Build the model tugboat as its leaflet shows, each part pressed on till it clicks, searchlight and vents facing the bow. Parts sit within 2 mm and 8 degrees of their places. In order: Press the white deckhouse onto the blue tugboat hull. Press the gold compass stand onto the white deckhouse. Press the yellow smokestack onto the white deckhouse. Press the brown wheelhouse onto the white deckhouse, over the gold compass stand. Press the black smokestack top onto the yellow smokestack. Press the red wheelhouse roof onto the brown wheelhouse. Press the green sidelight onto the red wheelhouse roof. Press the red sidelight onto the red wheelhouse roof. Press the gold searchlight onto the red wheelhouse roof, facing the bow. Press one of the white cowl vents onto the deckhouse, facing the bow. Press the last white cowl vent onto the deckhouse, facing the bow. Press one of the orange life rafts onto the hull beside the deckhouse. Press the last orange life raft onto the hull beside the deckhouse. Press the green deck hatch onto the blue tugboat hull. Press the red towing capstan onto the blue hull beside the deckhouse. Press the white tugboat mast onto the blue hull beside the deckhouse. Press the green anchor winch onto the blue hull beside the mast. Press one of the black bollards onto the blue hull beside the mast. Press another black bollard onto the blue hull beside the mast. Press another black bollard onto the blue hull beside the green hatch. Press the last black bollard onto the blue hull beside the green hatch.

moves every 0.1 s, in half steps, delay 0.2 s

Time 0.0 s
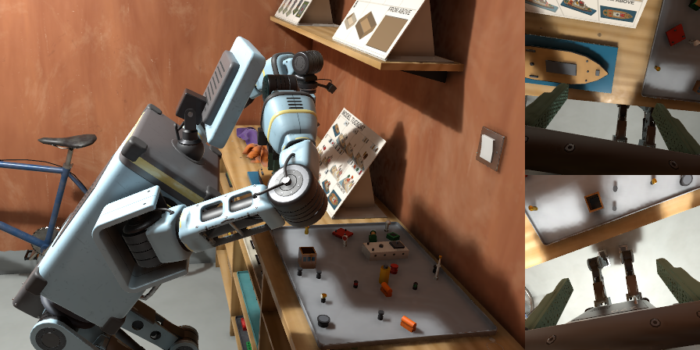C521 R513615540500600501507501400110e522598473 L537614630501600500507500400110e484595674

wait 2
L500502500
R500502500e499496497 Le499496502
Re500494496 Le498492504
Re500492496 Le498490506
Re500492494 Le498490506
Re500490494 Le496486505
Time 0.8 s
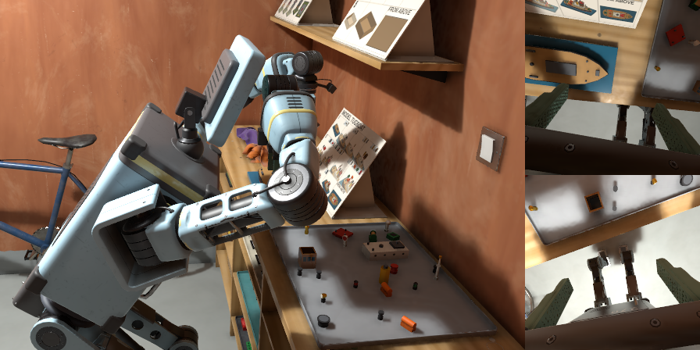C521 R513616540500600501507501400110e522597472 L537614630501600500507500400110e484594674

Re500490494 Le495484507
Re500488494 L500502500e495484507
Re501486492 Le495482507
R500502500e499484491 Le495480507
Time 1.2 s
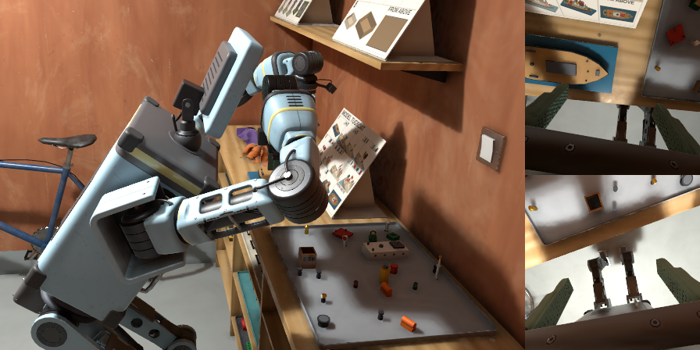C521 R513616540500600501507501400110e522595471 L537614630501600500507500400110e483592676

Re499484491 Le495478507
Re501484492 L500502500e495478507
Re499482491 Le494476508
Re498480490 Le493472506
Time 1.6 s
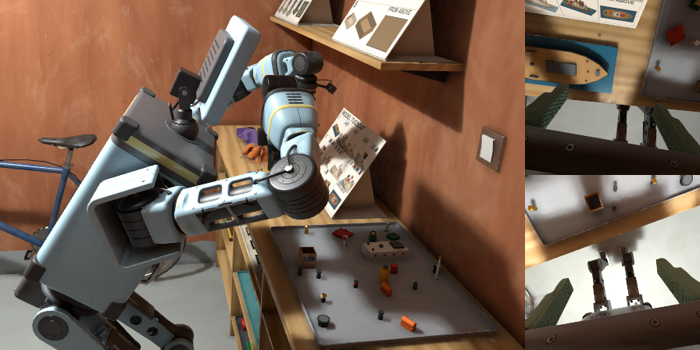C521 R513616540500600501506501400110e522592470 L537614630501600500507500400110e482587677

R500502500e498482490 Le493474506
R498502499e497482492 Le496476505
Re497482492 Le496476505
Re497482492 L500502500e494474504
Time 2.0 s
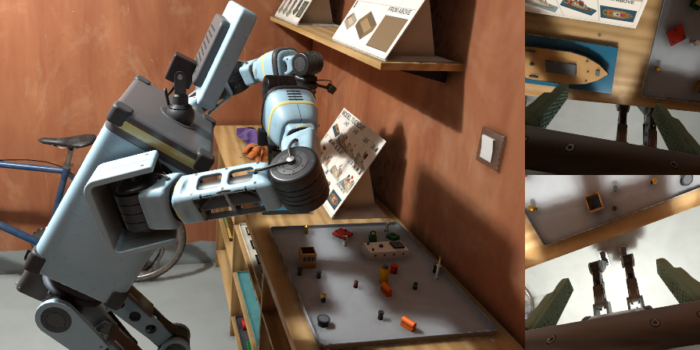C521 R514616540500600501506501400110e521587468 L537615630501600500507500400110e481582678

Re495480491 Le494472504
Re493476491 Le495470502
Re491474490 Le493466501
Re489476491 Le493466501
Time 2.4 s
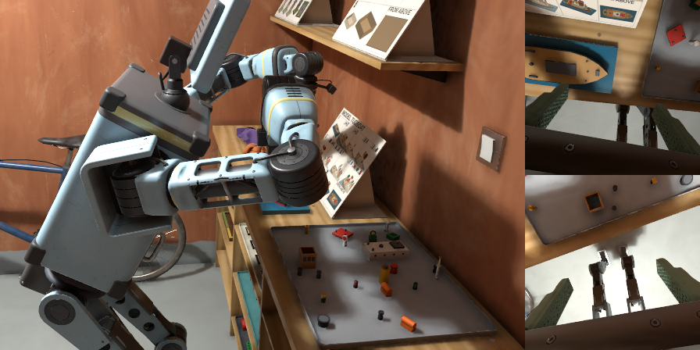C521 R513616540500600501506501400110e521583466 L537615630501600500507500400110e480576679

R498500499e487472490 Le492464499
Re484470491 Le491462496
Re482470492 Le492460494
Re479470493 L500500500e490460494
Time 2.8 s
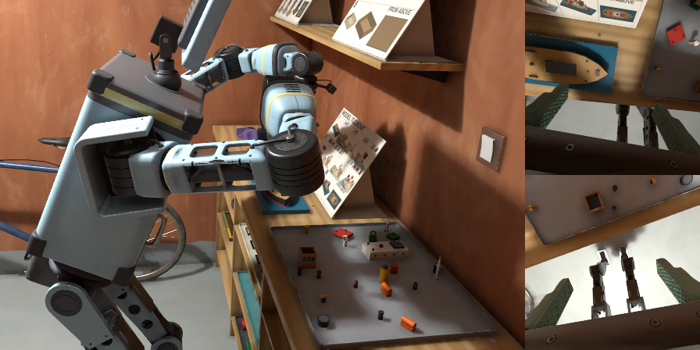C521 R514616540500600501506501400110e518577465 L538614630501600500507500400110e478569679

R500500500e481472494 L497500501e490466492
R500500500e483476495 Le492472492
R500500500e484482496 L500500500e494480493
R500494500e486482498 Le494480493
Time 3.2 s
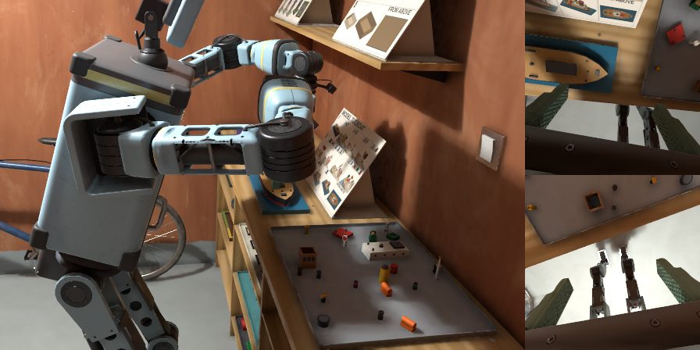C521 R513616540500600500506500400110e514571464 L538614630501600500507500400110e476560678

Re488486497 L500496500e494482493
Le495488496
R500496500
hold
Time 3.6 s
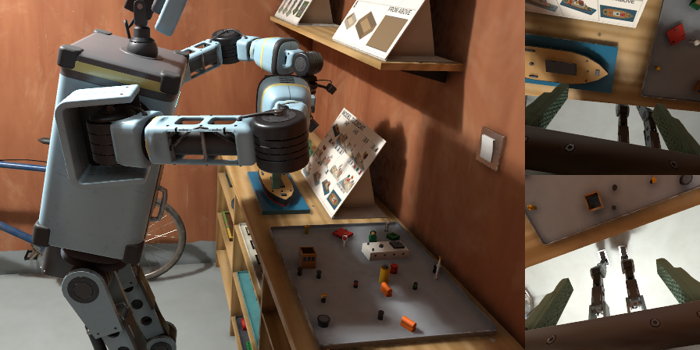C521 R513616540500600500506500400110e511567463 L537614630500600500507500400110e475556676

hold
hold
hold
hold
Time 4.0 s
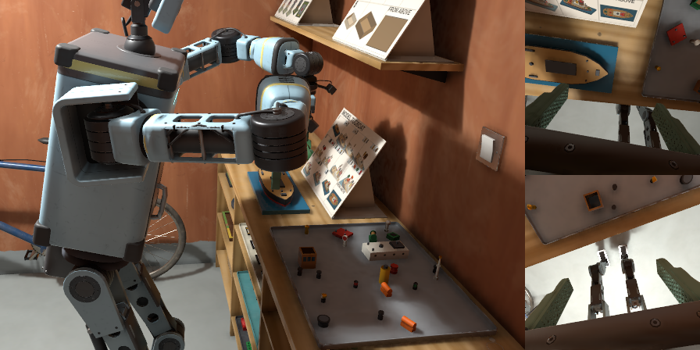C521 R513616540500600501506500400110e511567463 L538615630500600500507500400110e475556676

hold
B501502503
B503507511
L499498502 B506512520
B509518528
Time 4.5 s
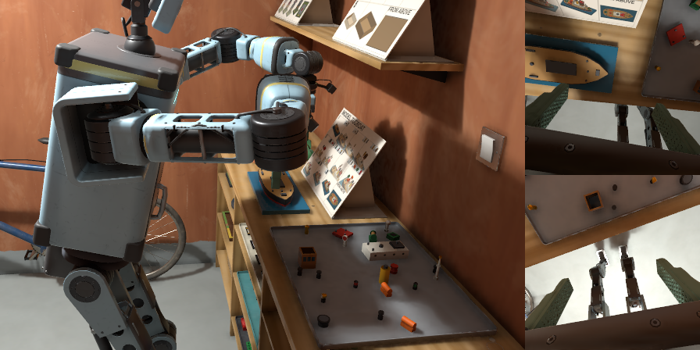C521 R513616540500600501506501400110e511567464 L537614631501600500507500400110e474556676

B511523536
B513528543
B515531549
B516534554
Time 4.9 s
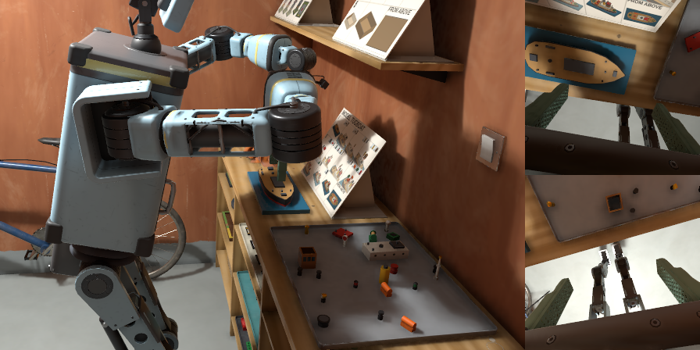C521 R517616554500600501514501401110e520567478 L533614647501600500515500401110e467556688

B516536557
B517537559
B517537559
B517537558
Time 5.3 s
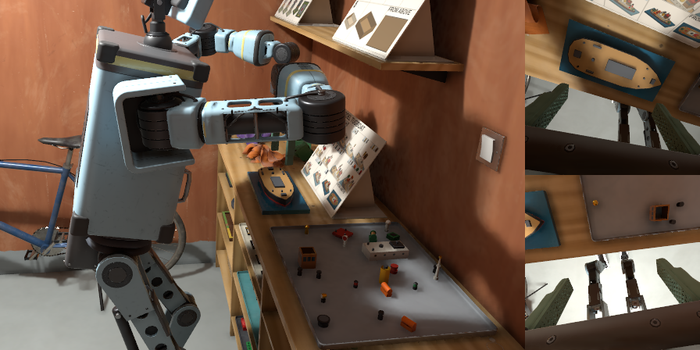C521 R520616584500600501530501405110e536567510 L522614678501600500530500405110e450556708

B516536556
B515533552
B514529547
B512525541
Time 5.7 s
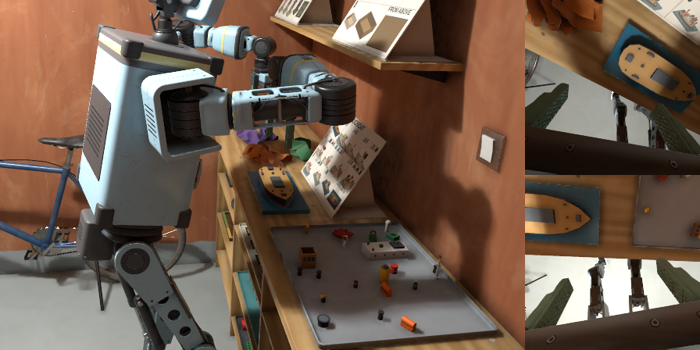C521 R519616614500600501544500410110e547567546 L507614707501600500544500410110e428556727

B510521534
B508516525
B505511516
R501500498 B502505508
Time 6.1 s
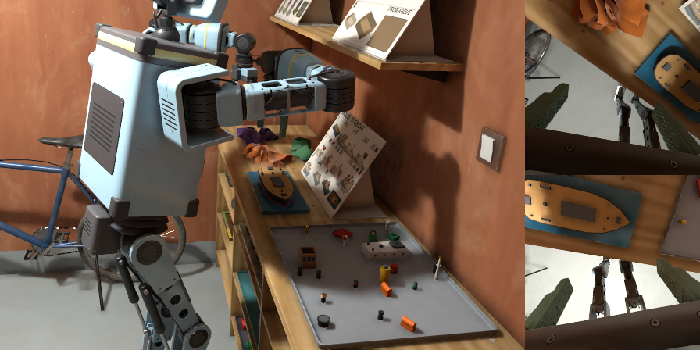C521 R514616641500600500557500418110e551567574 L488614731501600500557500418110e410556738

hold
hold
hold
hold
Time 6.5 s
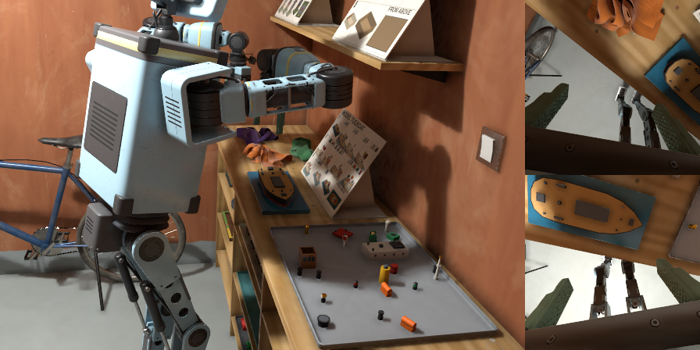C521 R512616647500600500559500419110e551567581 L483614736501600500560500420110e405556740

hold
hold
hold
R504490491500498500463 L487500499
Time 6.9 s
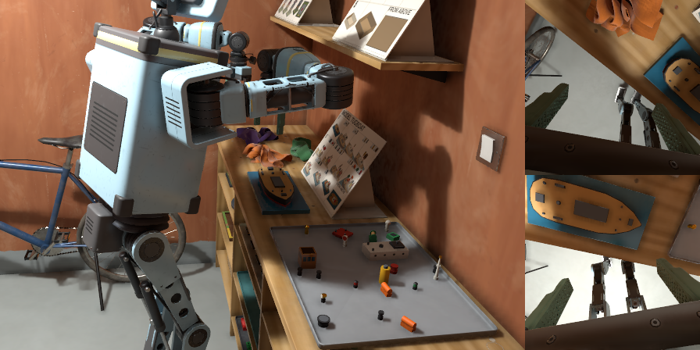C521 R512616646500600501559500419110e551567580 L483614736500600500559500420110e406556740

R509480478500494500500 L473502497
R518482456499484502500 L456502497
R525494435499472502500 L444502494
R533506421497458503500 L430504492
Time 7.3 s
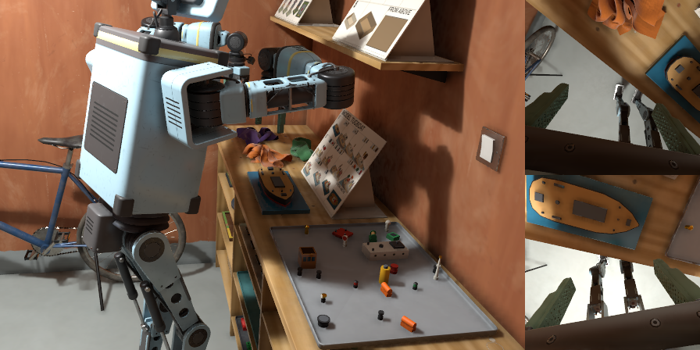C521 R513614644500600501561500420096e551566578 L480614735500600501559500420110e403556741

R538514414497448503500 L417504491
R541520413497442503500 L405506493
R542522416495440502500 L401506493
R545524417493438501500e490514409 L400504491
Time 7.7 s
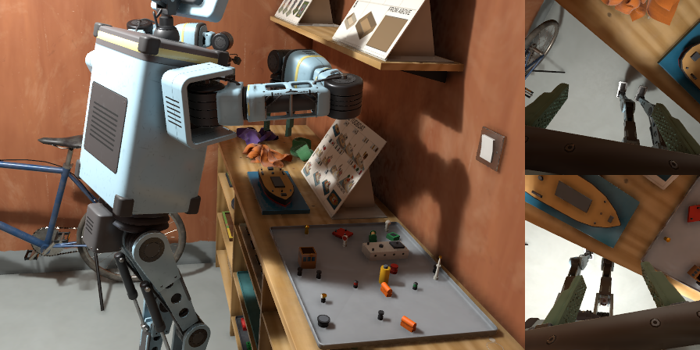C521 R519614631499600499578501437073e554569561 L468615734501600501559500420110e388559741

R549524419496438500500 L400506491
R552524422496440500500 L408506492
R556524424494440500500 L419504492497500501500
R563524427494438500500 L435504495
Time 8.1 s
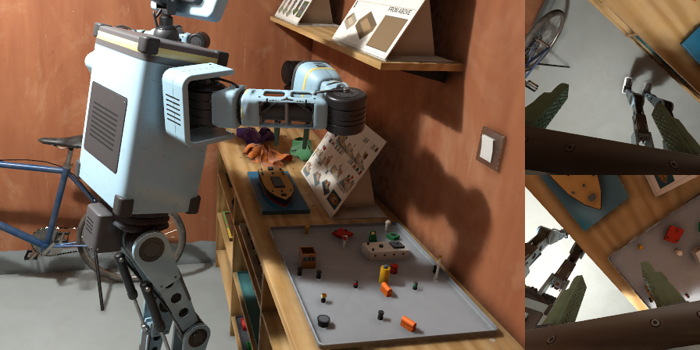C521 R530619610499600495598500482073e552573540 L444616732501600501560500420110e367567738

R567524433496438500500 L448504496499500502500
R571524439496440498500 L462502497
R574526442495438496500 L475500498
R579526446495438496500 L487500499
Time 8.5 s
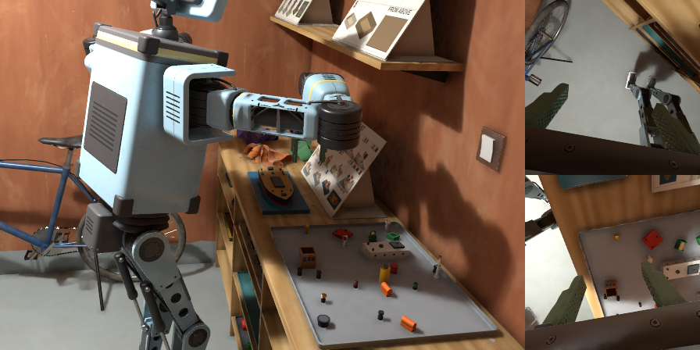C521 R543625594502600492596501527073e546576523 L429617731501600500559500420110e352575731

R583524452497438497500
R587524458497438497500
R587524463497438497500
R589524468498440495500
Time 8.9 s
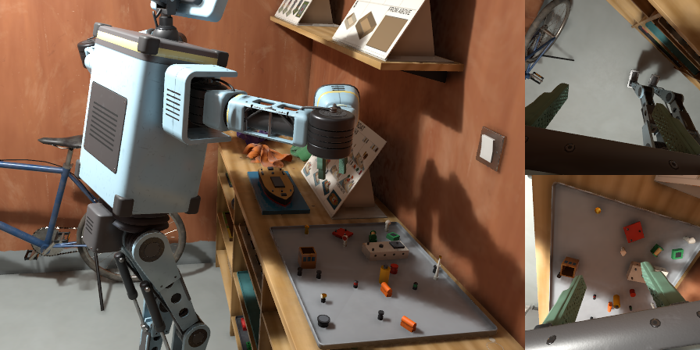C521 R559630583508599491575500567073e540578512 L426617731501600500560500420110e349576729

R590524470498440495500
R591524475498438495500
R592526478500438494500e503498503
R593530480500440494500
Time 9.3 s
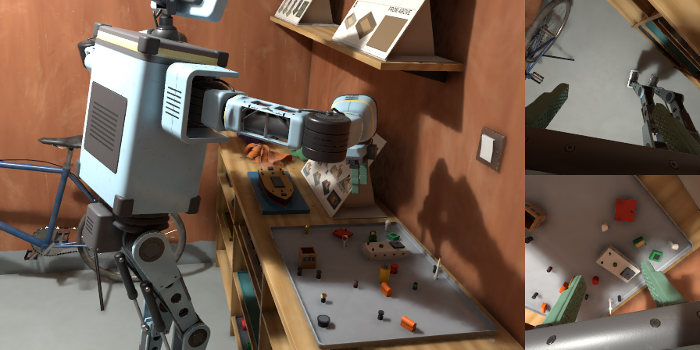C521 R578635575514599494538500592073e538579509 L426617731500600500560500420110e350576730

R591530484500446494500
R576536488502458496500
R560540492502472496500
R534536497501486498500
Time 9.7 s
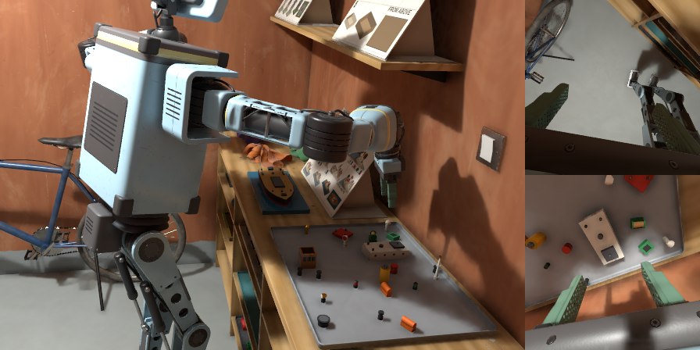C521 R598641570519598500496500600073e539580511 L426617731500600500560500420110e350576730

R514530502
R503516503501498498500
R499506502
hold
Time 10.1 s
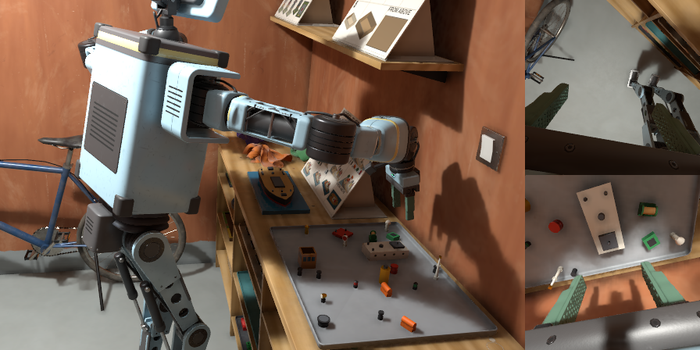C521 R607649568519598503483500599073e542582514 L426617731500600500560500420110e350576730

hold
R501514498
R502528496
R500544496
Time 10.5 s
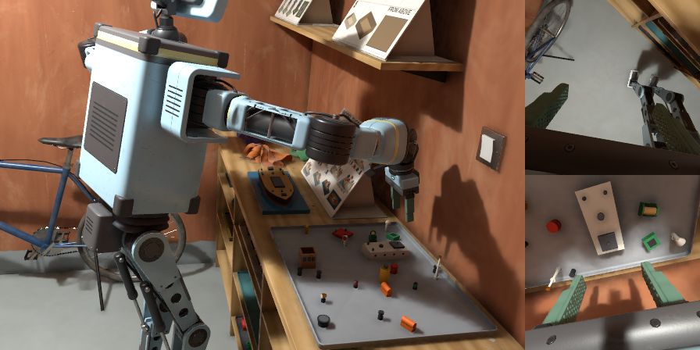C521 R606649569520598503482500598073e541582514 L426617731500600500560500420110e350576730

R499554497500498500500
R499558497
R500552500500498500500
R500540500
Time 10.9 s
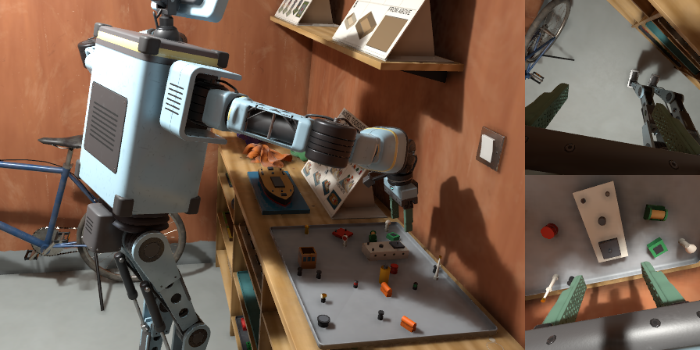C521 R607658568520598503482500598073e542585515 L426617731500600500560500420110e350576730

R500526500
R498514499
hold
R500500500
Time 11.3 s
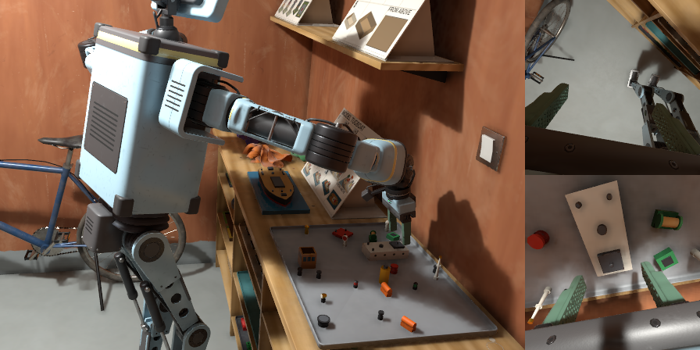C521 R607667568519598503481500598073e543588517 L426617731500600500560500420110e350576730

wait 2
R502508501
R503516499500498500500
R501526498
R500530500e504504510
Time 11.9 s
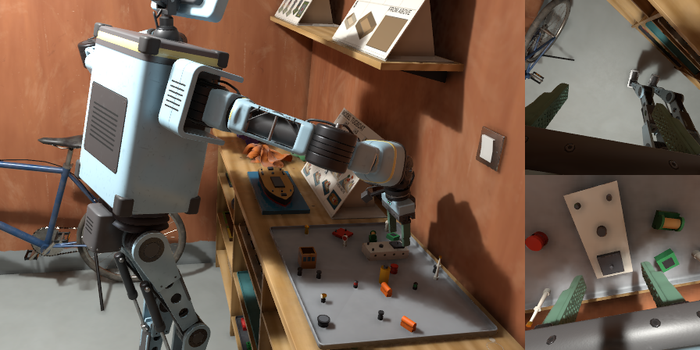C521 R607668568520598504481500598073e543588517 L426617731500600500560500420110e350576730

R499532502
R500528500
R498524499
R500512500
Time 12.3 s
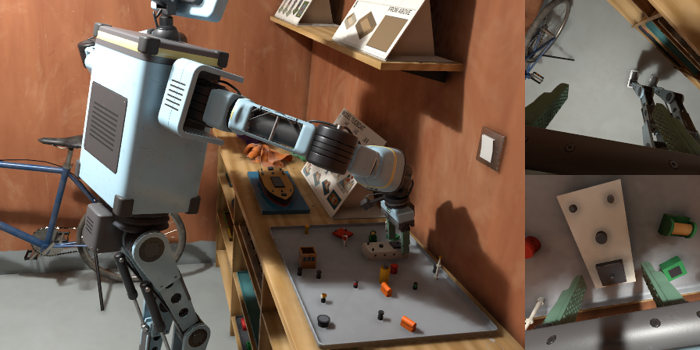C521 R607673568520598504480500598073e543589520 L426617731500600500560500420110e350576730

L500500500
R500502500
R500500500500500500473
hold
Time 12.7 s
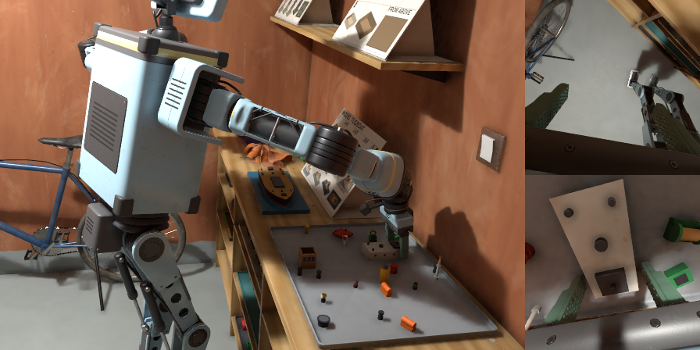C521 R607677568520598504480500598073e544591520 L426617731500600500560500420110e350576730

R500500500
hold
hold
R500492500
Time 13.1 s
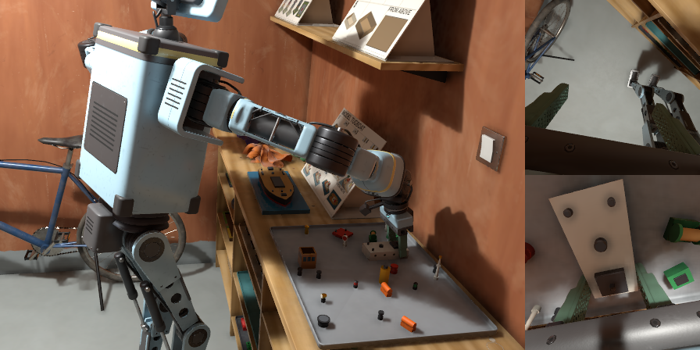C521 R607677568520598504480500598056e544591520 L426617731500600500560500420110e350576730

R500484500
R500470500
R500462500
R500464500
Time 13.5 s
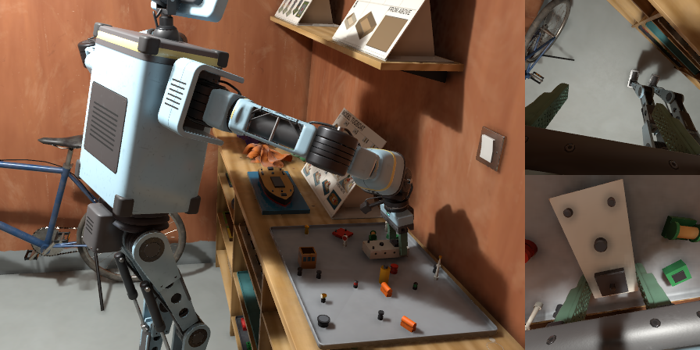C521 R607676568520598504480500598055e543590520 L426617731500600500560500420110e350576730

R500476500
R500488500
hold
hold
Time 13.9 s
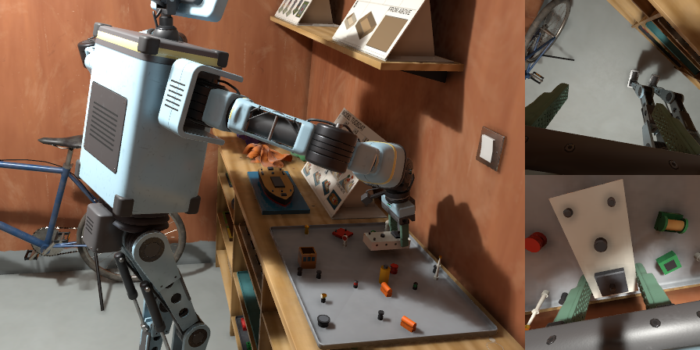C521 R607669568520598504480500598055e543588518 L426617731500600500560500420110e350576730

hold
R498486504
R495470507500504500500
R485458515500510500500
R472454530500514500500
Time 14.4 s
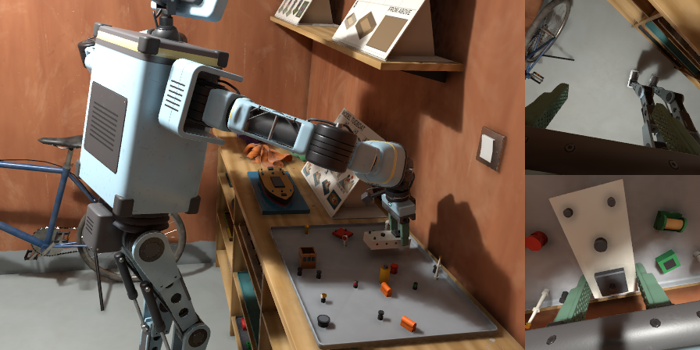C521 R607668568520598504480500598055e543587517 L426617731500600500560500420110e350576730

R459458546500522500500
R448466558499532502500
R440478566499536502500e514494523
R439484568500538500500e517496531
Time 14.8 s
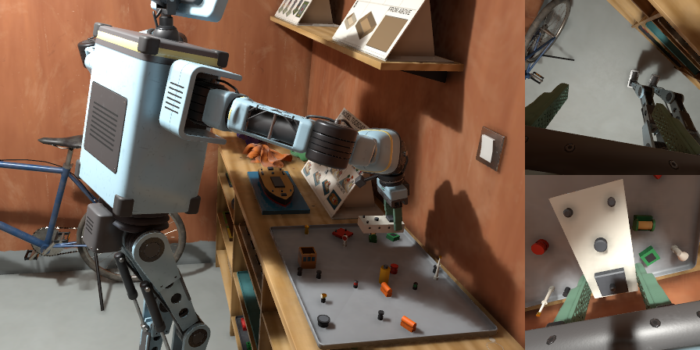C521 R601658574520598502491500600055e542585516 L426617731500600500560500420110e350576730

R439490568500538500500e520502536
R437490569501538503500e519506543
R437492569501538503500e521506548
R438488570500538500500
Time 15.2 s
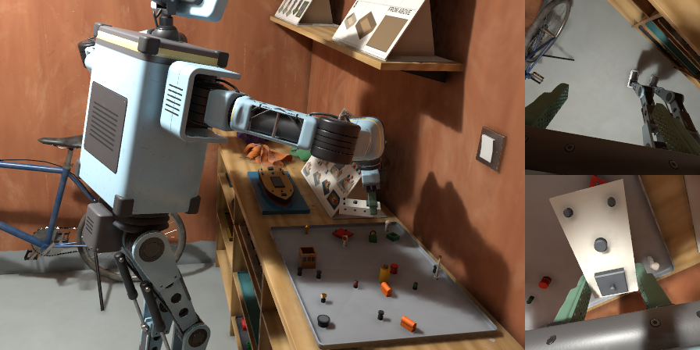C521 R588655588520598496519500598055e546584522 L426617731500600500560500420110e350576730

R436494566497538501500
R437488569500538500500
R437490569502538501500
R437492569500538500500
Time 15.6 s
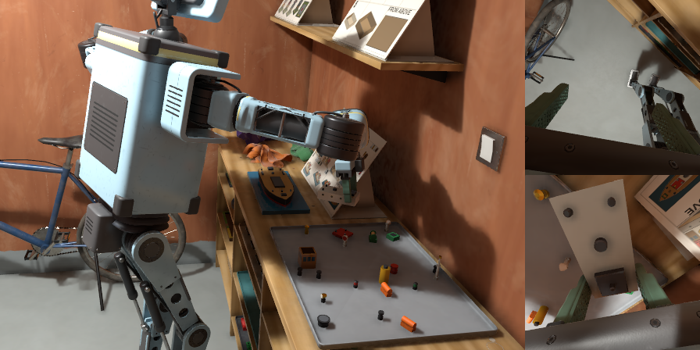C521 R575653603518598491545500589055e550586534 L426617731500600500560500420110e350577730

R437492567500538500500
R437492569499538502500e507504577
R437490569499538502500
R437490569500538500500
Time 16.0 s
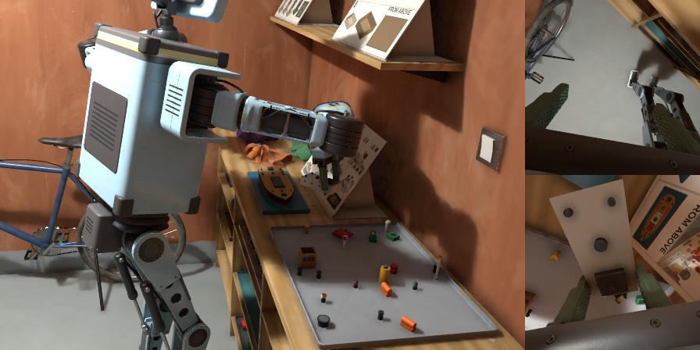C521 R561651618515598487568500573055e553589549 L426617731500600500560500420110e350576730

R435494568500538500500
R437490569502536501500
R437490569502536501500
R437494569500536500500e484506580
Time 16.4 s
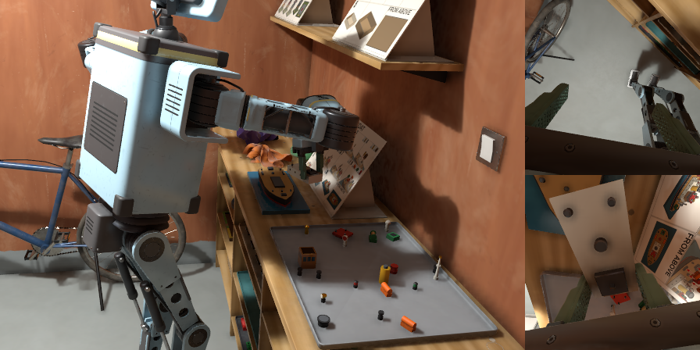C521 R547649633510598483586500551055e553591566 L426617731500600500560500420110e350576730

R438498570500534500500e480504580
R440504566502530501500
R452514554503522499500
R465526537500512500500
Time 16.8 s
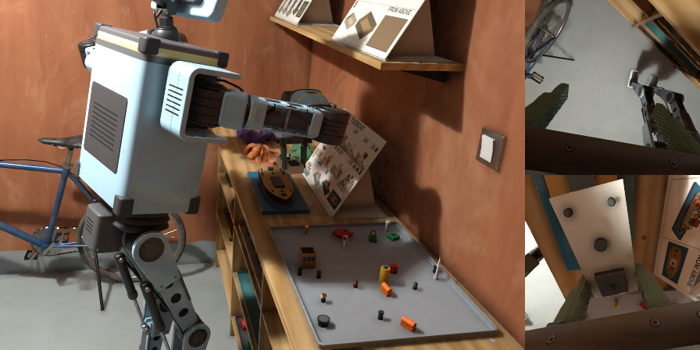C521 R534648648505598481596500527055e549592584 L426617731500600500560500420110e350576730

R483528521500506500500
R492524508
R500514500
hold
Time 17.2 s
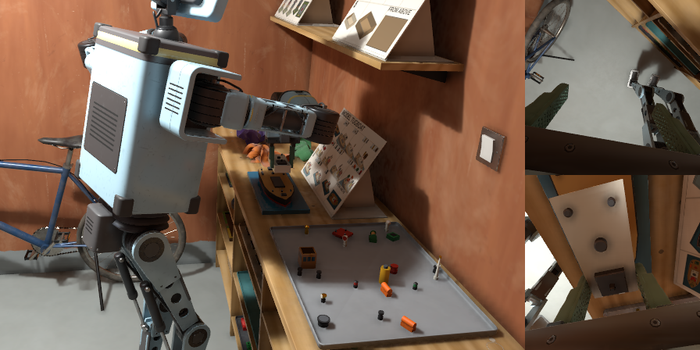C521 R526652656503598481599500516055e545596593 L426617731500600500560500420110e350576730

hold
hold
R498510504
R497524507500498500500
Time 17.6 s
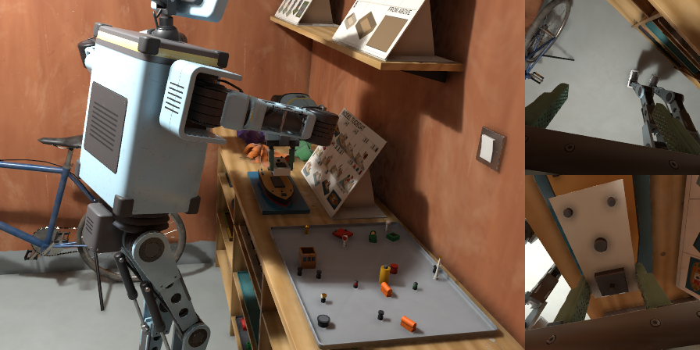C521 R526654656503598481599500515055e544597593 L426617731500600500560500420110e350576730

R498540506
R499546502
R500534500
R500516500
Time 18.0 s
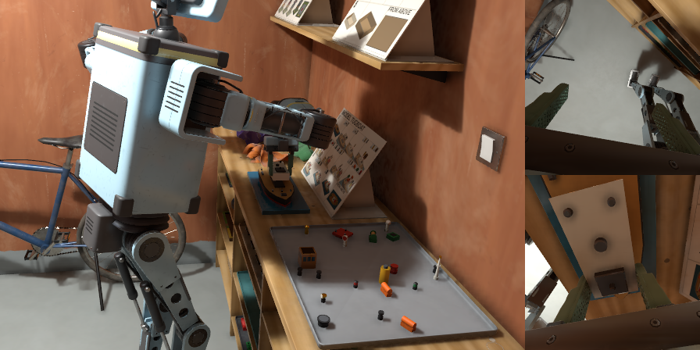C521 R525661657503598481599500516055e543599594 L426617731500600500560500420110e350576730

hold
hold
R500500500
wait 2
R500506500
R500512500
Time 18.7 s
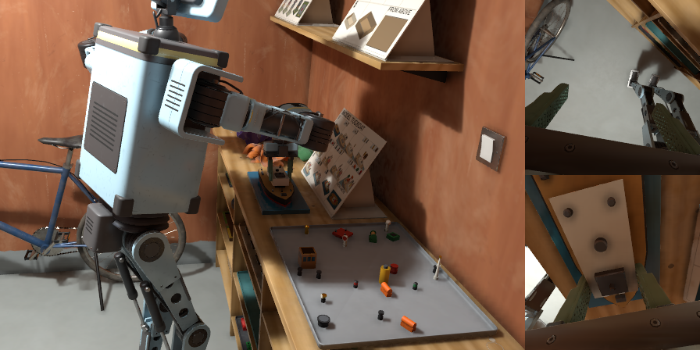C521 R525664657503598481599500516055e542602594 L426617731500600500560500420110e350576730

R500514500
R500512500
R499516502
R499514502
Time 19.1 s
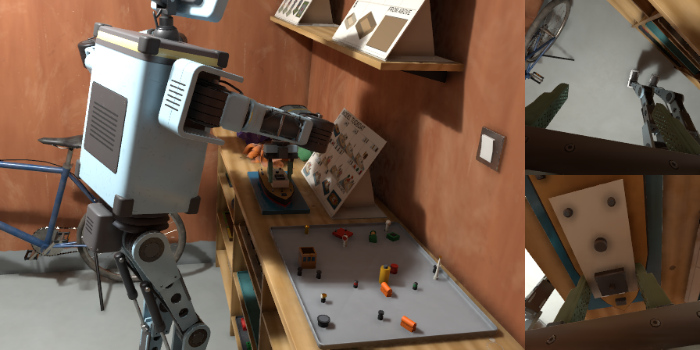C521 R526666657503598481599500516055e542603594 L426617731500600500560500420110e350576730

R499510502
hold
hold
hold
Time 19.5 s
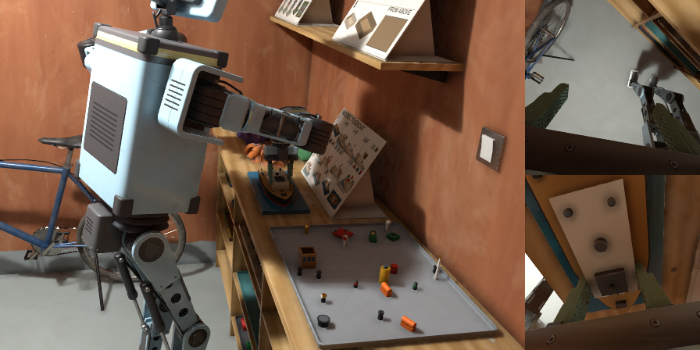C521 R526667657503598481599500516055e542603594 L426617730500600500560500420110e350576730

R499504502
R499500502
R499498502
hold
hold
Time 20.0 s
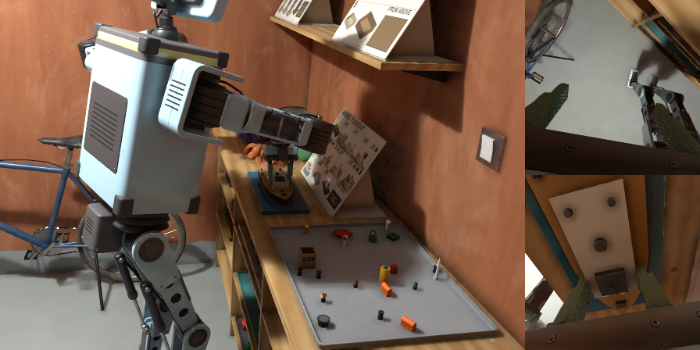C521 R526667657503598481599500516055e542604594 L426617731500600500560500420110e350576730

R499504502
R499506502
hold
R499502502500500500514
R499502502500500500512
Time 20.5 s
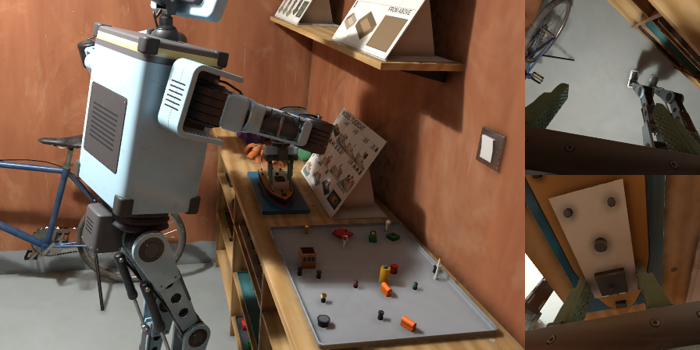C521 R526667657503598481599500516055e542603594 L426617730500600500560500420110e350576730

hold
hold
hold
hold
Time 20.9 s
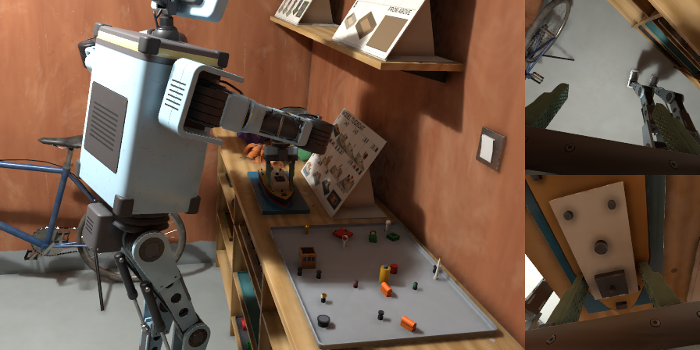C521 R526668657503598481599500516067e542604594 L426617731500600500560500420110e350576730

hold
R500486500
R501470498e507480499
R502454496e512472496
R505448489e514472486
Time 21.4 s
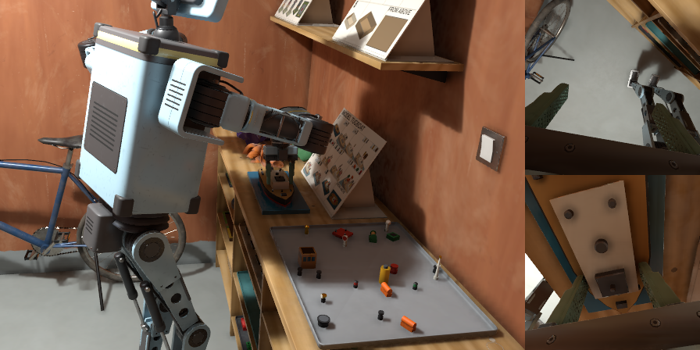C521 R525667657503598481599500516067e542603594 L426617731500600500560500420110e350576730

R512458460504502502500e525482456
R520474430506504500500e533488421
R526496407506504502500e534498397
R528506401507504503464e525500387
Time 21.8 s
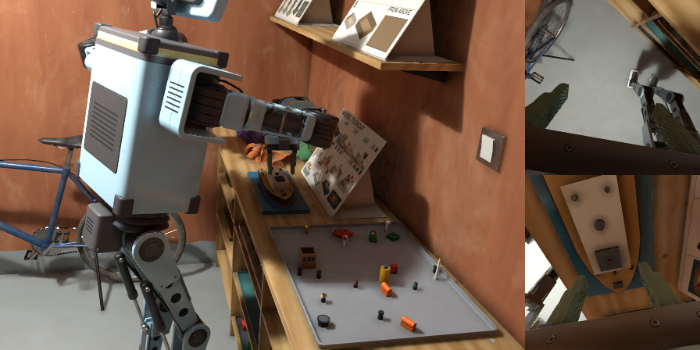C521 R527656654503598482599500516067e545598590 L426617731500600500560500420110e350576730

R529514399508504501500e518502380
R528516401508504501500e510498378
R528518401508504501500
R530516402508506501500
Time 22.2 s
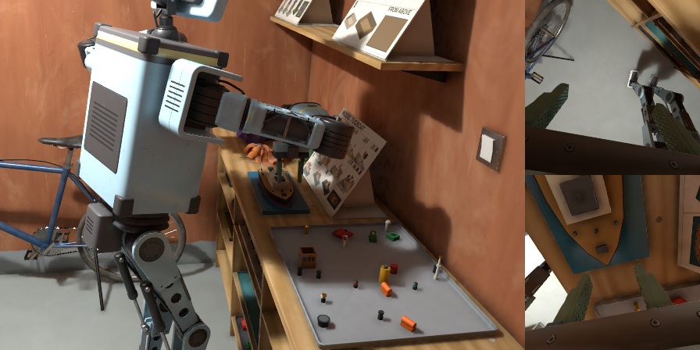C521 R533657633502599488599500513049e551597566 L426617731500600500560500420110e350576730

R528518401508506501500
R527520403508504501500
R526522411508504501500
R523526423506504500500
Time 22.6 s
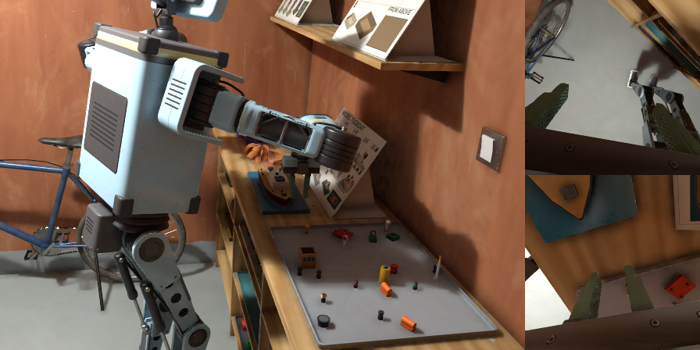C521 R539661612501600495600500509031e550596540 L426617731500600500560500420110e350576730

R518530440504502500500
R511532457504502502500
R506530476
R502524490
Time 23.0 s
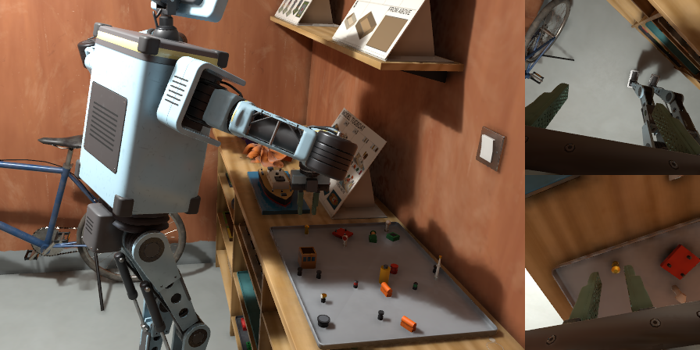C521 R544665596501600499600499507031e543593521 L426617731500600500560500420110e350576730

R501514498
hold
hold
hold
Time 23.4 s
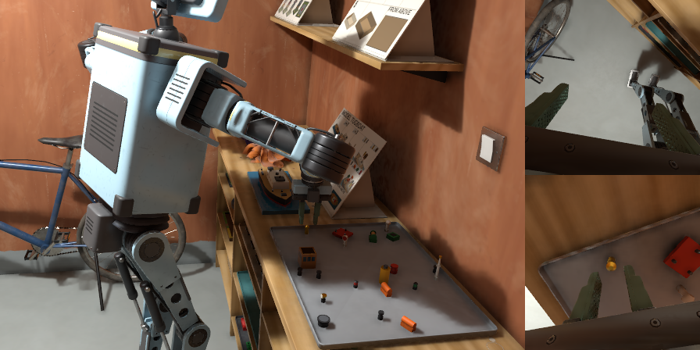C521 R545671592500600500600500506031e542594518 L426617731500600500560500420110e350576730

R498510510
R498520516
R497526512
R498524504
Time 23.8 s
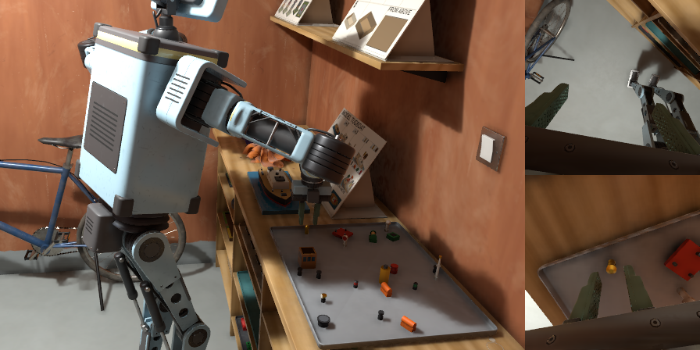C521 R545672593500600500600500506031e542595519 L426617731500600500560500420110e350576730

R500518500
R500512500
hold
hold
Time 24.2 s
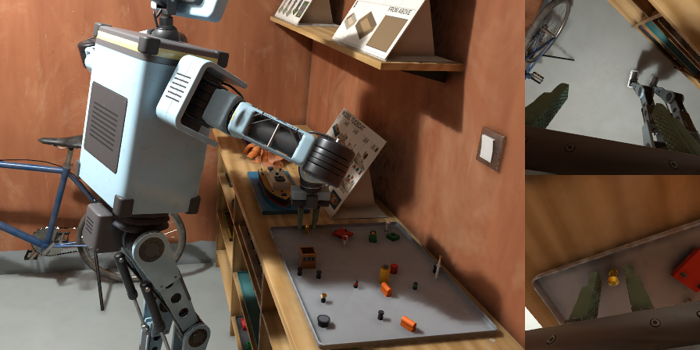C521 R544677594500600500600500506031e543597521 L426617731500600500560500420110e350576730

R500500500499500497476
hold
R500500500500500500500
hold
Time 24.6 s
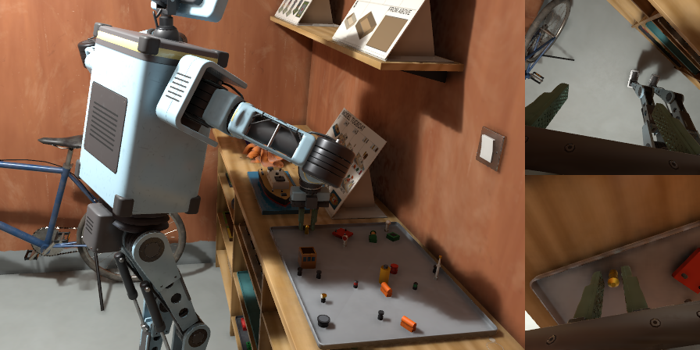C521 R544678594501600500600499506024e543598522 L426617731500600500560500420110e350576730

R500498500e504492502
R500492500
R500484500
R500472500
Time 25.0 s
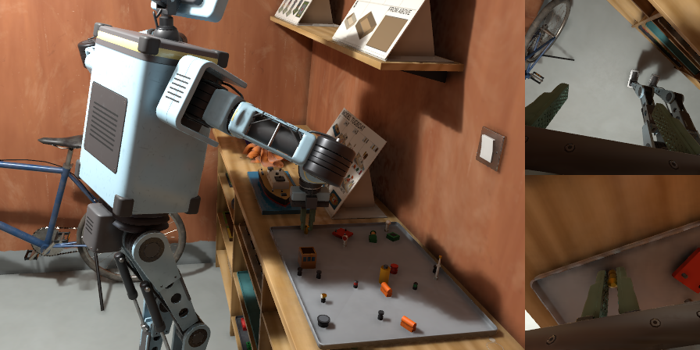C521 R544678594501600500600499506012e543597522 L426617731500600500560500420110e350576730

R500464500
R500466500
R500476500
hold
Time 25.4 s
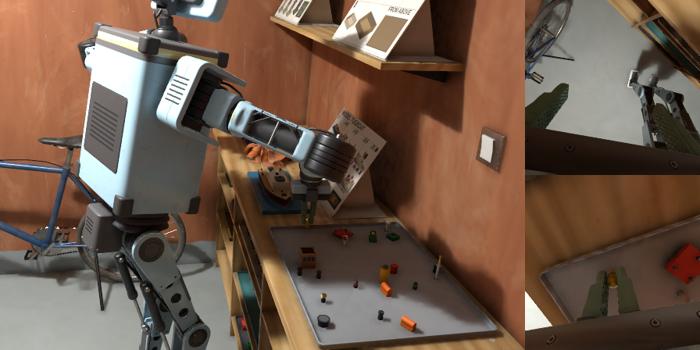C521 R544671594501600500600499506012e543595521 L426617731500600500560500420110e350576730

R500496500
R500500500
hold
R500498500
R498488506
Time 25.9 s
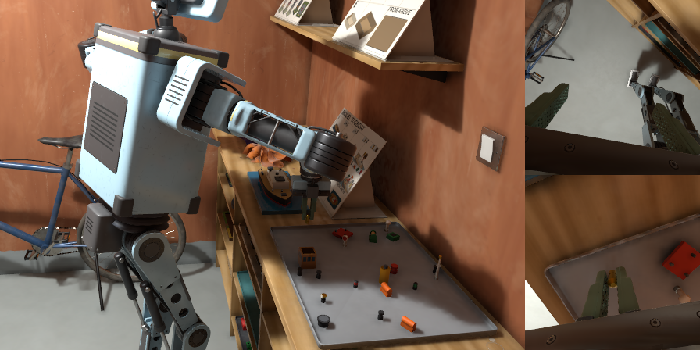C521 R544669594501600500600499506012e543594520 L426617731500600500560500420110e350576730

R496476514
R491468531500498500500
R486466550
R479466571500496500500
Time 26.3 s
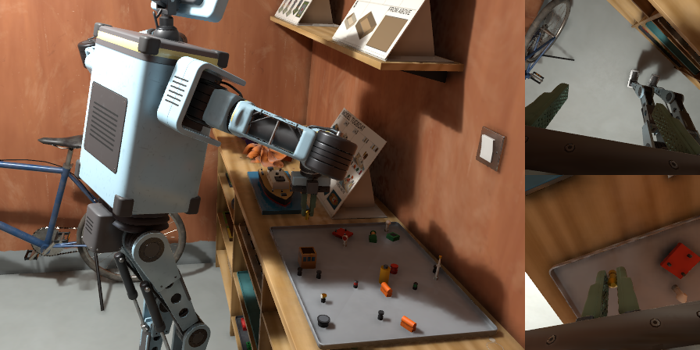C521 R544665596501600500600499506012e543593521 L426617731500600500560500420110e350576730

R475470585
R473472595500496500500e528508598
R471474601500494500500e524504608
R470474602500494500500
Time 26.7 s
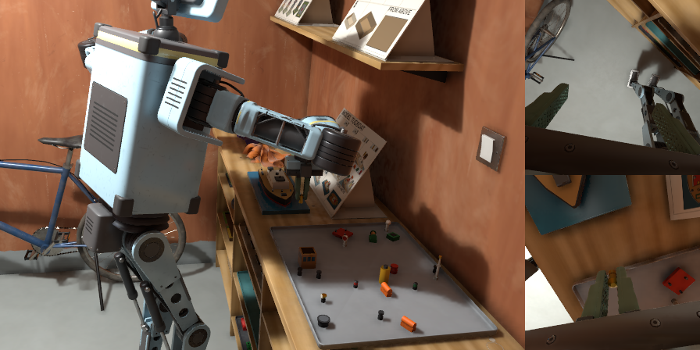C521 R539658612501600500600499508012e548595534 L426617731500600500560500420110e350576730

R470476604500496500500
R470476604500496500500
R470478602502496501500
R472484594502496501500
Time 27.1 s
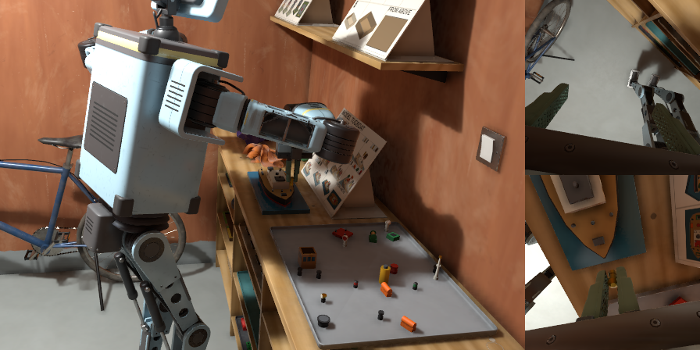C521 R533654631500600500599500512012e552596557 L426617731500600500560500420110e350576730

R475492587501496498500
R480506570e483498571
R486518550502498501500
R493524527502498501500
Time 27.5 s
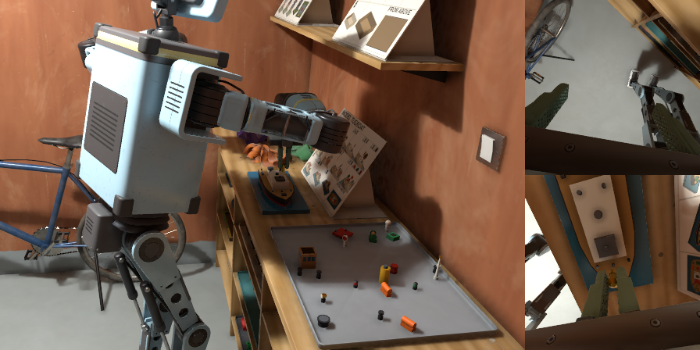C521 R527650654500600500599500515012e550597579 L426617731500600500560500420110e350576730

R499524508
R500514500
hold
R500500500
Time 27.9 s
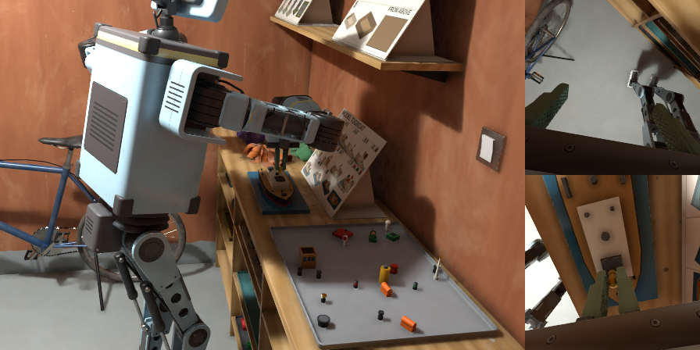C521 R525655659500600501599500516012e547598585 L426617731500600500560500420110e350576730

hold
R500502500
R500508500
R502512501498502499500
R502514501
R500514500
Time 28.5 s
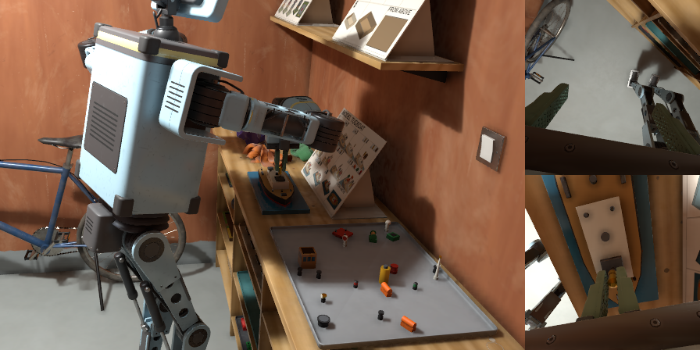C521 R525656659500600501599500516012e547599585 L426617731500600500560500420110e350576730

R498516499
R498514499
hold
R500508500
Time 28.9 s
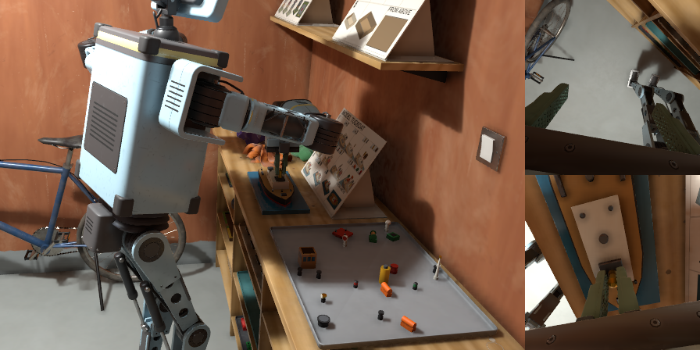C521 R526659659501600500599499515012e546600586 L426617731500600500560500420110e350576730

hold
hold
R500504500
R500500500
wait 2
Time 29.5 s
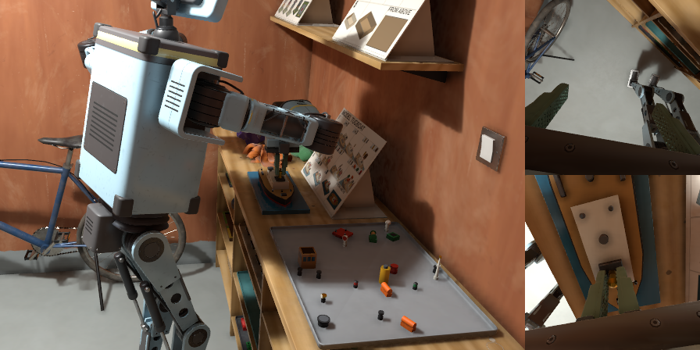C521 R526659659501600500599499515012e546600586 L426618731500600500560500420110e350576730

R500504500
R500508500
R500506500
R500504500500500500514
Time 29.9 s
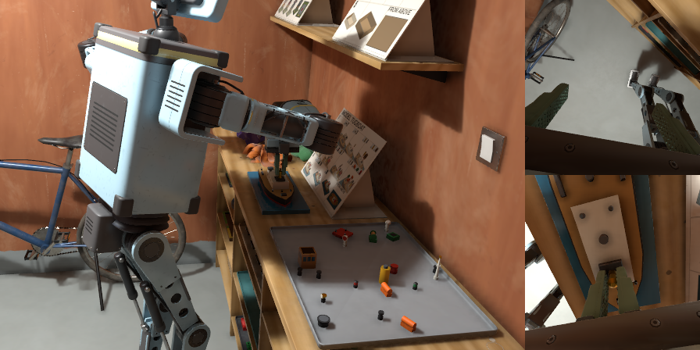C521 R526659659501600500599499515012e546600586 L426617731500600500560500420110e350576730

R500502500500500500513
hold
hold
hold
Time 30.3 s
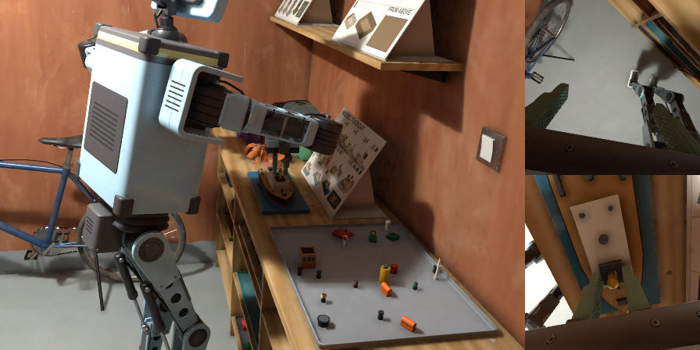C521 R526659659501600500599499515025e546601586 L426617731500600500560500420110e350576730

R500500500
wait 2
R500486500
R502472496
R507462483
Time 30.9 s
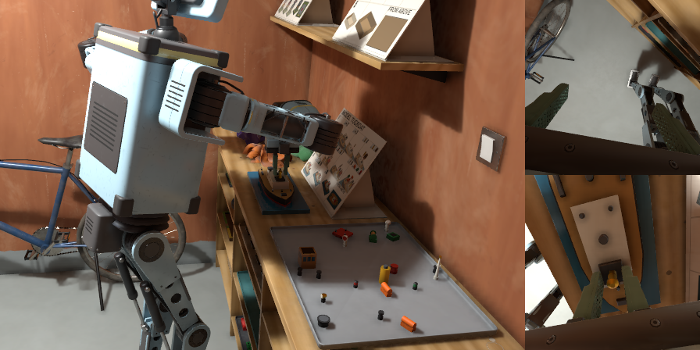C521 R526659659501600500599499515025e546601586 L426617731500600500560500420110e350576730

R516464468
R529472445
R539486423e521484418
R542498409499502502500e518486404
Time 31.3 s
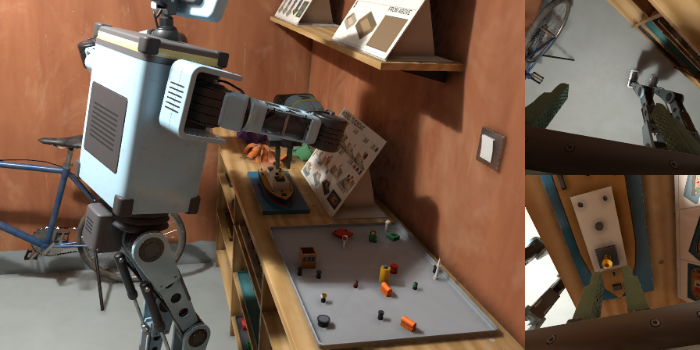C521 R528651655501600500599499515025e548597582 L426617731500600500560500420110e350576730

R546502406
R546508404499502502500
R546506404500502500500
R546506404500502500500
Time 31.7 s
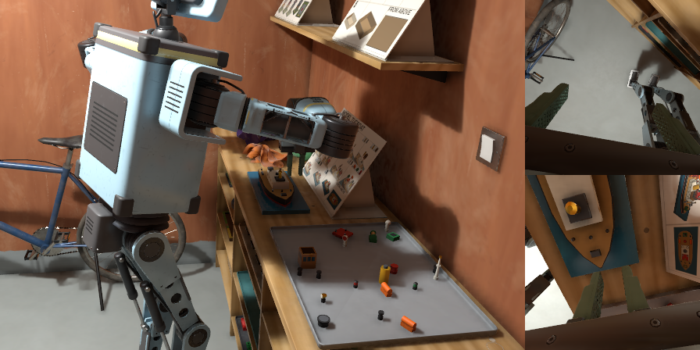C521 R537651635500600500599500514025e552595563 L426617731500600500560500420110e350576730

R546508406500502500500
R547508407
R548506405498502499500
R546508406
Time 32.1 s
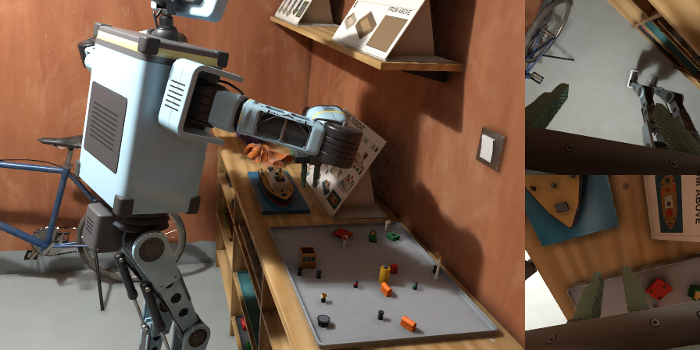C521 R547652615501600501599499513025e551593540 L426617731500600500560500420110e350576730

R546508404500502500516
R547506407
R548506405500502500500
R548508405
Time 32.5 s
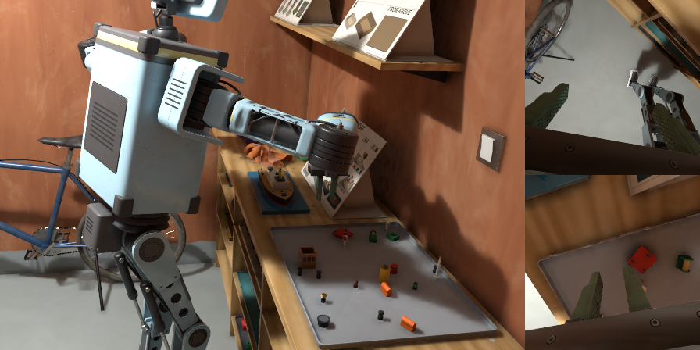C521 R557654594501600501599499511035e544589521 L426617731500600500560500420110e350576730

R546508404500502500500
R546508404499504502500
R548508405
R547508407500502500500
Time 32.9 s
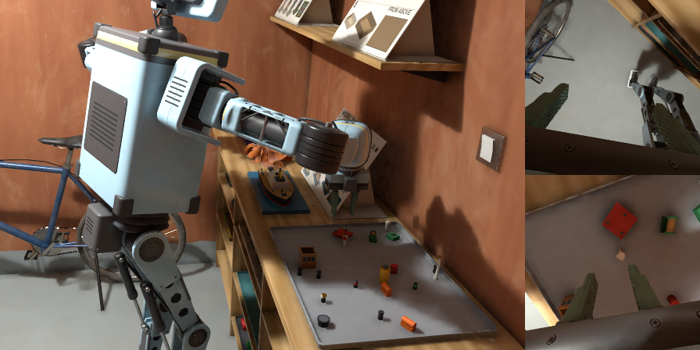C521 R566655576501600501599499510041e536585507 L426617731500600500560500420110e350576730

R547506407
R546508406498502499500
R546510406
R542514414500502500500
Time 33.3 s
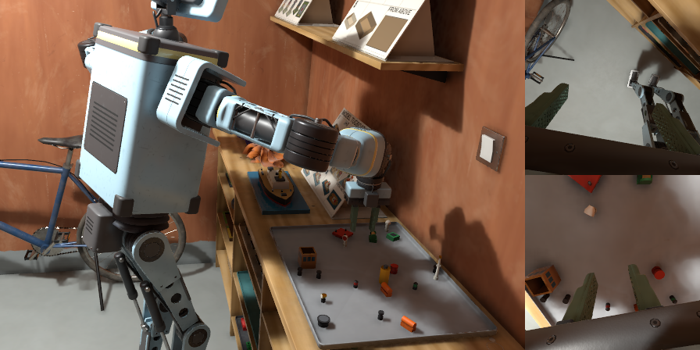C521 R576656556500600501600500509041e529581499 L426617731500600500560500420110e350576730

R539518423
R529524441
R522530457
R512530477
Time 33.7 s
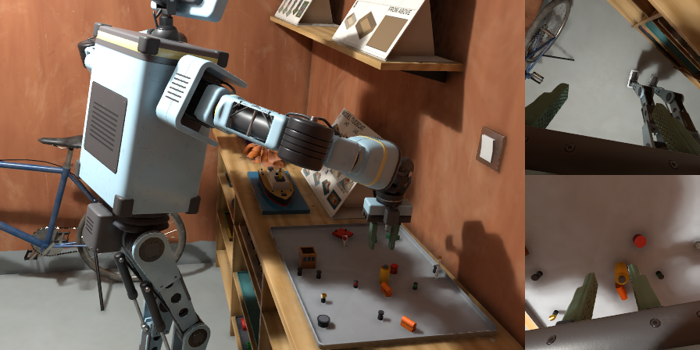C521 R586659537500600501600500507041e526579496 L426617731500600500560500420110e350576730

R504524491
R501514498
hold
hold
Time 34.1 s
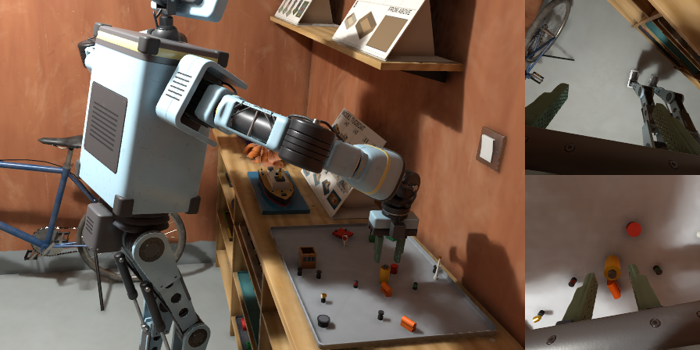C521 R589665531500600501600500507041e527580497 L426617731500600500560500420110e350576730

hold
R498508495499502497500
R497516492499504497500
R498526495
R498532499
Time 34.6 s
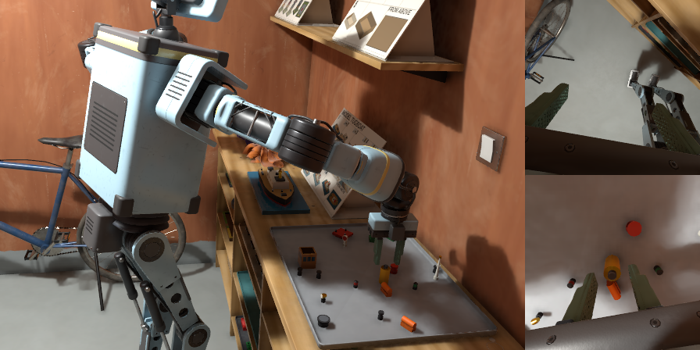C521 R588667530501600500600499507041e527580497 L426617731500600500560500420110e350576730

R500534500
R500532500
R500524500
R500514500
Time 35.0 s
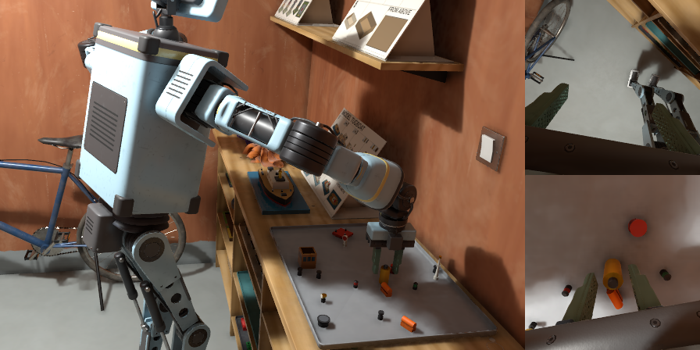C521 R588673530501600500600499506041e528582498 L426617731500600500560500420110e350576730

hold
hold
R500500500500500500473
hold
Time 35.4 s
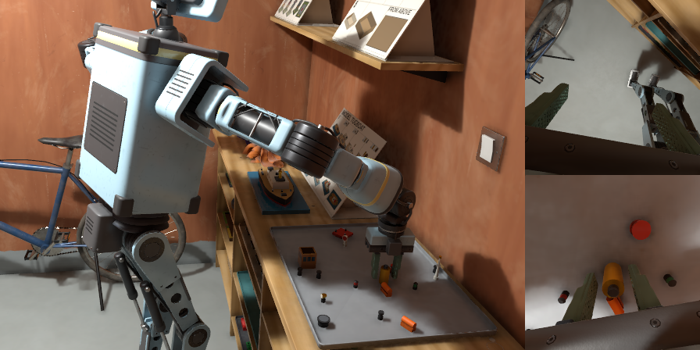C521 R588676530501600500600499506041e529583499 L426617731500600500560500420110e350576730

hold
hold
R500498500
R500492500500500500492
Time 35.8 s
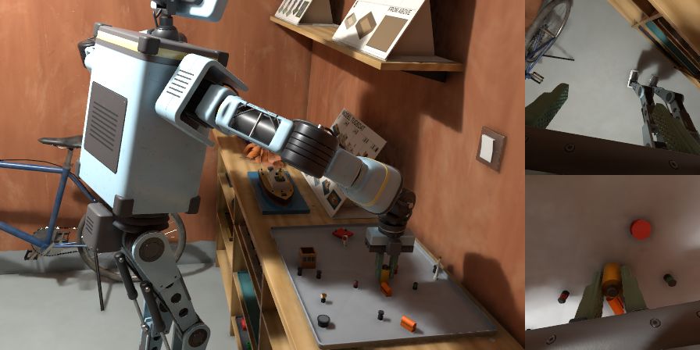C521 R588676530501600500600499506022e529583499 L426617731500600500560500420110e350576730

R500484500
R500472500
R500464500
R500466500
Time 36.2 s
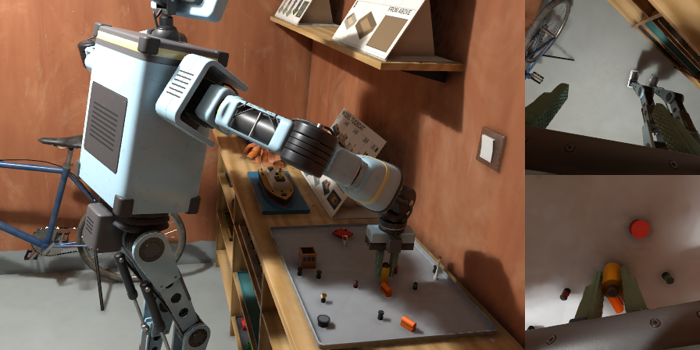C521 R588674530501600500600499506022e528583498 L426617731500600500560500420110e350576730

R500476500
R500488500
R500496500
hold
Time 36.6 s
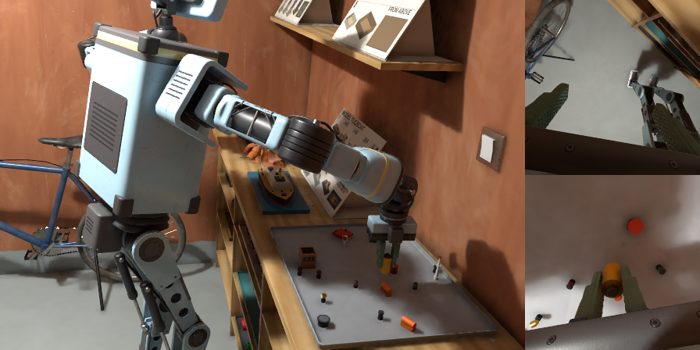C521 R588668530501600500600499506022e527580497 L426617731500600500560500420110e350576730

hold
R498488506
R494476515
R488470530
R478472547
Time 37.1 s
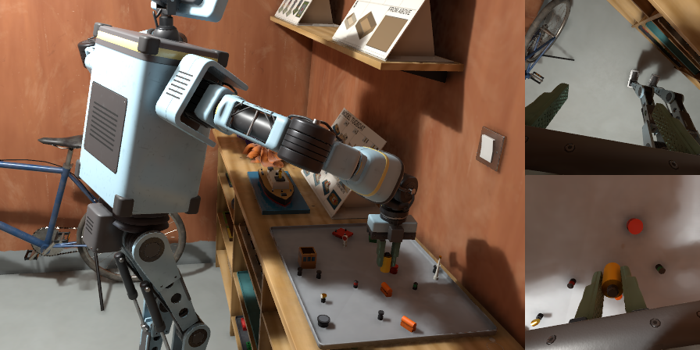C521 R588666530501600500600499506022e526580496 L426617731500600500560500420110e350576730

R470474566
R462478580501498503500
R459482589
R456486594500498500500
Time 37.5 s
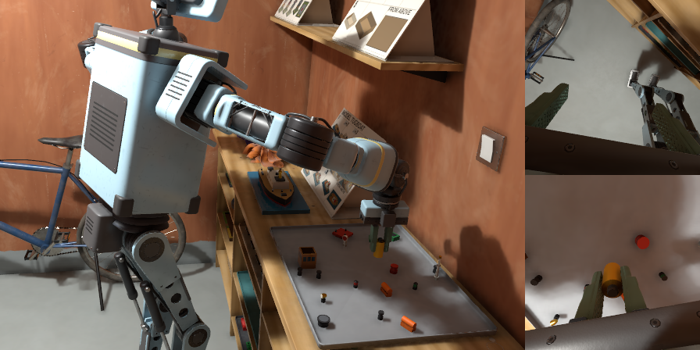C521 R584660540501600500600499506022e526579496 L426617731500600500560500420110e350576730

R456486596500498500500
R456488596
R456486596500498500500
R456488596500496500500e537520546
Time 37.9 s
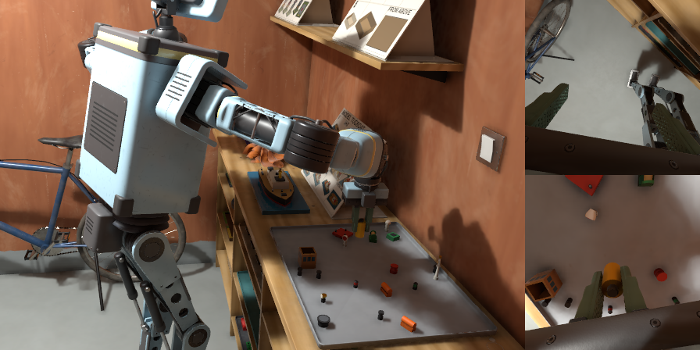C521 R574657560501600500600499507022e530582500 L426617731500600500560500420110e350576730

R456488596
R456486596
R456486596502498501500
R456486594
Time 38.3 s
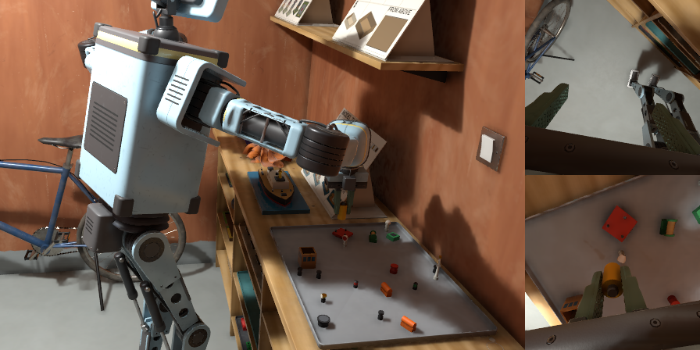C521 R565654580501600500600499509022e538587510 L426617731500600500560500420110e350576730

R456488594499496502500
R456488594
R456488596500498500500e530516590
R456488596e524512592
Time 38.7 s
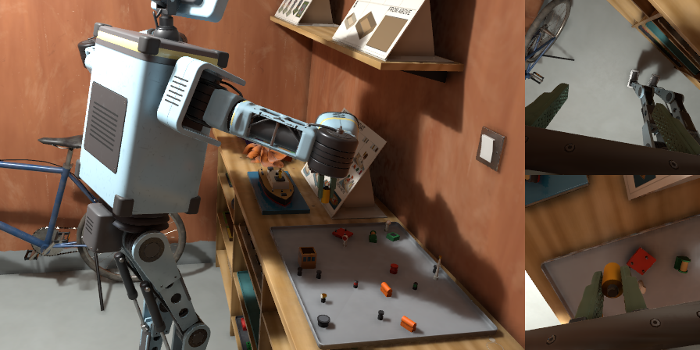C521 R556652598501600501600499510022e545593525 L426617731500600500560500420110e350576730

R456486596502498501500e520512597
R456488594
R456486594500498500500
R456486596501496498500
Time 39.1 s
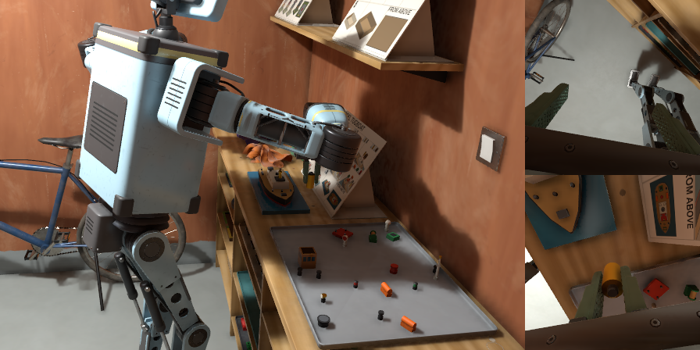C521 R546649622500600500599500512022e551596545 L426617731500600500560500420110e350576730

R456488596
R456488596
R456490594500498500500
R456496594e474494598
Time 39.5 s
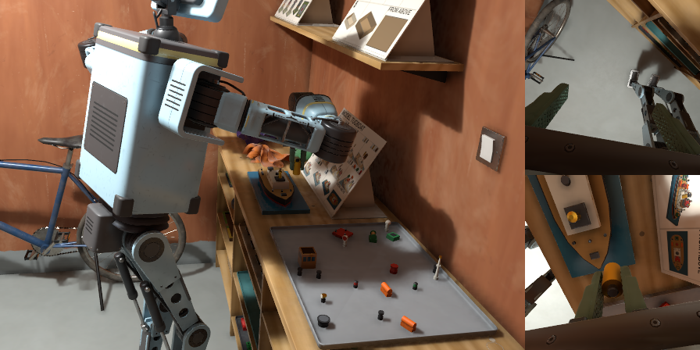C521 R537646640500600501599500514022e551598568 L426617731500600500560500420110e350576730

R459510587502498501500e471498585
R465522574
R475538550
R488542530
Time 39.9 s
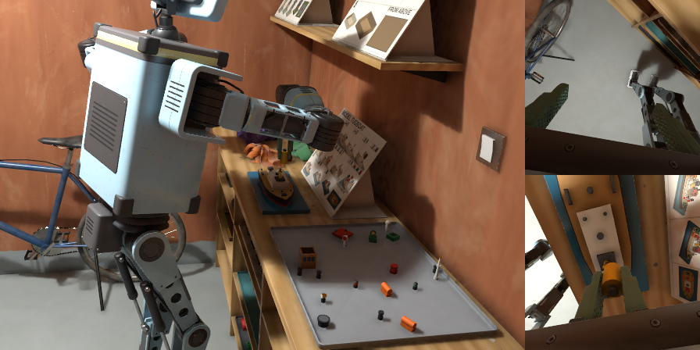C521 R527645663500600500599500515022e546598588 L426617731500600500560500420110e350576730

R495538511
R498528504
R500516500
hold
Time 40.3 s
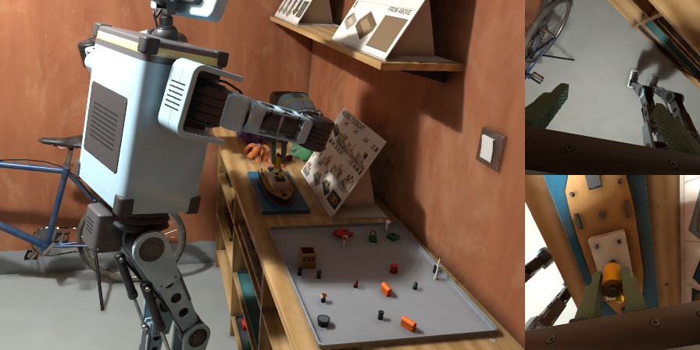C521 R523654670500600501599500515022e541602595 L426617731500600500560500420110e350576730

R500500500
hold
hold
R501508498498498499500
R503514499
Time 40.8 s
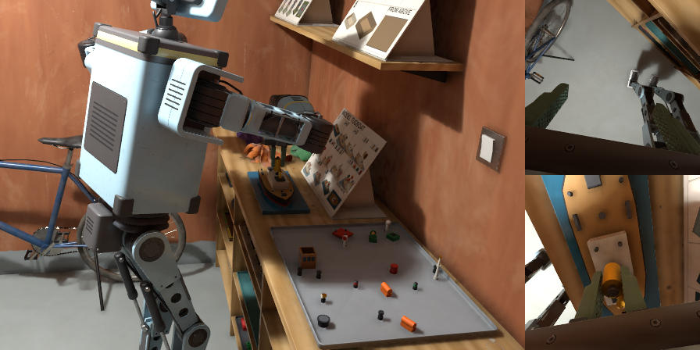C521 R523656670500600501599500515022e541603595 L426617731500600500560500420110e350576730

R500516500
R500514500
R500516500
R500514500
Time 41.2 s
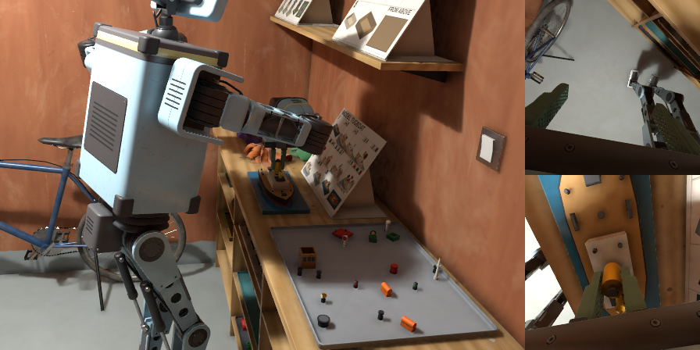C521 R523658670500600500599500516022e541604595 L426617731500600500560500420110e350576730

R500510500
hold
hold
R500504500
R500500500
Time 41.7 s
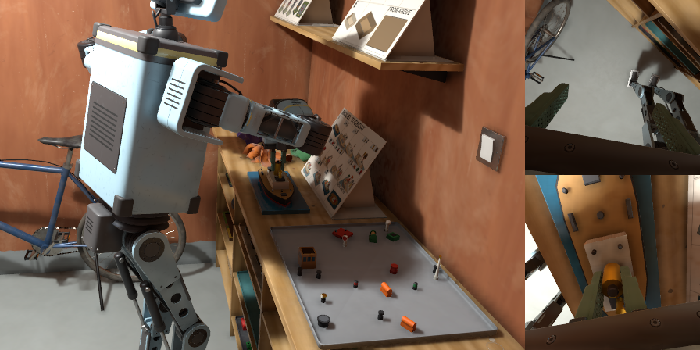C521 R524660670500600500599500516022e540604596 L426617731500600500560500420110e350576730

R500498500
hold
hold
R500504500
R500506500
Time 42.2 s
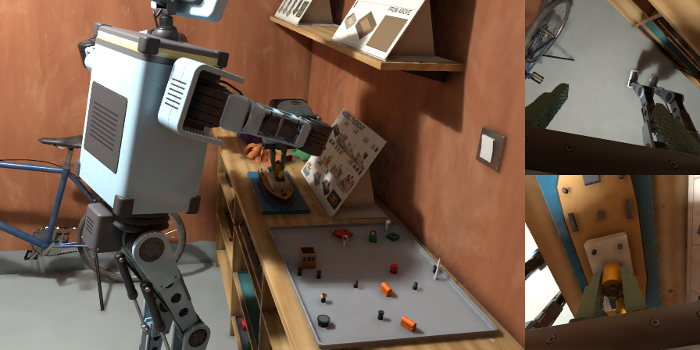C521 R524660670500600500599500516022e540604595 L426617731500600500560500420110e350576730

hold
R500502500500500500514
R500502500500500500513
hold
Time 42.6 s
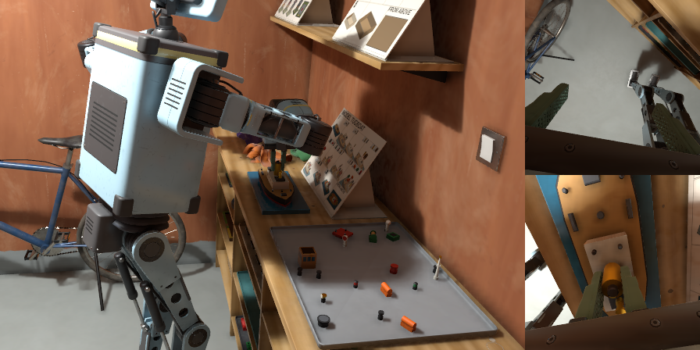C521 R524660670500600500599500516022e540604595 L426617731500600500560500420110e350576730

hold
hold
hold
R500486500
R500470500
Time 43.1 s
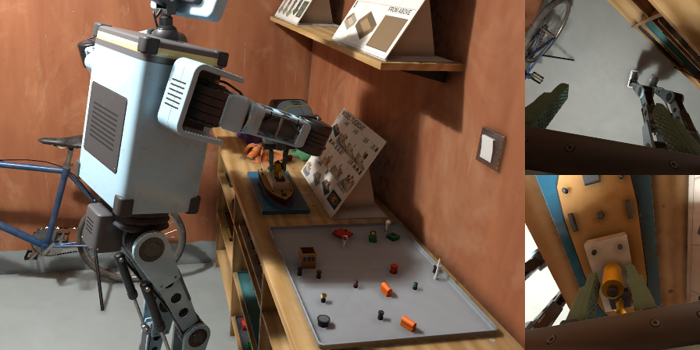C521 R524660670500600500599500516035e540605595 L426617731500600500560500420110e350576730

R501452498
R504446491
R515454465e524474469
R525470435500502500500
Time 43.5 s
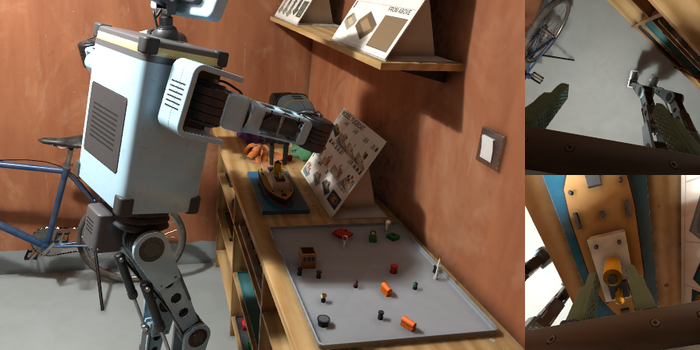C521 R524652670500600500599500516035e541602595 L426617731500600500560500420110e350576730

R534486412
R536500404
R534510402
R534514402
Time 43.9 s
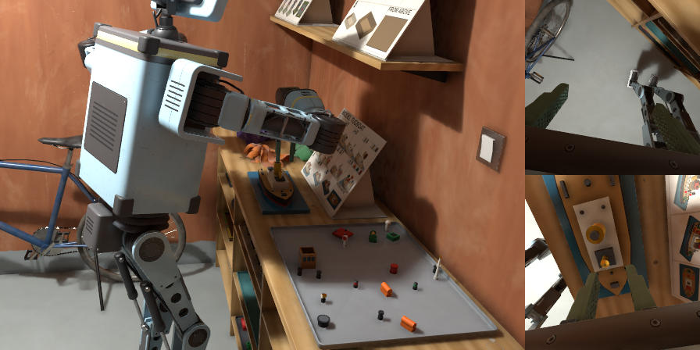C521 R528647658501600501599499515035e547599584 L426617731500600500560500420110e350576730

R533514401
R529514399499502502500
R525514398e498488395
R523514399e491482392
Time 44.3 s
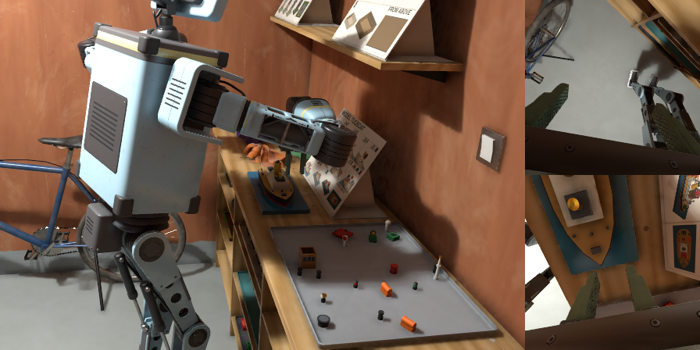C521 R537649634501600501599499515035e551599561 L426617731500600500560500420110e350576730

R519514397
R514514398500502500500
R511516396
R509514395500502500522
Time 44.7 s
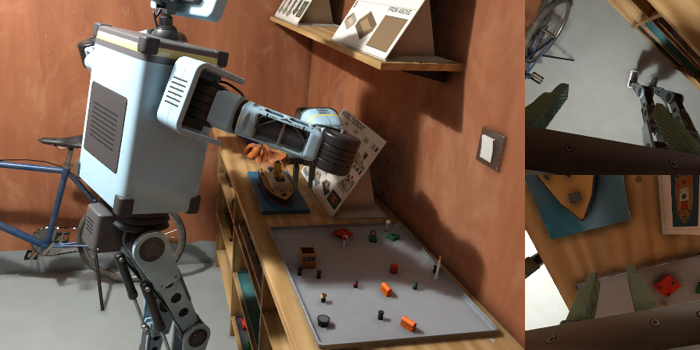C521 R541652615500600501599499514035e549596538 L426617731501600500560500420110e349576730

R504512396
R500512396
R498514395
R496514396
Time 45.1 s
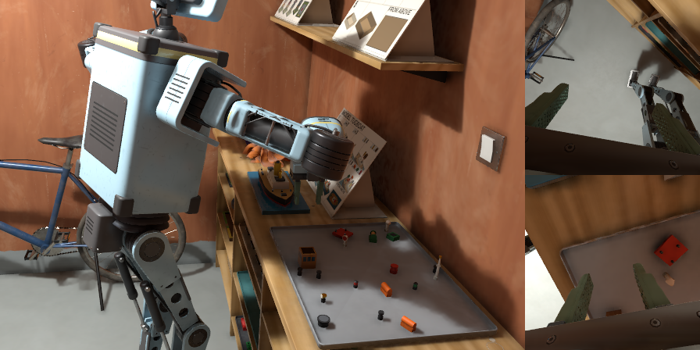C521 R543655592501600501599499513054e541591515 L426617731500600500560500420110e350576730

R492514395500502500500
R491516397
R491520407
R490524420
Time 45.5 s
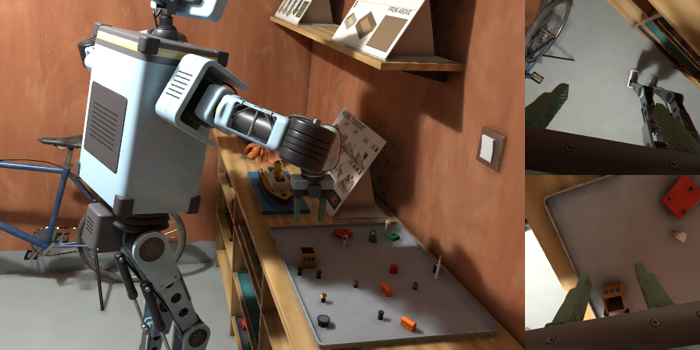C521 R542658567501600501599499512057e527580497 L426617731500600500560500420110e350576730

R492528436499502502500
R494530452e476488486
R496530472
R499524491
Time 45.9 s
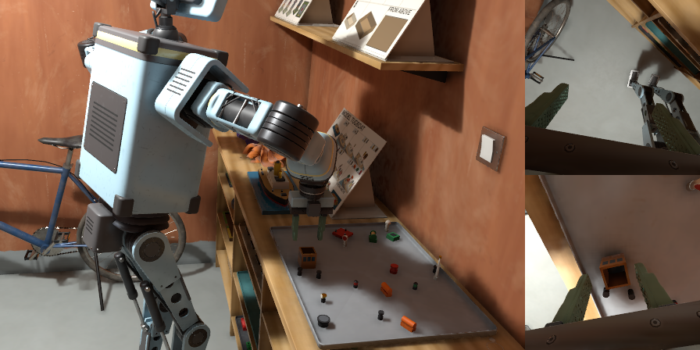C521 R540664551500600501599500512057e516571489 L426617731500600500560500420110e350576730

R501514498
hold
hold
hold
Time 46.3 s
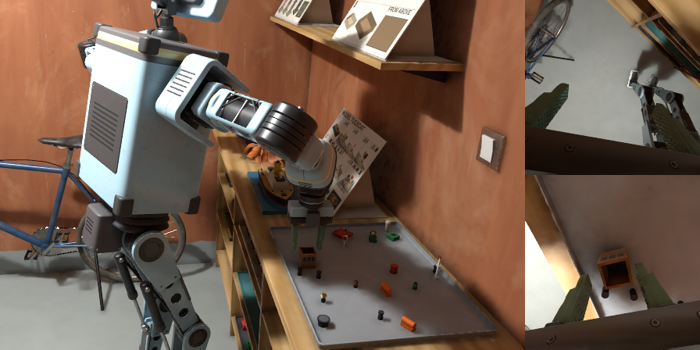C521 R540668548500600501599500512057e515571488 L426617731500600500560500420110e350576730

R504506502500498500500
R506512500
R504518500498498499500
R503522499
R500524500
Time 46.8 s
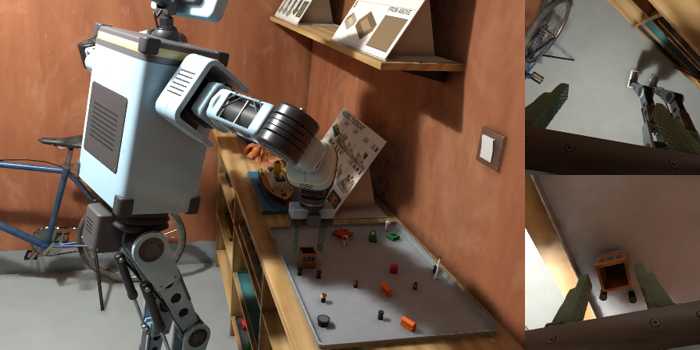C521 R540670548500600501599500512057e516572489 L426617731500600500560500420110e350576730

R500524500
R500518500
R500510500
R500504500
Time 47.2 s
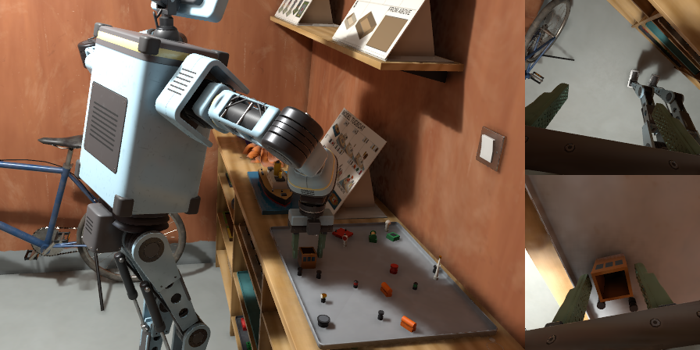C521 R541675548501600500599499513057e519574490 L426617731500600500560500420110e350576730

hold
hold
R500500500500500500473
hold
hold
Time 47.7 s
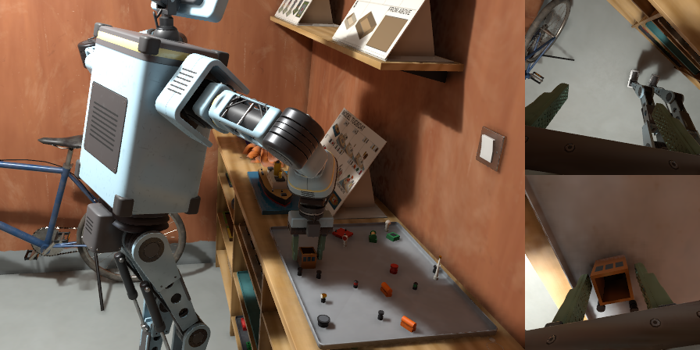C521 R540676548501600500599499513057e519575491 L426617731500600500560500420110e350576730

hold
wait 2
R500496500
R500488500
R500478500
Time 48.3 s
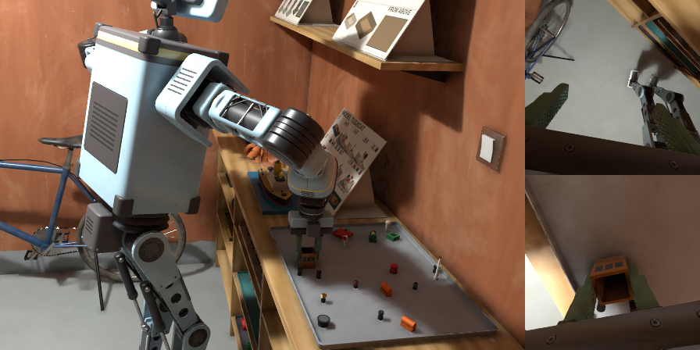C521 R540676548501600500599499513039e519575491 L426617731500600500560500420110e350576730

R500468500
R500466500
R500470500
R500482500
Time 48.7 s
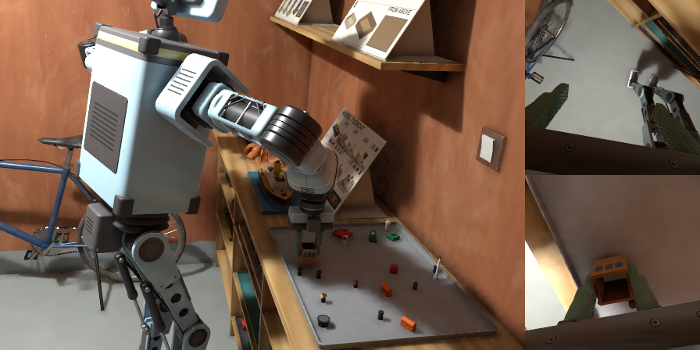C521 R540672548501600500599499513039e517573489 L426617731500600500560500420110e350576730

R500492500
hold
hold
hold
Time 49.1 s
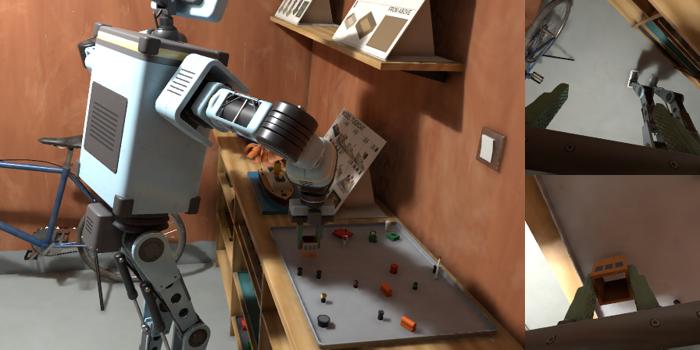C521 R540667548501600500599499513039e515571488 L426617731500600500560500420110e350576730

R502488505
R503476514
R505470530
R506472548
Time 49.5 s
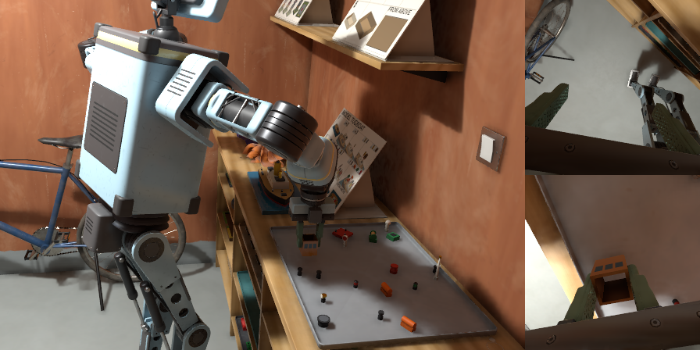C521 R541665549501600500599499513039e515571488 L426617731500600500560500420110e350576730

R508472568
R511474583
R510478595
R510480602501498498500
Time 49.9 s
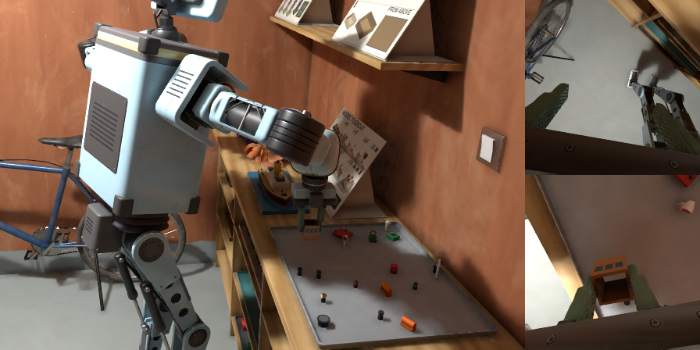C521 R542659561501600500599499513039e520575491 L426617731500600500560500420110e350576730

R507482603
R506482604e564542581
R501482602
R498480603
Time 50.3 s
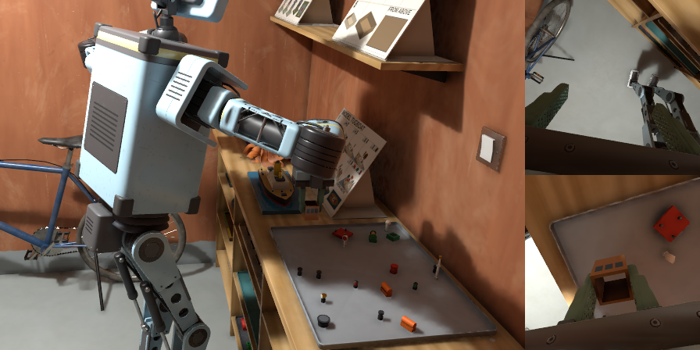C521 R544655582501600500599499514039e534586505 L426617731500600500560500420110e350576730

R492482603500498500500
R487482603
R484482602
R479482602e526512604
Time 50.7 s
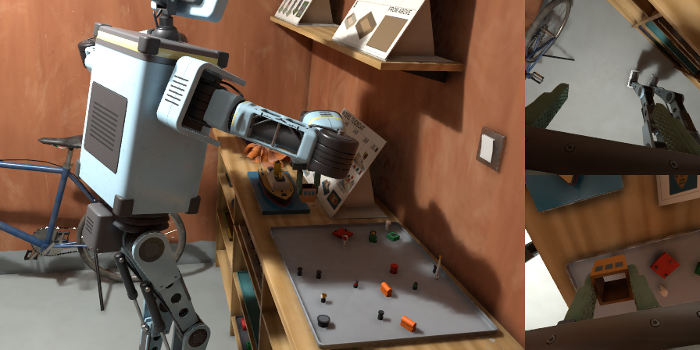C521 R543651602501600500599499514039e545594525 L426617731500600500560500420110e350576730

R476482600e519506605
R472482599503498499500e513506605
R467482599e506506604
R464482598e499502606
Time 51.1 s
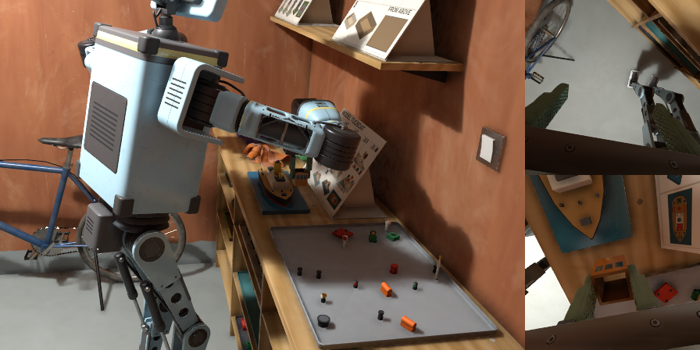C521 R538647626501600500599499514039e551597548 L426617731500600500560500420110e350576730

R464484596
R462494592
R465510583
R472526566
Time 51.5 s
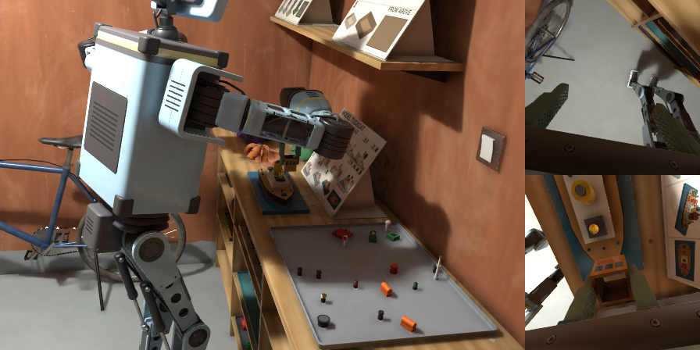C521 R530644647501600501599499515039e551597571 L426617731500600500560500420110e350576730

R485540537
R495546513
R500542500
R499528497
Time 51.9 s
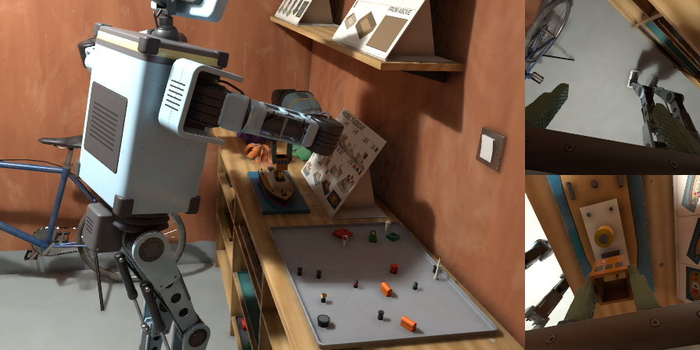C521 R525650659501600501599499515039e547600585 L426617731500600500560500420110e350576730

R500514500
hold
hold
hold
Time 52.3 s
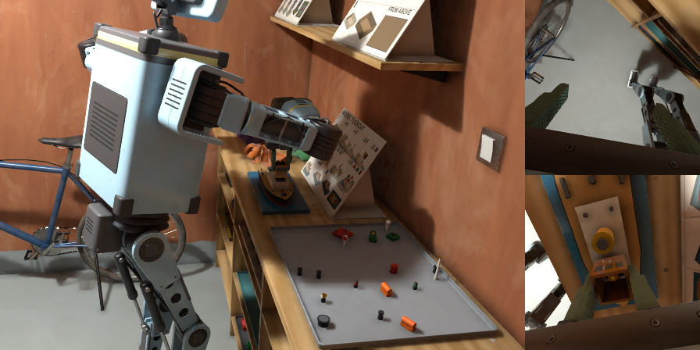C521 R525655659501600502599499515039e546604584 L426617731500600500560500420110e350576730

R499506497499498502500
R499512497
R501516498497500501500
R502514501
R500514500
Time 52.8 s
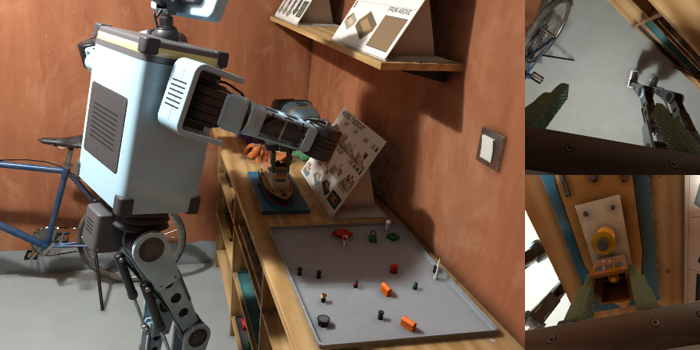C521 R525657659500600501599500516039e545604584 L426617731500600500560500420110e350576730

R500512500
R500510500
hold
hold
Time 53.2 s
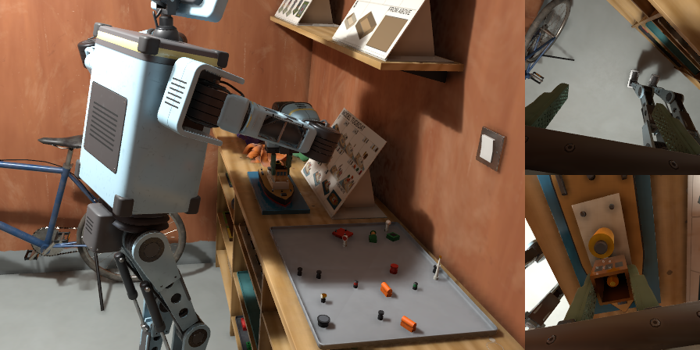C521 R525659659500600500599500516039e545605584 L426617731500600500560500420110e350576730

R500504500
R500498500
hold
hold
hold
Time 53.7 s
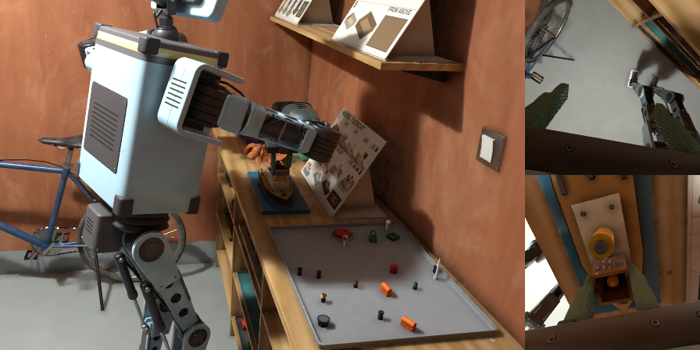C521 R525659659500600500599500516039e545605584 L426618731500600500560500420110e350576730

hold
R500502500
R500506500
R500504500
R500502500500500500515
R500500500500500500512
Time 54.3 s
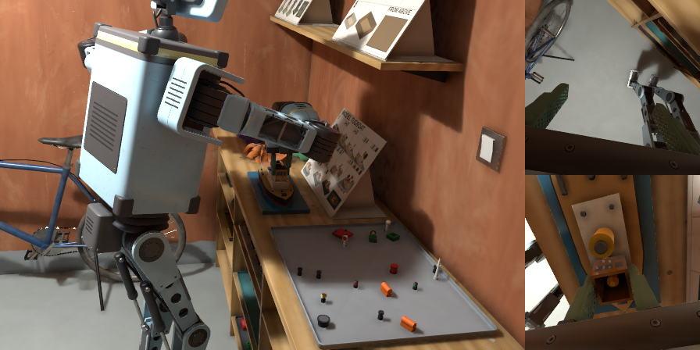C521 R525659659500600500599500516039e545605584 L426617731500600500560500420110e350576730

hold
hold
hold
hold
R500486500
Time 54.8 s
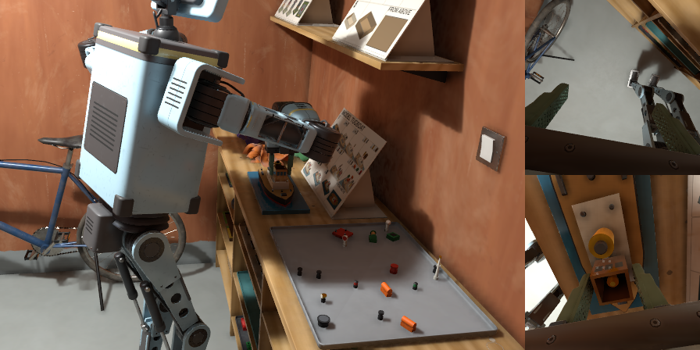C521 R525659659500600500599500516051e545606584 L426617731500600500560500420110e350576730

R501470498
R503456493e511474494
R507452479500502500500e514472482
R514462450500508500500e520480452
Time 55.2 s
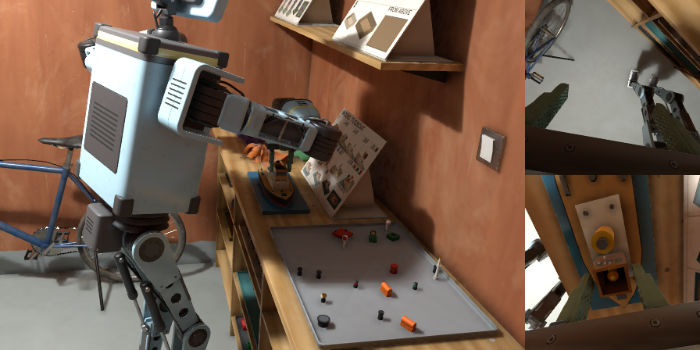C521 R525655658500600500599500516051e545604584 L426617731500600500560500420110e350576730

R524480421500514500495
R527500403499520502500
R527506399499526502500
R527510399500530500500
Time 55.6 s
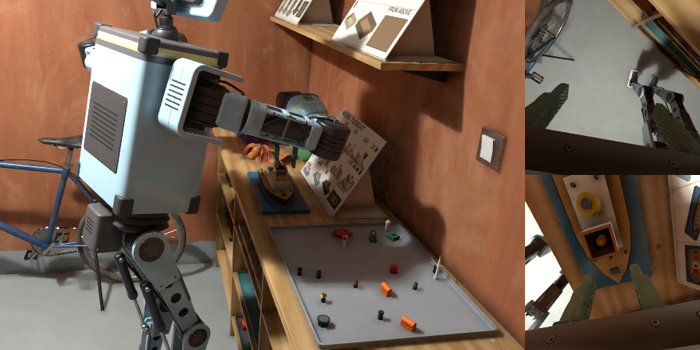C521 R529648646500600501600500508046e549600575 L426618731500600500560500420110e350576730

R528512397500530500500
R526512396499530502500
R524514395499532502500
R523514397497532501500
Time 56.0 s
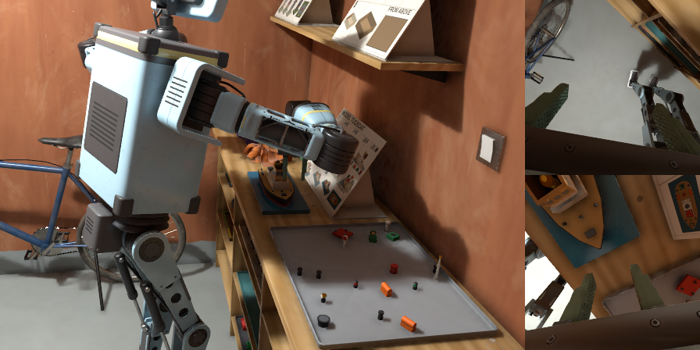C521 R535650624500600501599500487046e551600551 L426617731500600500560500420110e350576730

R522514394498532499500
R520512396500532500500
R520512396500532500500
R518512395499530502500
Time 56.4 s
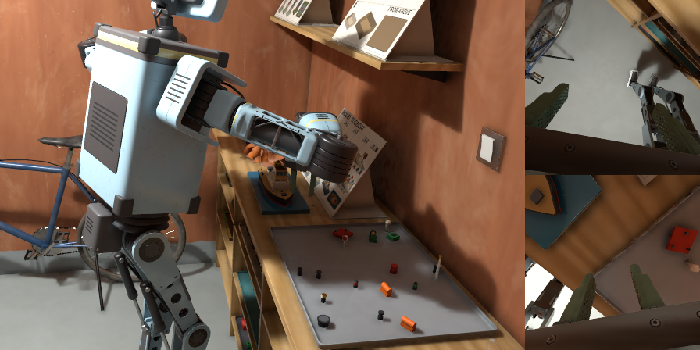C521 R540653601500600501593500464046e545597527 L426617731500600500560500420110e350576730

R515514396499530502500
R513514395500532500500
R512514394500532500500
R510512394500532500500
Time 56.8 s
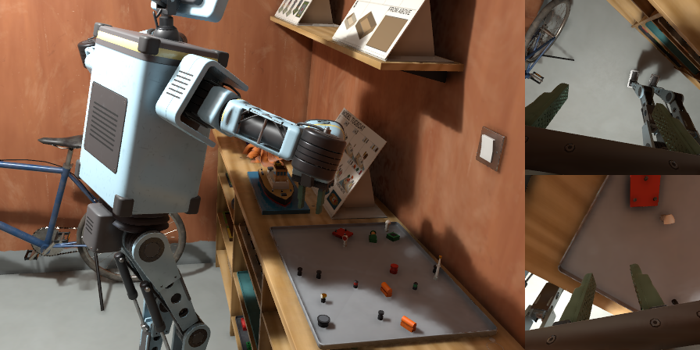C521 R543655581500600501584501446046e534587506 L426617731500600500560500420110e350576730

R508512393500532500500
R505512394499532502500e434444455
R503514393499532502500e434452462
R503514395500530500500
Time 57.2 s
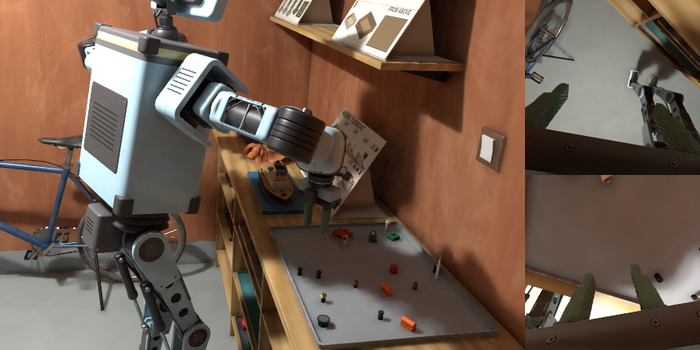C521 R546659555500600501566501425046e520574492 L426617731500600500560500420110e350576730

R500514392498530499500
R499512393498532499500
R497512393500532500500
R497512393500532500500e455474488
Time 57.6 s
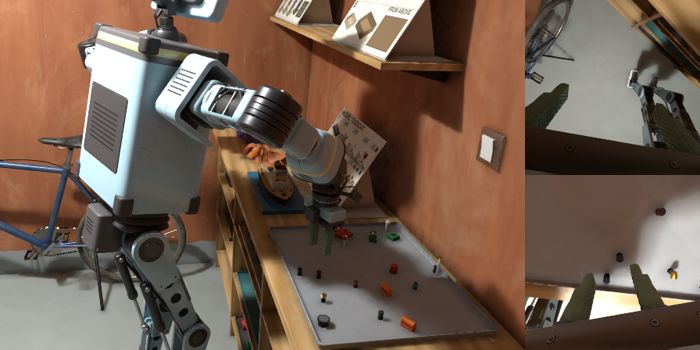C521 R546661535500600501550501414046e507563485 L426617731500600500560500420110e350577730

R497512393500532500500e461482490
R494514394500530500500e466486492
R494516396499530502500e474492494
R495518403500526500500
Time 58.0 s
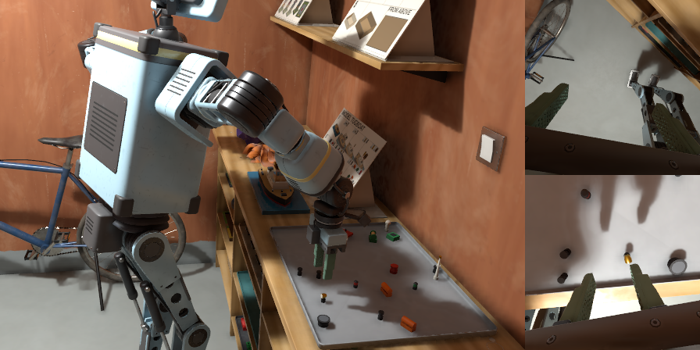C521 R545664509501600501525501403046e497557482 L426617731500600500560500420110e350576730

R496522412498520499500
R494528430498512499500
R497530451500506500500
R499530471
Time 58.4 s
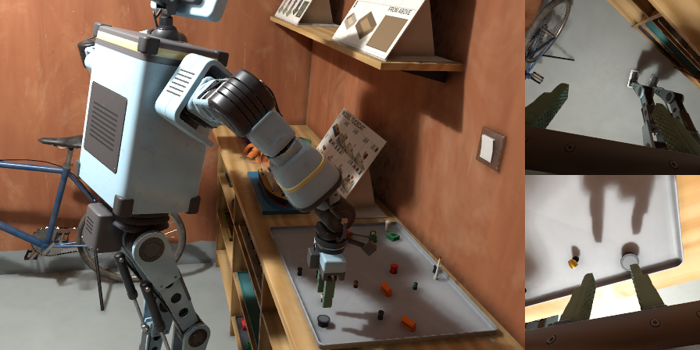C521 R544668489501600501508501400046e493556481 L426617731500600500560500420110e350576730

R498526488
hold
R500504500
hold
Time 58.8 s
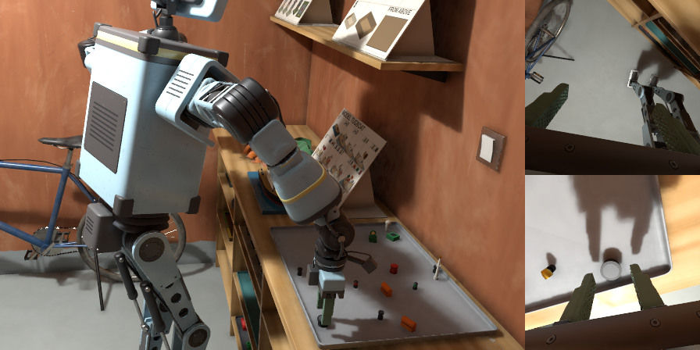C521 R544674484500600501507501400046e495560481 L426617731500600500560500420110e350576730

hold
R503508503498500499500
R505516504
R503520503498500499500
R503518499
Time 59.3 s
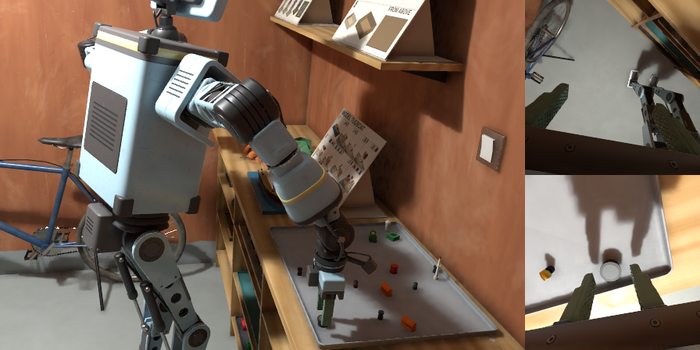C521 R544675484501600501506501400046e496560481 L426617731500600500560500420110e350576730

R500514500
R500510500
hold
hold
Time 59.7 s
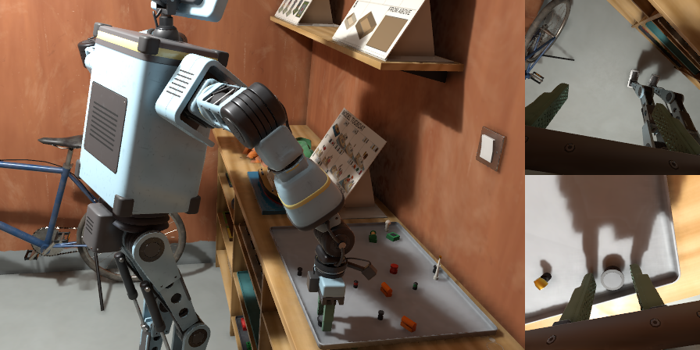C521 R545679484501600500507500400046e499562481 L426617731500600500560500420110e350576730

R500500500500500500473
hold
hold
hold
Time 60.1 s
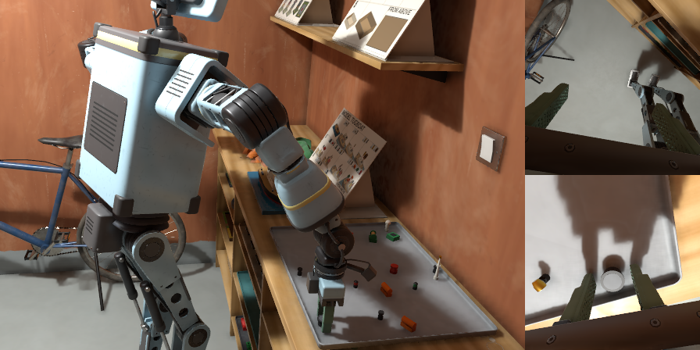C521 R544680484501600500506500400039e499562482 L426617731500600500560500420110e350576730

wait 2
R500498500
R500492500
R500484500
R500472500
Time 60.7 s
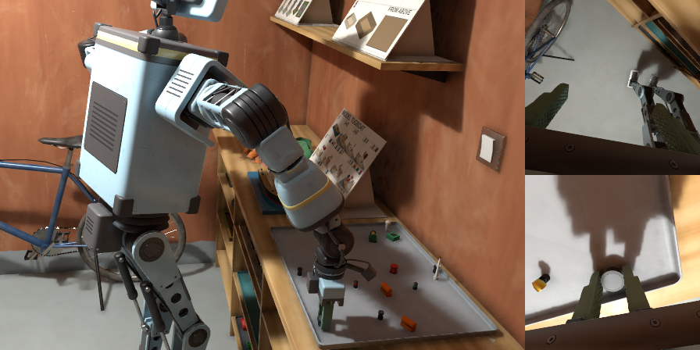C521 R544680484501600500506500400027e499562481 L426617731500600500560500420110e350576730

R500464500
R500468500
R500476500
hold
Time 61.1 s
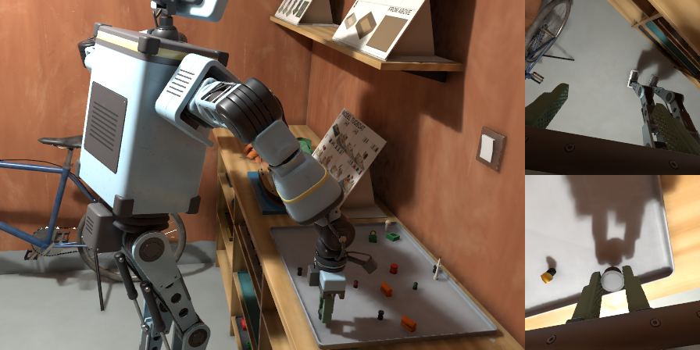C521 R544674484501600500506500400027e496559481 L426617731500600500560500420110e350576730

hold
R500500500
hold
R499498502
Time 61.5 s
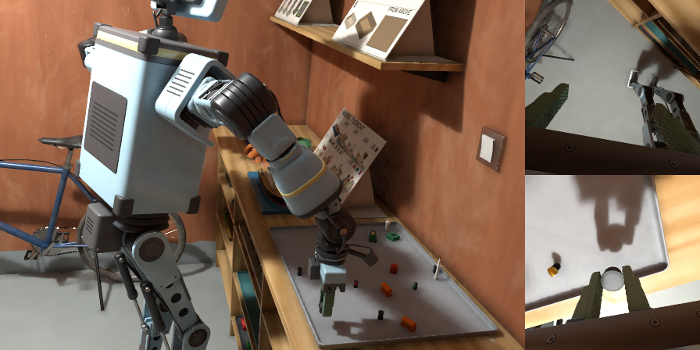C521 R544671484501600500506500400027e494557481 L426617731500600500560500420110e350576730

R501488507e490498498
R502476516
R502470536500496500500
R501472555500492500500
R503476577500486500500
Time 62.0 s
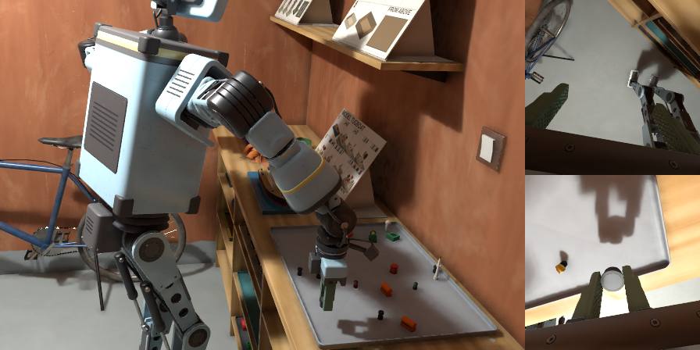C521 R545668486501600500506500400027e493557481 L426617731500600500560500420110e350576730

R505478593500480500500
R504482604499476502500
R505484608501472503500e529516503
R505486608502470501500e533524505
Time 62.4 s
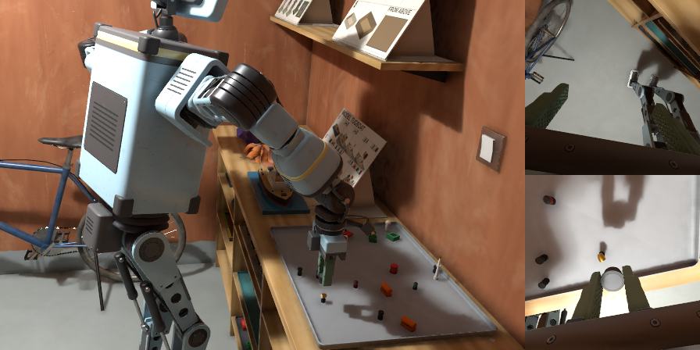C521 R545662504502600499519499402027e494554482 L426617731500600500560500420110e350576730

R504486610501470498500e540528508
R501486611500470500500e547534511
R502484609502470501500
R500486608502470501500
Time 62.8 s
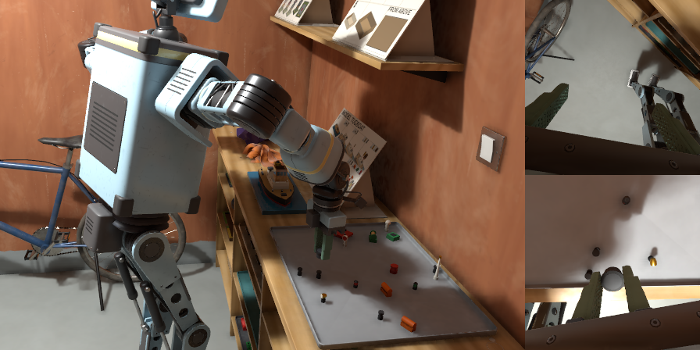C521 R546659528501600500540499408027e501558483 L426617731500600500560500420110e350576730

R498486610500470500500
R497486611500470500500
R496486609500470500500
R493486610500470500500
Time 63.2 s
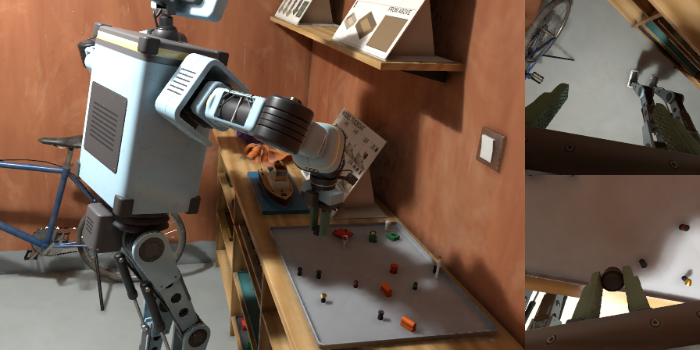C521 R546656552501600500559499419027e514567488 L426617731500600500560500420110e350576730

R491486609500470500500
R490486608500470500500
R490486608500468500500
R487486609500470500500e562552595
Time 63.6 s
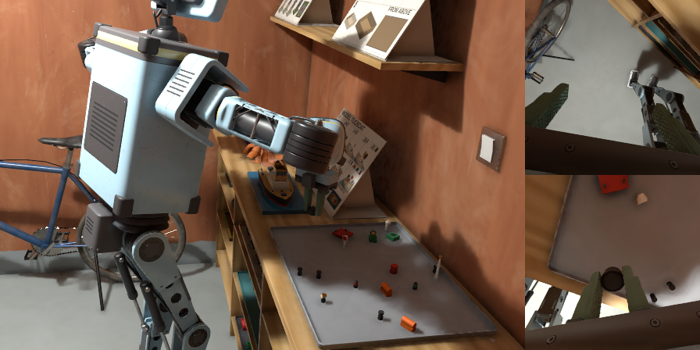C521 R544653575501600500576499435027e529582499 L426617731500600500560500420110e350576730

R485486609502470501500
R483486608500470500500
R480488606500470500500
R479486608501470498500
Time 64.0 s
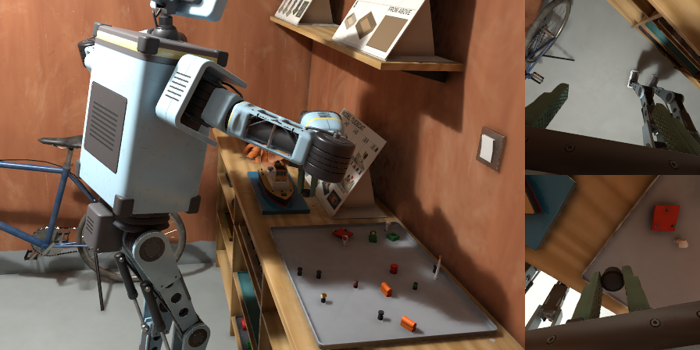C521 R541649599500600500589500454027e542593519 L426617731500600500560500420110e350576730

R479486608500470500500
R477486607500470500500
R475486607502470501500e513502614
R473486606503470499500
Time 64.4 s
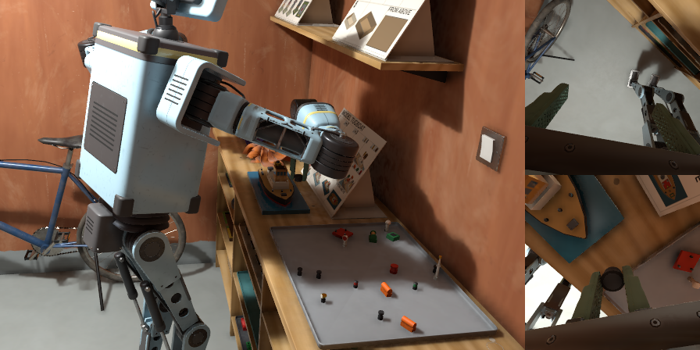C521 R537647619500600500596500472027e549600544 L426617731500600500560500420110e350576730

R473486606503470499500
R473486606500470500500
R471488605500472500500
R472494599501478498500
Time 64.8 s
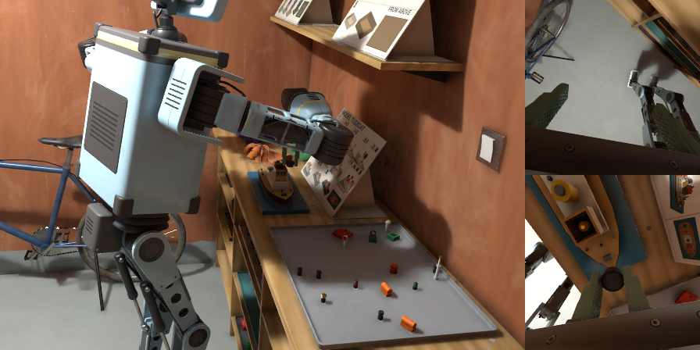C521 R531644645500600500600500497027e550601568 L426617731500600500560500420110e350576730

R476500590503482499500
R481512572502488501500
R487522553502494501500
R492528529
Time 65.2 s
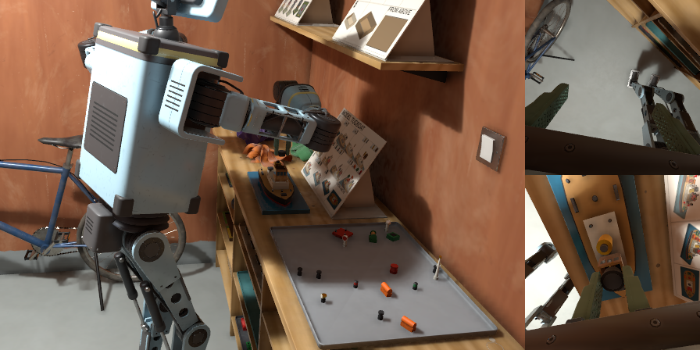C521 R525643665500600500599500513027e545599590 L426617731500600500560500420110e350576730

R498526510
R500516500
R501506498500500500500
hold
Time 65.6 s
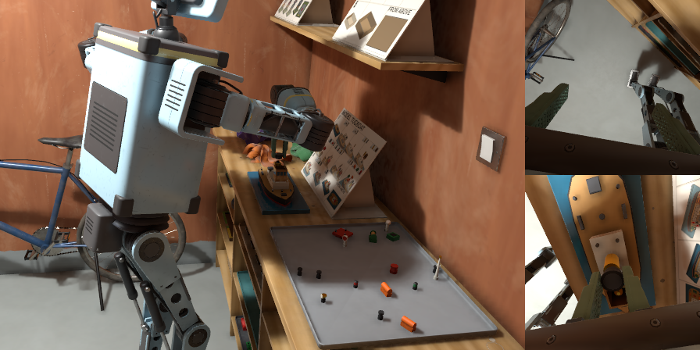C521 R524648671500600500599500515027e541601596 L426617731500600500560500420110e350576730

hold
R498504499
R497508497500498500500
R497510497
R498508499
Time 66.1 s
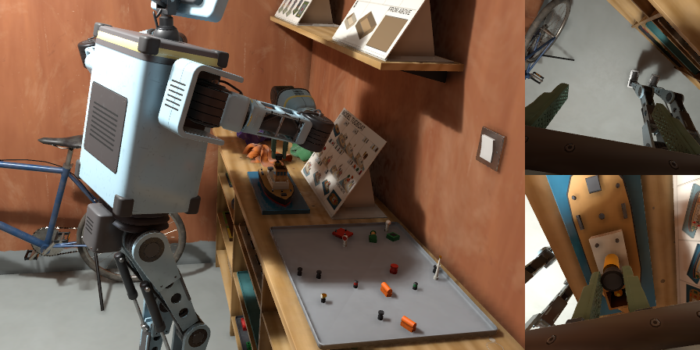C521 R524649671500600500599500515027e541602596 L426617731500600500560500420110e350576730

R500510500
R500512500
R500514500
R500512500
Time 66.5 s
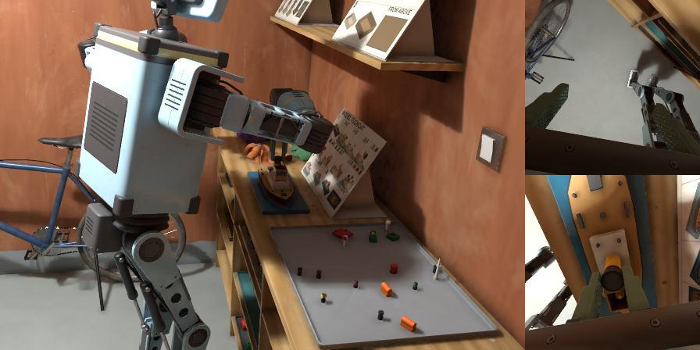C521 R523651670500600500599500516027e541603596 L426617731500600500560500420110e350576730

R500512500
hold
hold
R500506500
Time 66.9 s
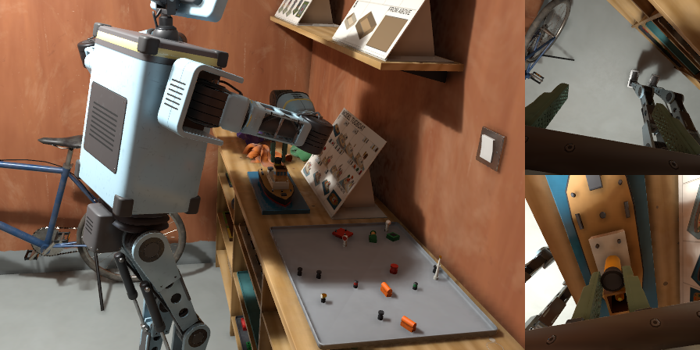C521 R523652670500600500599500515027e541603596 L426617730500600500560500420110e350576730

R500500500
hold
hold
hold
hold
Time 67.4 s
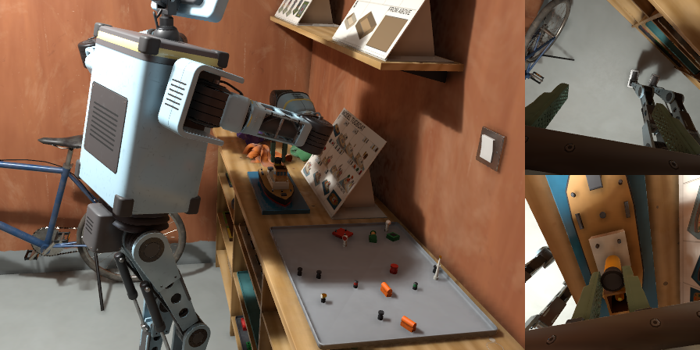C521 R523652670499600500599501516027e541603596 L426617731500600500560500420110e350576730

R500504500e501492503
R500508500e499494502
R500506500e499500502
R500504500498500499515
R500502500498500499513
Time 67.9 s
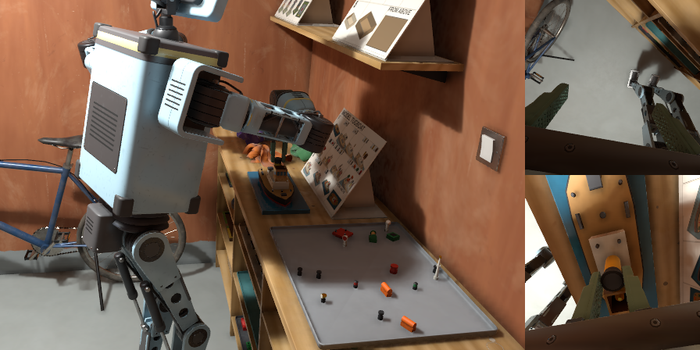C521 R523652670499600500599500515027e541602596 L426617731500600500560500420110e350576730

hold
hold
hold
hold
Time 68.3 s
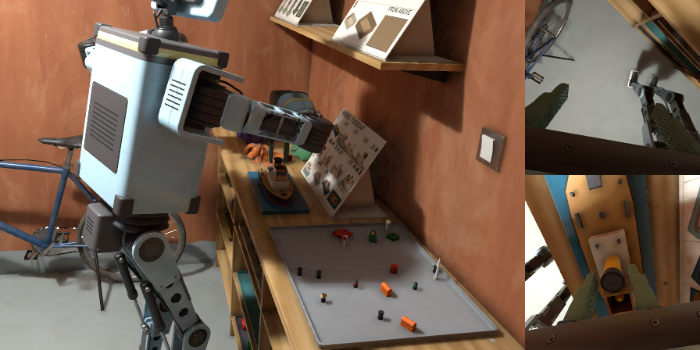C521 R524652670500600499599500515040e541602596 L426617731500600500560500420110e350576730

R500486500
R504470495500498500500
R514466476500490500500
R528476453500478500500
R538492436500462500500
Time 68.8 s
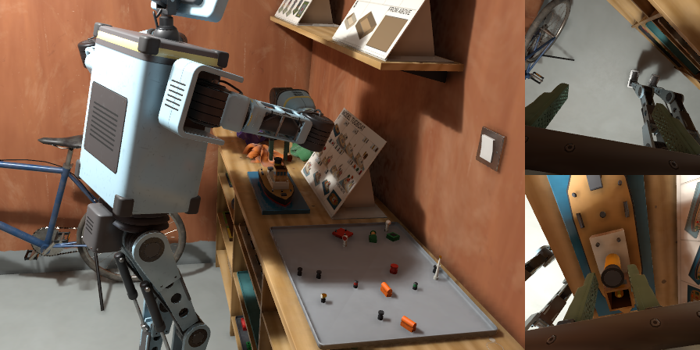C521 R524649670500600500599500516040e542601596 L426617731500600500560500420110e350576730

R543506427500448500500
R543516427500442500500
R543520429500440500500
R540520430500440500500
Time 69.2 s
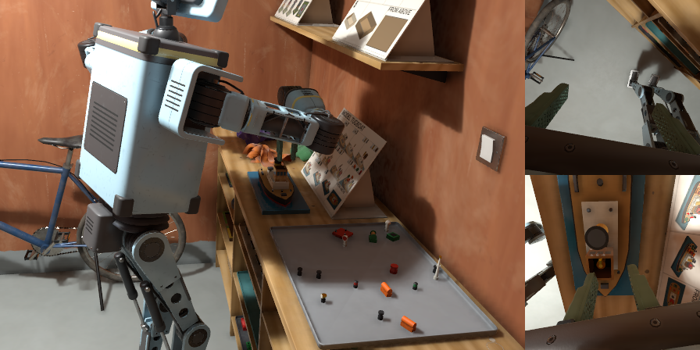C521 R531646658500600500591500541040e547599583 L426617731500600500560500420110e350576730

R541520428500440500500
R541522428500440500500
R543524429498438499500
R542522431498440499500e501486429
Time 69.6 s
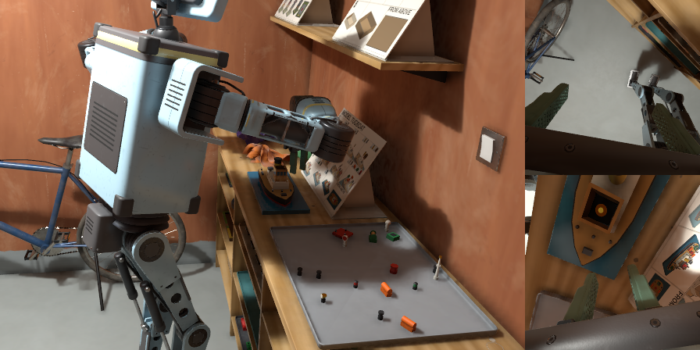C521 R540650642501600501564499576040e551599566 L426617731500600500560500420110e350576730

R542520431500440500500e499484430
R542520431500440500500
R540522430500440500500
R540520430500440500500
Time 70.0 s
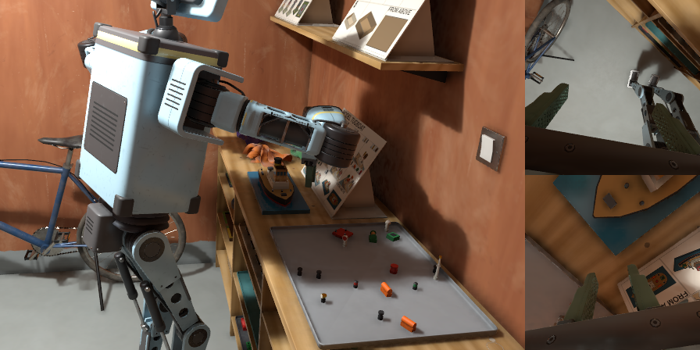C521 R549655627501600501525499597040e551596550 L426617731500600500560500420110e350576730

R541522428500440500523
R543522429500440500500
R542524431500438500500
R541526433498440499500
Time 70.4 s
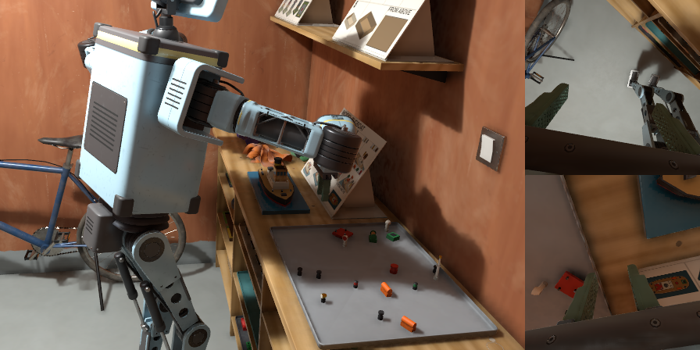C521 R558660612501600501480499598042e549595536 L426617731500600500560500420110e350576730

R538530434498442499500
R534536440500452500500
R526540452500466500500
R516536472500482500500
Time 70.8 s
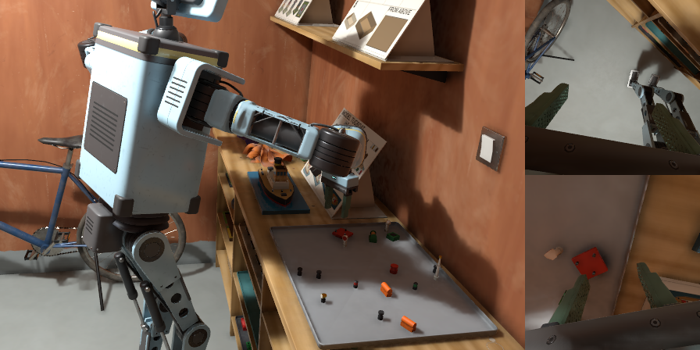C521 R567665597501600500440500580063e546593525 L426617731500600500560500420110e350576730

R506528490
R503516499
R500506500
hold
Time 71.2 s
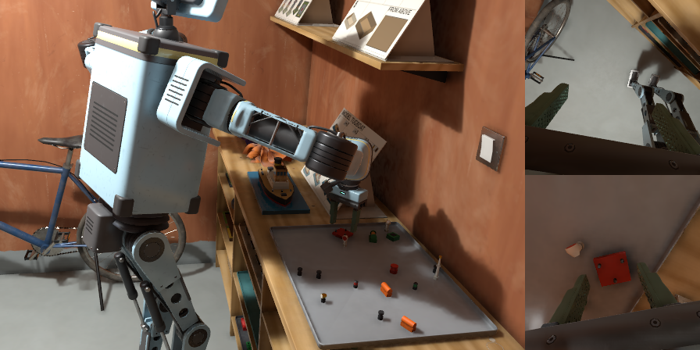C521 R571673590500600500428500569063e544594522 L426617731500600500560500420110e350576730

R500500500
hold
R502508501500498500500
R502516501
R500524500
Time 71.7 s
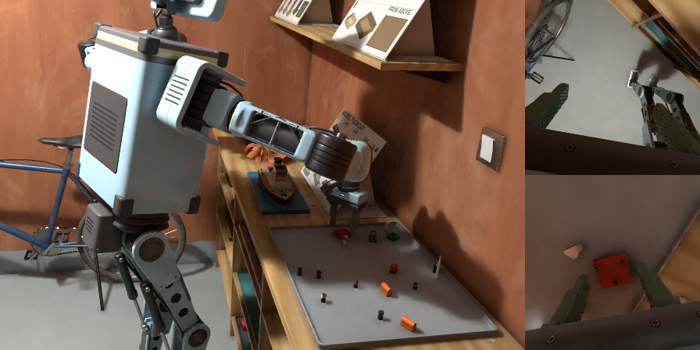C521 R571674590501600500428500569063e544594522 L426617731500600500560500420110e350576730

R500526500e504504510
R500522500
R499512502
hold
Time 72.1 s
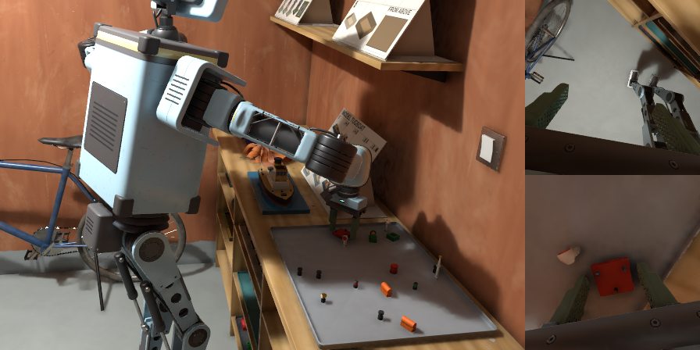C521 R571679590500600500427500569063e544596524 L426617731500600500560500420110e350576730

hold
R500500500500500500473
hold
hold
hold
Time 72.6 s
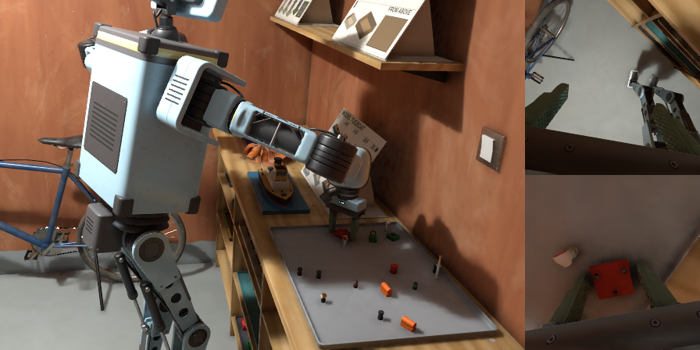C521 R571680590501600500427500569063e544596524 L426617731500600500560500420110e350576730

R500498500
R500492500
R502484501
R502472501
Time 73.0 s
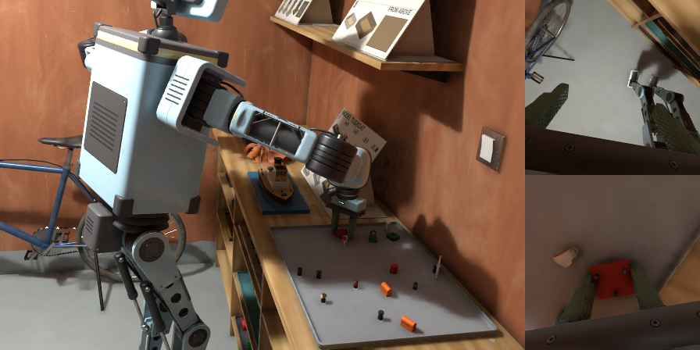C521 R571680590500600500427500569045e544596524 L426617731500600500560500420110e350576730

R500464500
R498468499
R501476498
R502486501
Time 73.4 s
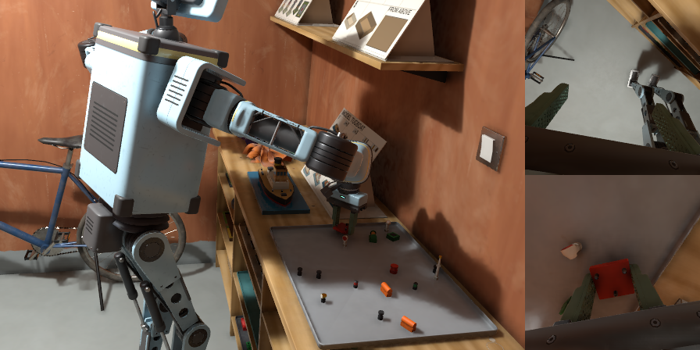C521 R571674590501600500427500569045e544594523 L426617731500600500560500420110e350576730

hold
hold
hold
R496486505498504499500
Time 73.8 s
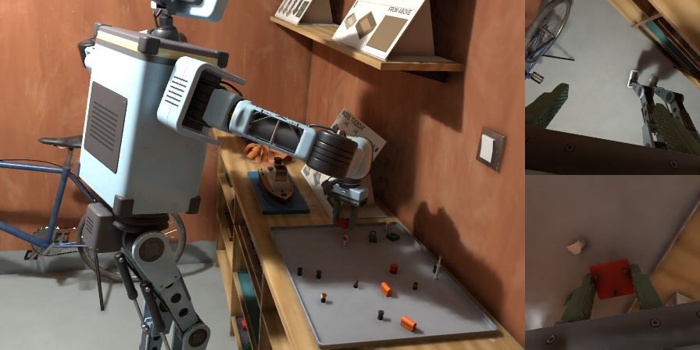C521 R571671590501600500427500569045e544593522 L426617731500600500560500420110e350576730

R489472515498510499500
R478462532500526500500
R467462547500544500500
R464466556500554500500
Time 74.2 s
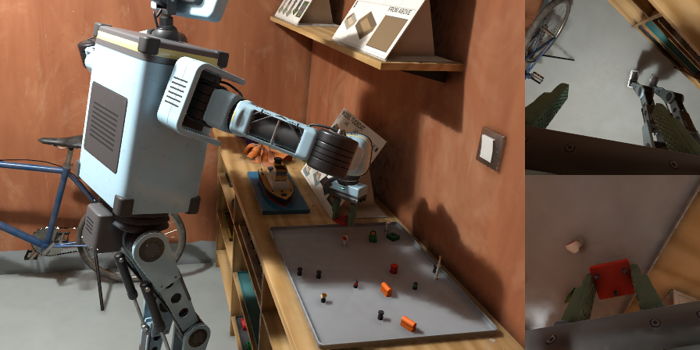C521 R570668592501600500430501571045e545592523 L426617731500600500560500420110e350576730

R459472561500560500500
R458476560499562502500
R457476562499562502500e516504550
R459478563500562500500e515502552
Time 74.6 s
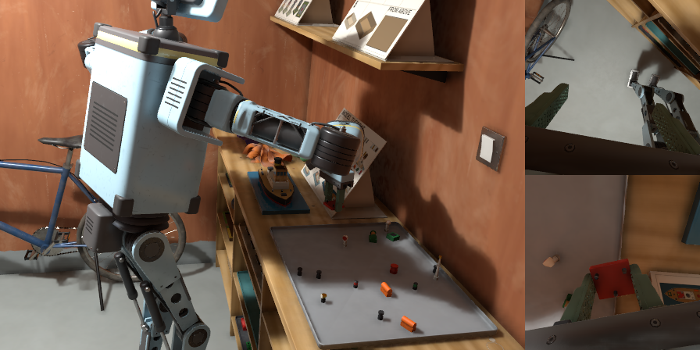C521 R562661603501600500461501592045e547593529 L426617731500600500560500420110e350576730

R459478563500562500500
R456480564502564501500
R459478563502564501500
R459478563500562500500
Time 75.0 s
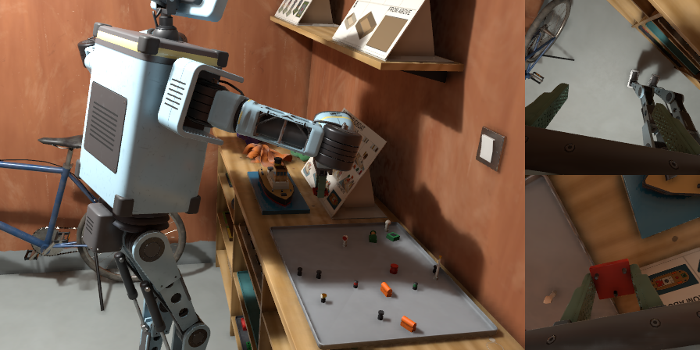C521 R553656617500600500506500600045e550594541 L426617731500600500560500420110e350576730

R459480563499562502500
R456480564500564500500
R456478564502564501500e501502565
R459478563502562501500
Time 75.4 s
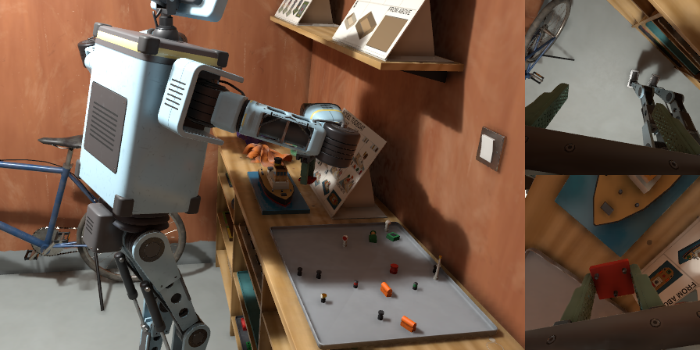C521 R544652630499600500550500586045e552597554 L426617731500600500560500420110e350576730

R459480563500562500500
R457484562500562500500
R458488565502560501500
R459500563502552501500
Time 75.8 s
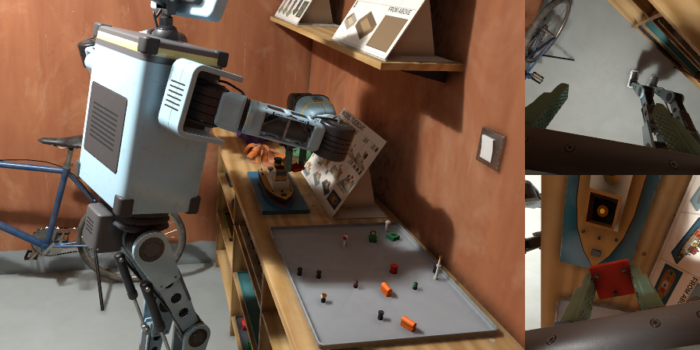C521 R535647644499600501584500555045e551598568 L426617731500600500560500420110e350576730

R462512554502538501500
R478522532500522500500
R491526511
R499518502
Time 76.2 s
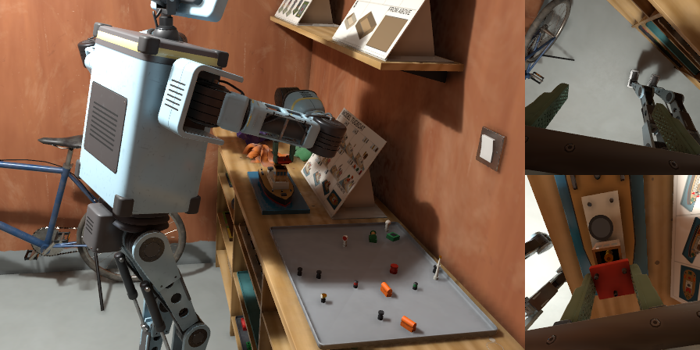C521 R526647657500600502598500520045e547601583 L426617731500600500560500420110e350576730

hold
hold
hold
R500502500502502501500
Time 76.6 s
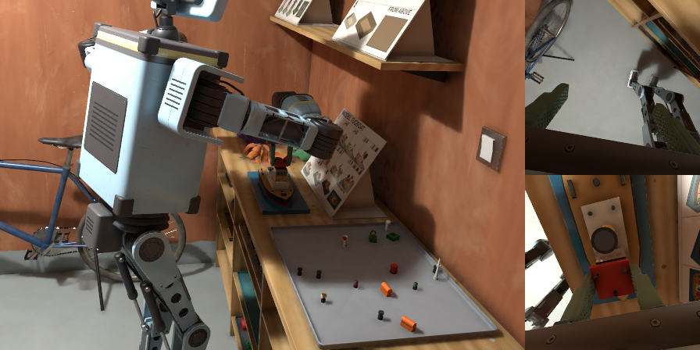C521 R525650659500600502599500516045e546603584 L426617731500600500560500420110e350576730

R502504501
R502504501
R502506501
R500510500
R500512500
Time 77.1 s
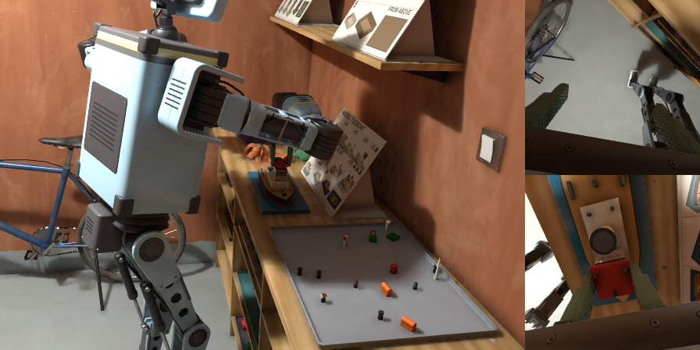C521 R525651659499600503599500515045e546603584 L426617731500600500560500420110e350576730

R500512500
R500514500
hold
hold
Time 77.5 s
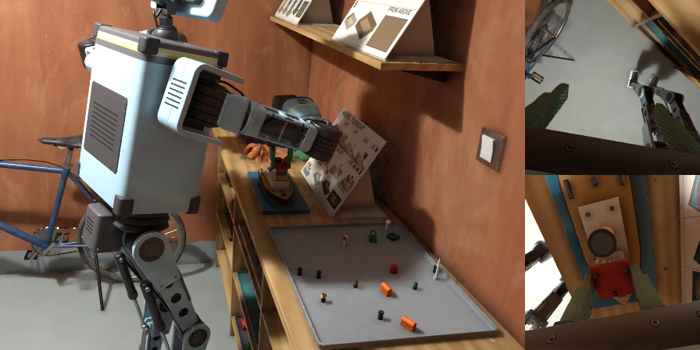C521 R525653659499600503599500515045e546604584 L426617731500600500560500420110e350576730

hold
hold
R498502499
R498498499
hold
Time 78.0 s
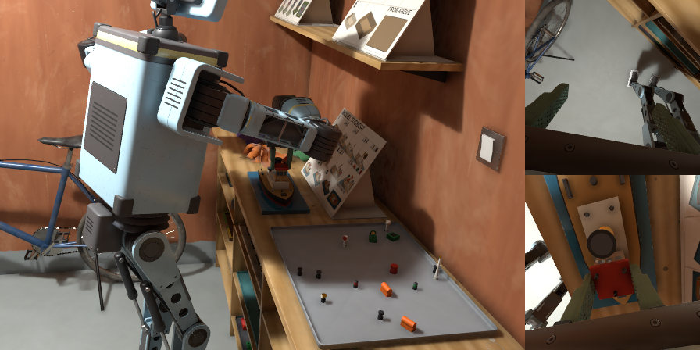C521 R525654659500600502599500515045e545604584 L426617731500600500560500420110e350576730

hold
hold
R500502500
R500506500
R498504499
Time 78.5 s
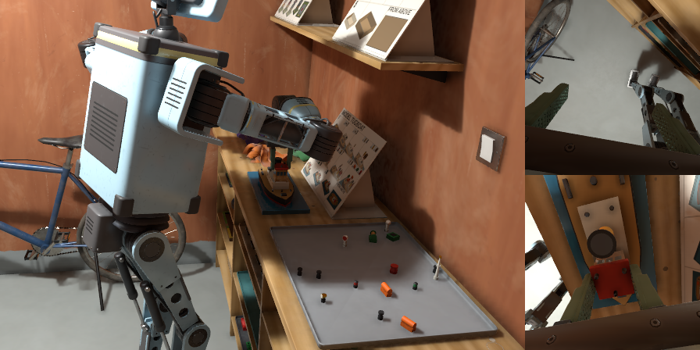C521 R525654659500600502599500515045e546604584 L426617731500600500560500420110e350576730

R498502499503500499514
R498502499502500501512
R500500500
hold
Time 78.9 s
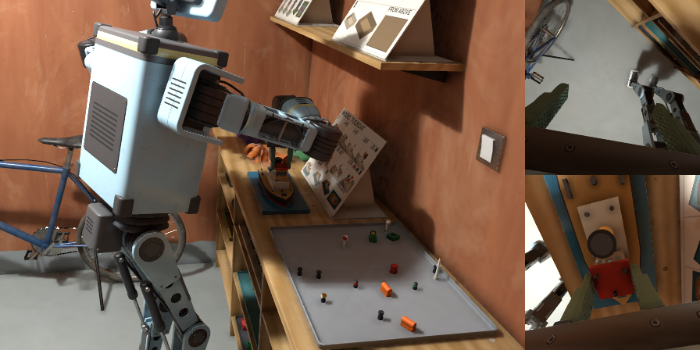C521 R525654659500600502599500515050e545604584 L426617731500600500560500420110e350576730

hold
hold
R500486500
R501470498e507480499
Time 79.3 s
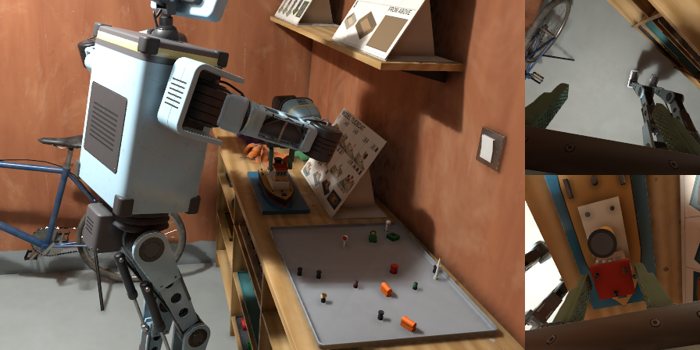C521 R525654659500600503599500515057e546604583 L426617731500600500560500420110e350576730

R510460487
R519462469
R534474445
R545490423500502500471
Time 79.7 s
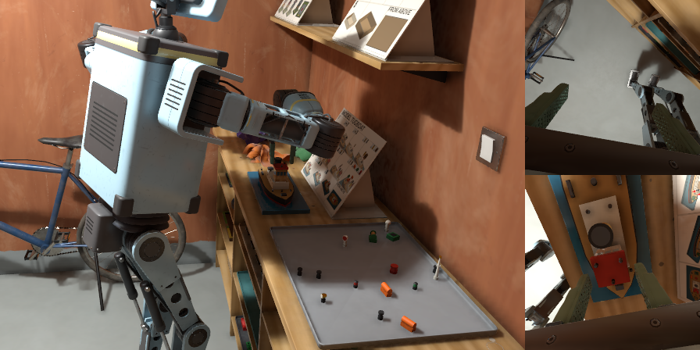C521 R527647657500600503599500515057e547601583 L426617731500600500560500420110e350576730

R552504411
R555510410
R556514408498502499500
R556516408
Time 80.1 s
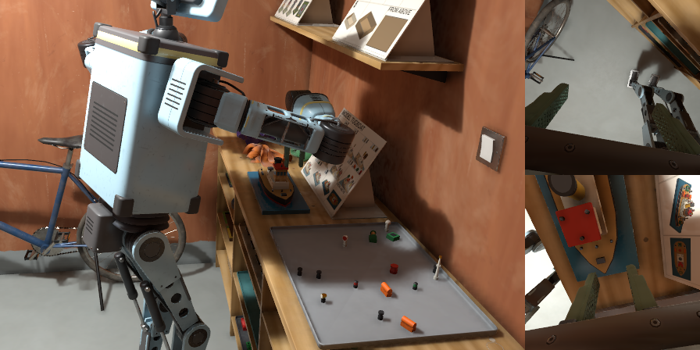C521 R537645640500600503599500514030e551599566 L426617731500600500560500420110e350576730

R556516408e492484404
R556516408499502502500e489480407
R556516408
R556516408498502499500
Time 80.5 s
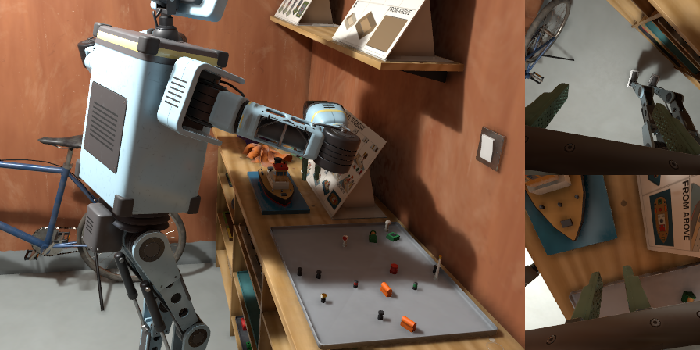C521 R548649620500600503599499513028e550597545 L426617731500600500560500420110e350576730

R557514409
R556516408500502500500
R556516406500504500500
R556516406
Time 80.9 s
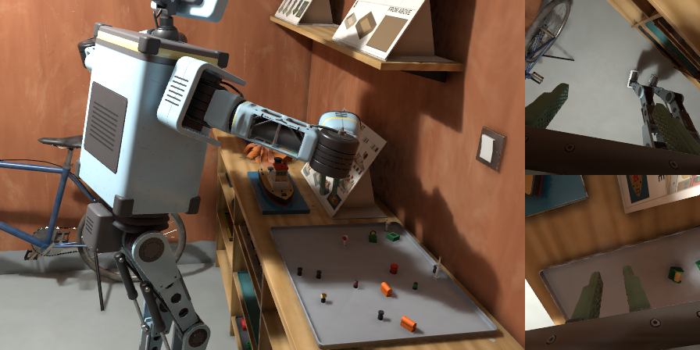C521 R561652601500600502599499512028e546594527 L426617731500600500560500420110e350576730

R557514409498502499500
R557514409
R556516408498502499500
R556516408
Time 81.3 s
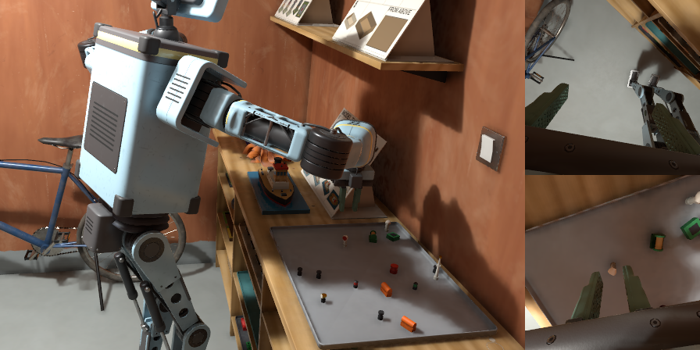C521 R571655583500600502599499510028e540589513 L426617731500600500560500420110e350576730

R558516407500502500500
R558516407500502500500
R556514408
R556514408499502497500
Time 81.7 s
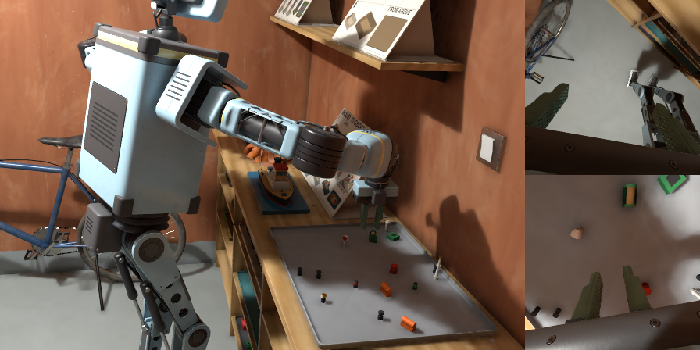C521 R585659561500600501600500509028e535586506 L426617731500600500560500420110e350576730

R556516408499504497500
R555518410
R552522416498502499500e509504510
R546524426
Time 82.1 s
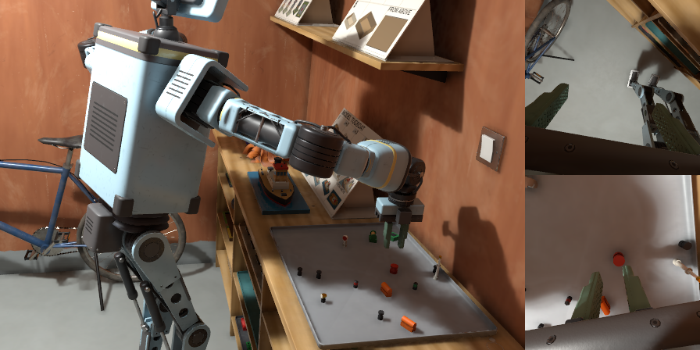C521 R597662541501600501600499507028e533585503 L426617731500600500560500420110e350576730

R537528442
R525534456
R514532476
R506526490
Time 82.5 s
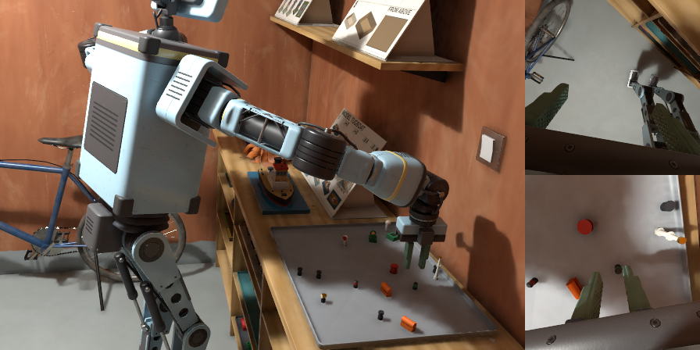C521 R606667526501600501600499507028e535587506 L426617731500600500560500420110e350576730

hold
R500506500
hold
hold
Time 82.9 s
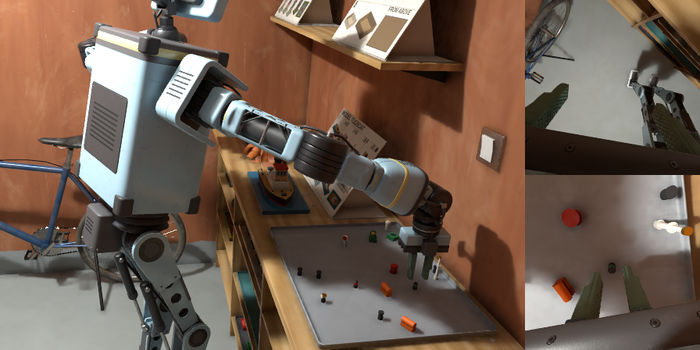C521 R607672524501600501600499507028e536590508 L426617731500600500560500420110e350576730

R499512502499502502500
R497524501
R497526501
R500520500
R500516500
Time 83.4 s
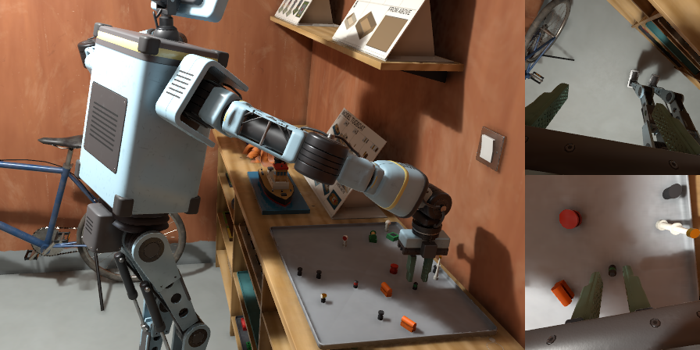C521 R607675524500600500600500506028e537592510 L426617731500600500560500420110e350576730

R500510500
R500504500
hold
R500500500500500500472
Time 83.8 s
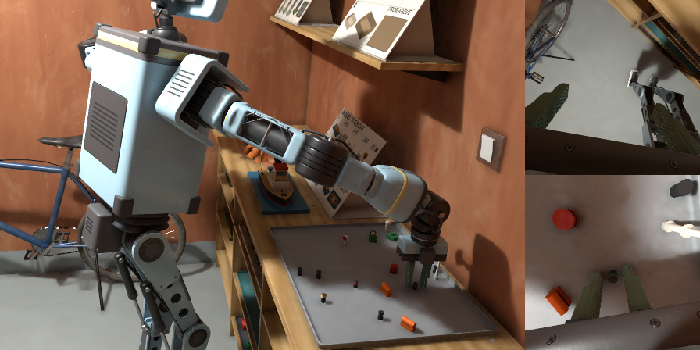C521 R607678524500600500600500506028e537593511 L426617731500600500560500420110e350576730

hold
hold
hold
hold
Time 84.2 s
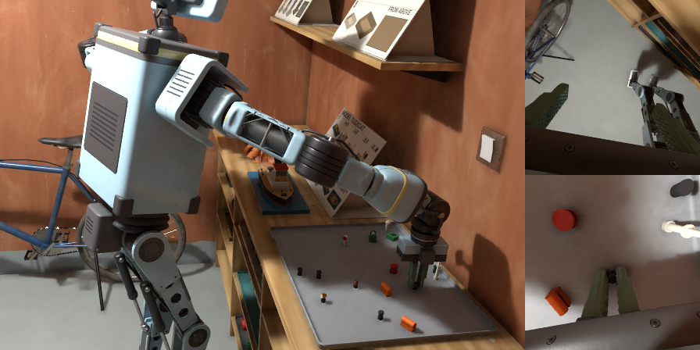C521 R607678524500600500600500506012e537593511 L426617731500600500560500420110e350576730

R500492500
R500484500
R500472500
R500464500
R500466500
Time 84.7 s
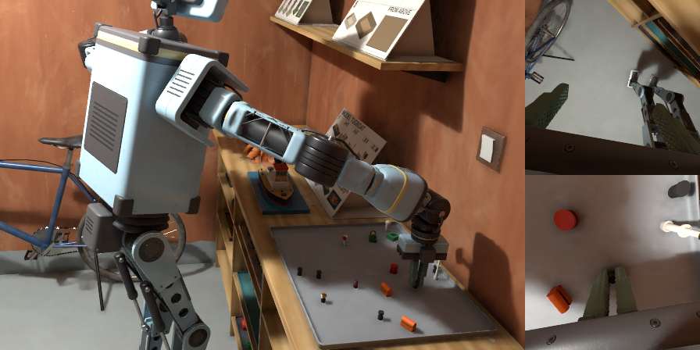C521 R607676524501600500600499506010e537592510 L426617731500600500560500420110e350576730

R500476500
R500488500
hold
hold
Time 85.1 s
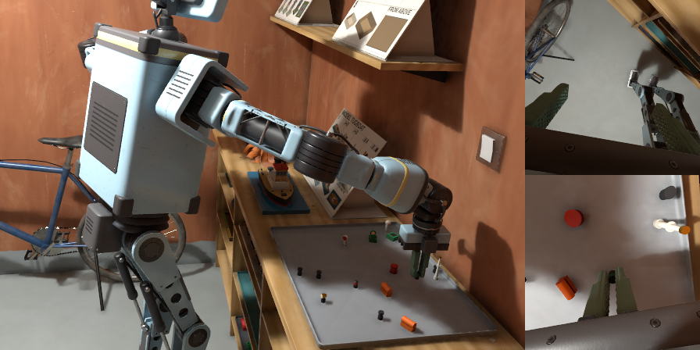C521 R607670524501600500600499506010e536590508 L426617731500600500560500420110e350576730

R498488506
R492474514
R481468529
R471470544
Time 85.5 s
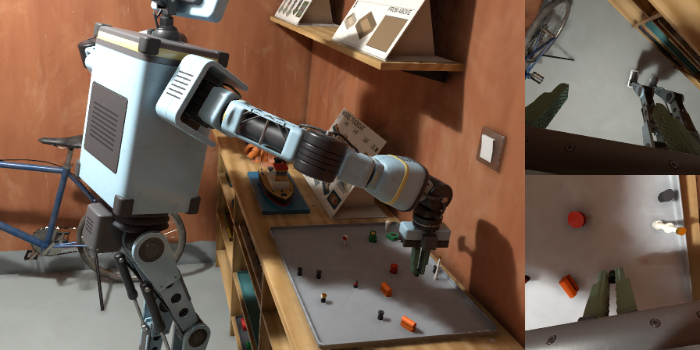C521 R607669525500600500600500506010e536589507 L426617731500600500560500420110e350576730

R460472564
R452474578502498501500
R447478586
R443480589499498502500
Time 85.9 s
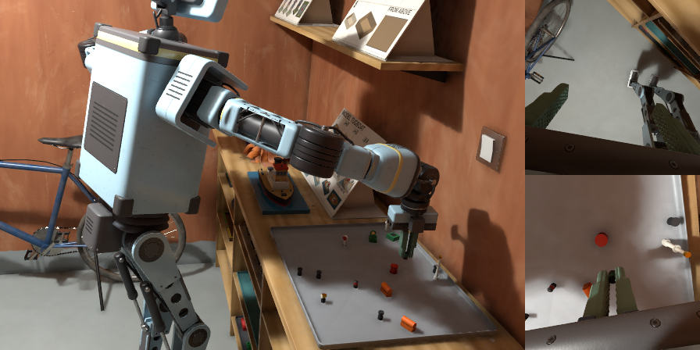C521 R601662534501600500600499506010e533585504 L426617731500600500560500420110e350576730

R442482593499498502500
R442482593
R443482591502498501500e513504516
R443482591e519504523
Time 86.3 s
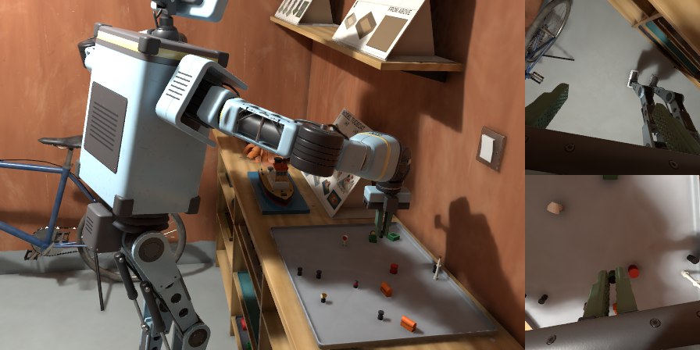C521 R589658553501600500600499507010e533585503 L426617731500600500560500420110e350576730

R442482593502496501500
R440484592
R443482591
R443482591499498502500
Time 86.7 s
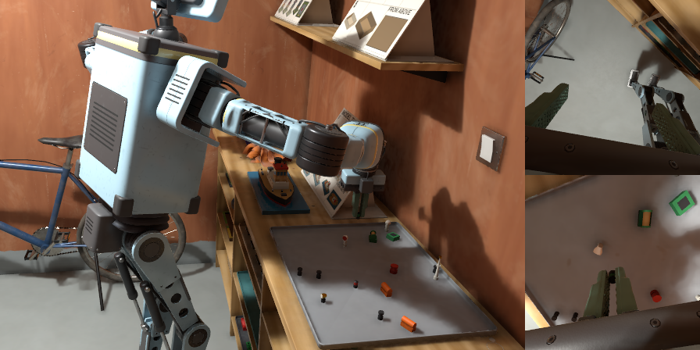C521 R575653575501600501600499510010e536586508 L426618731500600500560500420110e350576730

R443482591
R442482593500498500500e533516566
R444482592500498500500
R443482591
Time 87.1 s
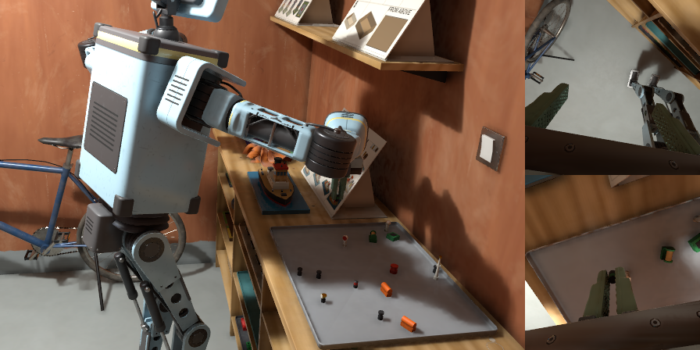C521 R563650595500600500599500510010e543591519 L426617731500600500560500420110e350576730

R443484591502496501500
R442482593
R442482593500498500500
R443482591e514506601
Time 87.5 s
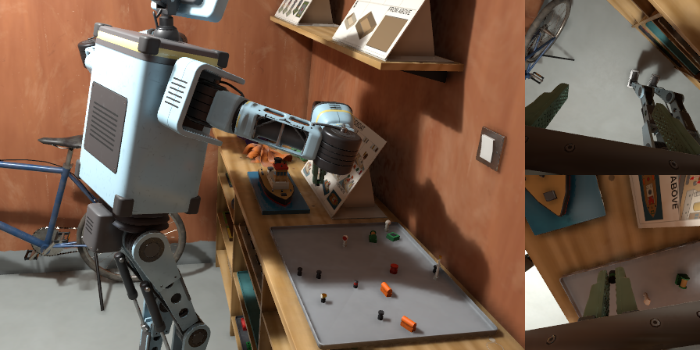C521 R552646612500600501599500512010e549594535 L426617731500600500560500420110e350576730

R444482592500498500500
R443482591
R443484591502498501500
R443486591
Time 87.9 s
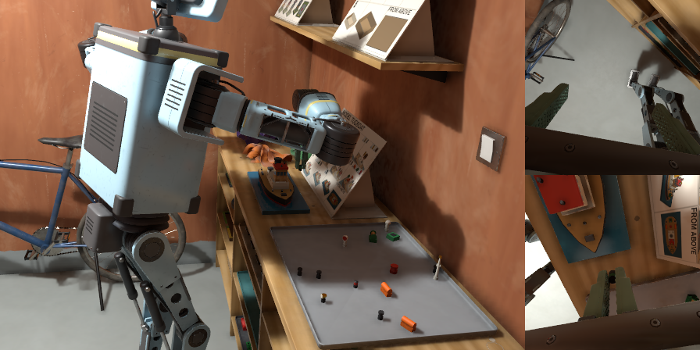C521 R538642634500600500599500514010e552596557 L426617731500600500560500420110e350576730

R447490586500498500500
R452496578500498500500
R461510562
R471522544e483504545
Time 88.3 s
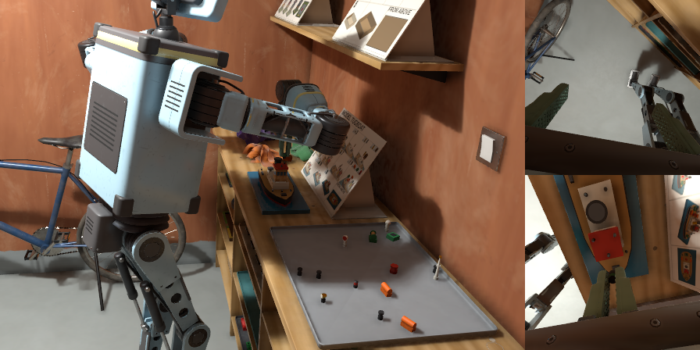C521 R526639653500600500599500515010e549597578 L426617731500600500560500420110e350576730

R484528524
R494524508
R500516500
hold
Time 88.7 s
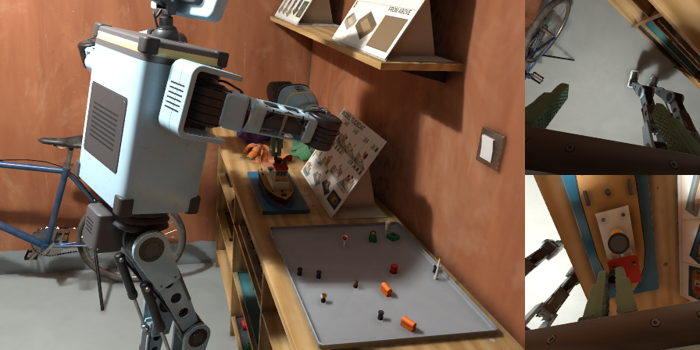C521 R521643661500600500599500515010e546598589 L426617731500600500560500420110e350576730

hold
hold
R500508500
R500514500498498499500
R500516500
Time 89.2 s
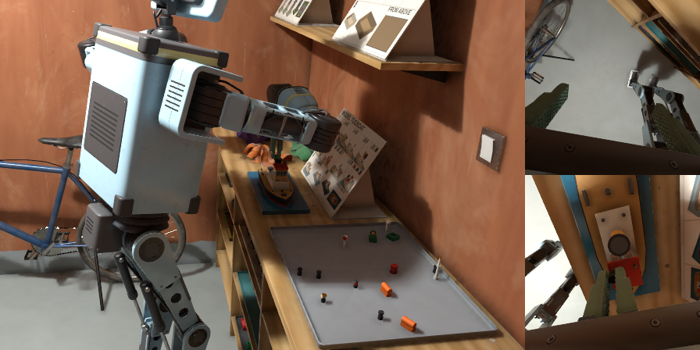C521 R521645661499600501599500515010e545599589 L426617731500600500560500420110e350576730

R500514500
R499516502
R499518502
hold
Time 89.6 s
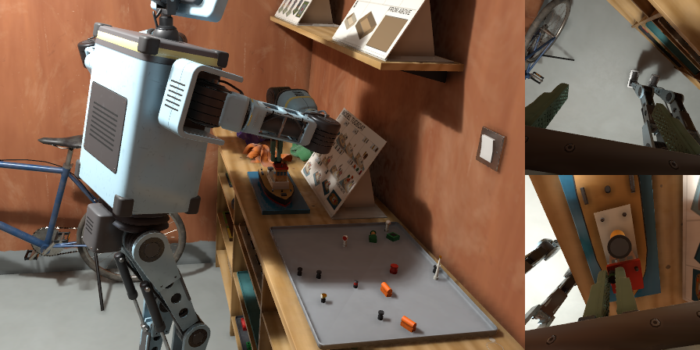C521 R521648661500600500599500516010e545600589 L426617731500600500560500420110e350576730

hold
R499504502
R499500502
R499498502
hold
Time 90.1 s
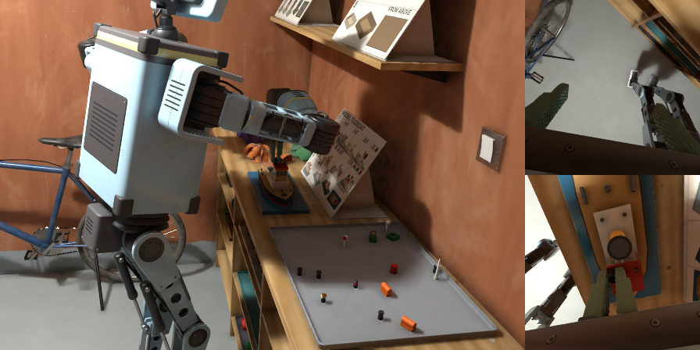C521 R521649661500600500599500516010e545601589 L426618731500600500560500420110e350576730

hold
R499504502
R499506502
hold
R499502502502500501514
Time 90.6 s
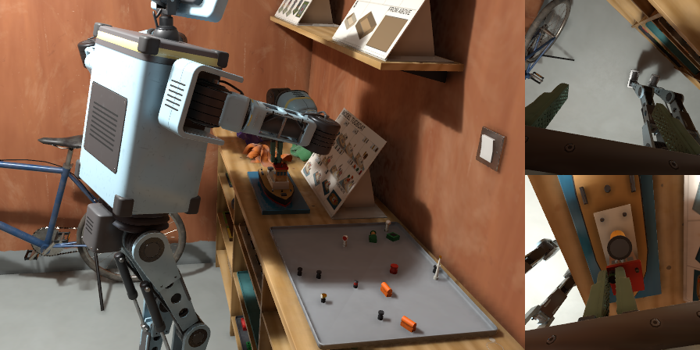C521 R521649661500600500599500516010e545601589 L426617731500600500560500420110e350576730

R499502502502500501512
hold
hold
hold
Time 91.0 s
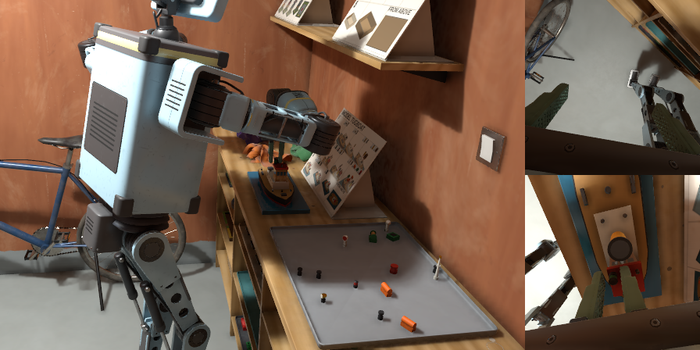C521 R521649662500600500599500516022e545601589 L426617731500600500560500420110e350576730

hold
hold
R500486500
R502472496
R509466478
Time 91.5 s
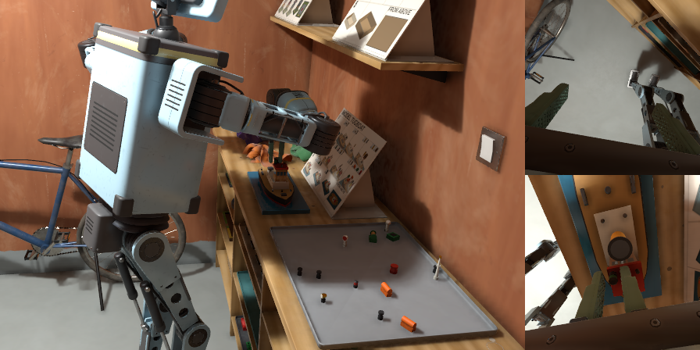C521 R521649661500600500599500516022e545601589 L426617731500600500560500420110e350576730

R516470457
R524484432
R529500415498502499500
R534510404
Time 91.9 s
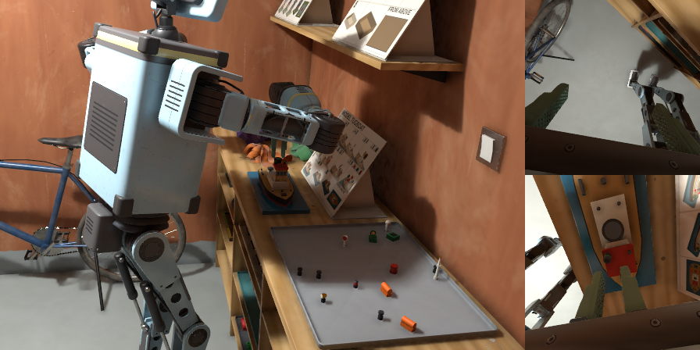C521 R523642655500600501599500516022e547599585 L426617731500600500560500420110e350576730

R534514402500502500500
R533518399499502502500e506494386
R533520399499502502500e499490387
R536520398500502500500
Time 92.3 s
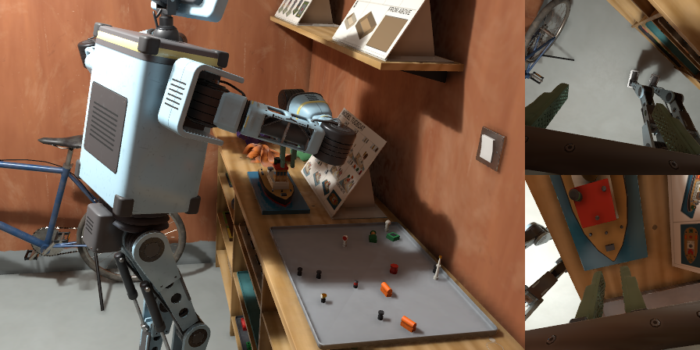C521 R530644635500600501599499514022e551599564 L426617731500600500560500420110e350576730

R535520400500502500500
R535518400500502500500
R533520399499502502500
R533520399499504502500
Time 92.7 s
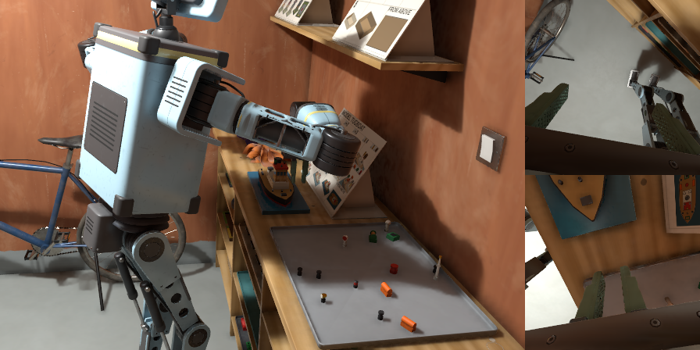C521 R538648613500600501599499513022e549597539 L426617731500600500560500420110e350576730

R535518400500504500506
R535518400
R535520400498502499500
R535520400
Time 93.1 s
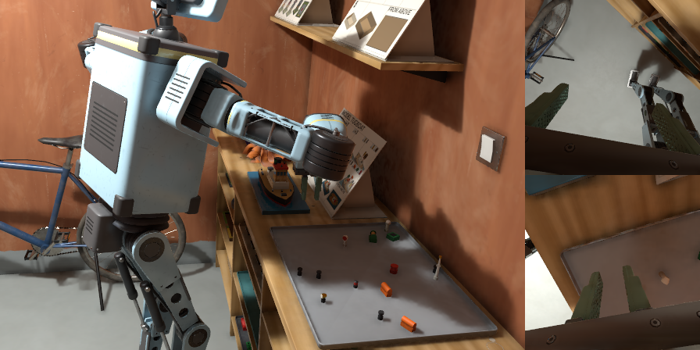C521 R545653591500600501599500511028e541591517 L426617731500600500560500420110e350576730

R535518400500502500500
R535518400
R535520400500502500500
R535520400500504500500
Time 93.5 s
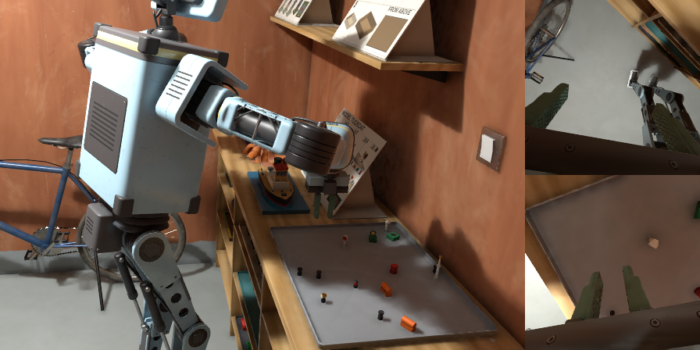C521 R552656572500600501600500510028e530583500 L426617731500600500560500420110e350576730

R535520400
R533520399500502500500
R533522401500502500500e471482481
R532524407e478490486
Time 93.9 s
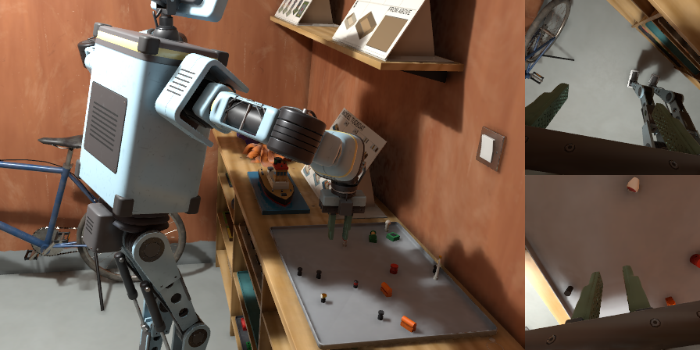C521 R560660550500600501600500508028e521574492 L426617731500600500560500420110e350576730

R529528419500502500500e488496493
R521532435
R517532455
R509532473
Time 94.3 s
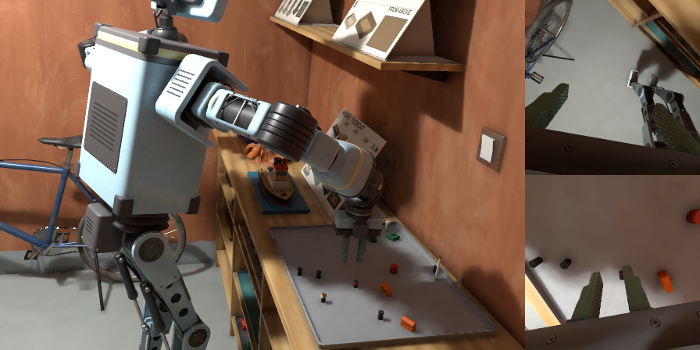C521 R567666529500600501600500507028e516571489 L426617731500600500560500420110e350576730

R504526491
R501514498
hold
R500500500
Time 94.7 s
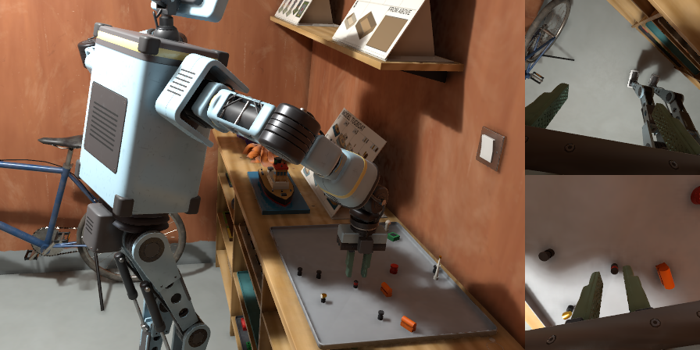C521 R569673524500600501600500507028e517572489 L426617731500600500560500420110e350576730

hold
R500502500
R502512501499500497500
R503522499
R503524499
R501520498
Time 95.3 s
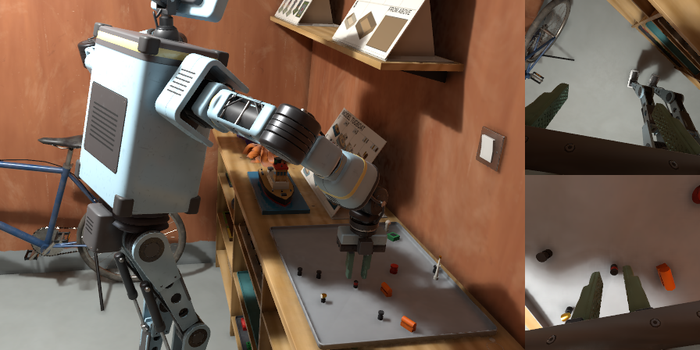C521 R569674524501600500600499507028e517573490 L426617731500600500560500420110e350576730

R501514498
R500510500
hold
hold
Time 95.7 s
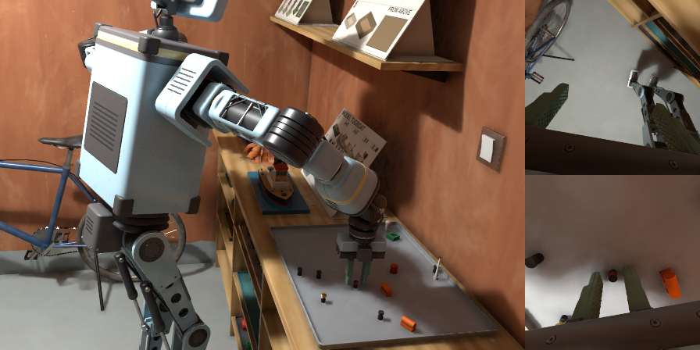C521 R569678523501600500600499506028e519575491 L426617731500600500560500420110e350576730

R500500500498500499472
hold
hold
hold
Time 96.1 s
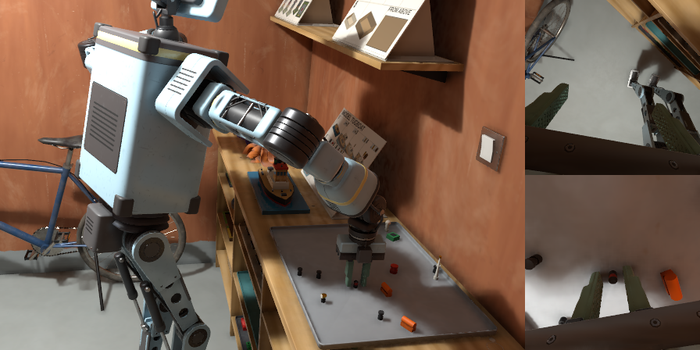C521 R569679524501600500600499506028e519575491 L426617731500600500560500420110e350576730

R500498500
R500492500
R500484500
R500472500
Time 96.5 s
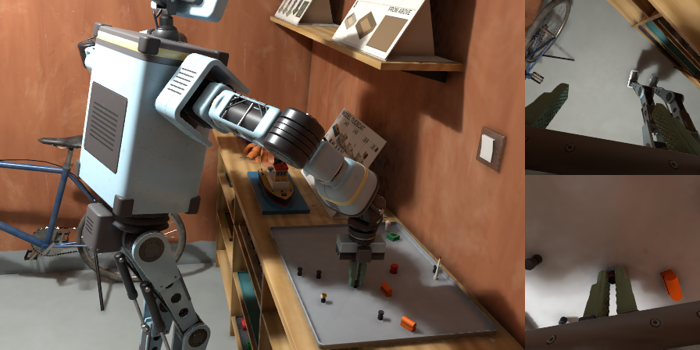C521 R569679524501600499600499507009e519575491 L426617731500600500560500420110e350576730

R500464500
R500466500
R500476500
hold
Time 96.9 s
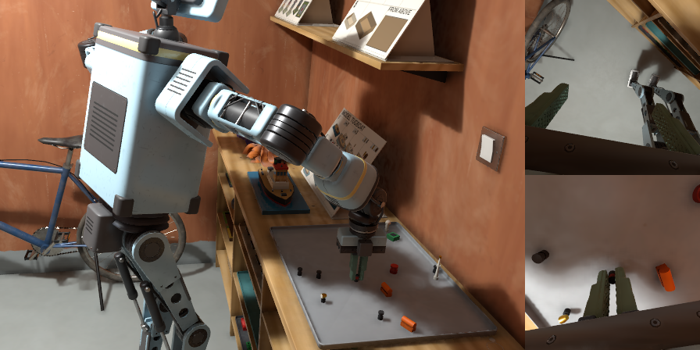C521 R569674524502600499600499507009e517572489 L426617731500600500560500420110e350576730

R502496501
hold
hold
R498488506
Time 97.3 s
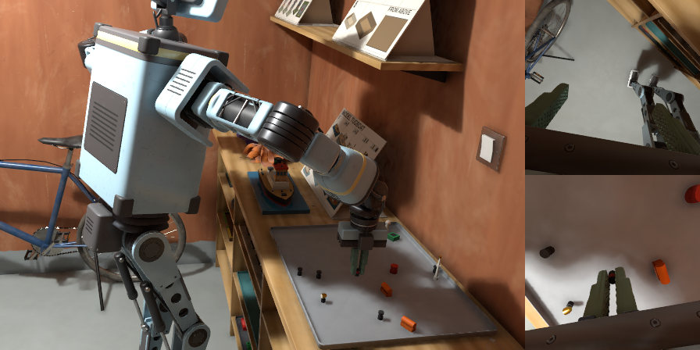C521 R569670523501600499600499507009e516571489 L426617731500600500560500420110e350576730

R496476514
R491470531
R486470548
R480470568
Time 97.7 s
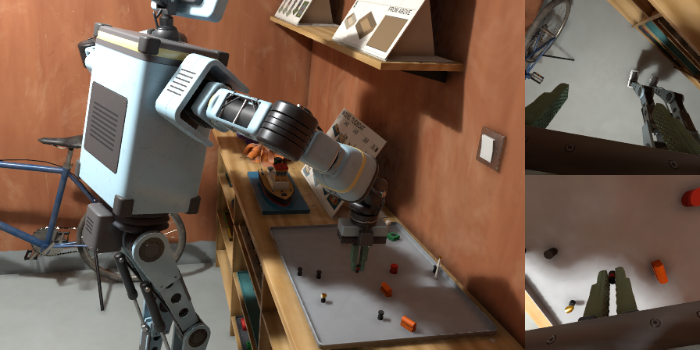C521 R569667525501600500600499506009e515570488 L426617731500600500560500420110e350576730

R477472581502498501500
R472476592
R470480598499498502500
R471480601499498502500
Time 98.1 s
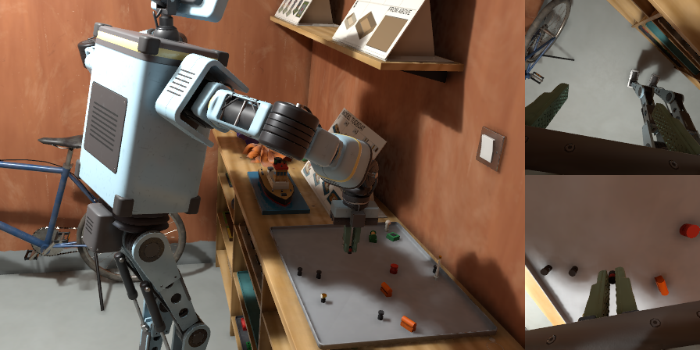C521 R565661539502600500600498507009e517571489 L426617731500600500560500420110e350576730

R473480601
R471480601500498500500
R471480601
R471480601500498500500e553538559
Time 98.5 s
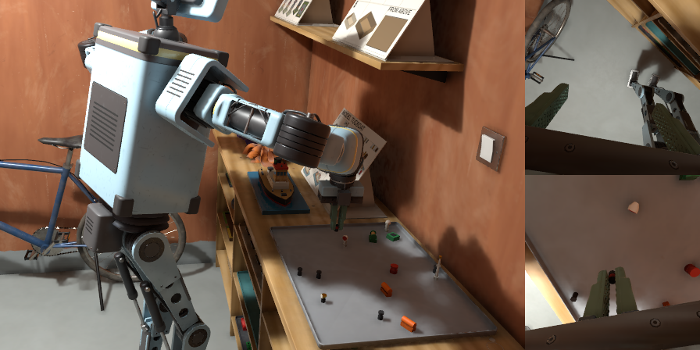C521 R560657557501600500600499508009e525578495 L426617731500600500560500420110e350576730

R471480601502496501500
R471480601
R469482600
R471482601500498500500
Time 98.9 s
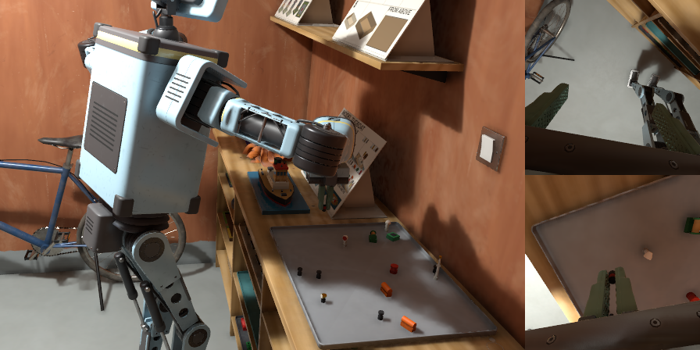C521 R553652582501600500600499510009e536586507 L426617731500600500560500420110e350576730

R473480601
R471480601500498500500e538520600
R471480601500496500500
R471482601
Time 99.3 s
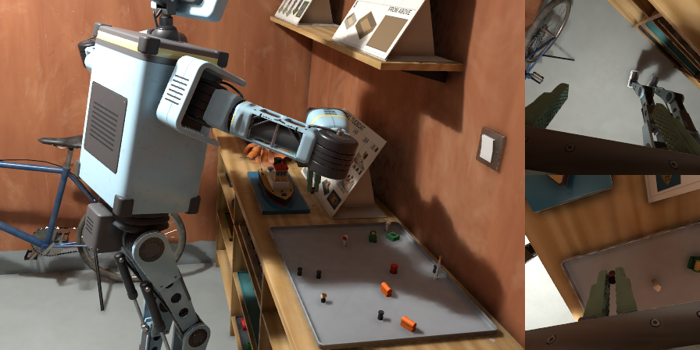C521 R547649601500600500599500511009e546594527 L426617731500600500560500420110e350576730

R470482602
R471480601503498499500
R472480599
R471482601500498500500
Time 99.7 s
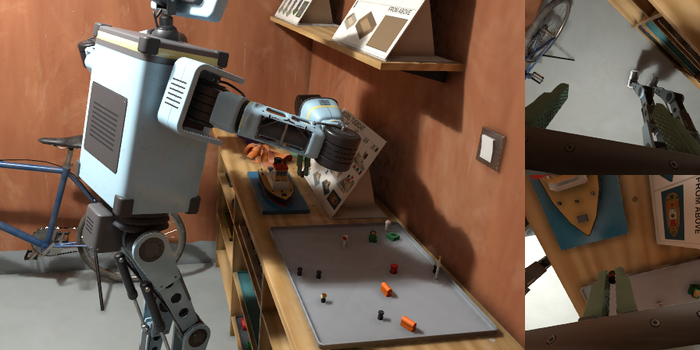C521 R540644625500600500599500513009e551597550 L426617731500600500560500420110e350576730

R472484599500498500500e490490606
R472488594
R475496585503498499500
R479512565
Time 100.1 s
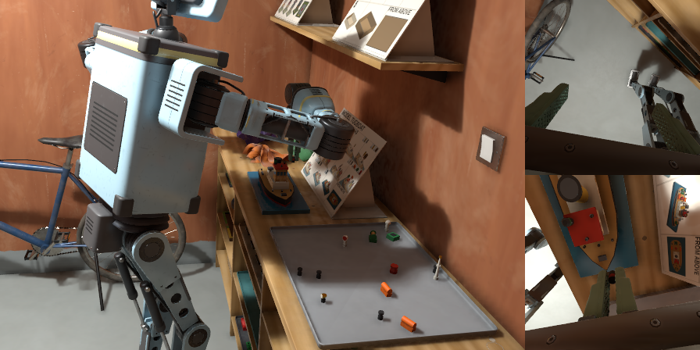C521 R534640644500600500599500514009e551597573 L426617731500600500560500420110e350576730

R486520548
R494526526
R497524507
R500514500
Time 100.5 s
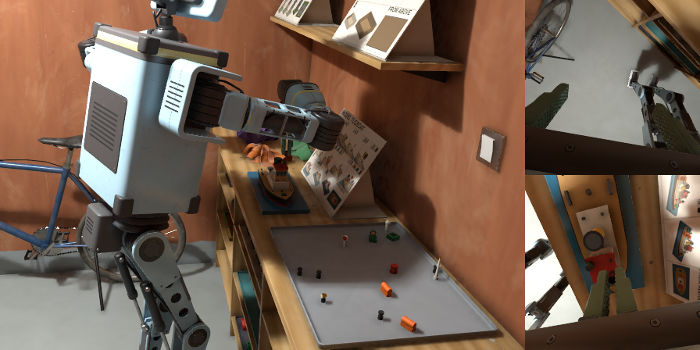C521 R529642661500600501599500515009e547597587 L426617731500600500560500420110e350576730

R500504500
hold
hold
R498506499497500501500
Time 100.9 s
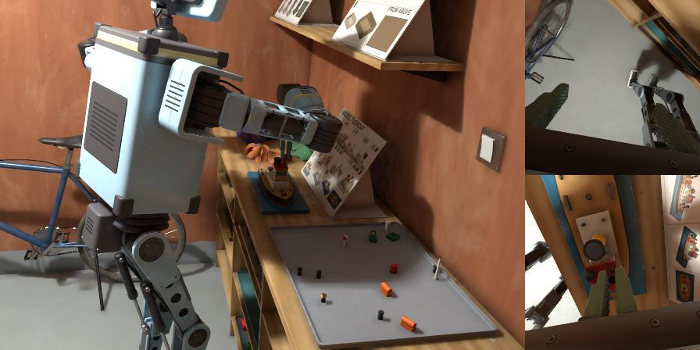C521 R529645663500600501599499515009e546599588 L426617731500600500560500420110e350576730

R499512497496500500500
R499514497
R500510500
R500510500
R500512500
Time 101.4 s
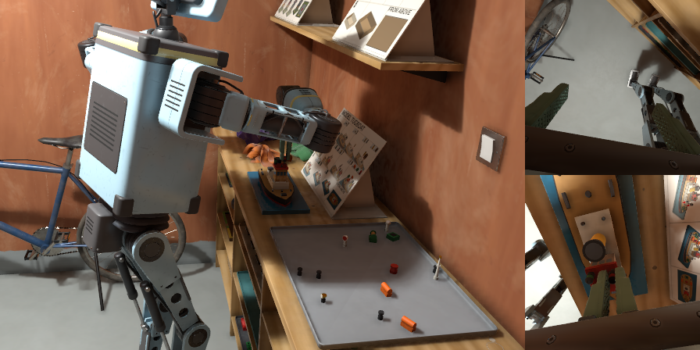C521 R529646662500600499599500515009e545600588 L426617731500600500560500420110e350576730

R500514500
R498516499
R498514499
hold
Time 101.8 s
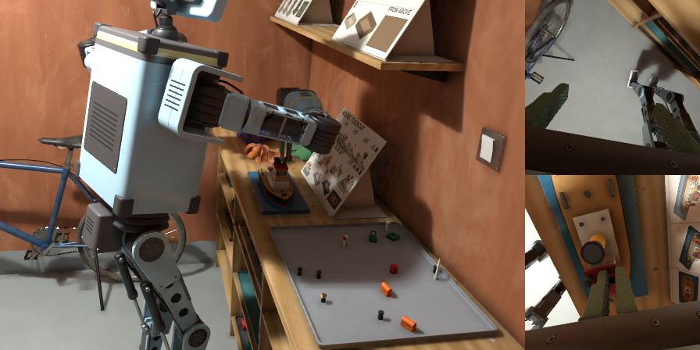C521 R529648662500600499599500515009e545600588 L426617731500600500560500420110e350576730

hold
R500504500
R500500500
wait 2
R500504500
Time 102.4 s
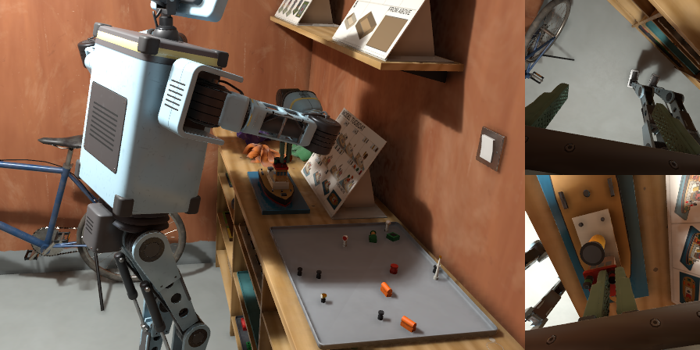C521 R529649662500600499599500515009e545601588 L426618731500600500560500420110e350576730

R500508500
R500506500
R498502499500500500514
R498502499500500500510
R500502500
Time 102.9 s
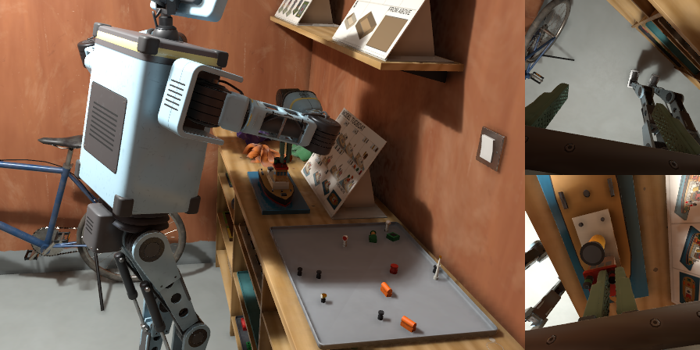C521 R529649662500600499599500515009e545601588 L426617731500600500560500420110e350576730

hold
hold
hold
R500486500
R502472496
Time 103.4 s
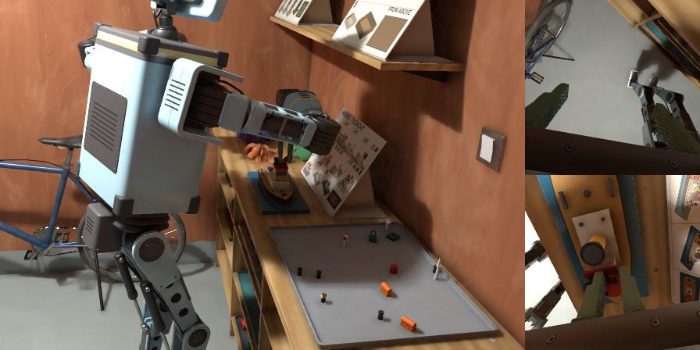C521 R529649662501600499599500515019e545601588 L426617731500600500560500420110e350576730

R507466479
R514472456
R523482429500498500500e524488432
R528496412e524492412
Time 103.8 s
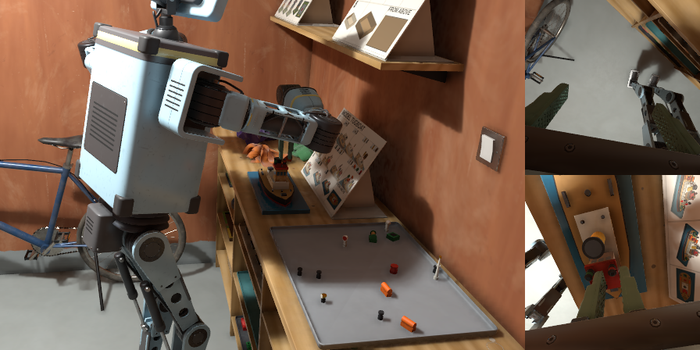C521 R529645661501600499599500515019e546599587 L426617731500600500560500420110e350576730

R530510402499496502500e520498400
R532516398
R530518398499496502500
R528516397
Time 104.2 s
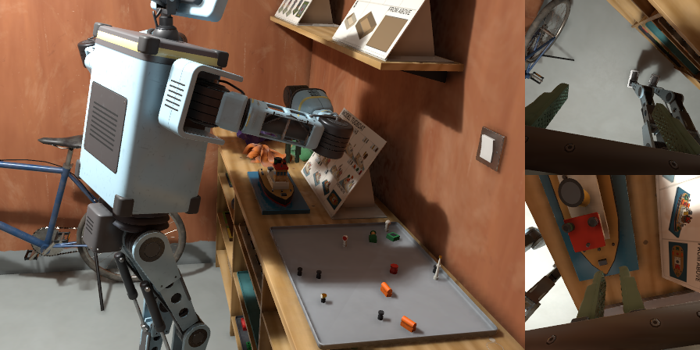C521 R535643643501600500599499517019e551598569 L426617731500600500560500420110e350576730

R526518396500496500500
R525518398
R523518397500498500500
R522518396499496502500
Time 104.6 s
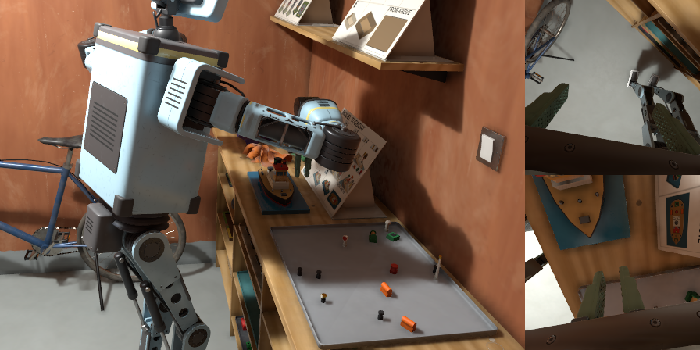C521 R541647621500600500598500520019e551597545 L426617731500600500560500420110e350576730

R519518393
R516518394500496500510
R513518395
R512518394500498500500
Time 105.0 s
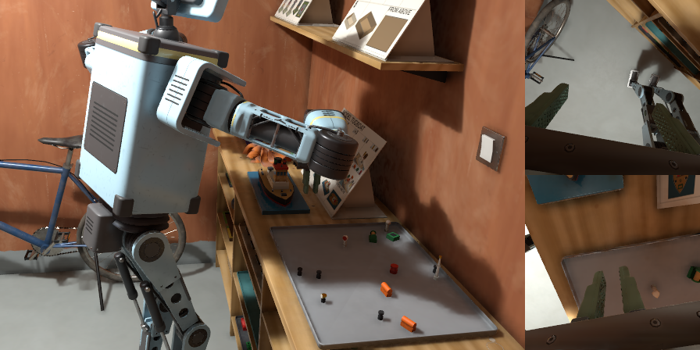C521 R546651598500600500598500522019e544593522 L426617731500600500560500420110e350576730

R510518394500496500500
R508518393
R505518394499498502500
R503518393499496502500
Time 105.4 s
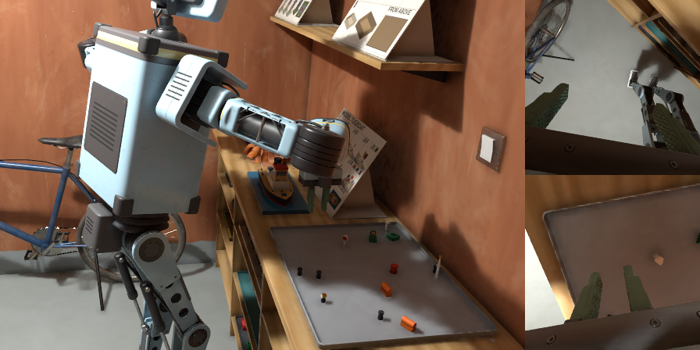C521 R548655575501600500597499524029e532584502 L426617731500600500560500420110e350576730

R501518394500496500500e435446453
R497518393e434450460
R497518393500498500500e435456464
R495518392500496500500
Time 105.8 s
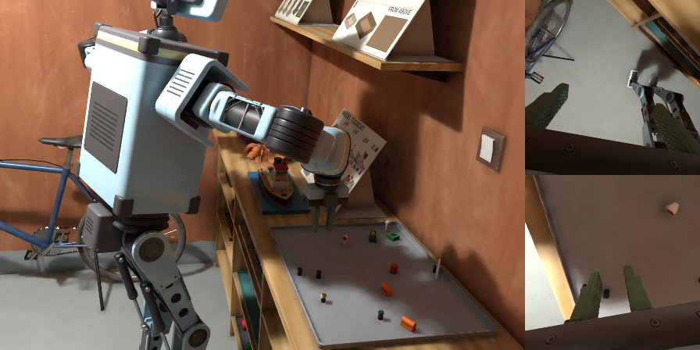C521 R549659552500600500596500527029e518572490 L426617731500600500560500420110e350576730

R494518394500496500500
R492520395
R493524402500498500500
R493526413
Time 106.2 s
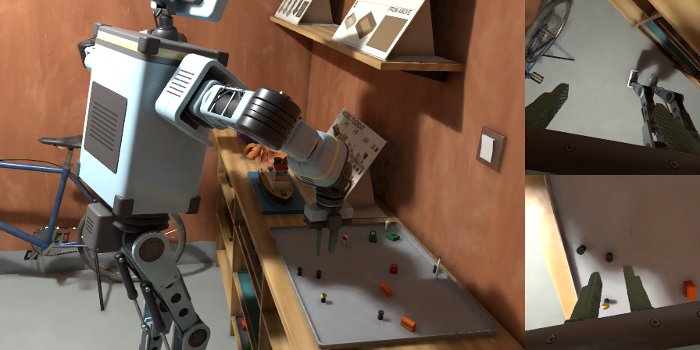C521 R548662529500600500596500529029e505563484 L426617731500600500560500420110e350576730

R494530430500498500500
R497532451
R498532473
R498526488
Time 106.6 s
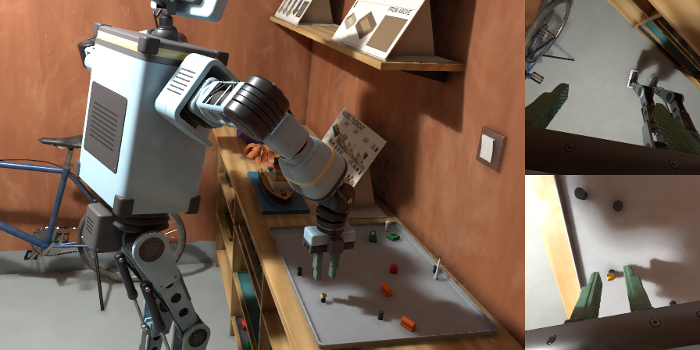C521 R547668510500600501595500531029e500559483 L426617731500600500560500420110e350576730

R499514497
hold
hold
R502506501
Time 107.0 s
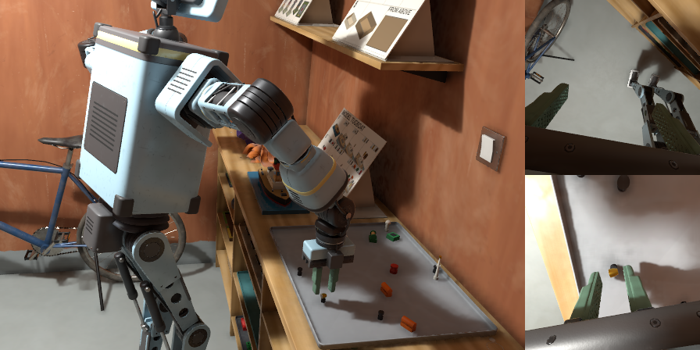C521 R546673507500600501595500531029e502560483 L426617731500600500560500420110e350576730

R502514501498500499500
R502522501e510516502
R500526500e512518503
R500522500e510512502
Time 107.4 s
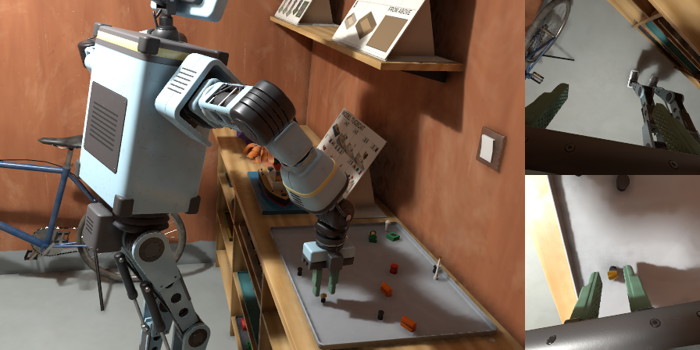C521 R547675507500600500595500531029e503561483 L426617731500600500560500420110e350576730

R498512499
hold
R500502500
R500500500501500498471
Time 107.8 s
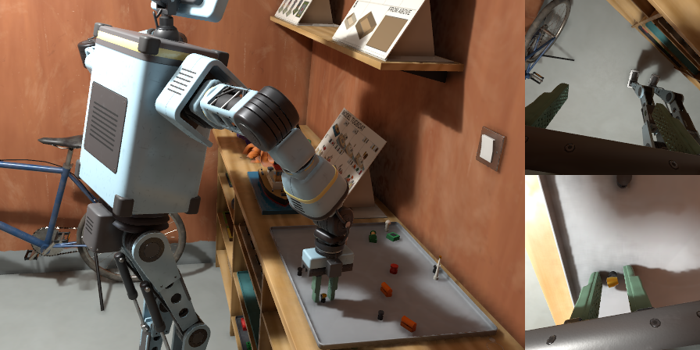C521 R547679507500600500595500531029e505564484 L426617731500600500560500420110e350576730

hold
R500500500
hold
hold
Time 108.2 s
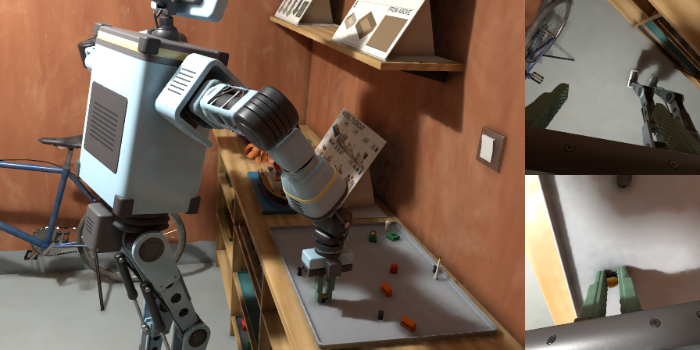C521 R547679507501600500595499531015e505564484 L426617731500600500560500420110e350576730

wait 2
R500492500
R500484500
R500472500
R500464500
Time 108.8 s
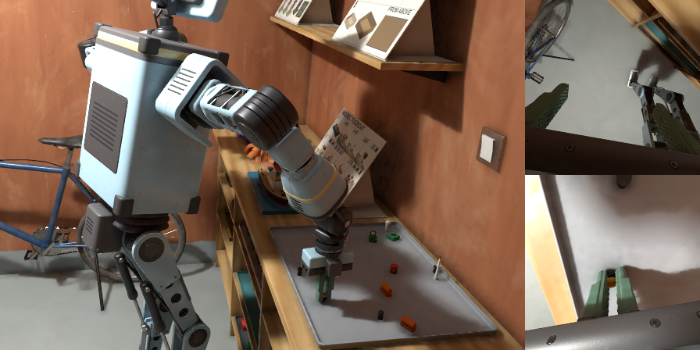C521 R547678507501600500595499531011e505563484 L426617731500600500560500420110e350576730

R500466500
R500476500
R500488500
hold
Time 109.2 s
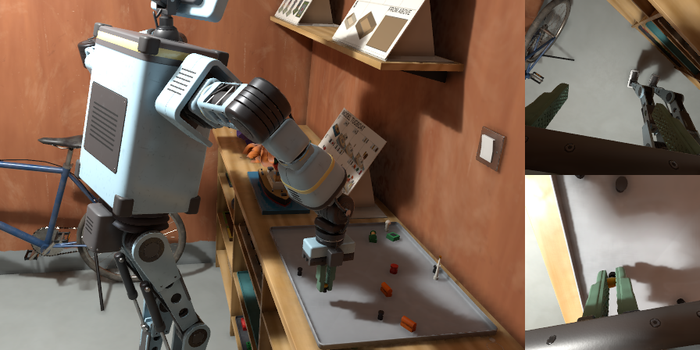C521 R547671507501600500595499531011e501560483 L426617731500600500560500420110e350576730

hold
hold
R501488507500498500500
R502476516
R501470533499494502500
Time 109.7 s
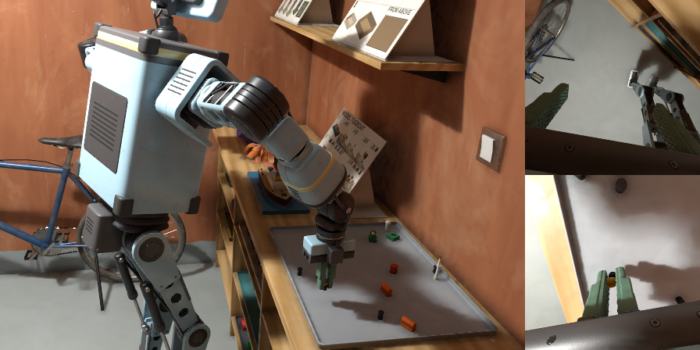C521 R547670507501600500595499531011e500559483 L426617731500600500560500420110e350576730

R504468554500490500500
R503470575500484500500e509512499
R505474591500478500500
R505478602502472501500
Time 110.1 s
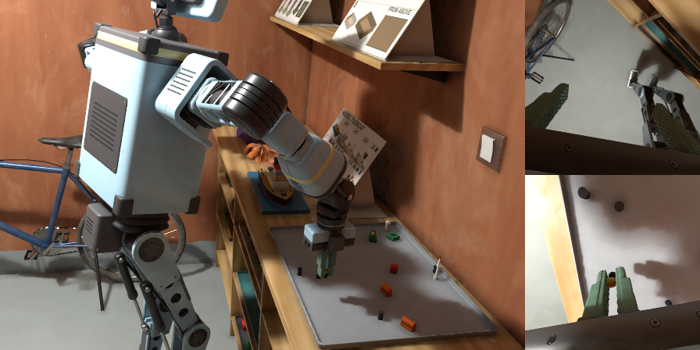C521 R547664514501600500594499535011e500558483 L426617731500600500560500420110e350576730

R503482607501468503500
R502480609500468500500
R500480608500468500500
R498482608500468500500
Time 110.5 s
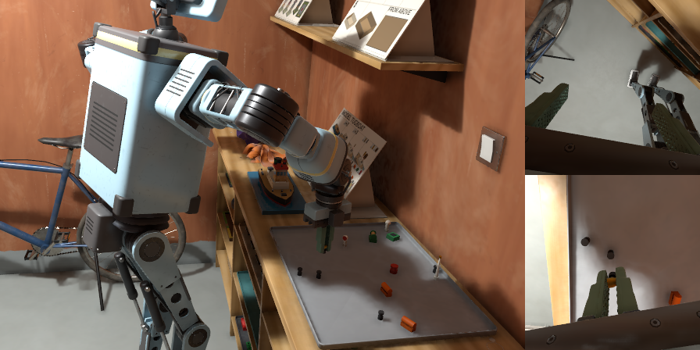C521 R548659535500600500585500553011e507563485 L426617731500600500560500420110e350576730

R498482608500470500500
R496480609500470500500
R491480609502468501500
R490482608502468501500
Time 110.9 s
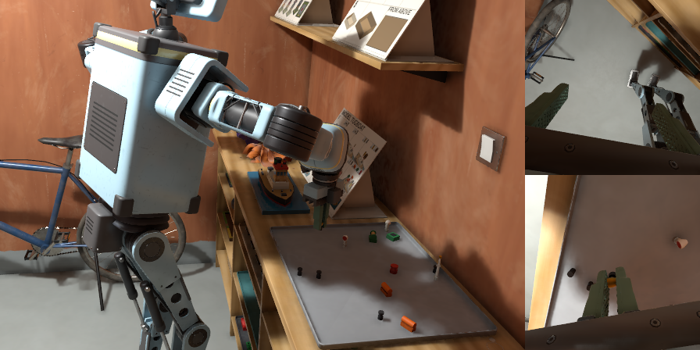C521 R548656555500600500572500569011e520574492 L426617731500600500560500420110e350576730

R486482607500468500500
R484480606500468500500e563548587
R481480607500470500500e560540594
R480480606500470500500e554536600
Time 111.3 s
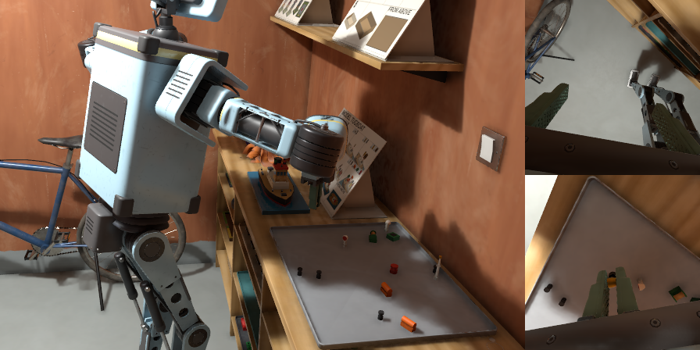C521 R546651581500600500552500586011e535587506 L426617731500600500560500420110e350576730

R476482605502468501500e545532605
R473482606503468499500e537524609
R472482603501470498500
R470480604500470500500
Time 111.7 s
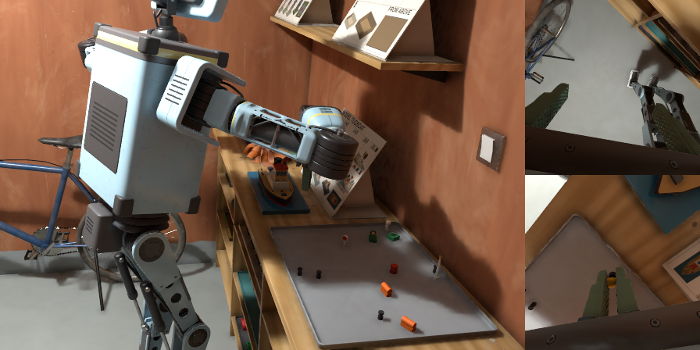C521 R541647604500600500530500595011e546595528 L426617731500600500560500420110e350576730

R468482604500468500500
R466482603502468501500
R465484600502470501500
R464490596500474500500
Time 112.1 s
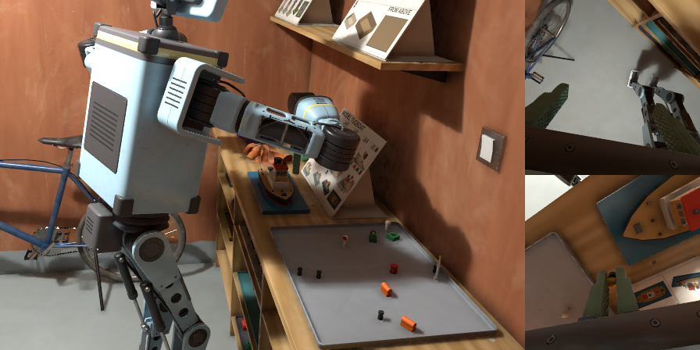C521 R535643624499600500511500599011e551598553 L426617731500600500560500420110e350576730

R468496588501480498500
R475508570503486499500
R481520551502492501500
R491526527
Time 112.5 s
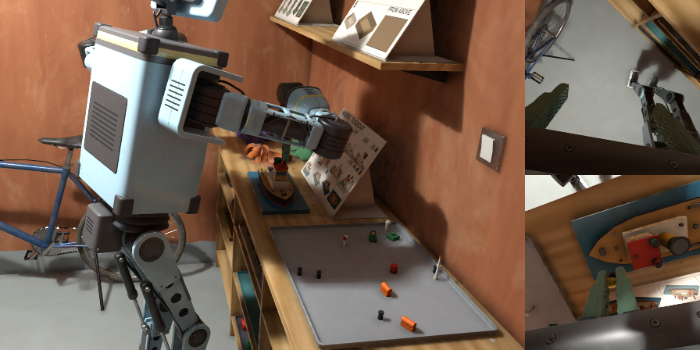C521 R527640647499600500488500599011e550598575 L426617731500600500560500420110e350576730

R496524509
R500516500
hold
hold
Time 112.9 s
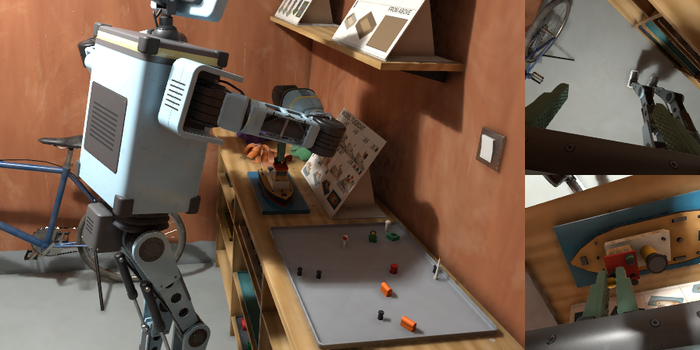C521 R524645655499600500485500599011e547600582 L426617731500600500560500420110e350576730

hold
R504502502501500498500
R506506500
R504508500
R501508498
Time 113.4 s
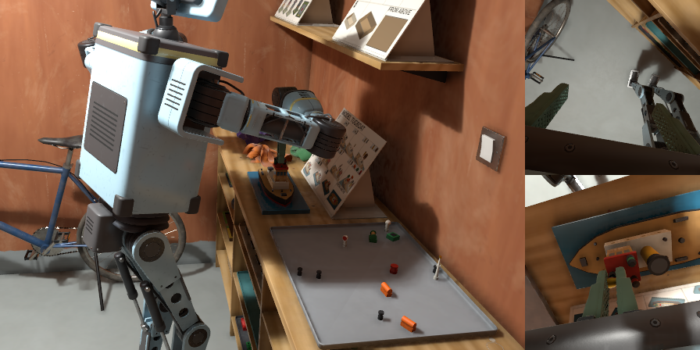C521 R525646655500600501485499599011e547601581 L426617731500600500560500420110e350576730

R500508500
R500512500
R500514500
R500516500
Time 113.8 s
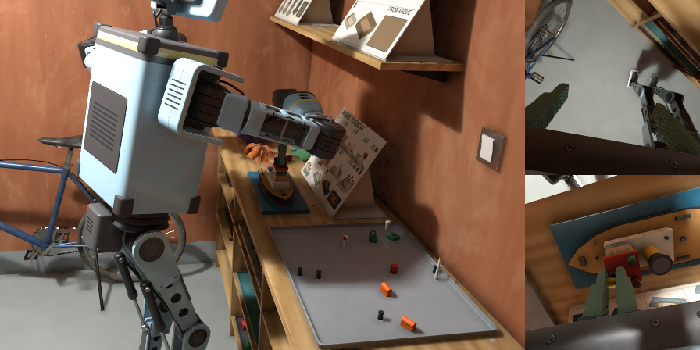C521 R525648654500600501485499599011e547602581 L426617731500600500560500420110e350576730

hold
hold
hold
R500502500
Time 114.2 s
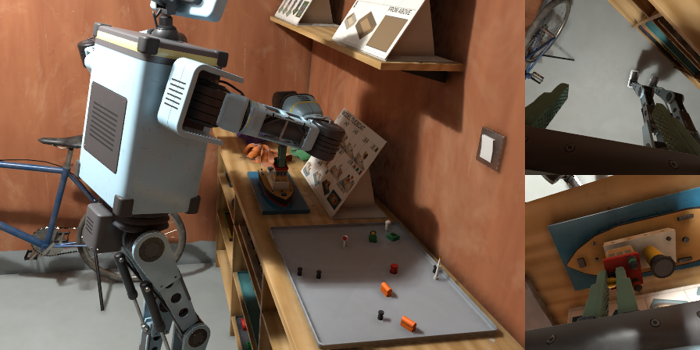C521 R525649654500600501485499599011e547602581 L426617731500600500560500420110e350576730

R500498500
hold
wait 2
R500502500
R500506500
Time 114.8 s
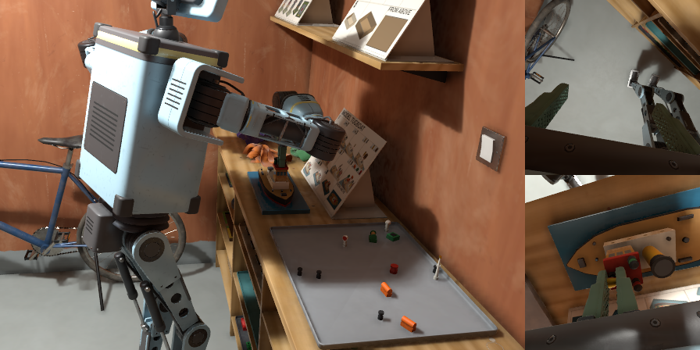C521 R525649654500600501485499599011e547602581 L426617731500600500560500420110e350576730

R500504500
R500502500500500500514
R499500502500500500509
hold
hold
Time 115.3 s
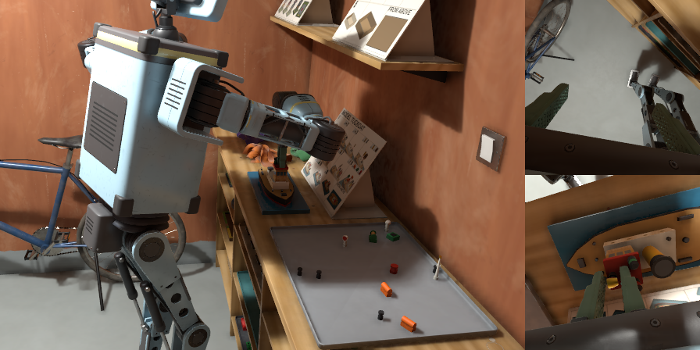C521 R525650654500600501485499599025e547602581 L426617731500600500560500420110e350576730

hold
hold
R501500498500500500505
hold
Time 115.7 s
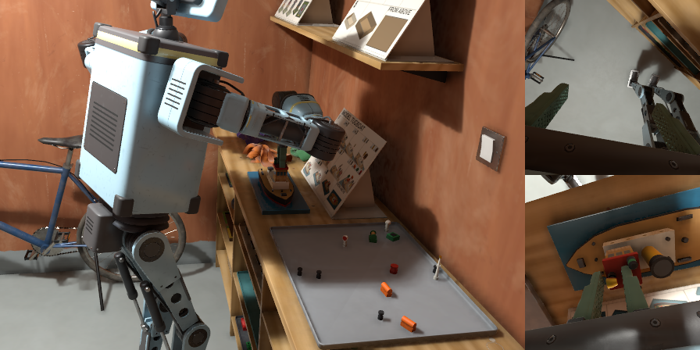C521 R525649655500600501485499599020e547602581 L426617731500600500560500420110e350576730

hold
hold
R499486502
R501468498
R513458479500508500500
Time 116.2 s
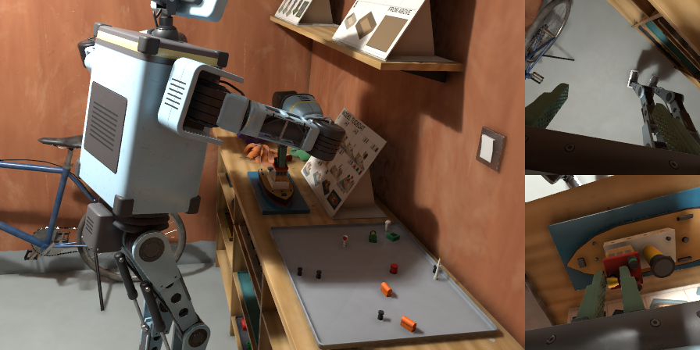C521 R525649654500600501485499599020e547602581 L426617731500600500560500420110e350576730

R527462457499520497500e519474460
R541476439500536496500
R547494429500550496500
R549504425500560496500
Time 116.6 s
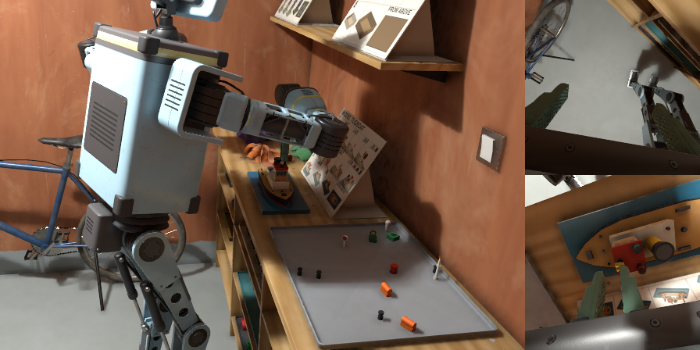C521 R527643652500600501489499599020e549598577 L426617731500600500560500420110e350576730

R546508426498562495500
R546512426495560496500
R546512426495560496500
R547512424497562497500
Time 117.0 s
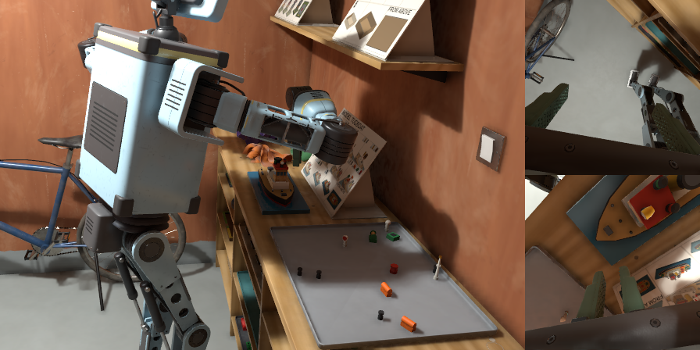C521 R537641636504600500527499596020e552598560 L426617731500600500560500420110e350576730

R546512426497560497500
R546514426495560496500
R546512426493560495500
R544512425494560498500
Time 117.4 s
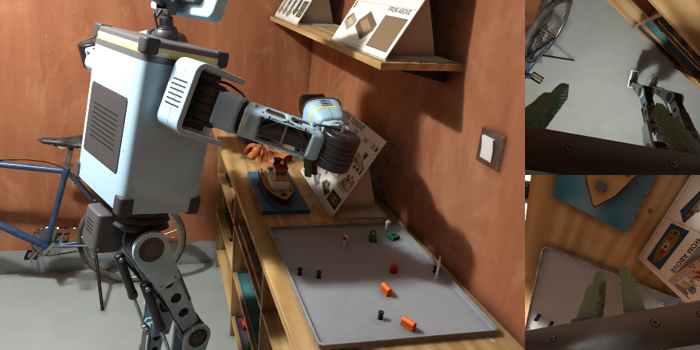C521 R548644618506600495571499571020e550598545 L426617731500600500560500420110e350576730

R544512425494562498500
R544514425494562498500e486484446
R543516427494560500513
R543520429494560500500
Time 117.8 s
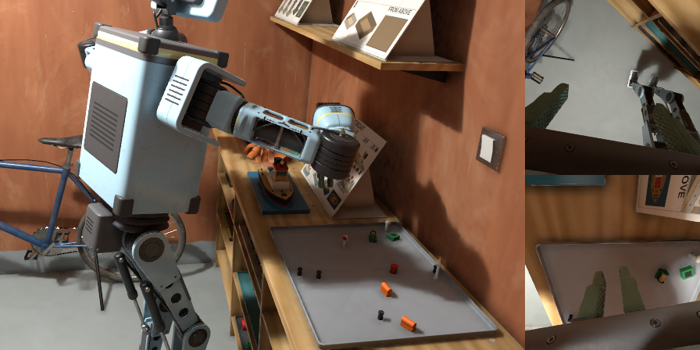C521 R558647602504599488595499532020e548597532 L426617731500600500560500420110e350576730

R539530432496560500500
R534546438496560500500
R529558447495558502500
R520564463496548500500
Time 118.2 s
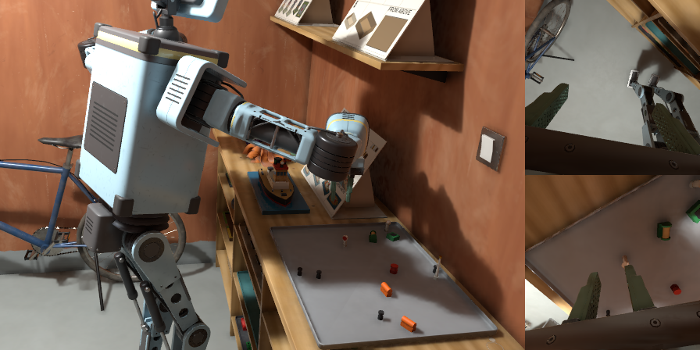C521 R567651587498599484599500487033e544594523 L426617731500600500560500420110e350576730

R511564479496534500500
R504552491498518499500
R501536498500508500500
R500516500
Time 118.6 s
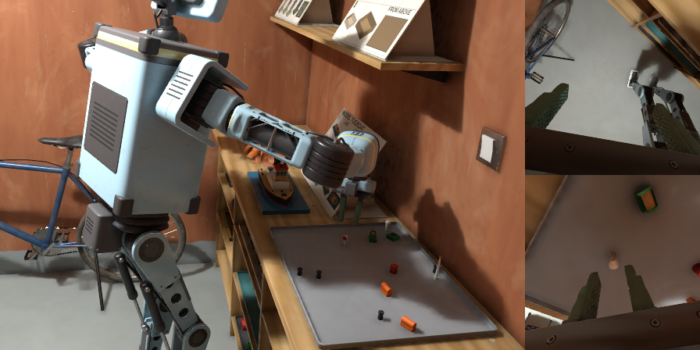C521 R572664578491598483588500453033e542597520 L426617731500600500560500420110e350576730

hold
R500500500
hold
R499502497
R495508491500508500500
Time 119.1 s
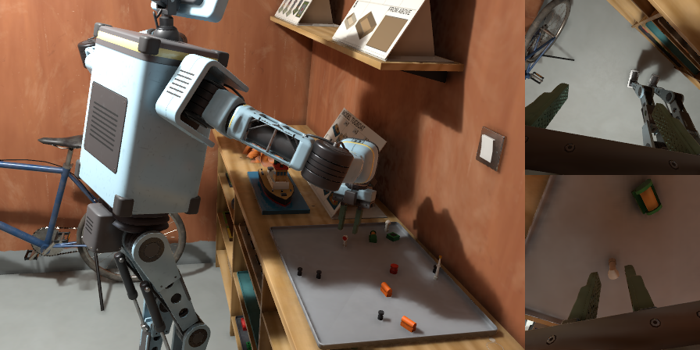C521 R572669578490598483587500450033e542599521 L426617731500600500560500420110e350576730

R490518487500516500500
R493530491500512500500
R497538497
R500530500
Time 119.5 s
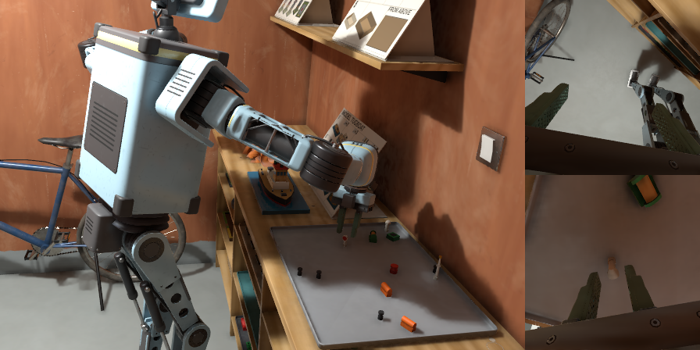C521 R570672576489598484583500444033e541599520 L426617731500600500560500420110e350576730

R500514500
hold
hold
R500500500500500500475
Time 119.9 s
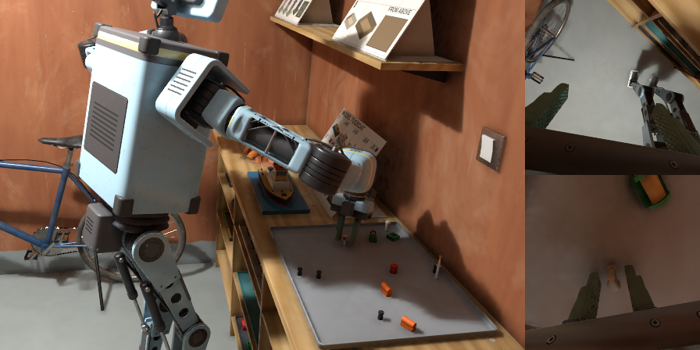C521 R570677576489598484583500444033e541602520 L426617731500600500560500420110e350576730

hold
hold
hold
hold
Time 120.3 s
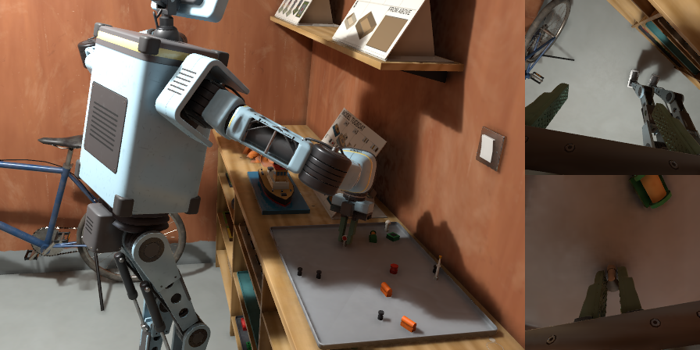C521 R570677576489598484583500444015e541602520 L426617731500600500560500420110e350576730

R500492500
R500484500
R500472500
R500464500
R500466500
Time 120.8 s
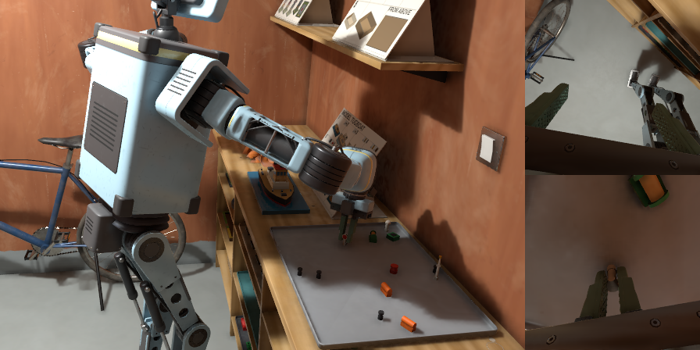C521 R570675576489598484583500444014e541601520 L426617731500600500560500420110e350576730

R500476500
R500488500
hold
hold
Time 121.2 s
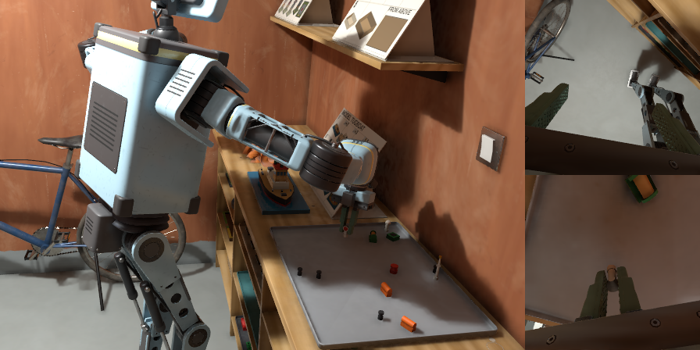C521 R570669576489598484583500444014e541599519 L426617731500600500560500420110e350576730

R498486506e504490502
R494472515
R488464530500496500500
R480464548500492500500
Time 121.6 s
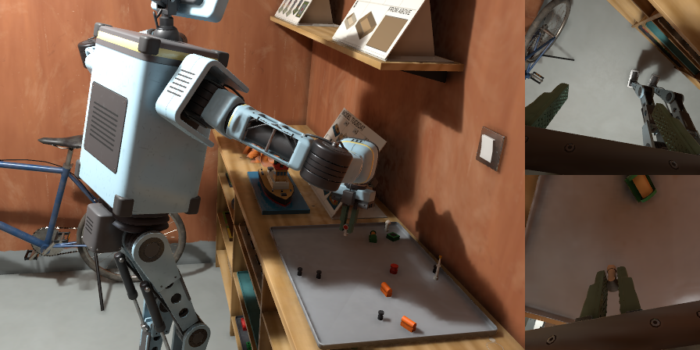C521 R570667576489598484583500444014e541598519 L426617731500600500560500420110e350576730

R472462568500488500500
R465462583500486500500
R461464594500482500500
R459468598500480500500
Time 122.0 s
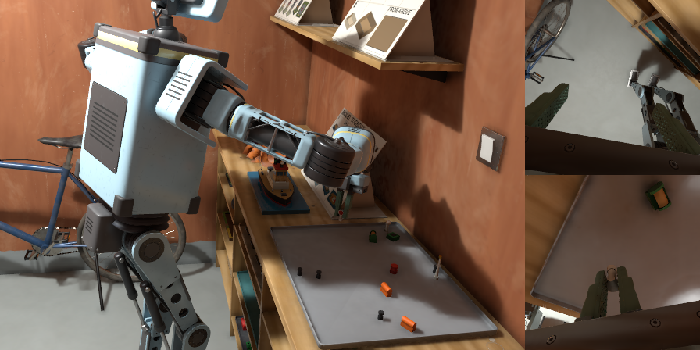C521 R567661584490598483585499447014e544598524 L426617731500600500560500420110e350576730

R457470597500480500500e522508587
R457468599500482500500e523492590
R458468600500482500500e522478594
R459470598500480500500e516468596
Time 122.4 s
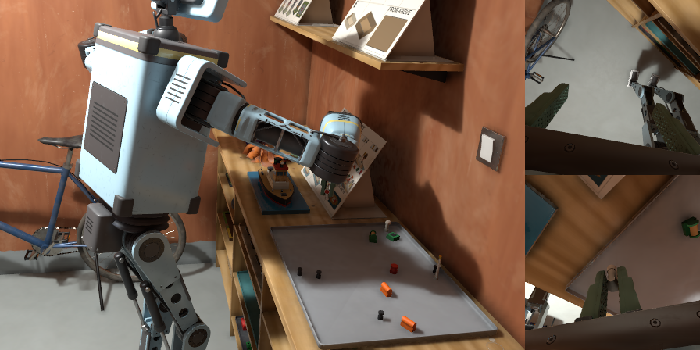C521 R557652606493598482592499461014e549601541 L426617731500600500560500420110e350576730

R459468598502480501500e511458598
R457468599502480501500e504460599
R457470597500482500500e496460602
R458468600500480500500e489458604
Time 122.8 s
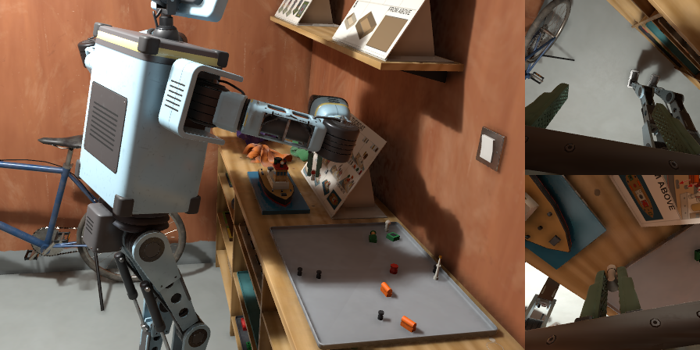C521 R548645628495598481597500474014e552594562 L426617731500600500560500420110e350576730

R459468598500480500500e480468600
R459470598502480501500e471480601
R458470600503480499500e463482599
R458476600501482498500e454484600
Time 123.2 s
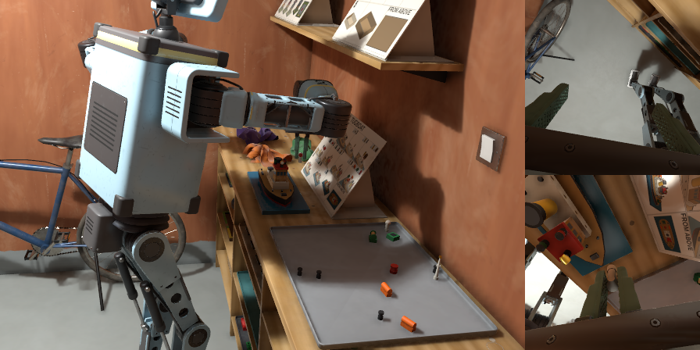C521 R539639649498598480599500489014e550586584 L426618731500600500560500420110e350576730

R457498599501482498500e445492596
R462522590502480501500
R476556557502482501500
R490582524503486499500
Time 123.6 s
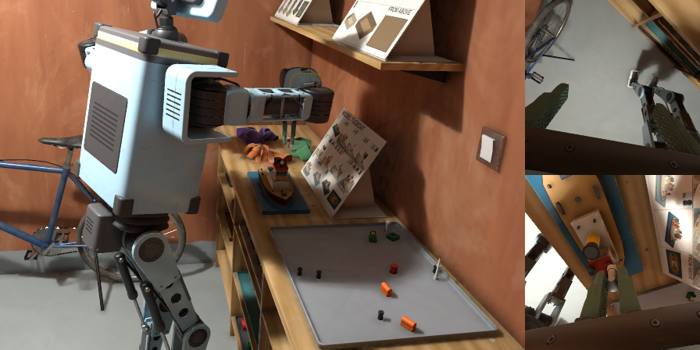C521 R530635670501598480600500503014e540583605 L426617731500600500560500420110e350576730

R500582504503490499500
R503566499
R501548498500498500500
R500532500
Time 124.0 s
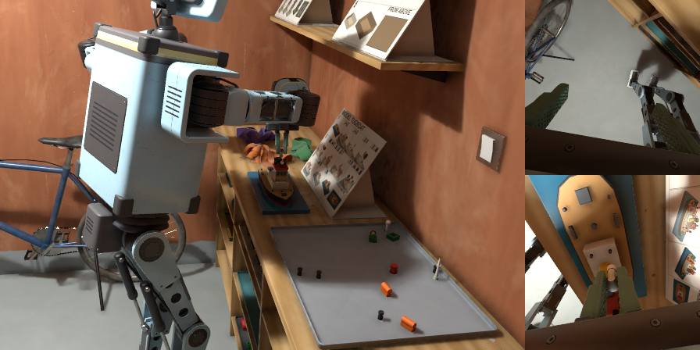C521 R527649678503598481599500514014e533590613 L426617731500600500560500420110e350576730

R500516500
R500506500
hold
hold
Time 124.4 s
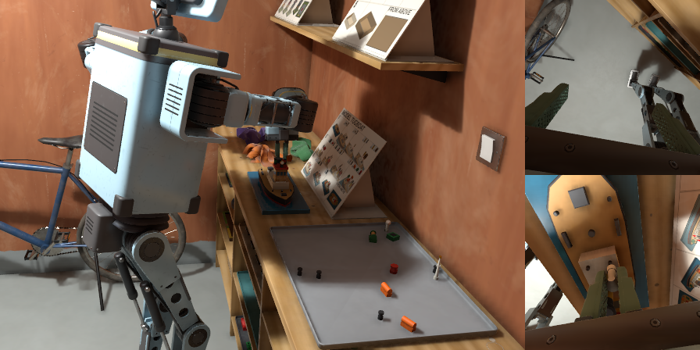C521 R527656678503598481599500514014e532594613 L426617731500600500560500420110e350576730

R498504499
R497510497
R499512497
R500508500
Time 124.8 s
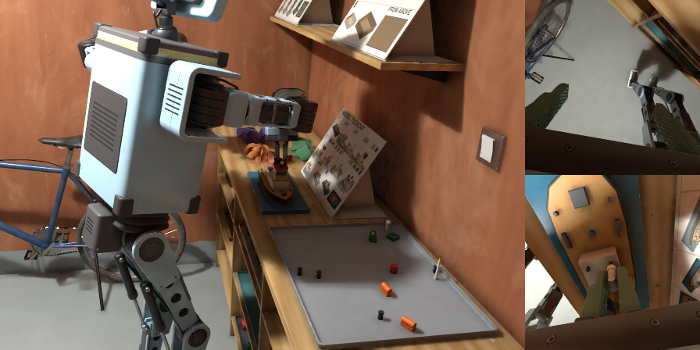C521 R526657678503598481599500514014e532594613 L426617731500600500560500420110e350576730

R500508500
R500512500
R500514500
R500512500
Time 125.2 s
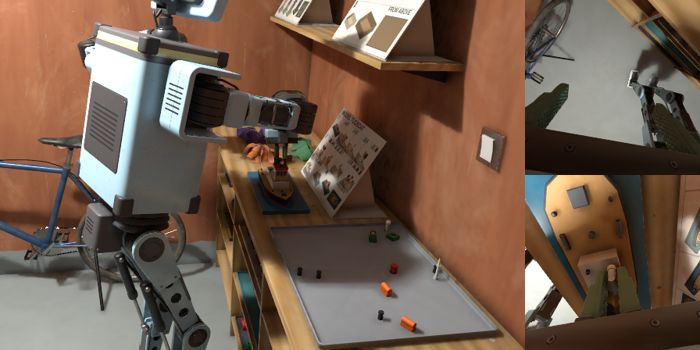C521 R526659678503598481599500514014e532595613 L426617731500600500560500420110e350576730

R500510500
hold
R500510500500498500500
hold
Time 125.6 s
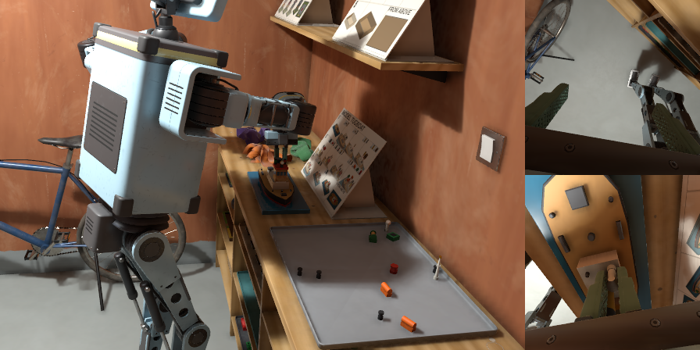C521 R526660678503598481599500514014e531596613 L426617731500600500560500420110e350576730

hold
R500504500e503494497
R500500500
R500498500
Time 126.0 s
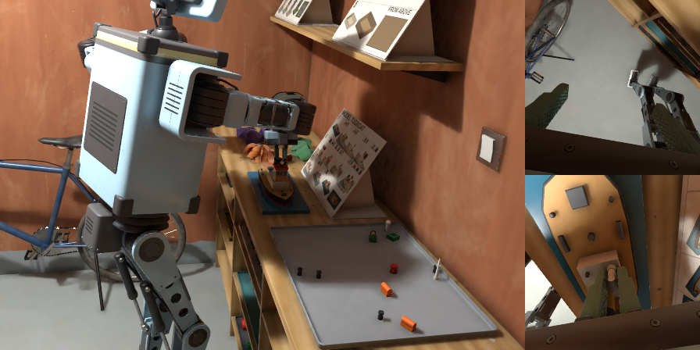C521 R526660678503598481599499515014e531596613 L426618731500600500560500420110e350576730

hold
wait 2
R500504500
R500506500
hold
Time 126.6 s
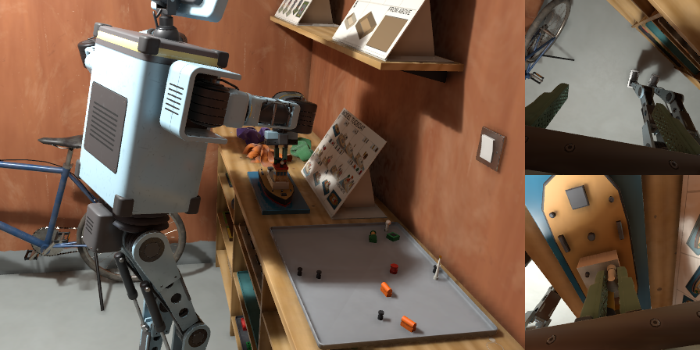C521 R526660678503598481599500515014e532595613 L426617731500600500560500420110e350576730

R500502500500500500514
R500502500500500500512
hold
hold
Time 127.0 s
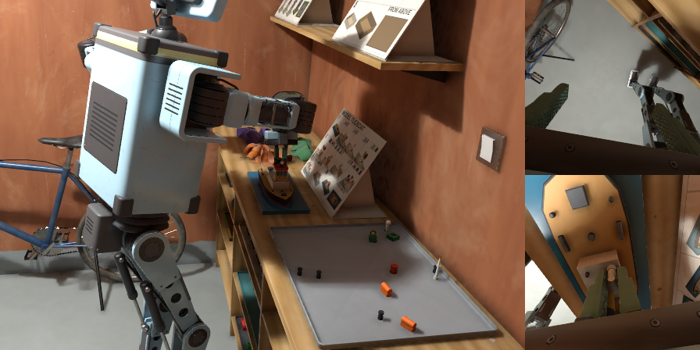C521 R526660678503598481599500515017e531595613 L426617731500600500560500420110e350576730

hold
hold
R500486500
R500468500
R500448500
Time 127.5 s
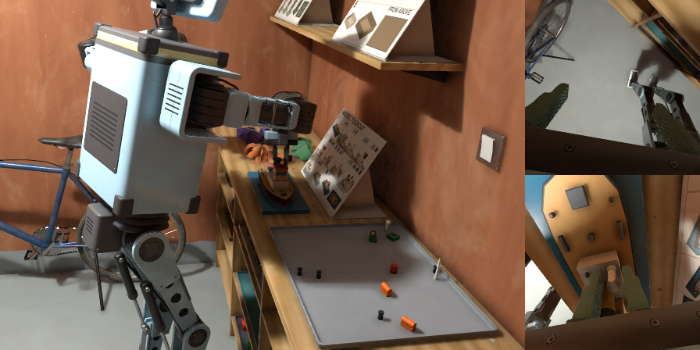C521 R526660678503598481599499515026e532595613 L426617731500600500560500420110e350576730

R502436496500502500500
R512426488502506501500
R524426473502512501500
R546450448504516502500e546472441
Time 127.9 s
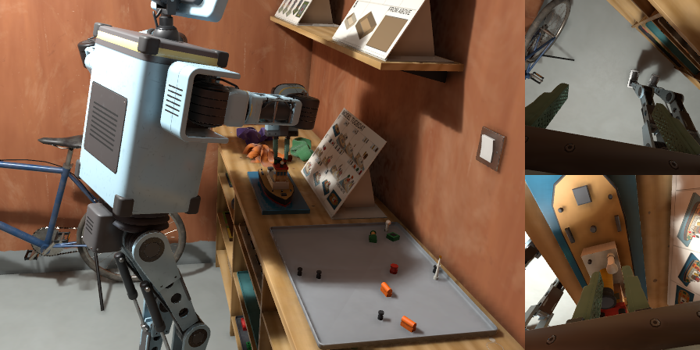C521 R526650678503598481599499514026e533591612 L426617731500600500560500420110e350576730

R563478427504518502500
R568500414504518502500
R565510412504518502500
R561514411504520500500
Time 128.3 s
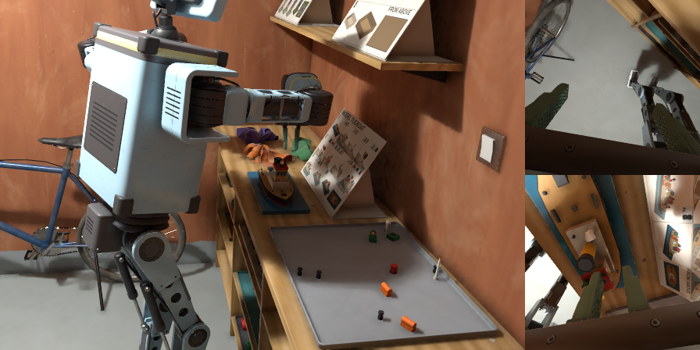C521 R535639668501599484600499504026e543585600 L426617731500600500560500420110e350576730

R560514408504520500500
R557514405504520500500e524502395
R557514405504518500500e517498397
R556514406504518500500e509500400
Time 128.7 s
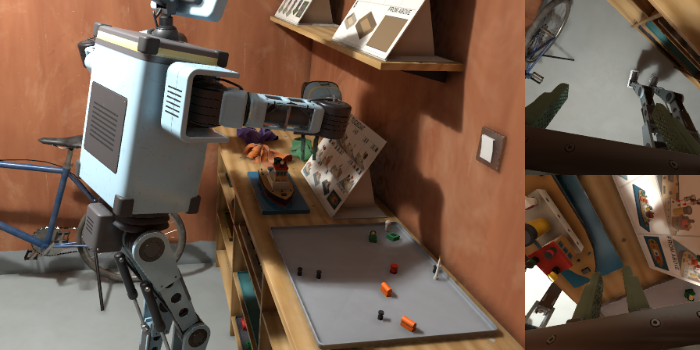C521 R549642648499599488599500490026e551588578 L426617731500600500560500420110e350576730

R558514407504520500506e501502403
R561514411504520500500e496500412
R568514416504518500500e493498419
R576516421504518500500
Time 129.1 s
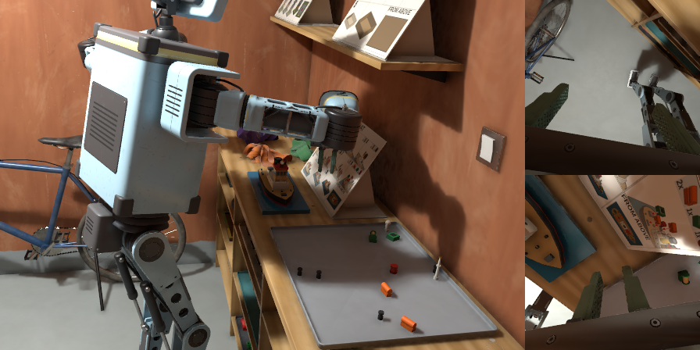C521 R561645628498600492597500475027e554588556 L426617731500600500560500420110e350576730

R583516431504520500500
R592514445503520497500
R599516455503518497500
R604522470503518497500
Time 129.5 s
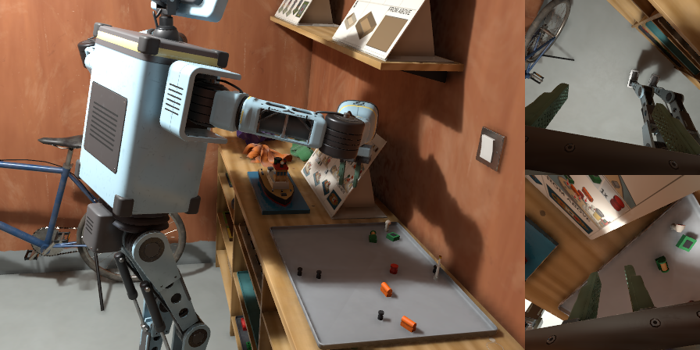C521 R575648613497600495593501464032e552588542 L426617731500600500560500420110e350576730

R602530480503520497500
R584546490503518497500
R561562495503514497500
R532568500503508497500e500522530
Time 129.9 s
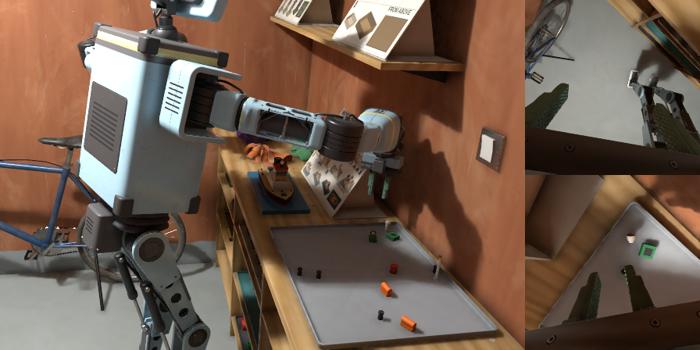C521 R599652603498600499586501449032e552590544 L426617731500600500560500420110e350576730

R509560504502504496500
R500546504
R499532502501502498500
R499516502
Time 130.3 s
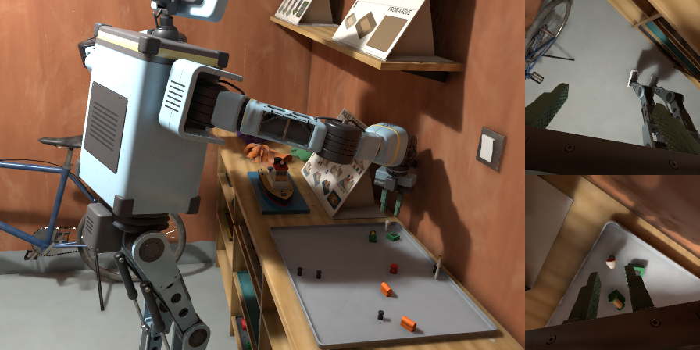C521 R607666602499600501582501443032e552595551 L426617731500600500560500420110e350576730

hold
R500500500
hold
R500500500
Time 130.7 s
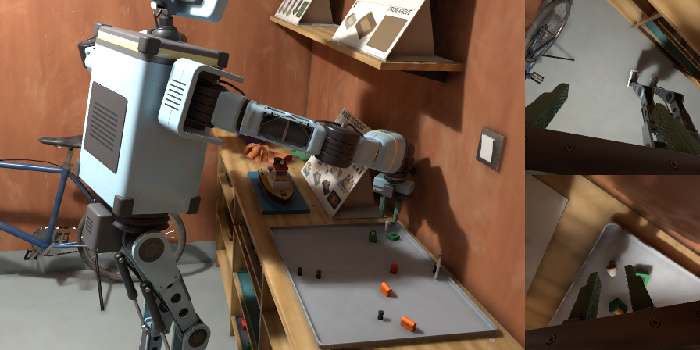C521 R607670602500600501582501442032e552597552 L426617731500600500560500420110e350576730

R502506501
R502514501498502499500
R502522501
R499526502
R500520500
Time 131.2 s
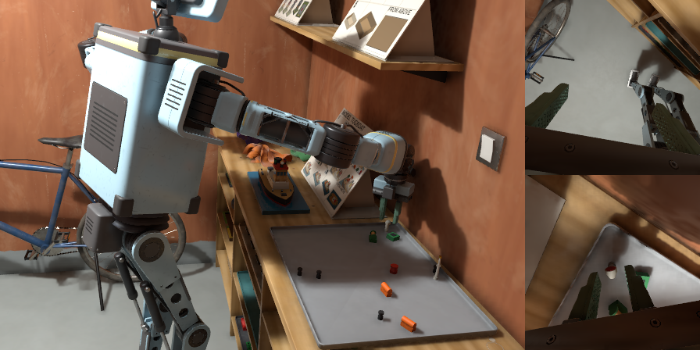C521 R607672603500600501581500441032e552598553 L426617731500600500560500420110e350576730

R500512500
hold
hold
R500500500500500500475
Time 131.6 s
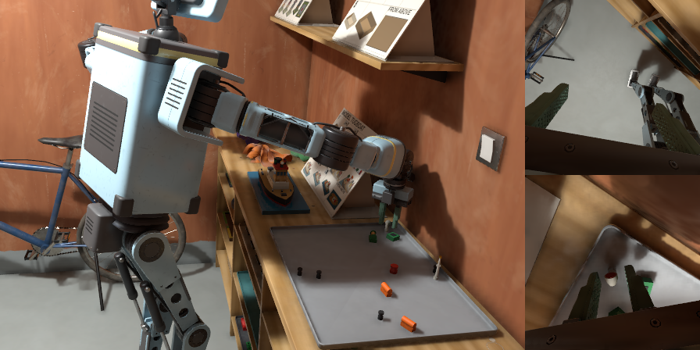C521 R607676603500600500581500441032e551600554 L426617731500600500560500420110e350576730

hold
hold
hold
hold
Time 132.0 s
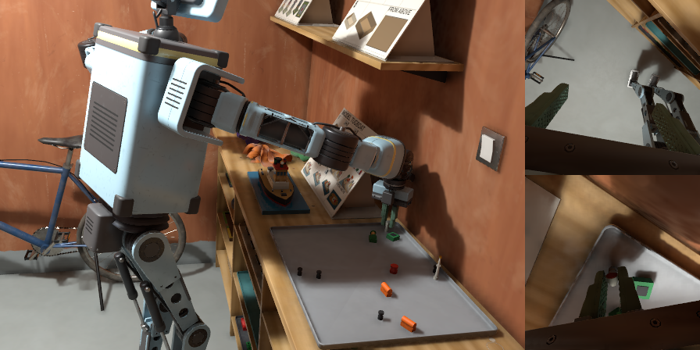C521 R607676603500600500581500441015e551600554 L426617731500600500560500420110e350576730

R500492500
R500484500
R500470500
R500464500
R501468498
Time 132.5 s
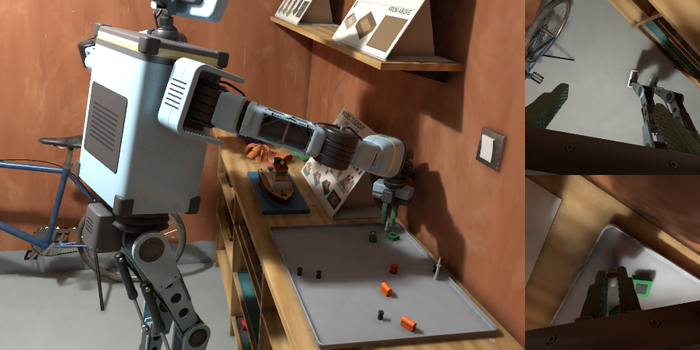C521 R608674603501600501581500441014e551599554 L426617731500600500560500420110e350576730

R500478500
R500488500
hold
hold
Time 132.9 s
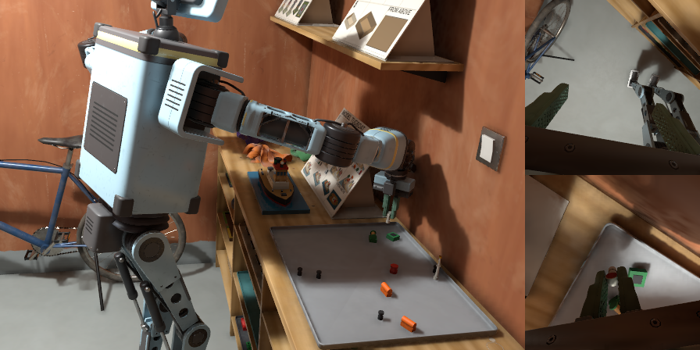C521 R607667603501600501581500441014e552596552 L426617731500600500560500420110e350576730

hold
R492486499500496500500
R479472498500490500500
R458464498500474500500
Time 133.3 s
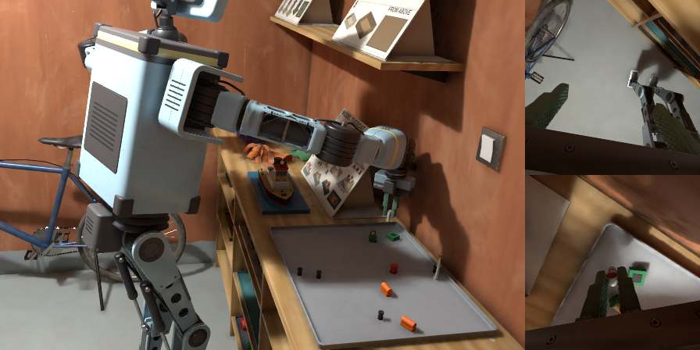C521 R607667603500600500581500442014e552596552 L426617731500600500560500420110e350576730

R439468501499458502500
R433472500499446502500e493480454
R433478500501440503500e494480458
R434482503501438503500
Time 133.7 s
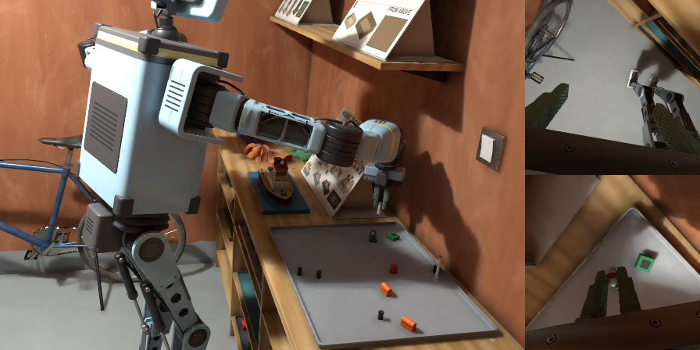C521 R597660603501600500592499462014e551593543 L426617731500600500560500420110e350576730

R434486503499436502500
R434486503500436500500
R433486505500438500500
R434488507499438502500
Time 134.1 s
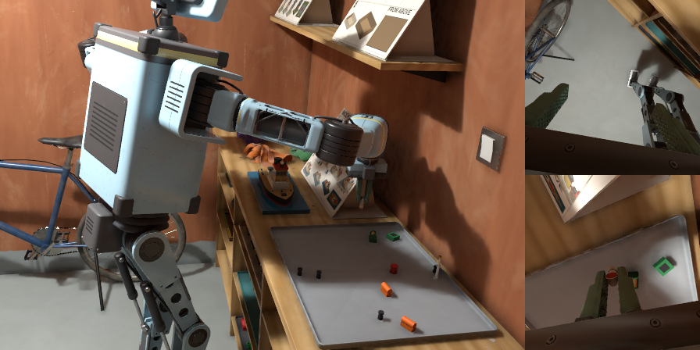C521 R585656603500600500600500502014e550590536 L426617731500600500560500420110e350576730

R435486510499436502500
R436486512502438501500
R437486515502438501500e502490496
R437486517500438500500
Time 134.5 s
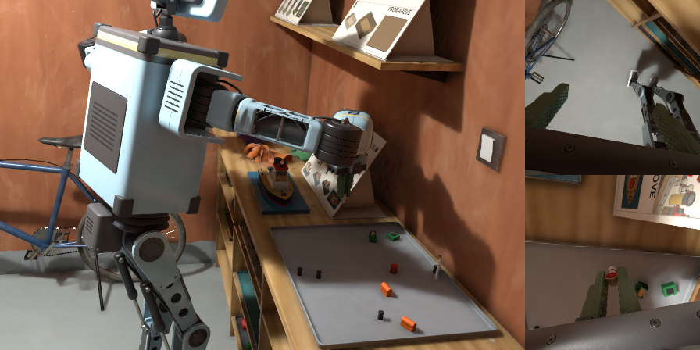C521 R571653604500600500588500547014e549589532 L426617731500600500560500420110e350576730

R437486521500438500500
R440484525500438500500
R442486526499438502500
R444486531499438502500
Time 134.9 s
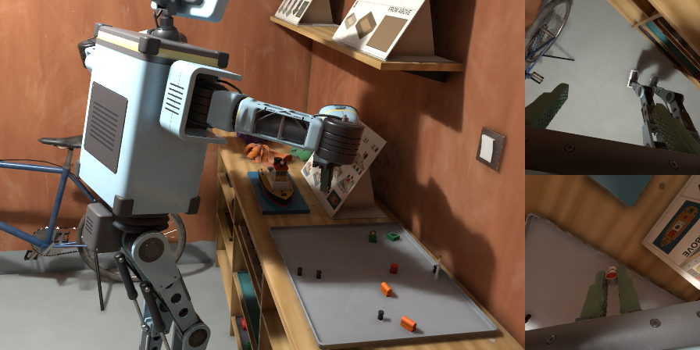C521 R556650609501600501553499585014e549588532 L426617731500600500560500420110e350577730

R445486533500436500500
R445486538500438500500e511494541
R447486539502438501500
R450484542502438501500
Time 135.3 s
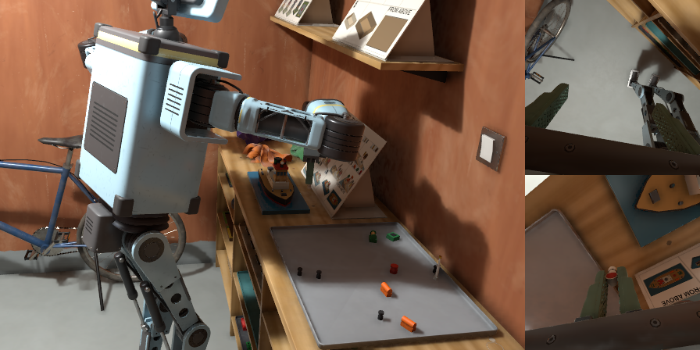C521 R544647616500600501508499600014e551588538 L426617731500600500560500420110e350577730

R453486545500438500500
R457486547500438500500
R456486549500438500500
R458486550502438501500
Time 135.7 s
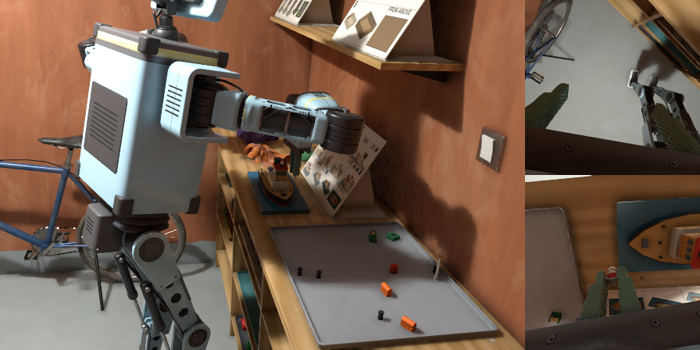C521 R533644625500600501462499593014e553587549 L426617731500600500560500420110e350576730

R460488550502438501500e501490565
R461488551500438500500
R462488554500438500500
R464490556502438501500
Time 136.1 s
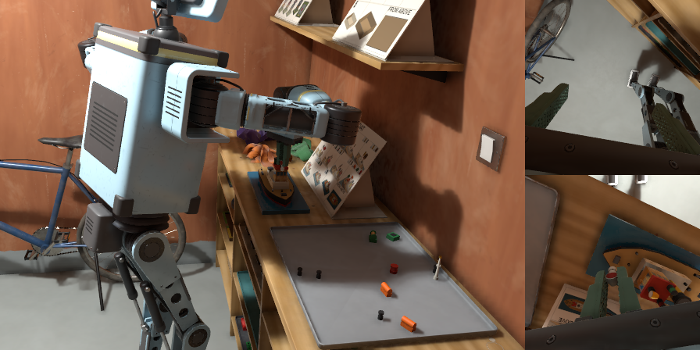C521 R524641636499600501424499565014e554586563 L426617731500600500560500420110e350576730

R463494558502440501500
R462500560500446500500
R463506558500456500500
R473516543502472501500
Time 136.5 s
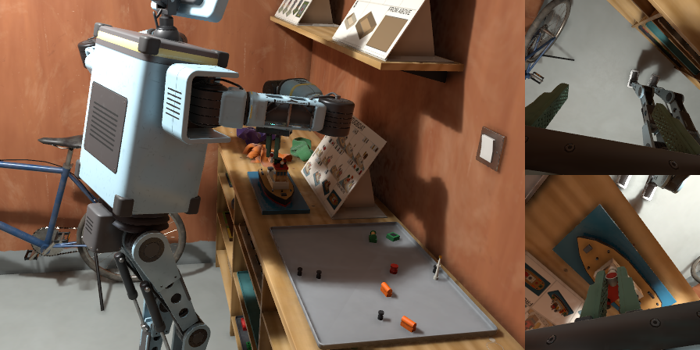C521 R517639646499600501405499531014e552585578 L426617731500600500560500420110e350576730

R486520522503488499500
R495514507
R499504502500500500500
hold
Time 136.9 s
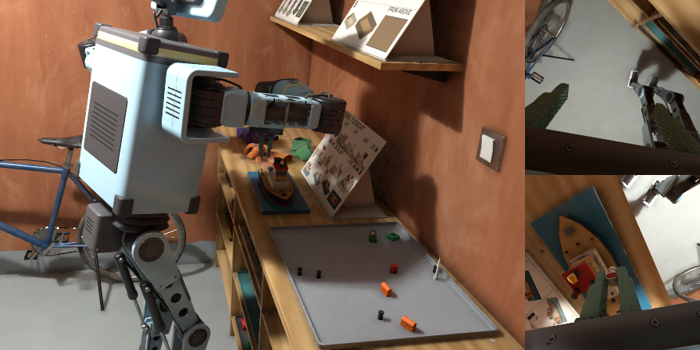C521 R511642656499600501400499508014e549587588 L426617731500600500560500420110e350576730

hold
B500500501
B500500511
B501500528
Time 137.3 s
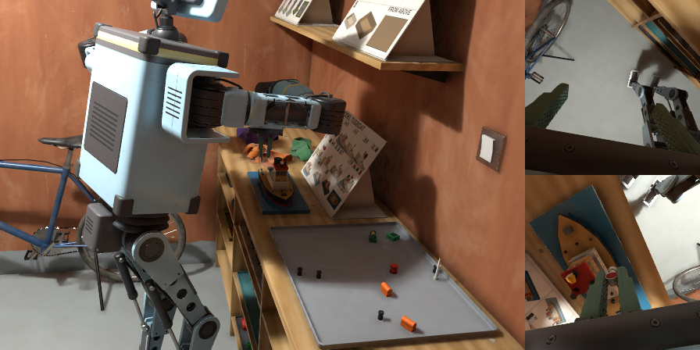C521 R511642656499600501400499508014e548587588 L426617731500600500560500420110e350576730

B501500545
B502500555
B502501557
B502501550
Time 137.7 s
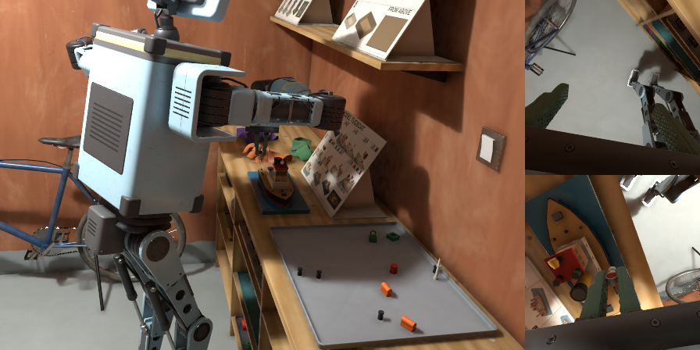C521 R506643664499600500400499499014e550587597 L415617730500600500567500426110e341576724

B501500536
B500500517
hold
hold
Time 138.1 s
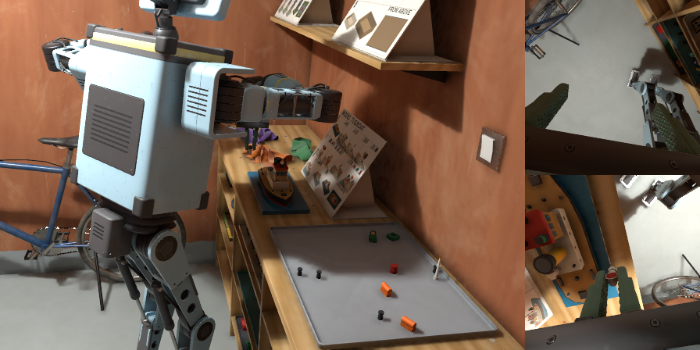C521 R499642674499600500401499486014e550587616 L399617728500600500576500435110e325576710

hold
hold
hold
R510496502
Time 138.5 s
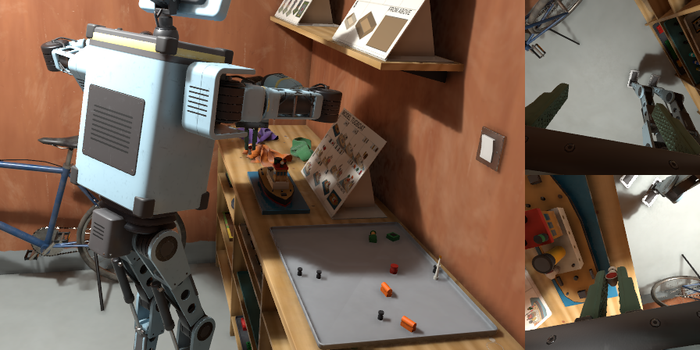C521 R498642674499600500401499486014e550587616 L399617727500600500576500435110e324576709

R524494504
R541504506
R551518508
R561532510
R561540510501500498500
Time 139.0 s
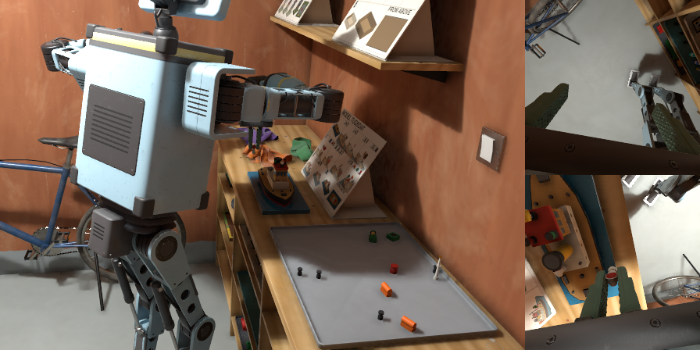C521 R503642675499600500401499486014e551587614 L399617728500600500576500435110e324576709

R553542509
R538538507
R518532503
R506524502
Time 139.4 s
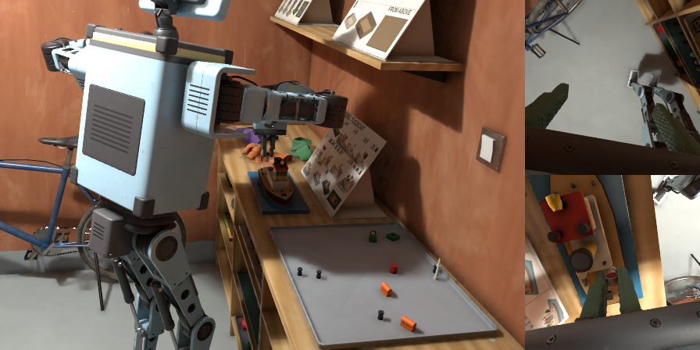C521 R515650677500600500401500486014e553590610 L399617727500600500576500435110e324576709

R500512500
hold
hold
hold
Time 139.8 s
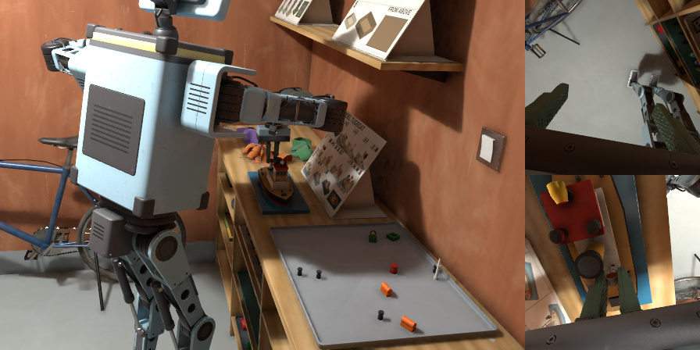C521 R518655677500600500401500486014e553592609 L399617727500600500576500435110e324576709

R499508502499496502500
R501514503499492502500
R500516500
R500514500
R500514500
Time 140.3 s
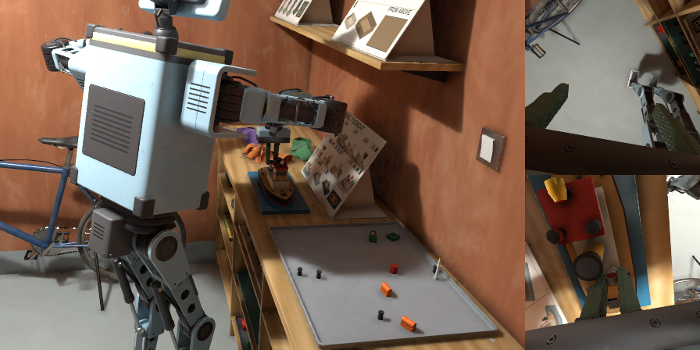C521 R518657677499600500401499483014e553593609 L399617727500600500576500435110e324576709

R500514500
hold
hold
hold
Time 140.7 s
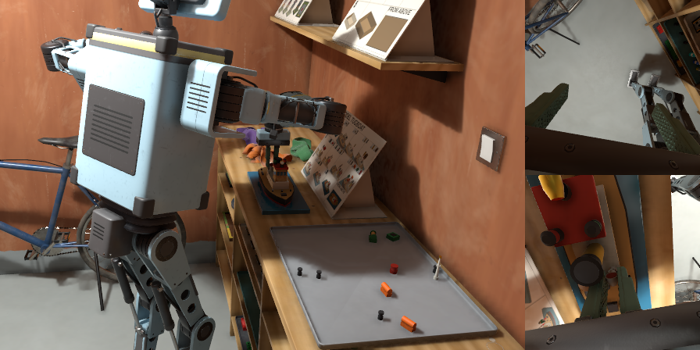C521 R518659677499600500402499482014e553594609 L399617727500600500576500435110e324576709

hold
R500506500
R500500500
hold
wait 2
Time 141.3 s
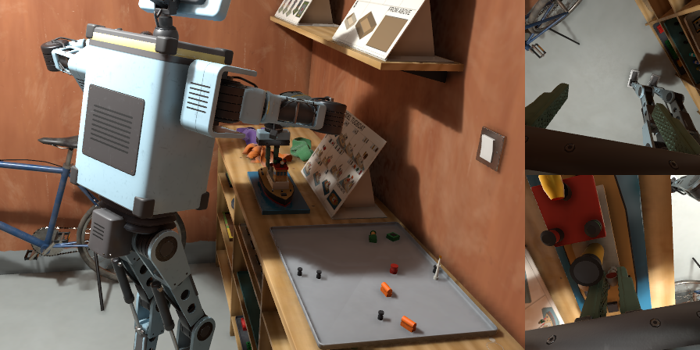C521 R518659677499600500402499482014e553594609 L399618727500600500576500435110e324576709

hold
R500504500
R500508500
R500506500
R500502500500500500514
R500502500500500500507
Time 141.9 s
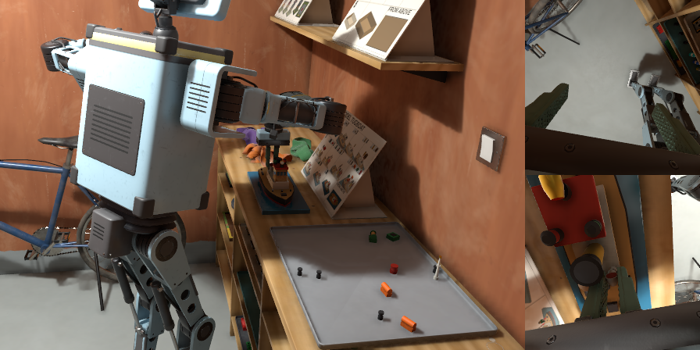C521 R518659677499600500402499482014e553594609 L399617727500600500576500435110e324576709

hold
hold
hold
hold
R500484500
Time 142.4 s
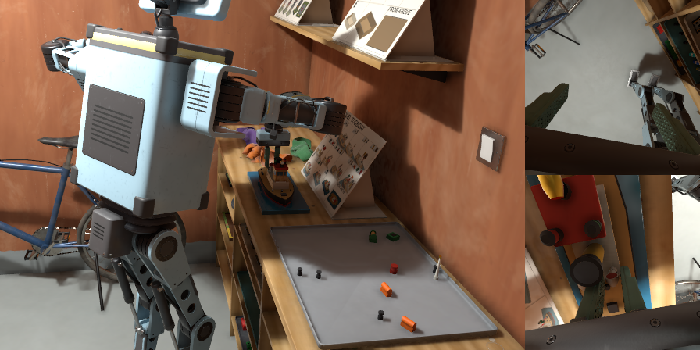C521 R518659677499600500402499482021e553594609 L399617727500600500576500435110e324576709

R501464498
R505440493500504500500
R508428480500512500500e516458483
R523428451500526500500
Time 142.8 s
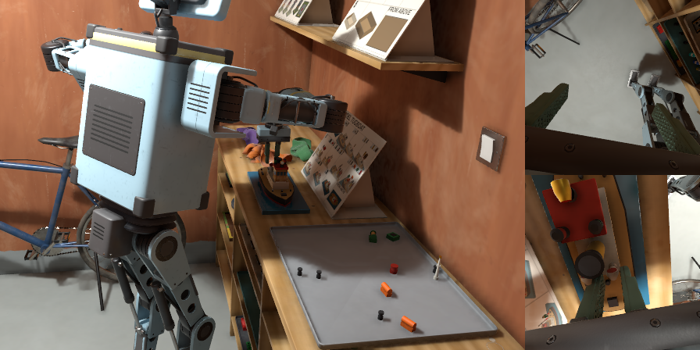C521 R518654677499600500402499482021e553593609 L399617728500600500576500435110e324576709

R536440418499540502500
R546468396499552502500
R549492388498560499500
R548508386498564499500
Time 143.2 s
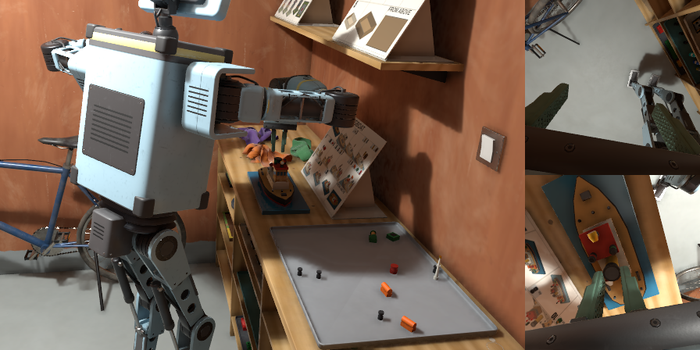C521 R524640664499600501400499505021e559585599 L399617728500600500576500435110e324576709

R548512386499564502500
R548514386499562502500e502492366
R550514386498562499500
R550514386498564499500
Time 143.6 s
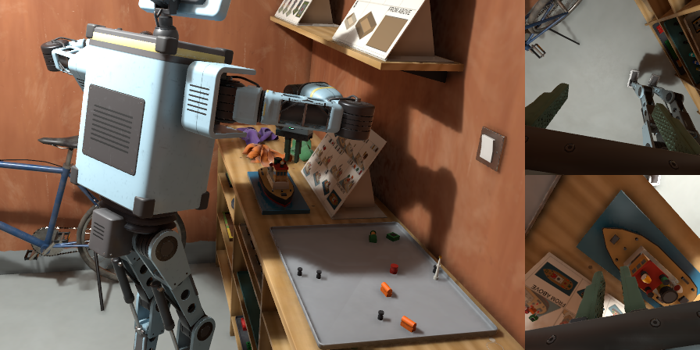C521 R534641640499600502413498550021e564585572 L399617728500600500576500435110e324576709

R548514386499564502510
R548514386499562502500
R550512386498562499500
R550512386498564499500
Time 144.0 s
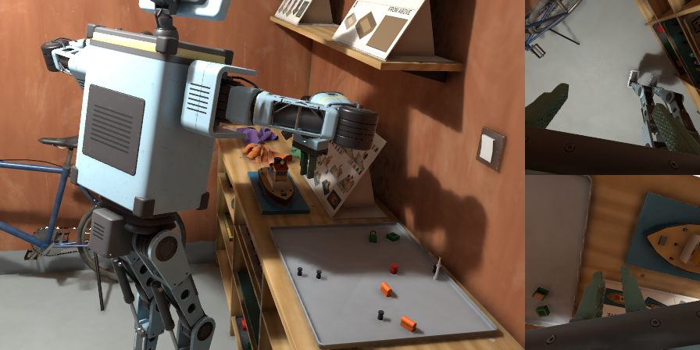C521 R545644615499600502445498584030e560583543 L399617728500600500576500435110e324577709

R547514387497562501500
R549514388499562502500
R550514386500564500500e423478420
R550512386498562499500
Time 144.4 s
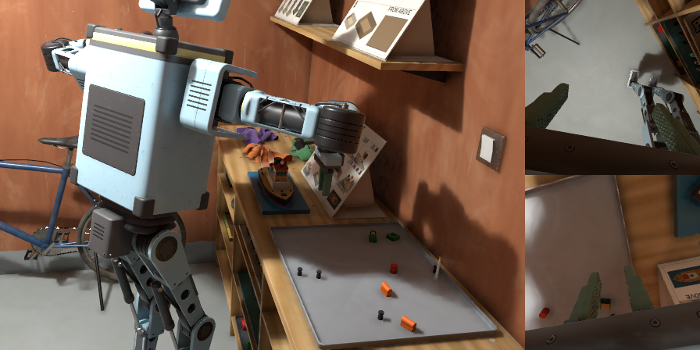C521 R555647591500600501489499599031e546577518 L399617727500600500576500435110e324577709

R549512388497562501500
R550514386499564502500
R550514386500562500500e447486465
R550512386498562499500e455492473
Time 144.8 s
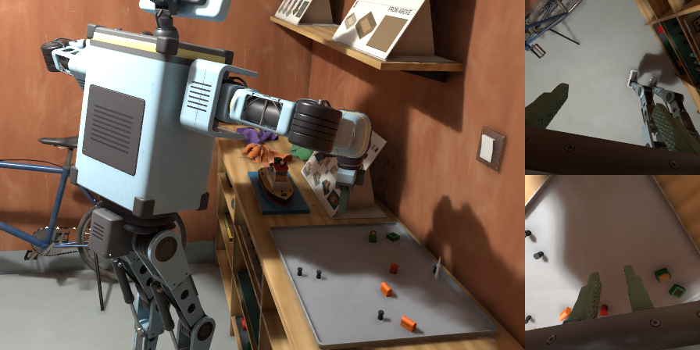C521 R565649569500600501530499595031e531572503 L399617727500600500576500435110e324577709

R550514386498562499500e466496482
R548520386497562501500e477498488
R550522391500562500500e486502492
R544542399498558499500e504506502
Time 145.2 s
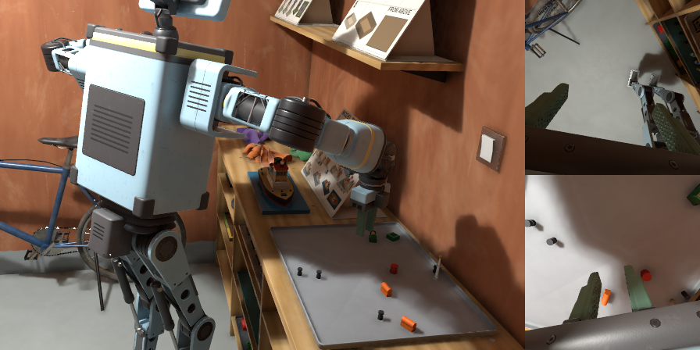C521 R576653541500600501574500567031e521570497 L399618727500600500576500435110e324577709

R536562413498548499500e517516507
R525570441498534499500
R515568469500520500500
R505556487498510499500
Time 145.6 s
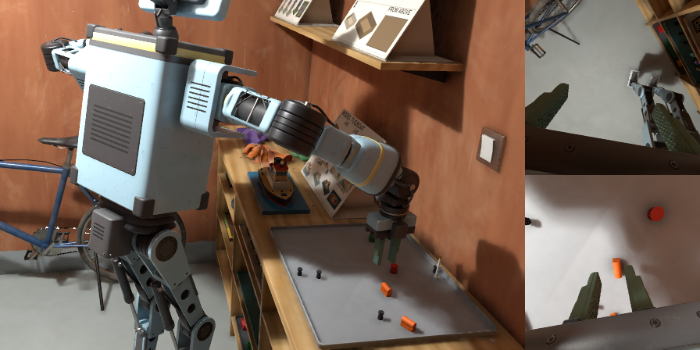C521 R584661523499600501593500536031e521571497 L399617727500600500576500435110e324576709

R502538496
R500520500
R500506500500500500500
hold
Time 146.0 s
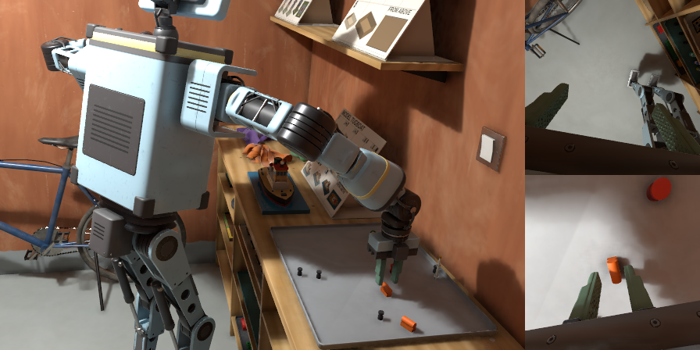C521 R586673518500600501597500526031e526574500 L399617728500600500576500435110e324576709

hold
R502506501
R504514500
R503524499501498498500
R500528500
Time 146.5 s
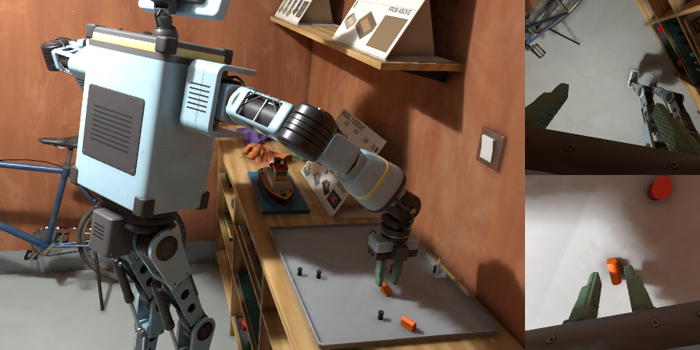C521 R586674518500600501597500526031e527574500 L399617727500600500576500435110e324576709

R500522500
R502512501
R500506500
hold
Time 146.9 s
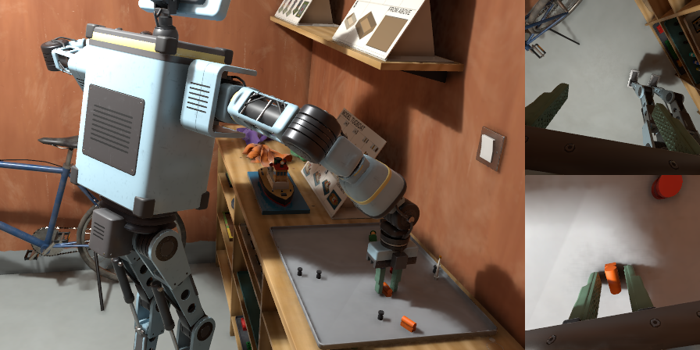C521 R587679518501600501596499527031e529576502 L399617727500600500576500435110e324576709

hold
R500500500500500500476
hold
hold
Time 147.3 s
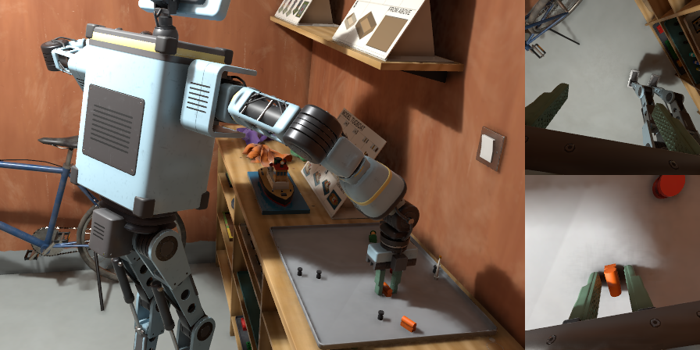C521 R587680518501600501596499527031e530576502 L399617727500600500576500435110e324576709

hold
R500498500
R500492500
R500482500
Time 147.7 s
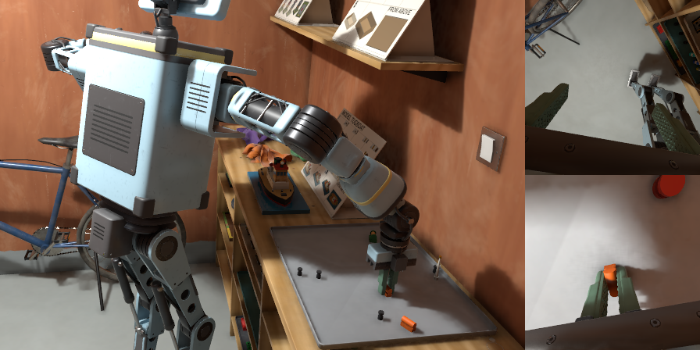C521 R587680518501600501596499527013e530576502 L399617727500600500576500435110e324576709

R500472500
R498464499e479496487
R500468500
R500476500
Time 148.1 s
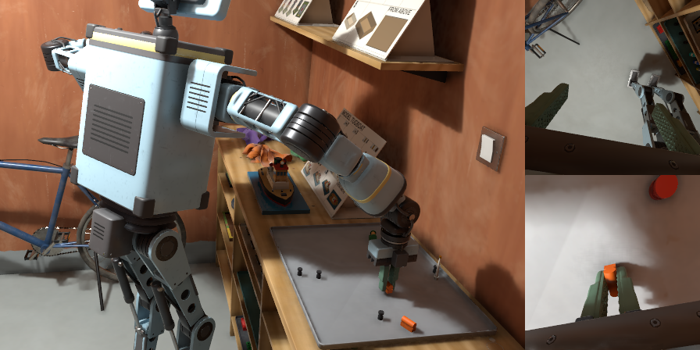C521 R587677518501600501596499527013e528575501 L399617727500600500576500435110e324576709

hold
hold
R500500500
hold
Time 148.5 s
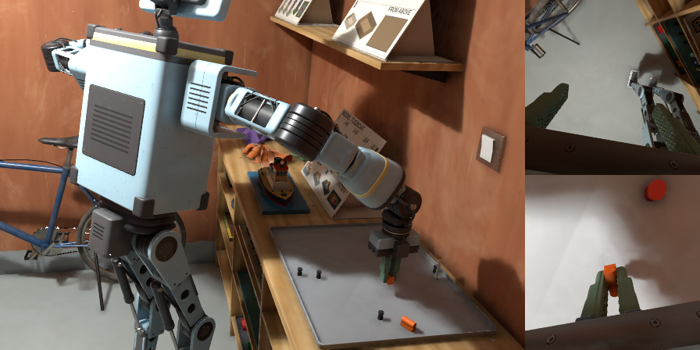C521 R587671518501600501596499527013e525574499 L399617727500600500576500435110e324577709

R499498502
R499488508
R498476516
R496472535
R491474557499502502500
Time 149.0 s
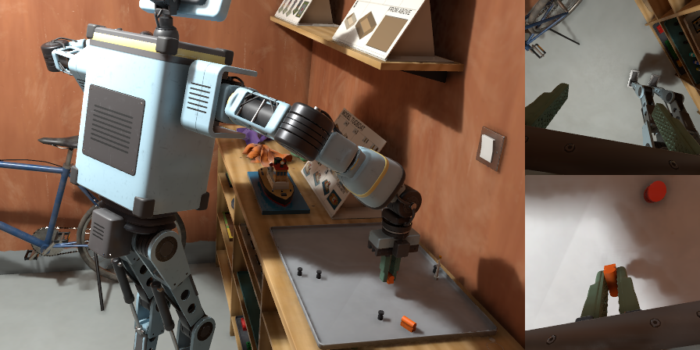C521 R587670519501600501596499527013e525574499 L399617727500600500576500435110e324577709

R489478578
R487480594500502500500
R485484604e524508514
R482488605500502500500e531512519
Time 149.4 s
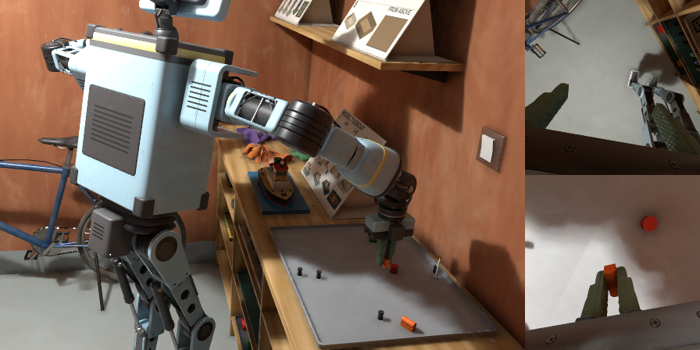C521 R585664530500600501597500526013e525572500 L399617727500600500576500435110e324577709

R481490609e539512527
R481490609502502501500e543512533
R480488611502502501500e544514536
R479488608500502500500
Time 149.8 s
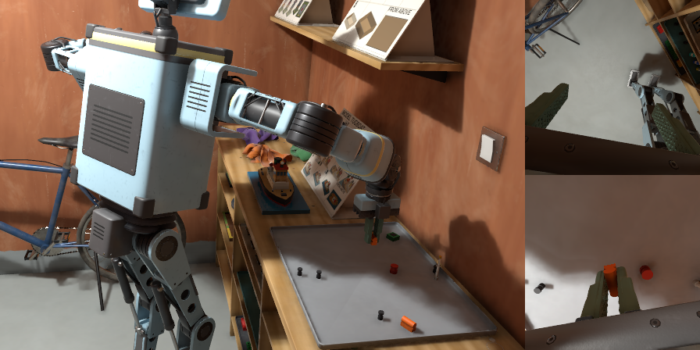C521 R581662553501600500597499525013e532574504 L399617727500600500576500435110e324576709

R475490607500502500500
R475490607
R473490606501502503500
R472488608
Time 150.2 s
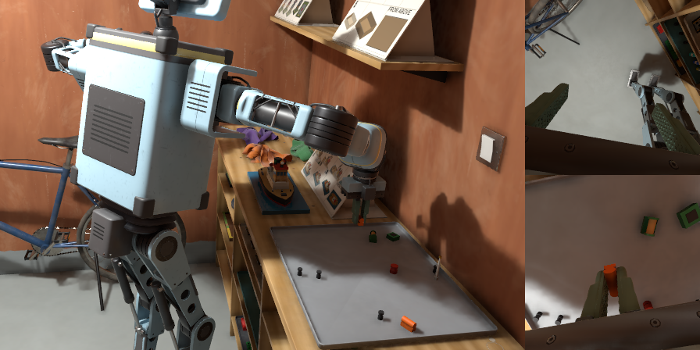C521 R577659576501600501597499523013e542577513 L399617727500600500576500435110e324576709

R471490607500502500500
R470490604
R465490605500502500500
R465488605500504500500e538508590
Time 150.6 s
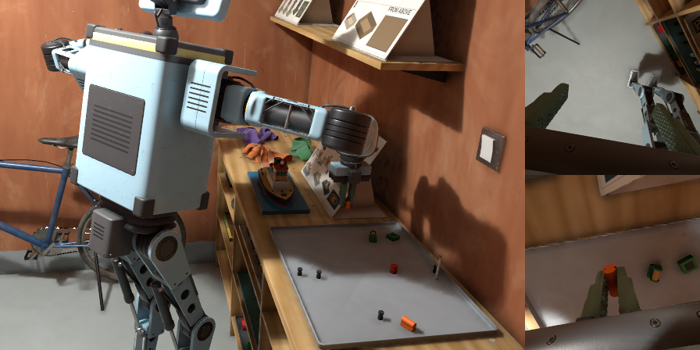C521 R571657599500600501598500522013e553580527 L399617727500600500576500435110e324576709

R463488604e533504592
R461488603e527506596
R458490600502502501500e520512597
R458490602e515508599
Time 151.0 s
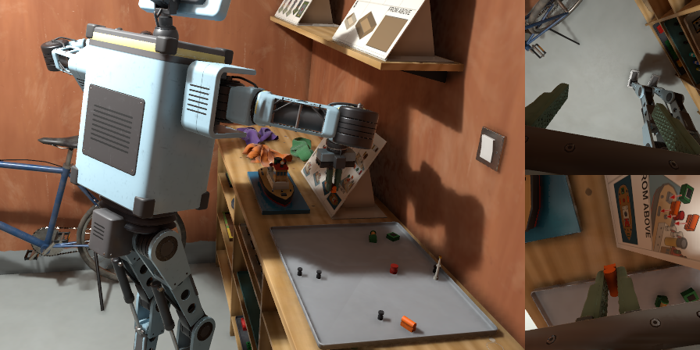C521 R564655619500600501598500520013e561583547 L399617727500600500576500435110e324576709

R458488602501502498500e509504603
R456488601501502498500e502504605
R452490599500502500500e494504604
R452490599502502501500e487504603
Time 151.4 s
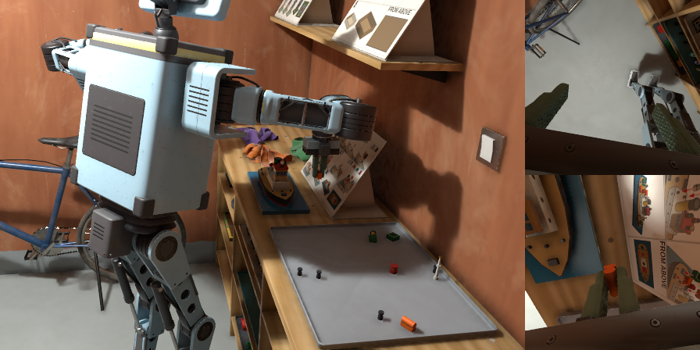C521 R554652644500600501598500518013e564584568 L399617727500600500576500435110e324576709

R452488599502502501500e481502603
R451492597500502500500
R450498598501502498500
R452512595
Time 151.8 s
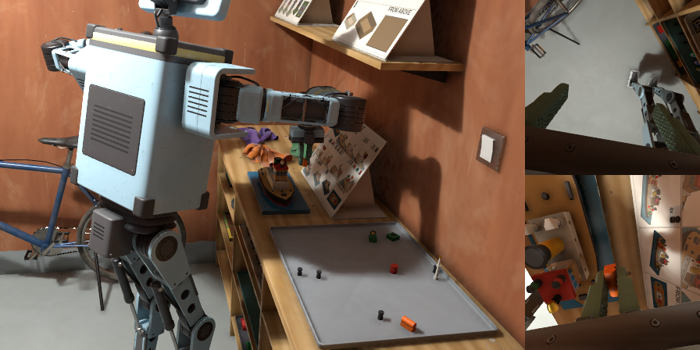C521 R544650665500600501599500517013e562585591 L399617727500600500576500435110e325576709

R458534580502502501500
R467552564
R479562539e470528542
R490558518
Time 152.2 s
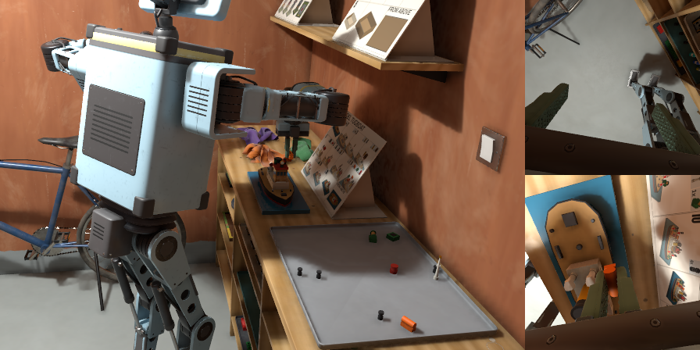C521 R534652685500600501599500515013e553588611 L399617728500600500576500435110e324576709

R498546504
R500532500
R500518500
R500506500
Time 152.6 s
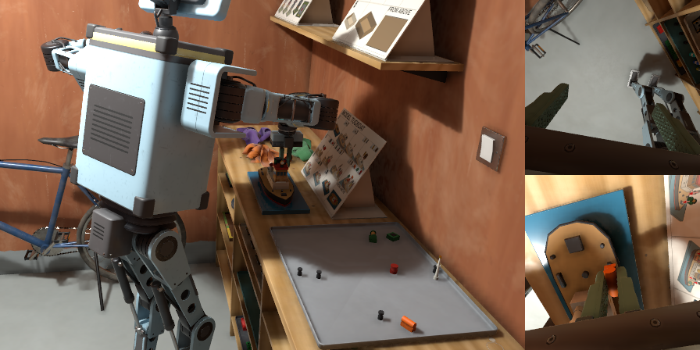C521 R531663690500600501599500515013e548594617 L399617728500600500576500435110e324576709

hold
hold
R496502498
R494504498
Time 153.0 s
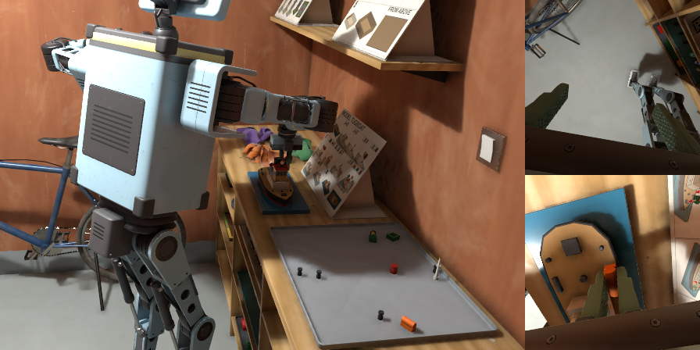C521 R531666690500600502599500515013e548595617 L399617728500600500576500435110e324576709

R495506496
R499506497
R500510500
R500512500
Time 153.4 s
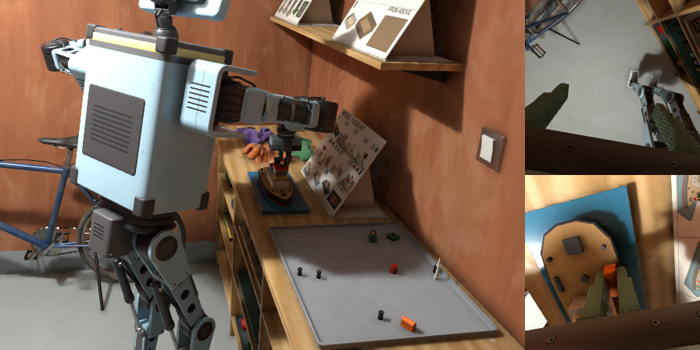C521 R530667690500600502599500515013e548596616 L399617728500600500576500435110e324576709

R498514499
R498512499
R500508500
R498508499500500500500
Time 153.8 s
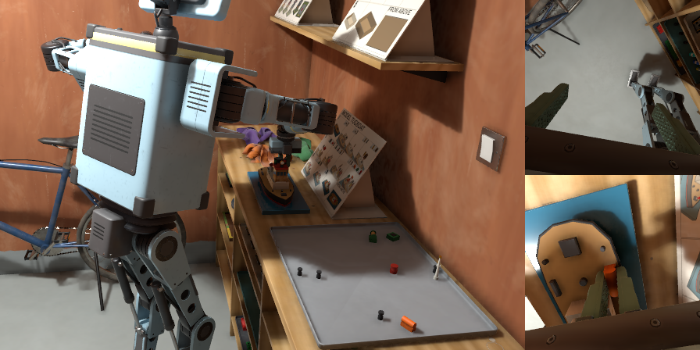C521 R530669690500600502599500515013e548597616 L399617728500600500576500435110e324576709

hold
hold
R498502499
R498498499
hold
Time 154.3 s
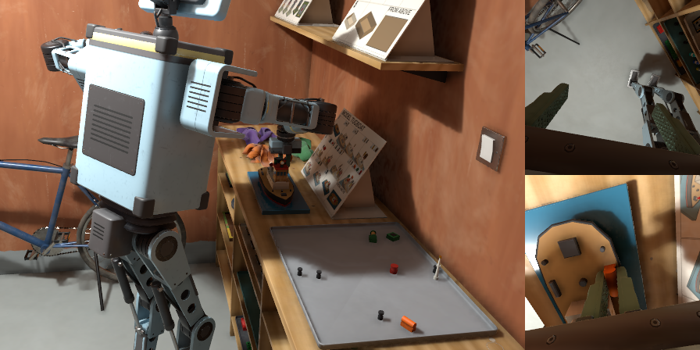C521 R530670690500600501599500515013e547597617 L399617727500600500576500435110e324576709

hold
hold
R498502499
R498506499
R498504499
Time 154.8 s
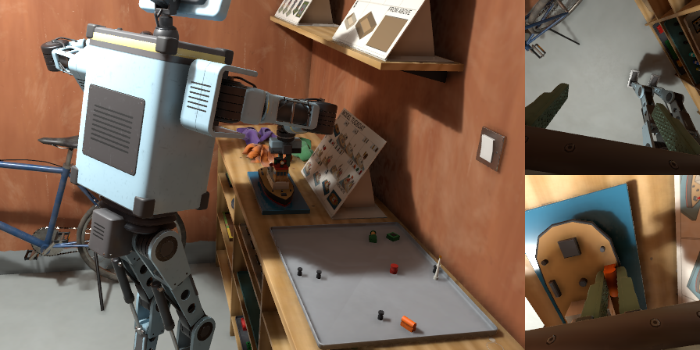C521 R530670690500600501599500515013e548597617 L399617728500600500576500435110e324576709

R498502499500500500515
R498502499500500500512
hold
hold
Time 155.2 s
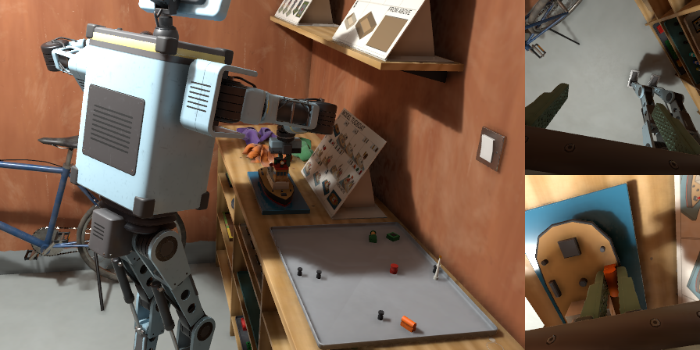C521 R530670690500600501599500515014e547597617 L399617727500600500576500435110e324576709

hold
hold
R502484501
R502468501
R503450499
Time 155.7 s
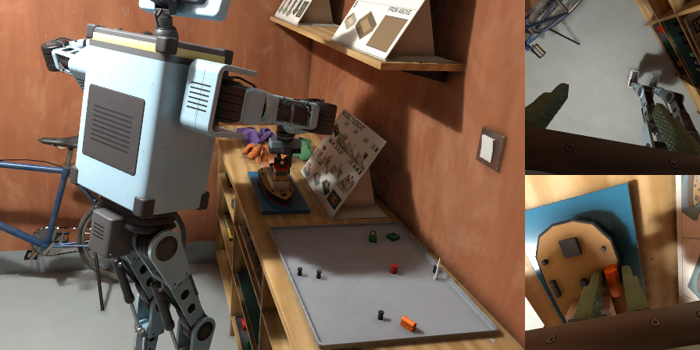C521 R530670690500600501599500515025e547597617 L399617727500600500576500435110e324576709

R506442492e515464489
R519432475
R536434456
R550450436
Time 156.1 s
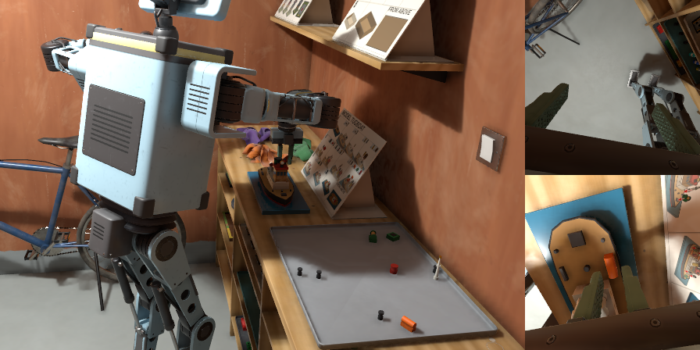C521 R531658689500600502599499515025e550592615 L399617728500600500576500435110e324576709

R558470422
R560488414
R558500412499498502500e531490409
R556506408e524490406
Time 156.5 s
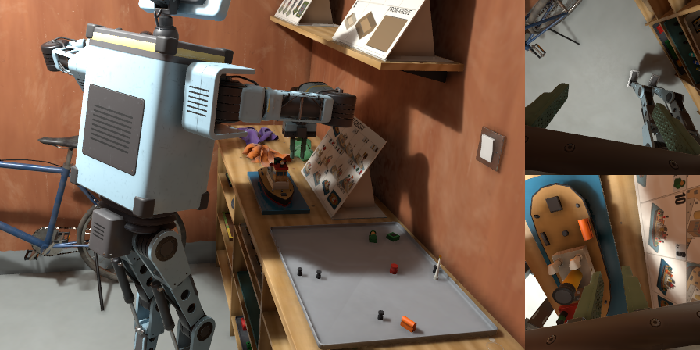C521 R542649674500600502599499515025e558586602 L399617727500600500576500435110e324576709

R554506408e518494404
R549506403e512496399
R546510400e507498401
R541506402e498494402
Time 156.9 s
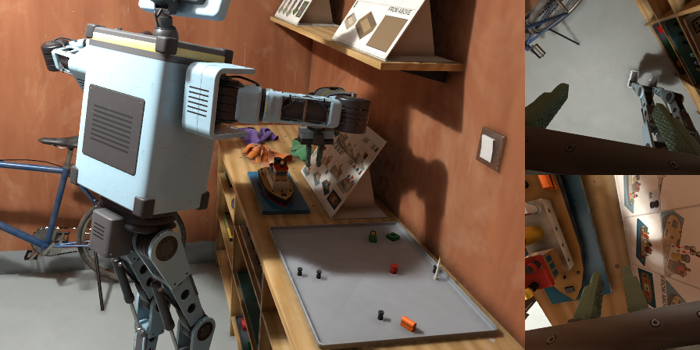C521 R552649657500600502599500516025e564584581 L399617728500600500576500435110e324576709

R536508398498498499506e491494401
R532506398e485492401
R529512395e481490401
R528508397499500502500
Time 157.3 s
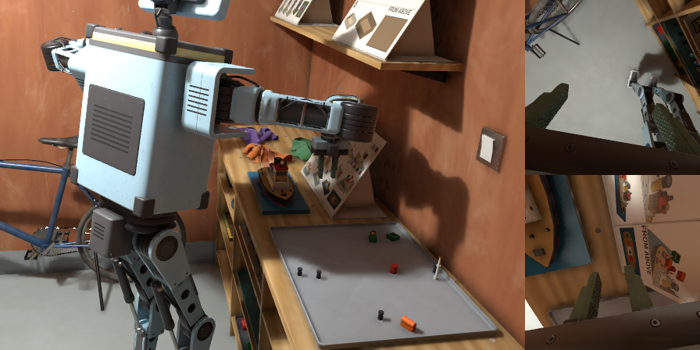C521 R562651633500600502599499517031e564583559 L399617727500600500576500435110e324576709

R524506395
R520506394500498500500
R519508393
R518508395
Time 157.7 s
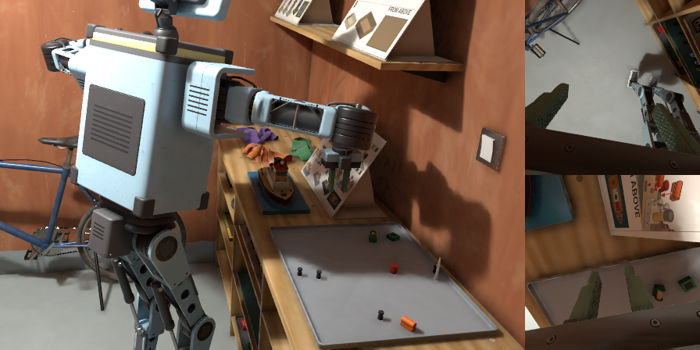C521 R568653610500600501599500517031e558581538 L399617727500600500576500435110e324577709

R518506395
R516506394
R514508393
R514508393
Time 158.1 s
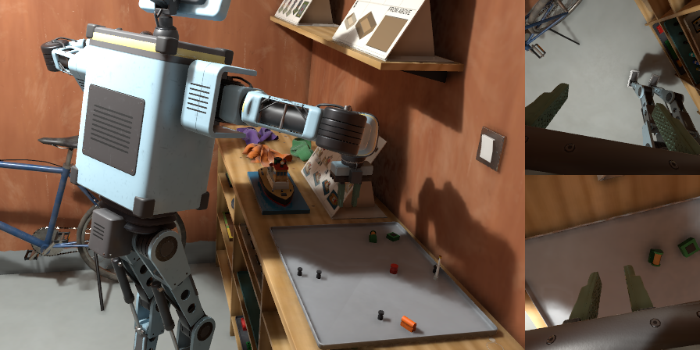C521 R571654590500600501598500518031e547578519 L399617727500600500576500435110e324576709

R514508393499498502500e442488448
R517506392
R516506394
R517508392
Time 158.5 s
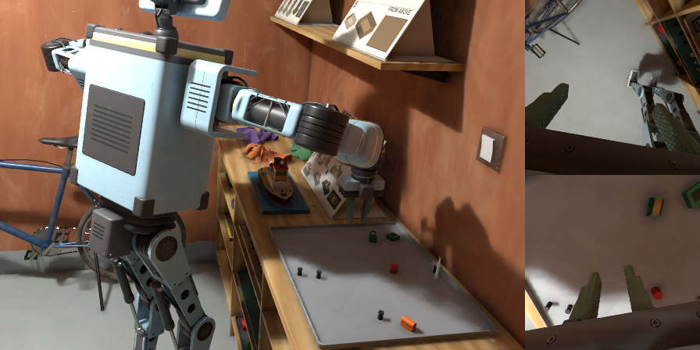C521 R575656564499600501598500519031e535574506 L399617727500600500576500435110e324577709

R516508394e452492469
R519508393
R520508394500498500500
R520508394
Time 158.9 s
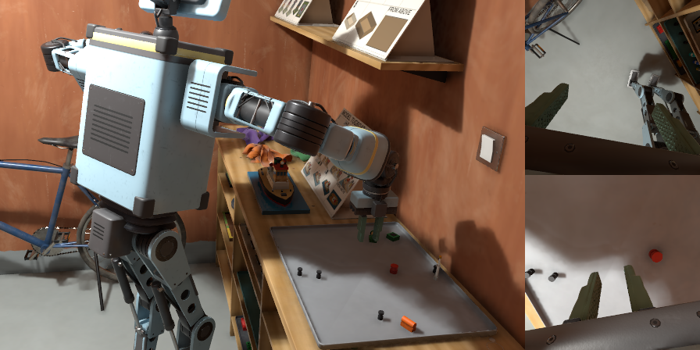C521 R578658541499600501598500519031e524572499 L399617728500600500576500435110e324577709

R520506394
R522506394e482510490
R522508394
R524510395
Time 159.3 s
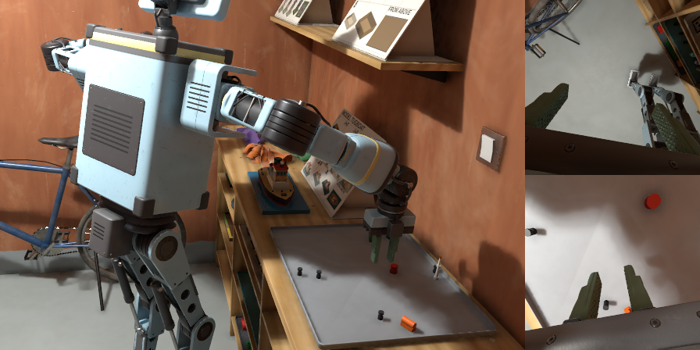C521 R582659521499600501598501520031e518571495 L399617728500600500576500435110e324576709

R525514398498498499500
R524524406
R521534418
R516542442
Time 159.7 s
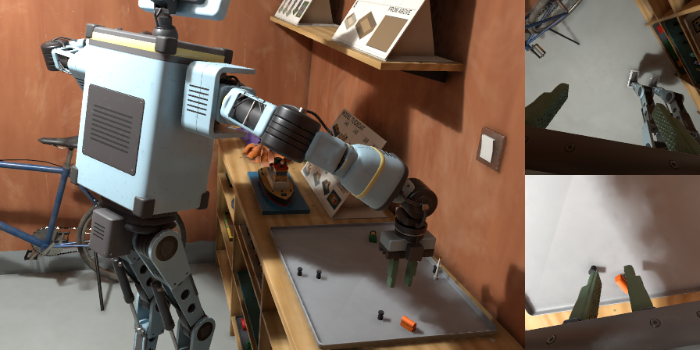C521 R587661498499600502598501520031e518574495 L399617727500600500576500435110e324576709

R510546465
R507540483
R502528494
R500514500
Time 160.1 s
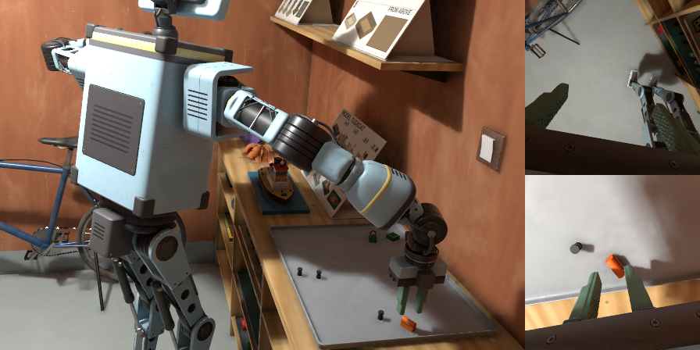C521 R590670485499600502598501520031e524580499 L399617727500600500576500435110e324576709

R500504500
hold
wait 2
R500498500501486498500
R501496503501472498500
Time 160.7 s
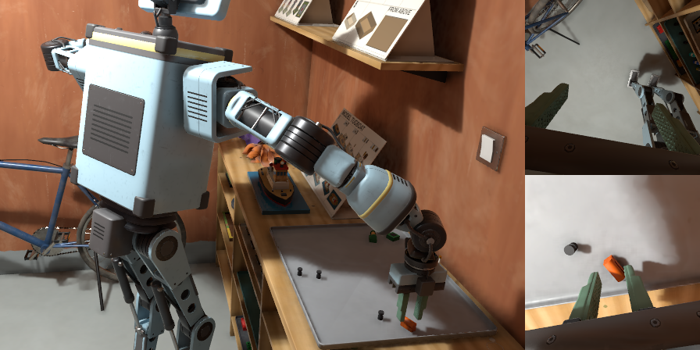C521 R591674484499600501598500520031e526581500 L399617727500600500576500435110e324576709

R501496503500466500500
R501494503498464499500
R502494501499464497500
R502496501501468498500
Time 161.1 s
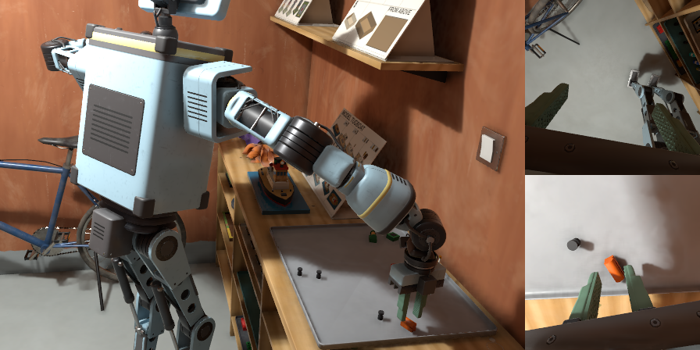C521 R591673484500600501594500533031e525581499 L399617727500600500576500435110e324576709

R501502503500476500500
R501506503500486500500
R500506500500494500500
hold
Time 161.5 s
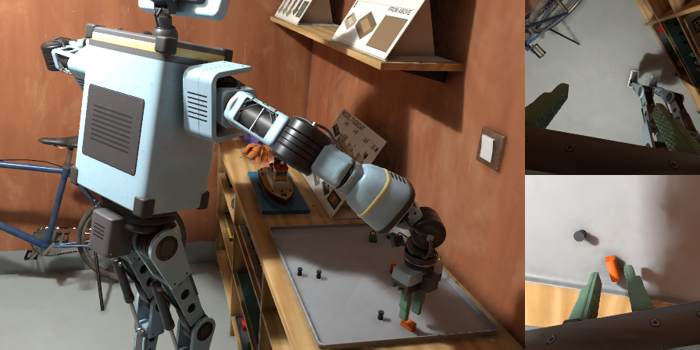C521 R591672485501600501583499555031e524581499 L399617727500600500576500435110e324576709

R500500500
hold
hold
R500508500
R500518500
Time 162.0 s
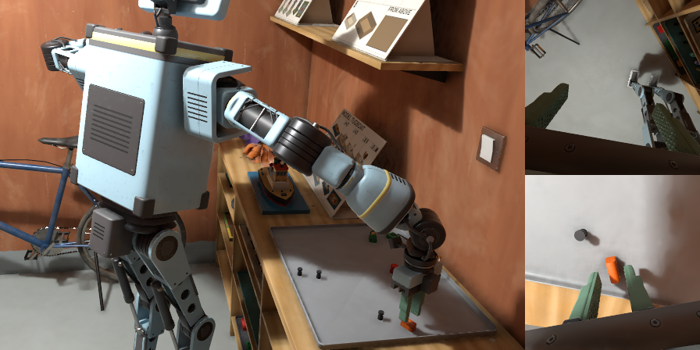C521 R591673485501600501581499559031e525582499 L399617727500600500576500435110e324576709

R502526501e506518507
R502528501
R500522500
R500512500
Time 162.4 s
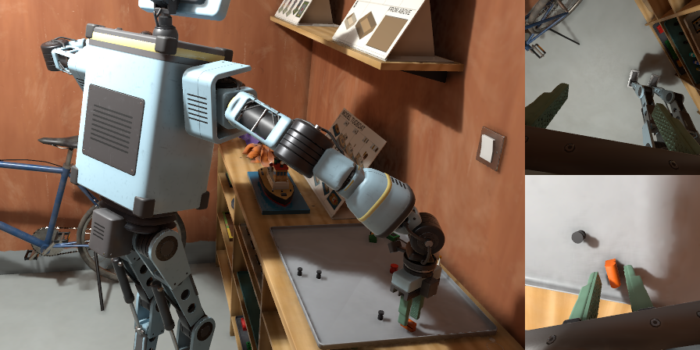C521 R591676485501600501581499559031e526584500 L399617728500600500576500435110e324576709

hold
R500502500
R500502500500500500476
R500500500
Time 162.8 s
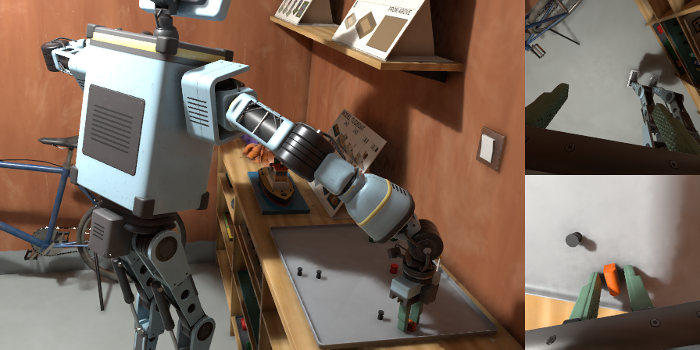C521 R591680485501600501581499559031e527586501 L399617727500600500576500435110e324577709

hold
hold
hold
R500492500
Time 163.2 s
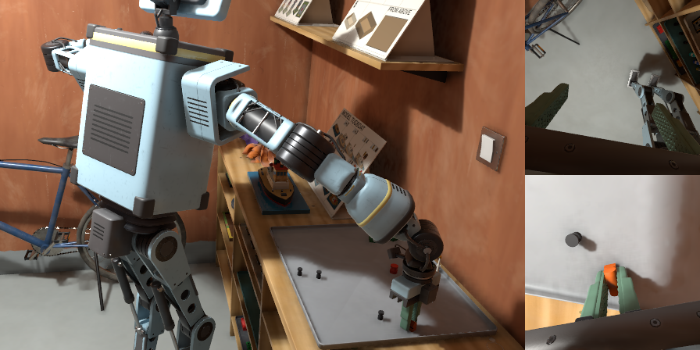C521 R591680485501600501581499559013e527586501 L399617727500600500576500435110e324577709

R500484500
R498472499
R500464500
R500468500
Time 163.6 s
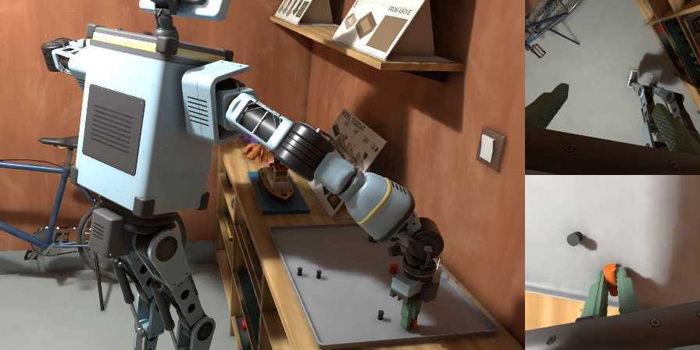C521 R591678485501600501581499559013e526585500 L399617727500600500576500435110e324577709

R500478500
R500488500
hold
R500500500
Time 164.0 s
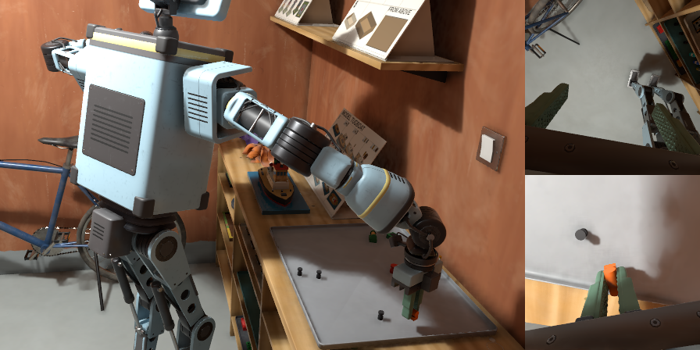C521 R591672485501600501581499559013e524582499 L399617728500600500576500435110e324577709

hold
R499498502
R499488508
R495476517
R490470535
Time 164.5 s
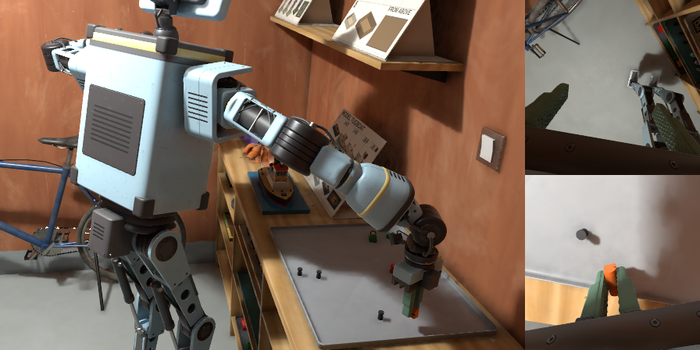C521 R591671485501600501581499559013e523582498 L399617727500600500576500435110e324577709

R486470555
R481474577502502501500
R477476592502504501500
R475478602502506501500
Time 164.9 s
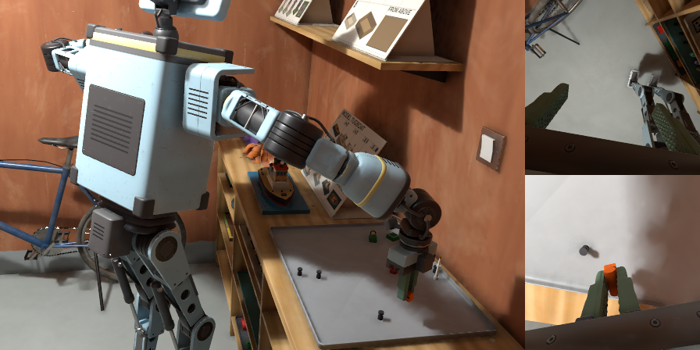C521 R589665494501600500581499559013e520577496 L399617727500600500576500435110e324577709

R473480606501508503500
R472482608501508503500e502492501
R472484608500506500500e506498502
R471484607500506500500
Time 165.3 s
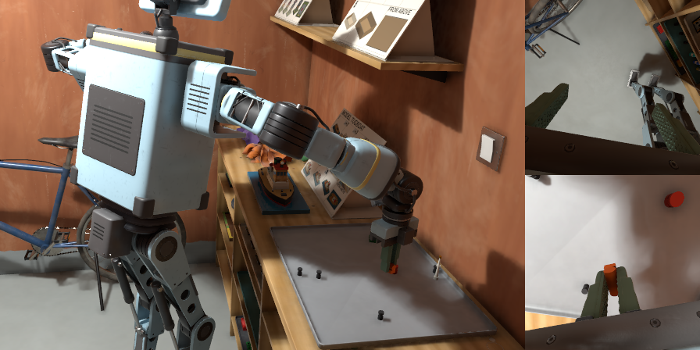C521 R583660516500600501584499555013e517572495 L399617727500600500576500435110e324577709

R469484606502506501500
R469482606502508501500
R469482606502508501500e530506517
R469482606500506500500e535512519
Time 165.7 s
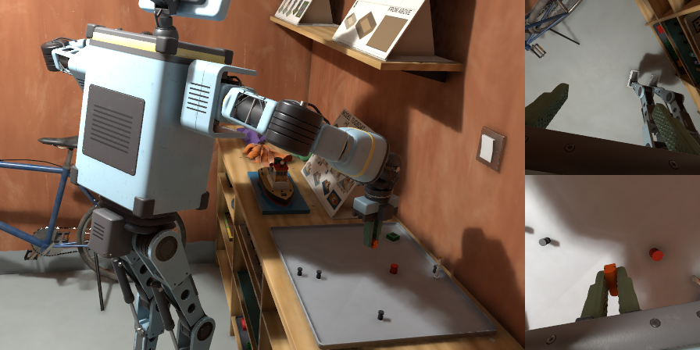C521 R578657536501600501586499551013e519571496 L399617727500600500576500435110e324576709

R467482605499506502500
R465480605501508503500
R463484604502508501500
R463482604500508500500
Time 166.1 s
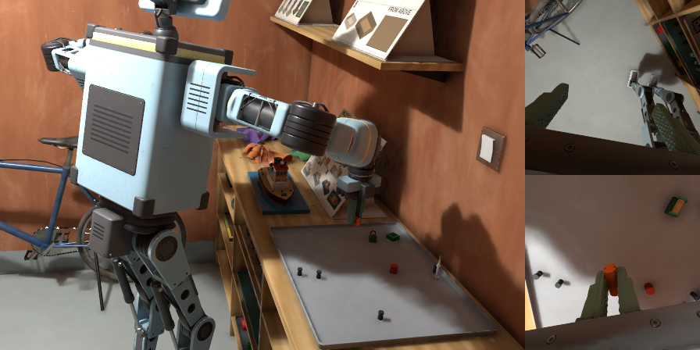C521 R570652562500600501589499546013e527573501 L399617727500600500576500435110e324576709

R461482603500506500500
R461482603500506500500
R460482600500508500500
R460482602502508501500
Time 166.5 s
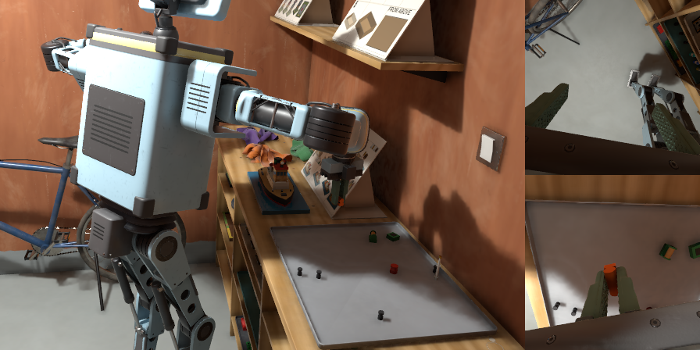C521 R562648584501600501591499541013e539575510 L399617727500600500576500435110e324576709

R458482602502506501500
R456482601499506502500e557512593
R454482600500506500500e551506606
R455482598500508500500
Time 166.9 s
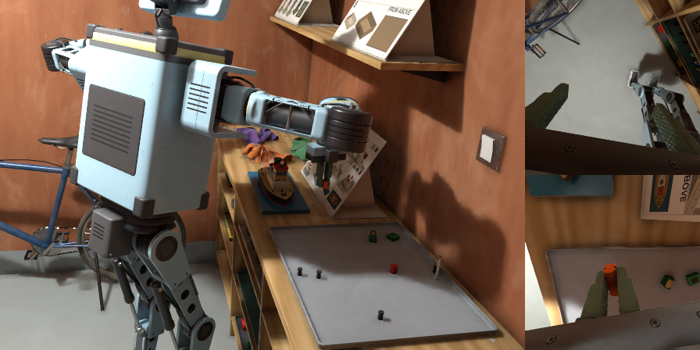C521 R554645604501600501593499537013e553579527 L399617727500600500576500435110e324576709

R453484597500508500500
R452482599502506501500
R450482598502506501500
R448482598500508500500e509496619
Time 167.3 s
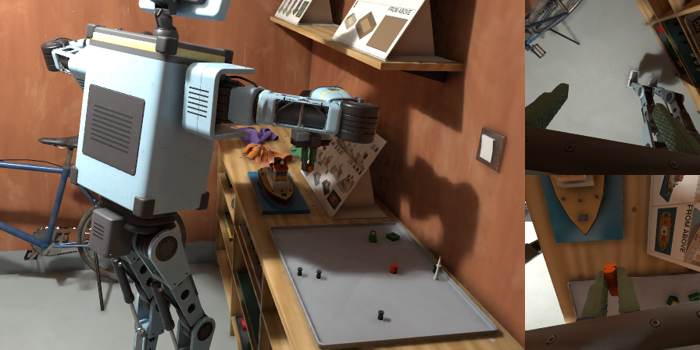C521 R543641628500600501595499531013e562581550 L399617727500600500576500435110e324576709

R448482598500508500500e500494619
R448482598500506500500e493494616
R447486595500506500500e484496612
R447482597503506499500e476494609
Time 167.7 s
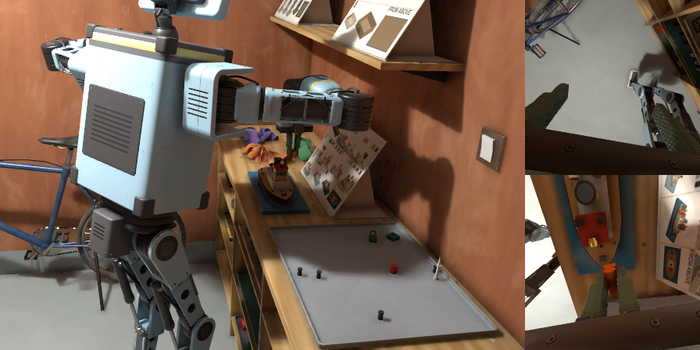C521 R532637649500600501597500526013e564580576 L399617728500600500576500435110e324576709

R447484597503506499500e468494604
R446502594502508501500e462504601
R449520591502508501500e457510593
R458554576500506500500
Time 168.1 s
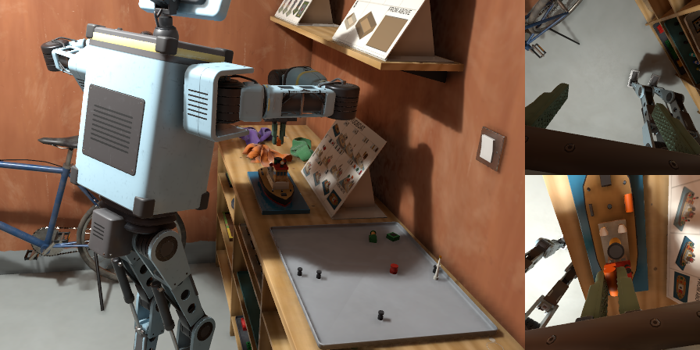C521 R520634670500600501598500522013e559580600 L399617727500600500576500435110e325576709

R467576558502506501500
R478592536502504501500
R489594521503502499500
R496584509503502499500
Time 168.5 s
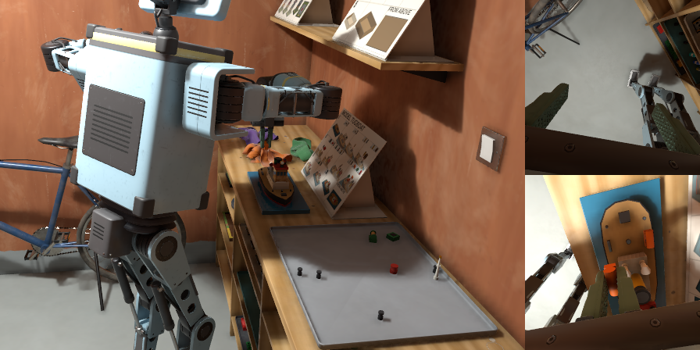C521 R511646685500600501599500516013e550585617 L399617728500600500576500435110e324576709

R497568503
R498550499
R500534500500500500500e495510502
R502518501
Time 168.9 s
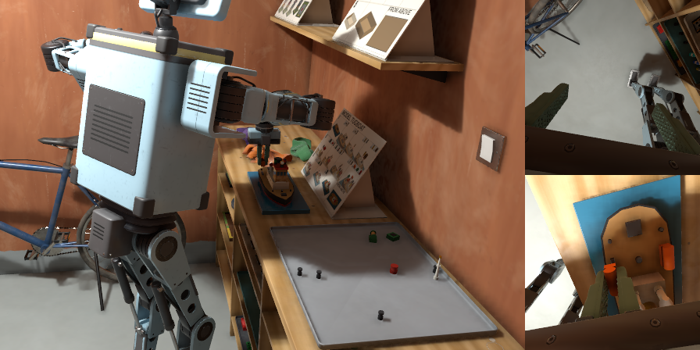C521 R510661687500600502599500515013e546595619 L399617727500600500576500435110e324577709

hold
hold
hold
R503504499
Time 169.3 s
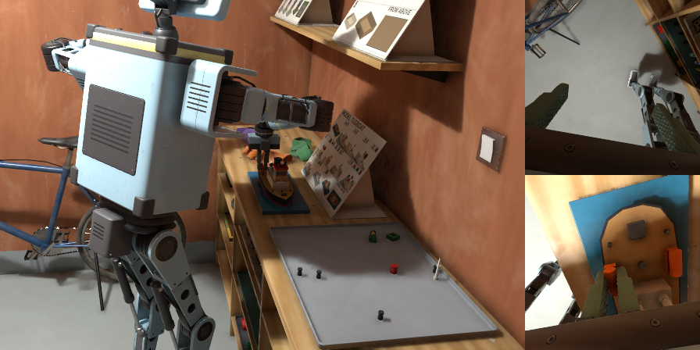C521 R510666687500600502599500515013e546596620 L399617728500600500576500435110e324576709

R503508499
R503510499497500501500
R502508501
R500510500500500500500
R498512499
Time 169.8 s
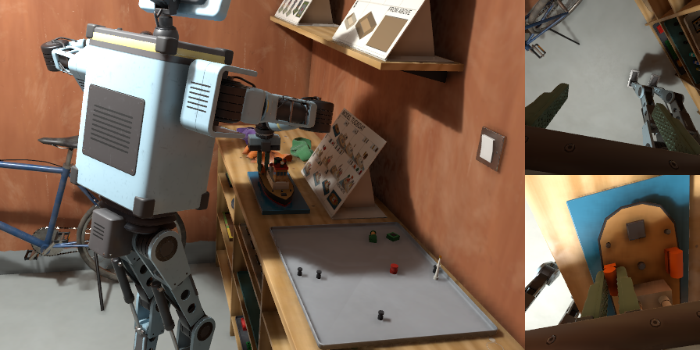C521 R511667687500600501599500515013e545597620 L399617727500600500576500435110e324576709

R500514500
R500512500
R500508500
R500508500
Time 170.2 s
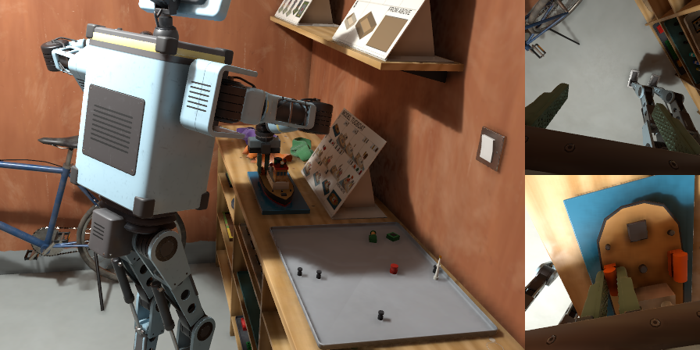C521 R511669687500600501599500515013e545598620 L399617727500600500576500435110e324576709

hold
hold
R500502500
R500498500
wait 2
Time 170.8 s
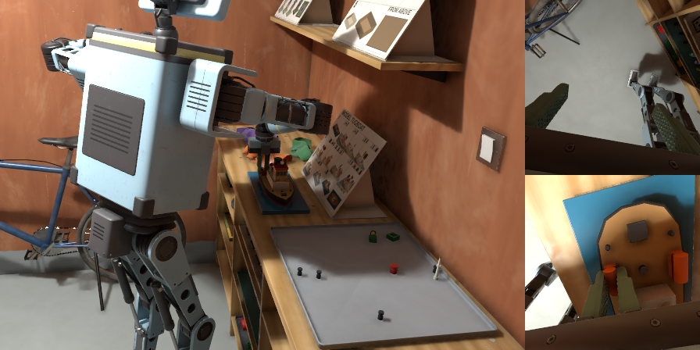C521 R511669687500600501599500515013e545598620 L399618727500600500576500435110e324576709

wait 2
R500502500
R500506500
R500504500
R500502500500500500514
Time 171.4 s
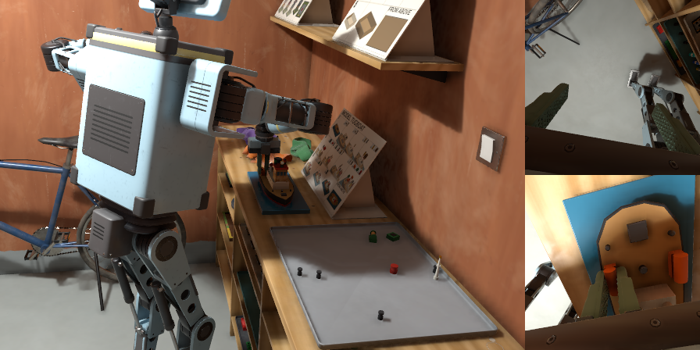C521 R511669687500600501599500515013e545598620 L399617727500600500576500435110e324576709

R500500500500500500512
hold
R500500500
hold
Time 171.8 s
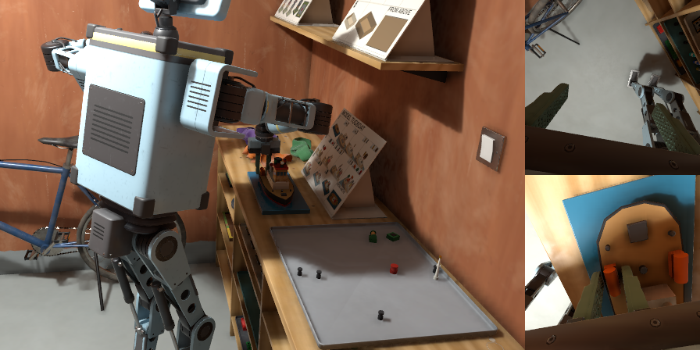C521 R511669687500600500599500515025e545598620 L399617728500600500576500435110e324576709

hold
R500486500
R500468500
R503448499
R504436495
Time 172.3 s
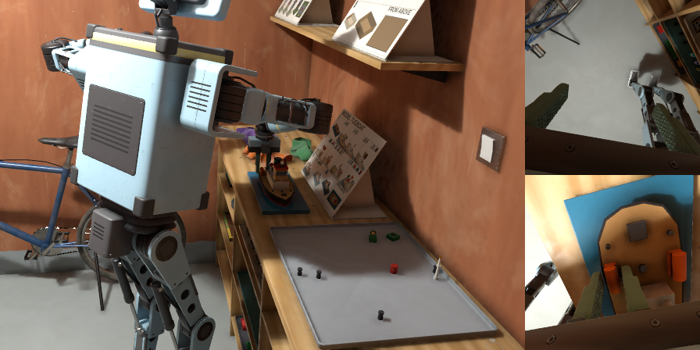C521 R511667687500600501599500515025e545598620 L399617728500600500576500435110e324576709

R510422487500498500500e521456487
R517414475500496500500e527448477
R530420454500494500500
R542432435499492502500
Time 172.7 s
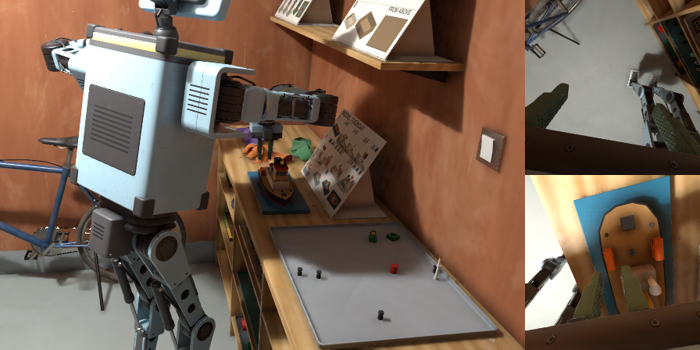C521 R512655686500600501599500516025e548591618 L399617728500600500576500435110e324576709

R553456420497492501500
R558476412498490499500
R562492409498490499500
R564498410499492502500e529490393
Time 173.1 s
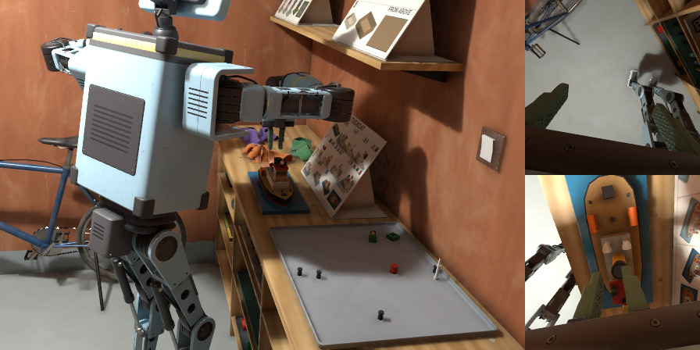C521 R522640670500600501598500522025e557583605 L399617727500600500576500435110e324576709

R566500410499492502500
R568500414500492500500
R570502414498490499500
R572500415498490499520
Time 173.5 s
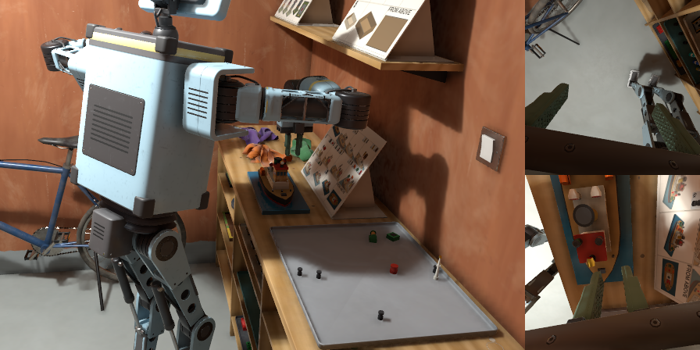C521 R534639653500600502596500527025e564581582 L399617727500600500576500435110e324576709

R575500419498492499500
R576500421500492500500
R579500425500492500500
R580500427500492500500
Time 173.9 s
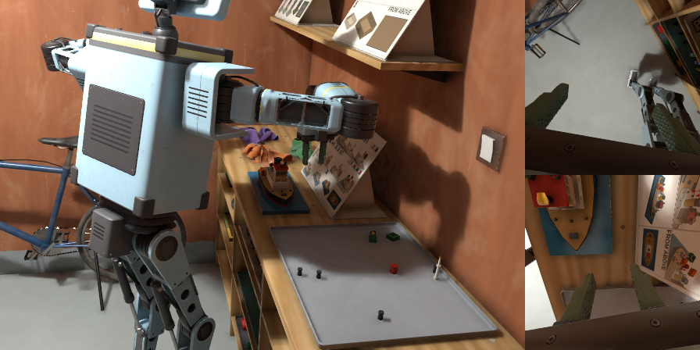C521 R552639633500600501594500535045e564581559 L399617727500600500576500435110e324576709

R584500429498492499500
R588500430498490499500
R589500433500490500500
R590500436500492500500
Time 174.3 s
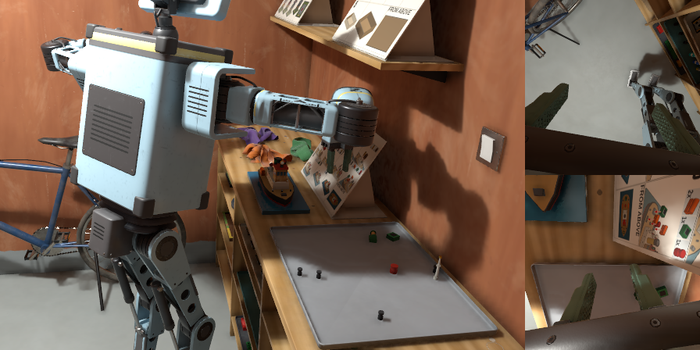C521 R569639617500600501591500541045e560580542 L399617727500600500576500435110e324576709

R591502438498492499500
R590506440498490499500
R588522444501490498500e497496492
R582542448501492498500
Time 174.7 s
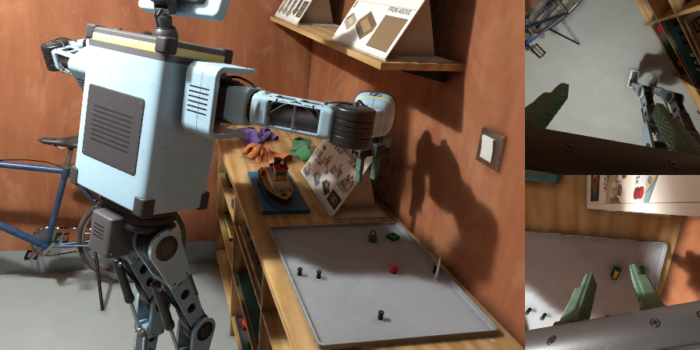C521 R586639605499600501589500546045e556579534 L399617727500600500576500435110e324576709

R567566459499492497500
R550586469498492499500
R534594482500492500500
R520592489501494498500
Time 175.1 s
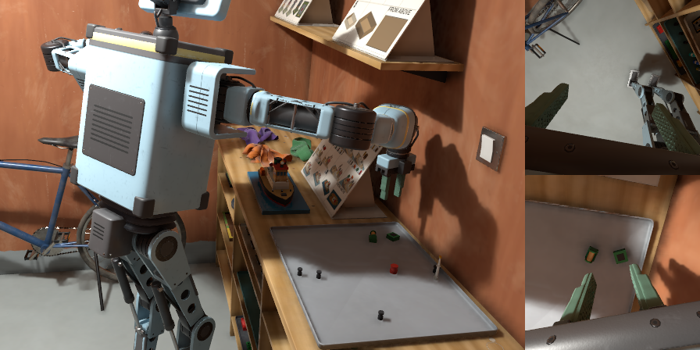C521 R604650593500600501585500552045e556580534 L399617727500600500576500435110e324576709

R509580495501496498500
R503566497
R500548500
R499532502
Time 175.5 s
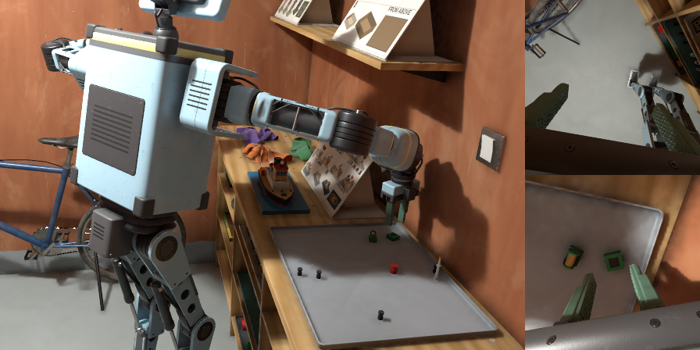C521 R609668590500600501583500556045e558585539 L399617727500600500576500435110e324576709

R500516500
hold
hold
R499512502
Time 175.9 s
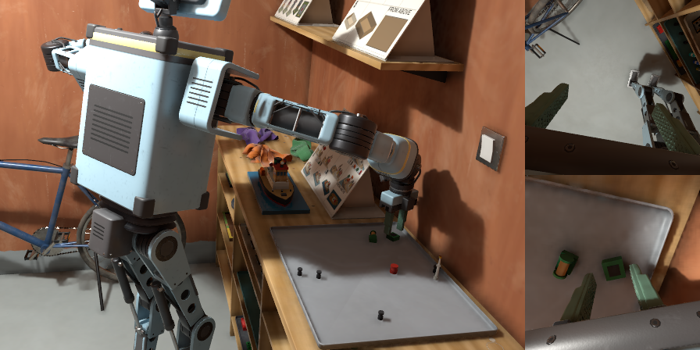C521 R609674590500600501583500556045e559588541 L399617728500600500576500435110e324576709

R500522504500498500500
R500524504e505504515
R501520503
R499514502
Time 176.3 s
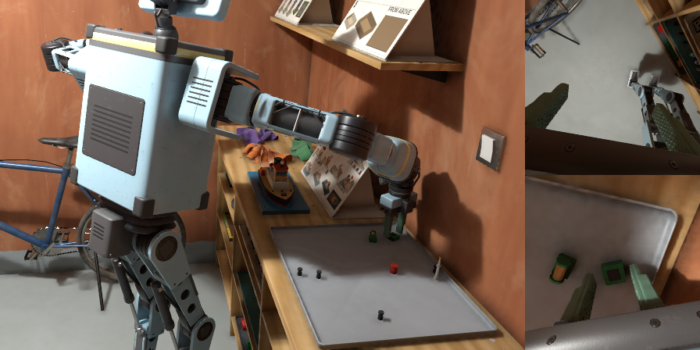C521 R609677591500600501583500556045e559589542 L399617727500600500576500435110e324576709

R498512499
hold
hold
R500500500500500500473
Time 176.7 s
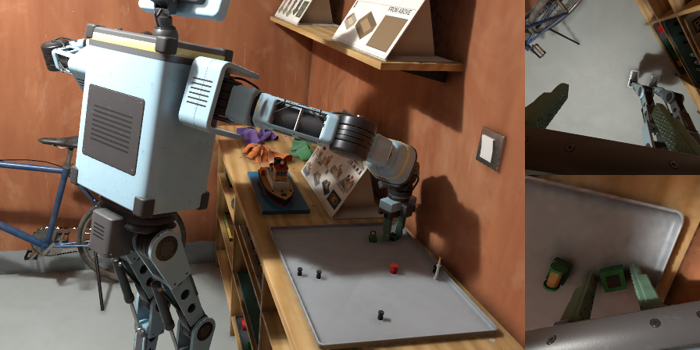C521 R609680591500600501583500556045e559589544 L399617727500600500576500435110e324576709

hold
hold
hold
R500498500
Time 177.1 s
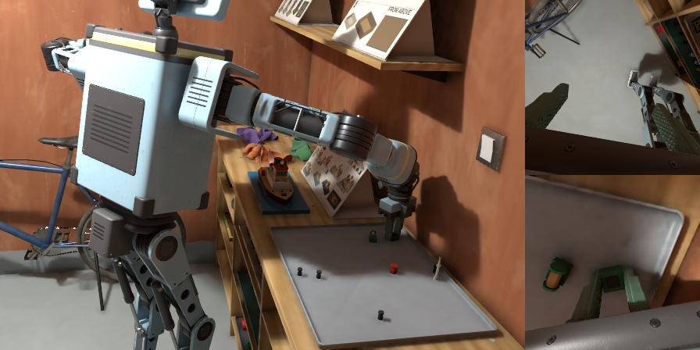C521 R609680591500600501583500556028e559589544 L399617727500600500576500435110e324576709

R500492500
R500482500
R500472500
R500464500
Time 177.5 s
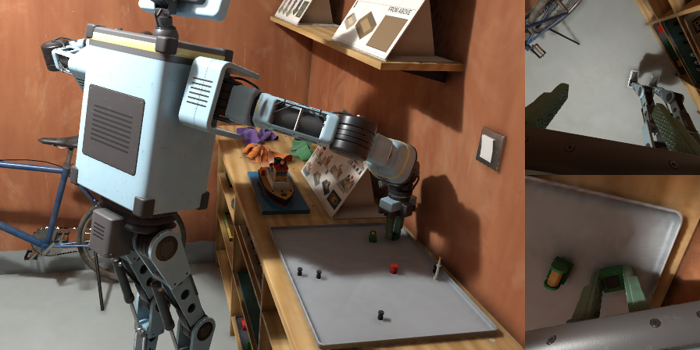C521 R609679591500600501583500556027e559589544 L399617727500600500576500435110e324576709

R500468500
R500476500
R500488500
hold
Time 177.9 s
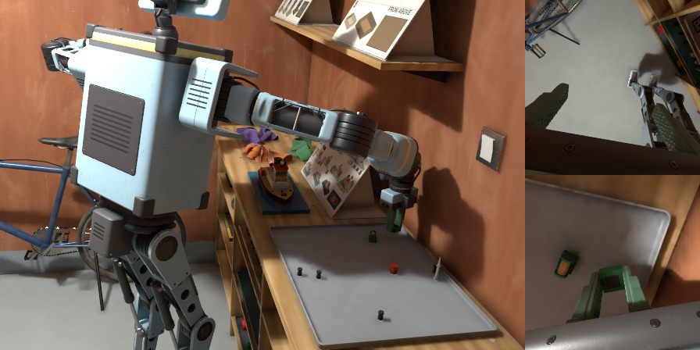C521 R609672591500600501583500556027e559587541 L399617727500600500576500435110e324576709

hold
hold
R499484502
R497468503
R488452504498502499500
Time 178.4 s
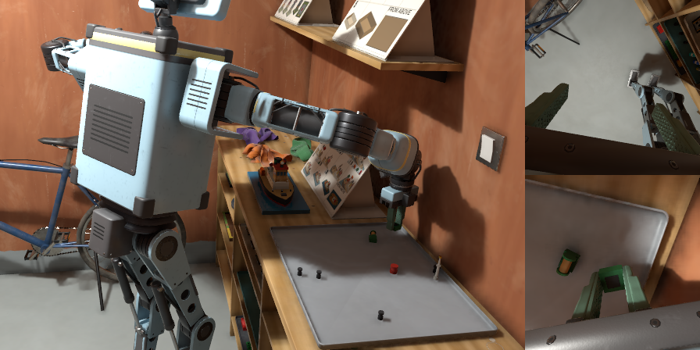C521 R609671591500600501583500556027e559586541 L399617727500600500576500435110e324576709

R473444508498504499500
R451438519500504500500
R430444527500506500500
R416456536499508502500
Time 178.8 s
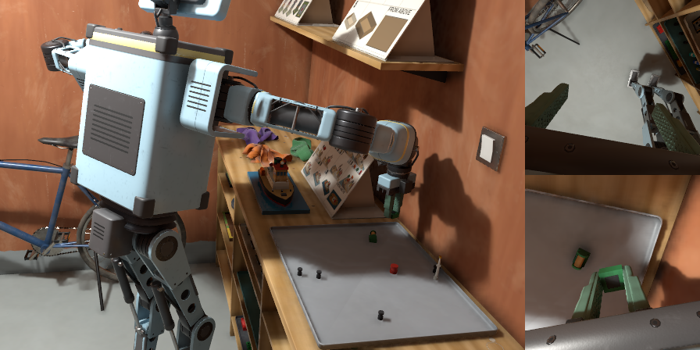C521 R605660592501600500584499555027e557583537 L399617727500600500576500435110e324576709

R406470543499510502500
R405480556501510503500
R408488564501510503500
R414490570499508502500e519498538
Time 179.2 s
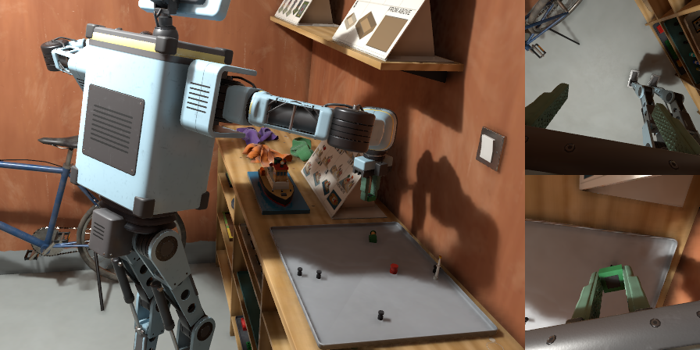C521 R586651601501600500587499550027e555581532 L399617727500600500576500435110e324576709

R422490578500508500500
R430488586500508500500
R434490590499510502500
R439490594499510502500
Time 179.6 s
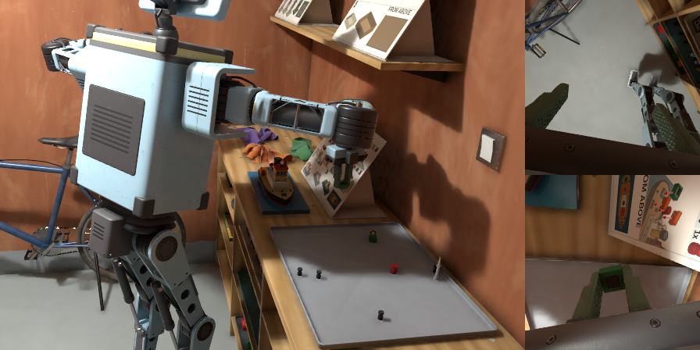C521 R569649617501600500590499544027e559581540 L399617727500600500576500435110e324576709

R443490595500510500500
R447490597500508500500e512502600
R448490598502508501500e506498604
R452490599502510501500
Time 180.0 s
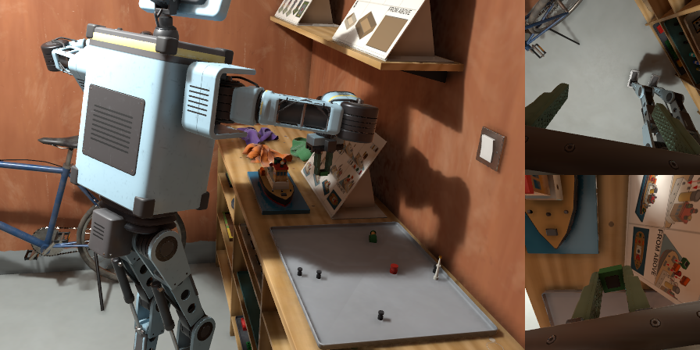C521 R557647634500600500593500538027e564583559 L399617727500600500576500435110e324576709

R450492598500510500500
R450488600501508498500
R448488600501508498500
R447490597502510501500e471496601
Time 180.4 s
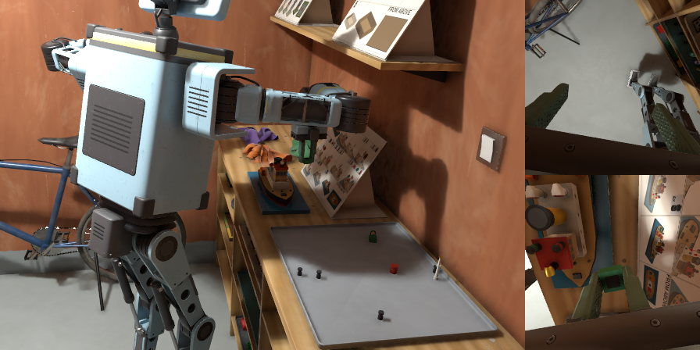C521 R546645655500600500595501531027e564584581 L399617727500600500576500435110e324576709

R445490596502510501500
R444492594501508498500
R442500593501508498500
R442522586500510500500
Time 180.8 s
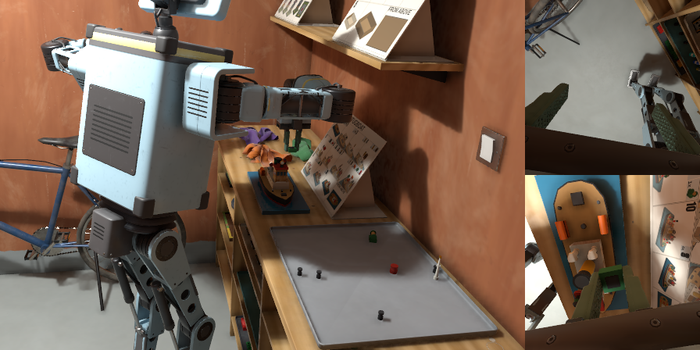C521 R533642679500600500597500524027e557583604 L399617727500600500576500435110e324576709

R446546577502510501500
R459568557503506499500e454530554
R474580537503504499500
R489576517502504501500
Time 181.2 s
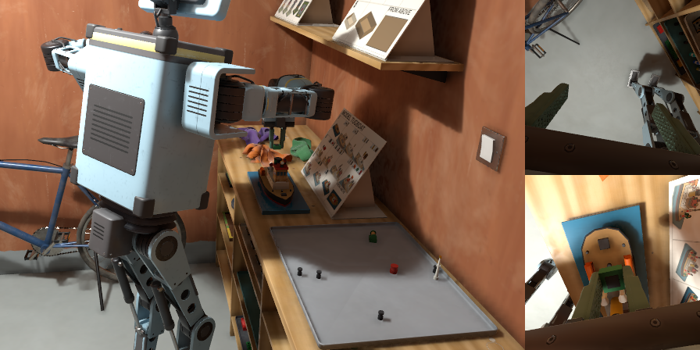C521 R522647695499600499598501518027e545587622 L399617728500600500576500435110e324576709

R495564507
R499548502
R500534500
R501516498
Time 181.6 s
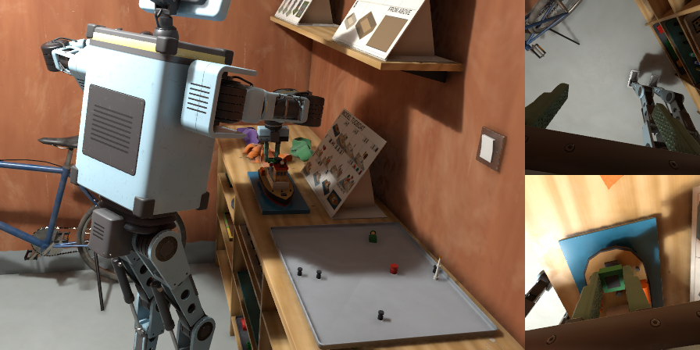C521 R519662701499600500599501515027e539594628 L399617727500600500576500435110e324577709

hold
hold
R500500500
hold
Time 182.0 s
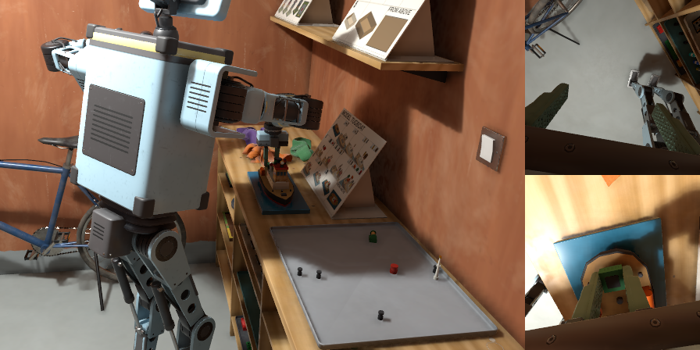C521 R519667700500600500599500515027e538597628 L399617727500600500576500435110e324577709

R500502500
R500506500
R500510500
R500512500
R500514500
R500512500
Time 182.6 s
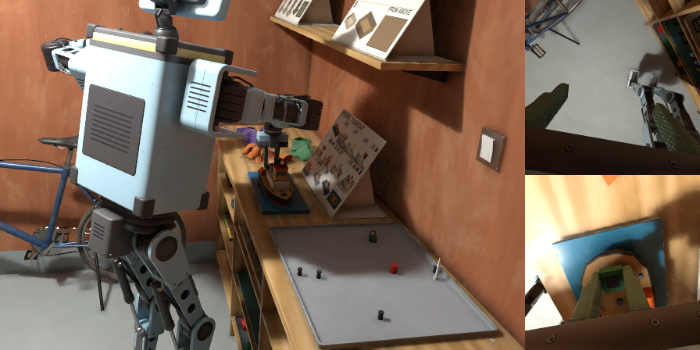C521 R519668700499600500599500515027e538598628 L399617727500600500576500435110e324577709

R500508500
hold
hold
R500504500
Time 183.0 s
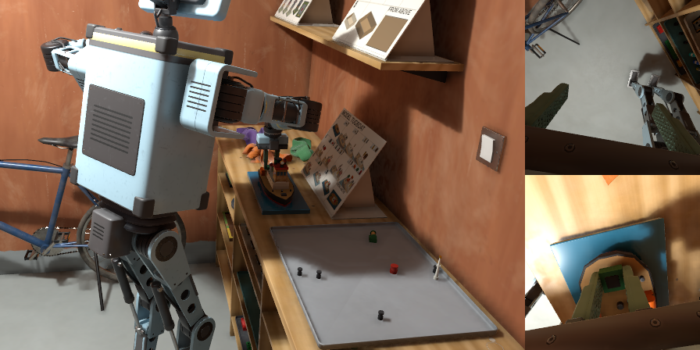C521 R519670700500600501599500515027e538599628 L399617727500600500576500435110e324576709

R500500500
R500498500
hold
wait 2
R500502500
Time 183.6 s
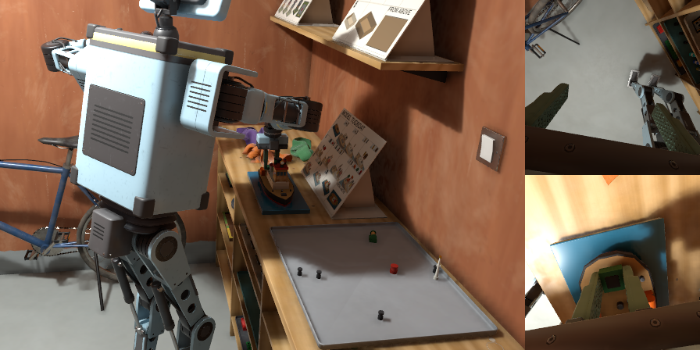C521 R519670700500600500599500515027e538599628 L399617727500600500576500435110e324577709

R500506500
R500504500
R500502500498500499515
R500502500498500499509
hold
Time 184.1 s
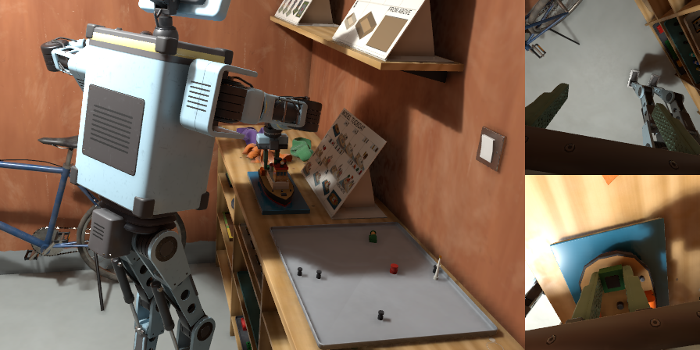C521 R519670700500600500599500515027e538599628 L399617727500600500576500435110e324576709

hold
hold
hold
R500486500
R500468500e509478499
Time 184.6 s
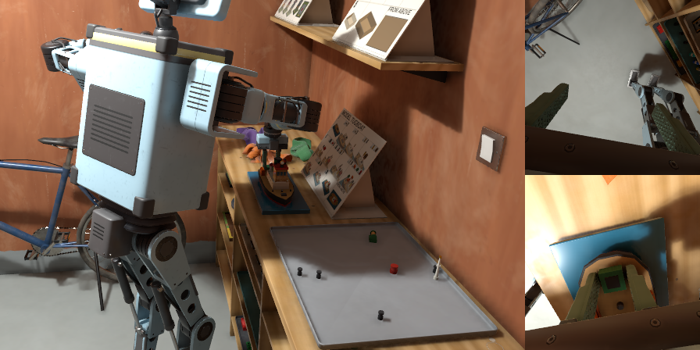C521 R519670700500600500599500515036e537599628 L399617727500600500576500435110e324577709

R503448499e512466496
R503436497e516464494
R506420492e522458490
R508412480500502500500e527456481
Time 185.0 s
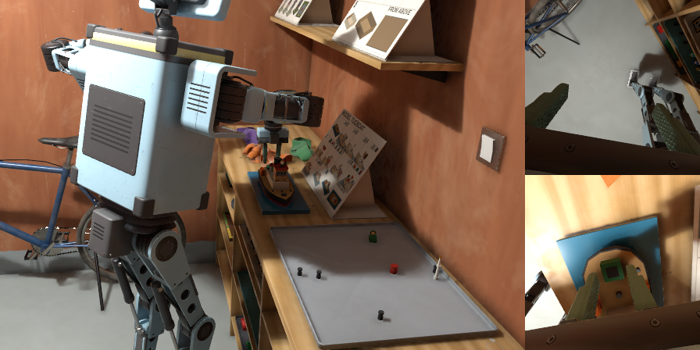C521 R519662700500600500599500515036e539595628 L399617727500600500576500435110e324577709

R518406466e536452465
R526414448e543456453
R535446426497502501500e551472435
R545472413e554486416
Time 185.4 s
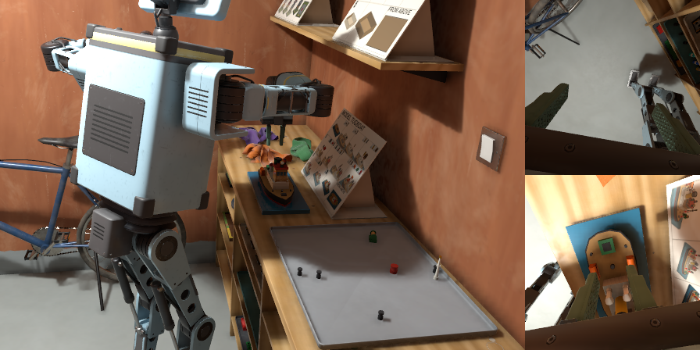C521 R522642695500600501599500514036e545585623 L399617728500600500576500435110e324576709

R548496405e552498407
R550512402499502502500e545504402
R548522401
R549520403
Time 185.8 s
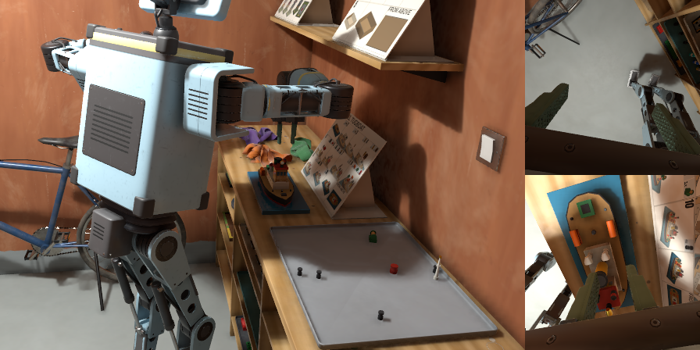C521 R531638676500600501599500513036e556581607 L399617727500600500576500435110e324577709

R547522403
R549522403500502500500
R549520403
R547520403500502500500e502496392
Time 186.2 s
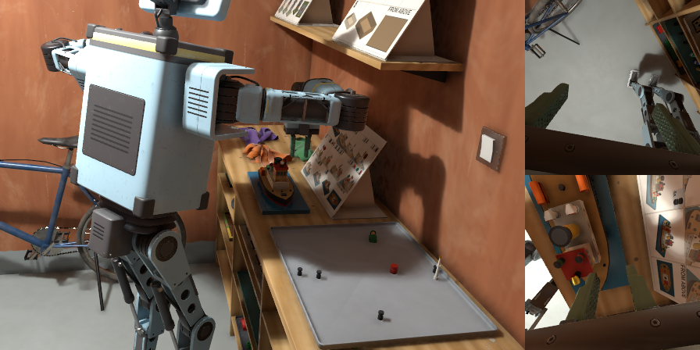C521 R541642655500600501599500513036e563583584 L399617728500600500576500435110e324577709

R549520403e495492398
R549520403498502499500
R546520404497502501500
R548518405499502502500
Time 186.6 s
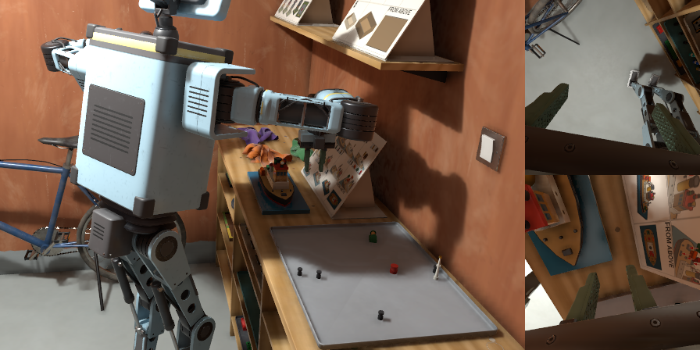C521 R552646634500600501599500511036e564583561 L399617727500600500576500435110e324577709

R549520403500502500500
R549520403
R547520403500502500500
R549520403
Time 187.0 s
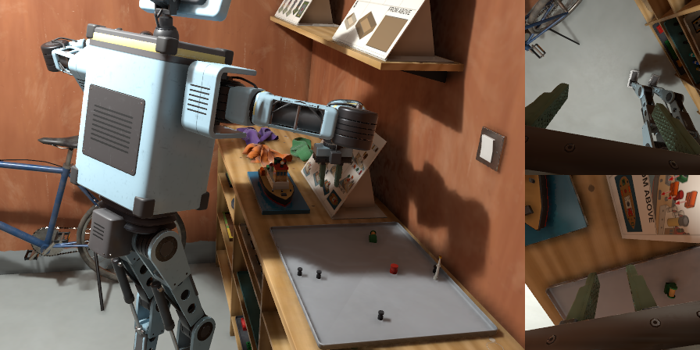C521 R562651613500600501600500510036e559582540 L399617727500600500576500435110e324577709

R549520403500502500500
R549520403
R548520405500502500500
R548520405
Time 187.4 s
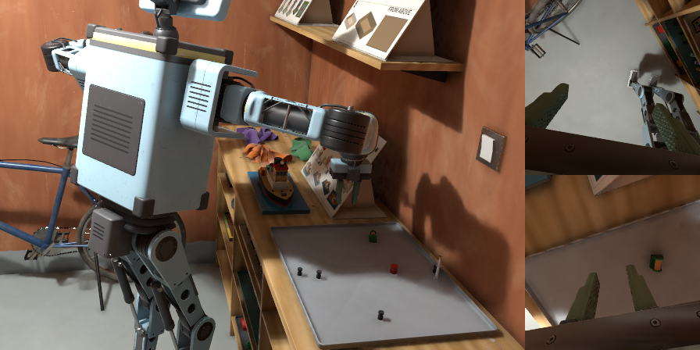C521 R571654595500600501600500509036e550579524 L399617727500600500576500435110e324577709

R549518403500502500500
R549520403e469494465
R549520403501502498500
R548522405
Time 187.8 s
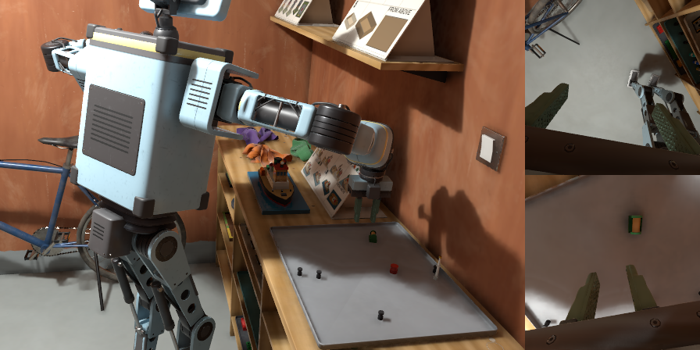C521 R583659571499600501600501508036e543576514 L399617727500600500576500435110e324577709

R544526410498502499500
R539528421
R532532438
R524534454
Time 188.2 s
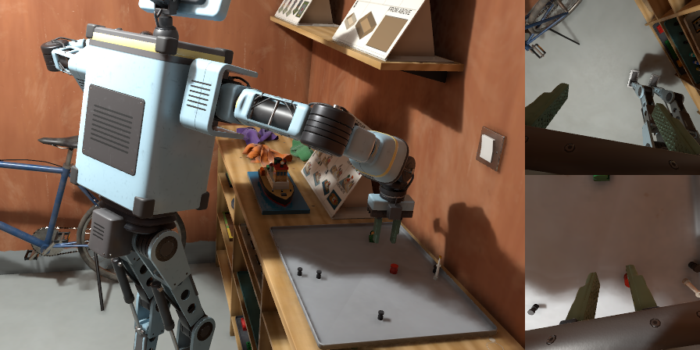C521 R593664552500600501600500506036e539575510 L399617727500600500576500435110e324576709

R513532475
R504526491
R501514498
hold
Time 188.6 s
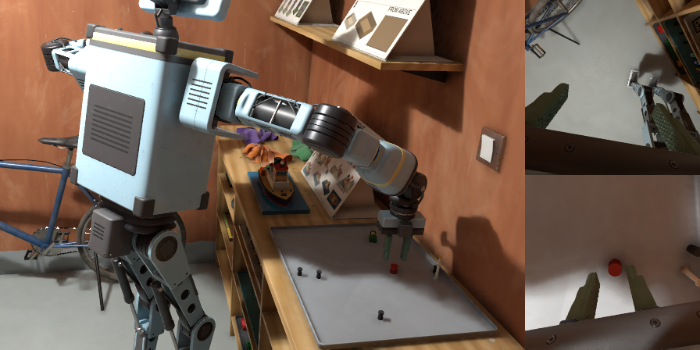C521 R597671543500600501600500506036e540576511 L399617727500600500576500435110e324576709

hold
R502510501
R504518500498500499500
R504520500
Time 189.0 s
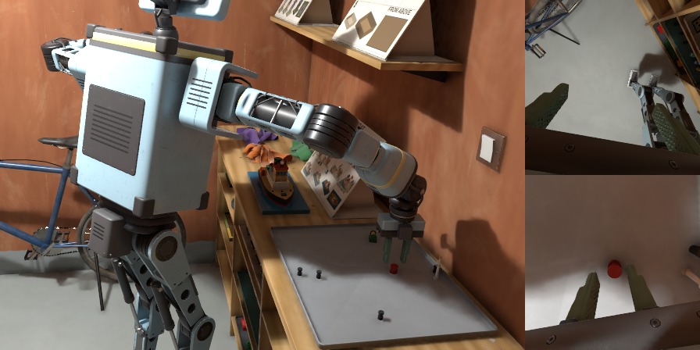C521 R597672543500600501600500506036e540576511 L399617727500600500576500435110e324576709

R502518501
R500514500
R500510500
R500506500
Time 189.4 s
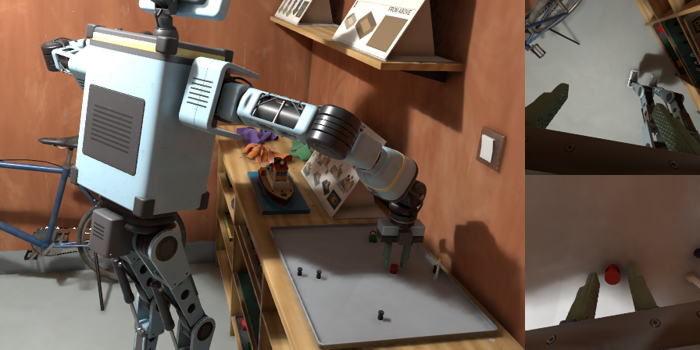C521 R598677543500600500600500506036e542577513 L399617728500600500576500435110e324576709

hold
hold
R500500500500502500474
hold
R500500500500500500500
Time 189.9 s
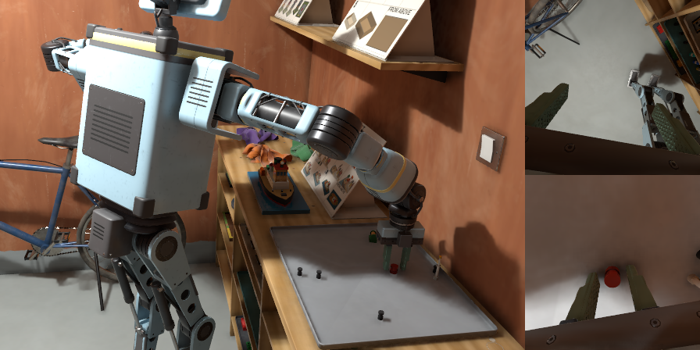C521 R598678543500600500600500506036e543578514 L399617727500600500576500435110e324576709

hold
R500498500
R500492500
R500484500
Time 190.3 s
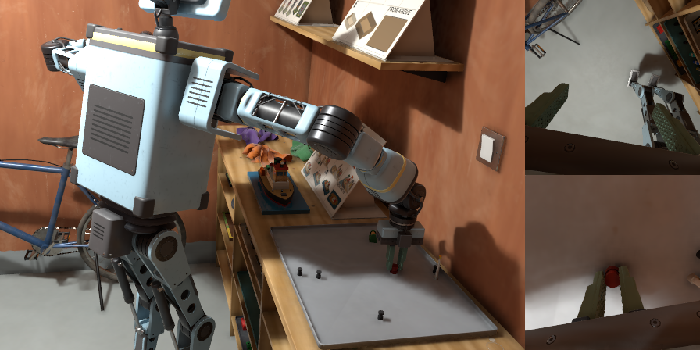C521 R598678543500600500600500506018e543578514 L399617727500600500576500435110e324576709

R500472500
R500464500
R500466500
R500476500
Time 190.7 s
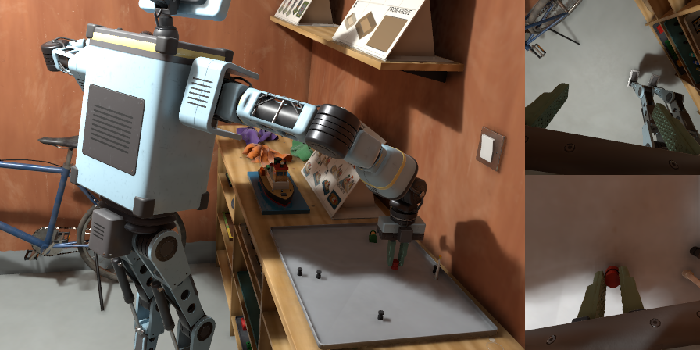C521 R598673543501600500600499506018e542577513 L399617727500600500576500435110e324576709

R500488500
hold
hold
R499488508
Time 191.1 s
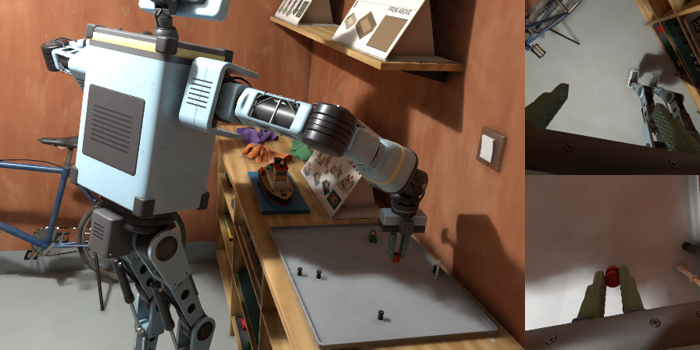C521 R598669543500600500600500506018e540576511 L399617727500600500576500435110e324576709

R495474517e492502492
R490468535
R482470553
R477472575500498500500
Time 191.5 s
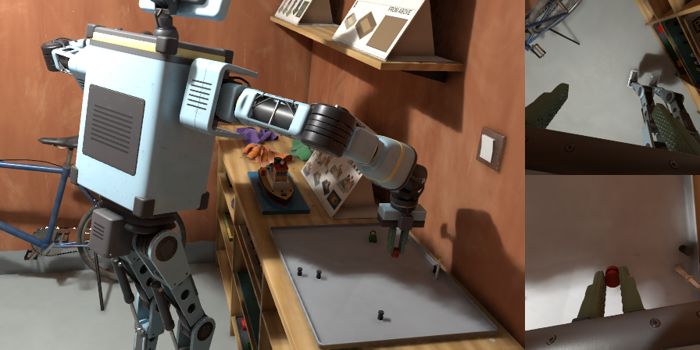C521 R598666545501600500600499506018e539576510 L399617727500600500576500435110e324576709

R471476590
R467480599
R466482603500498500500
R462482606
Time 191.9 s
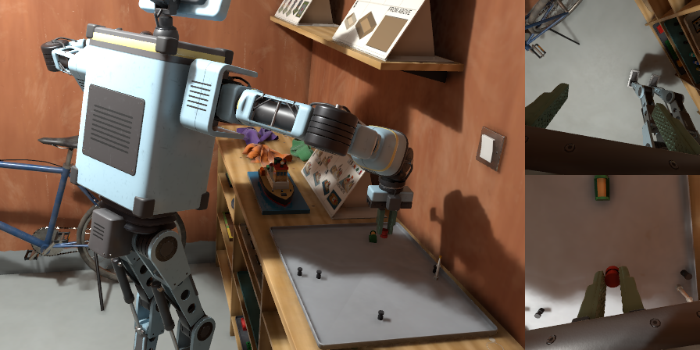C521 R592659562501600500600499507018e540576511 L399617727500600500576500435110e324577709

R462484606
R461484605499498502500
R459482604
R458482602502498501500
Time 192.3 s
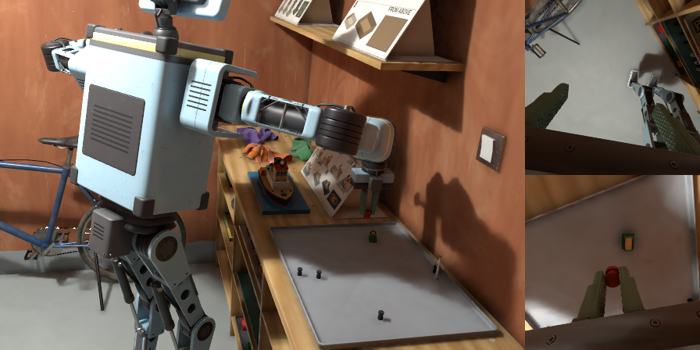C521 R584656585501600500600499508018e547578519 L399617727500600500576500435110e324576709

R456482601e536508565
R454484600500498500500e536504574
R452482599
R448484598500498500500
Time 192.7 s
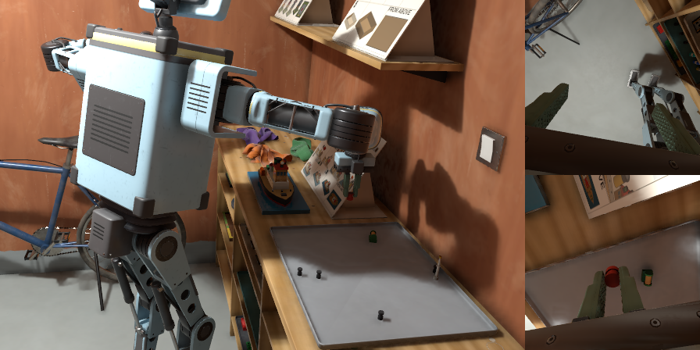C521 R575652607500600501600500509018e555581532 L399617727500600500576500435110e324576709

R448484598502496501500
R447482597
R444482594e517502594
R441482595500498500500e513498599
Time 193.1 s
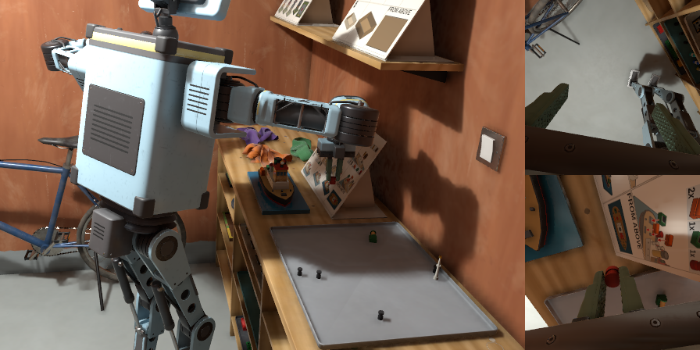C521 R564648628500600501599500511018e562583550 L399617728500600500576500435110e324576709

R441482595e506500600
R438482591500498500500e499500601
R436482590e493498601
R435484588500498500500e486500600
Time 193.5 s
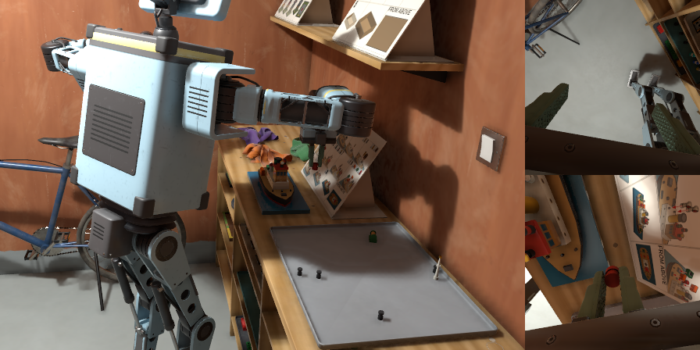C521 R551644649500600500599500512018e564583570 L399617728500600500576500435110e324576709

R435484588e480498600
R433486589502498501500e472498599
R433492589e466500598
R435512583500498500500e460508592
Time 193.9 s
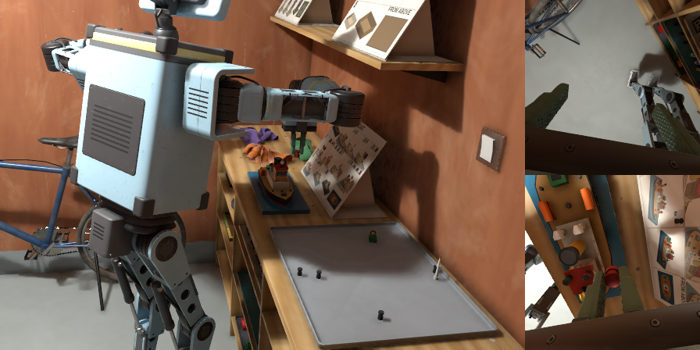C521 R537641668500600500599500513018e562583592 L399617727500600500576500435110e324576709

R439540574500498500500
R455562557503498499500
R471576538503498499500
R484578517
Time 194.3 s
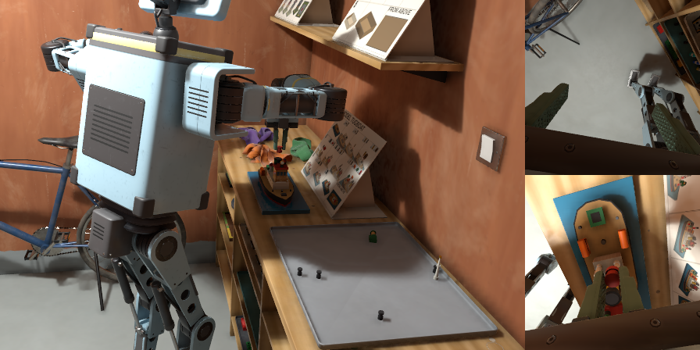C521 R523646685499600500599501515018e553585612 L399617728500600500576500435110e324576709

R492566508
R499548502
R500532500
R500516500
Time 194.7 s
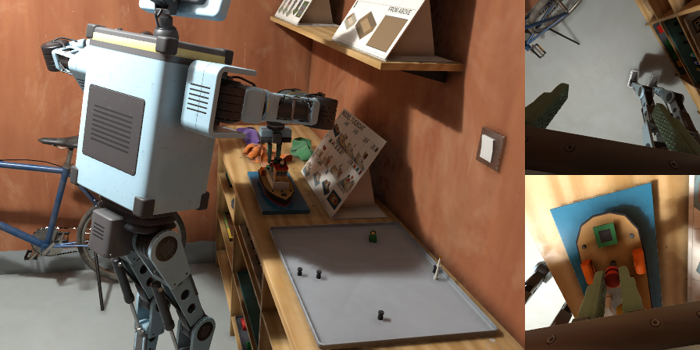C521 R520661689500600500599500515018e548593618 L399617727500600500576500435110e324576709

hold
hold
R501500498
R501502498
R501508498
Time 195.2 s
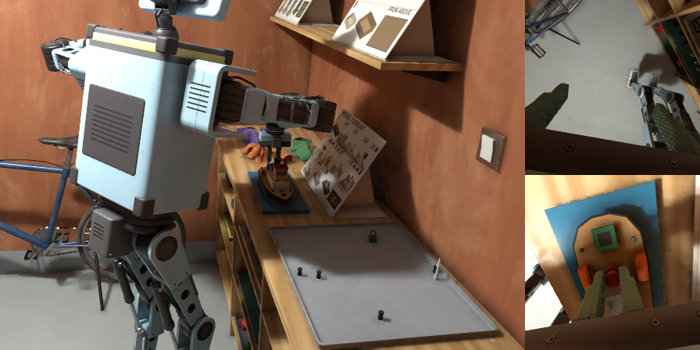C521 R520664689500600501599500515018e547596618 L399617727500600500576500435110e324576709

R501514498e499500502
R500516500499500502500
R502512501
R500514500
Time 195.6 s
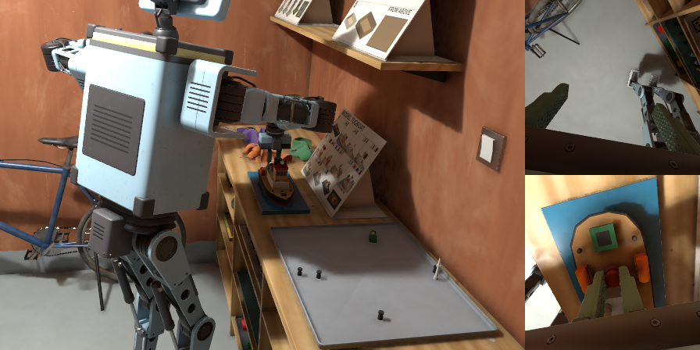C521 R520665688500600500599500515018e547596618 L399617727500600500576500435110e324576709

R500514500
hold
hold
hold
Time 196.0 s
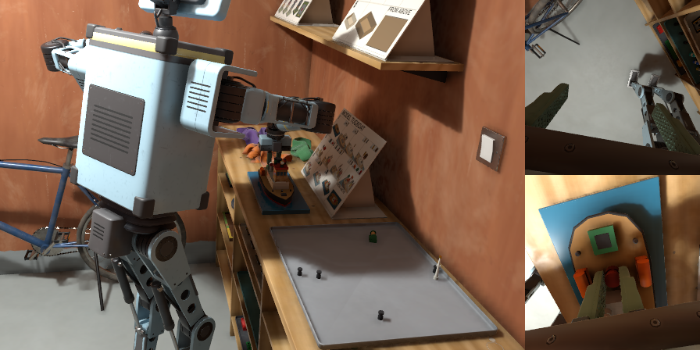C521 R520667689499600500599501515018e547597618 L399617727500600500576500435110e324576709

R501504498
R501500498
hold
hold
R501504498
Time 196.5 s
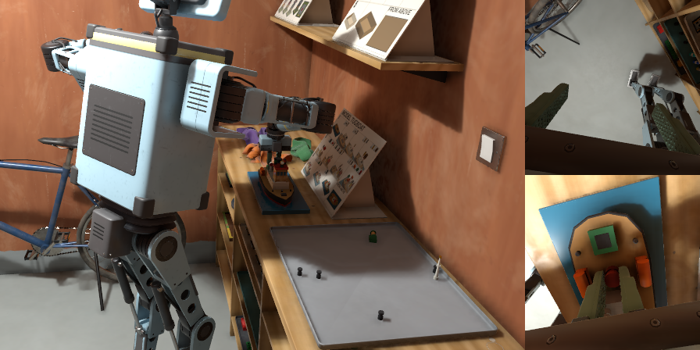C521 R520667689499600500599501515018e547597618 L399617728500600500576500435110e324577709

R501508498
R501506498
R501504498498500499515
R501502498498500499510
hold
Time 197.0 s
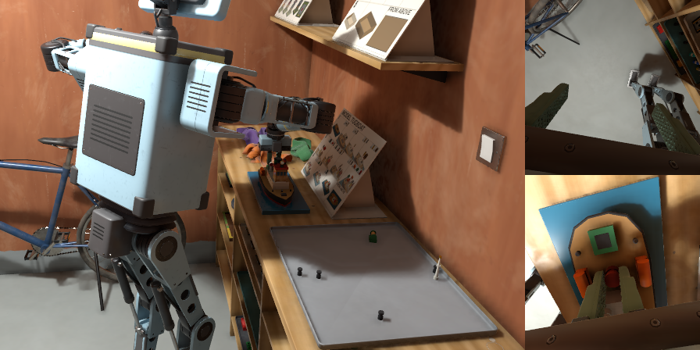C521 R520667689499600500599501515018e547597618 L398617727500600500576500435110e324576709

R499498502
hold
hold
hold
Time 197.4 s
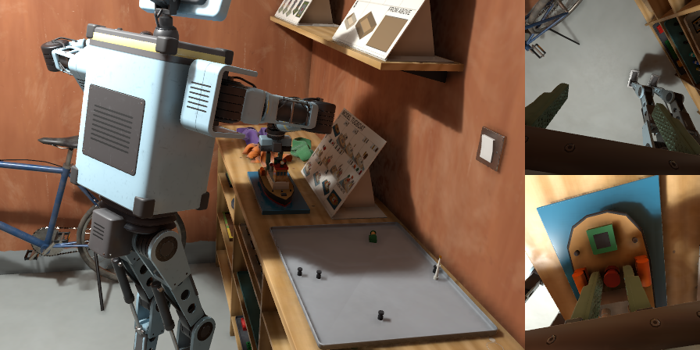C521 R521668688499600500599501515028e547597618 L399617727500600500576500435110e324577709

R500486500
R500468500
R501450498
R502440494500504500500
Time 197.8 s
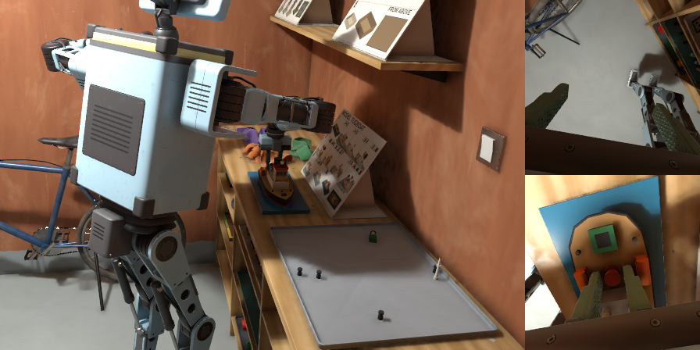C521 R521666689499600500599501515028e547597618 L399617728500600500576500435110e324577709

R506424492502506501500e518456488
R510412482502508501495
R516408468502510501500
R523416449502512501500
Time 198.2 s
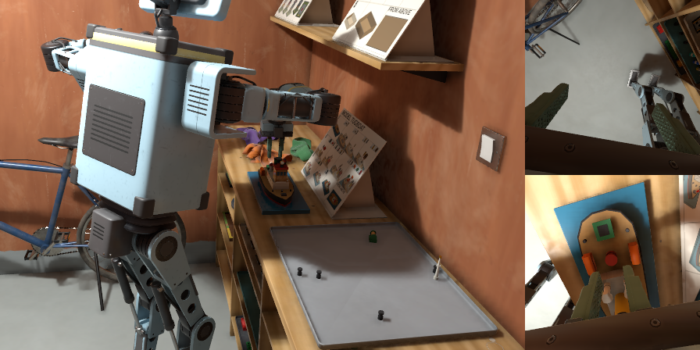C521 R521654688499600501599501513028e549590616 L399617728500600500576500435110e324577709

R534438430503514499500
R540462415503514499500
R543488407502514501500
R546504404502514501500e531496394
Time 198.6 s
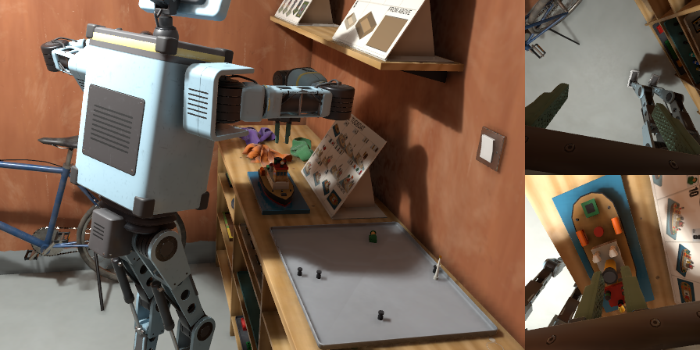C521 R527635675500600503600500503023e557581605 L399617728500600500576500435110e324577709

R546514404502514501500e522498390
R548512405502514501500e515500387
R551512404502514501500
R551516404502514501500
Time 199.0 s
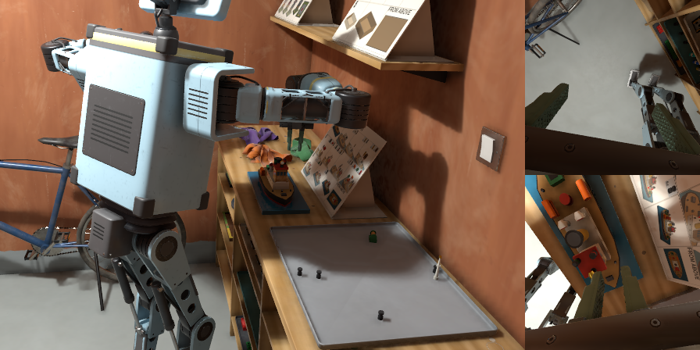C521 R537636655500600506600500493023e564581583 L399617728500600500576500435110e324577709

R550512406503514499500
R551512409503514499500
R553514409503514499500
R555514410503514499500
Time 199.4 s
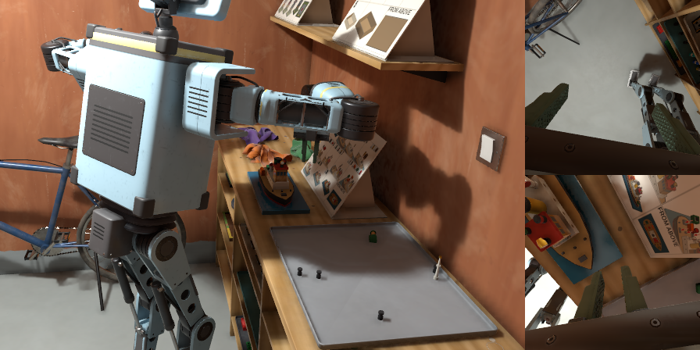C521 R546638637501600508599500483023e564581558 L399617727500600500576500435110e324576709

R557512409503514499500
R558512412503514499500
R560512412503514499500
R562512413503516499500
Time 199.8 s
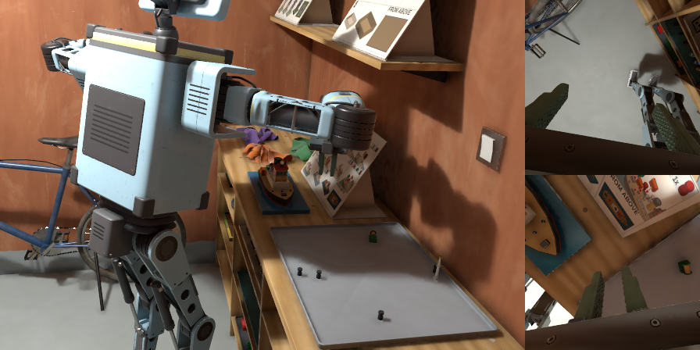C521 R560641614503599510596500472023e557580535 L399617727500600500576500435110e324576709

R564514414503516499500
R566514415503514499500
R565514417503514499500e463494454
R567512417503514497500
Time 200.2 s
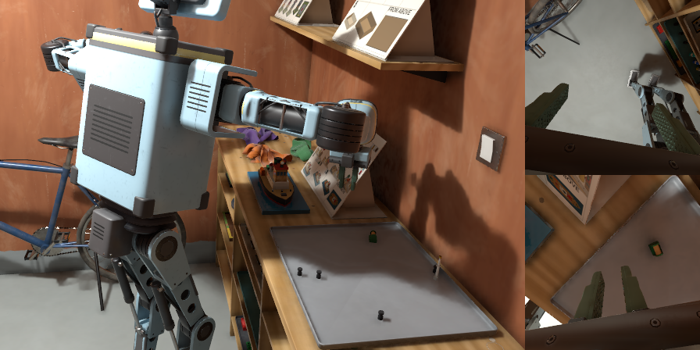C521 R572644598505599512593500463023e547577519 L399617727500600500576500435110e324576709

R571512419503514497500
R571512419503514499500
R571512419501514498500
R572514420502514496500
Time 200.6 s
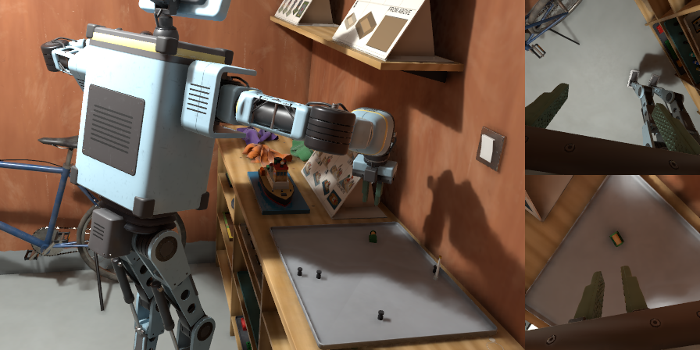C521 R586646580507599514588500453023e540575511 L399617727500600500576500435110e324577709

R574514420503516497500
R574512420503516497500e502510501
R574512422502514496500
R575514425502512496500
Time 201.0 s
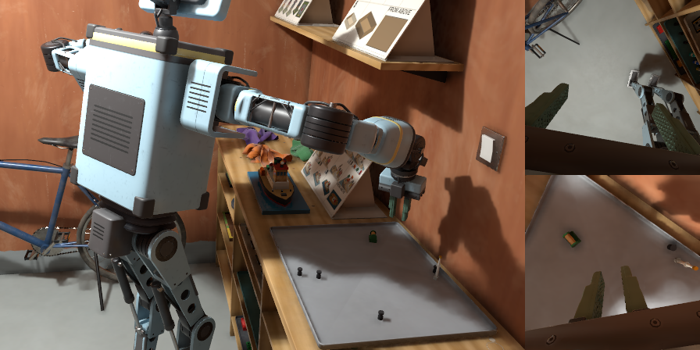C521 R604649560510598515582501443023e538575509 L399617727500600500576500435110e324577709

R569522429501510498500
R563522437501508498500
R549526449499506497500
R537530463
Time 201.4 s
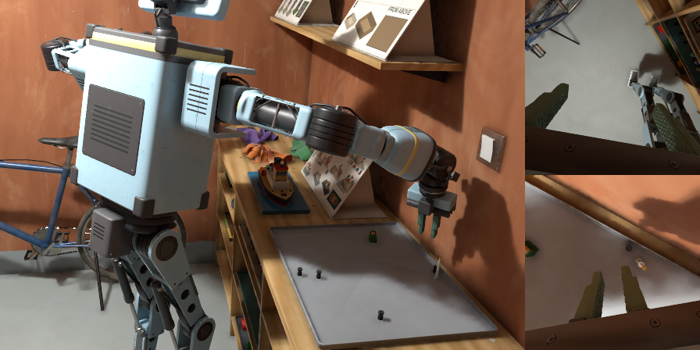C521 R619653545513598516577501436023e541577512 L399617727500600500576500435110e324576709

R521530481
R508526492500502500500
R501516498
hold
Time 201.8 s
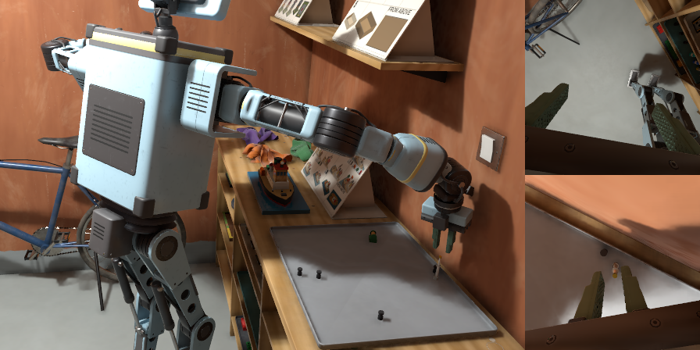C521 R625658538514598516576500435023e546579518 L399617727500600500576500435110e324576709

hold
hold
R499510497
R497520497
R499526497
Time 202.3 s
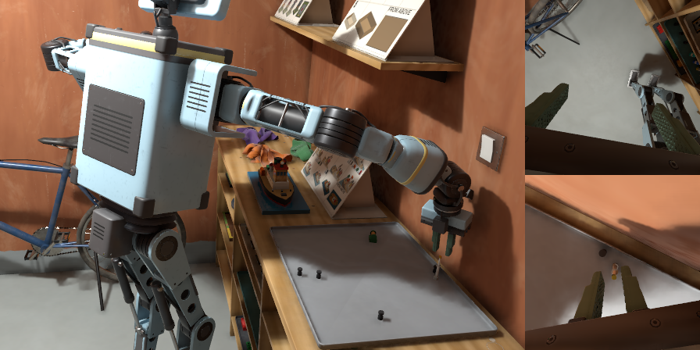C521 R625660538514598516575500434023e547579519 L399617727500600500576500435110e324576709

R500526500
R500526500
R500524500
R500520500
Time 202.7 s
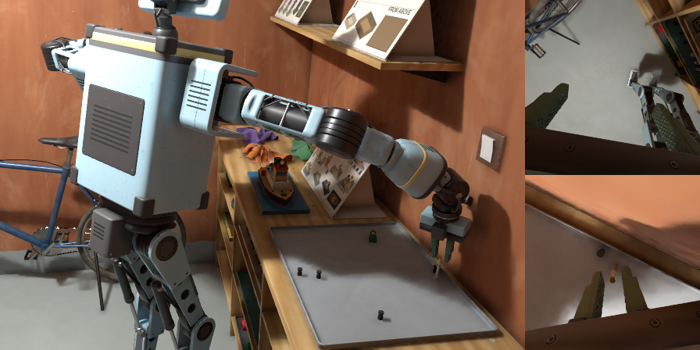C521 R625665537514598516575500434023e548580520 L399617727500600500576500435110e324576709

R500512500
R500504500
hold
R500500500500500500477
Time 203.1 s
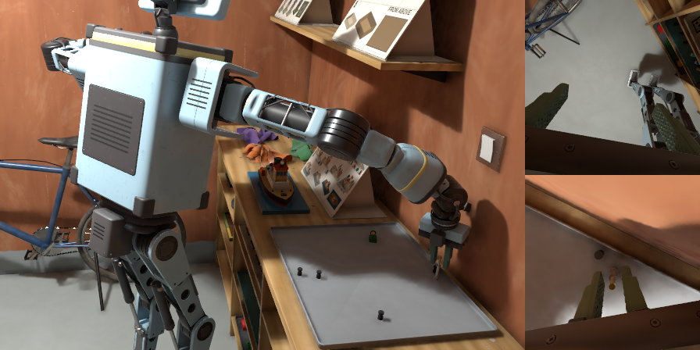C521 R625669537514598516575500434023e549581522 L399617727500600500576500435110e324576709

hold
hold
hold
R500498500
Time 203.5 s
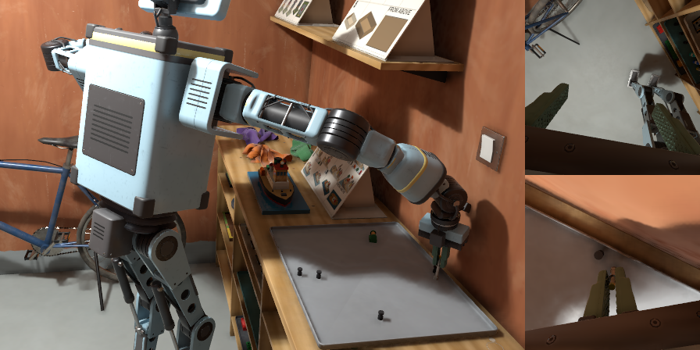C521 R625670537514598516575500434009e549581522 L399617727500600500576500435110e324576709

R500492500
R500484500
R500472500
R500464500
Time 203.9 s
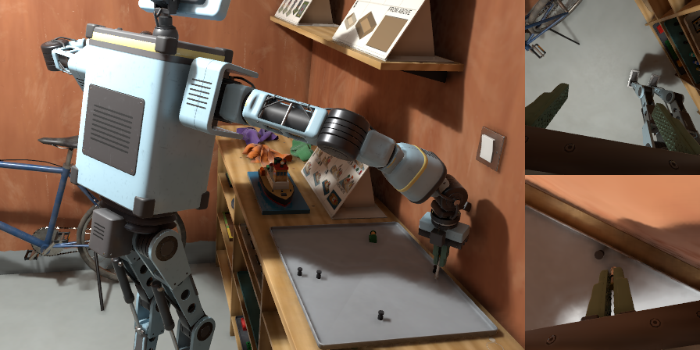C521 R625668537514598516575500434006e549581522 L399617727500600500576500435110e324576709

R500466500
R500476500
R499488502
hold
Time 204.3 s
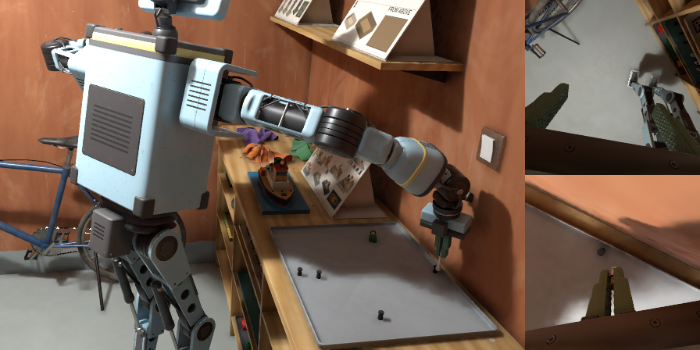C521 R625662537514598516575500434006e547579519 L399617727500600500576500435110e324576709

hold
hold
R496488505
R491476511
R478472526500496500500
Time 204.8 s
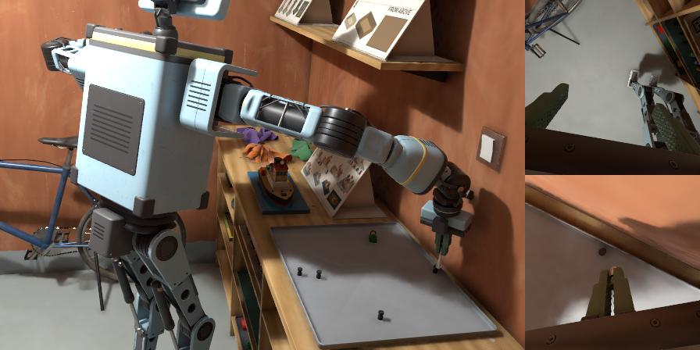C521 R625661537514598516575500434006e547579519 L399617727500600500576500435110e324576709

R463476541500494500500
R450480557500490500500
R441486569502486501500e478498476
R434490574502482501500
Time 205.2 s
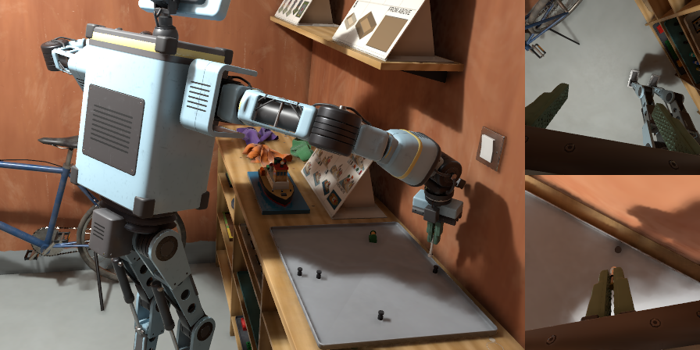C521 R619655544514598516577499436006e543577514 L399617727500600500576500435110e324576709

R430494579502482501500
R428494580499480502500
R429496583499480502500
R429496581502480501500
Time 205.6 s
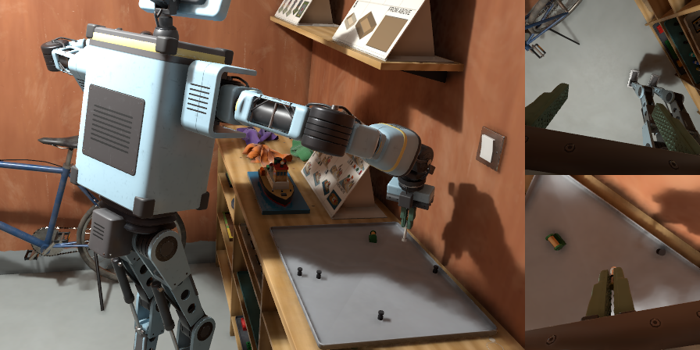C521 R605653560512598518585499447006e539576510 L399617727500600500576500435110e324576709

R429494581502480501500
R428494578500480500500
R428496580499480502500
R429496581501480503500
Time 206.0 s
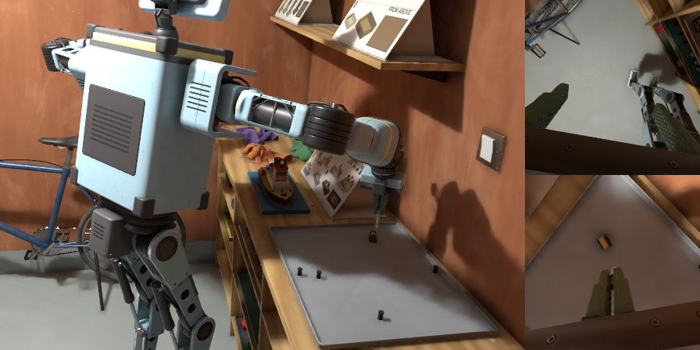C521 R590652578509598519592499460006e539575510 L399617727500600500576500435110e324576709

R429494581502480501500
R428494580500480500500
R428494578500482500500
R429494581500480500500
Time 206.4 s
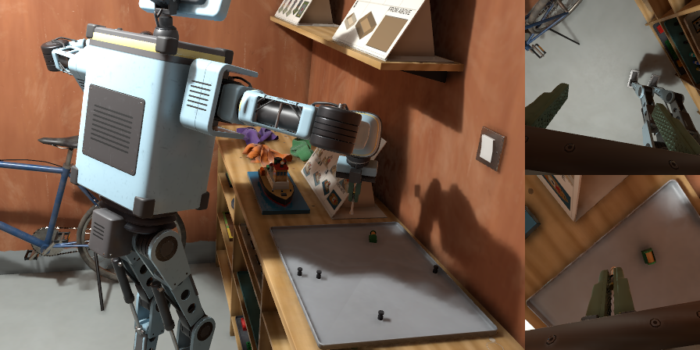C521 R574651595506598520597499474006e543576515 L399617727500600500576500435110e324576709

R429496581500480500500
R429496581501480503500e541514567
R428496578501480503500
R430492579500480500500
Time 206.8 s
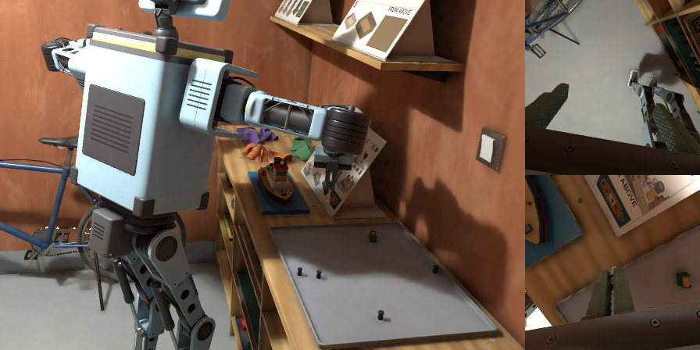C521 R561650610504598520599499486006e551580525 L399617727500600500576500435110e324576709

R428496578500480500500
R429496581500482500500
R431498577500482500500e528510600
R435502573502484501500
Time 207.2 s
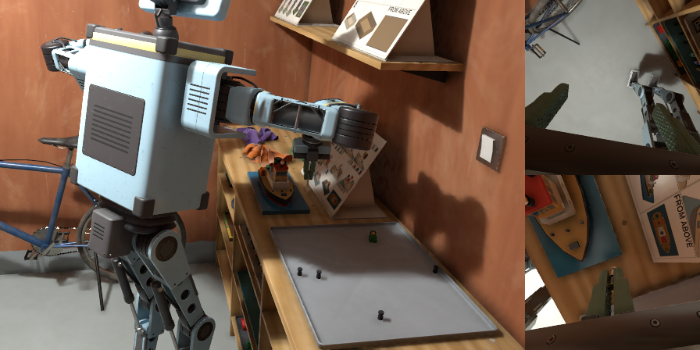C521 R544649630500598520600500503006e560583542 L399617727500600500576500435110e324576709

R443508565502488501500
R455518551500492500500
R468528536500494500500
R483530519
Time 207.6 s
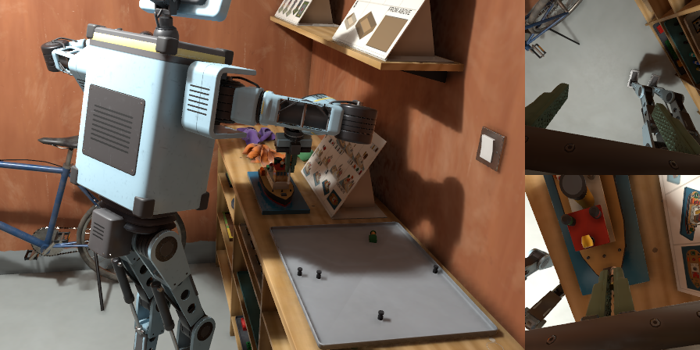C521 R531650645497598520599500513006e564586563 L399617728500600500576500435110e325577709

R495524507
R501514498
hold
hold
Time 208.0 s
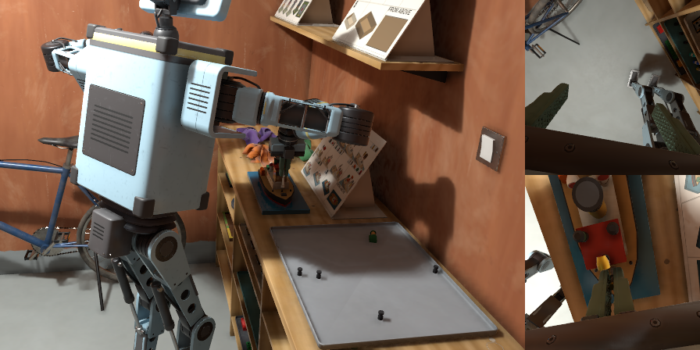C521 R528656649497598520599500515006e564589570 L399617727500600500576500435110e324577709

hold
R497504501
R496508500501500498500
R498510499
R498508499
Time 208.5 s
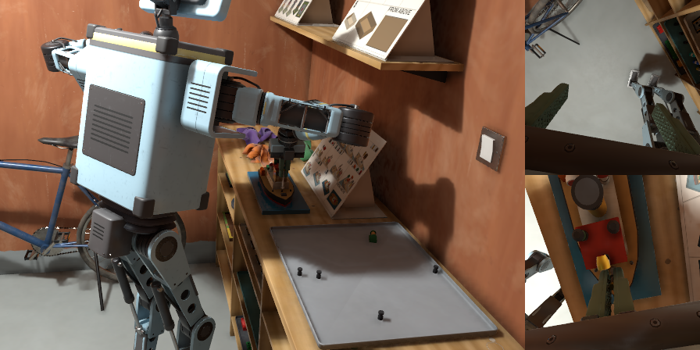C521 R527656648497598520599500515006e564590570 L399617727500600500576500435110e324577709

R500510500
R500512500
R500514500
R500512500
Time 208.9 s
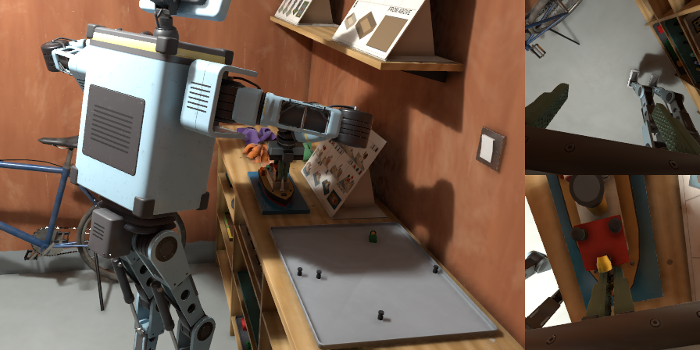C521 R527659648498598521599499515006e564591570 L399617727500600500576500435110e324577709

R500510500
hold
hold
R500504500
R500500500
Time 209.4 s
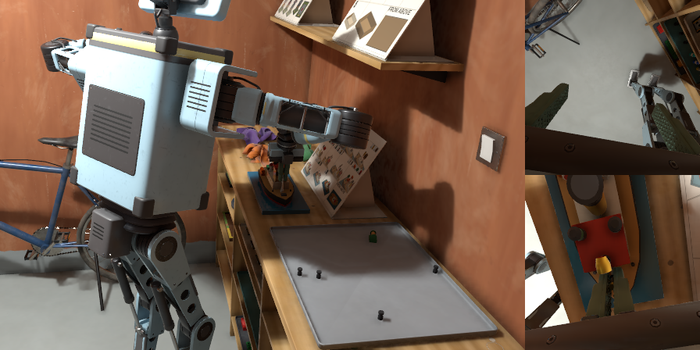C521 R527659648498598521599499515006e563591570 L398617727500600500576500435110e324577709

hold
hold
R500504500
R500508500
R500506500
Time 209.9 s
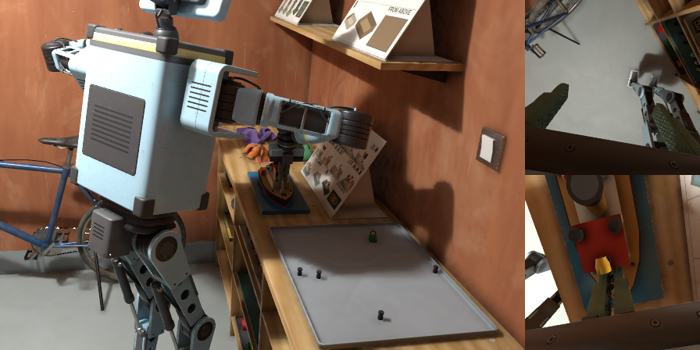C521 R527659648498598521599499515006e563592570 L399617728500600500576500435110e324577709

R500502500500500500514
R500502500500500500512
hold
hold
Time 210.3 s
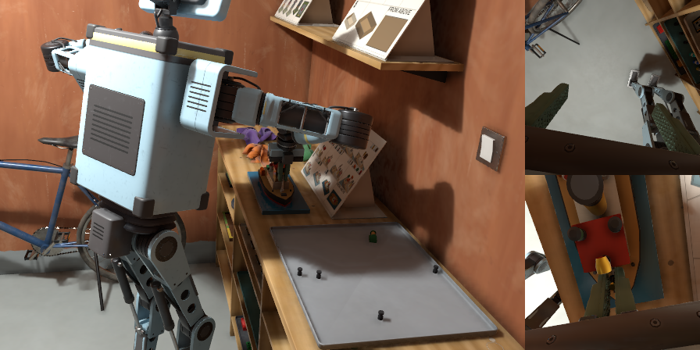C521 R527660648498598521599499515015e563592570 L399618727500600500576500435110e324577709

hold
hold
R500486500
R501470498
R507454494e504470491
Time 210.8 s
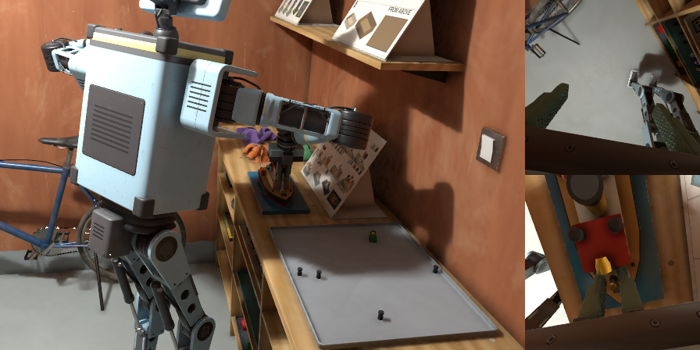C521 R527660648498598521599499515018e563592570 L399617727500600500576500435110e324577709

R517450485498496499500
R538466466496484500500
R555486447496474500500
R564502440496468500500
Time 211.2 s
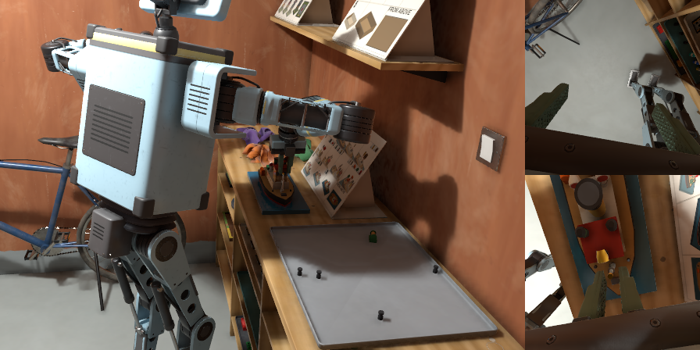C521 R529651647498598521599498516018e564587568 L399617728500600500576500435110e324577709

R561510441494464498500
R561514441493462497500
R561516441494462498500
R563516442494462498500
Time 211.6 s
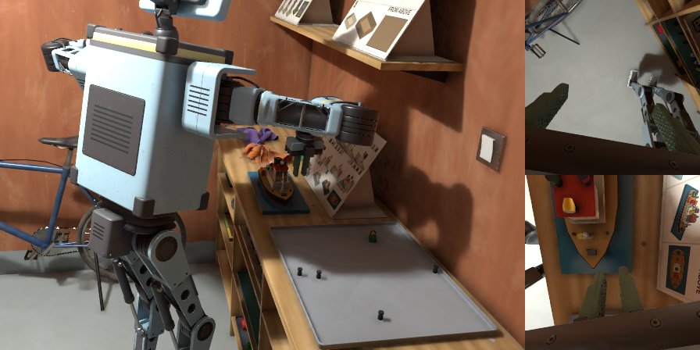C521 R541650635494599516593499538018e563584553 L399617727500600500576500435110e324577709

R561518441495462496500
R561518441495462496500
R561516441495462496500
R562516444495462496500
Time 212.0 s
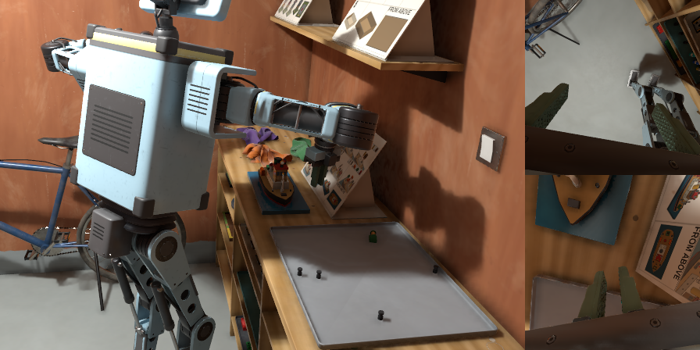C521 R554654622493599510578499562018e559583542 L399617727500600500576500435110e324577709

R563516442496462494500
R563516442496462494500
R563516442496462494527
R562518444496464494500
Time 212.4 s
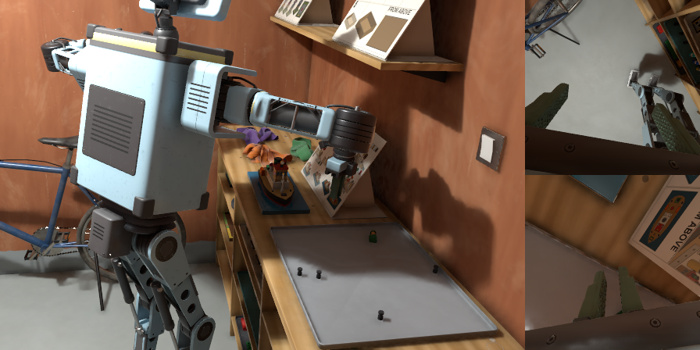C521 R568657610494600505558500581018e556582534 L399617728500600500576500435110e324577709

R562520444496464494500
R562522446499464493500
R559526447499464493500
R547532455498474495500
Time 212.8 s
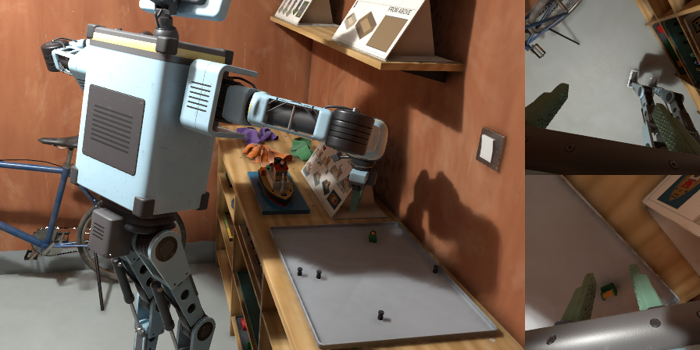C521 R579660599496600501537500593044e554582530 L399617727500600500576500435110e324577709

R535536469499482497500
R520532482
R508524492e505498509
R501514498
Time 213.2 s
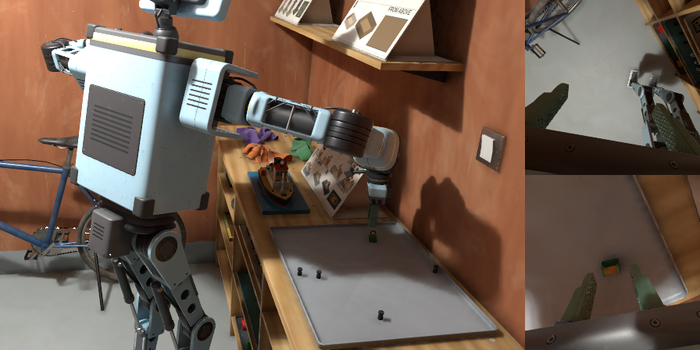C521 R591666588500600500516500599045e553583529 L399617727500600500576500435110e324577709

hold
hold
hold
R505512498
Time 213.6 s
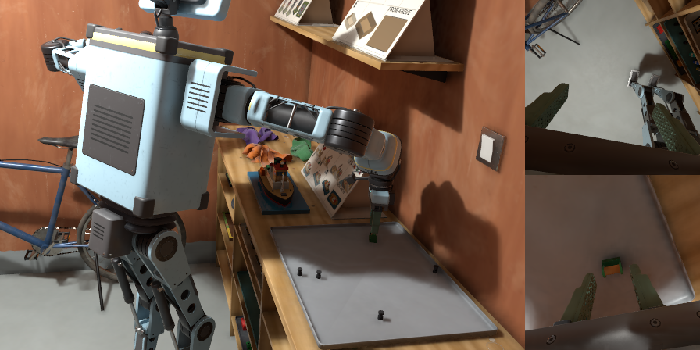C521 R593671587500600500513500599045e554582530 L399617727500600500576500435110e324576709

R508524497
R505528498502500501500
R502524501
R500518500
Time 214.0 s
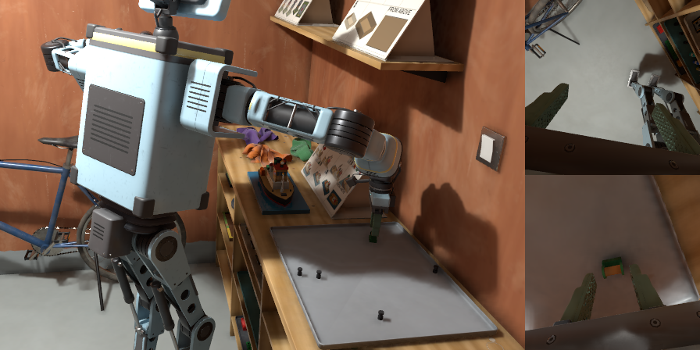C521 R593673586500600499513501599045e555583531 L399617727500600500576500435110e324576709

R500512500
hold
hold
R500500500501500498473
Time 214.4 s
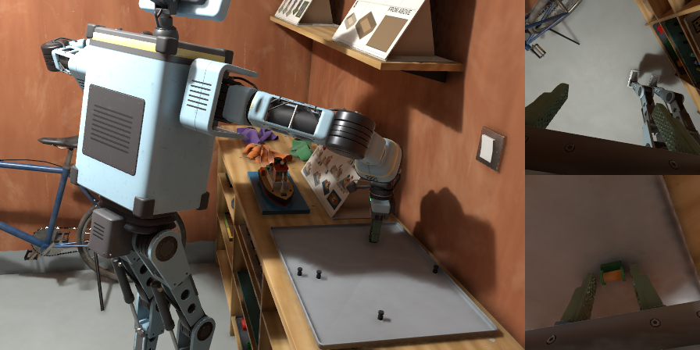C521 R594677586500600500513500599045e555584532 L399617727500600500576500435110e324576709

hold
hold
hold
R500498500
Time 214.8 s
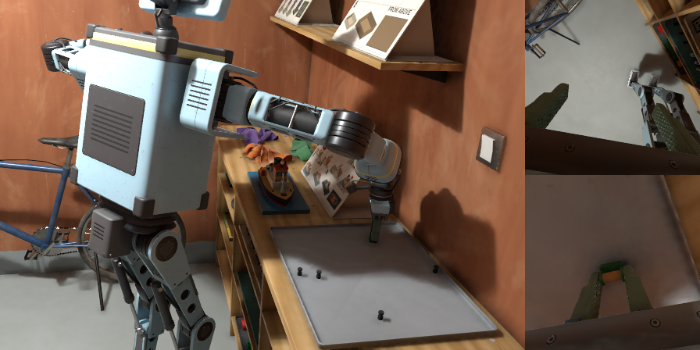C521 R594678586501600501513499599027e555584532 L399617727500600500576500435110e324576709

R500492500
R499482502
R500472500
R500464500
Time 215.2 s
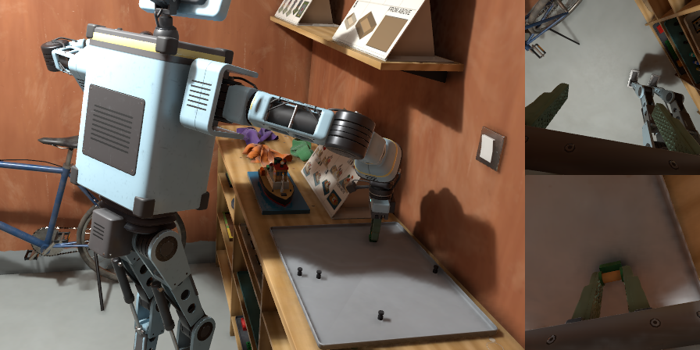C521 R594677586501600501513499599027e555584532 L399617728500600500576500435110e324577709

R500468500
R500476500
hold
R500496500
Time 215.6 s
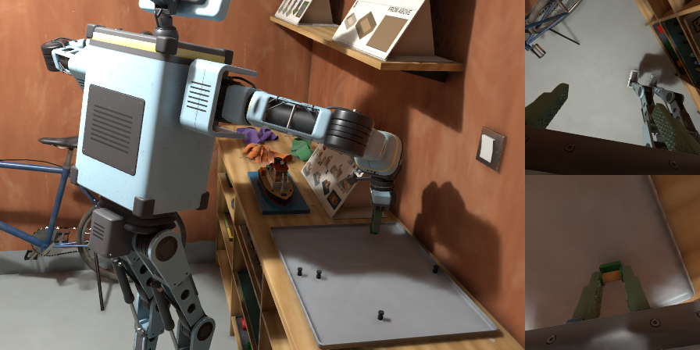C521 R594670587501600501513499599027e554582529 L399617727500600500576500435110e324576709

R500500500
hold
R500498500
R496488505
R487476510500504500500
R471472523499514502500
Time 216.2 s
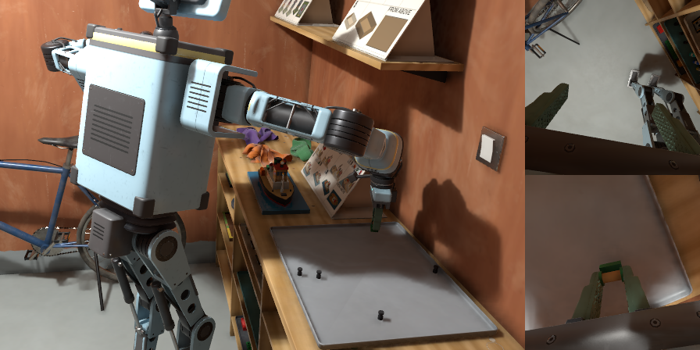C521 R594668586501600501513499599027e553582529 L399617727500600500576500435110e324577709

R458474534499522502500
R447478545498528499500
R441484549500534500500
R438488550500538500500
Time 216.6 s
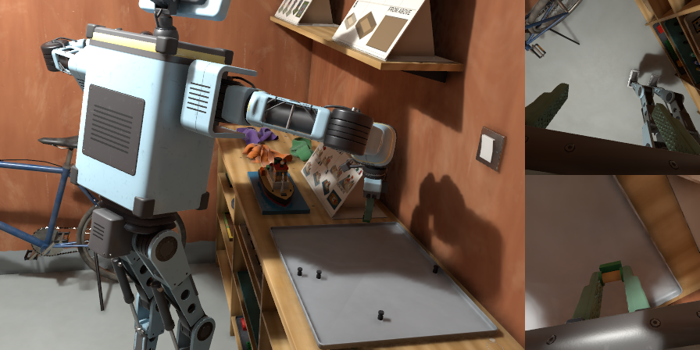C521 R587663592500600500525500597027e553581528 L399617727500600500576500435110e324576709

R435492551500538500500
R435492551499538502500
R435492551499538502500
R435494551500538500500e517502537
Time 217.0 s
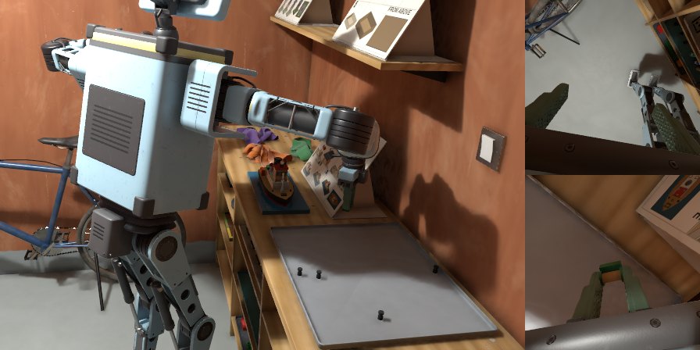C521 R573660603501600500550499587027e555582531 L399617727500600500576500435110e324576709

R436494549500538500500e517500542
R438492550500538500500
R436494549499538502500
R435494551500540500500
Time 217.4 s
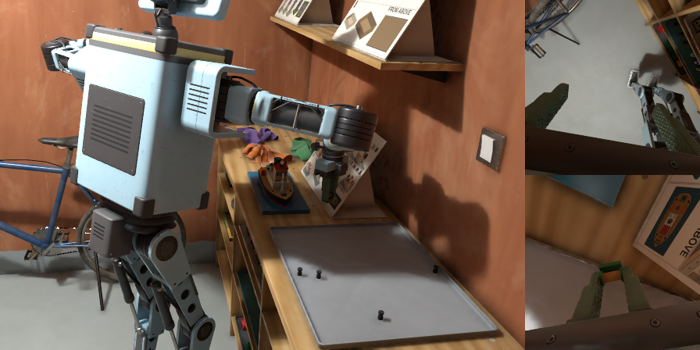C521 R560659614501600500572499569027e558583539 L399617727500600500576500435110e324576709

R437492552500540500500
R437494552500538500500
R437496552502536501500e512510564
R436500549502536501500e510510569
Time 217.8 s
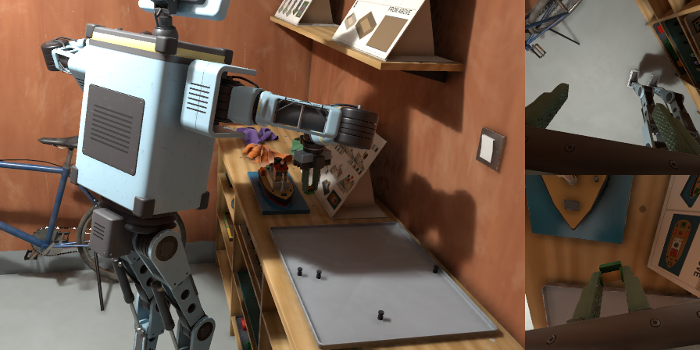C521 R546657625501600500589500545027e562585551 L399617727500600500576500435110e324576709

R439506548500536500500e505514571
R448516541500528500500e502520564
R461526531500516500500e497520549
R479532515499508502500
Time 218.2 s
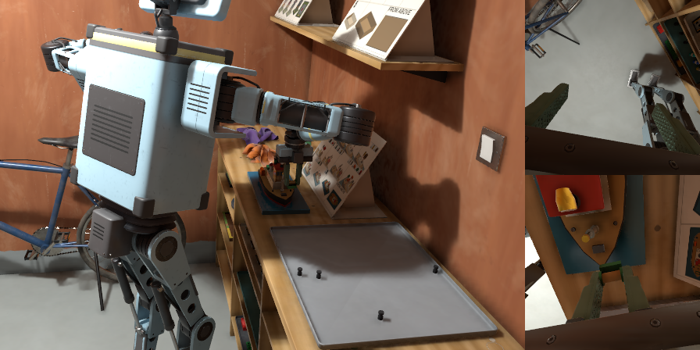C521 R534658634501600500597499524027e564588566 L399617727500600500576500435110e324577709

R493522506
R498516499
hold
hold
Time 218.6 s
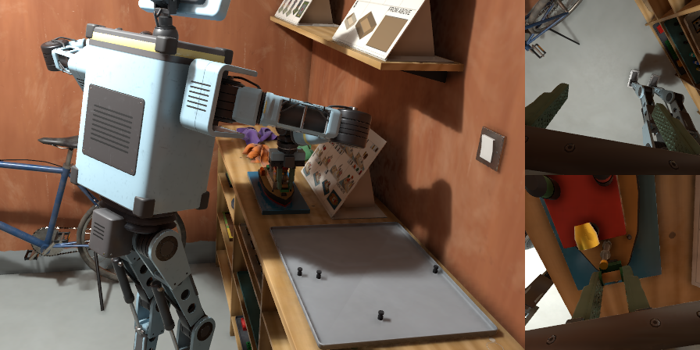C521 R528664639500600500599500516027e563592573 L399617727500600500576500435110e324576709

R502502501503500499500
R501506503504500500500
R499508502
R500508500
R500508500
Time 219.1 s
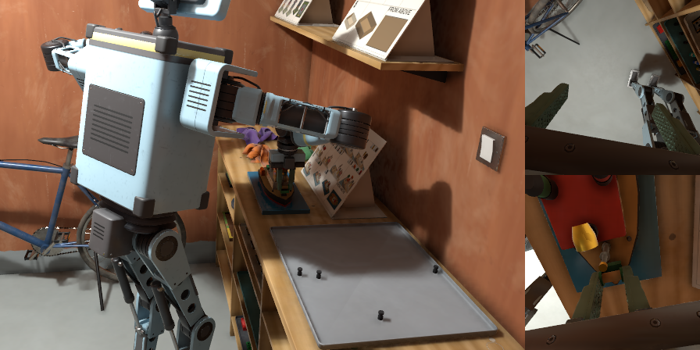C521 R529664639500600501599499516027e563592572 L399617728500600500576500435110e324576709

R500510500
R500514500
R500514500
hold
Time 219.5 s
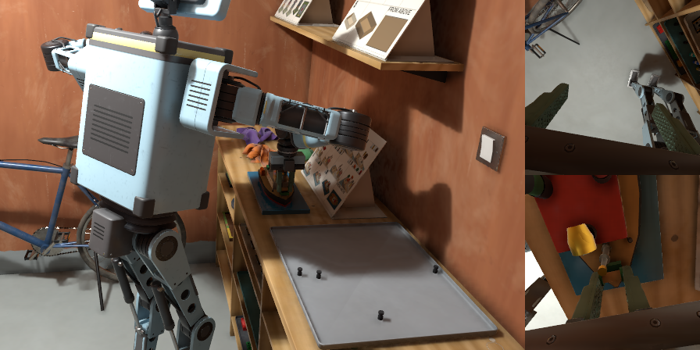C521 R529666639500600502599499516027e563593572 L399617728500600500576500435110e324576709

hold
hold
R500502500
R500498500
hold
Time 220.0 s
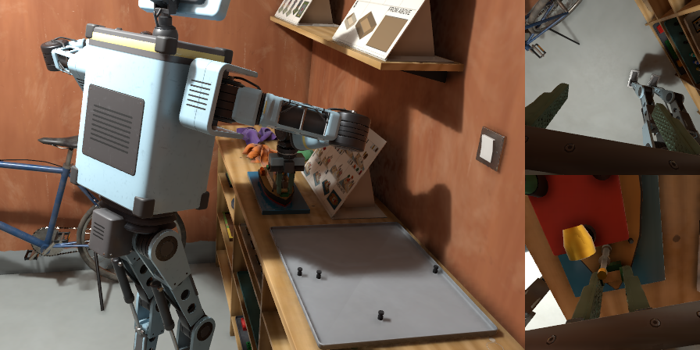C521 R529667639500600501599499516027e563594572 L399617727500600500576500435110e324576709

hold
hold
R500502500
R500506500
R500504500
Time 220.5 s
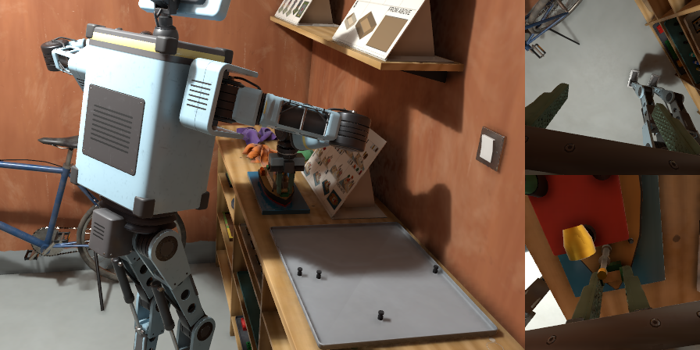C521 R529667639500600501599499516027e563594572 L399617727500600500576500435110e324576709

R500502500501500498514
R500502500501500498512
hold
R500500500
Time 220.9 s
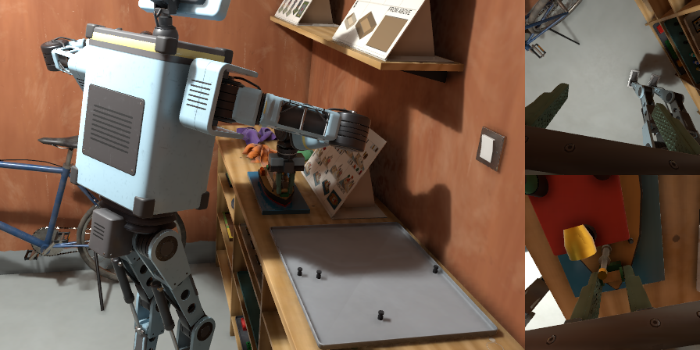C521 R529668639501600502599499516037e563594573 L399617727500600500576500435110e324576709

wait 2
R500484500
R500468500
R503452497502500501500
R509442489502498501500
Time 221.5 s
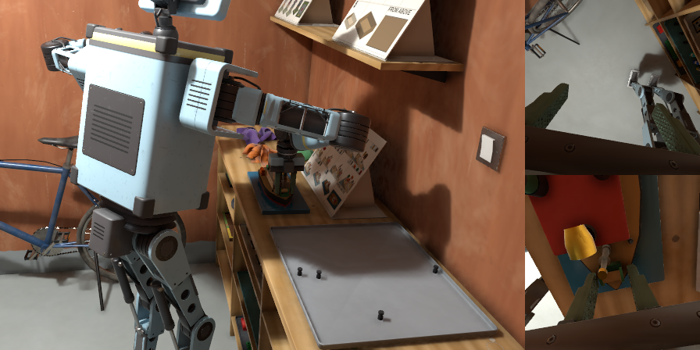C521 R529667639501600502599498516039e563594572 L399617727500600500576500435110e324576709

R522436468504492502500
R536440450506488502491
R549458429509484504500
R554480416509482504500
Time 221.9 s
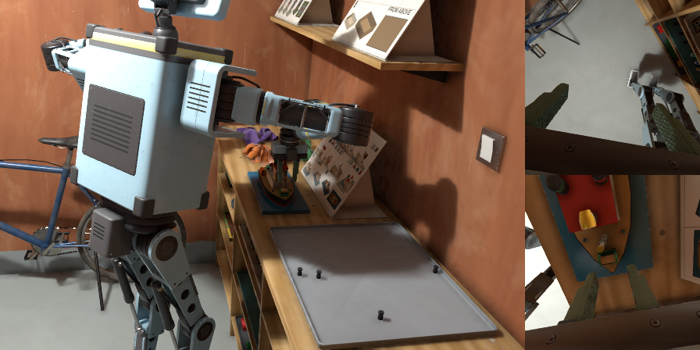C521 R530656638501600503599499517039e564588566 L399617728500600500576500435110e324576709

R555498410509482504500
R548508410511482505500
R544512406511480505500
R539512401509480504500
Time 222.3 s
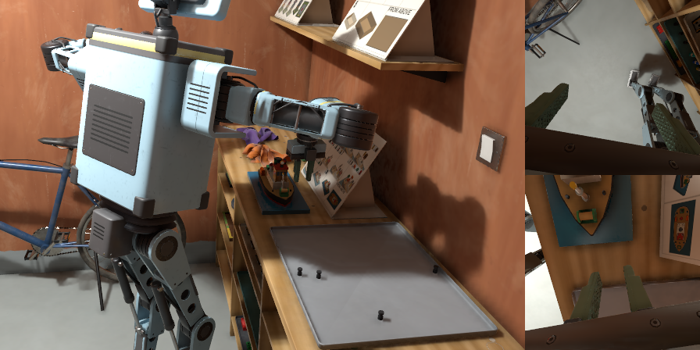C521 R542649619497599510595499530030e558582539 L399617727500600500576500435110e324576709

R531512400509482504500
R522514396511482505500e418478410
R510514394511482505500e413482418
R499512393508480506500
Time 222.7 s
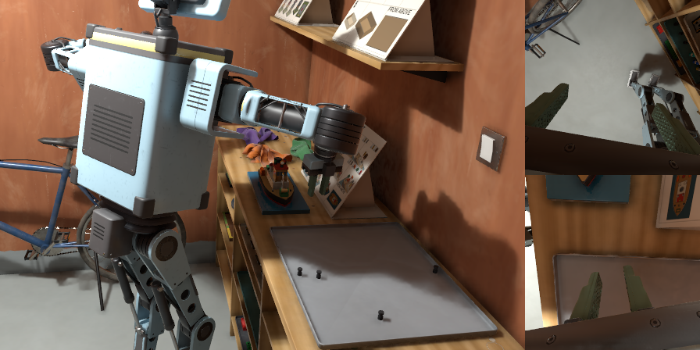C521 R550652598492598517590500543030e544577516 L399617727500600500576500435110e324576709

R488512393508480506500
R480514396508480506500
R471512397508480506500e414480456
R465512397508482508500e416486463
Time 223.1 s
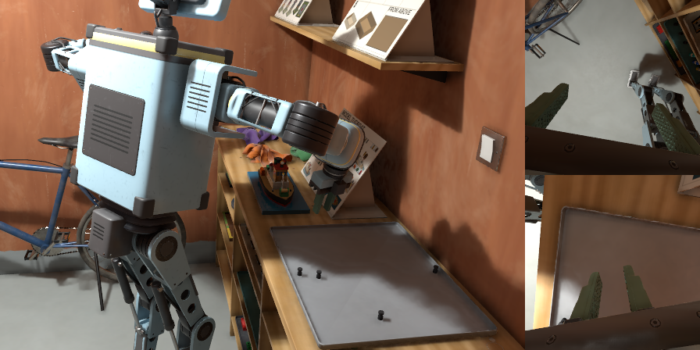C521 R550654575485596523583500555030e526572500 L399617727500600500576500435110e324576709

R460516399508482508500e422488470
R456520404508480508500e431490478
R458528413508482508500e448496485
R462538424506486507500e464502492
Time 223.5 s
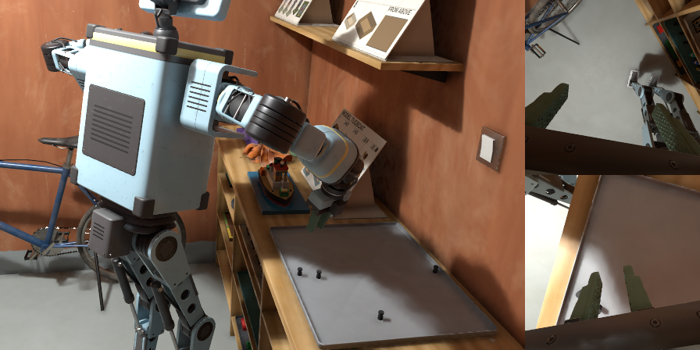C521 R543657553477594526575500566030e508568492 L399617727500600500576500435110e324577709

R473544445503490503500e484508496
R482546466501492503500e501514498
R492538484
R498528495
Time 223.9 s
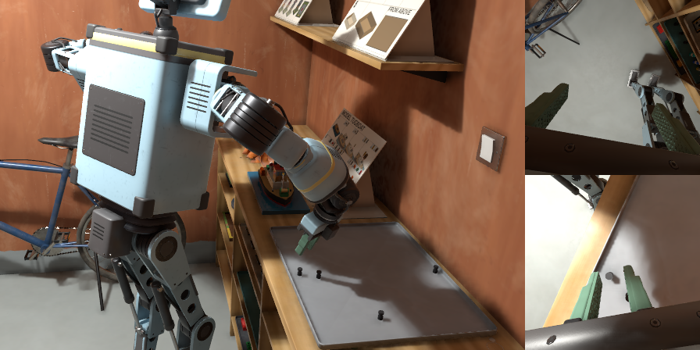C521 R535665537470591528568499574030e500568489 L399617727500600500576500435110e324577709

R500514500
hold
hold
R503512499498500499500
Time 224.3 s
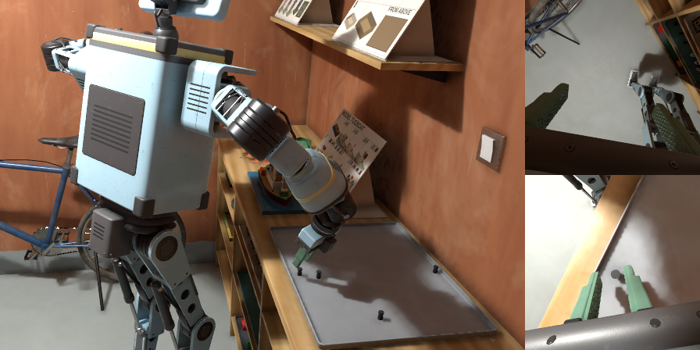C521 R534671535469591528566500575030e502571489 L399617727500600500576500435110e324576709

R504524500
R502526501
R500520500
R500514500
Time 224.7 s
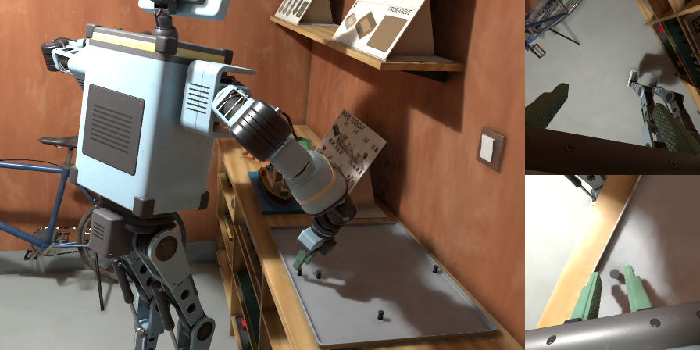C521 R535674535469591527566500575030e503572490 L399617727500600500576500435110e324576709

R500510500
hold
hold
R500500500501500498477
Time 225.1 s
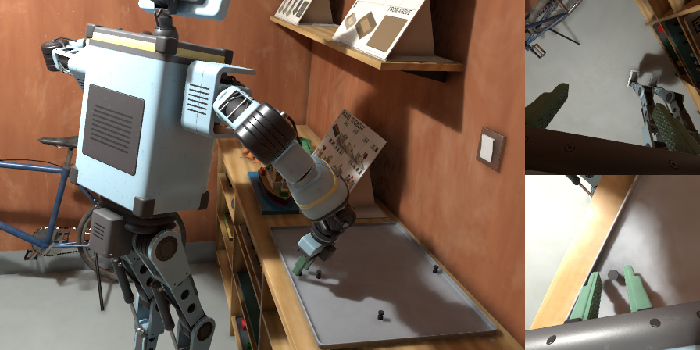C521 R534677535469591527566500575030e505573490 L399617727500600500576500435110e324576709

hold
hold
hold
hold
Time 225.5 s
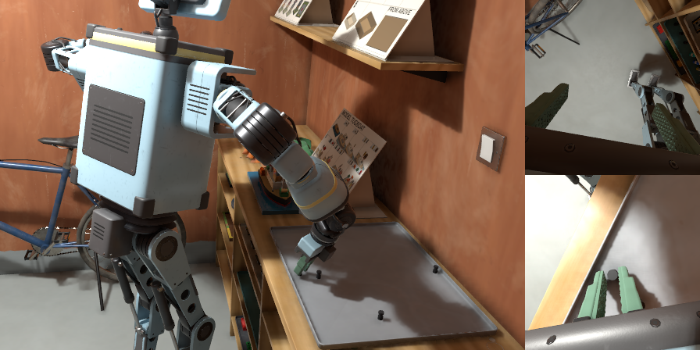C521 R535677535470591527566499575012e505573490 L399617727500600500576500435110e324576709

R500492500
R500484500
R500472500
R500464500
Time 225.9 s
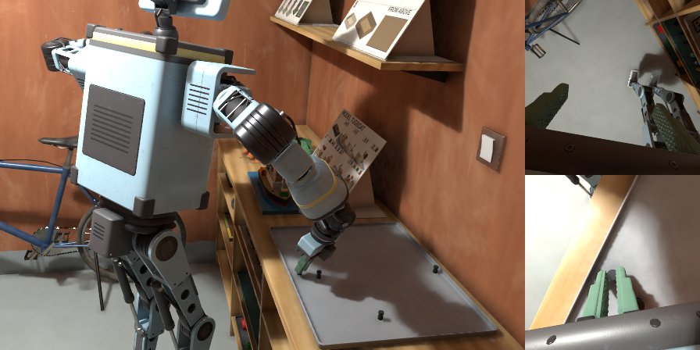C521 R535676535470592527566499575011e505573490 L399617727500600500576500435110e324576709

R500466500
R500476500e486494498
Re492500499
hold
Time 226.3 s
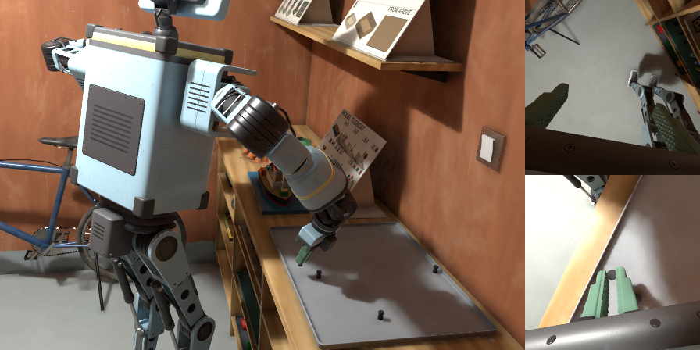C521 R535670535470592527566499575011e501570489 L399617728500600500576500435110e324576709

hold
R501488507
R504476517
R510472534499502502500
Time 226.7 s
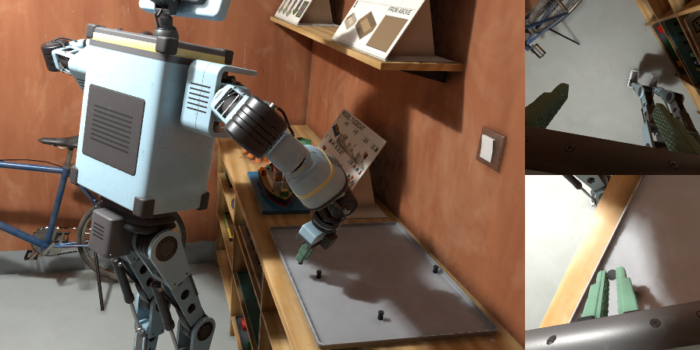C521 R535669535470591527566499575011e500570489 L399617727500600500576500435110e324577709

R516476554
R520480576500502500500e541508511
R523484590500504500500e552516515
R524488599500506500500e568518524
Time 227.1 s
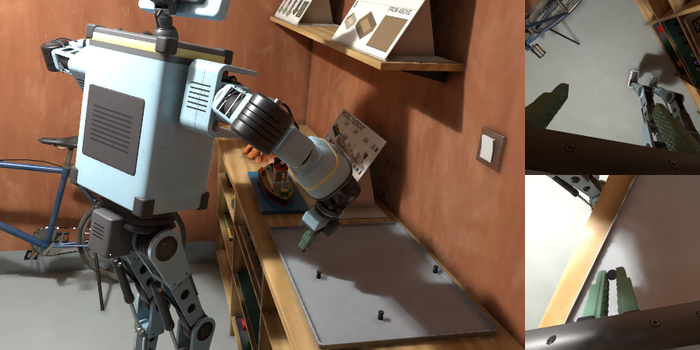C521 R537663544470591527567500574011e503568490 L399617727500600500576500435110e324577709

R523492605e576520530
R520494608501504498500e580522538
R519494610501506498500e579522544
R514492608500506500500
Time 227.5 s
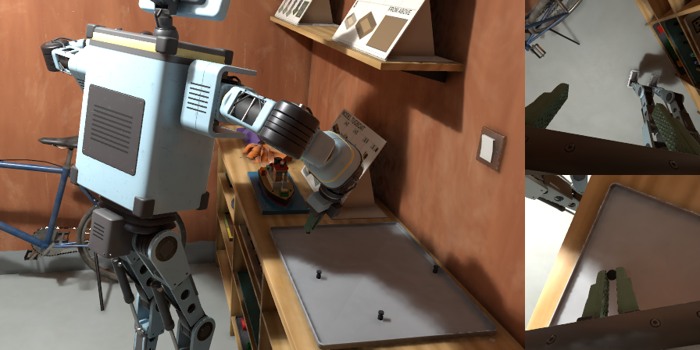C521 R542661566471592528569500572011e517572495 L399617727500600500576500435110e324576709

R509492608500506500500
R505492608
R500494608503504499500
R496494609502506501500
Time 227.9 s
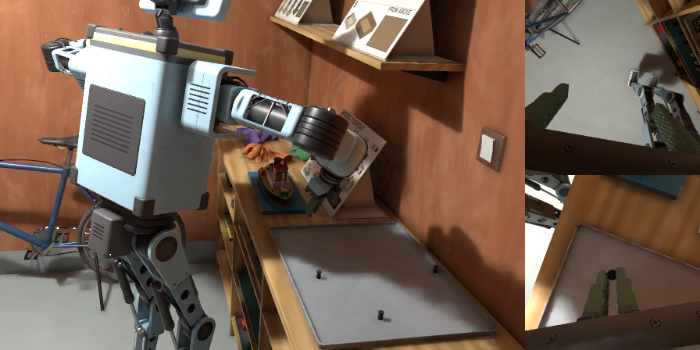C521 R545659589472592529572500569011e534576506 L399617727500600500576500435110e325577709

R491492609500506500500
R486494607500504500500
R481494607501506498500
R480494606501506498500e548508598
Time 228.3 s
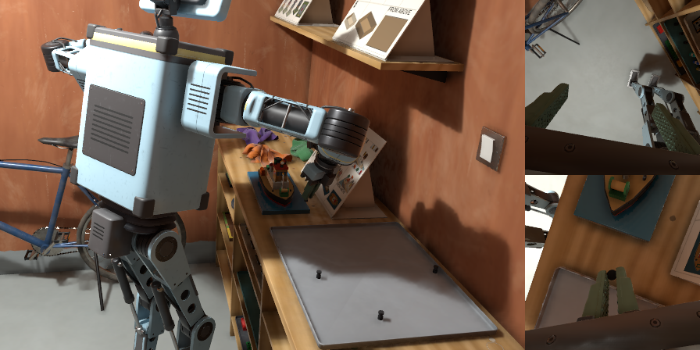C521 R544658610473592530574500567011e549580522 L399617727500600500576500435110e325577709

R478494604500504500500e542504602
R479500597500504500500
R477510586500504500500
R482518568
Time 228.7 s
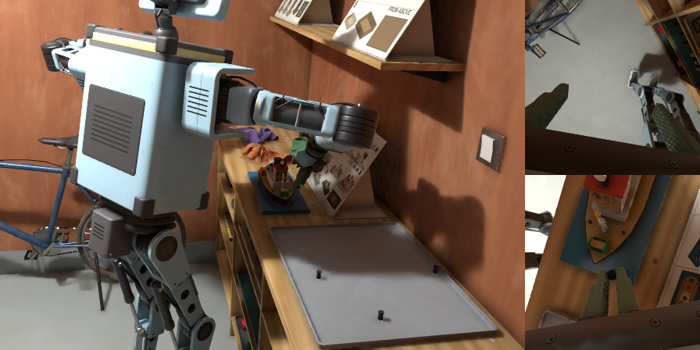C521 R539656635474592531577500564011e560582543 L399617727500600500576500435110e324576709

R486526548
R492528525
R499524508
R500516500
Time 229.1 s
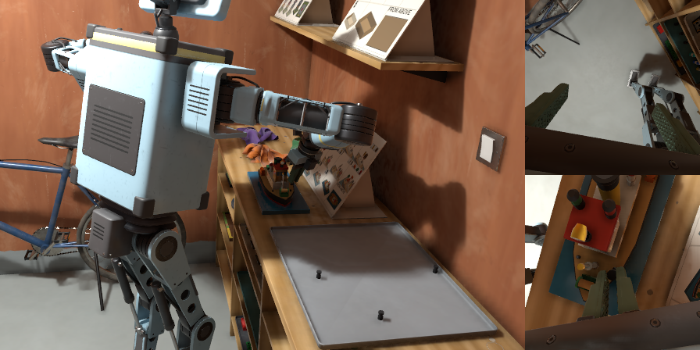C521 R536660648475592531578500563011e563586560 L399617728500600500576500435110e324577709

hold
hold
hold
R500502500501502498500
R500504500503502499500
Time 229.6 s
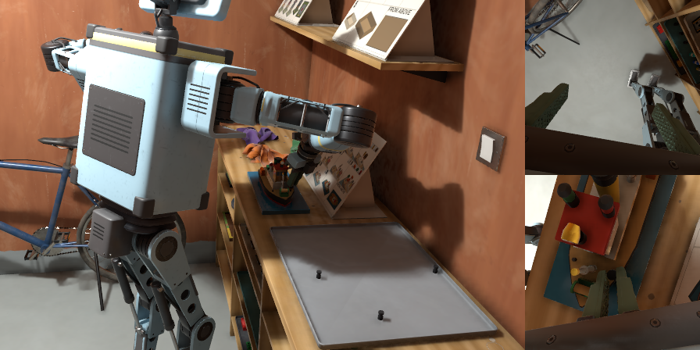C521 R535664649475592531578500563011e563587561 L399617727500600500576500435110e324577709

R498506499
R498506499
R499510502
R500512500
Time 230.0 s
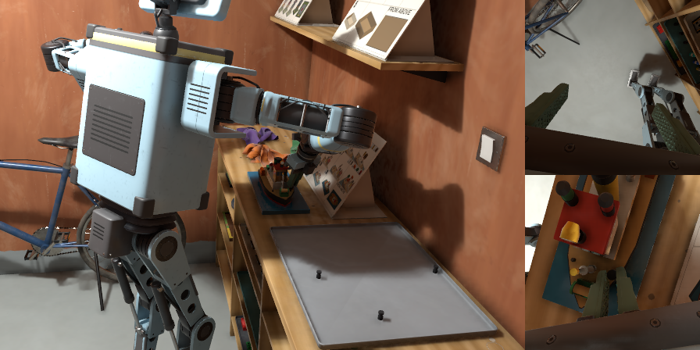C521 R535664649476591533578499562011e563588561 L399617727500600500576500435110e324577709

R500514500
R500512500
R500510500
hold
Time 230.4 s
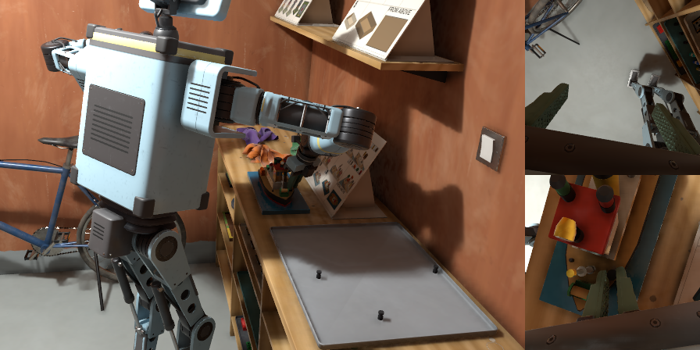C521 R535666649476591533578499562011e563589561 L399617728500600500576500435110e324577709

hold
R500504500
R500498500
hold
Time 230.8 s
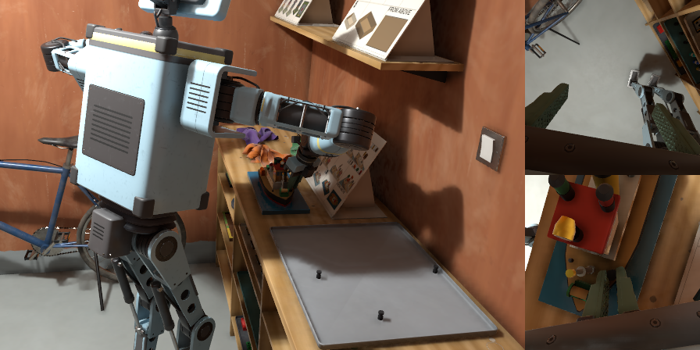C521 R535667649476591533578498562011e563589561 L399617727500600500576500435110e324576709

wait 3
R500502500
R500506500
R500504500
R500502500498500499514e500494504
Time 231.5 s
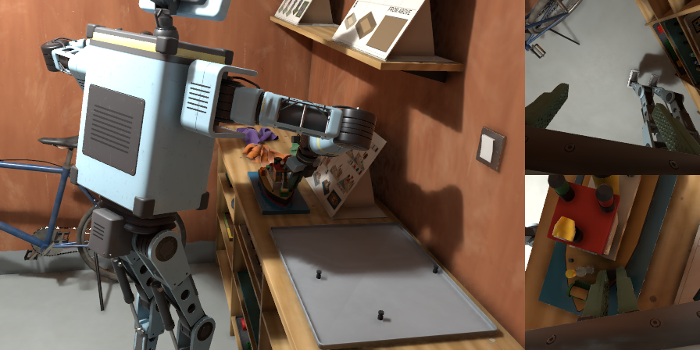C521 R535667649476591533578499562011e563589561 L399617727500600500576500435110e324577709

R500500500498500499509e502490505
R502500501500500500500e501496503
hold
hold
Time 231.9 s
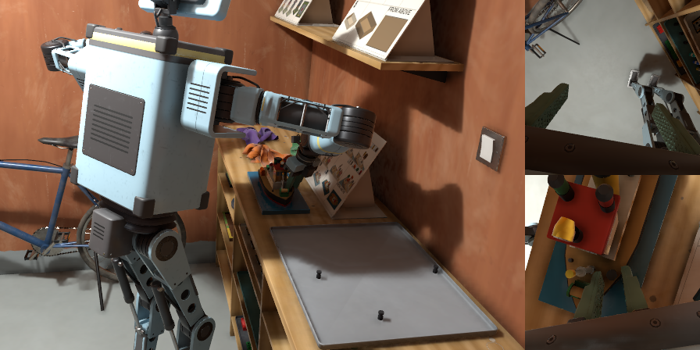C521 R535666649476592532578498562020e563588562 L399617728500600500576500435110e324576709

hold
hold
R501484498
R505468493500502500500
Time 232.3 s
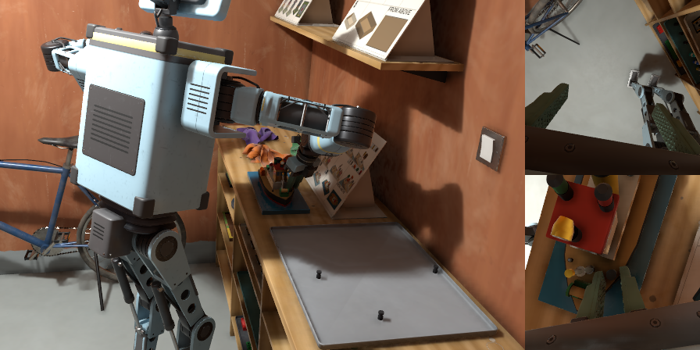C521 R535667649476591532578499562020e563588562 L399617727500600500576500435110e324576709

R523462477500510500500
R543468455498520499500
R559480436496538498500
R569490429496552498500
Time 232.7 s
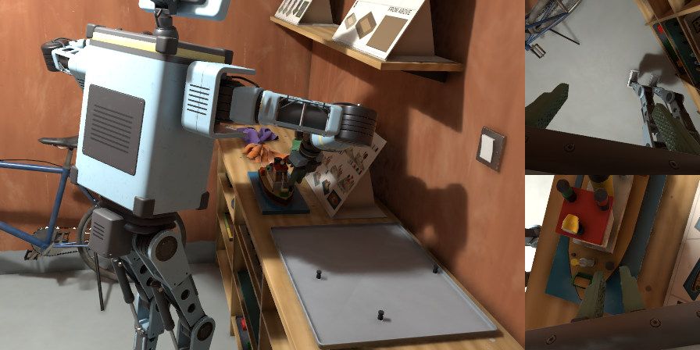C521 R537661647477591533580498560020e563586558 L399617728500600500576500435110e324576709

R572498426496560498500
R572502426494560500500
R570506425494562500500
R570506425494562500500
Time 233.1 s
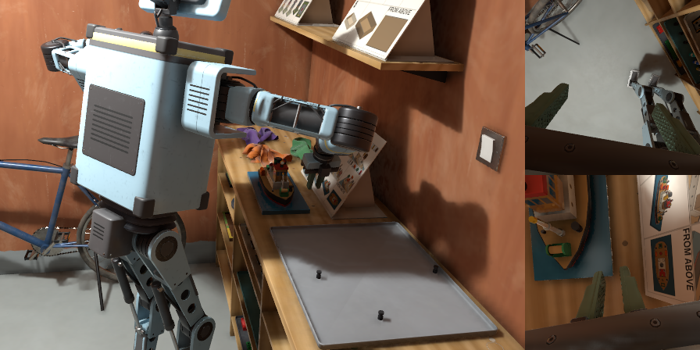C521 R553658630492593537597499523020e559583540 L399617727500600500576500435110e324576709

R570504425496562500500
R573504424496562500500
R571506423496560500500
R569504423495562502500
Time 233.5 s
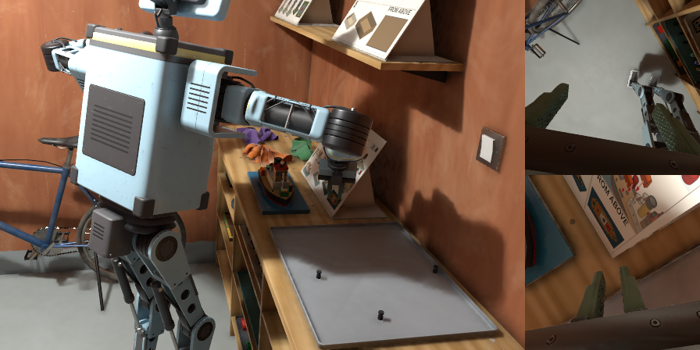C521 R567659616507594534599499483020e552581526 L399617727500600500576500435110e324576709

R568504424495562502500
R569504423495562502504
R569504423495562502500
R567504422496560505500
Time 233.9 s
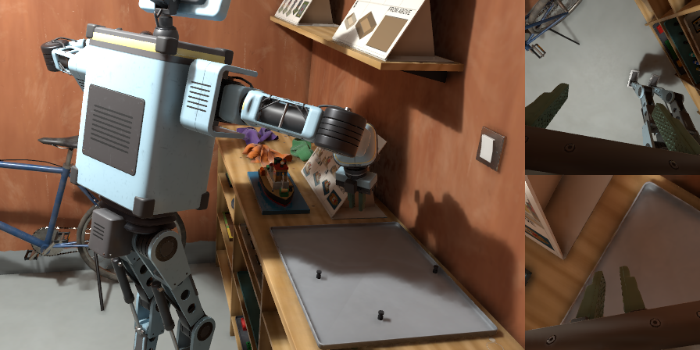C521 R583660597520595523577499436020e547579519 L399617727500600500576500435110e324576709

R565506421498560506500
R567504422498562504500e494506493 Le501500498
R567504422497562503500
R567502422498562504500
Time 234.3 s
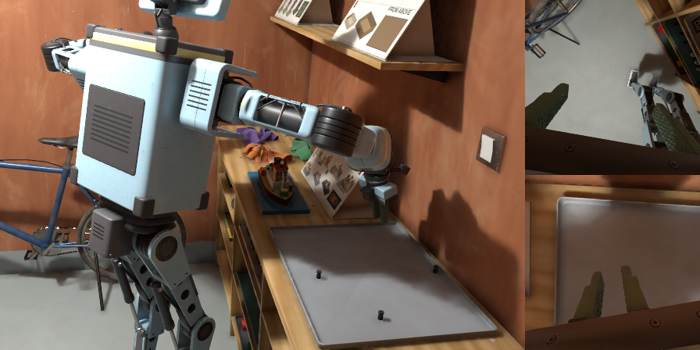C521 R598661580524596511541500409024e545578516 L399617728500600500576500435110e324576709

R563506422498560504500
R565504423498562504500
R565508423500560504500
R562512424500556504500
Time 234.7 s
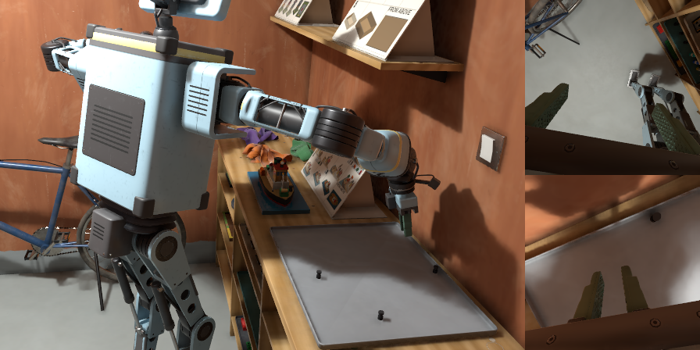C521 R612662563524597499496500400024e545579517 L399617727500600500576500435110e324576709

R554520432499542502500
R544528447500528500500
R526532470500514500500
R512528488
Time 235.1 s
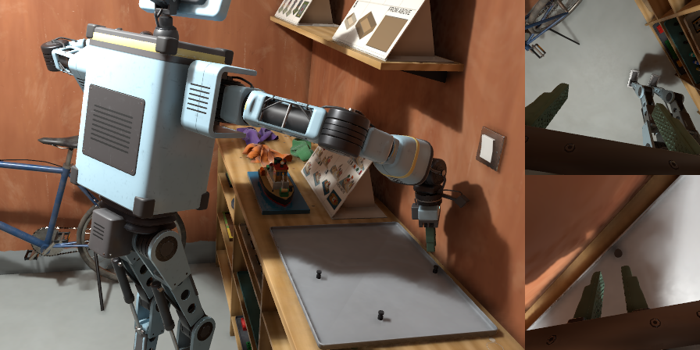C521 R623665550519598492462500407024e550580522 L399617727500600500576500435110e324576709

R503516497
hold
hold
R497516497500502500500
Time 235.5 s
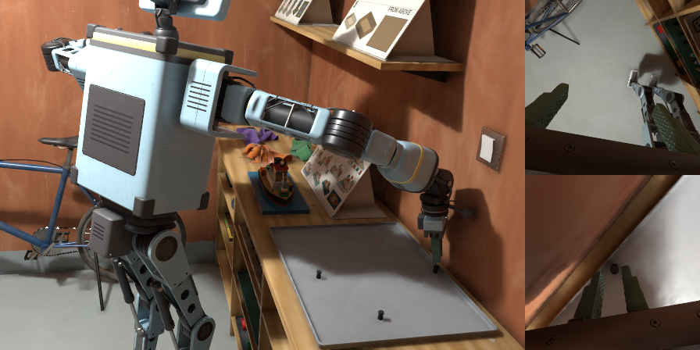C521 R627670545518598491456500410024e552582526 L399617728500600500576500435110e324576709

R496530494500504500500
R497532497
R500524500
R500516500
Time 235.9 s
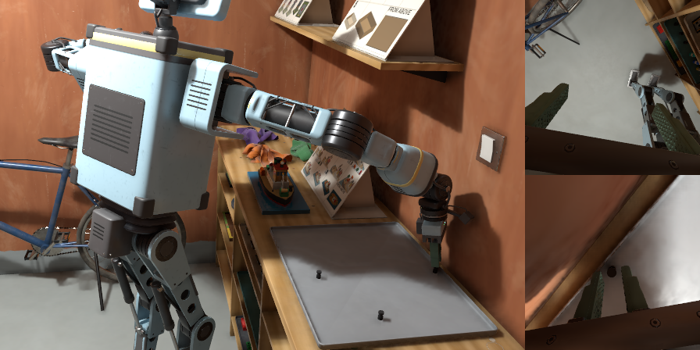C521 R626674545518598491455500411024e553583527 L399617727500600500576500435110e324576709

R500508500
hold
R499502502
R500502500500500500482
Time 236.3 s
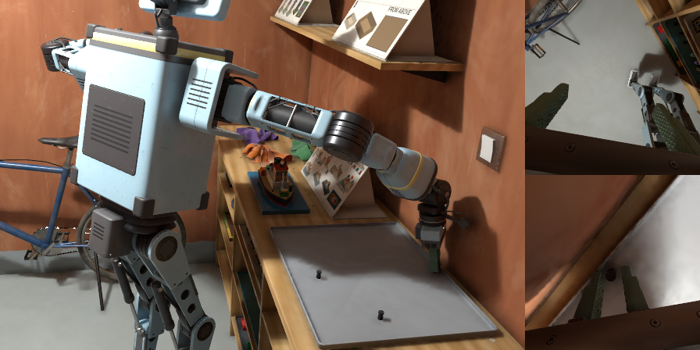C521 R626677545518598491455500411024e553584529 L399617727500600500576500435110e324576709

R500500500
hold
hold
hold
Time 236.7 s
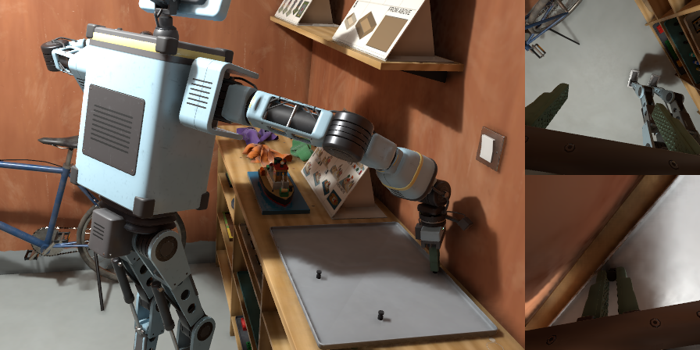C521 R626677545518598491455500411011e553584529 L399617727500600500576500435110e324576709

R500492500
R500484500
R500472500
R500464500
R500466500
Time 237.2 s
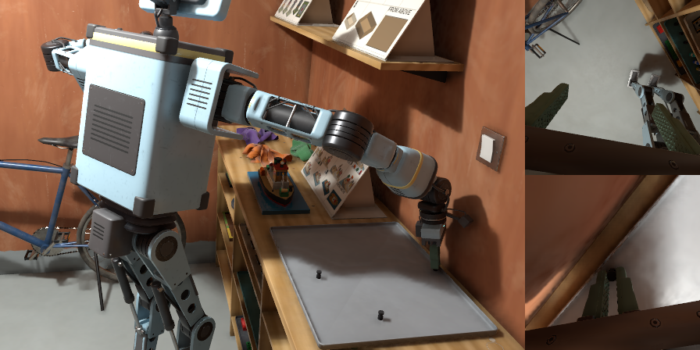C521 R626675545518598491455500411011e553584528 L399617727500600500576500435110e324576709

R500476500
R500488500
hold
hold
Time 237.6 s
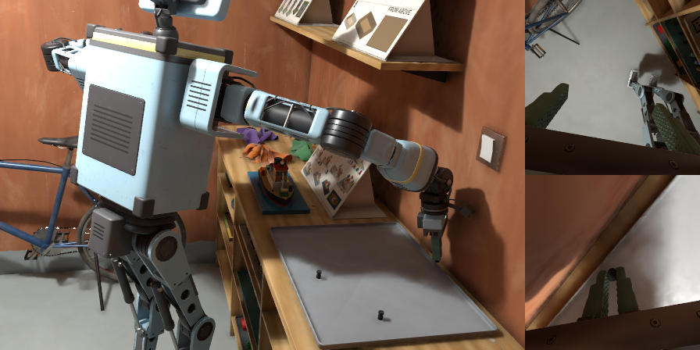C521 R626669545518598491455500411011e551582525 L399617727500600500576500435110e324576709

hold
R496488505
R489474511500498500500
R478466521500496500500
R466466536500492500500
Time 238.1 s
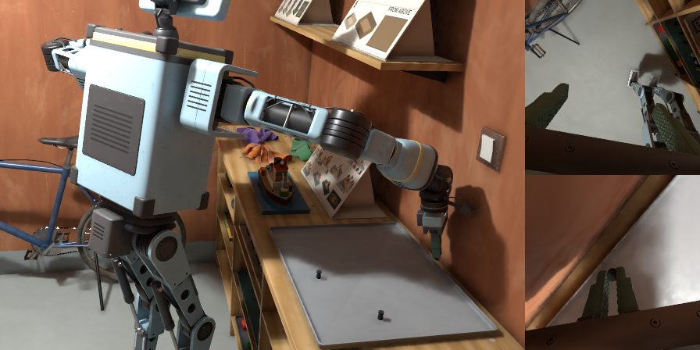C521 R626668545518598491455500411011e551581525 L399617727500600500576500435110e324576709

R452468554500484500500
R443470565500478500500
R436472575502474501500
R435474579502470501500
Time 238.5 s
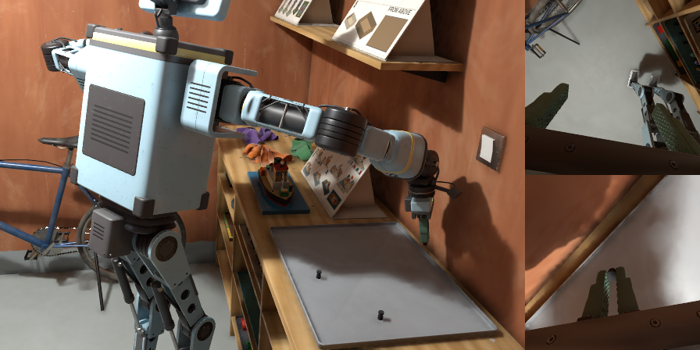C521 R617660554520598493463500407011e547579519 L399617727500600500576500435110e324576709

R435476583499468502500
R436476586499468502500
R437476589500466500500
R438476587502466501500
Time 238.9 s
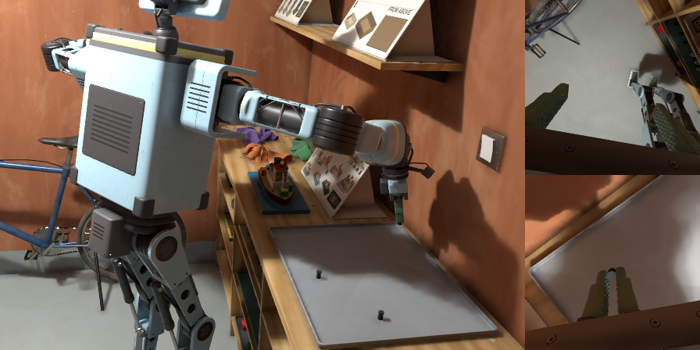C521 R603654572521598497485500401011e545577517 L399617727500600500576500435110e324576709

R438476587502468501500
R439476589500468500500
R441476590500468500500
R442478588499468502500e532500544
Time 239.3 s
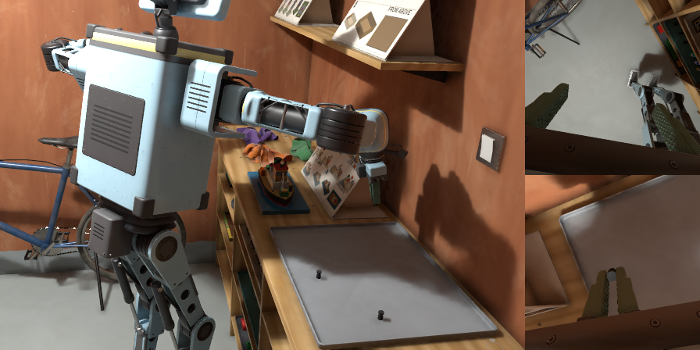C521 R590649590521598503509501400011e548578520 L399617727500600500576500435110e324576709

R440476586499468502500
R437472589500466500500
R432476586500466500500
R431476582500468500500
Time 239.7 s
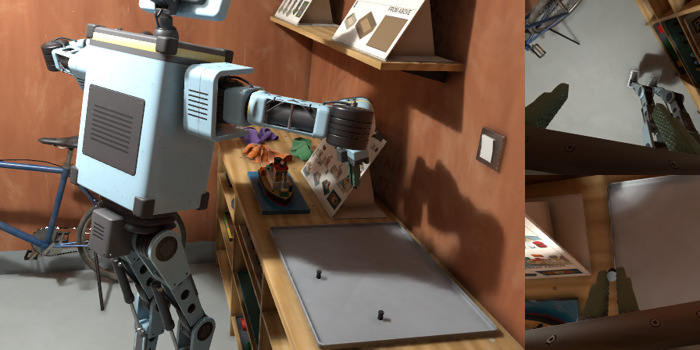C521 R577643609520598507533500406011e554578529 L399617727500600500576500435110e324576709

R426476578500468500500
R424476574500468500500e525490571
R418476566500468500500e521486569
R414474560499468502500
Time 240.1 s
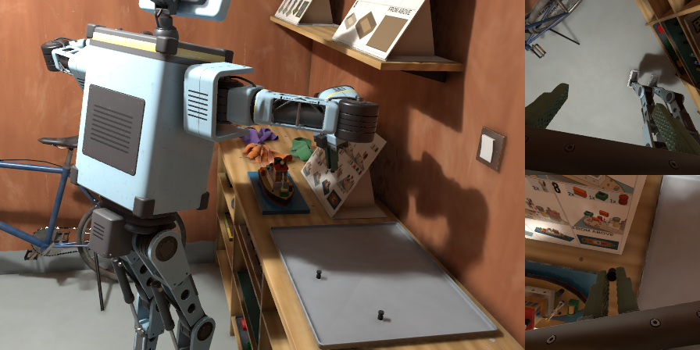C521 R562638627518598511555500416011e560578543 L399617727500600500576500435110e324576709

R407478552499468502500
R403484546502468501500
R402504537502466501500
R407526531500466500500e502506572
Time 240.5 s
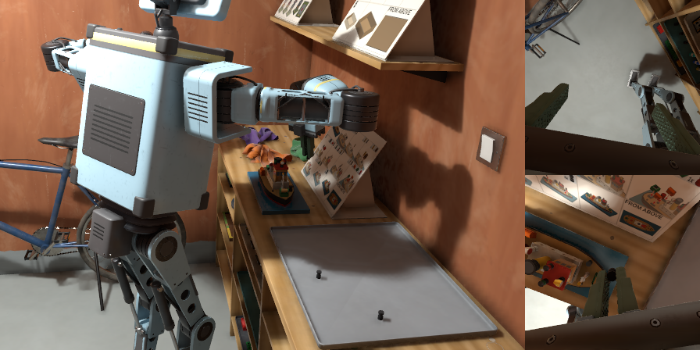C521 R543633639515598515573499432011e564576558 L399617727500600500576500435110e324576709

R421554523499468502500
R437576515499470502500
R458588506500476500500
R476584505502480501500
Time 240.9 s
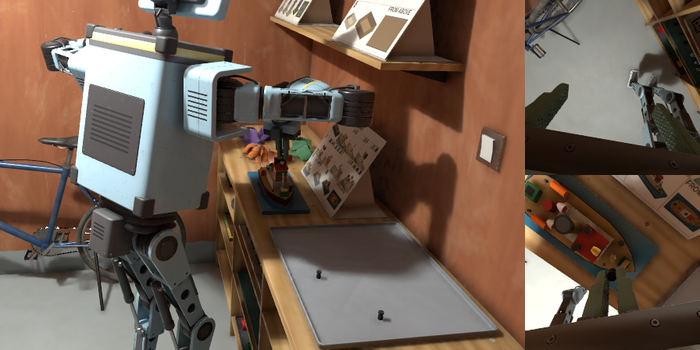C521 R526639645511598518586499449011e564578574 L399617728500600500576500435110e324576709

R488574504502486501500
R494560500e497526507
R498544499500498500500
R500528500
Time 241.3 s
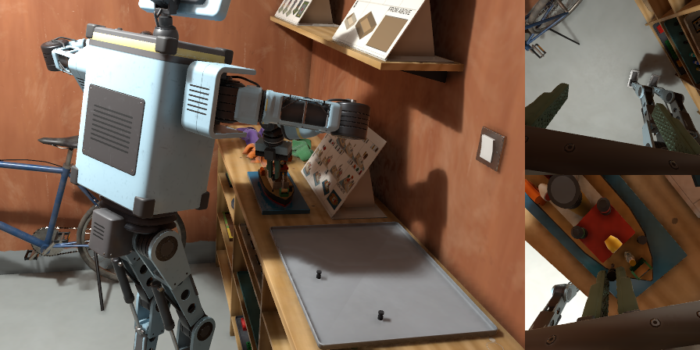C521 R519658647508598519593499463011e563588578 L399617727500600500576500435110e324576709

R500514500
hold
hold
hold
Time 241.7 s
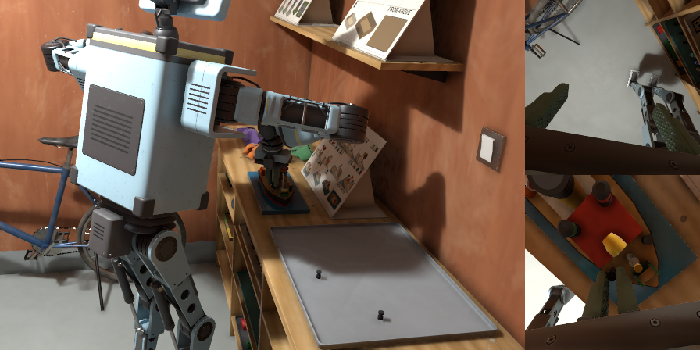C521 R519664647508598519593499463011e563591580 L399617727500600500576500435110e324577709

R500506500
R500512500
R500514500
R500512500
R498514499
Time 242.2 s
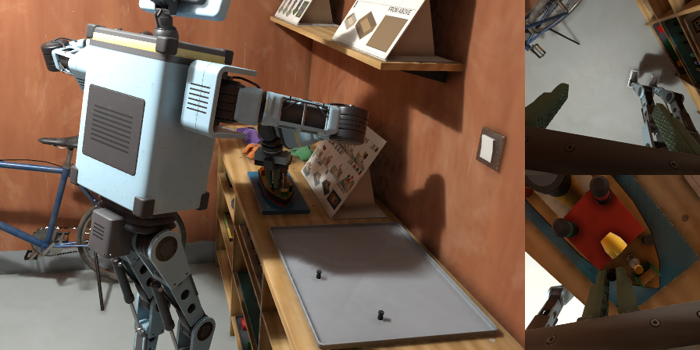C521 R519665647508598519593499463011e563592580 L399617727500600500576500435110e324576709

R498514499
hold
R499506497
hold
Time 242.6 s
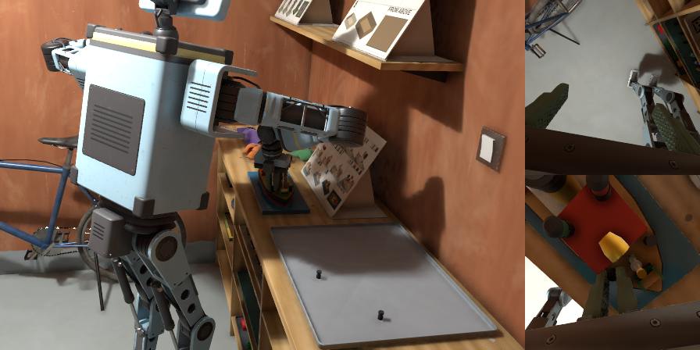C521 R519667647509598519593499463011e563593580 L399617728500600500576500435110e324576709

hold
R499502497
R499498497
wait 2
R499502497
R499506497
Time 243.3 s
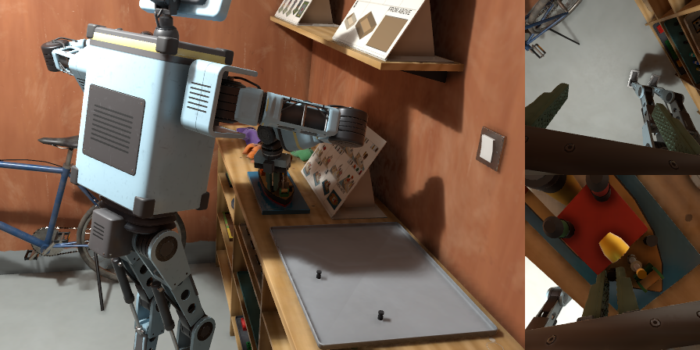C521 R519667647508598519593499463011e563593580 L399617728500600500576500435110e324577709

R499504497
R499502497499500502515
R499502497499500502509
R500500500
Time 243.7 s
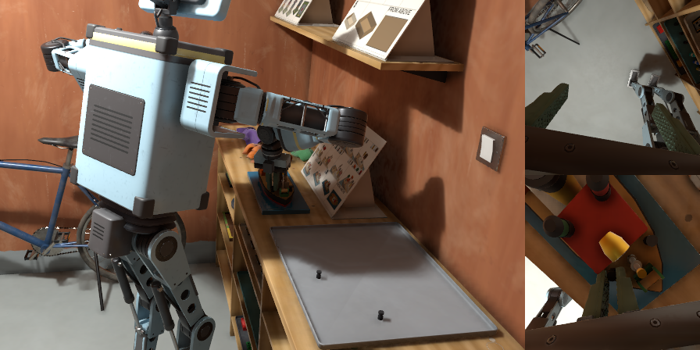C521 R519667647509598520593499463011e562593580 L399617727500600500576500435110e324576709

hold
hold
hold
R500486500
R500470500
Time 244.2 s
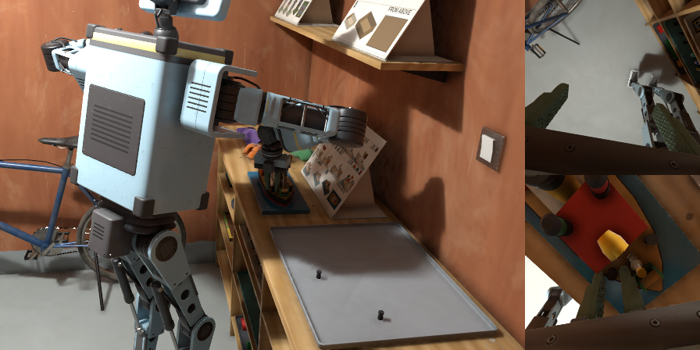C521 R519668647508598519593500463020e563593579 L399617727500600500576500435110e324576709

R500452500
R505442498498498499500
R521440485497498501500e508456471
R544448468497498501500
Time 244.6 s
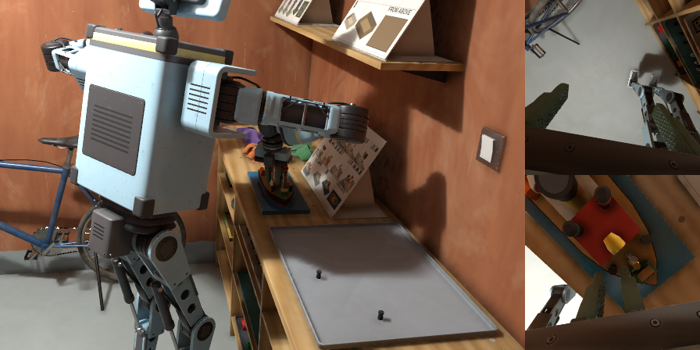C521 R519660646508598519593500464020e563591579 L399617727500600500576500435110e324577709

R565466453497498501500
R578488442495496502500
R584502438495496502500
R586510434495496502500
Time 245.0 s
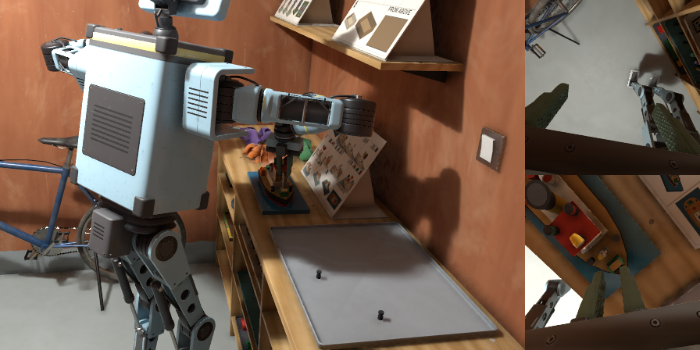C521 R530651639507598518594500465020e564583567 L399617727500600500576500435110e324576709

R581512430495496502500
R576514428496496500500
R571514423496496500500
R566516419496496500500
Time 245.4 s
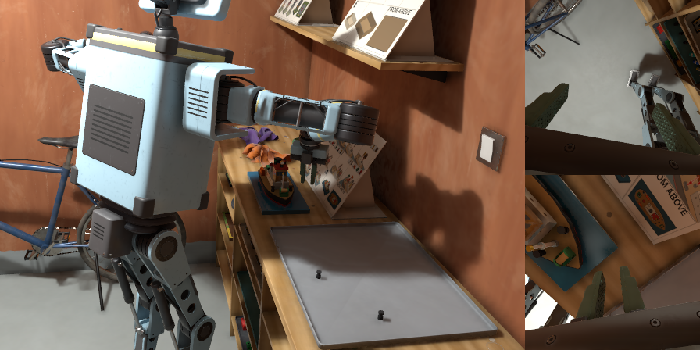C521 R548652624504599514595500468020e561581545 L399617727500600500576500435110e324576709

R558516412496496500500
R550518406494496500509
R536516402495496502500
R523516397495496502500
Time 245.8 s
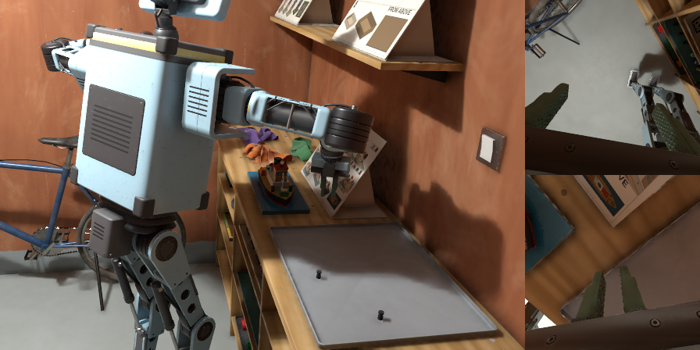C521 R561656606504599511596500471020e553580528 L399617728500600500576500435110e324576709

R509516395496496500500e441494428
R496516394496496500500
R485516396496496500500
R477516395493496501500
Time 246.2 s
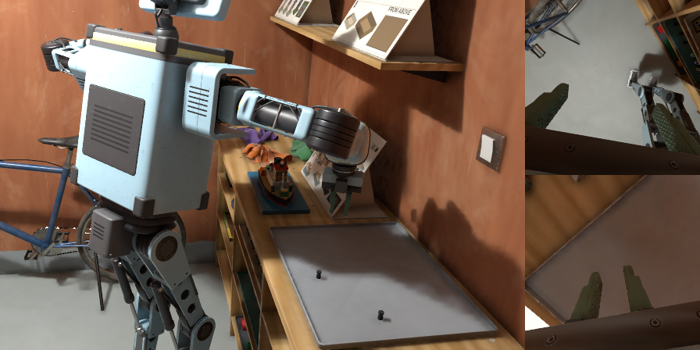C521 R565659584502600508597500474029e542578513 L399617727500600500576500435110e324576709

R469514398e425484447
R464514400496498500500e419484449
R459516401495496502500e421480456
R456518402495496502500e424476464
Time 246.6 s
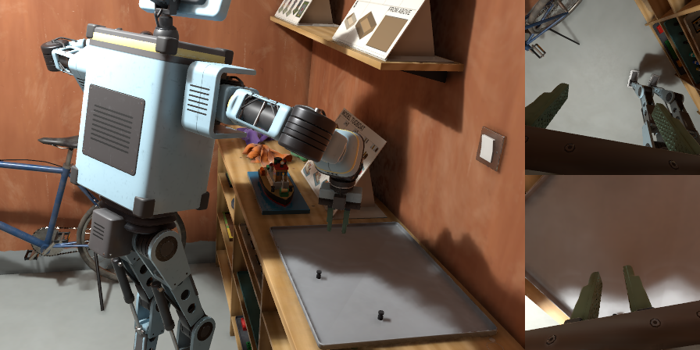C521 R561662564502600505597499477029e527575500 L399617727500600500576500435110e324576709

R459520411496496500500e431478473
R462522424e443480481
R469526439497498501500e462488488
R478528454e478496495
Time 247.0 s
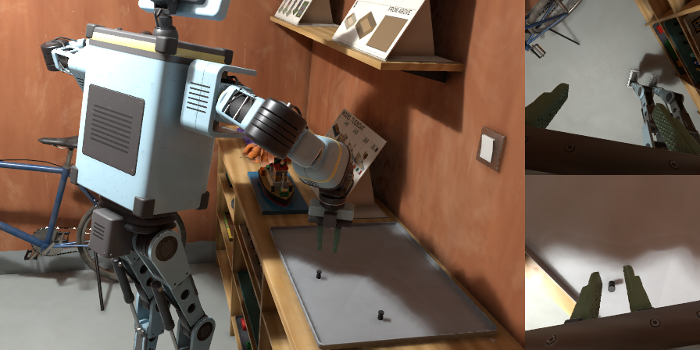C521 R551667541501600501598499480029e510571492 L399618727500600500576500435110e324576709

R487530473e494502500
R496524490e504506502
R498512499
R500504500
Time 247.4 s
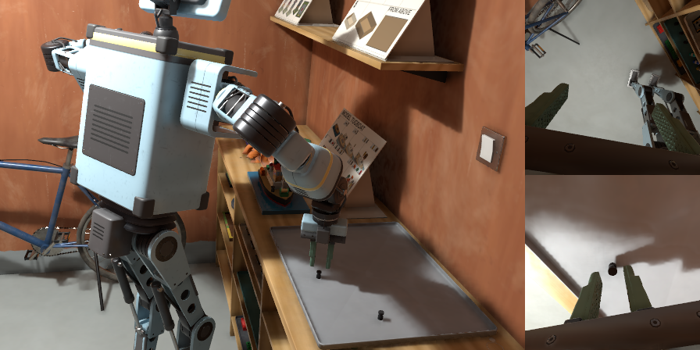C521 R547673533501600500598500480029e505569490 L399617727500600500576500435110e324577709

hold
hold
R500510500
R498520499
R500526500
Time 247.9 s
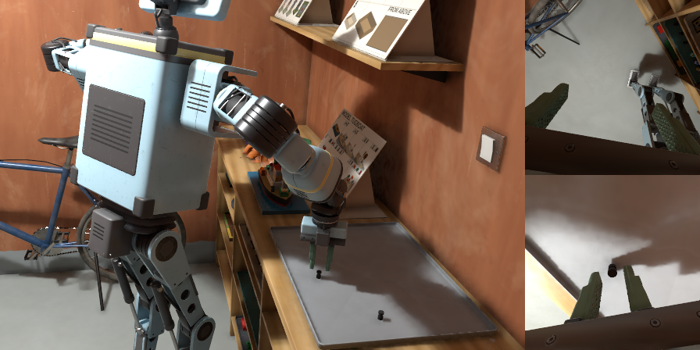C521 R547674533501600500598499480029e505570491 L399617727500600500576500435110e324577709

R500524500
R500518500
R500512500
hold
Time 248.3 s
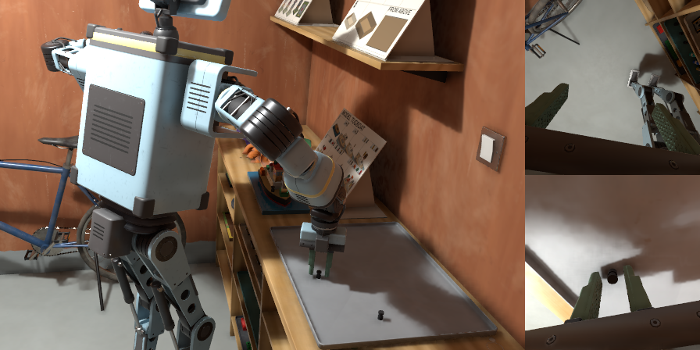C521 R547679533500600500598500480029e508571491 L399617727500600500576500435110e324577709

hold
R500500500500500500477
hold
hold
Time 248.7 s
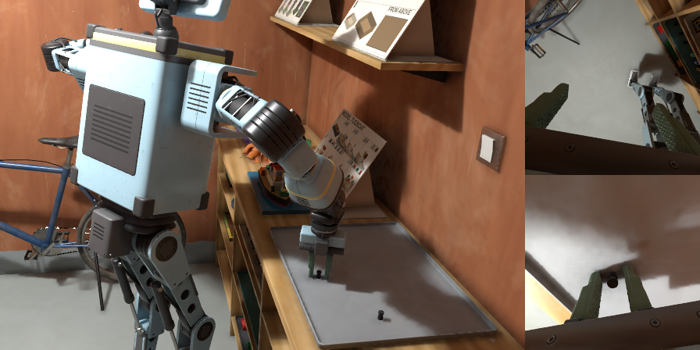C521 R547680533501600500598499480029e509572492 L399617727500600500576500435110e324576709

hold
R500498500
R500492500
R500484500e487498495
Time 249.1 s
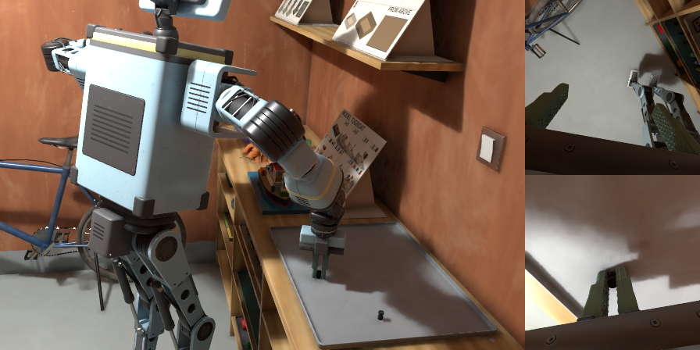C521 R547680533501600500598499480011e509572492 L399617727500600500576500435110e324576709

R500472500e481494494
R500464500e478488495
R498468499
R500476500
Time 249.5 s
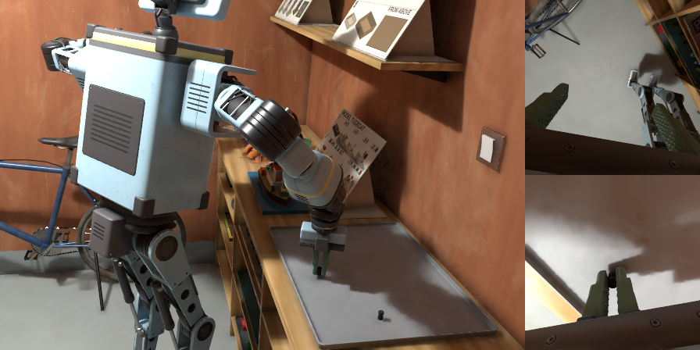C521 R547677533501600500598499480011e507571491 L399617727500600500576500435110e324576709

hold
hold
R500500500
hold
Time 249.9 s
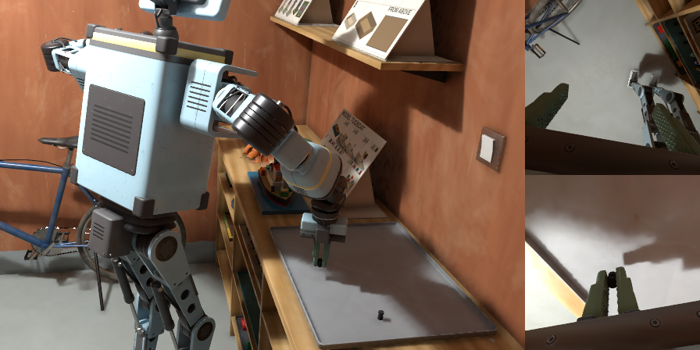C521 R547672533501600500598499481011e504569490 L399617728500600500576500435110e324576709

R500498500
R501488507
R506476518
R511472537
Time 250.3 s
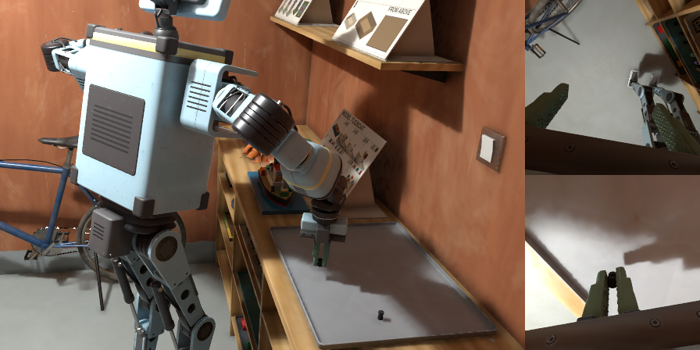C521 R547671533501600500598499480011e504568490 L399617727500600500576500435110e324576709

R514474556499498502500e531510509
R520476578499496502500e552520515
R524480592500496500500e572524526
R524484603500494500500e587526536
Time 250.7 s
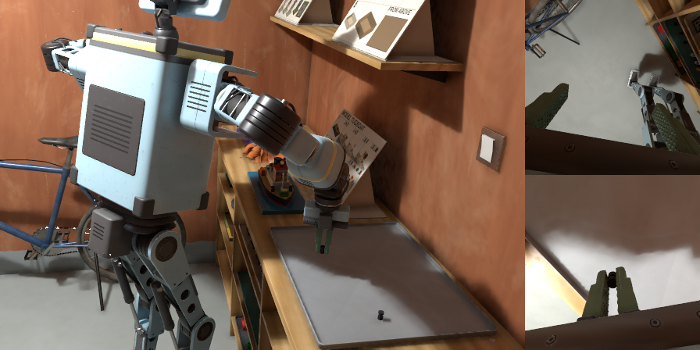C521 R549666540500600500598500481011e507569491 L399617727500600500576500435110e324577709

R523488607500494500500e594528550
R522488609500494500500e592528556
R520490608500492500500
R519488610500492500500
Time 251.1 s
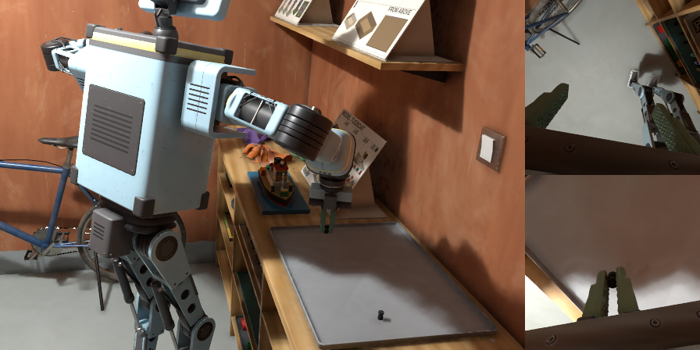C521 R554662564500600500599500485011e525574499 L399617727500600500576500435110e324576709

R515488610500494500500
R510488610501494498500
R506490611500492500500
R503488612500492500500
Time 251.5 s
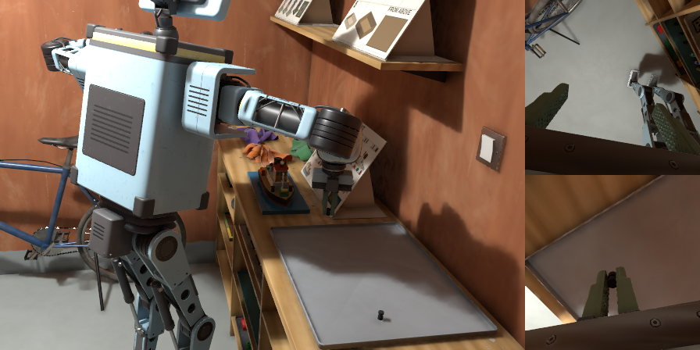C521 R558659588500600500600500490011e544578515 L399617727500600500576500435110e324576709

R500488610500494500500
R495488611502494501500e546502604
R491488611503494499500
R484488610501492498500
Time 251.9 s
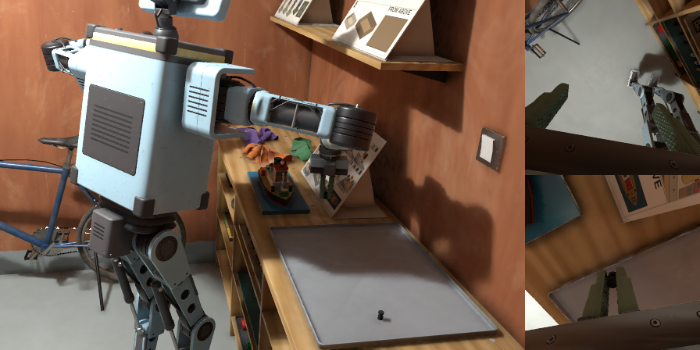C521 R558657612500600499600500495011e557581536 L399617727500600500576500435110e324576709

R481490609500492500500
R477490607500494500500
R472488608500494500500
R467488605500494500500e498496610
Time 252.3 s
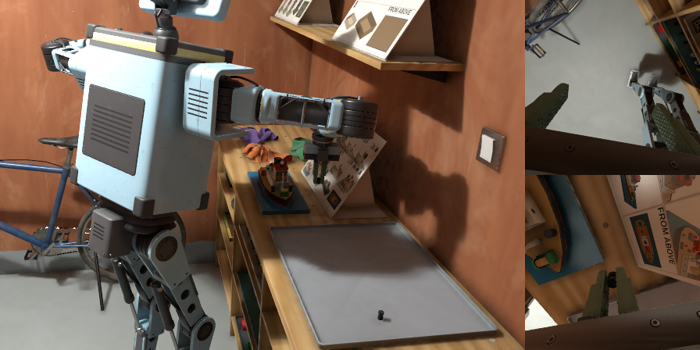C521 R555655633500600500600500500011e564582560 L399617727500600500576500435110e324576709

R464488606502494501500
R463488604503492499500
R460490602501492498500
R457488603501494498500
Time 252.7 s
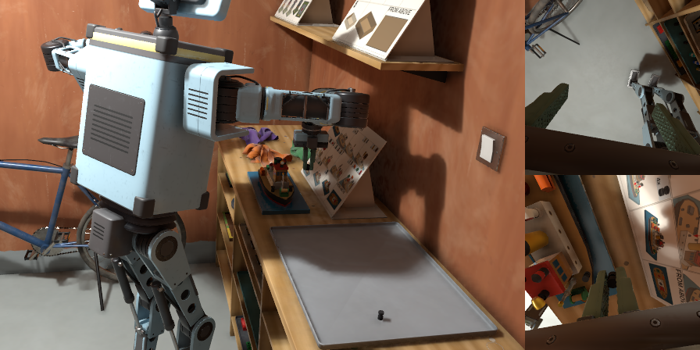C521 R547652659499600500600501505011e563582583 L399617728500600500576500435110e324576709

R455490603500494500500e462498601
R452498599502492501500e453500597
R453510597e446508594
R458530584503494499500
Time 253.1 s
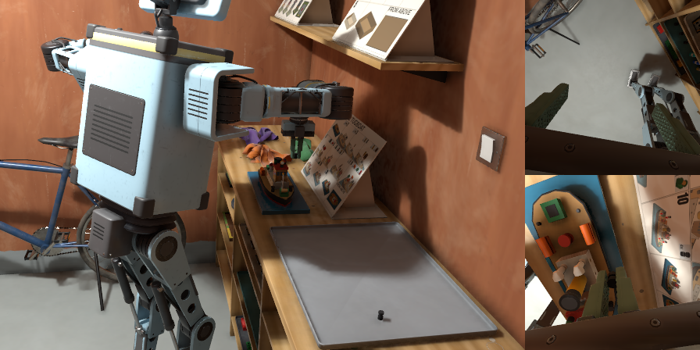C521 R538650681500600499599500510011e557582605 L399617727500600500576500435110e324576709

R466554566
R480562542
R492558520500498500500
R498548506
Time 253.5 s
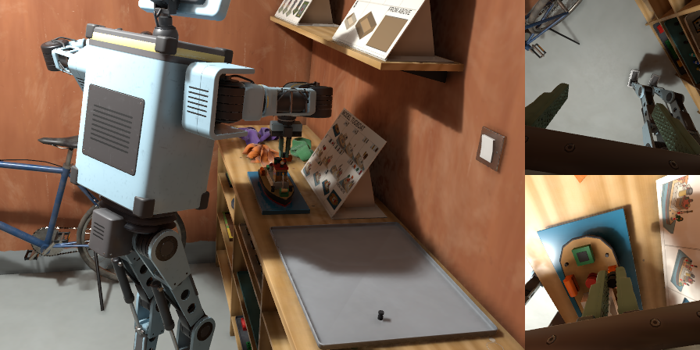C521 R530656697500600500599500514011e545586623 L399618728500600500576500435110e324576709

R499532502
R500516500
hold
hold
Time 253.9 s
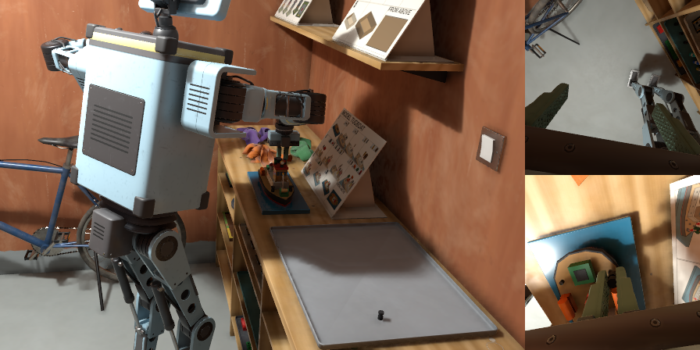C521 R529666699500600499599501515011e541592626 L399617727500600500576500435110e324576709

R496502498502500501500
R494506498
R496508498
R498508499
R500508500
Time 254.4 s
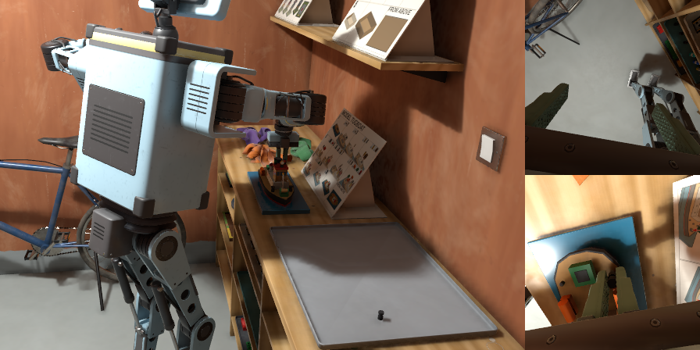C521 R528667699499600500599501515011e541593626 L399617727500600500576500435110e324576709

R500512500
R500514500
R500514500
hold
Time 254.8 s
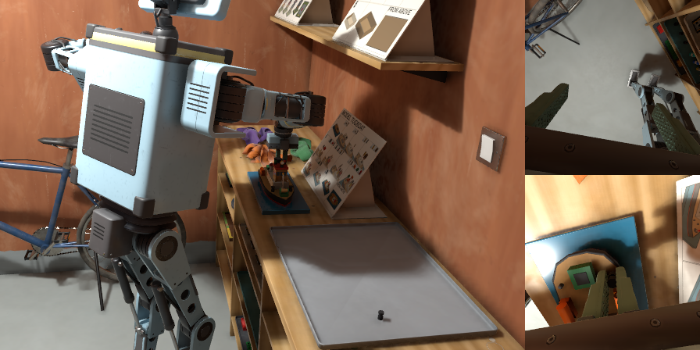C521 R528669699499600500599501515011e540594626 L399617727500600500576500435110e324576709

hold
hold
hold
R500506500
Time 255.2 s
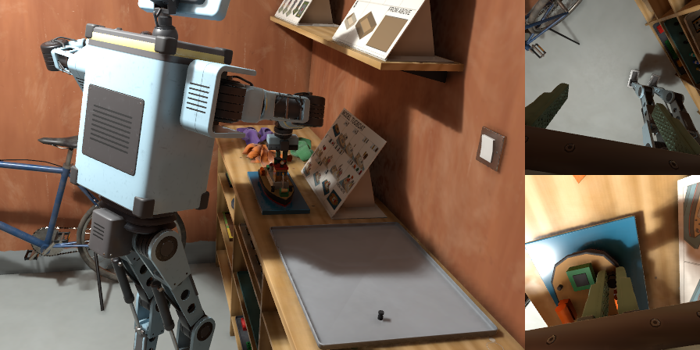C521 R528669699499600500599501515011e540595626 L398617727500600500576500435110e324576709

R500500500
hold
R500498500
hold
hold
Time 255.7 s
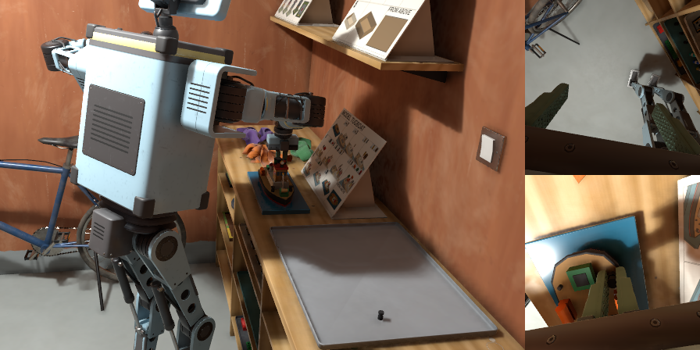C521 R528669699499600500599501515011e540595626 L399617728500600500576500435110e324576709

R500504500
R500508500
R500506500e501496503
R500502500500498500514
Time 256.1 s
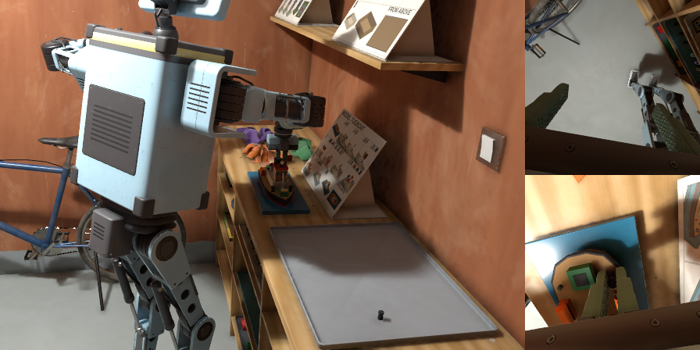C521 R528669699499600500599501514011e540595626 L399617727500600500576500435110e324576709

R500502500500498500507
hold
hold
hold
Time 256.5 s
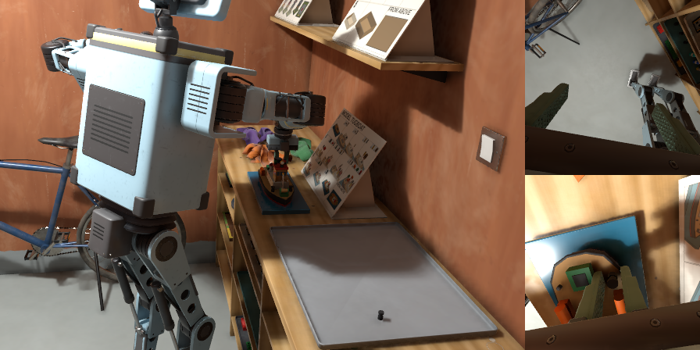C521 R528670699499600500599501515018e541594626 L399617728500600500576500435110e324577709

hold
hold
R500486500
R502470496
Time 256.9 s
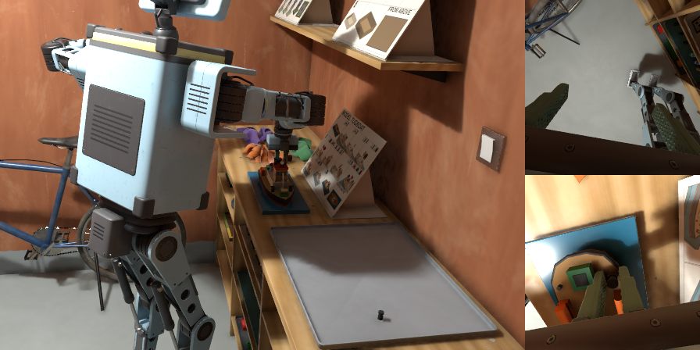C521 R528670699499600500599501515018e541594626 L399617727500600500576500435110e324576709

R511460485
R522462468
R538470446500502500500
R552480428
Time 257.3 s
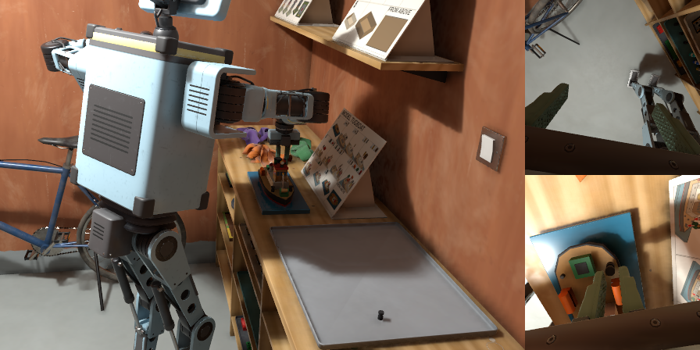C521 R529663697499600501599500515018e543591624 L399617728500600500576500435110e324576709

R558490414e554482418
R556496408
R553500405
R549502403497502501500
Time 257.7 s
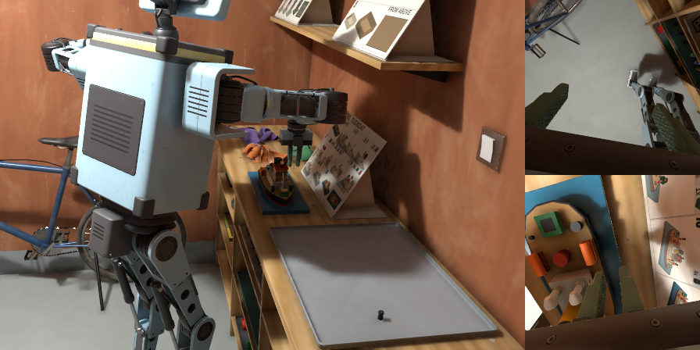C521 R540659681500600501599500514018e554587610 L399617727500600500576500435110e324576709

R546502400
R542502400500502500500e524488402
R538502399500502500500e516486400
R534500397e510490398
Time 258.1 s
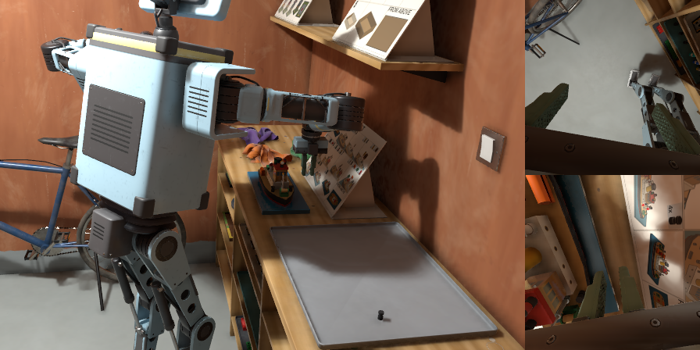C521 R549659663500600501599500514018e562586589 L399617728500600500576500435110e324576709

R529500395e502492397
R525504393497502501511e496494396
R522500394e487490395
R519504393
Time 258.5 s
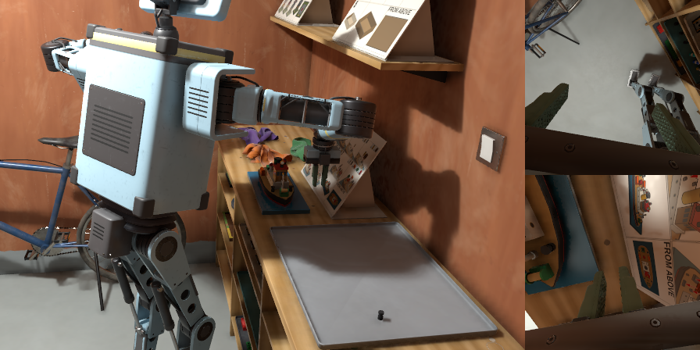C521 R557660638500600501599500513018e564584567 L399617727500600500576500435110e324577709

R516500394500502500500
R514500393
R510502392
R510502392
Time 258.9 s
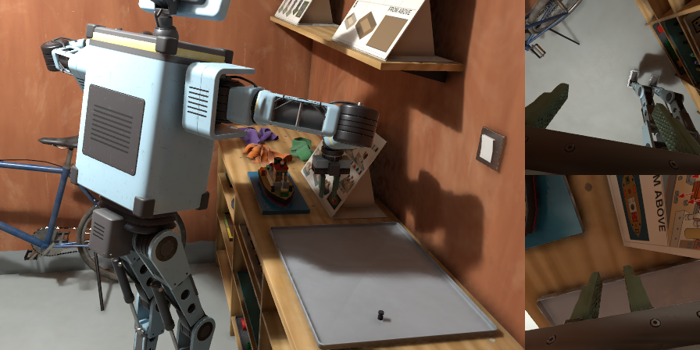C521 R561660615500600501599500511029e560582544 L399617728500600500576500435110e324576709

R510502392500502500500
R509500391
R509500391
R510500394500502500500e429488425
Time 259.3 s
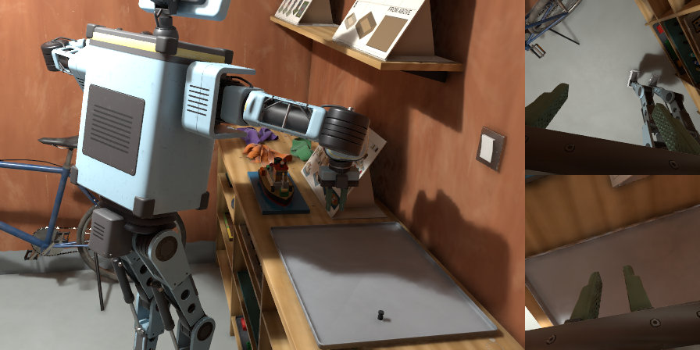C521 R564660594500600501599500510029e550580523 L399617727500600500576500435110e324576709

R508502393e426490432
R510502394500502500500e427490441
R510502392e428486448
R510500392498502499500e432486456
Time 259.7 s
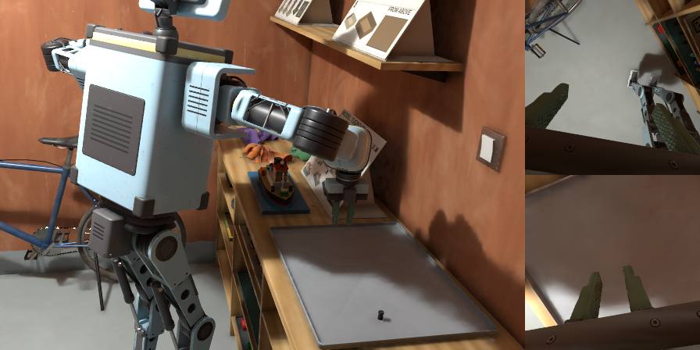C521 R565661568500600501600500509029e535577506 L399618727500600500576500435110e324576709

R510502392e437486465
R513502391500502500500e441488471
R514502393500502500500e447492476
R515502391e454494481
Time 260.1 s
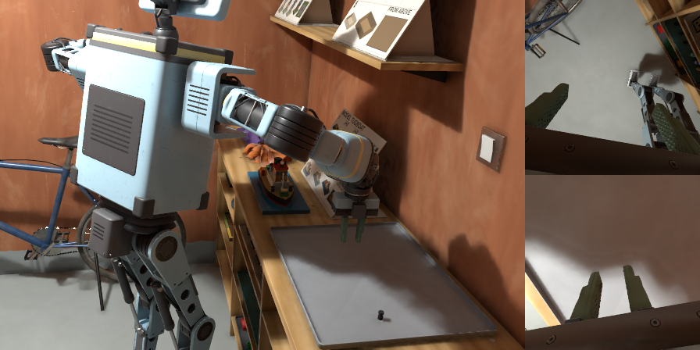C521 R568661544500600500600500508029e520574496 L399618727500600500576500435110e324576709

R517502392e462496486
R517502392500502500500e470498490
R519504393e477504493
R520508396498502499500e487508495
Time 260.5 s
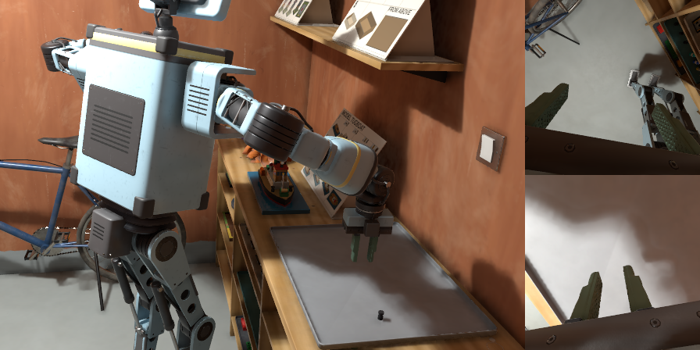C521 R571661521500600501600500507029e509572492 L399618727500600500576500435110e324576709

R518518404e498514499
R516528416
R513540438
R509544463
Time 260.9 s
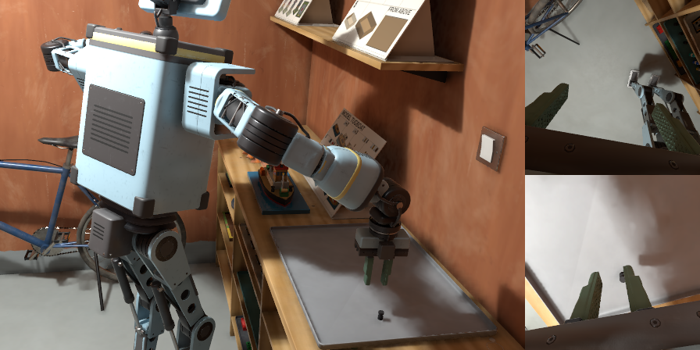C521 R574663502500600501600500506029e506574491 L399617727500600500576500435110e324576709

R505538483
R502528494
R501516498
hold
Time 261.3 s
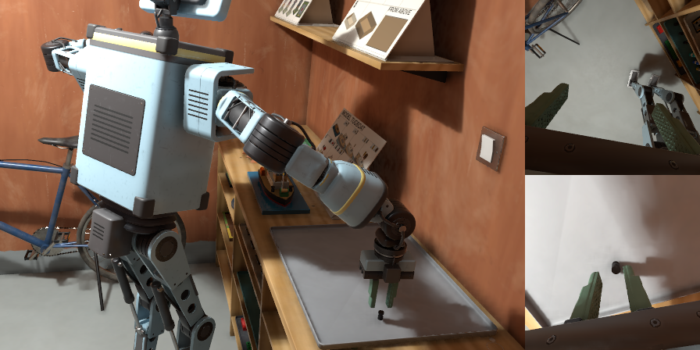C521 R576673492500600501600500506029e510578492 L399617727500600500576500435110e324577709

hold
hold
R504508502
R508518501
R508524501
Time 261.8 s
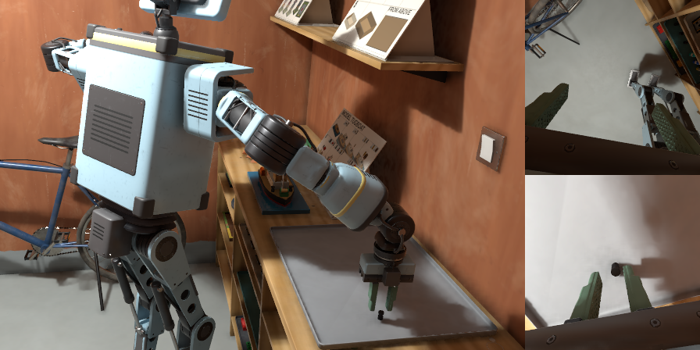C521 R576674492500600500600500506029e510579492 L399617727500600500576500435110e324577709

R502524501
R500518500501500498500
R500512500
hold
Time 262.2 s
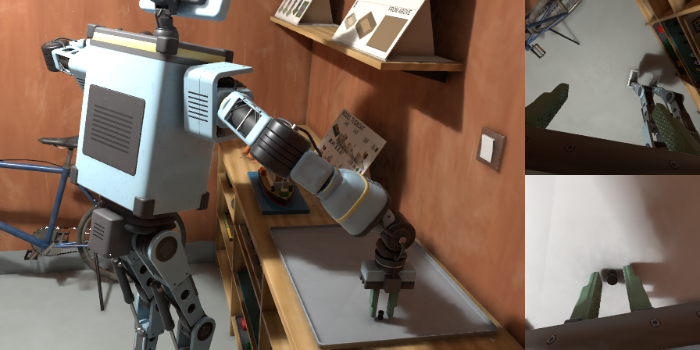C521 R577679492500600500600500506029e513581493 L399617727500600500576500435110e324577709

hold
R500500500500500500477
hold
hold
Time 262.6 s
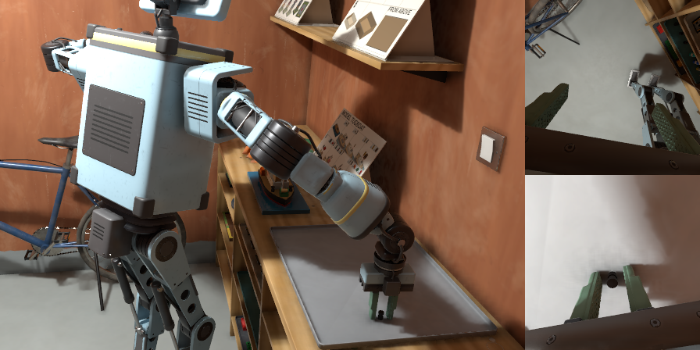C521 R577680492501600501600499506029e513582493 L399617727500600500576500435110e324577709

hold
R500498500
R500492500
R500484500
R500472500
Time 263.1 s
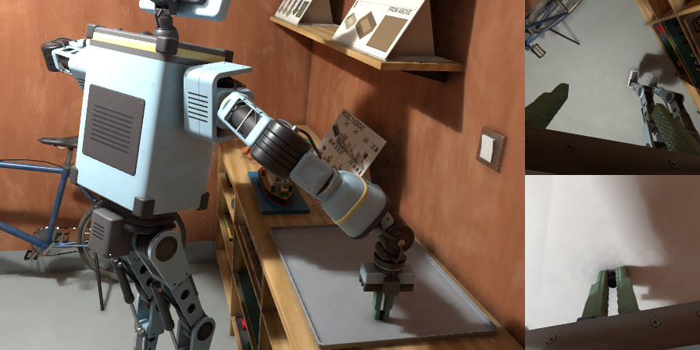C521 R577680492501600501600499506011e513582493 L399617727500600500576500435110e324577709

R500464500
R500468500
R500476500
R500488500
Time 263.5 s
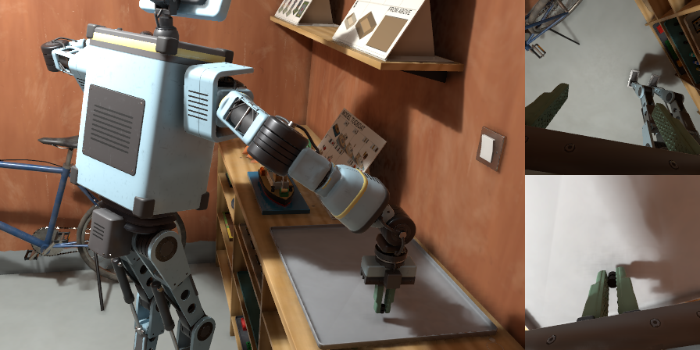C521 R577674492501600501600499506011e511579492 L399617727500600500576500435110e324577709

hold
hold
R499488508e493500497
R497474518
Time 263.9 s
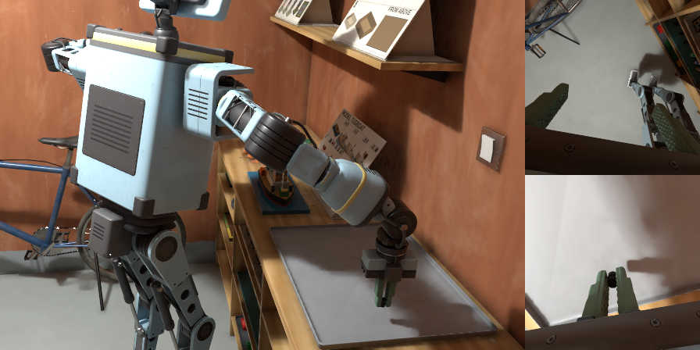C521 R577671492501600501600499506011e510578492 L399617727500600500576500435110e324577709

R494468534
R490470554
R486474574
R483476593
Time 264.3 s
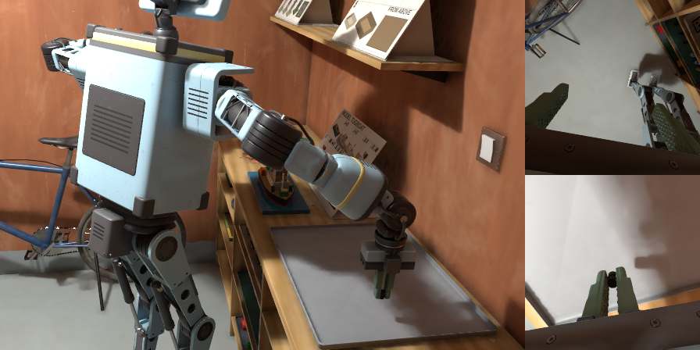C521 R577667496501600501600499506011e508576491 L399617727500600500576500435110e324576709

R481480603e507490503
R480482606501498503500e514498504
R481482609e521498507
R479482608e528498512
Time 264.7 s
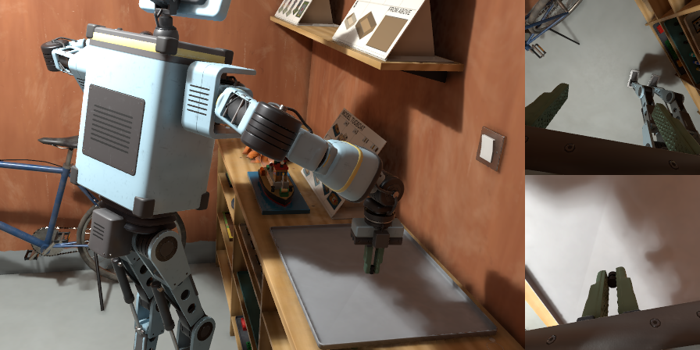C521 R573661515501600500600499506011e508572491 L399617727500600500576500435110e324576709

R477484607500498500500e533502514
R478484606e541506517
R477482607e547508522
R475484607e554510527
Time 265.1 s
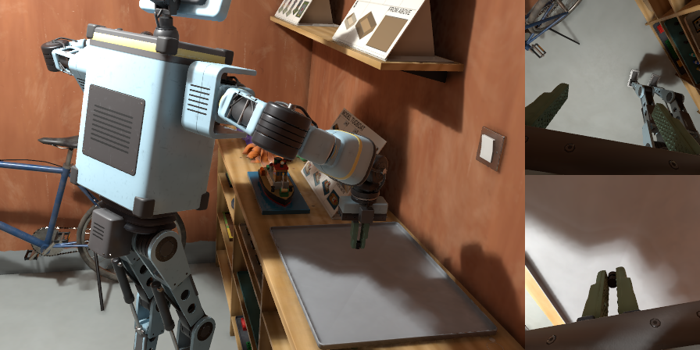C521 R569658538501600500600499507011e514572494 L399618727500600500576500435110e325577709

R475482607502498501500e559514535
R475482607
R473484606499498502500
R471482607500498500500
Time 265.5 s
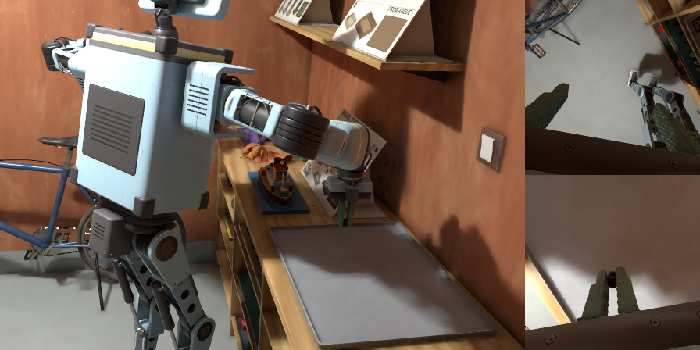C521 R564654561501600500600499508011e525574499 L399617728500600500576500435110e324576709

R470482604
R470482604500498500500
R468482604
R468484604
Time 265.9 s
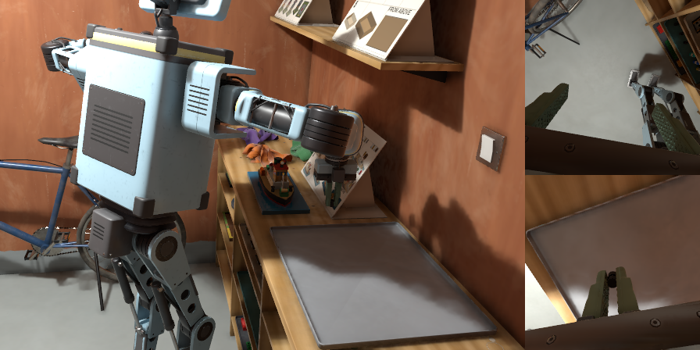C521 R558651581501600500600499509011e540577511 L399617727500600500576500435110e324576709

R466484603
R463482604500498500500e556504606
R462482601
R462482601500498500500
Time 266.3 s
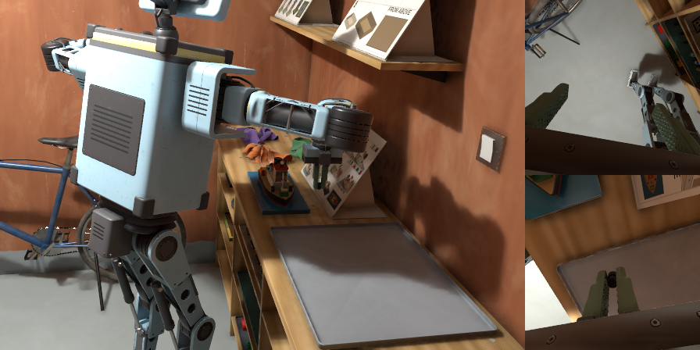C521 R551646606501600500600499510011e555580531 L399617727500600500576500435110e324576709

R460484600
R460482600502498501500
R460484600e512494616
R458484602500498500500e504490616
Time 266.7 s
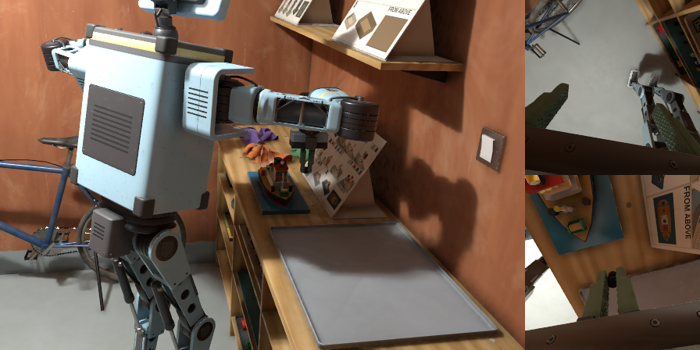C521 R542642628500600500599500511011e563580555 L399617728500600500576500435110e324576709

R456482601e495492617
R454480600
R452486599
R455482598503498499500
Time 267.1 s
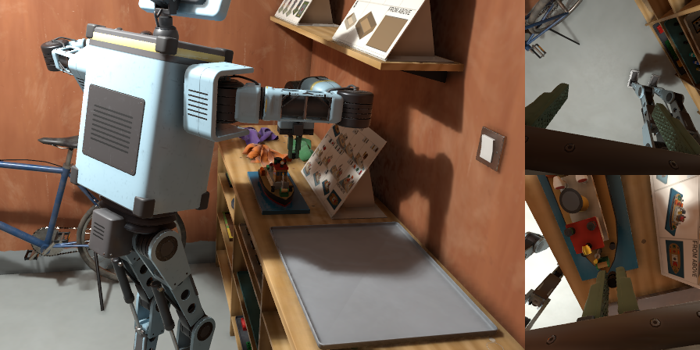C521 R534639647500600500599500512011e564579580 L399617727500600500576500435110e324576709

R455482598
R455486598502498501500e457490597
R453502597
R454524594
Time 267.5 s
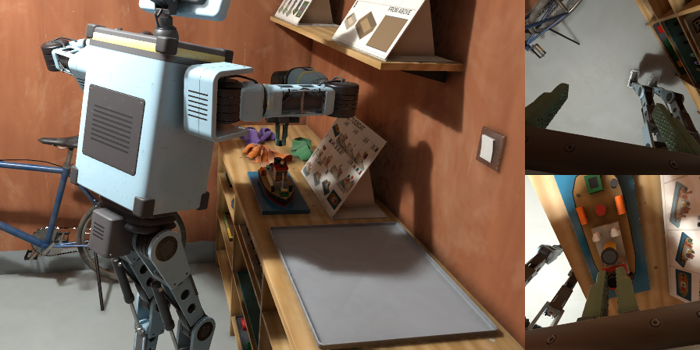C521 R523635671500600500599500513011e558578603 L399617727500600500576500435110e324576709

R461556577500498500500
R472580558
R481592535
R489592521503498499500e477542519
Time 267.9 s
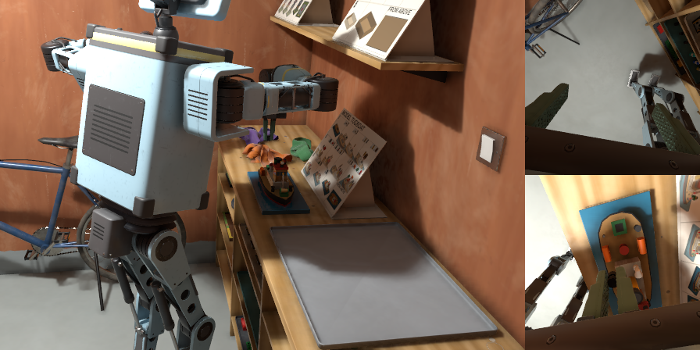C521 R513640691499600499599501514011e546581622 L399617728500600500576500435110e324576709

R496582509
R498566504
R500548500
R500534500
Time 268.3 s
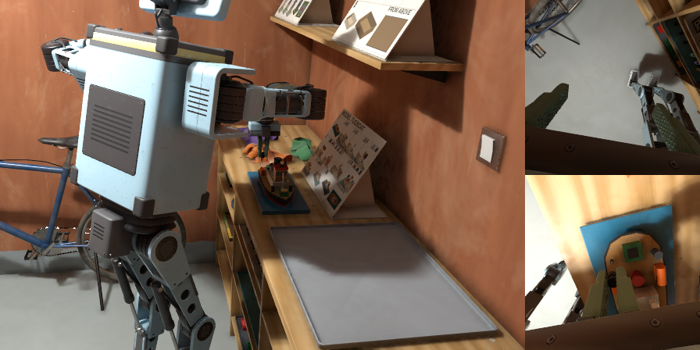C521 R510658697500600500599500515011e540590628 L399617727500600500576500435110e324577709

R501518498
hold
hold
hold
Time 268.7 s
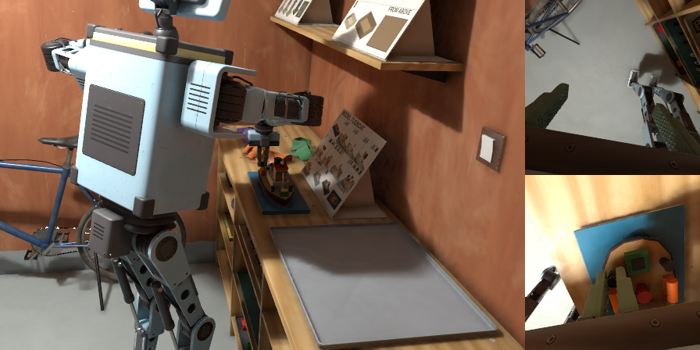C521 R510666697500600500599500515011e539595628 L399617727500600500576500435110e324577709

R500504500
R498508499
R498508499
R500508500
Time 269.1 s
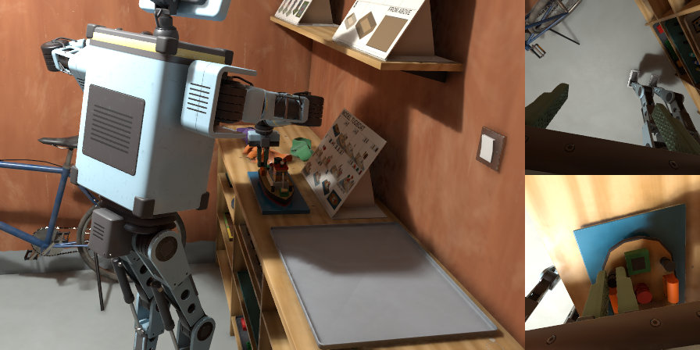C521 R510667697500600500599500515011e539595628 L399617727500600500576500435110e324576709

R500510500
R500512500
R500512500
R500512500
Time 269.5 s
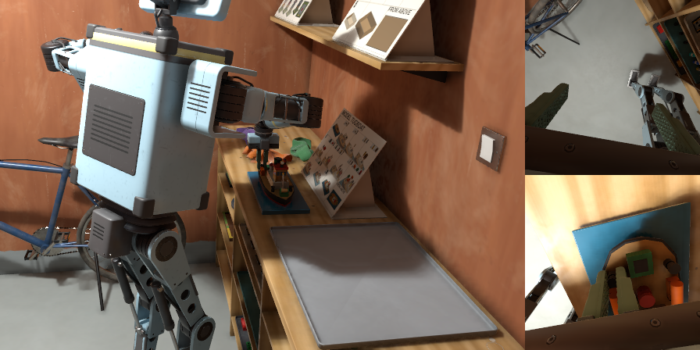C521 R510669696500600500599500515011e539596628 L399617727500600500576500435110e324576709

hold
hold
hold
hold
R500506500
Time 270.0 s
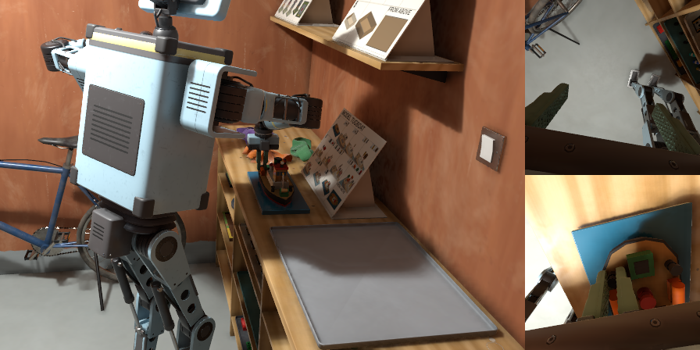C521 R510669696500600500599500515011e538597628 L398617727500600500576500435110e324576709

R500500500
R500498500
hold
hold
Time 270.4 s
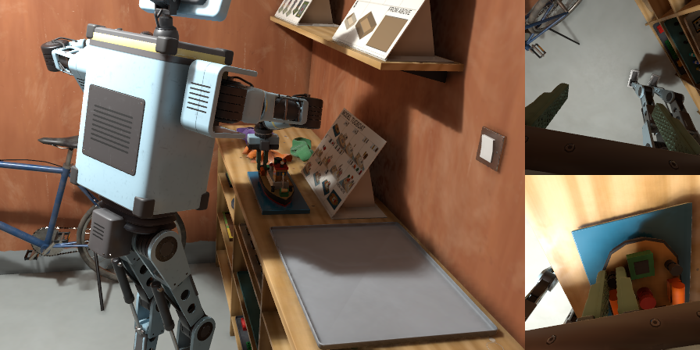C521 R510669696500600500599500516011e539597628 L399618728500600500576500435110e324577709

R500504500
R500508500
R500506500
R500502500500500500515
R500502500500500500507
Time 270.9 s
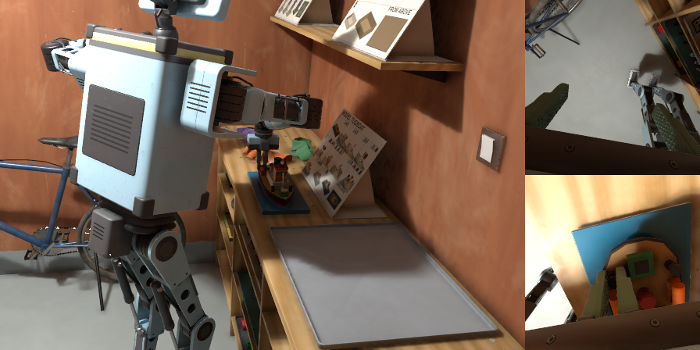C521 R510669696500600500599500515011e539597628 L399617727500600500576500435110e324576709

hold
R500500500
hold
hold
R500488500
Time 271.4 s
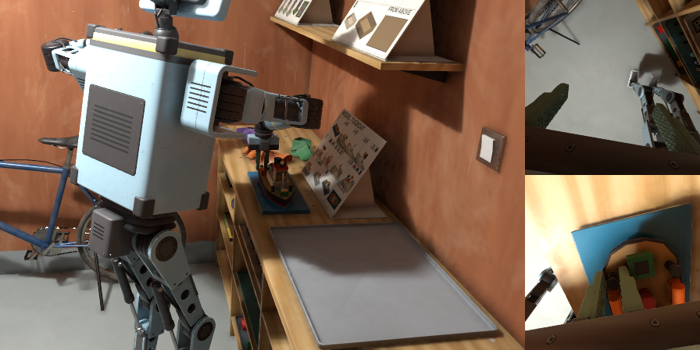C521 R510669697500600500599500515018e539597628 L399617727500600500576500435110e324577709

R500474500
R500458496500502500500e510472496
R499448487500506500500e516466492
R500436474500512500500
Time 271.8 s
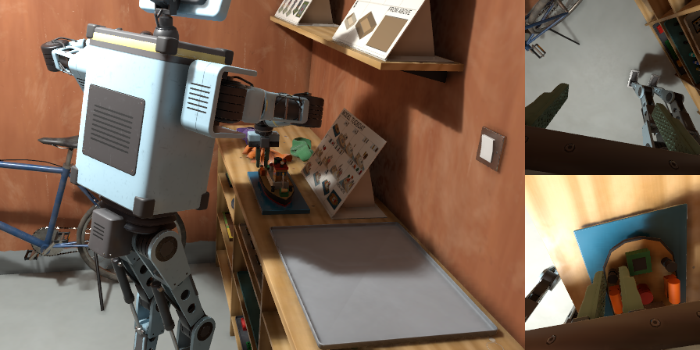C521 R510666697500600500599500515018e539595627 L399617728500600500576500435110e324577709

R496430462500518500500
R497420451500522500500
R495418444497526501500
R496418442497526501500e531454461
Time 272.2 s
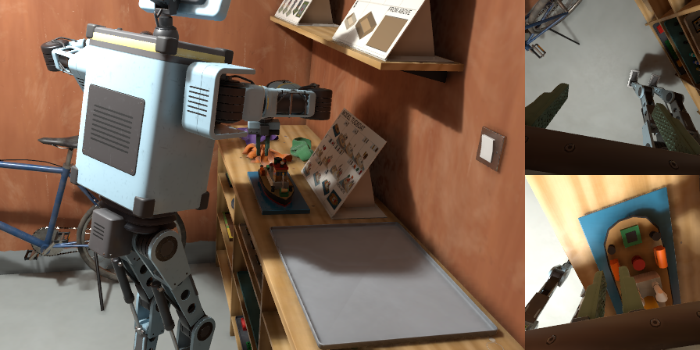C521 R510651690500600501600500505018e544588624 L399617728500600500576500435110e324576709

R497420440499526502540e530454460
R495420439500526500540e528456460
R495424439498526499540e522460462
R494428446497524501540
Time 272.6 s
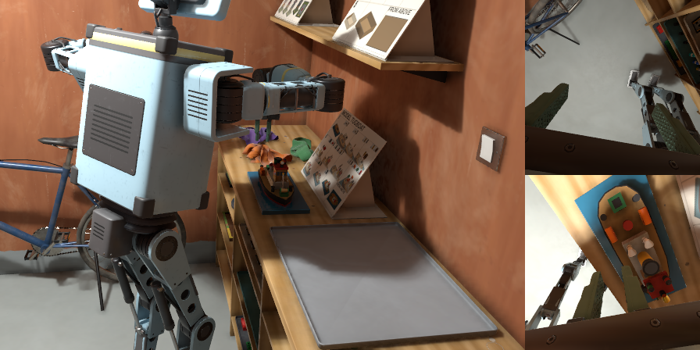C521 R509636679500600501599500488025e551579615 L399617728500600500576500435110e324576709

R495436450499520502540
R497452455499516502540
R498466462500512500527
R498488473498506499500
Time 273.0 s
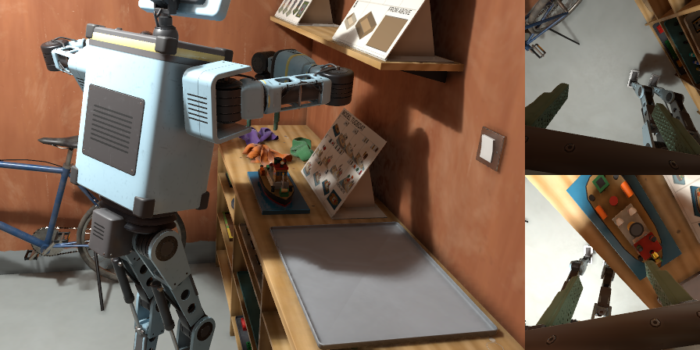C521 R508619666500600501595501470090e556571607 L399617727500600500576500435110e324576709

R498504484
R499508493
hold
R500500500
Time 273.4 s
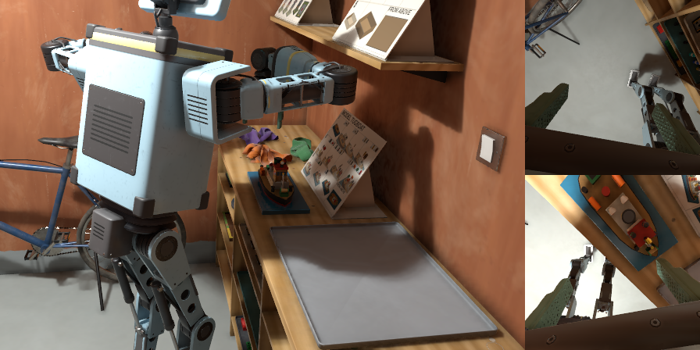C521 R507617661500600501594500466110e557569603 L399617727500600500576500435110e324576709

hold
hold
hold
hold
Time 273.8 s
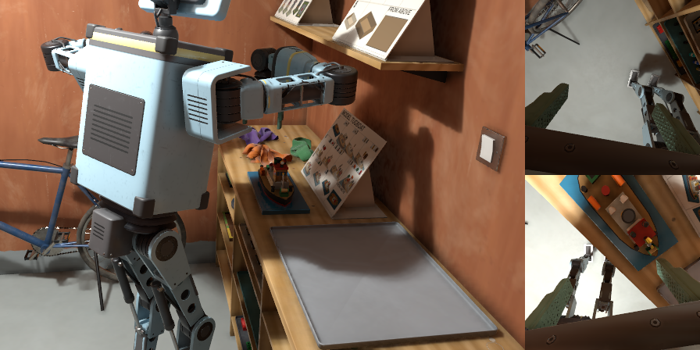C521 R507617661500600501594500466110e557569603 L399617727500600500576500435110e324576709

hold
hold
hold
hold
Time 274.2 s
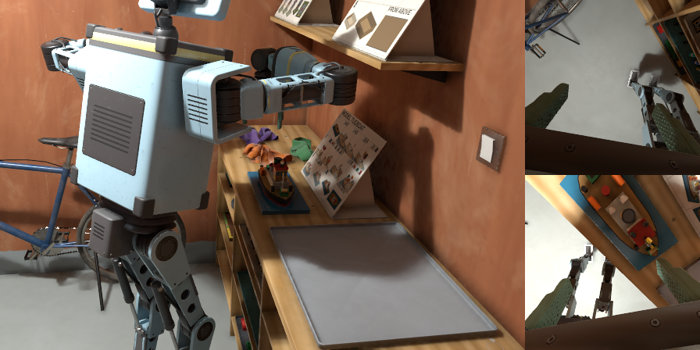C521 R507617661500600501594500466110e557569603 L399617727500600500576500435110e324576709

done
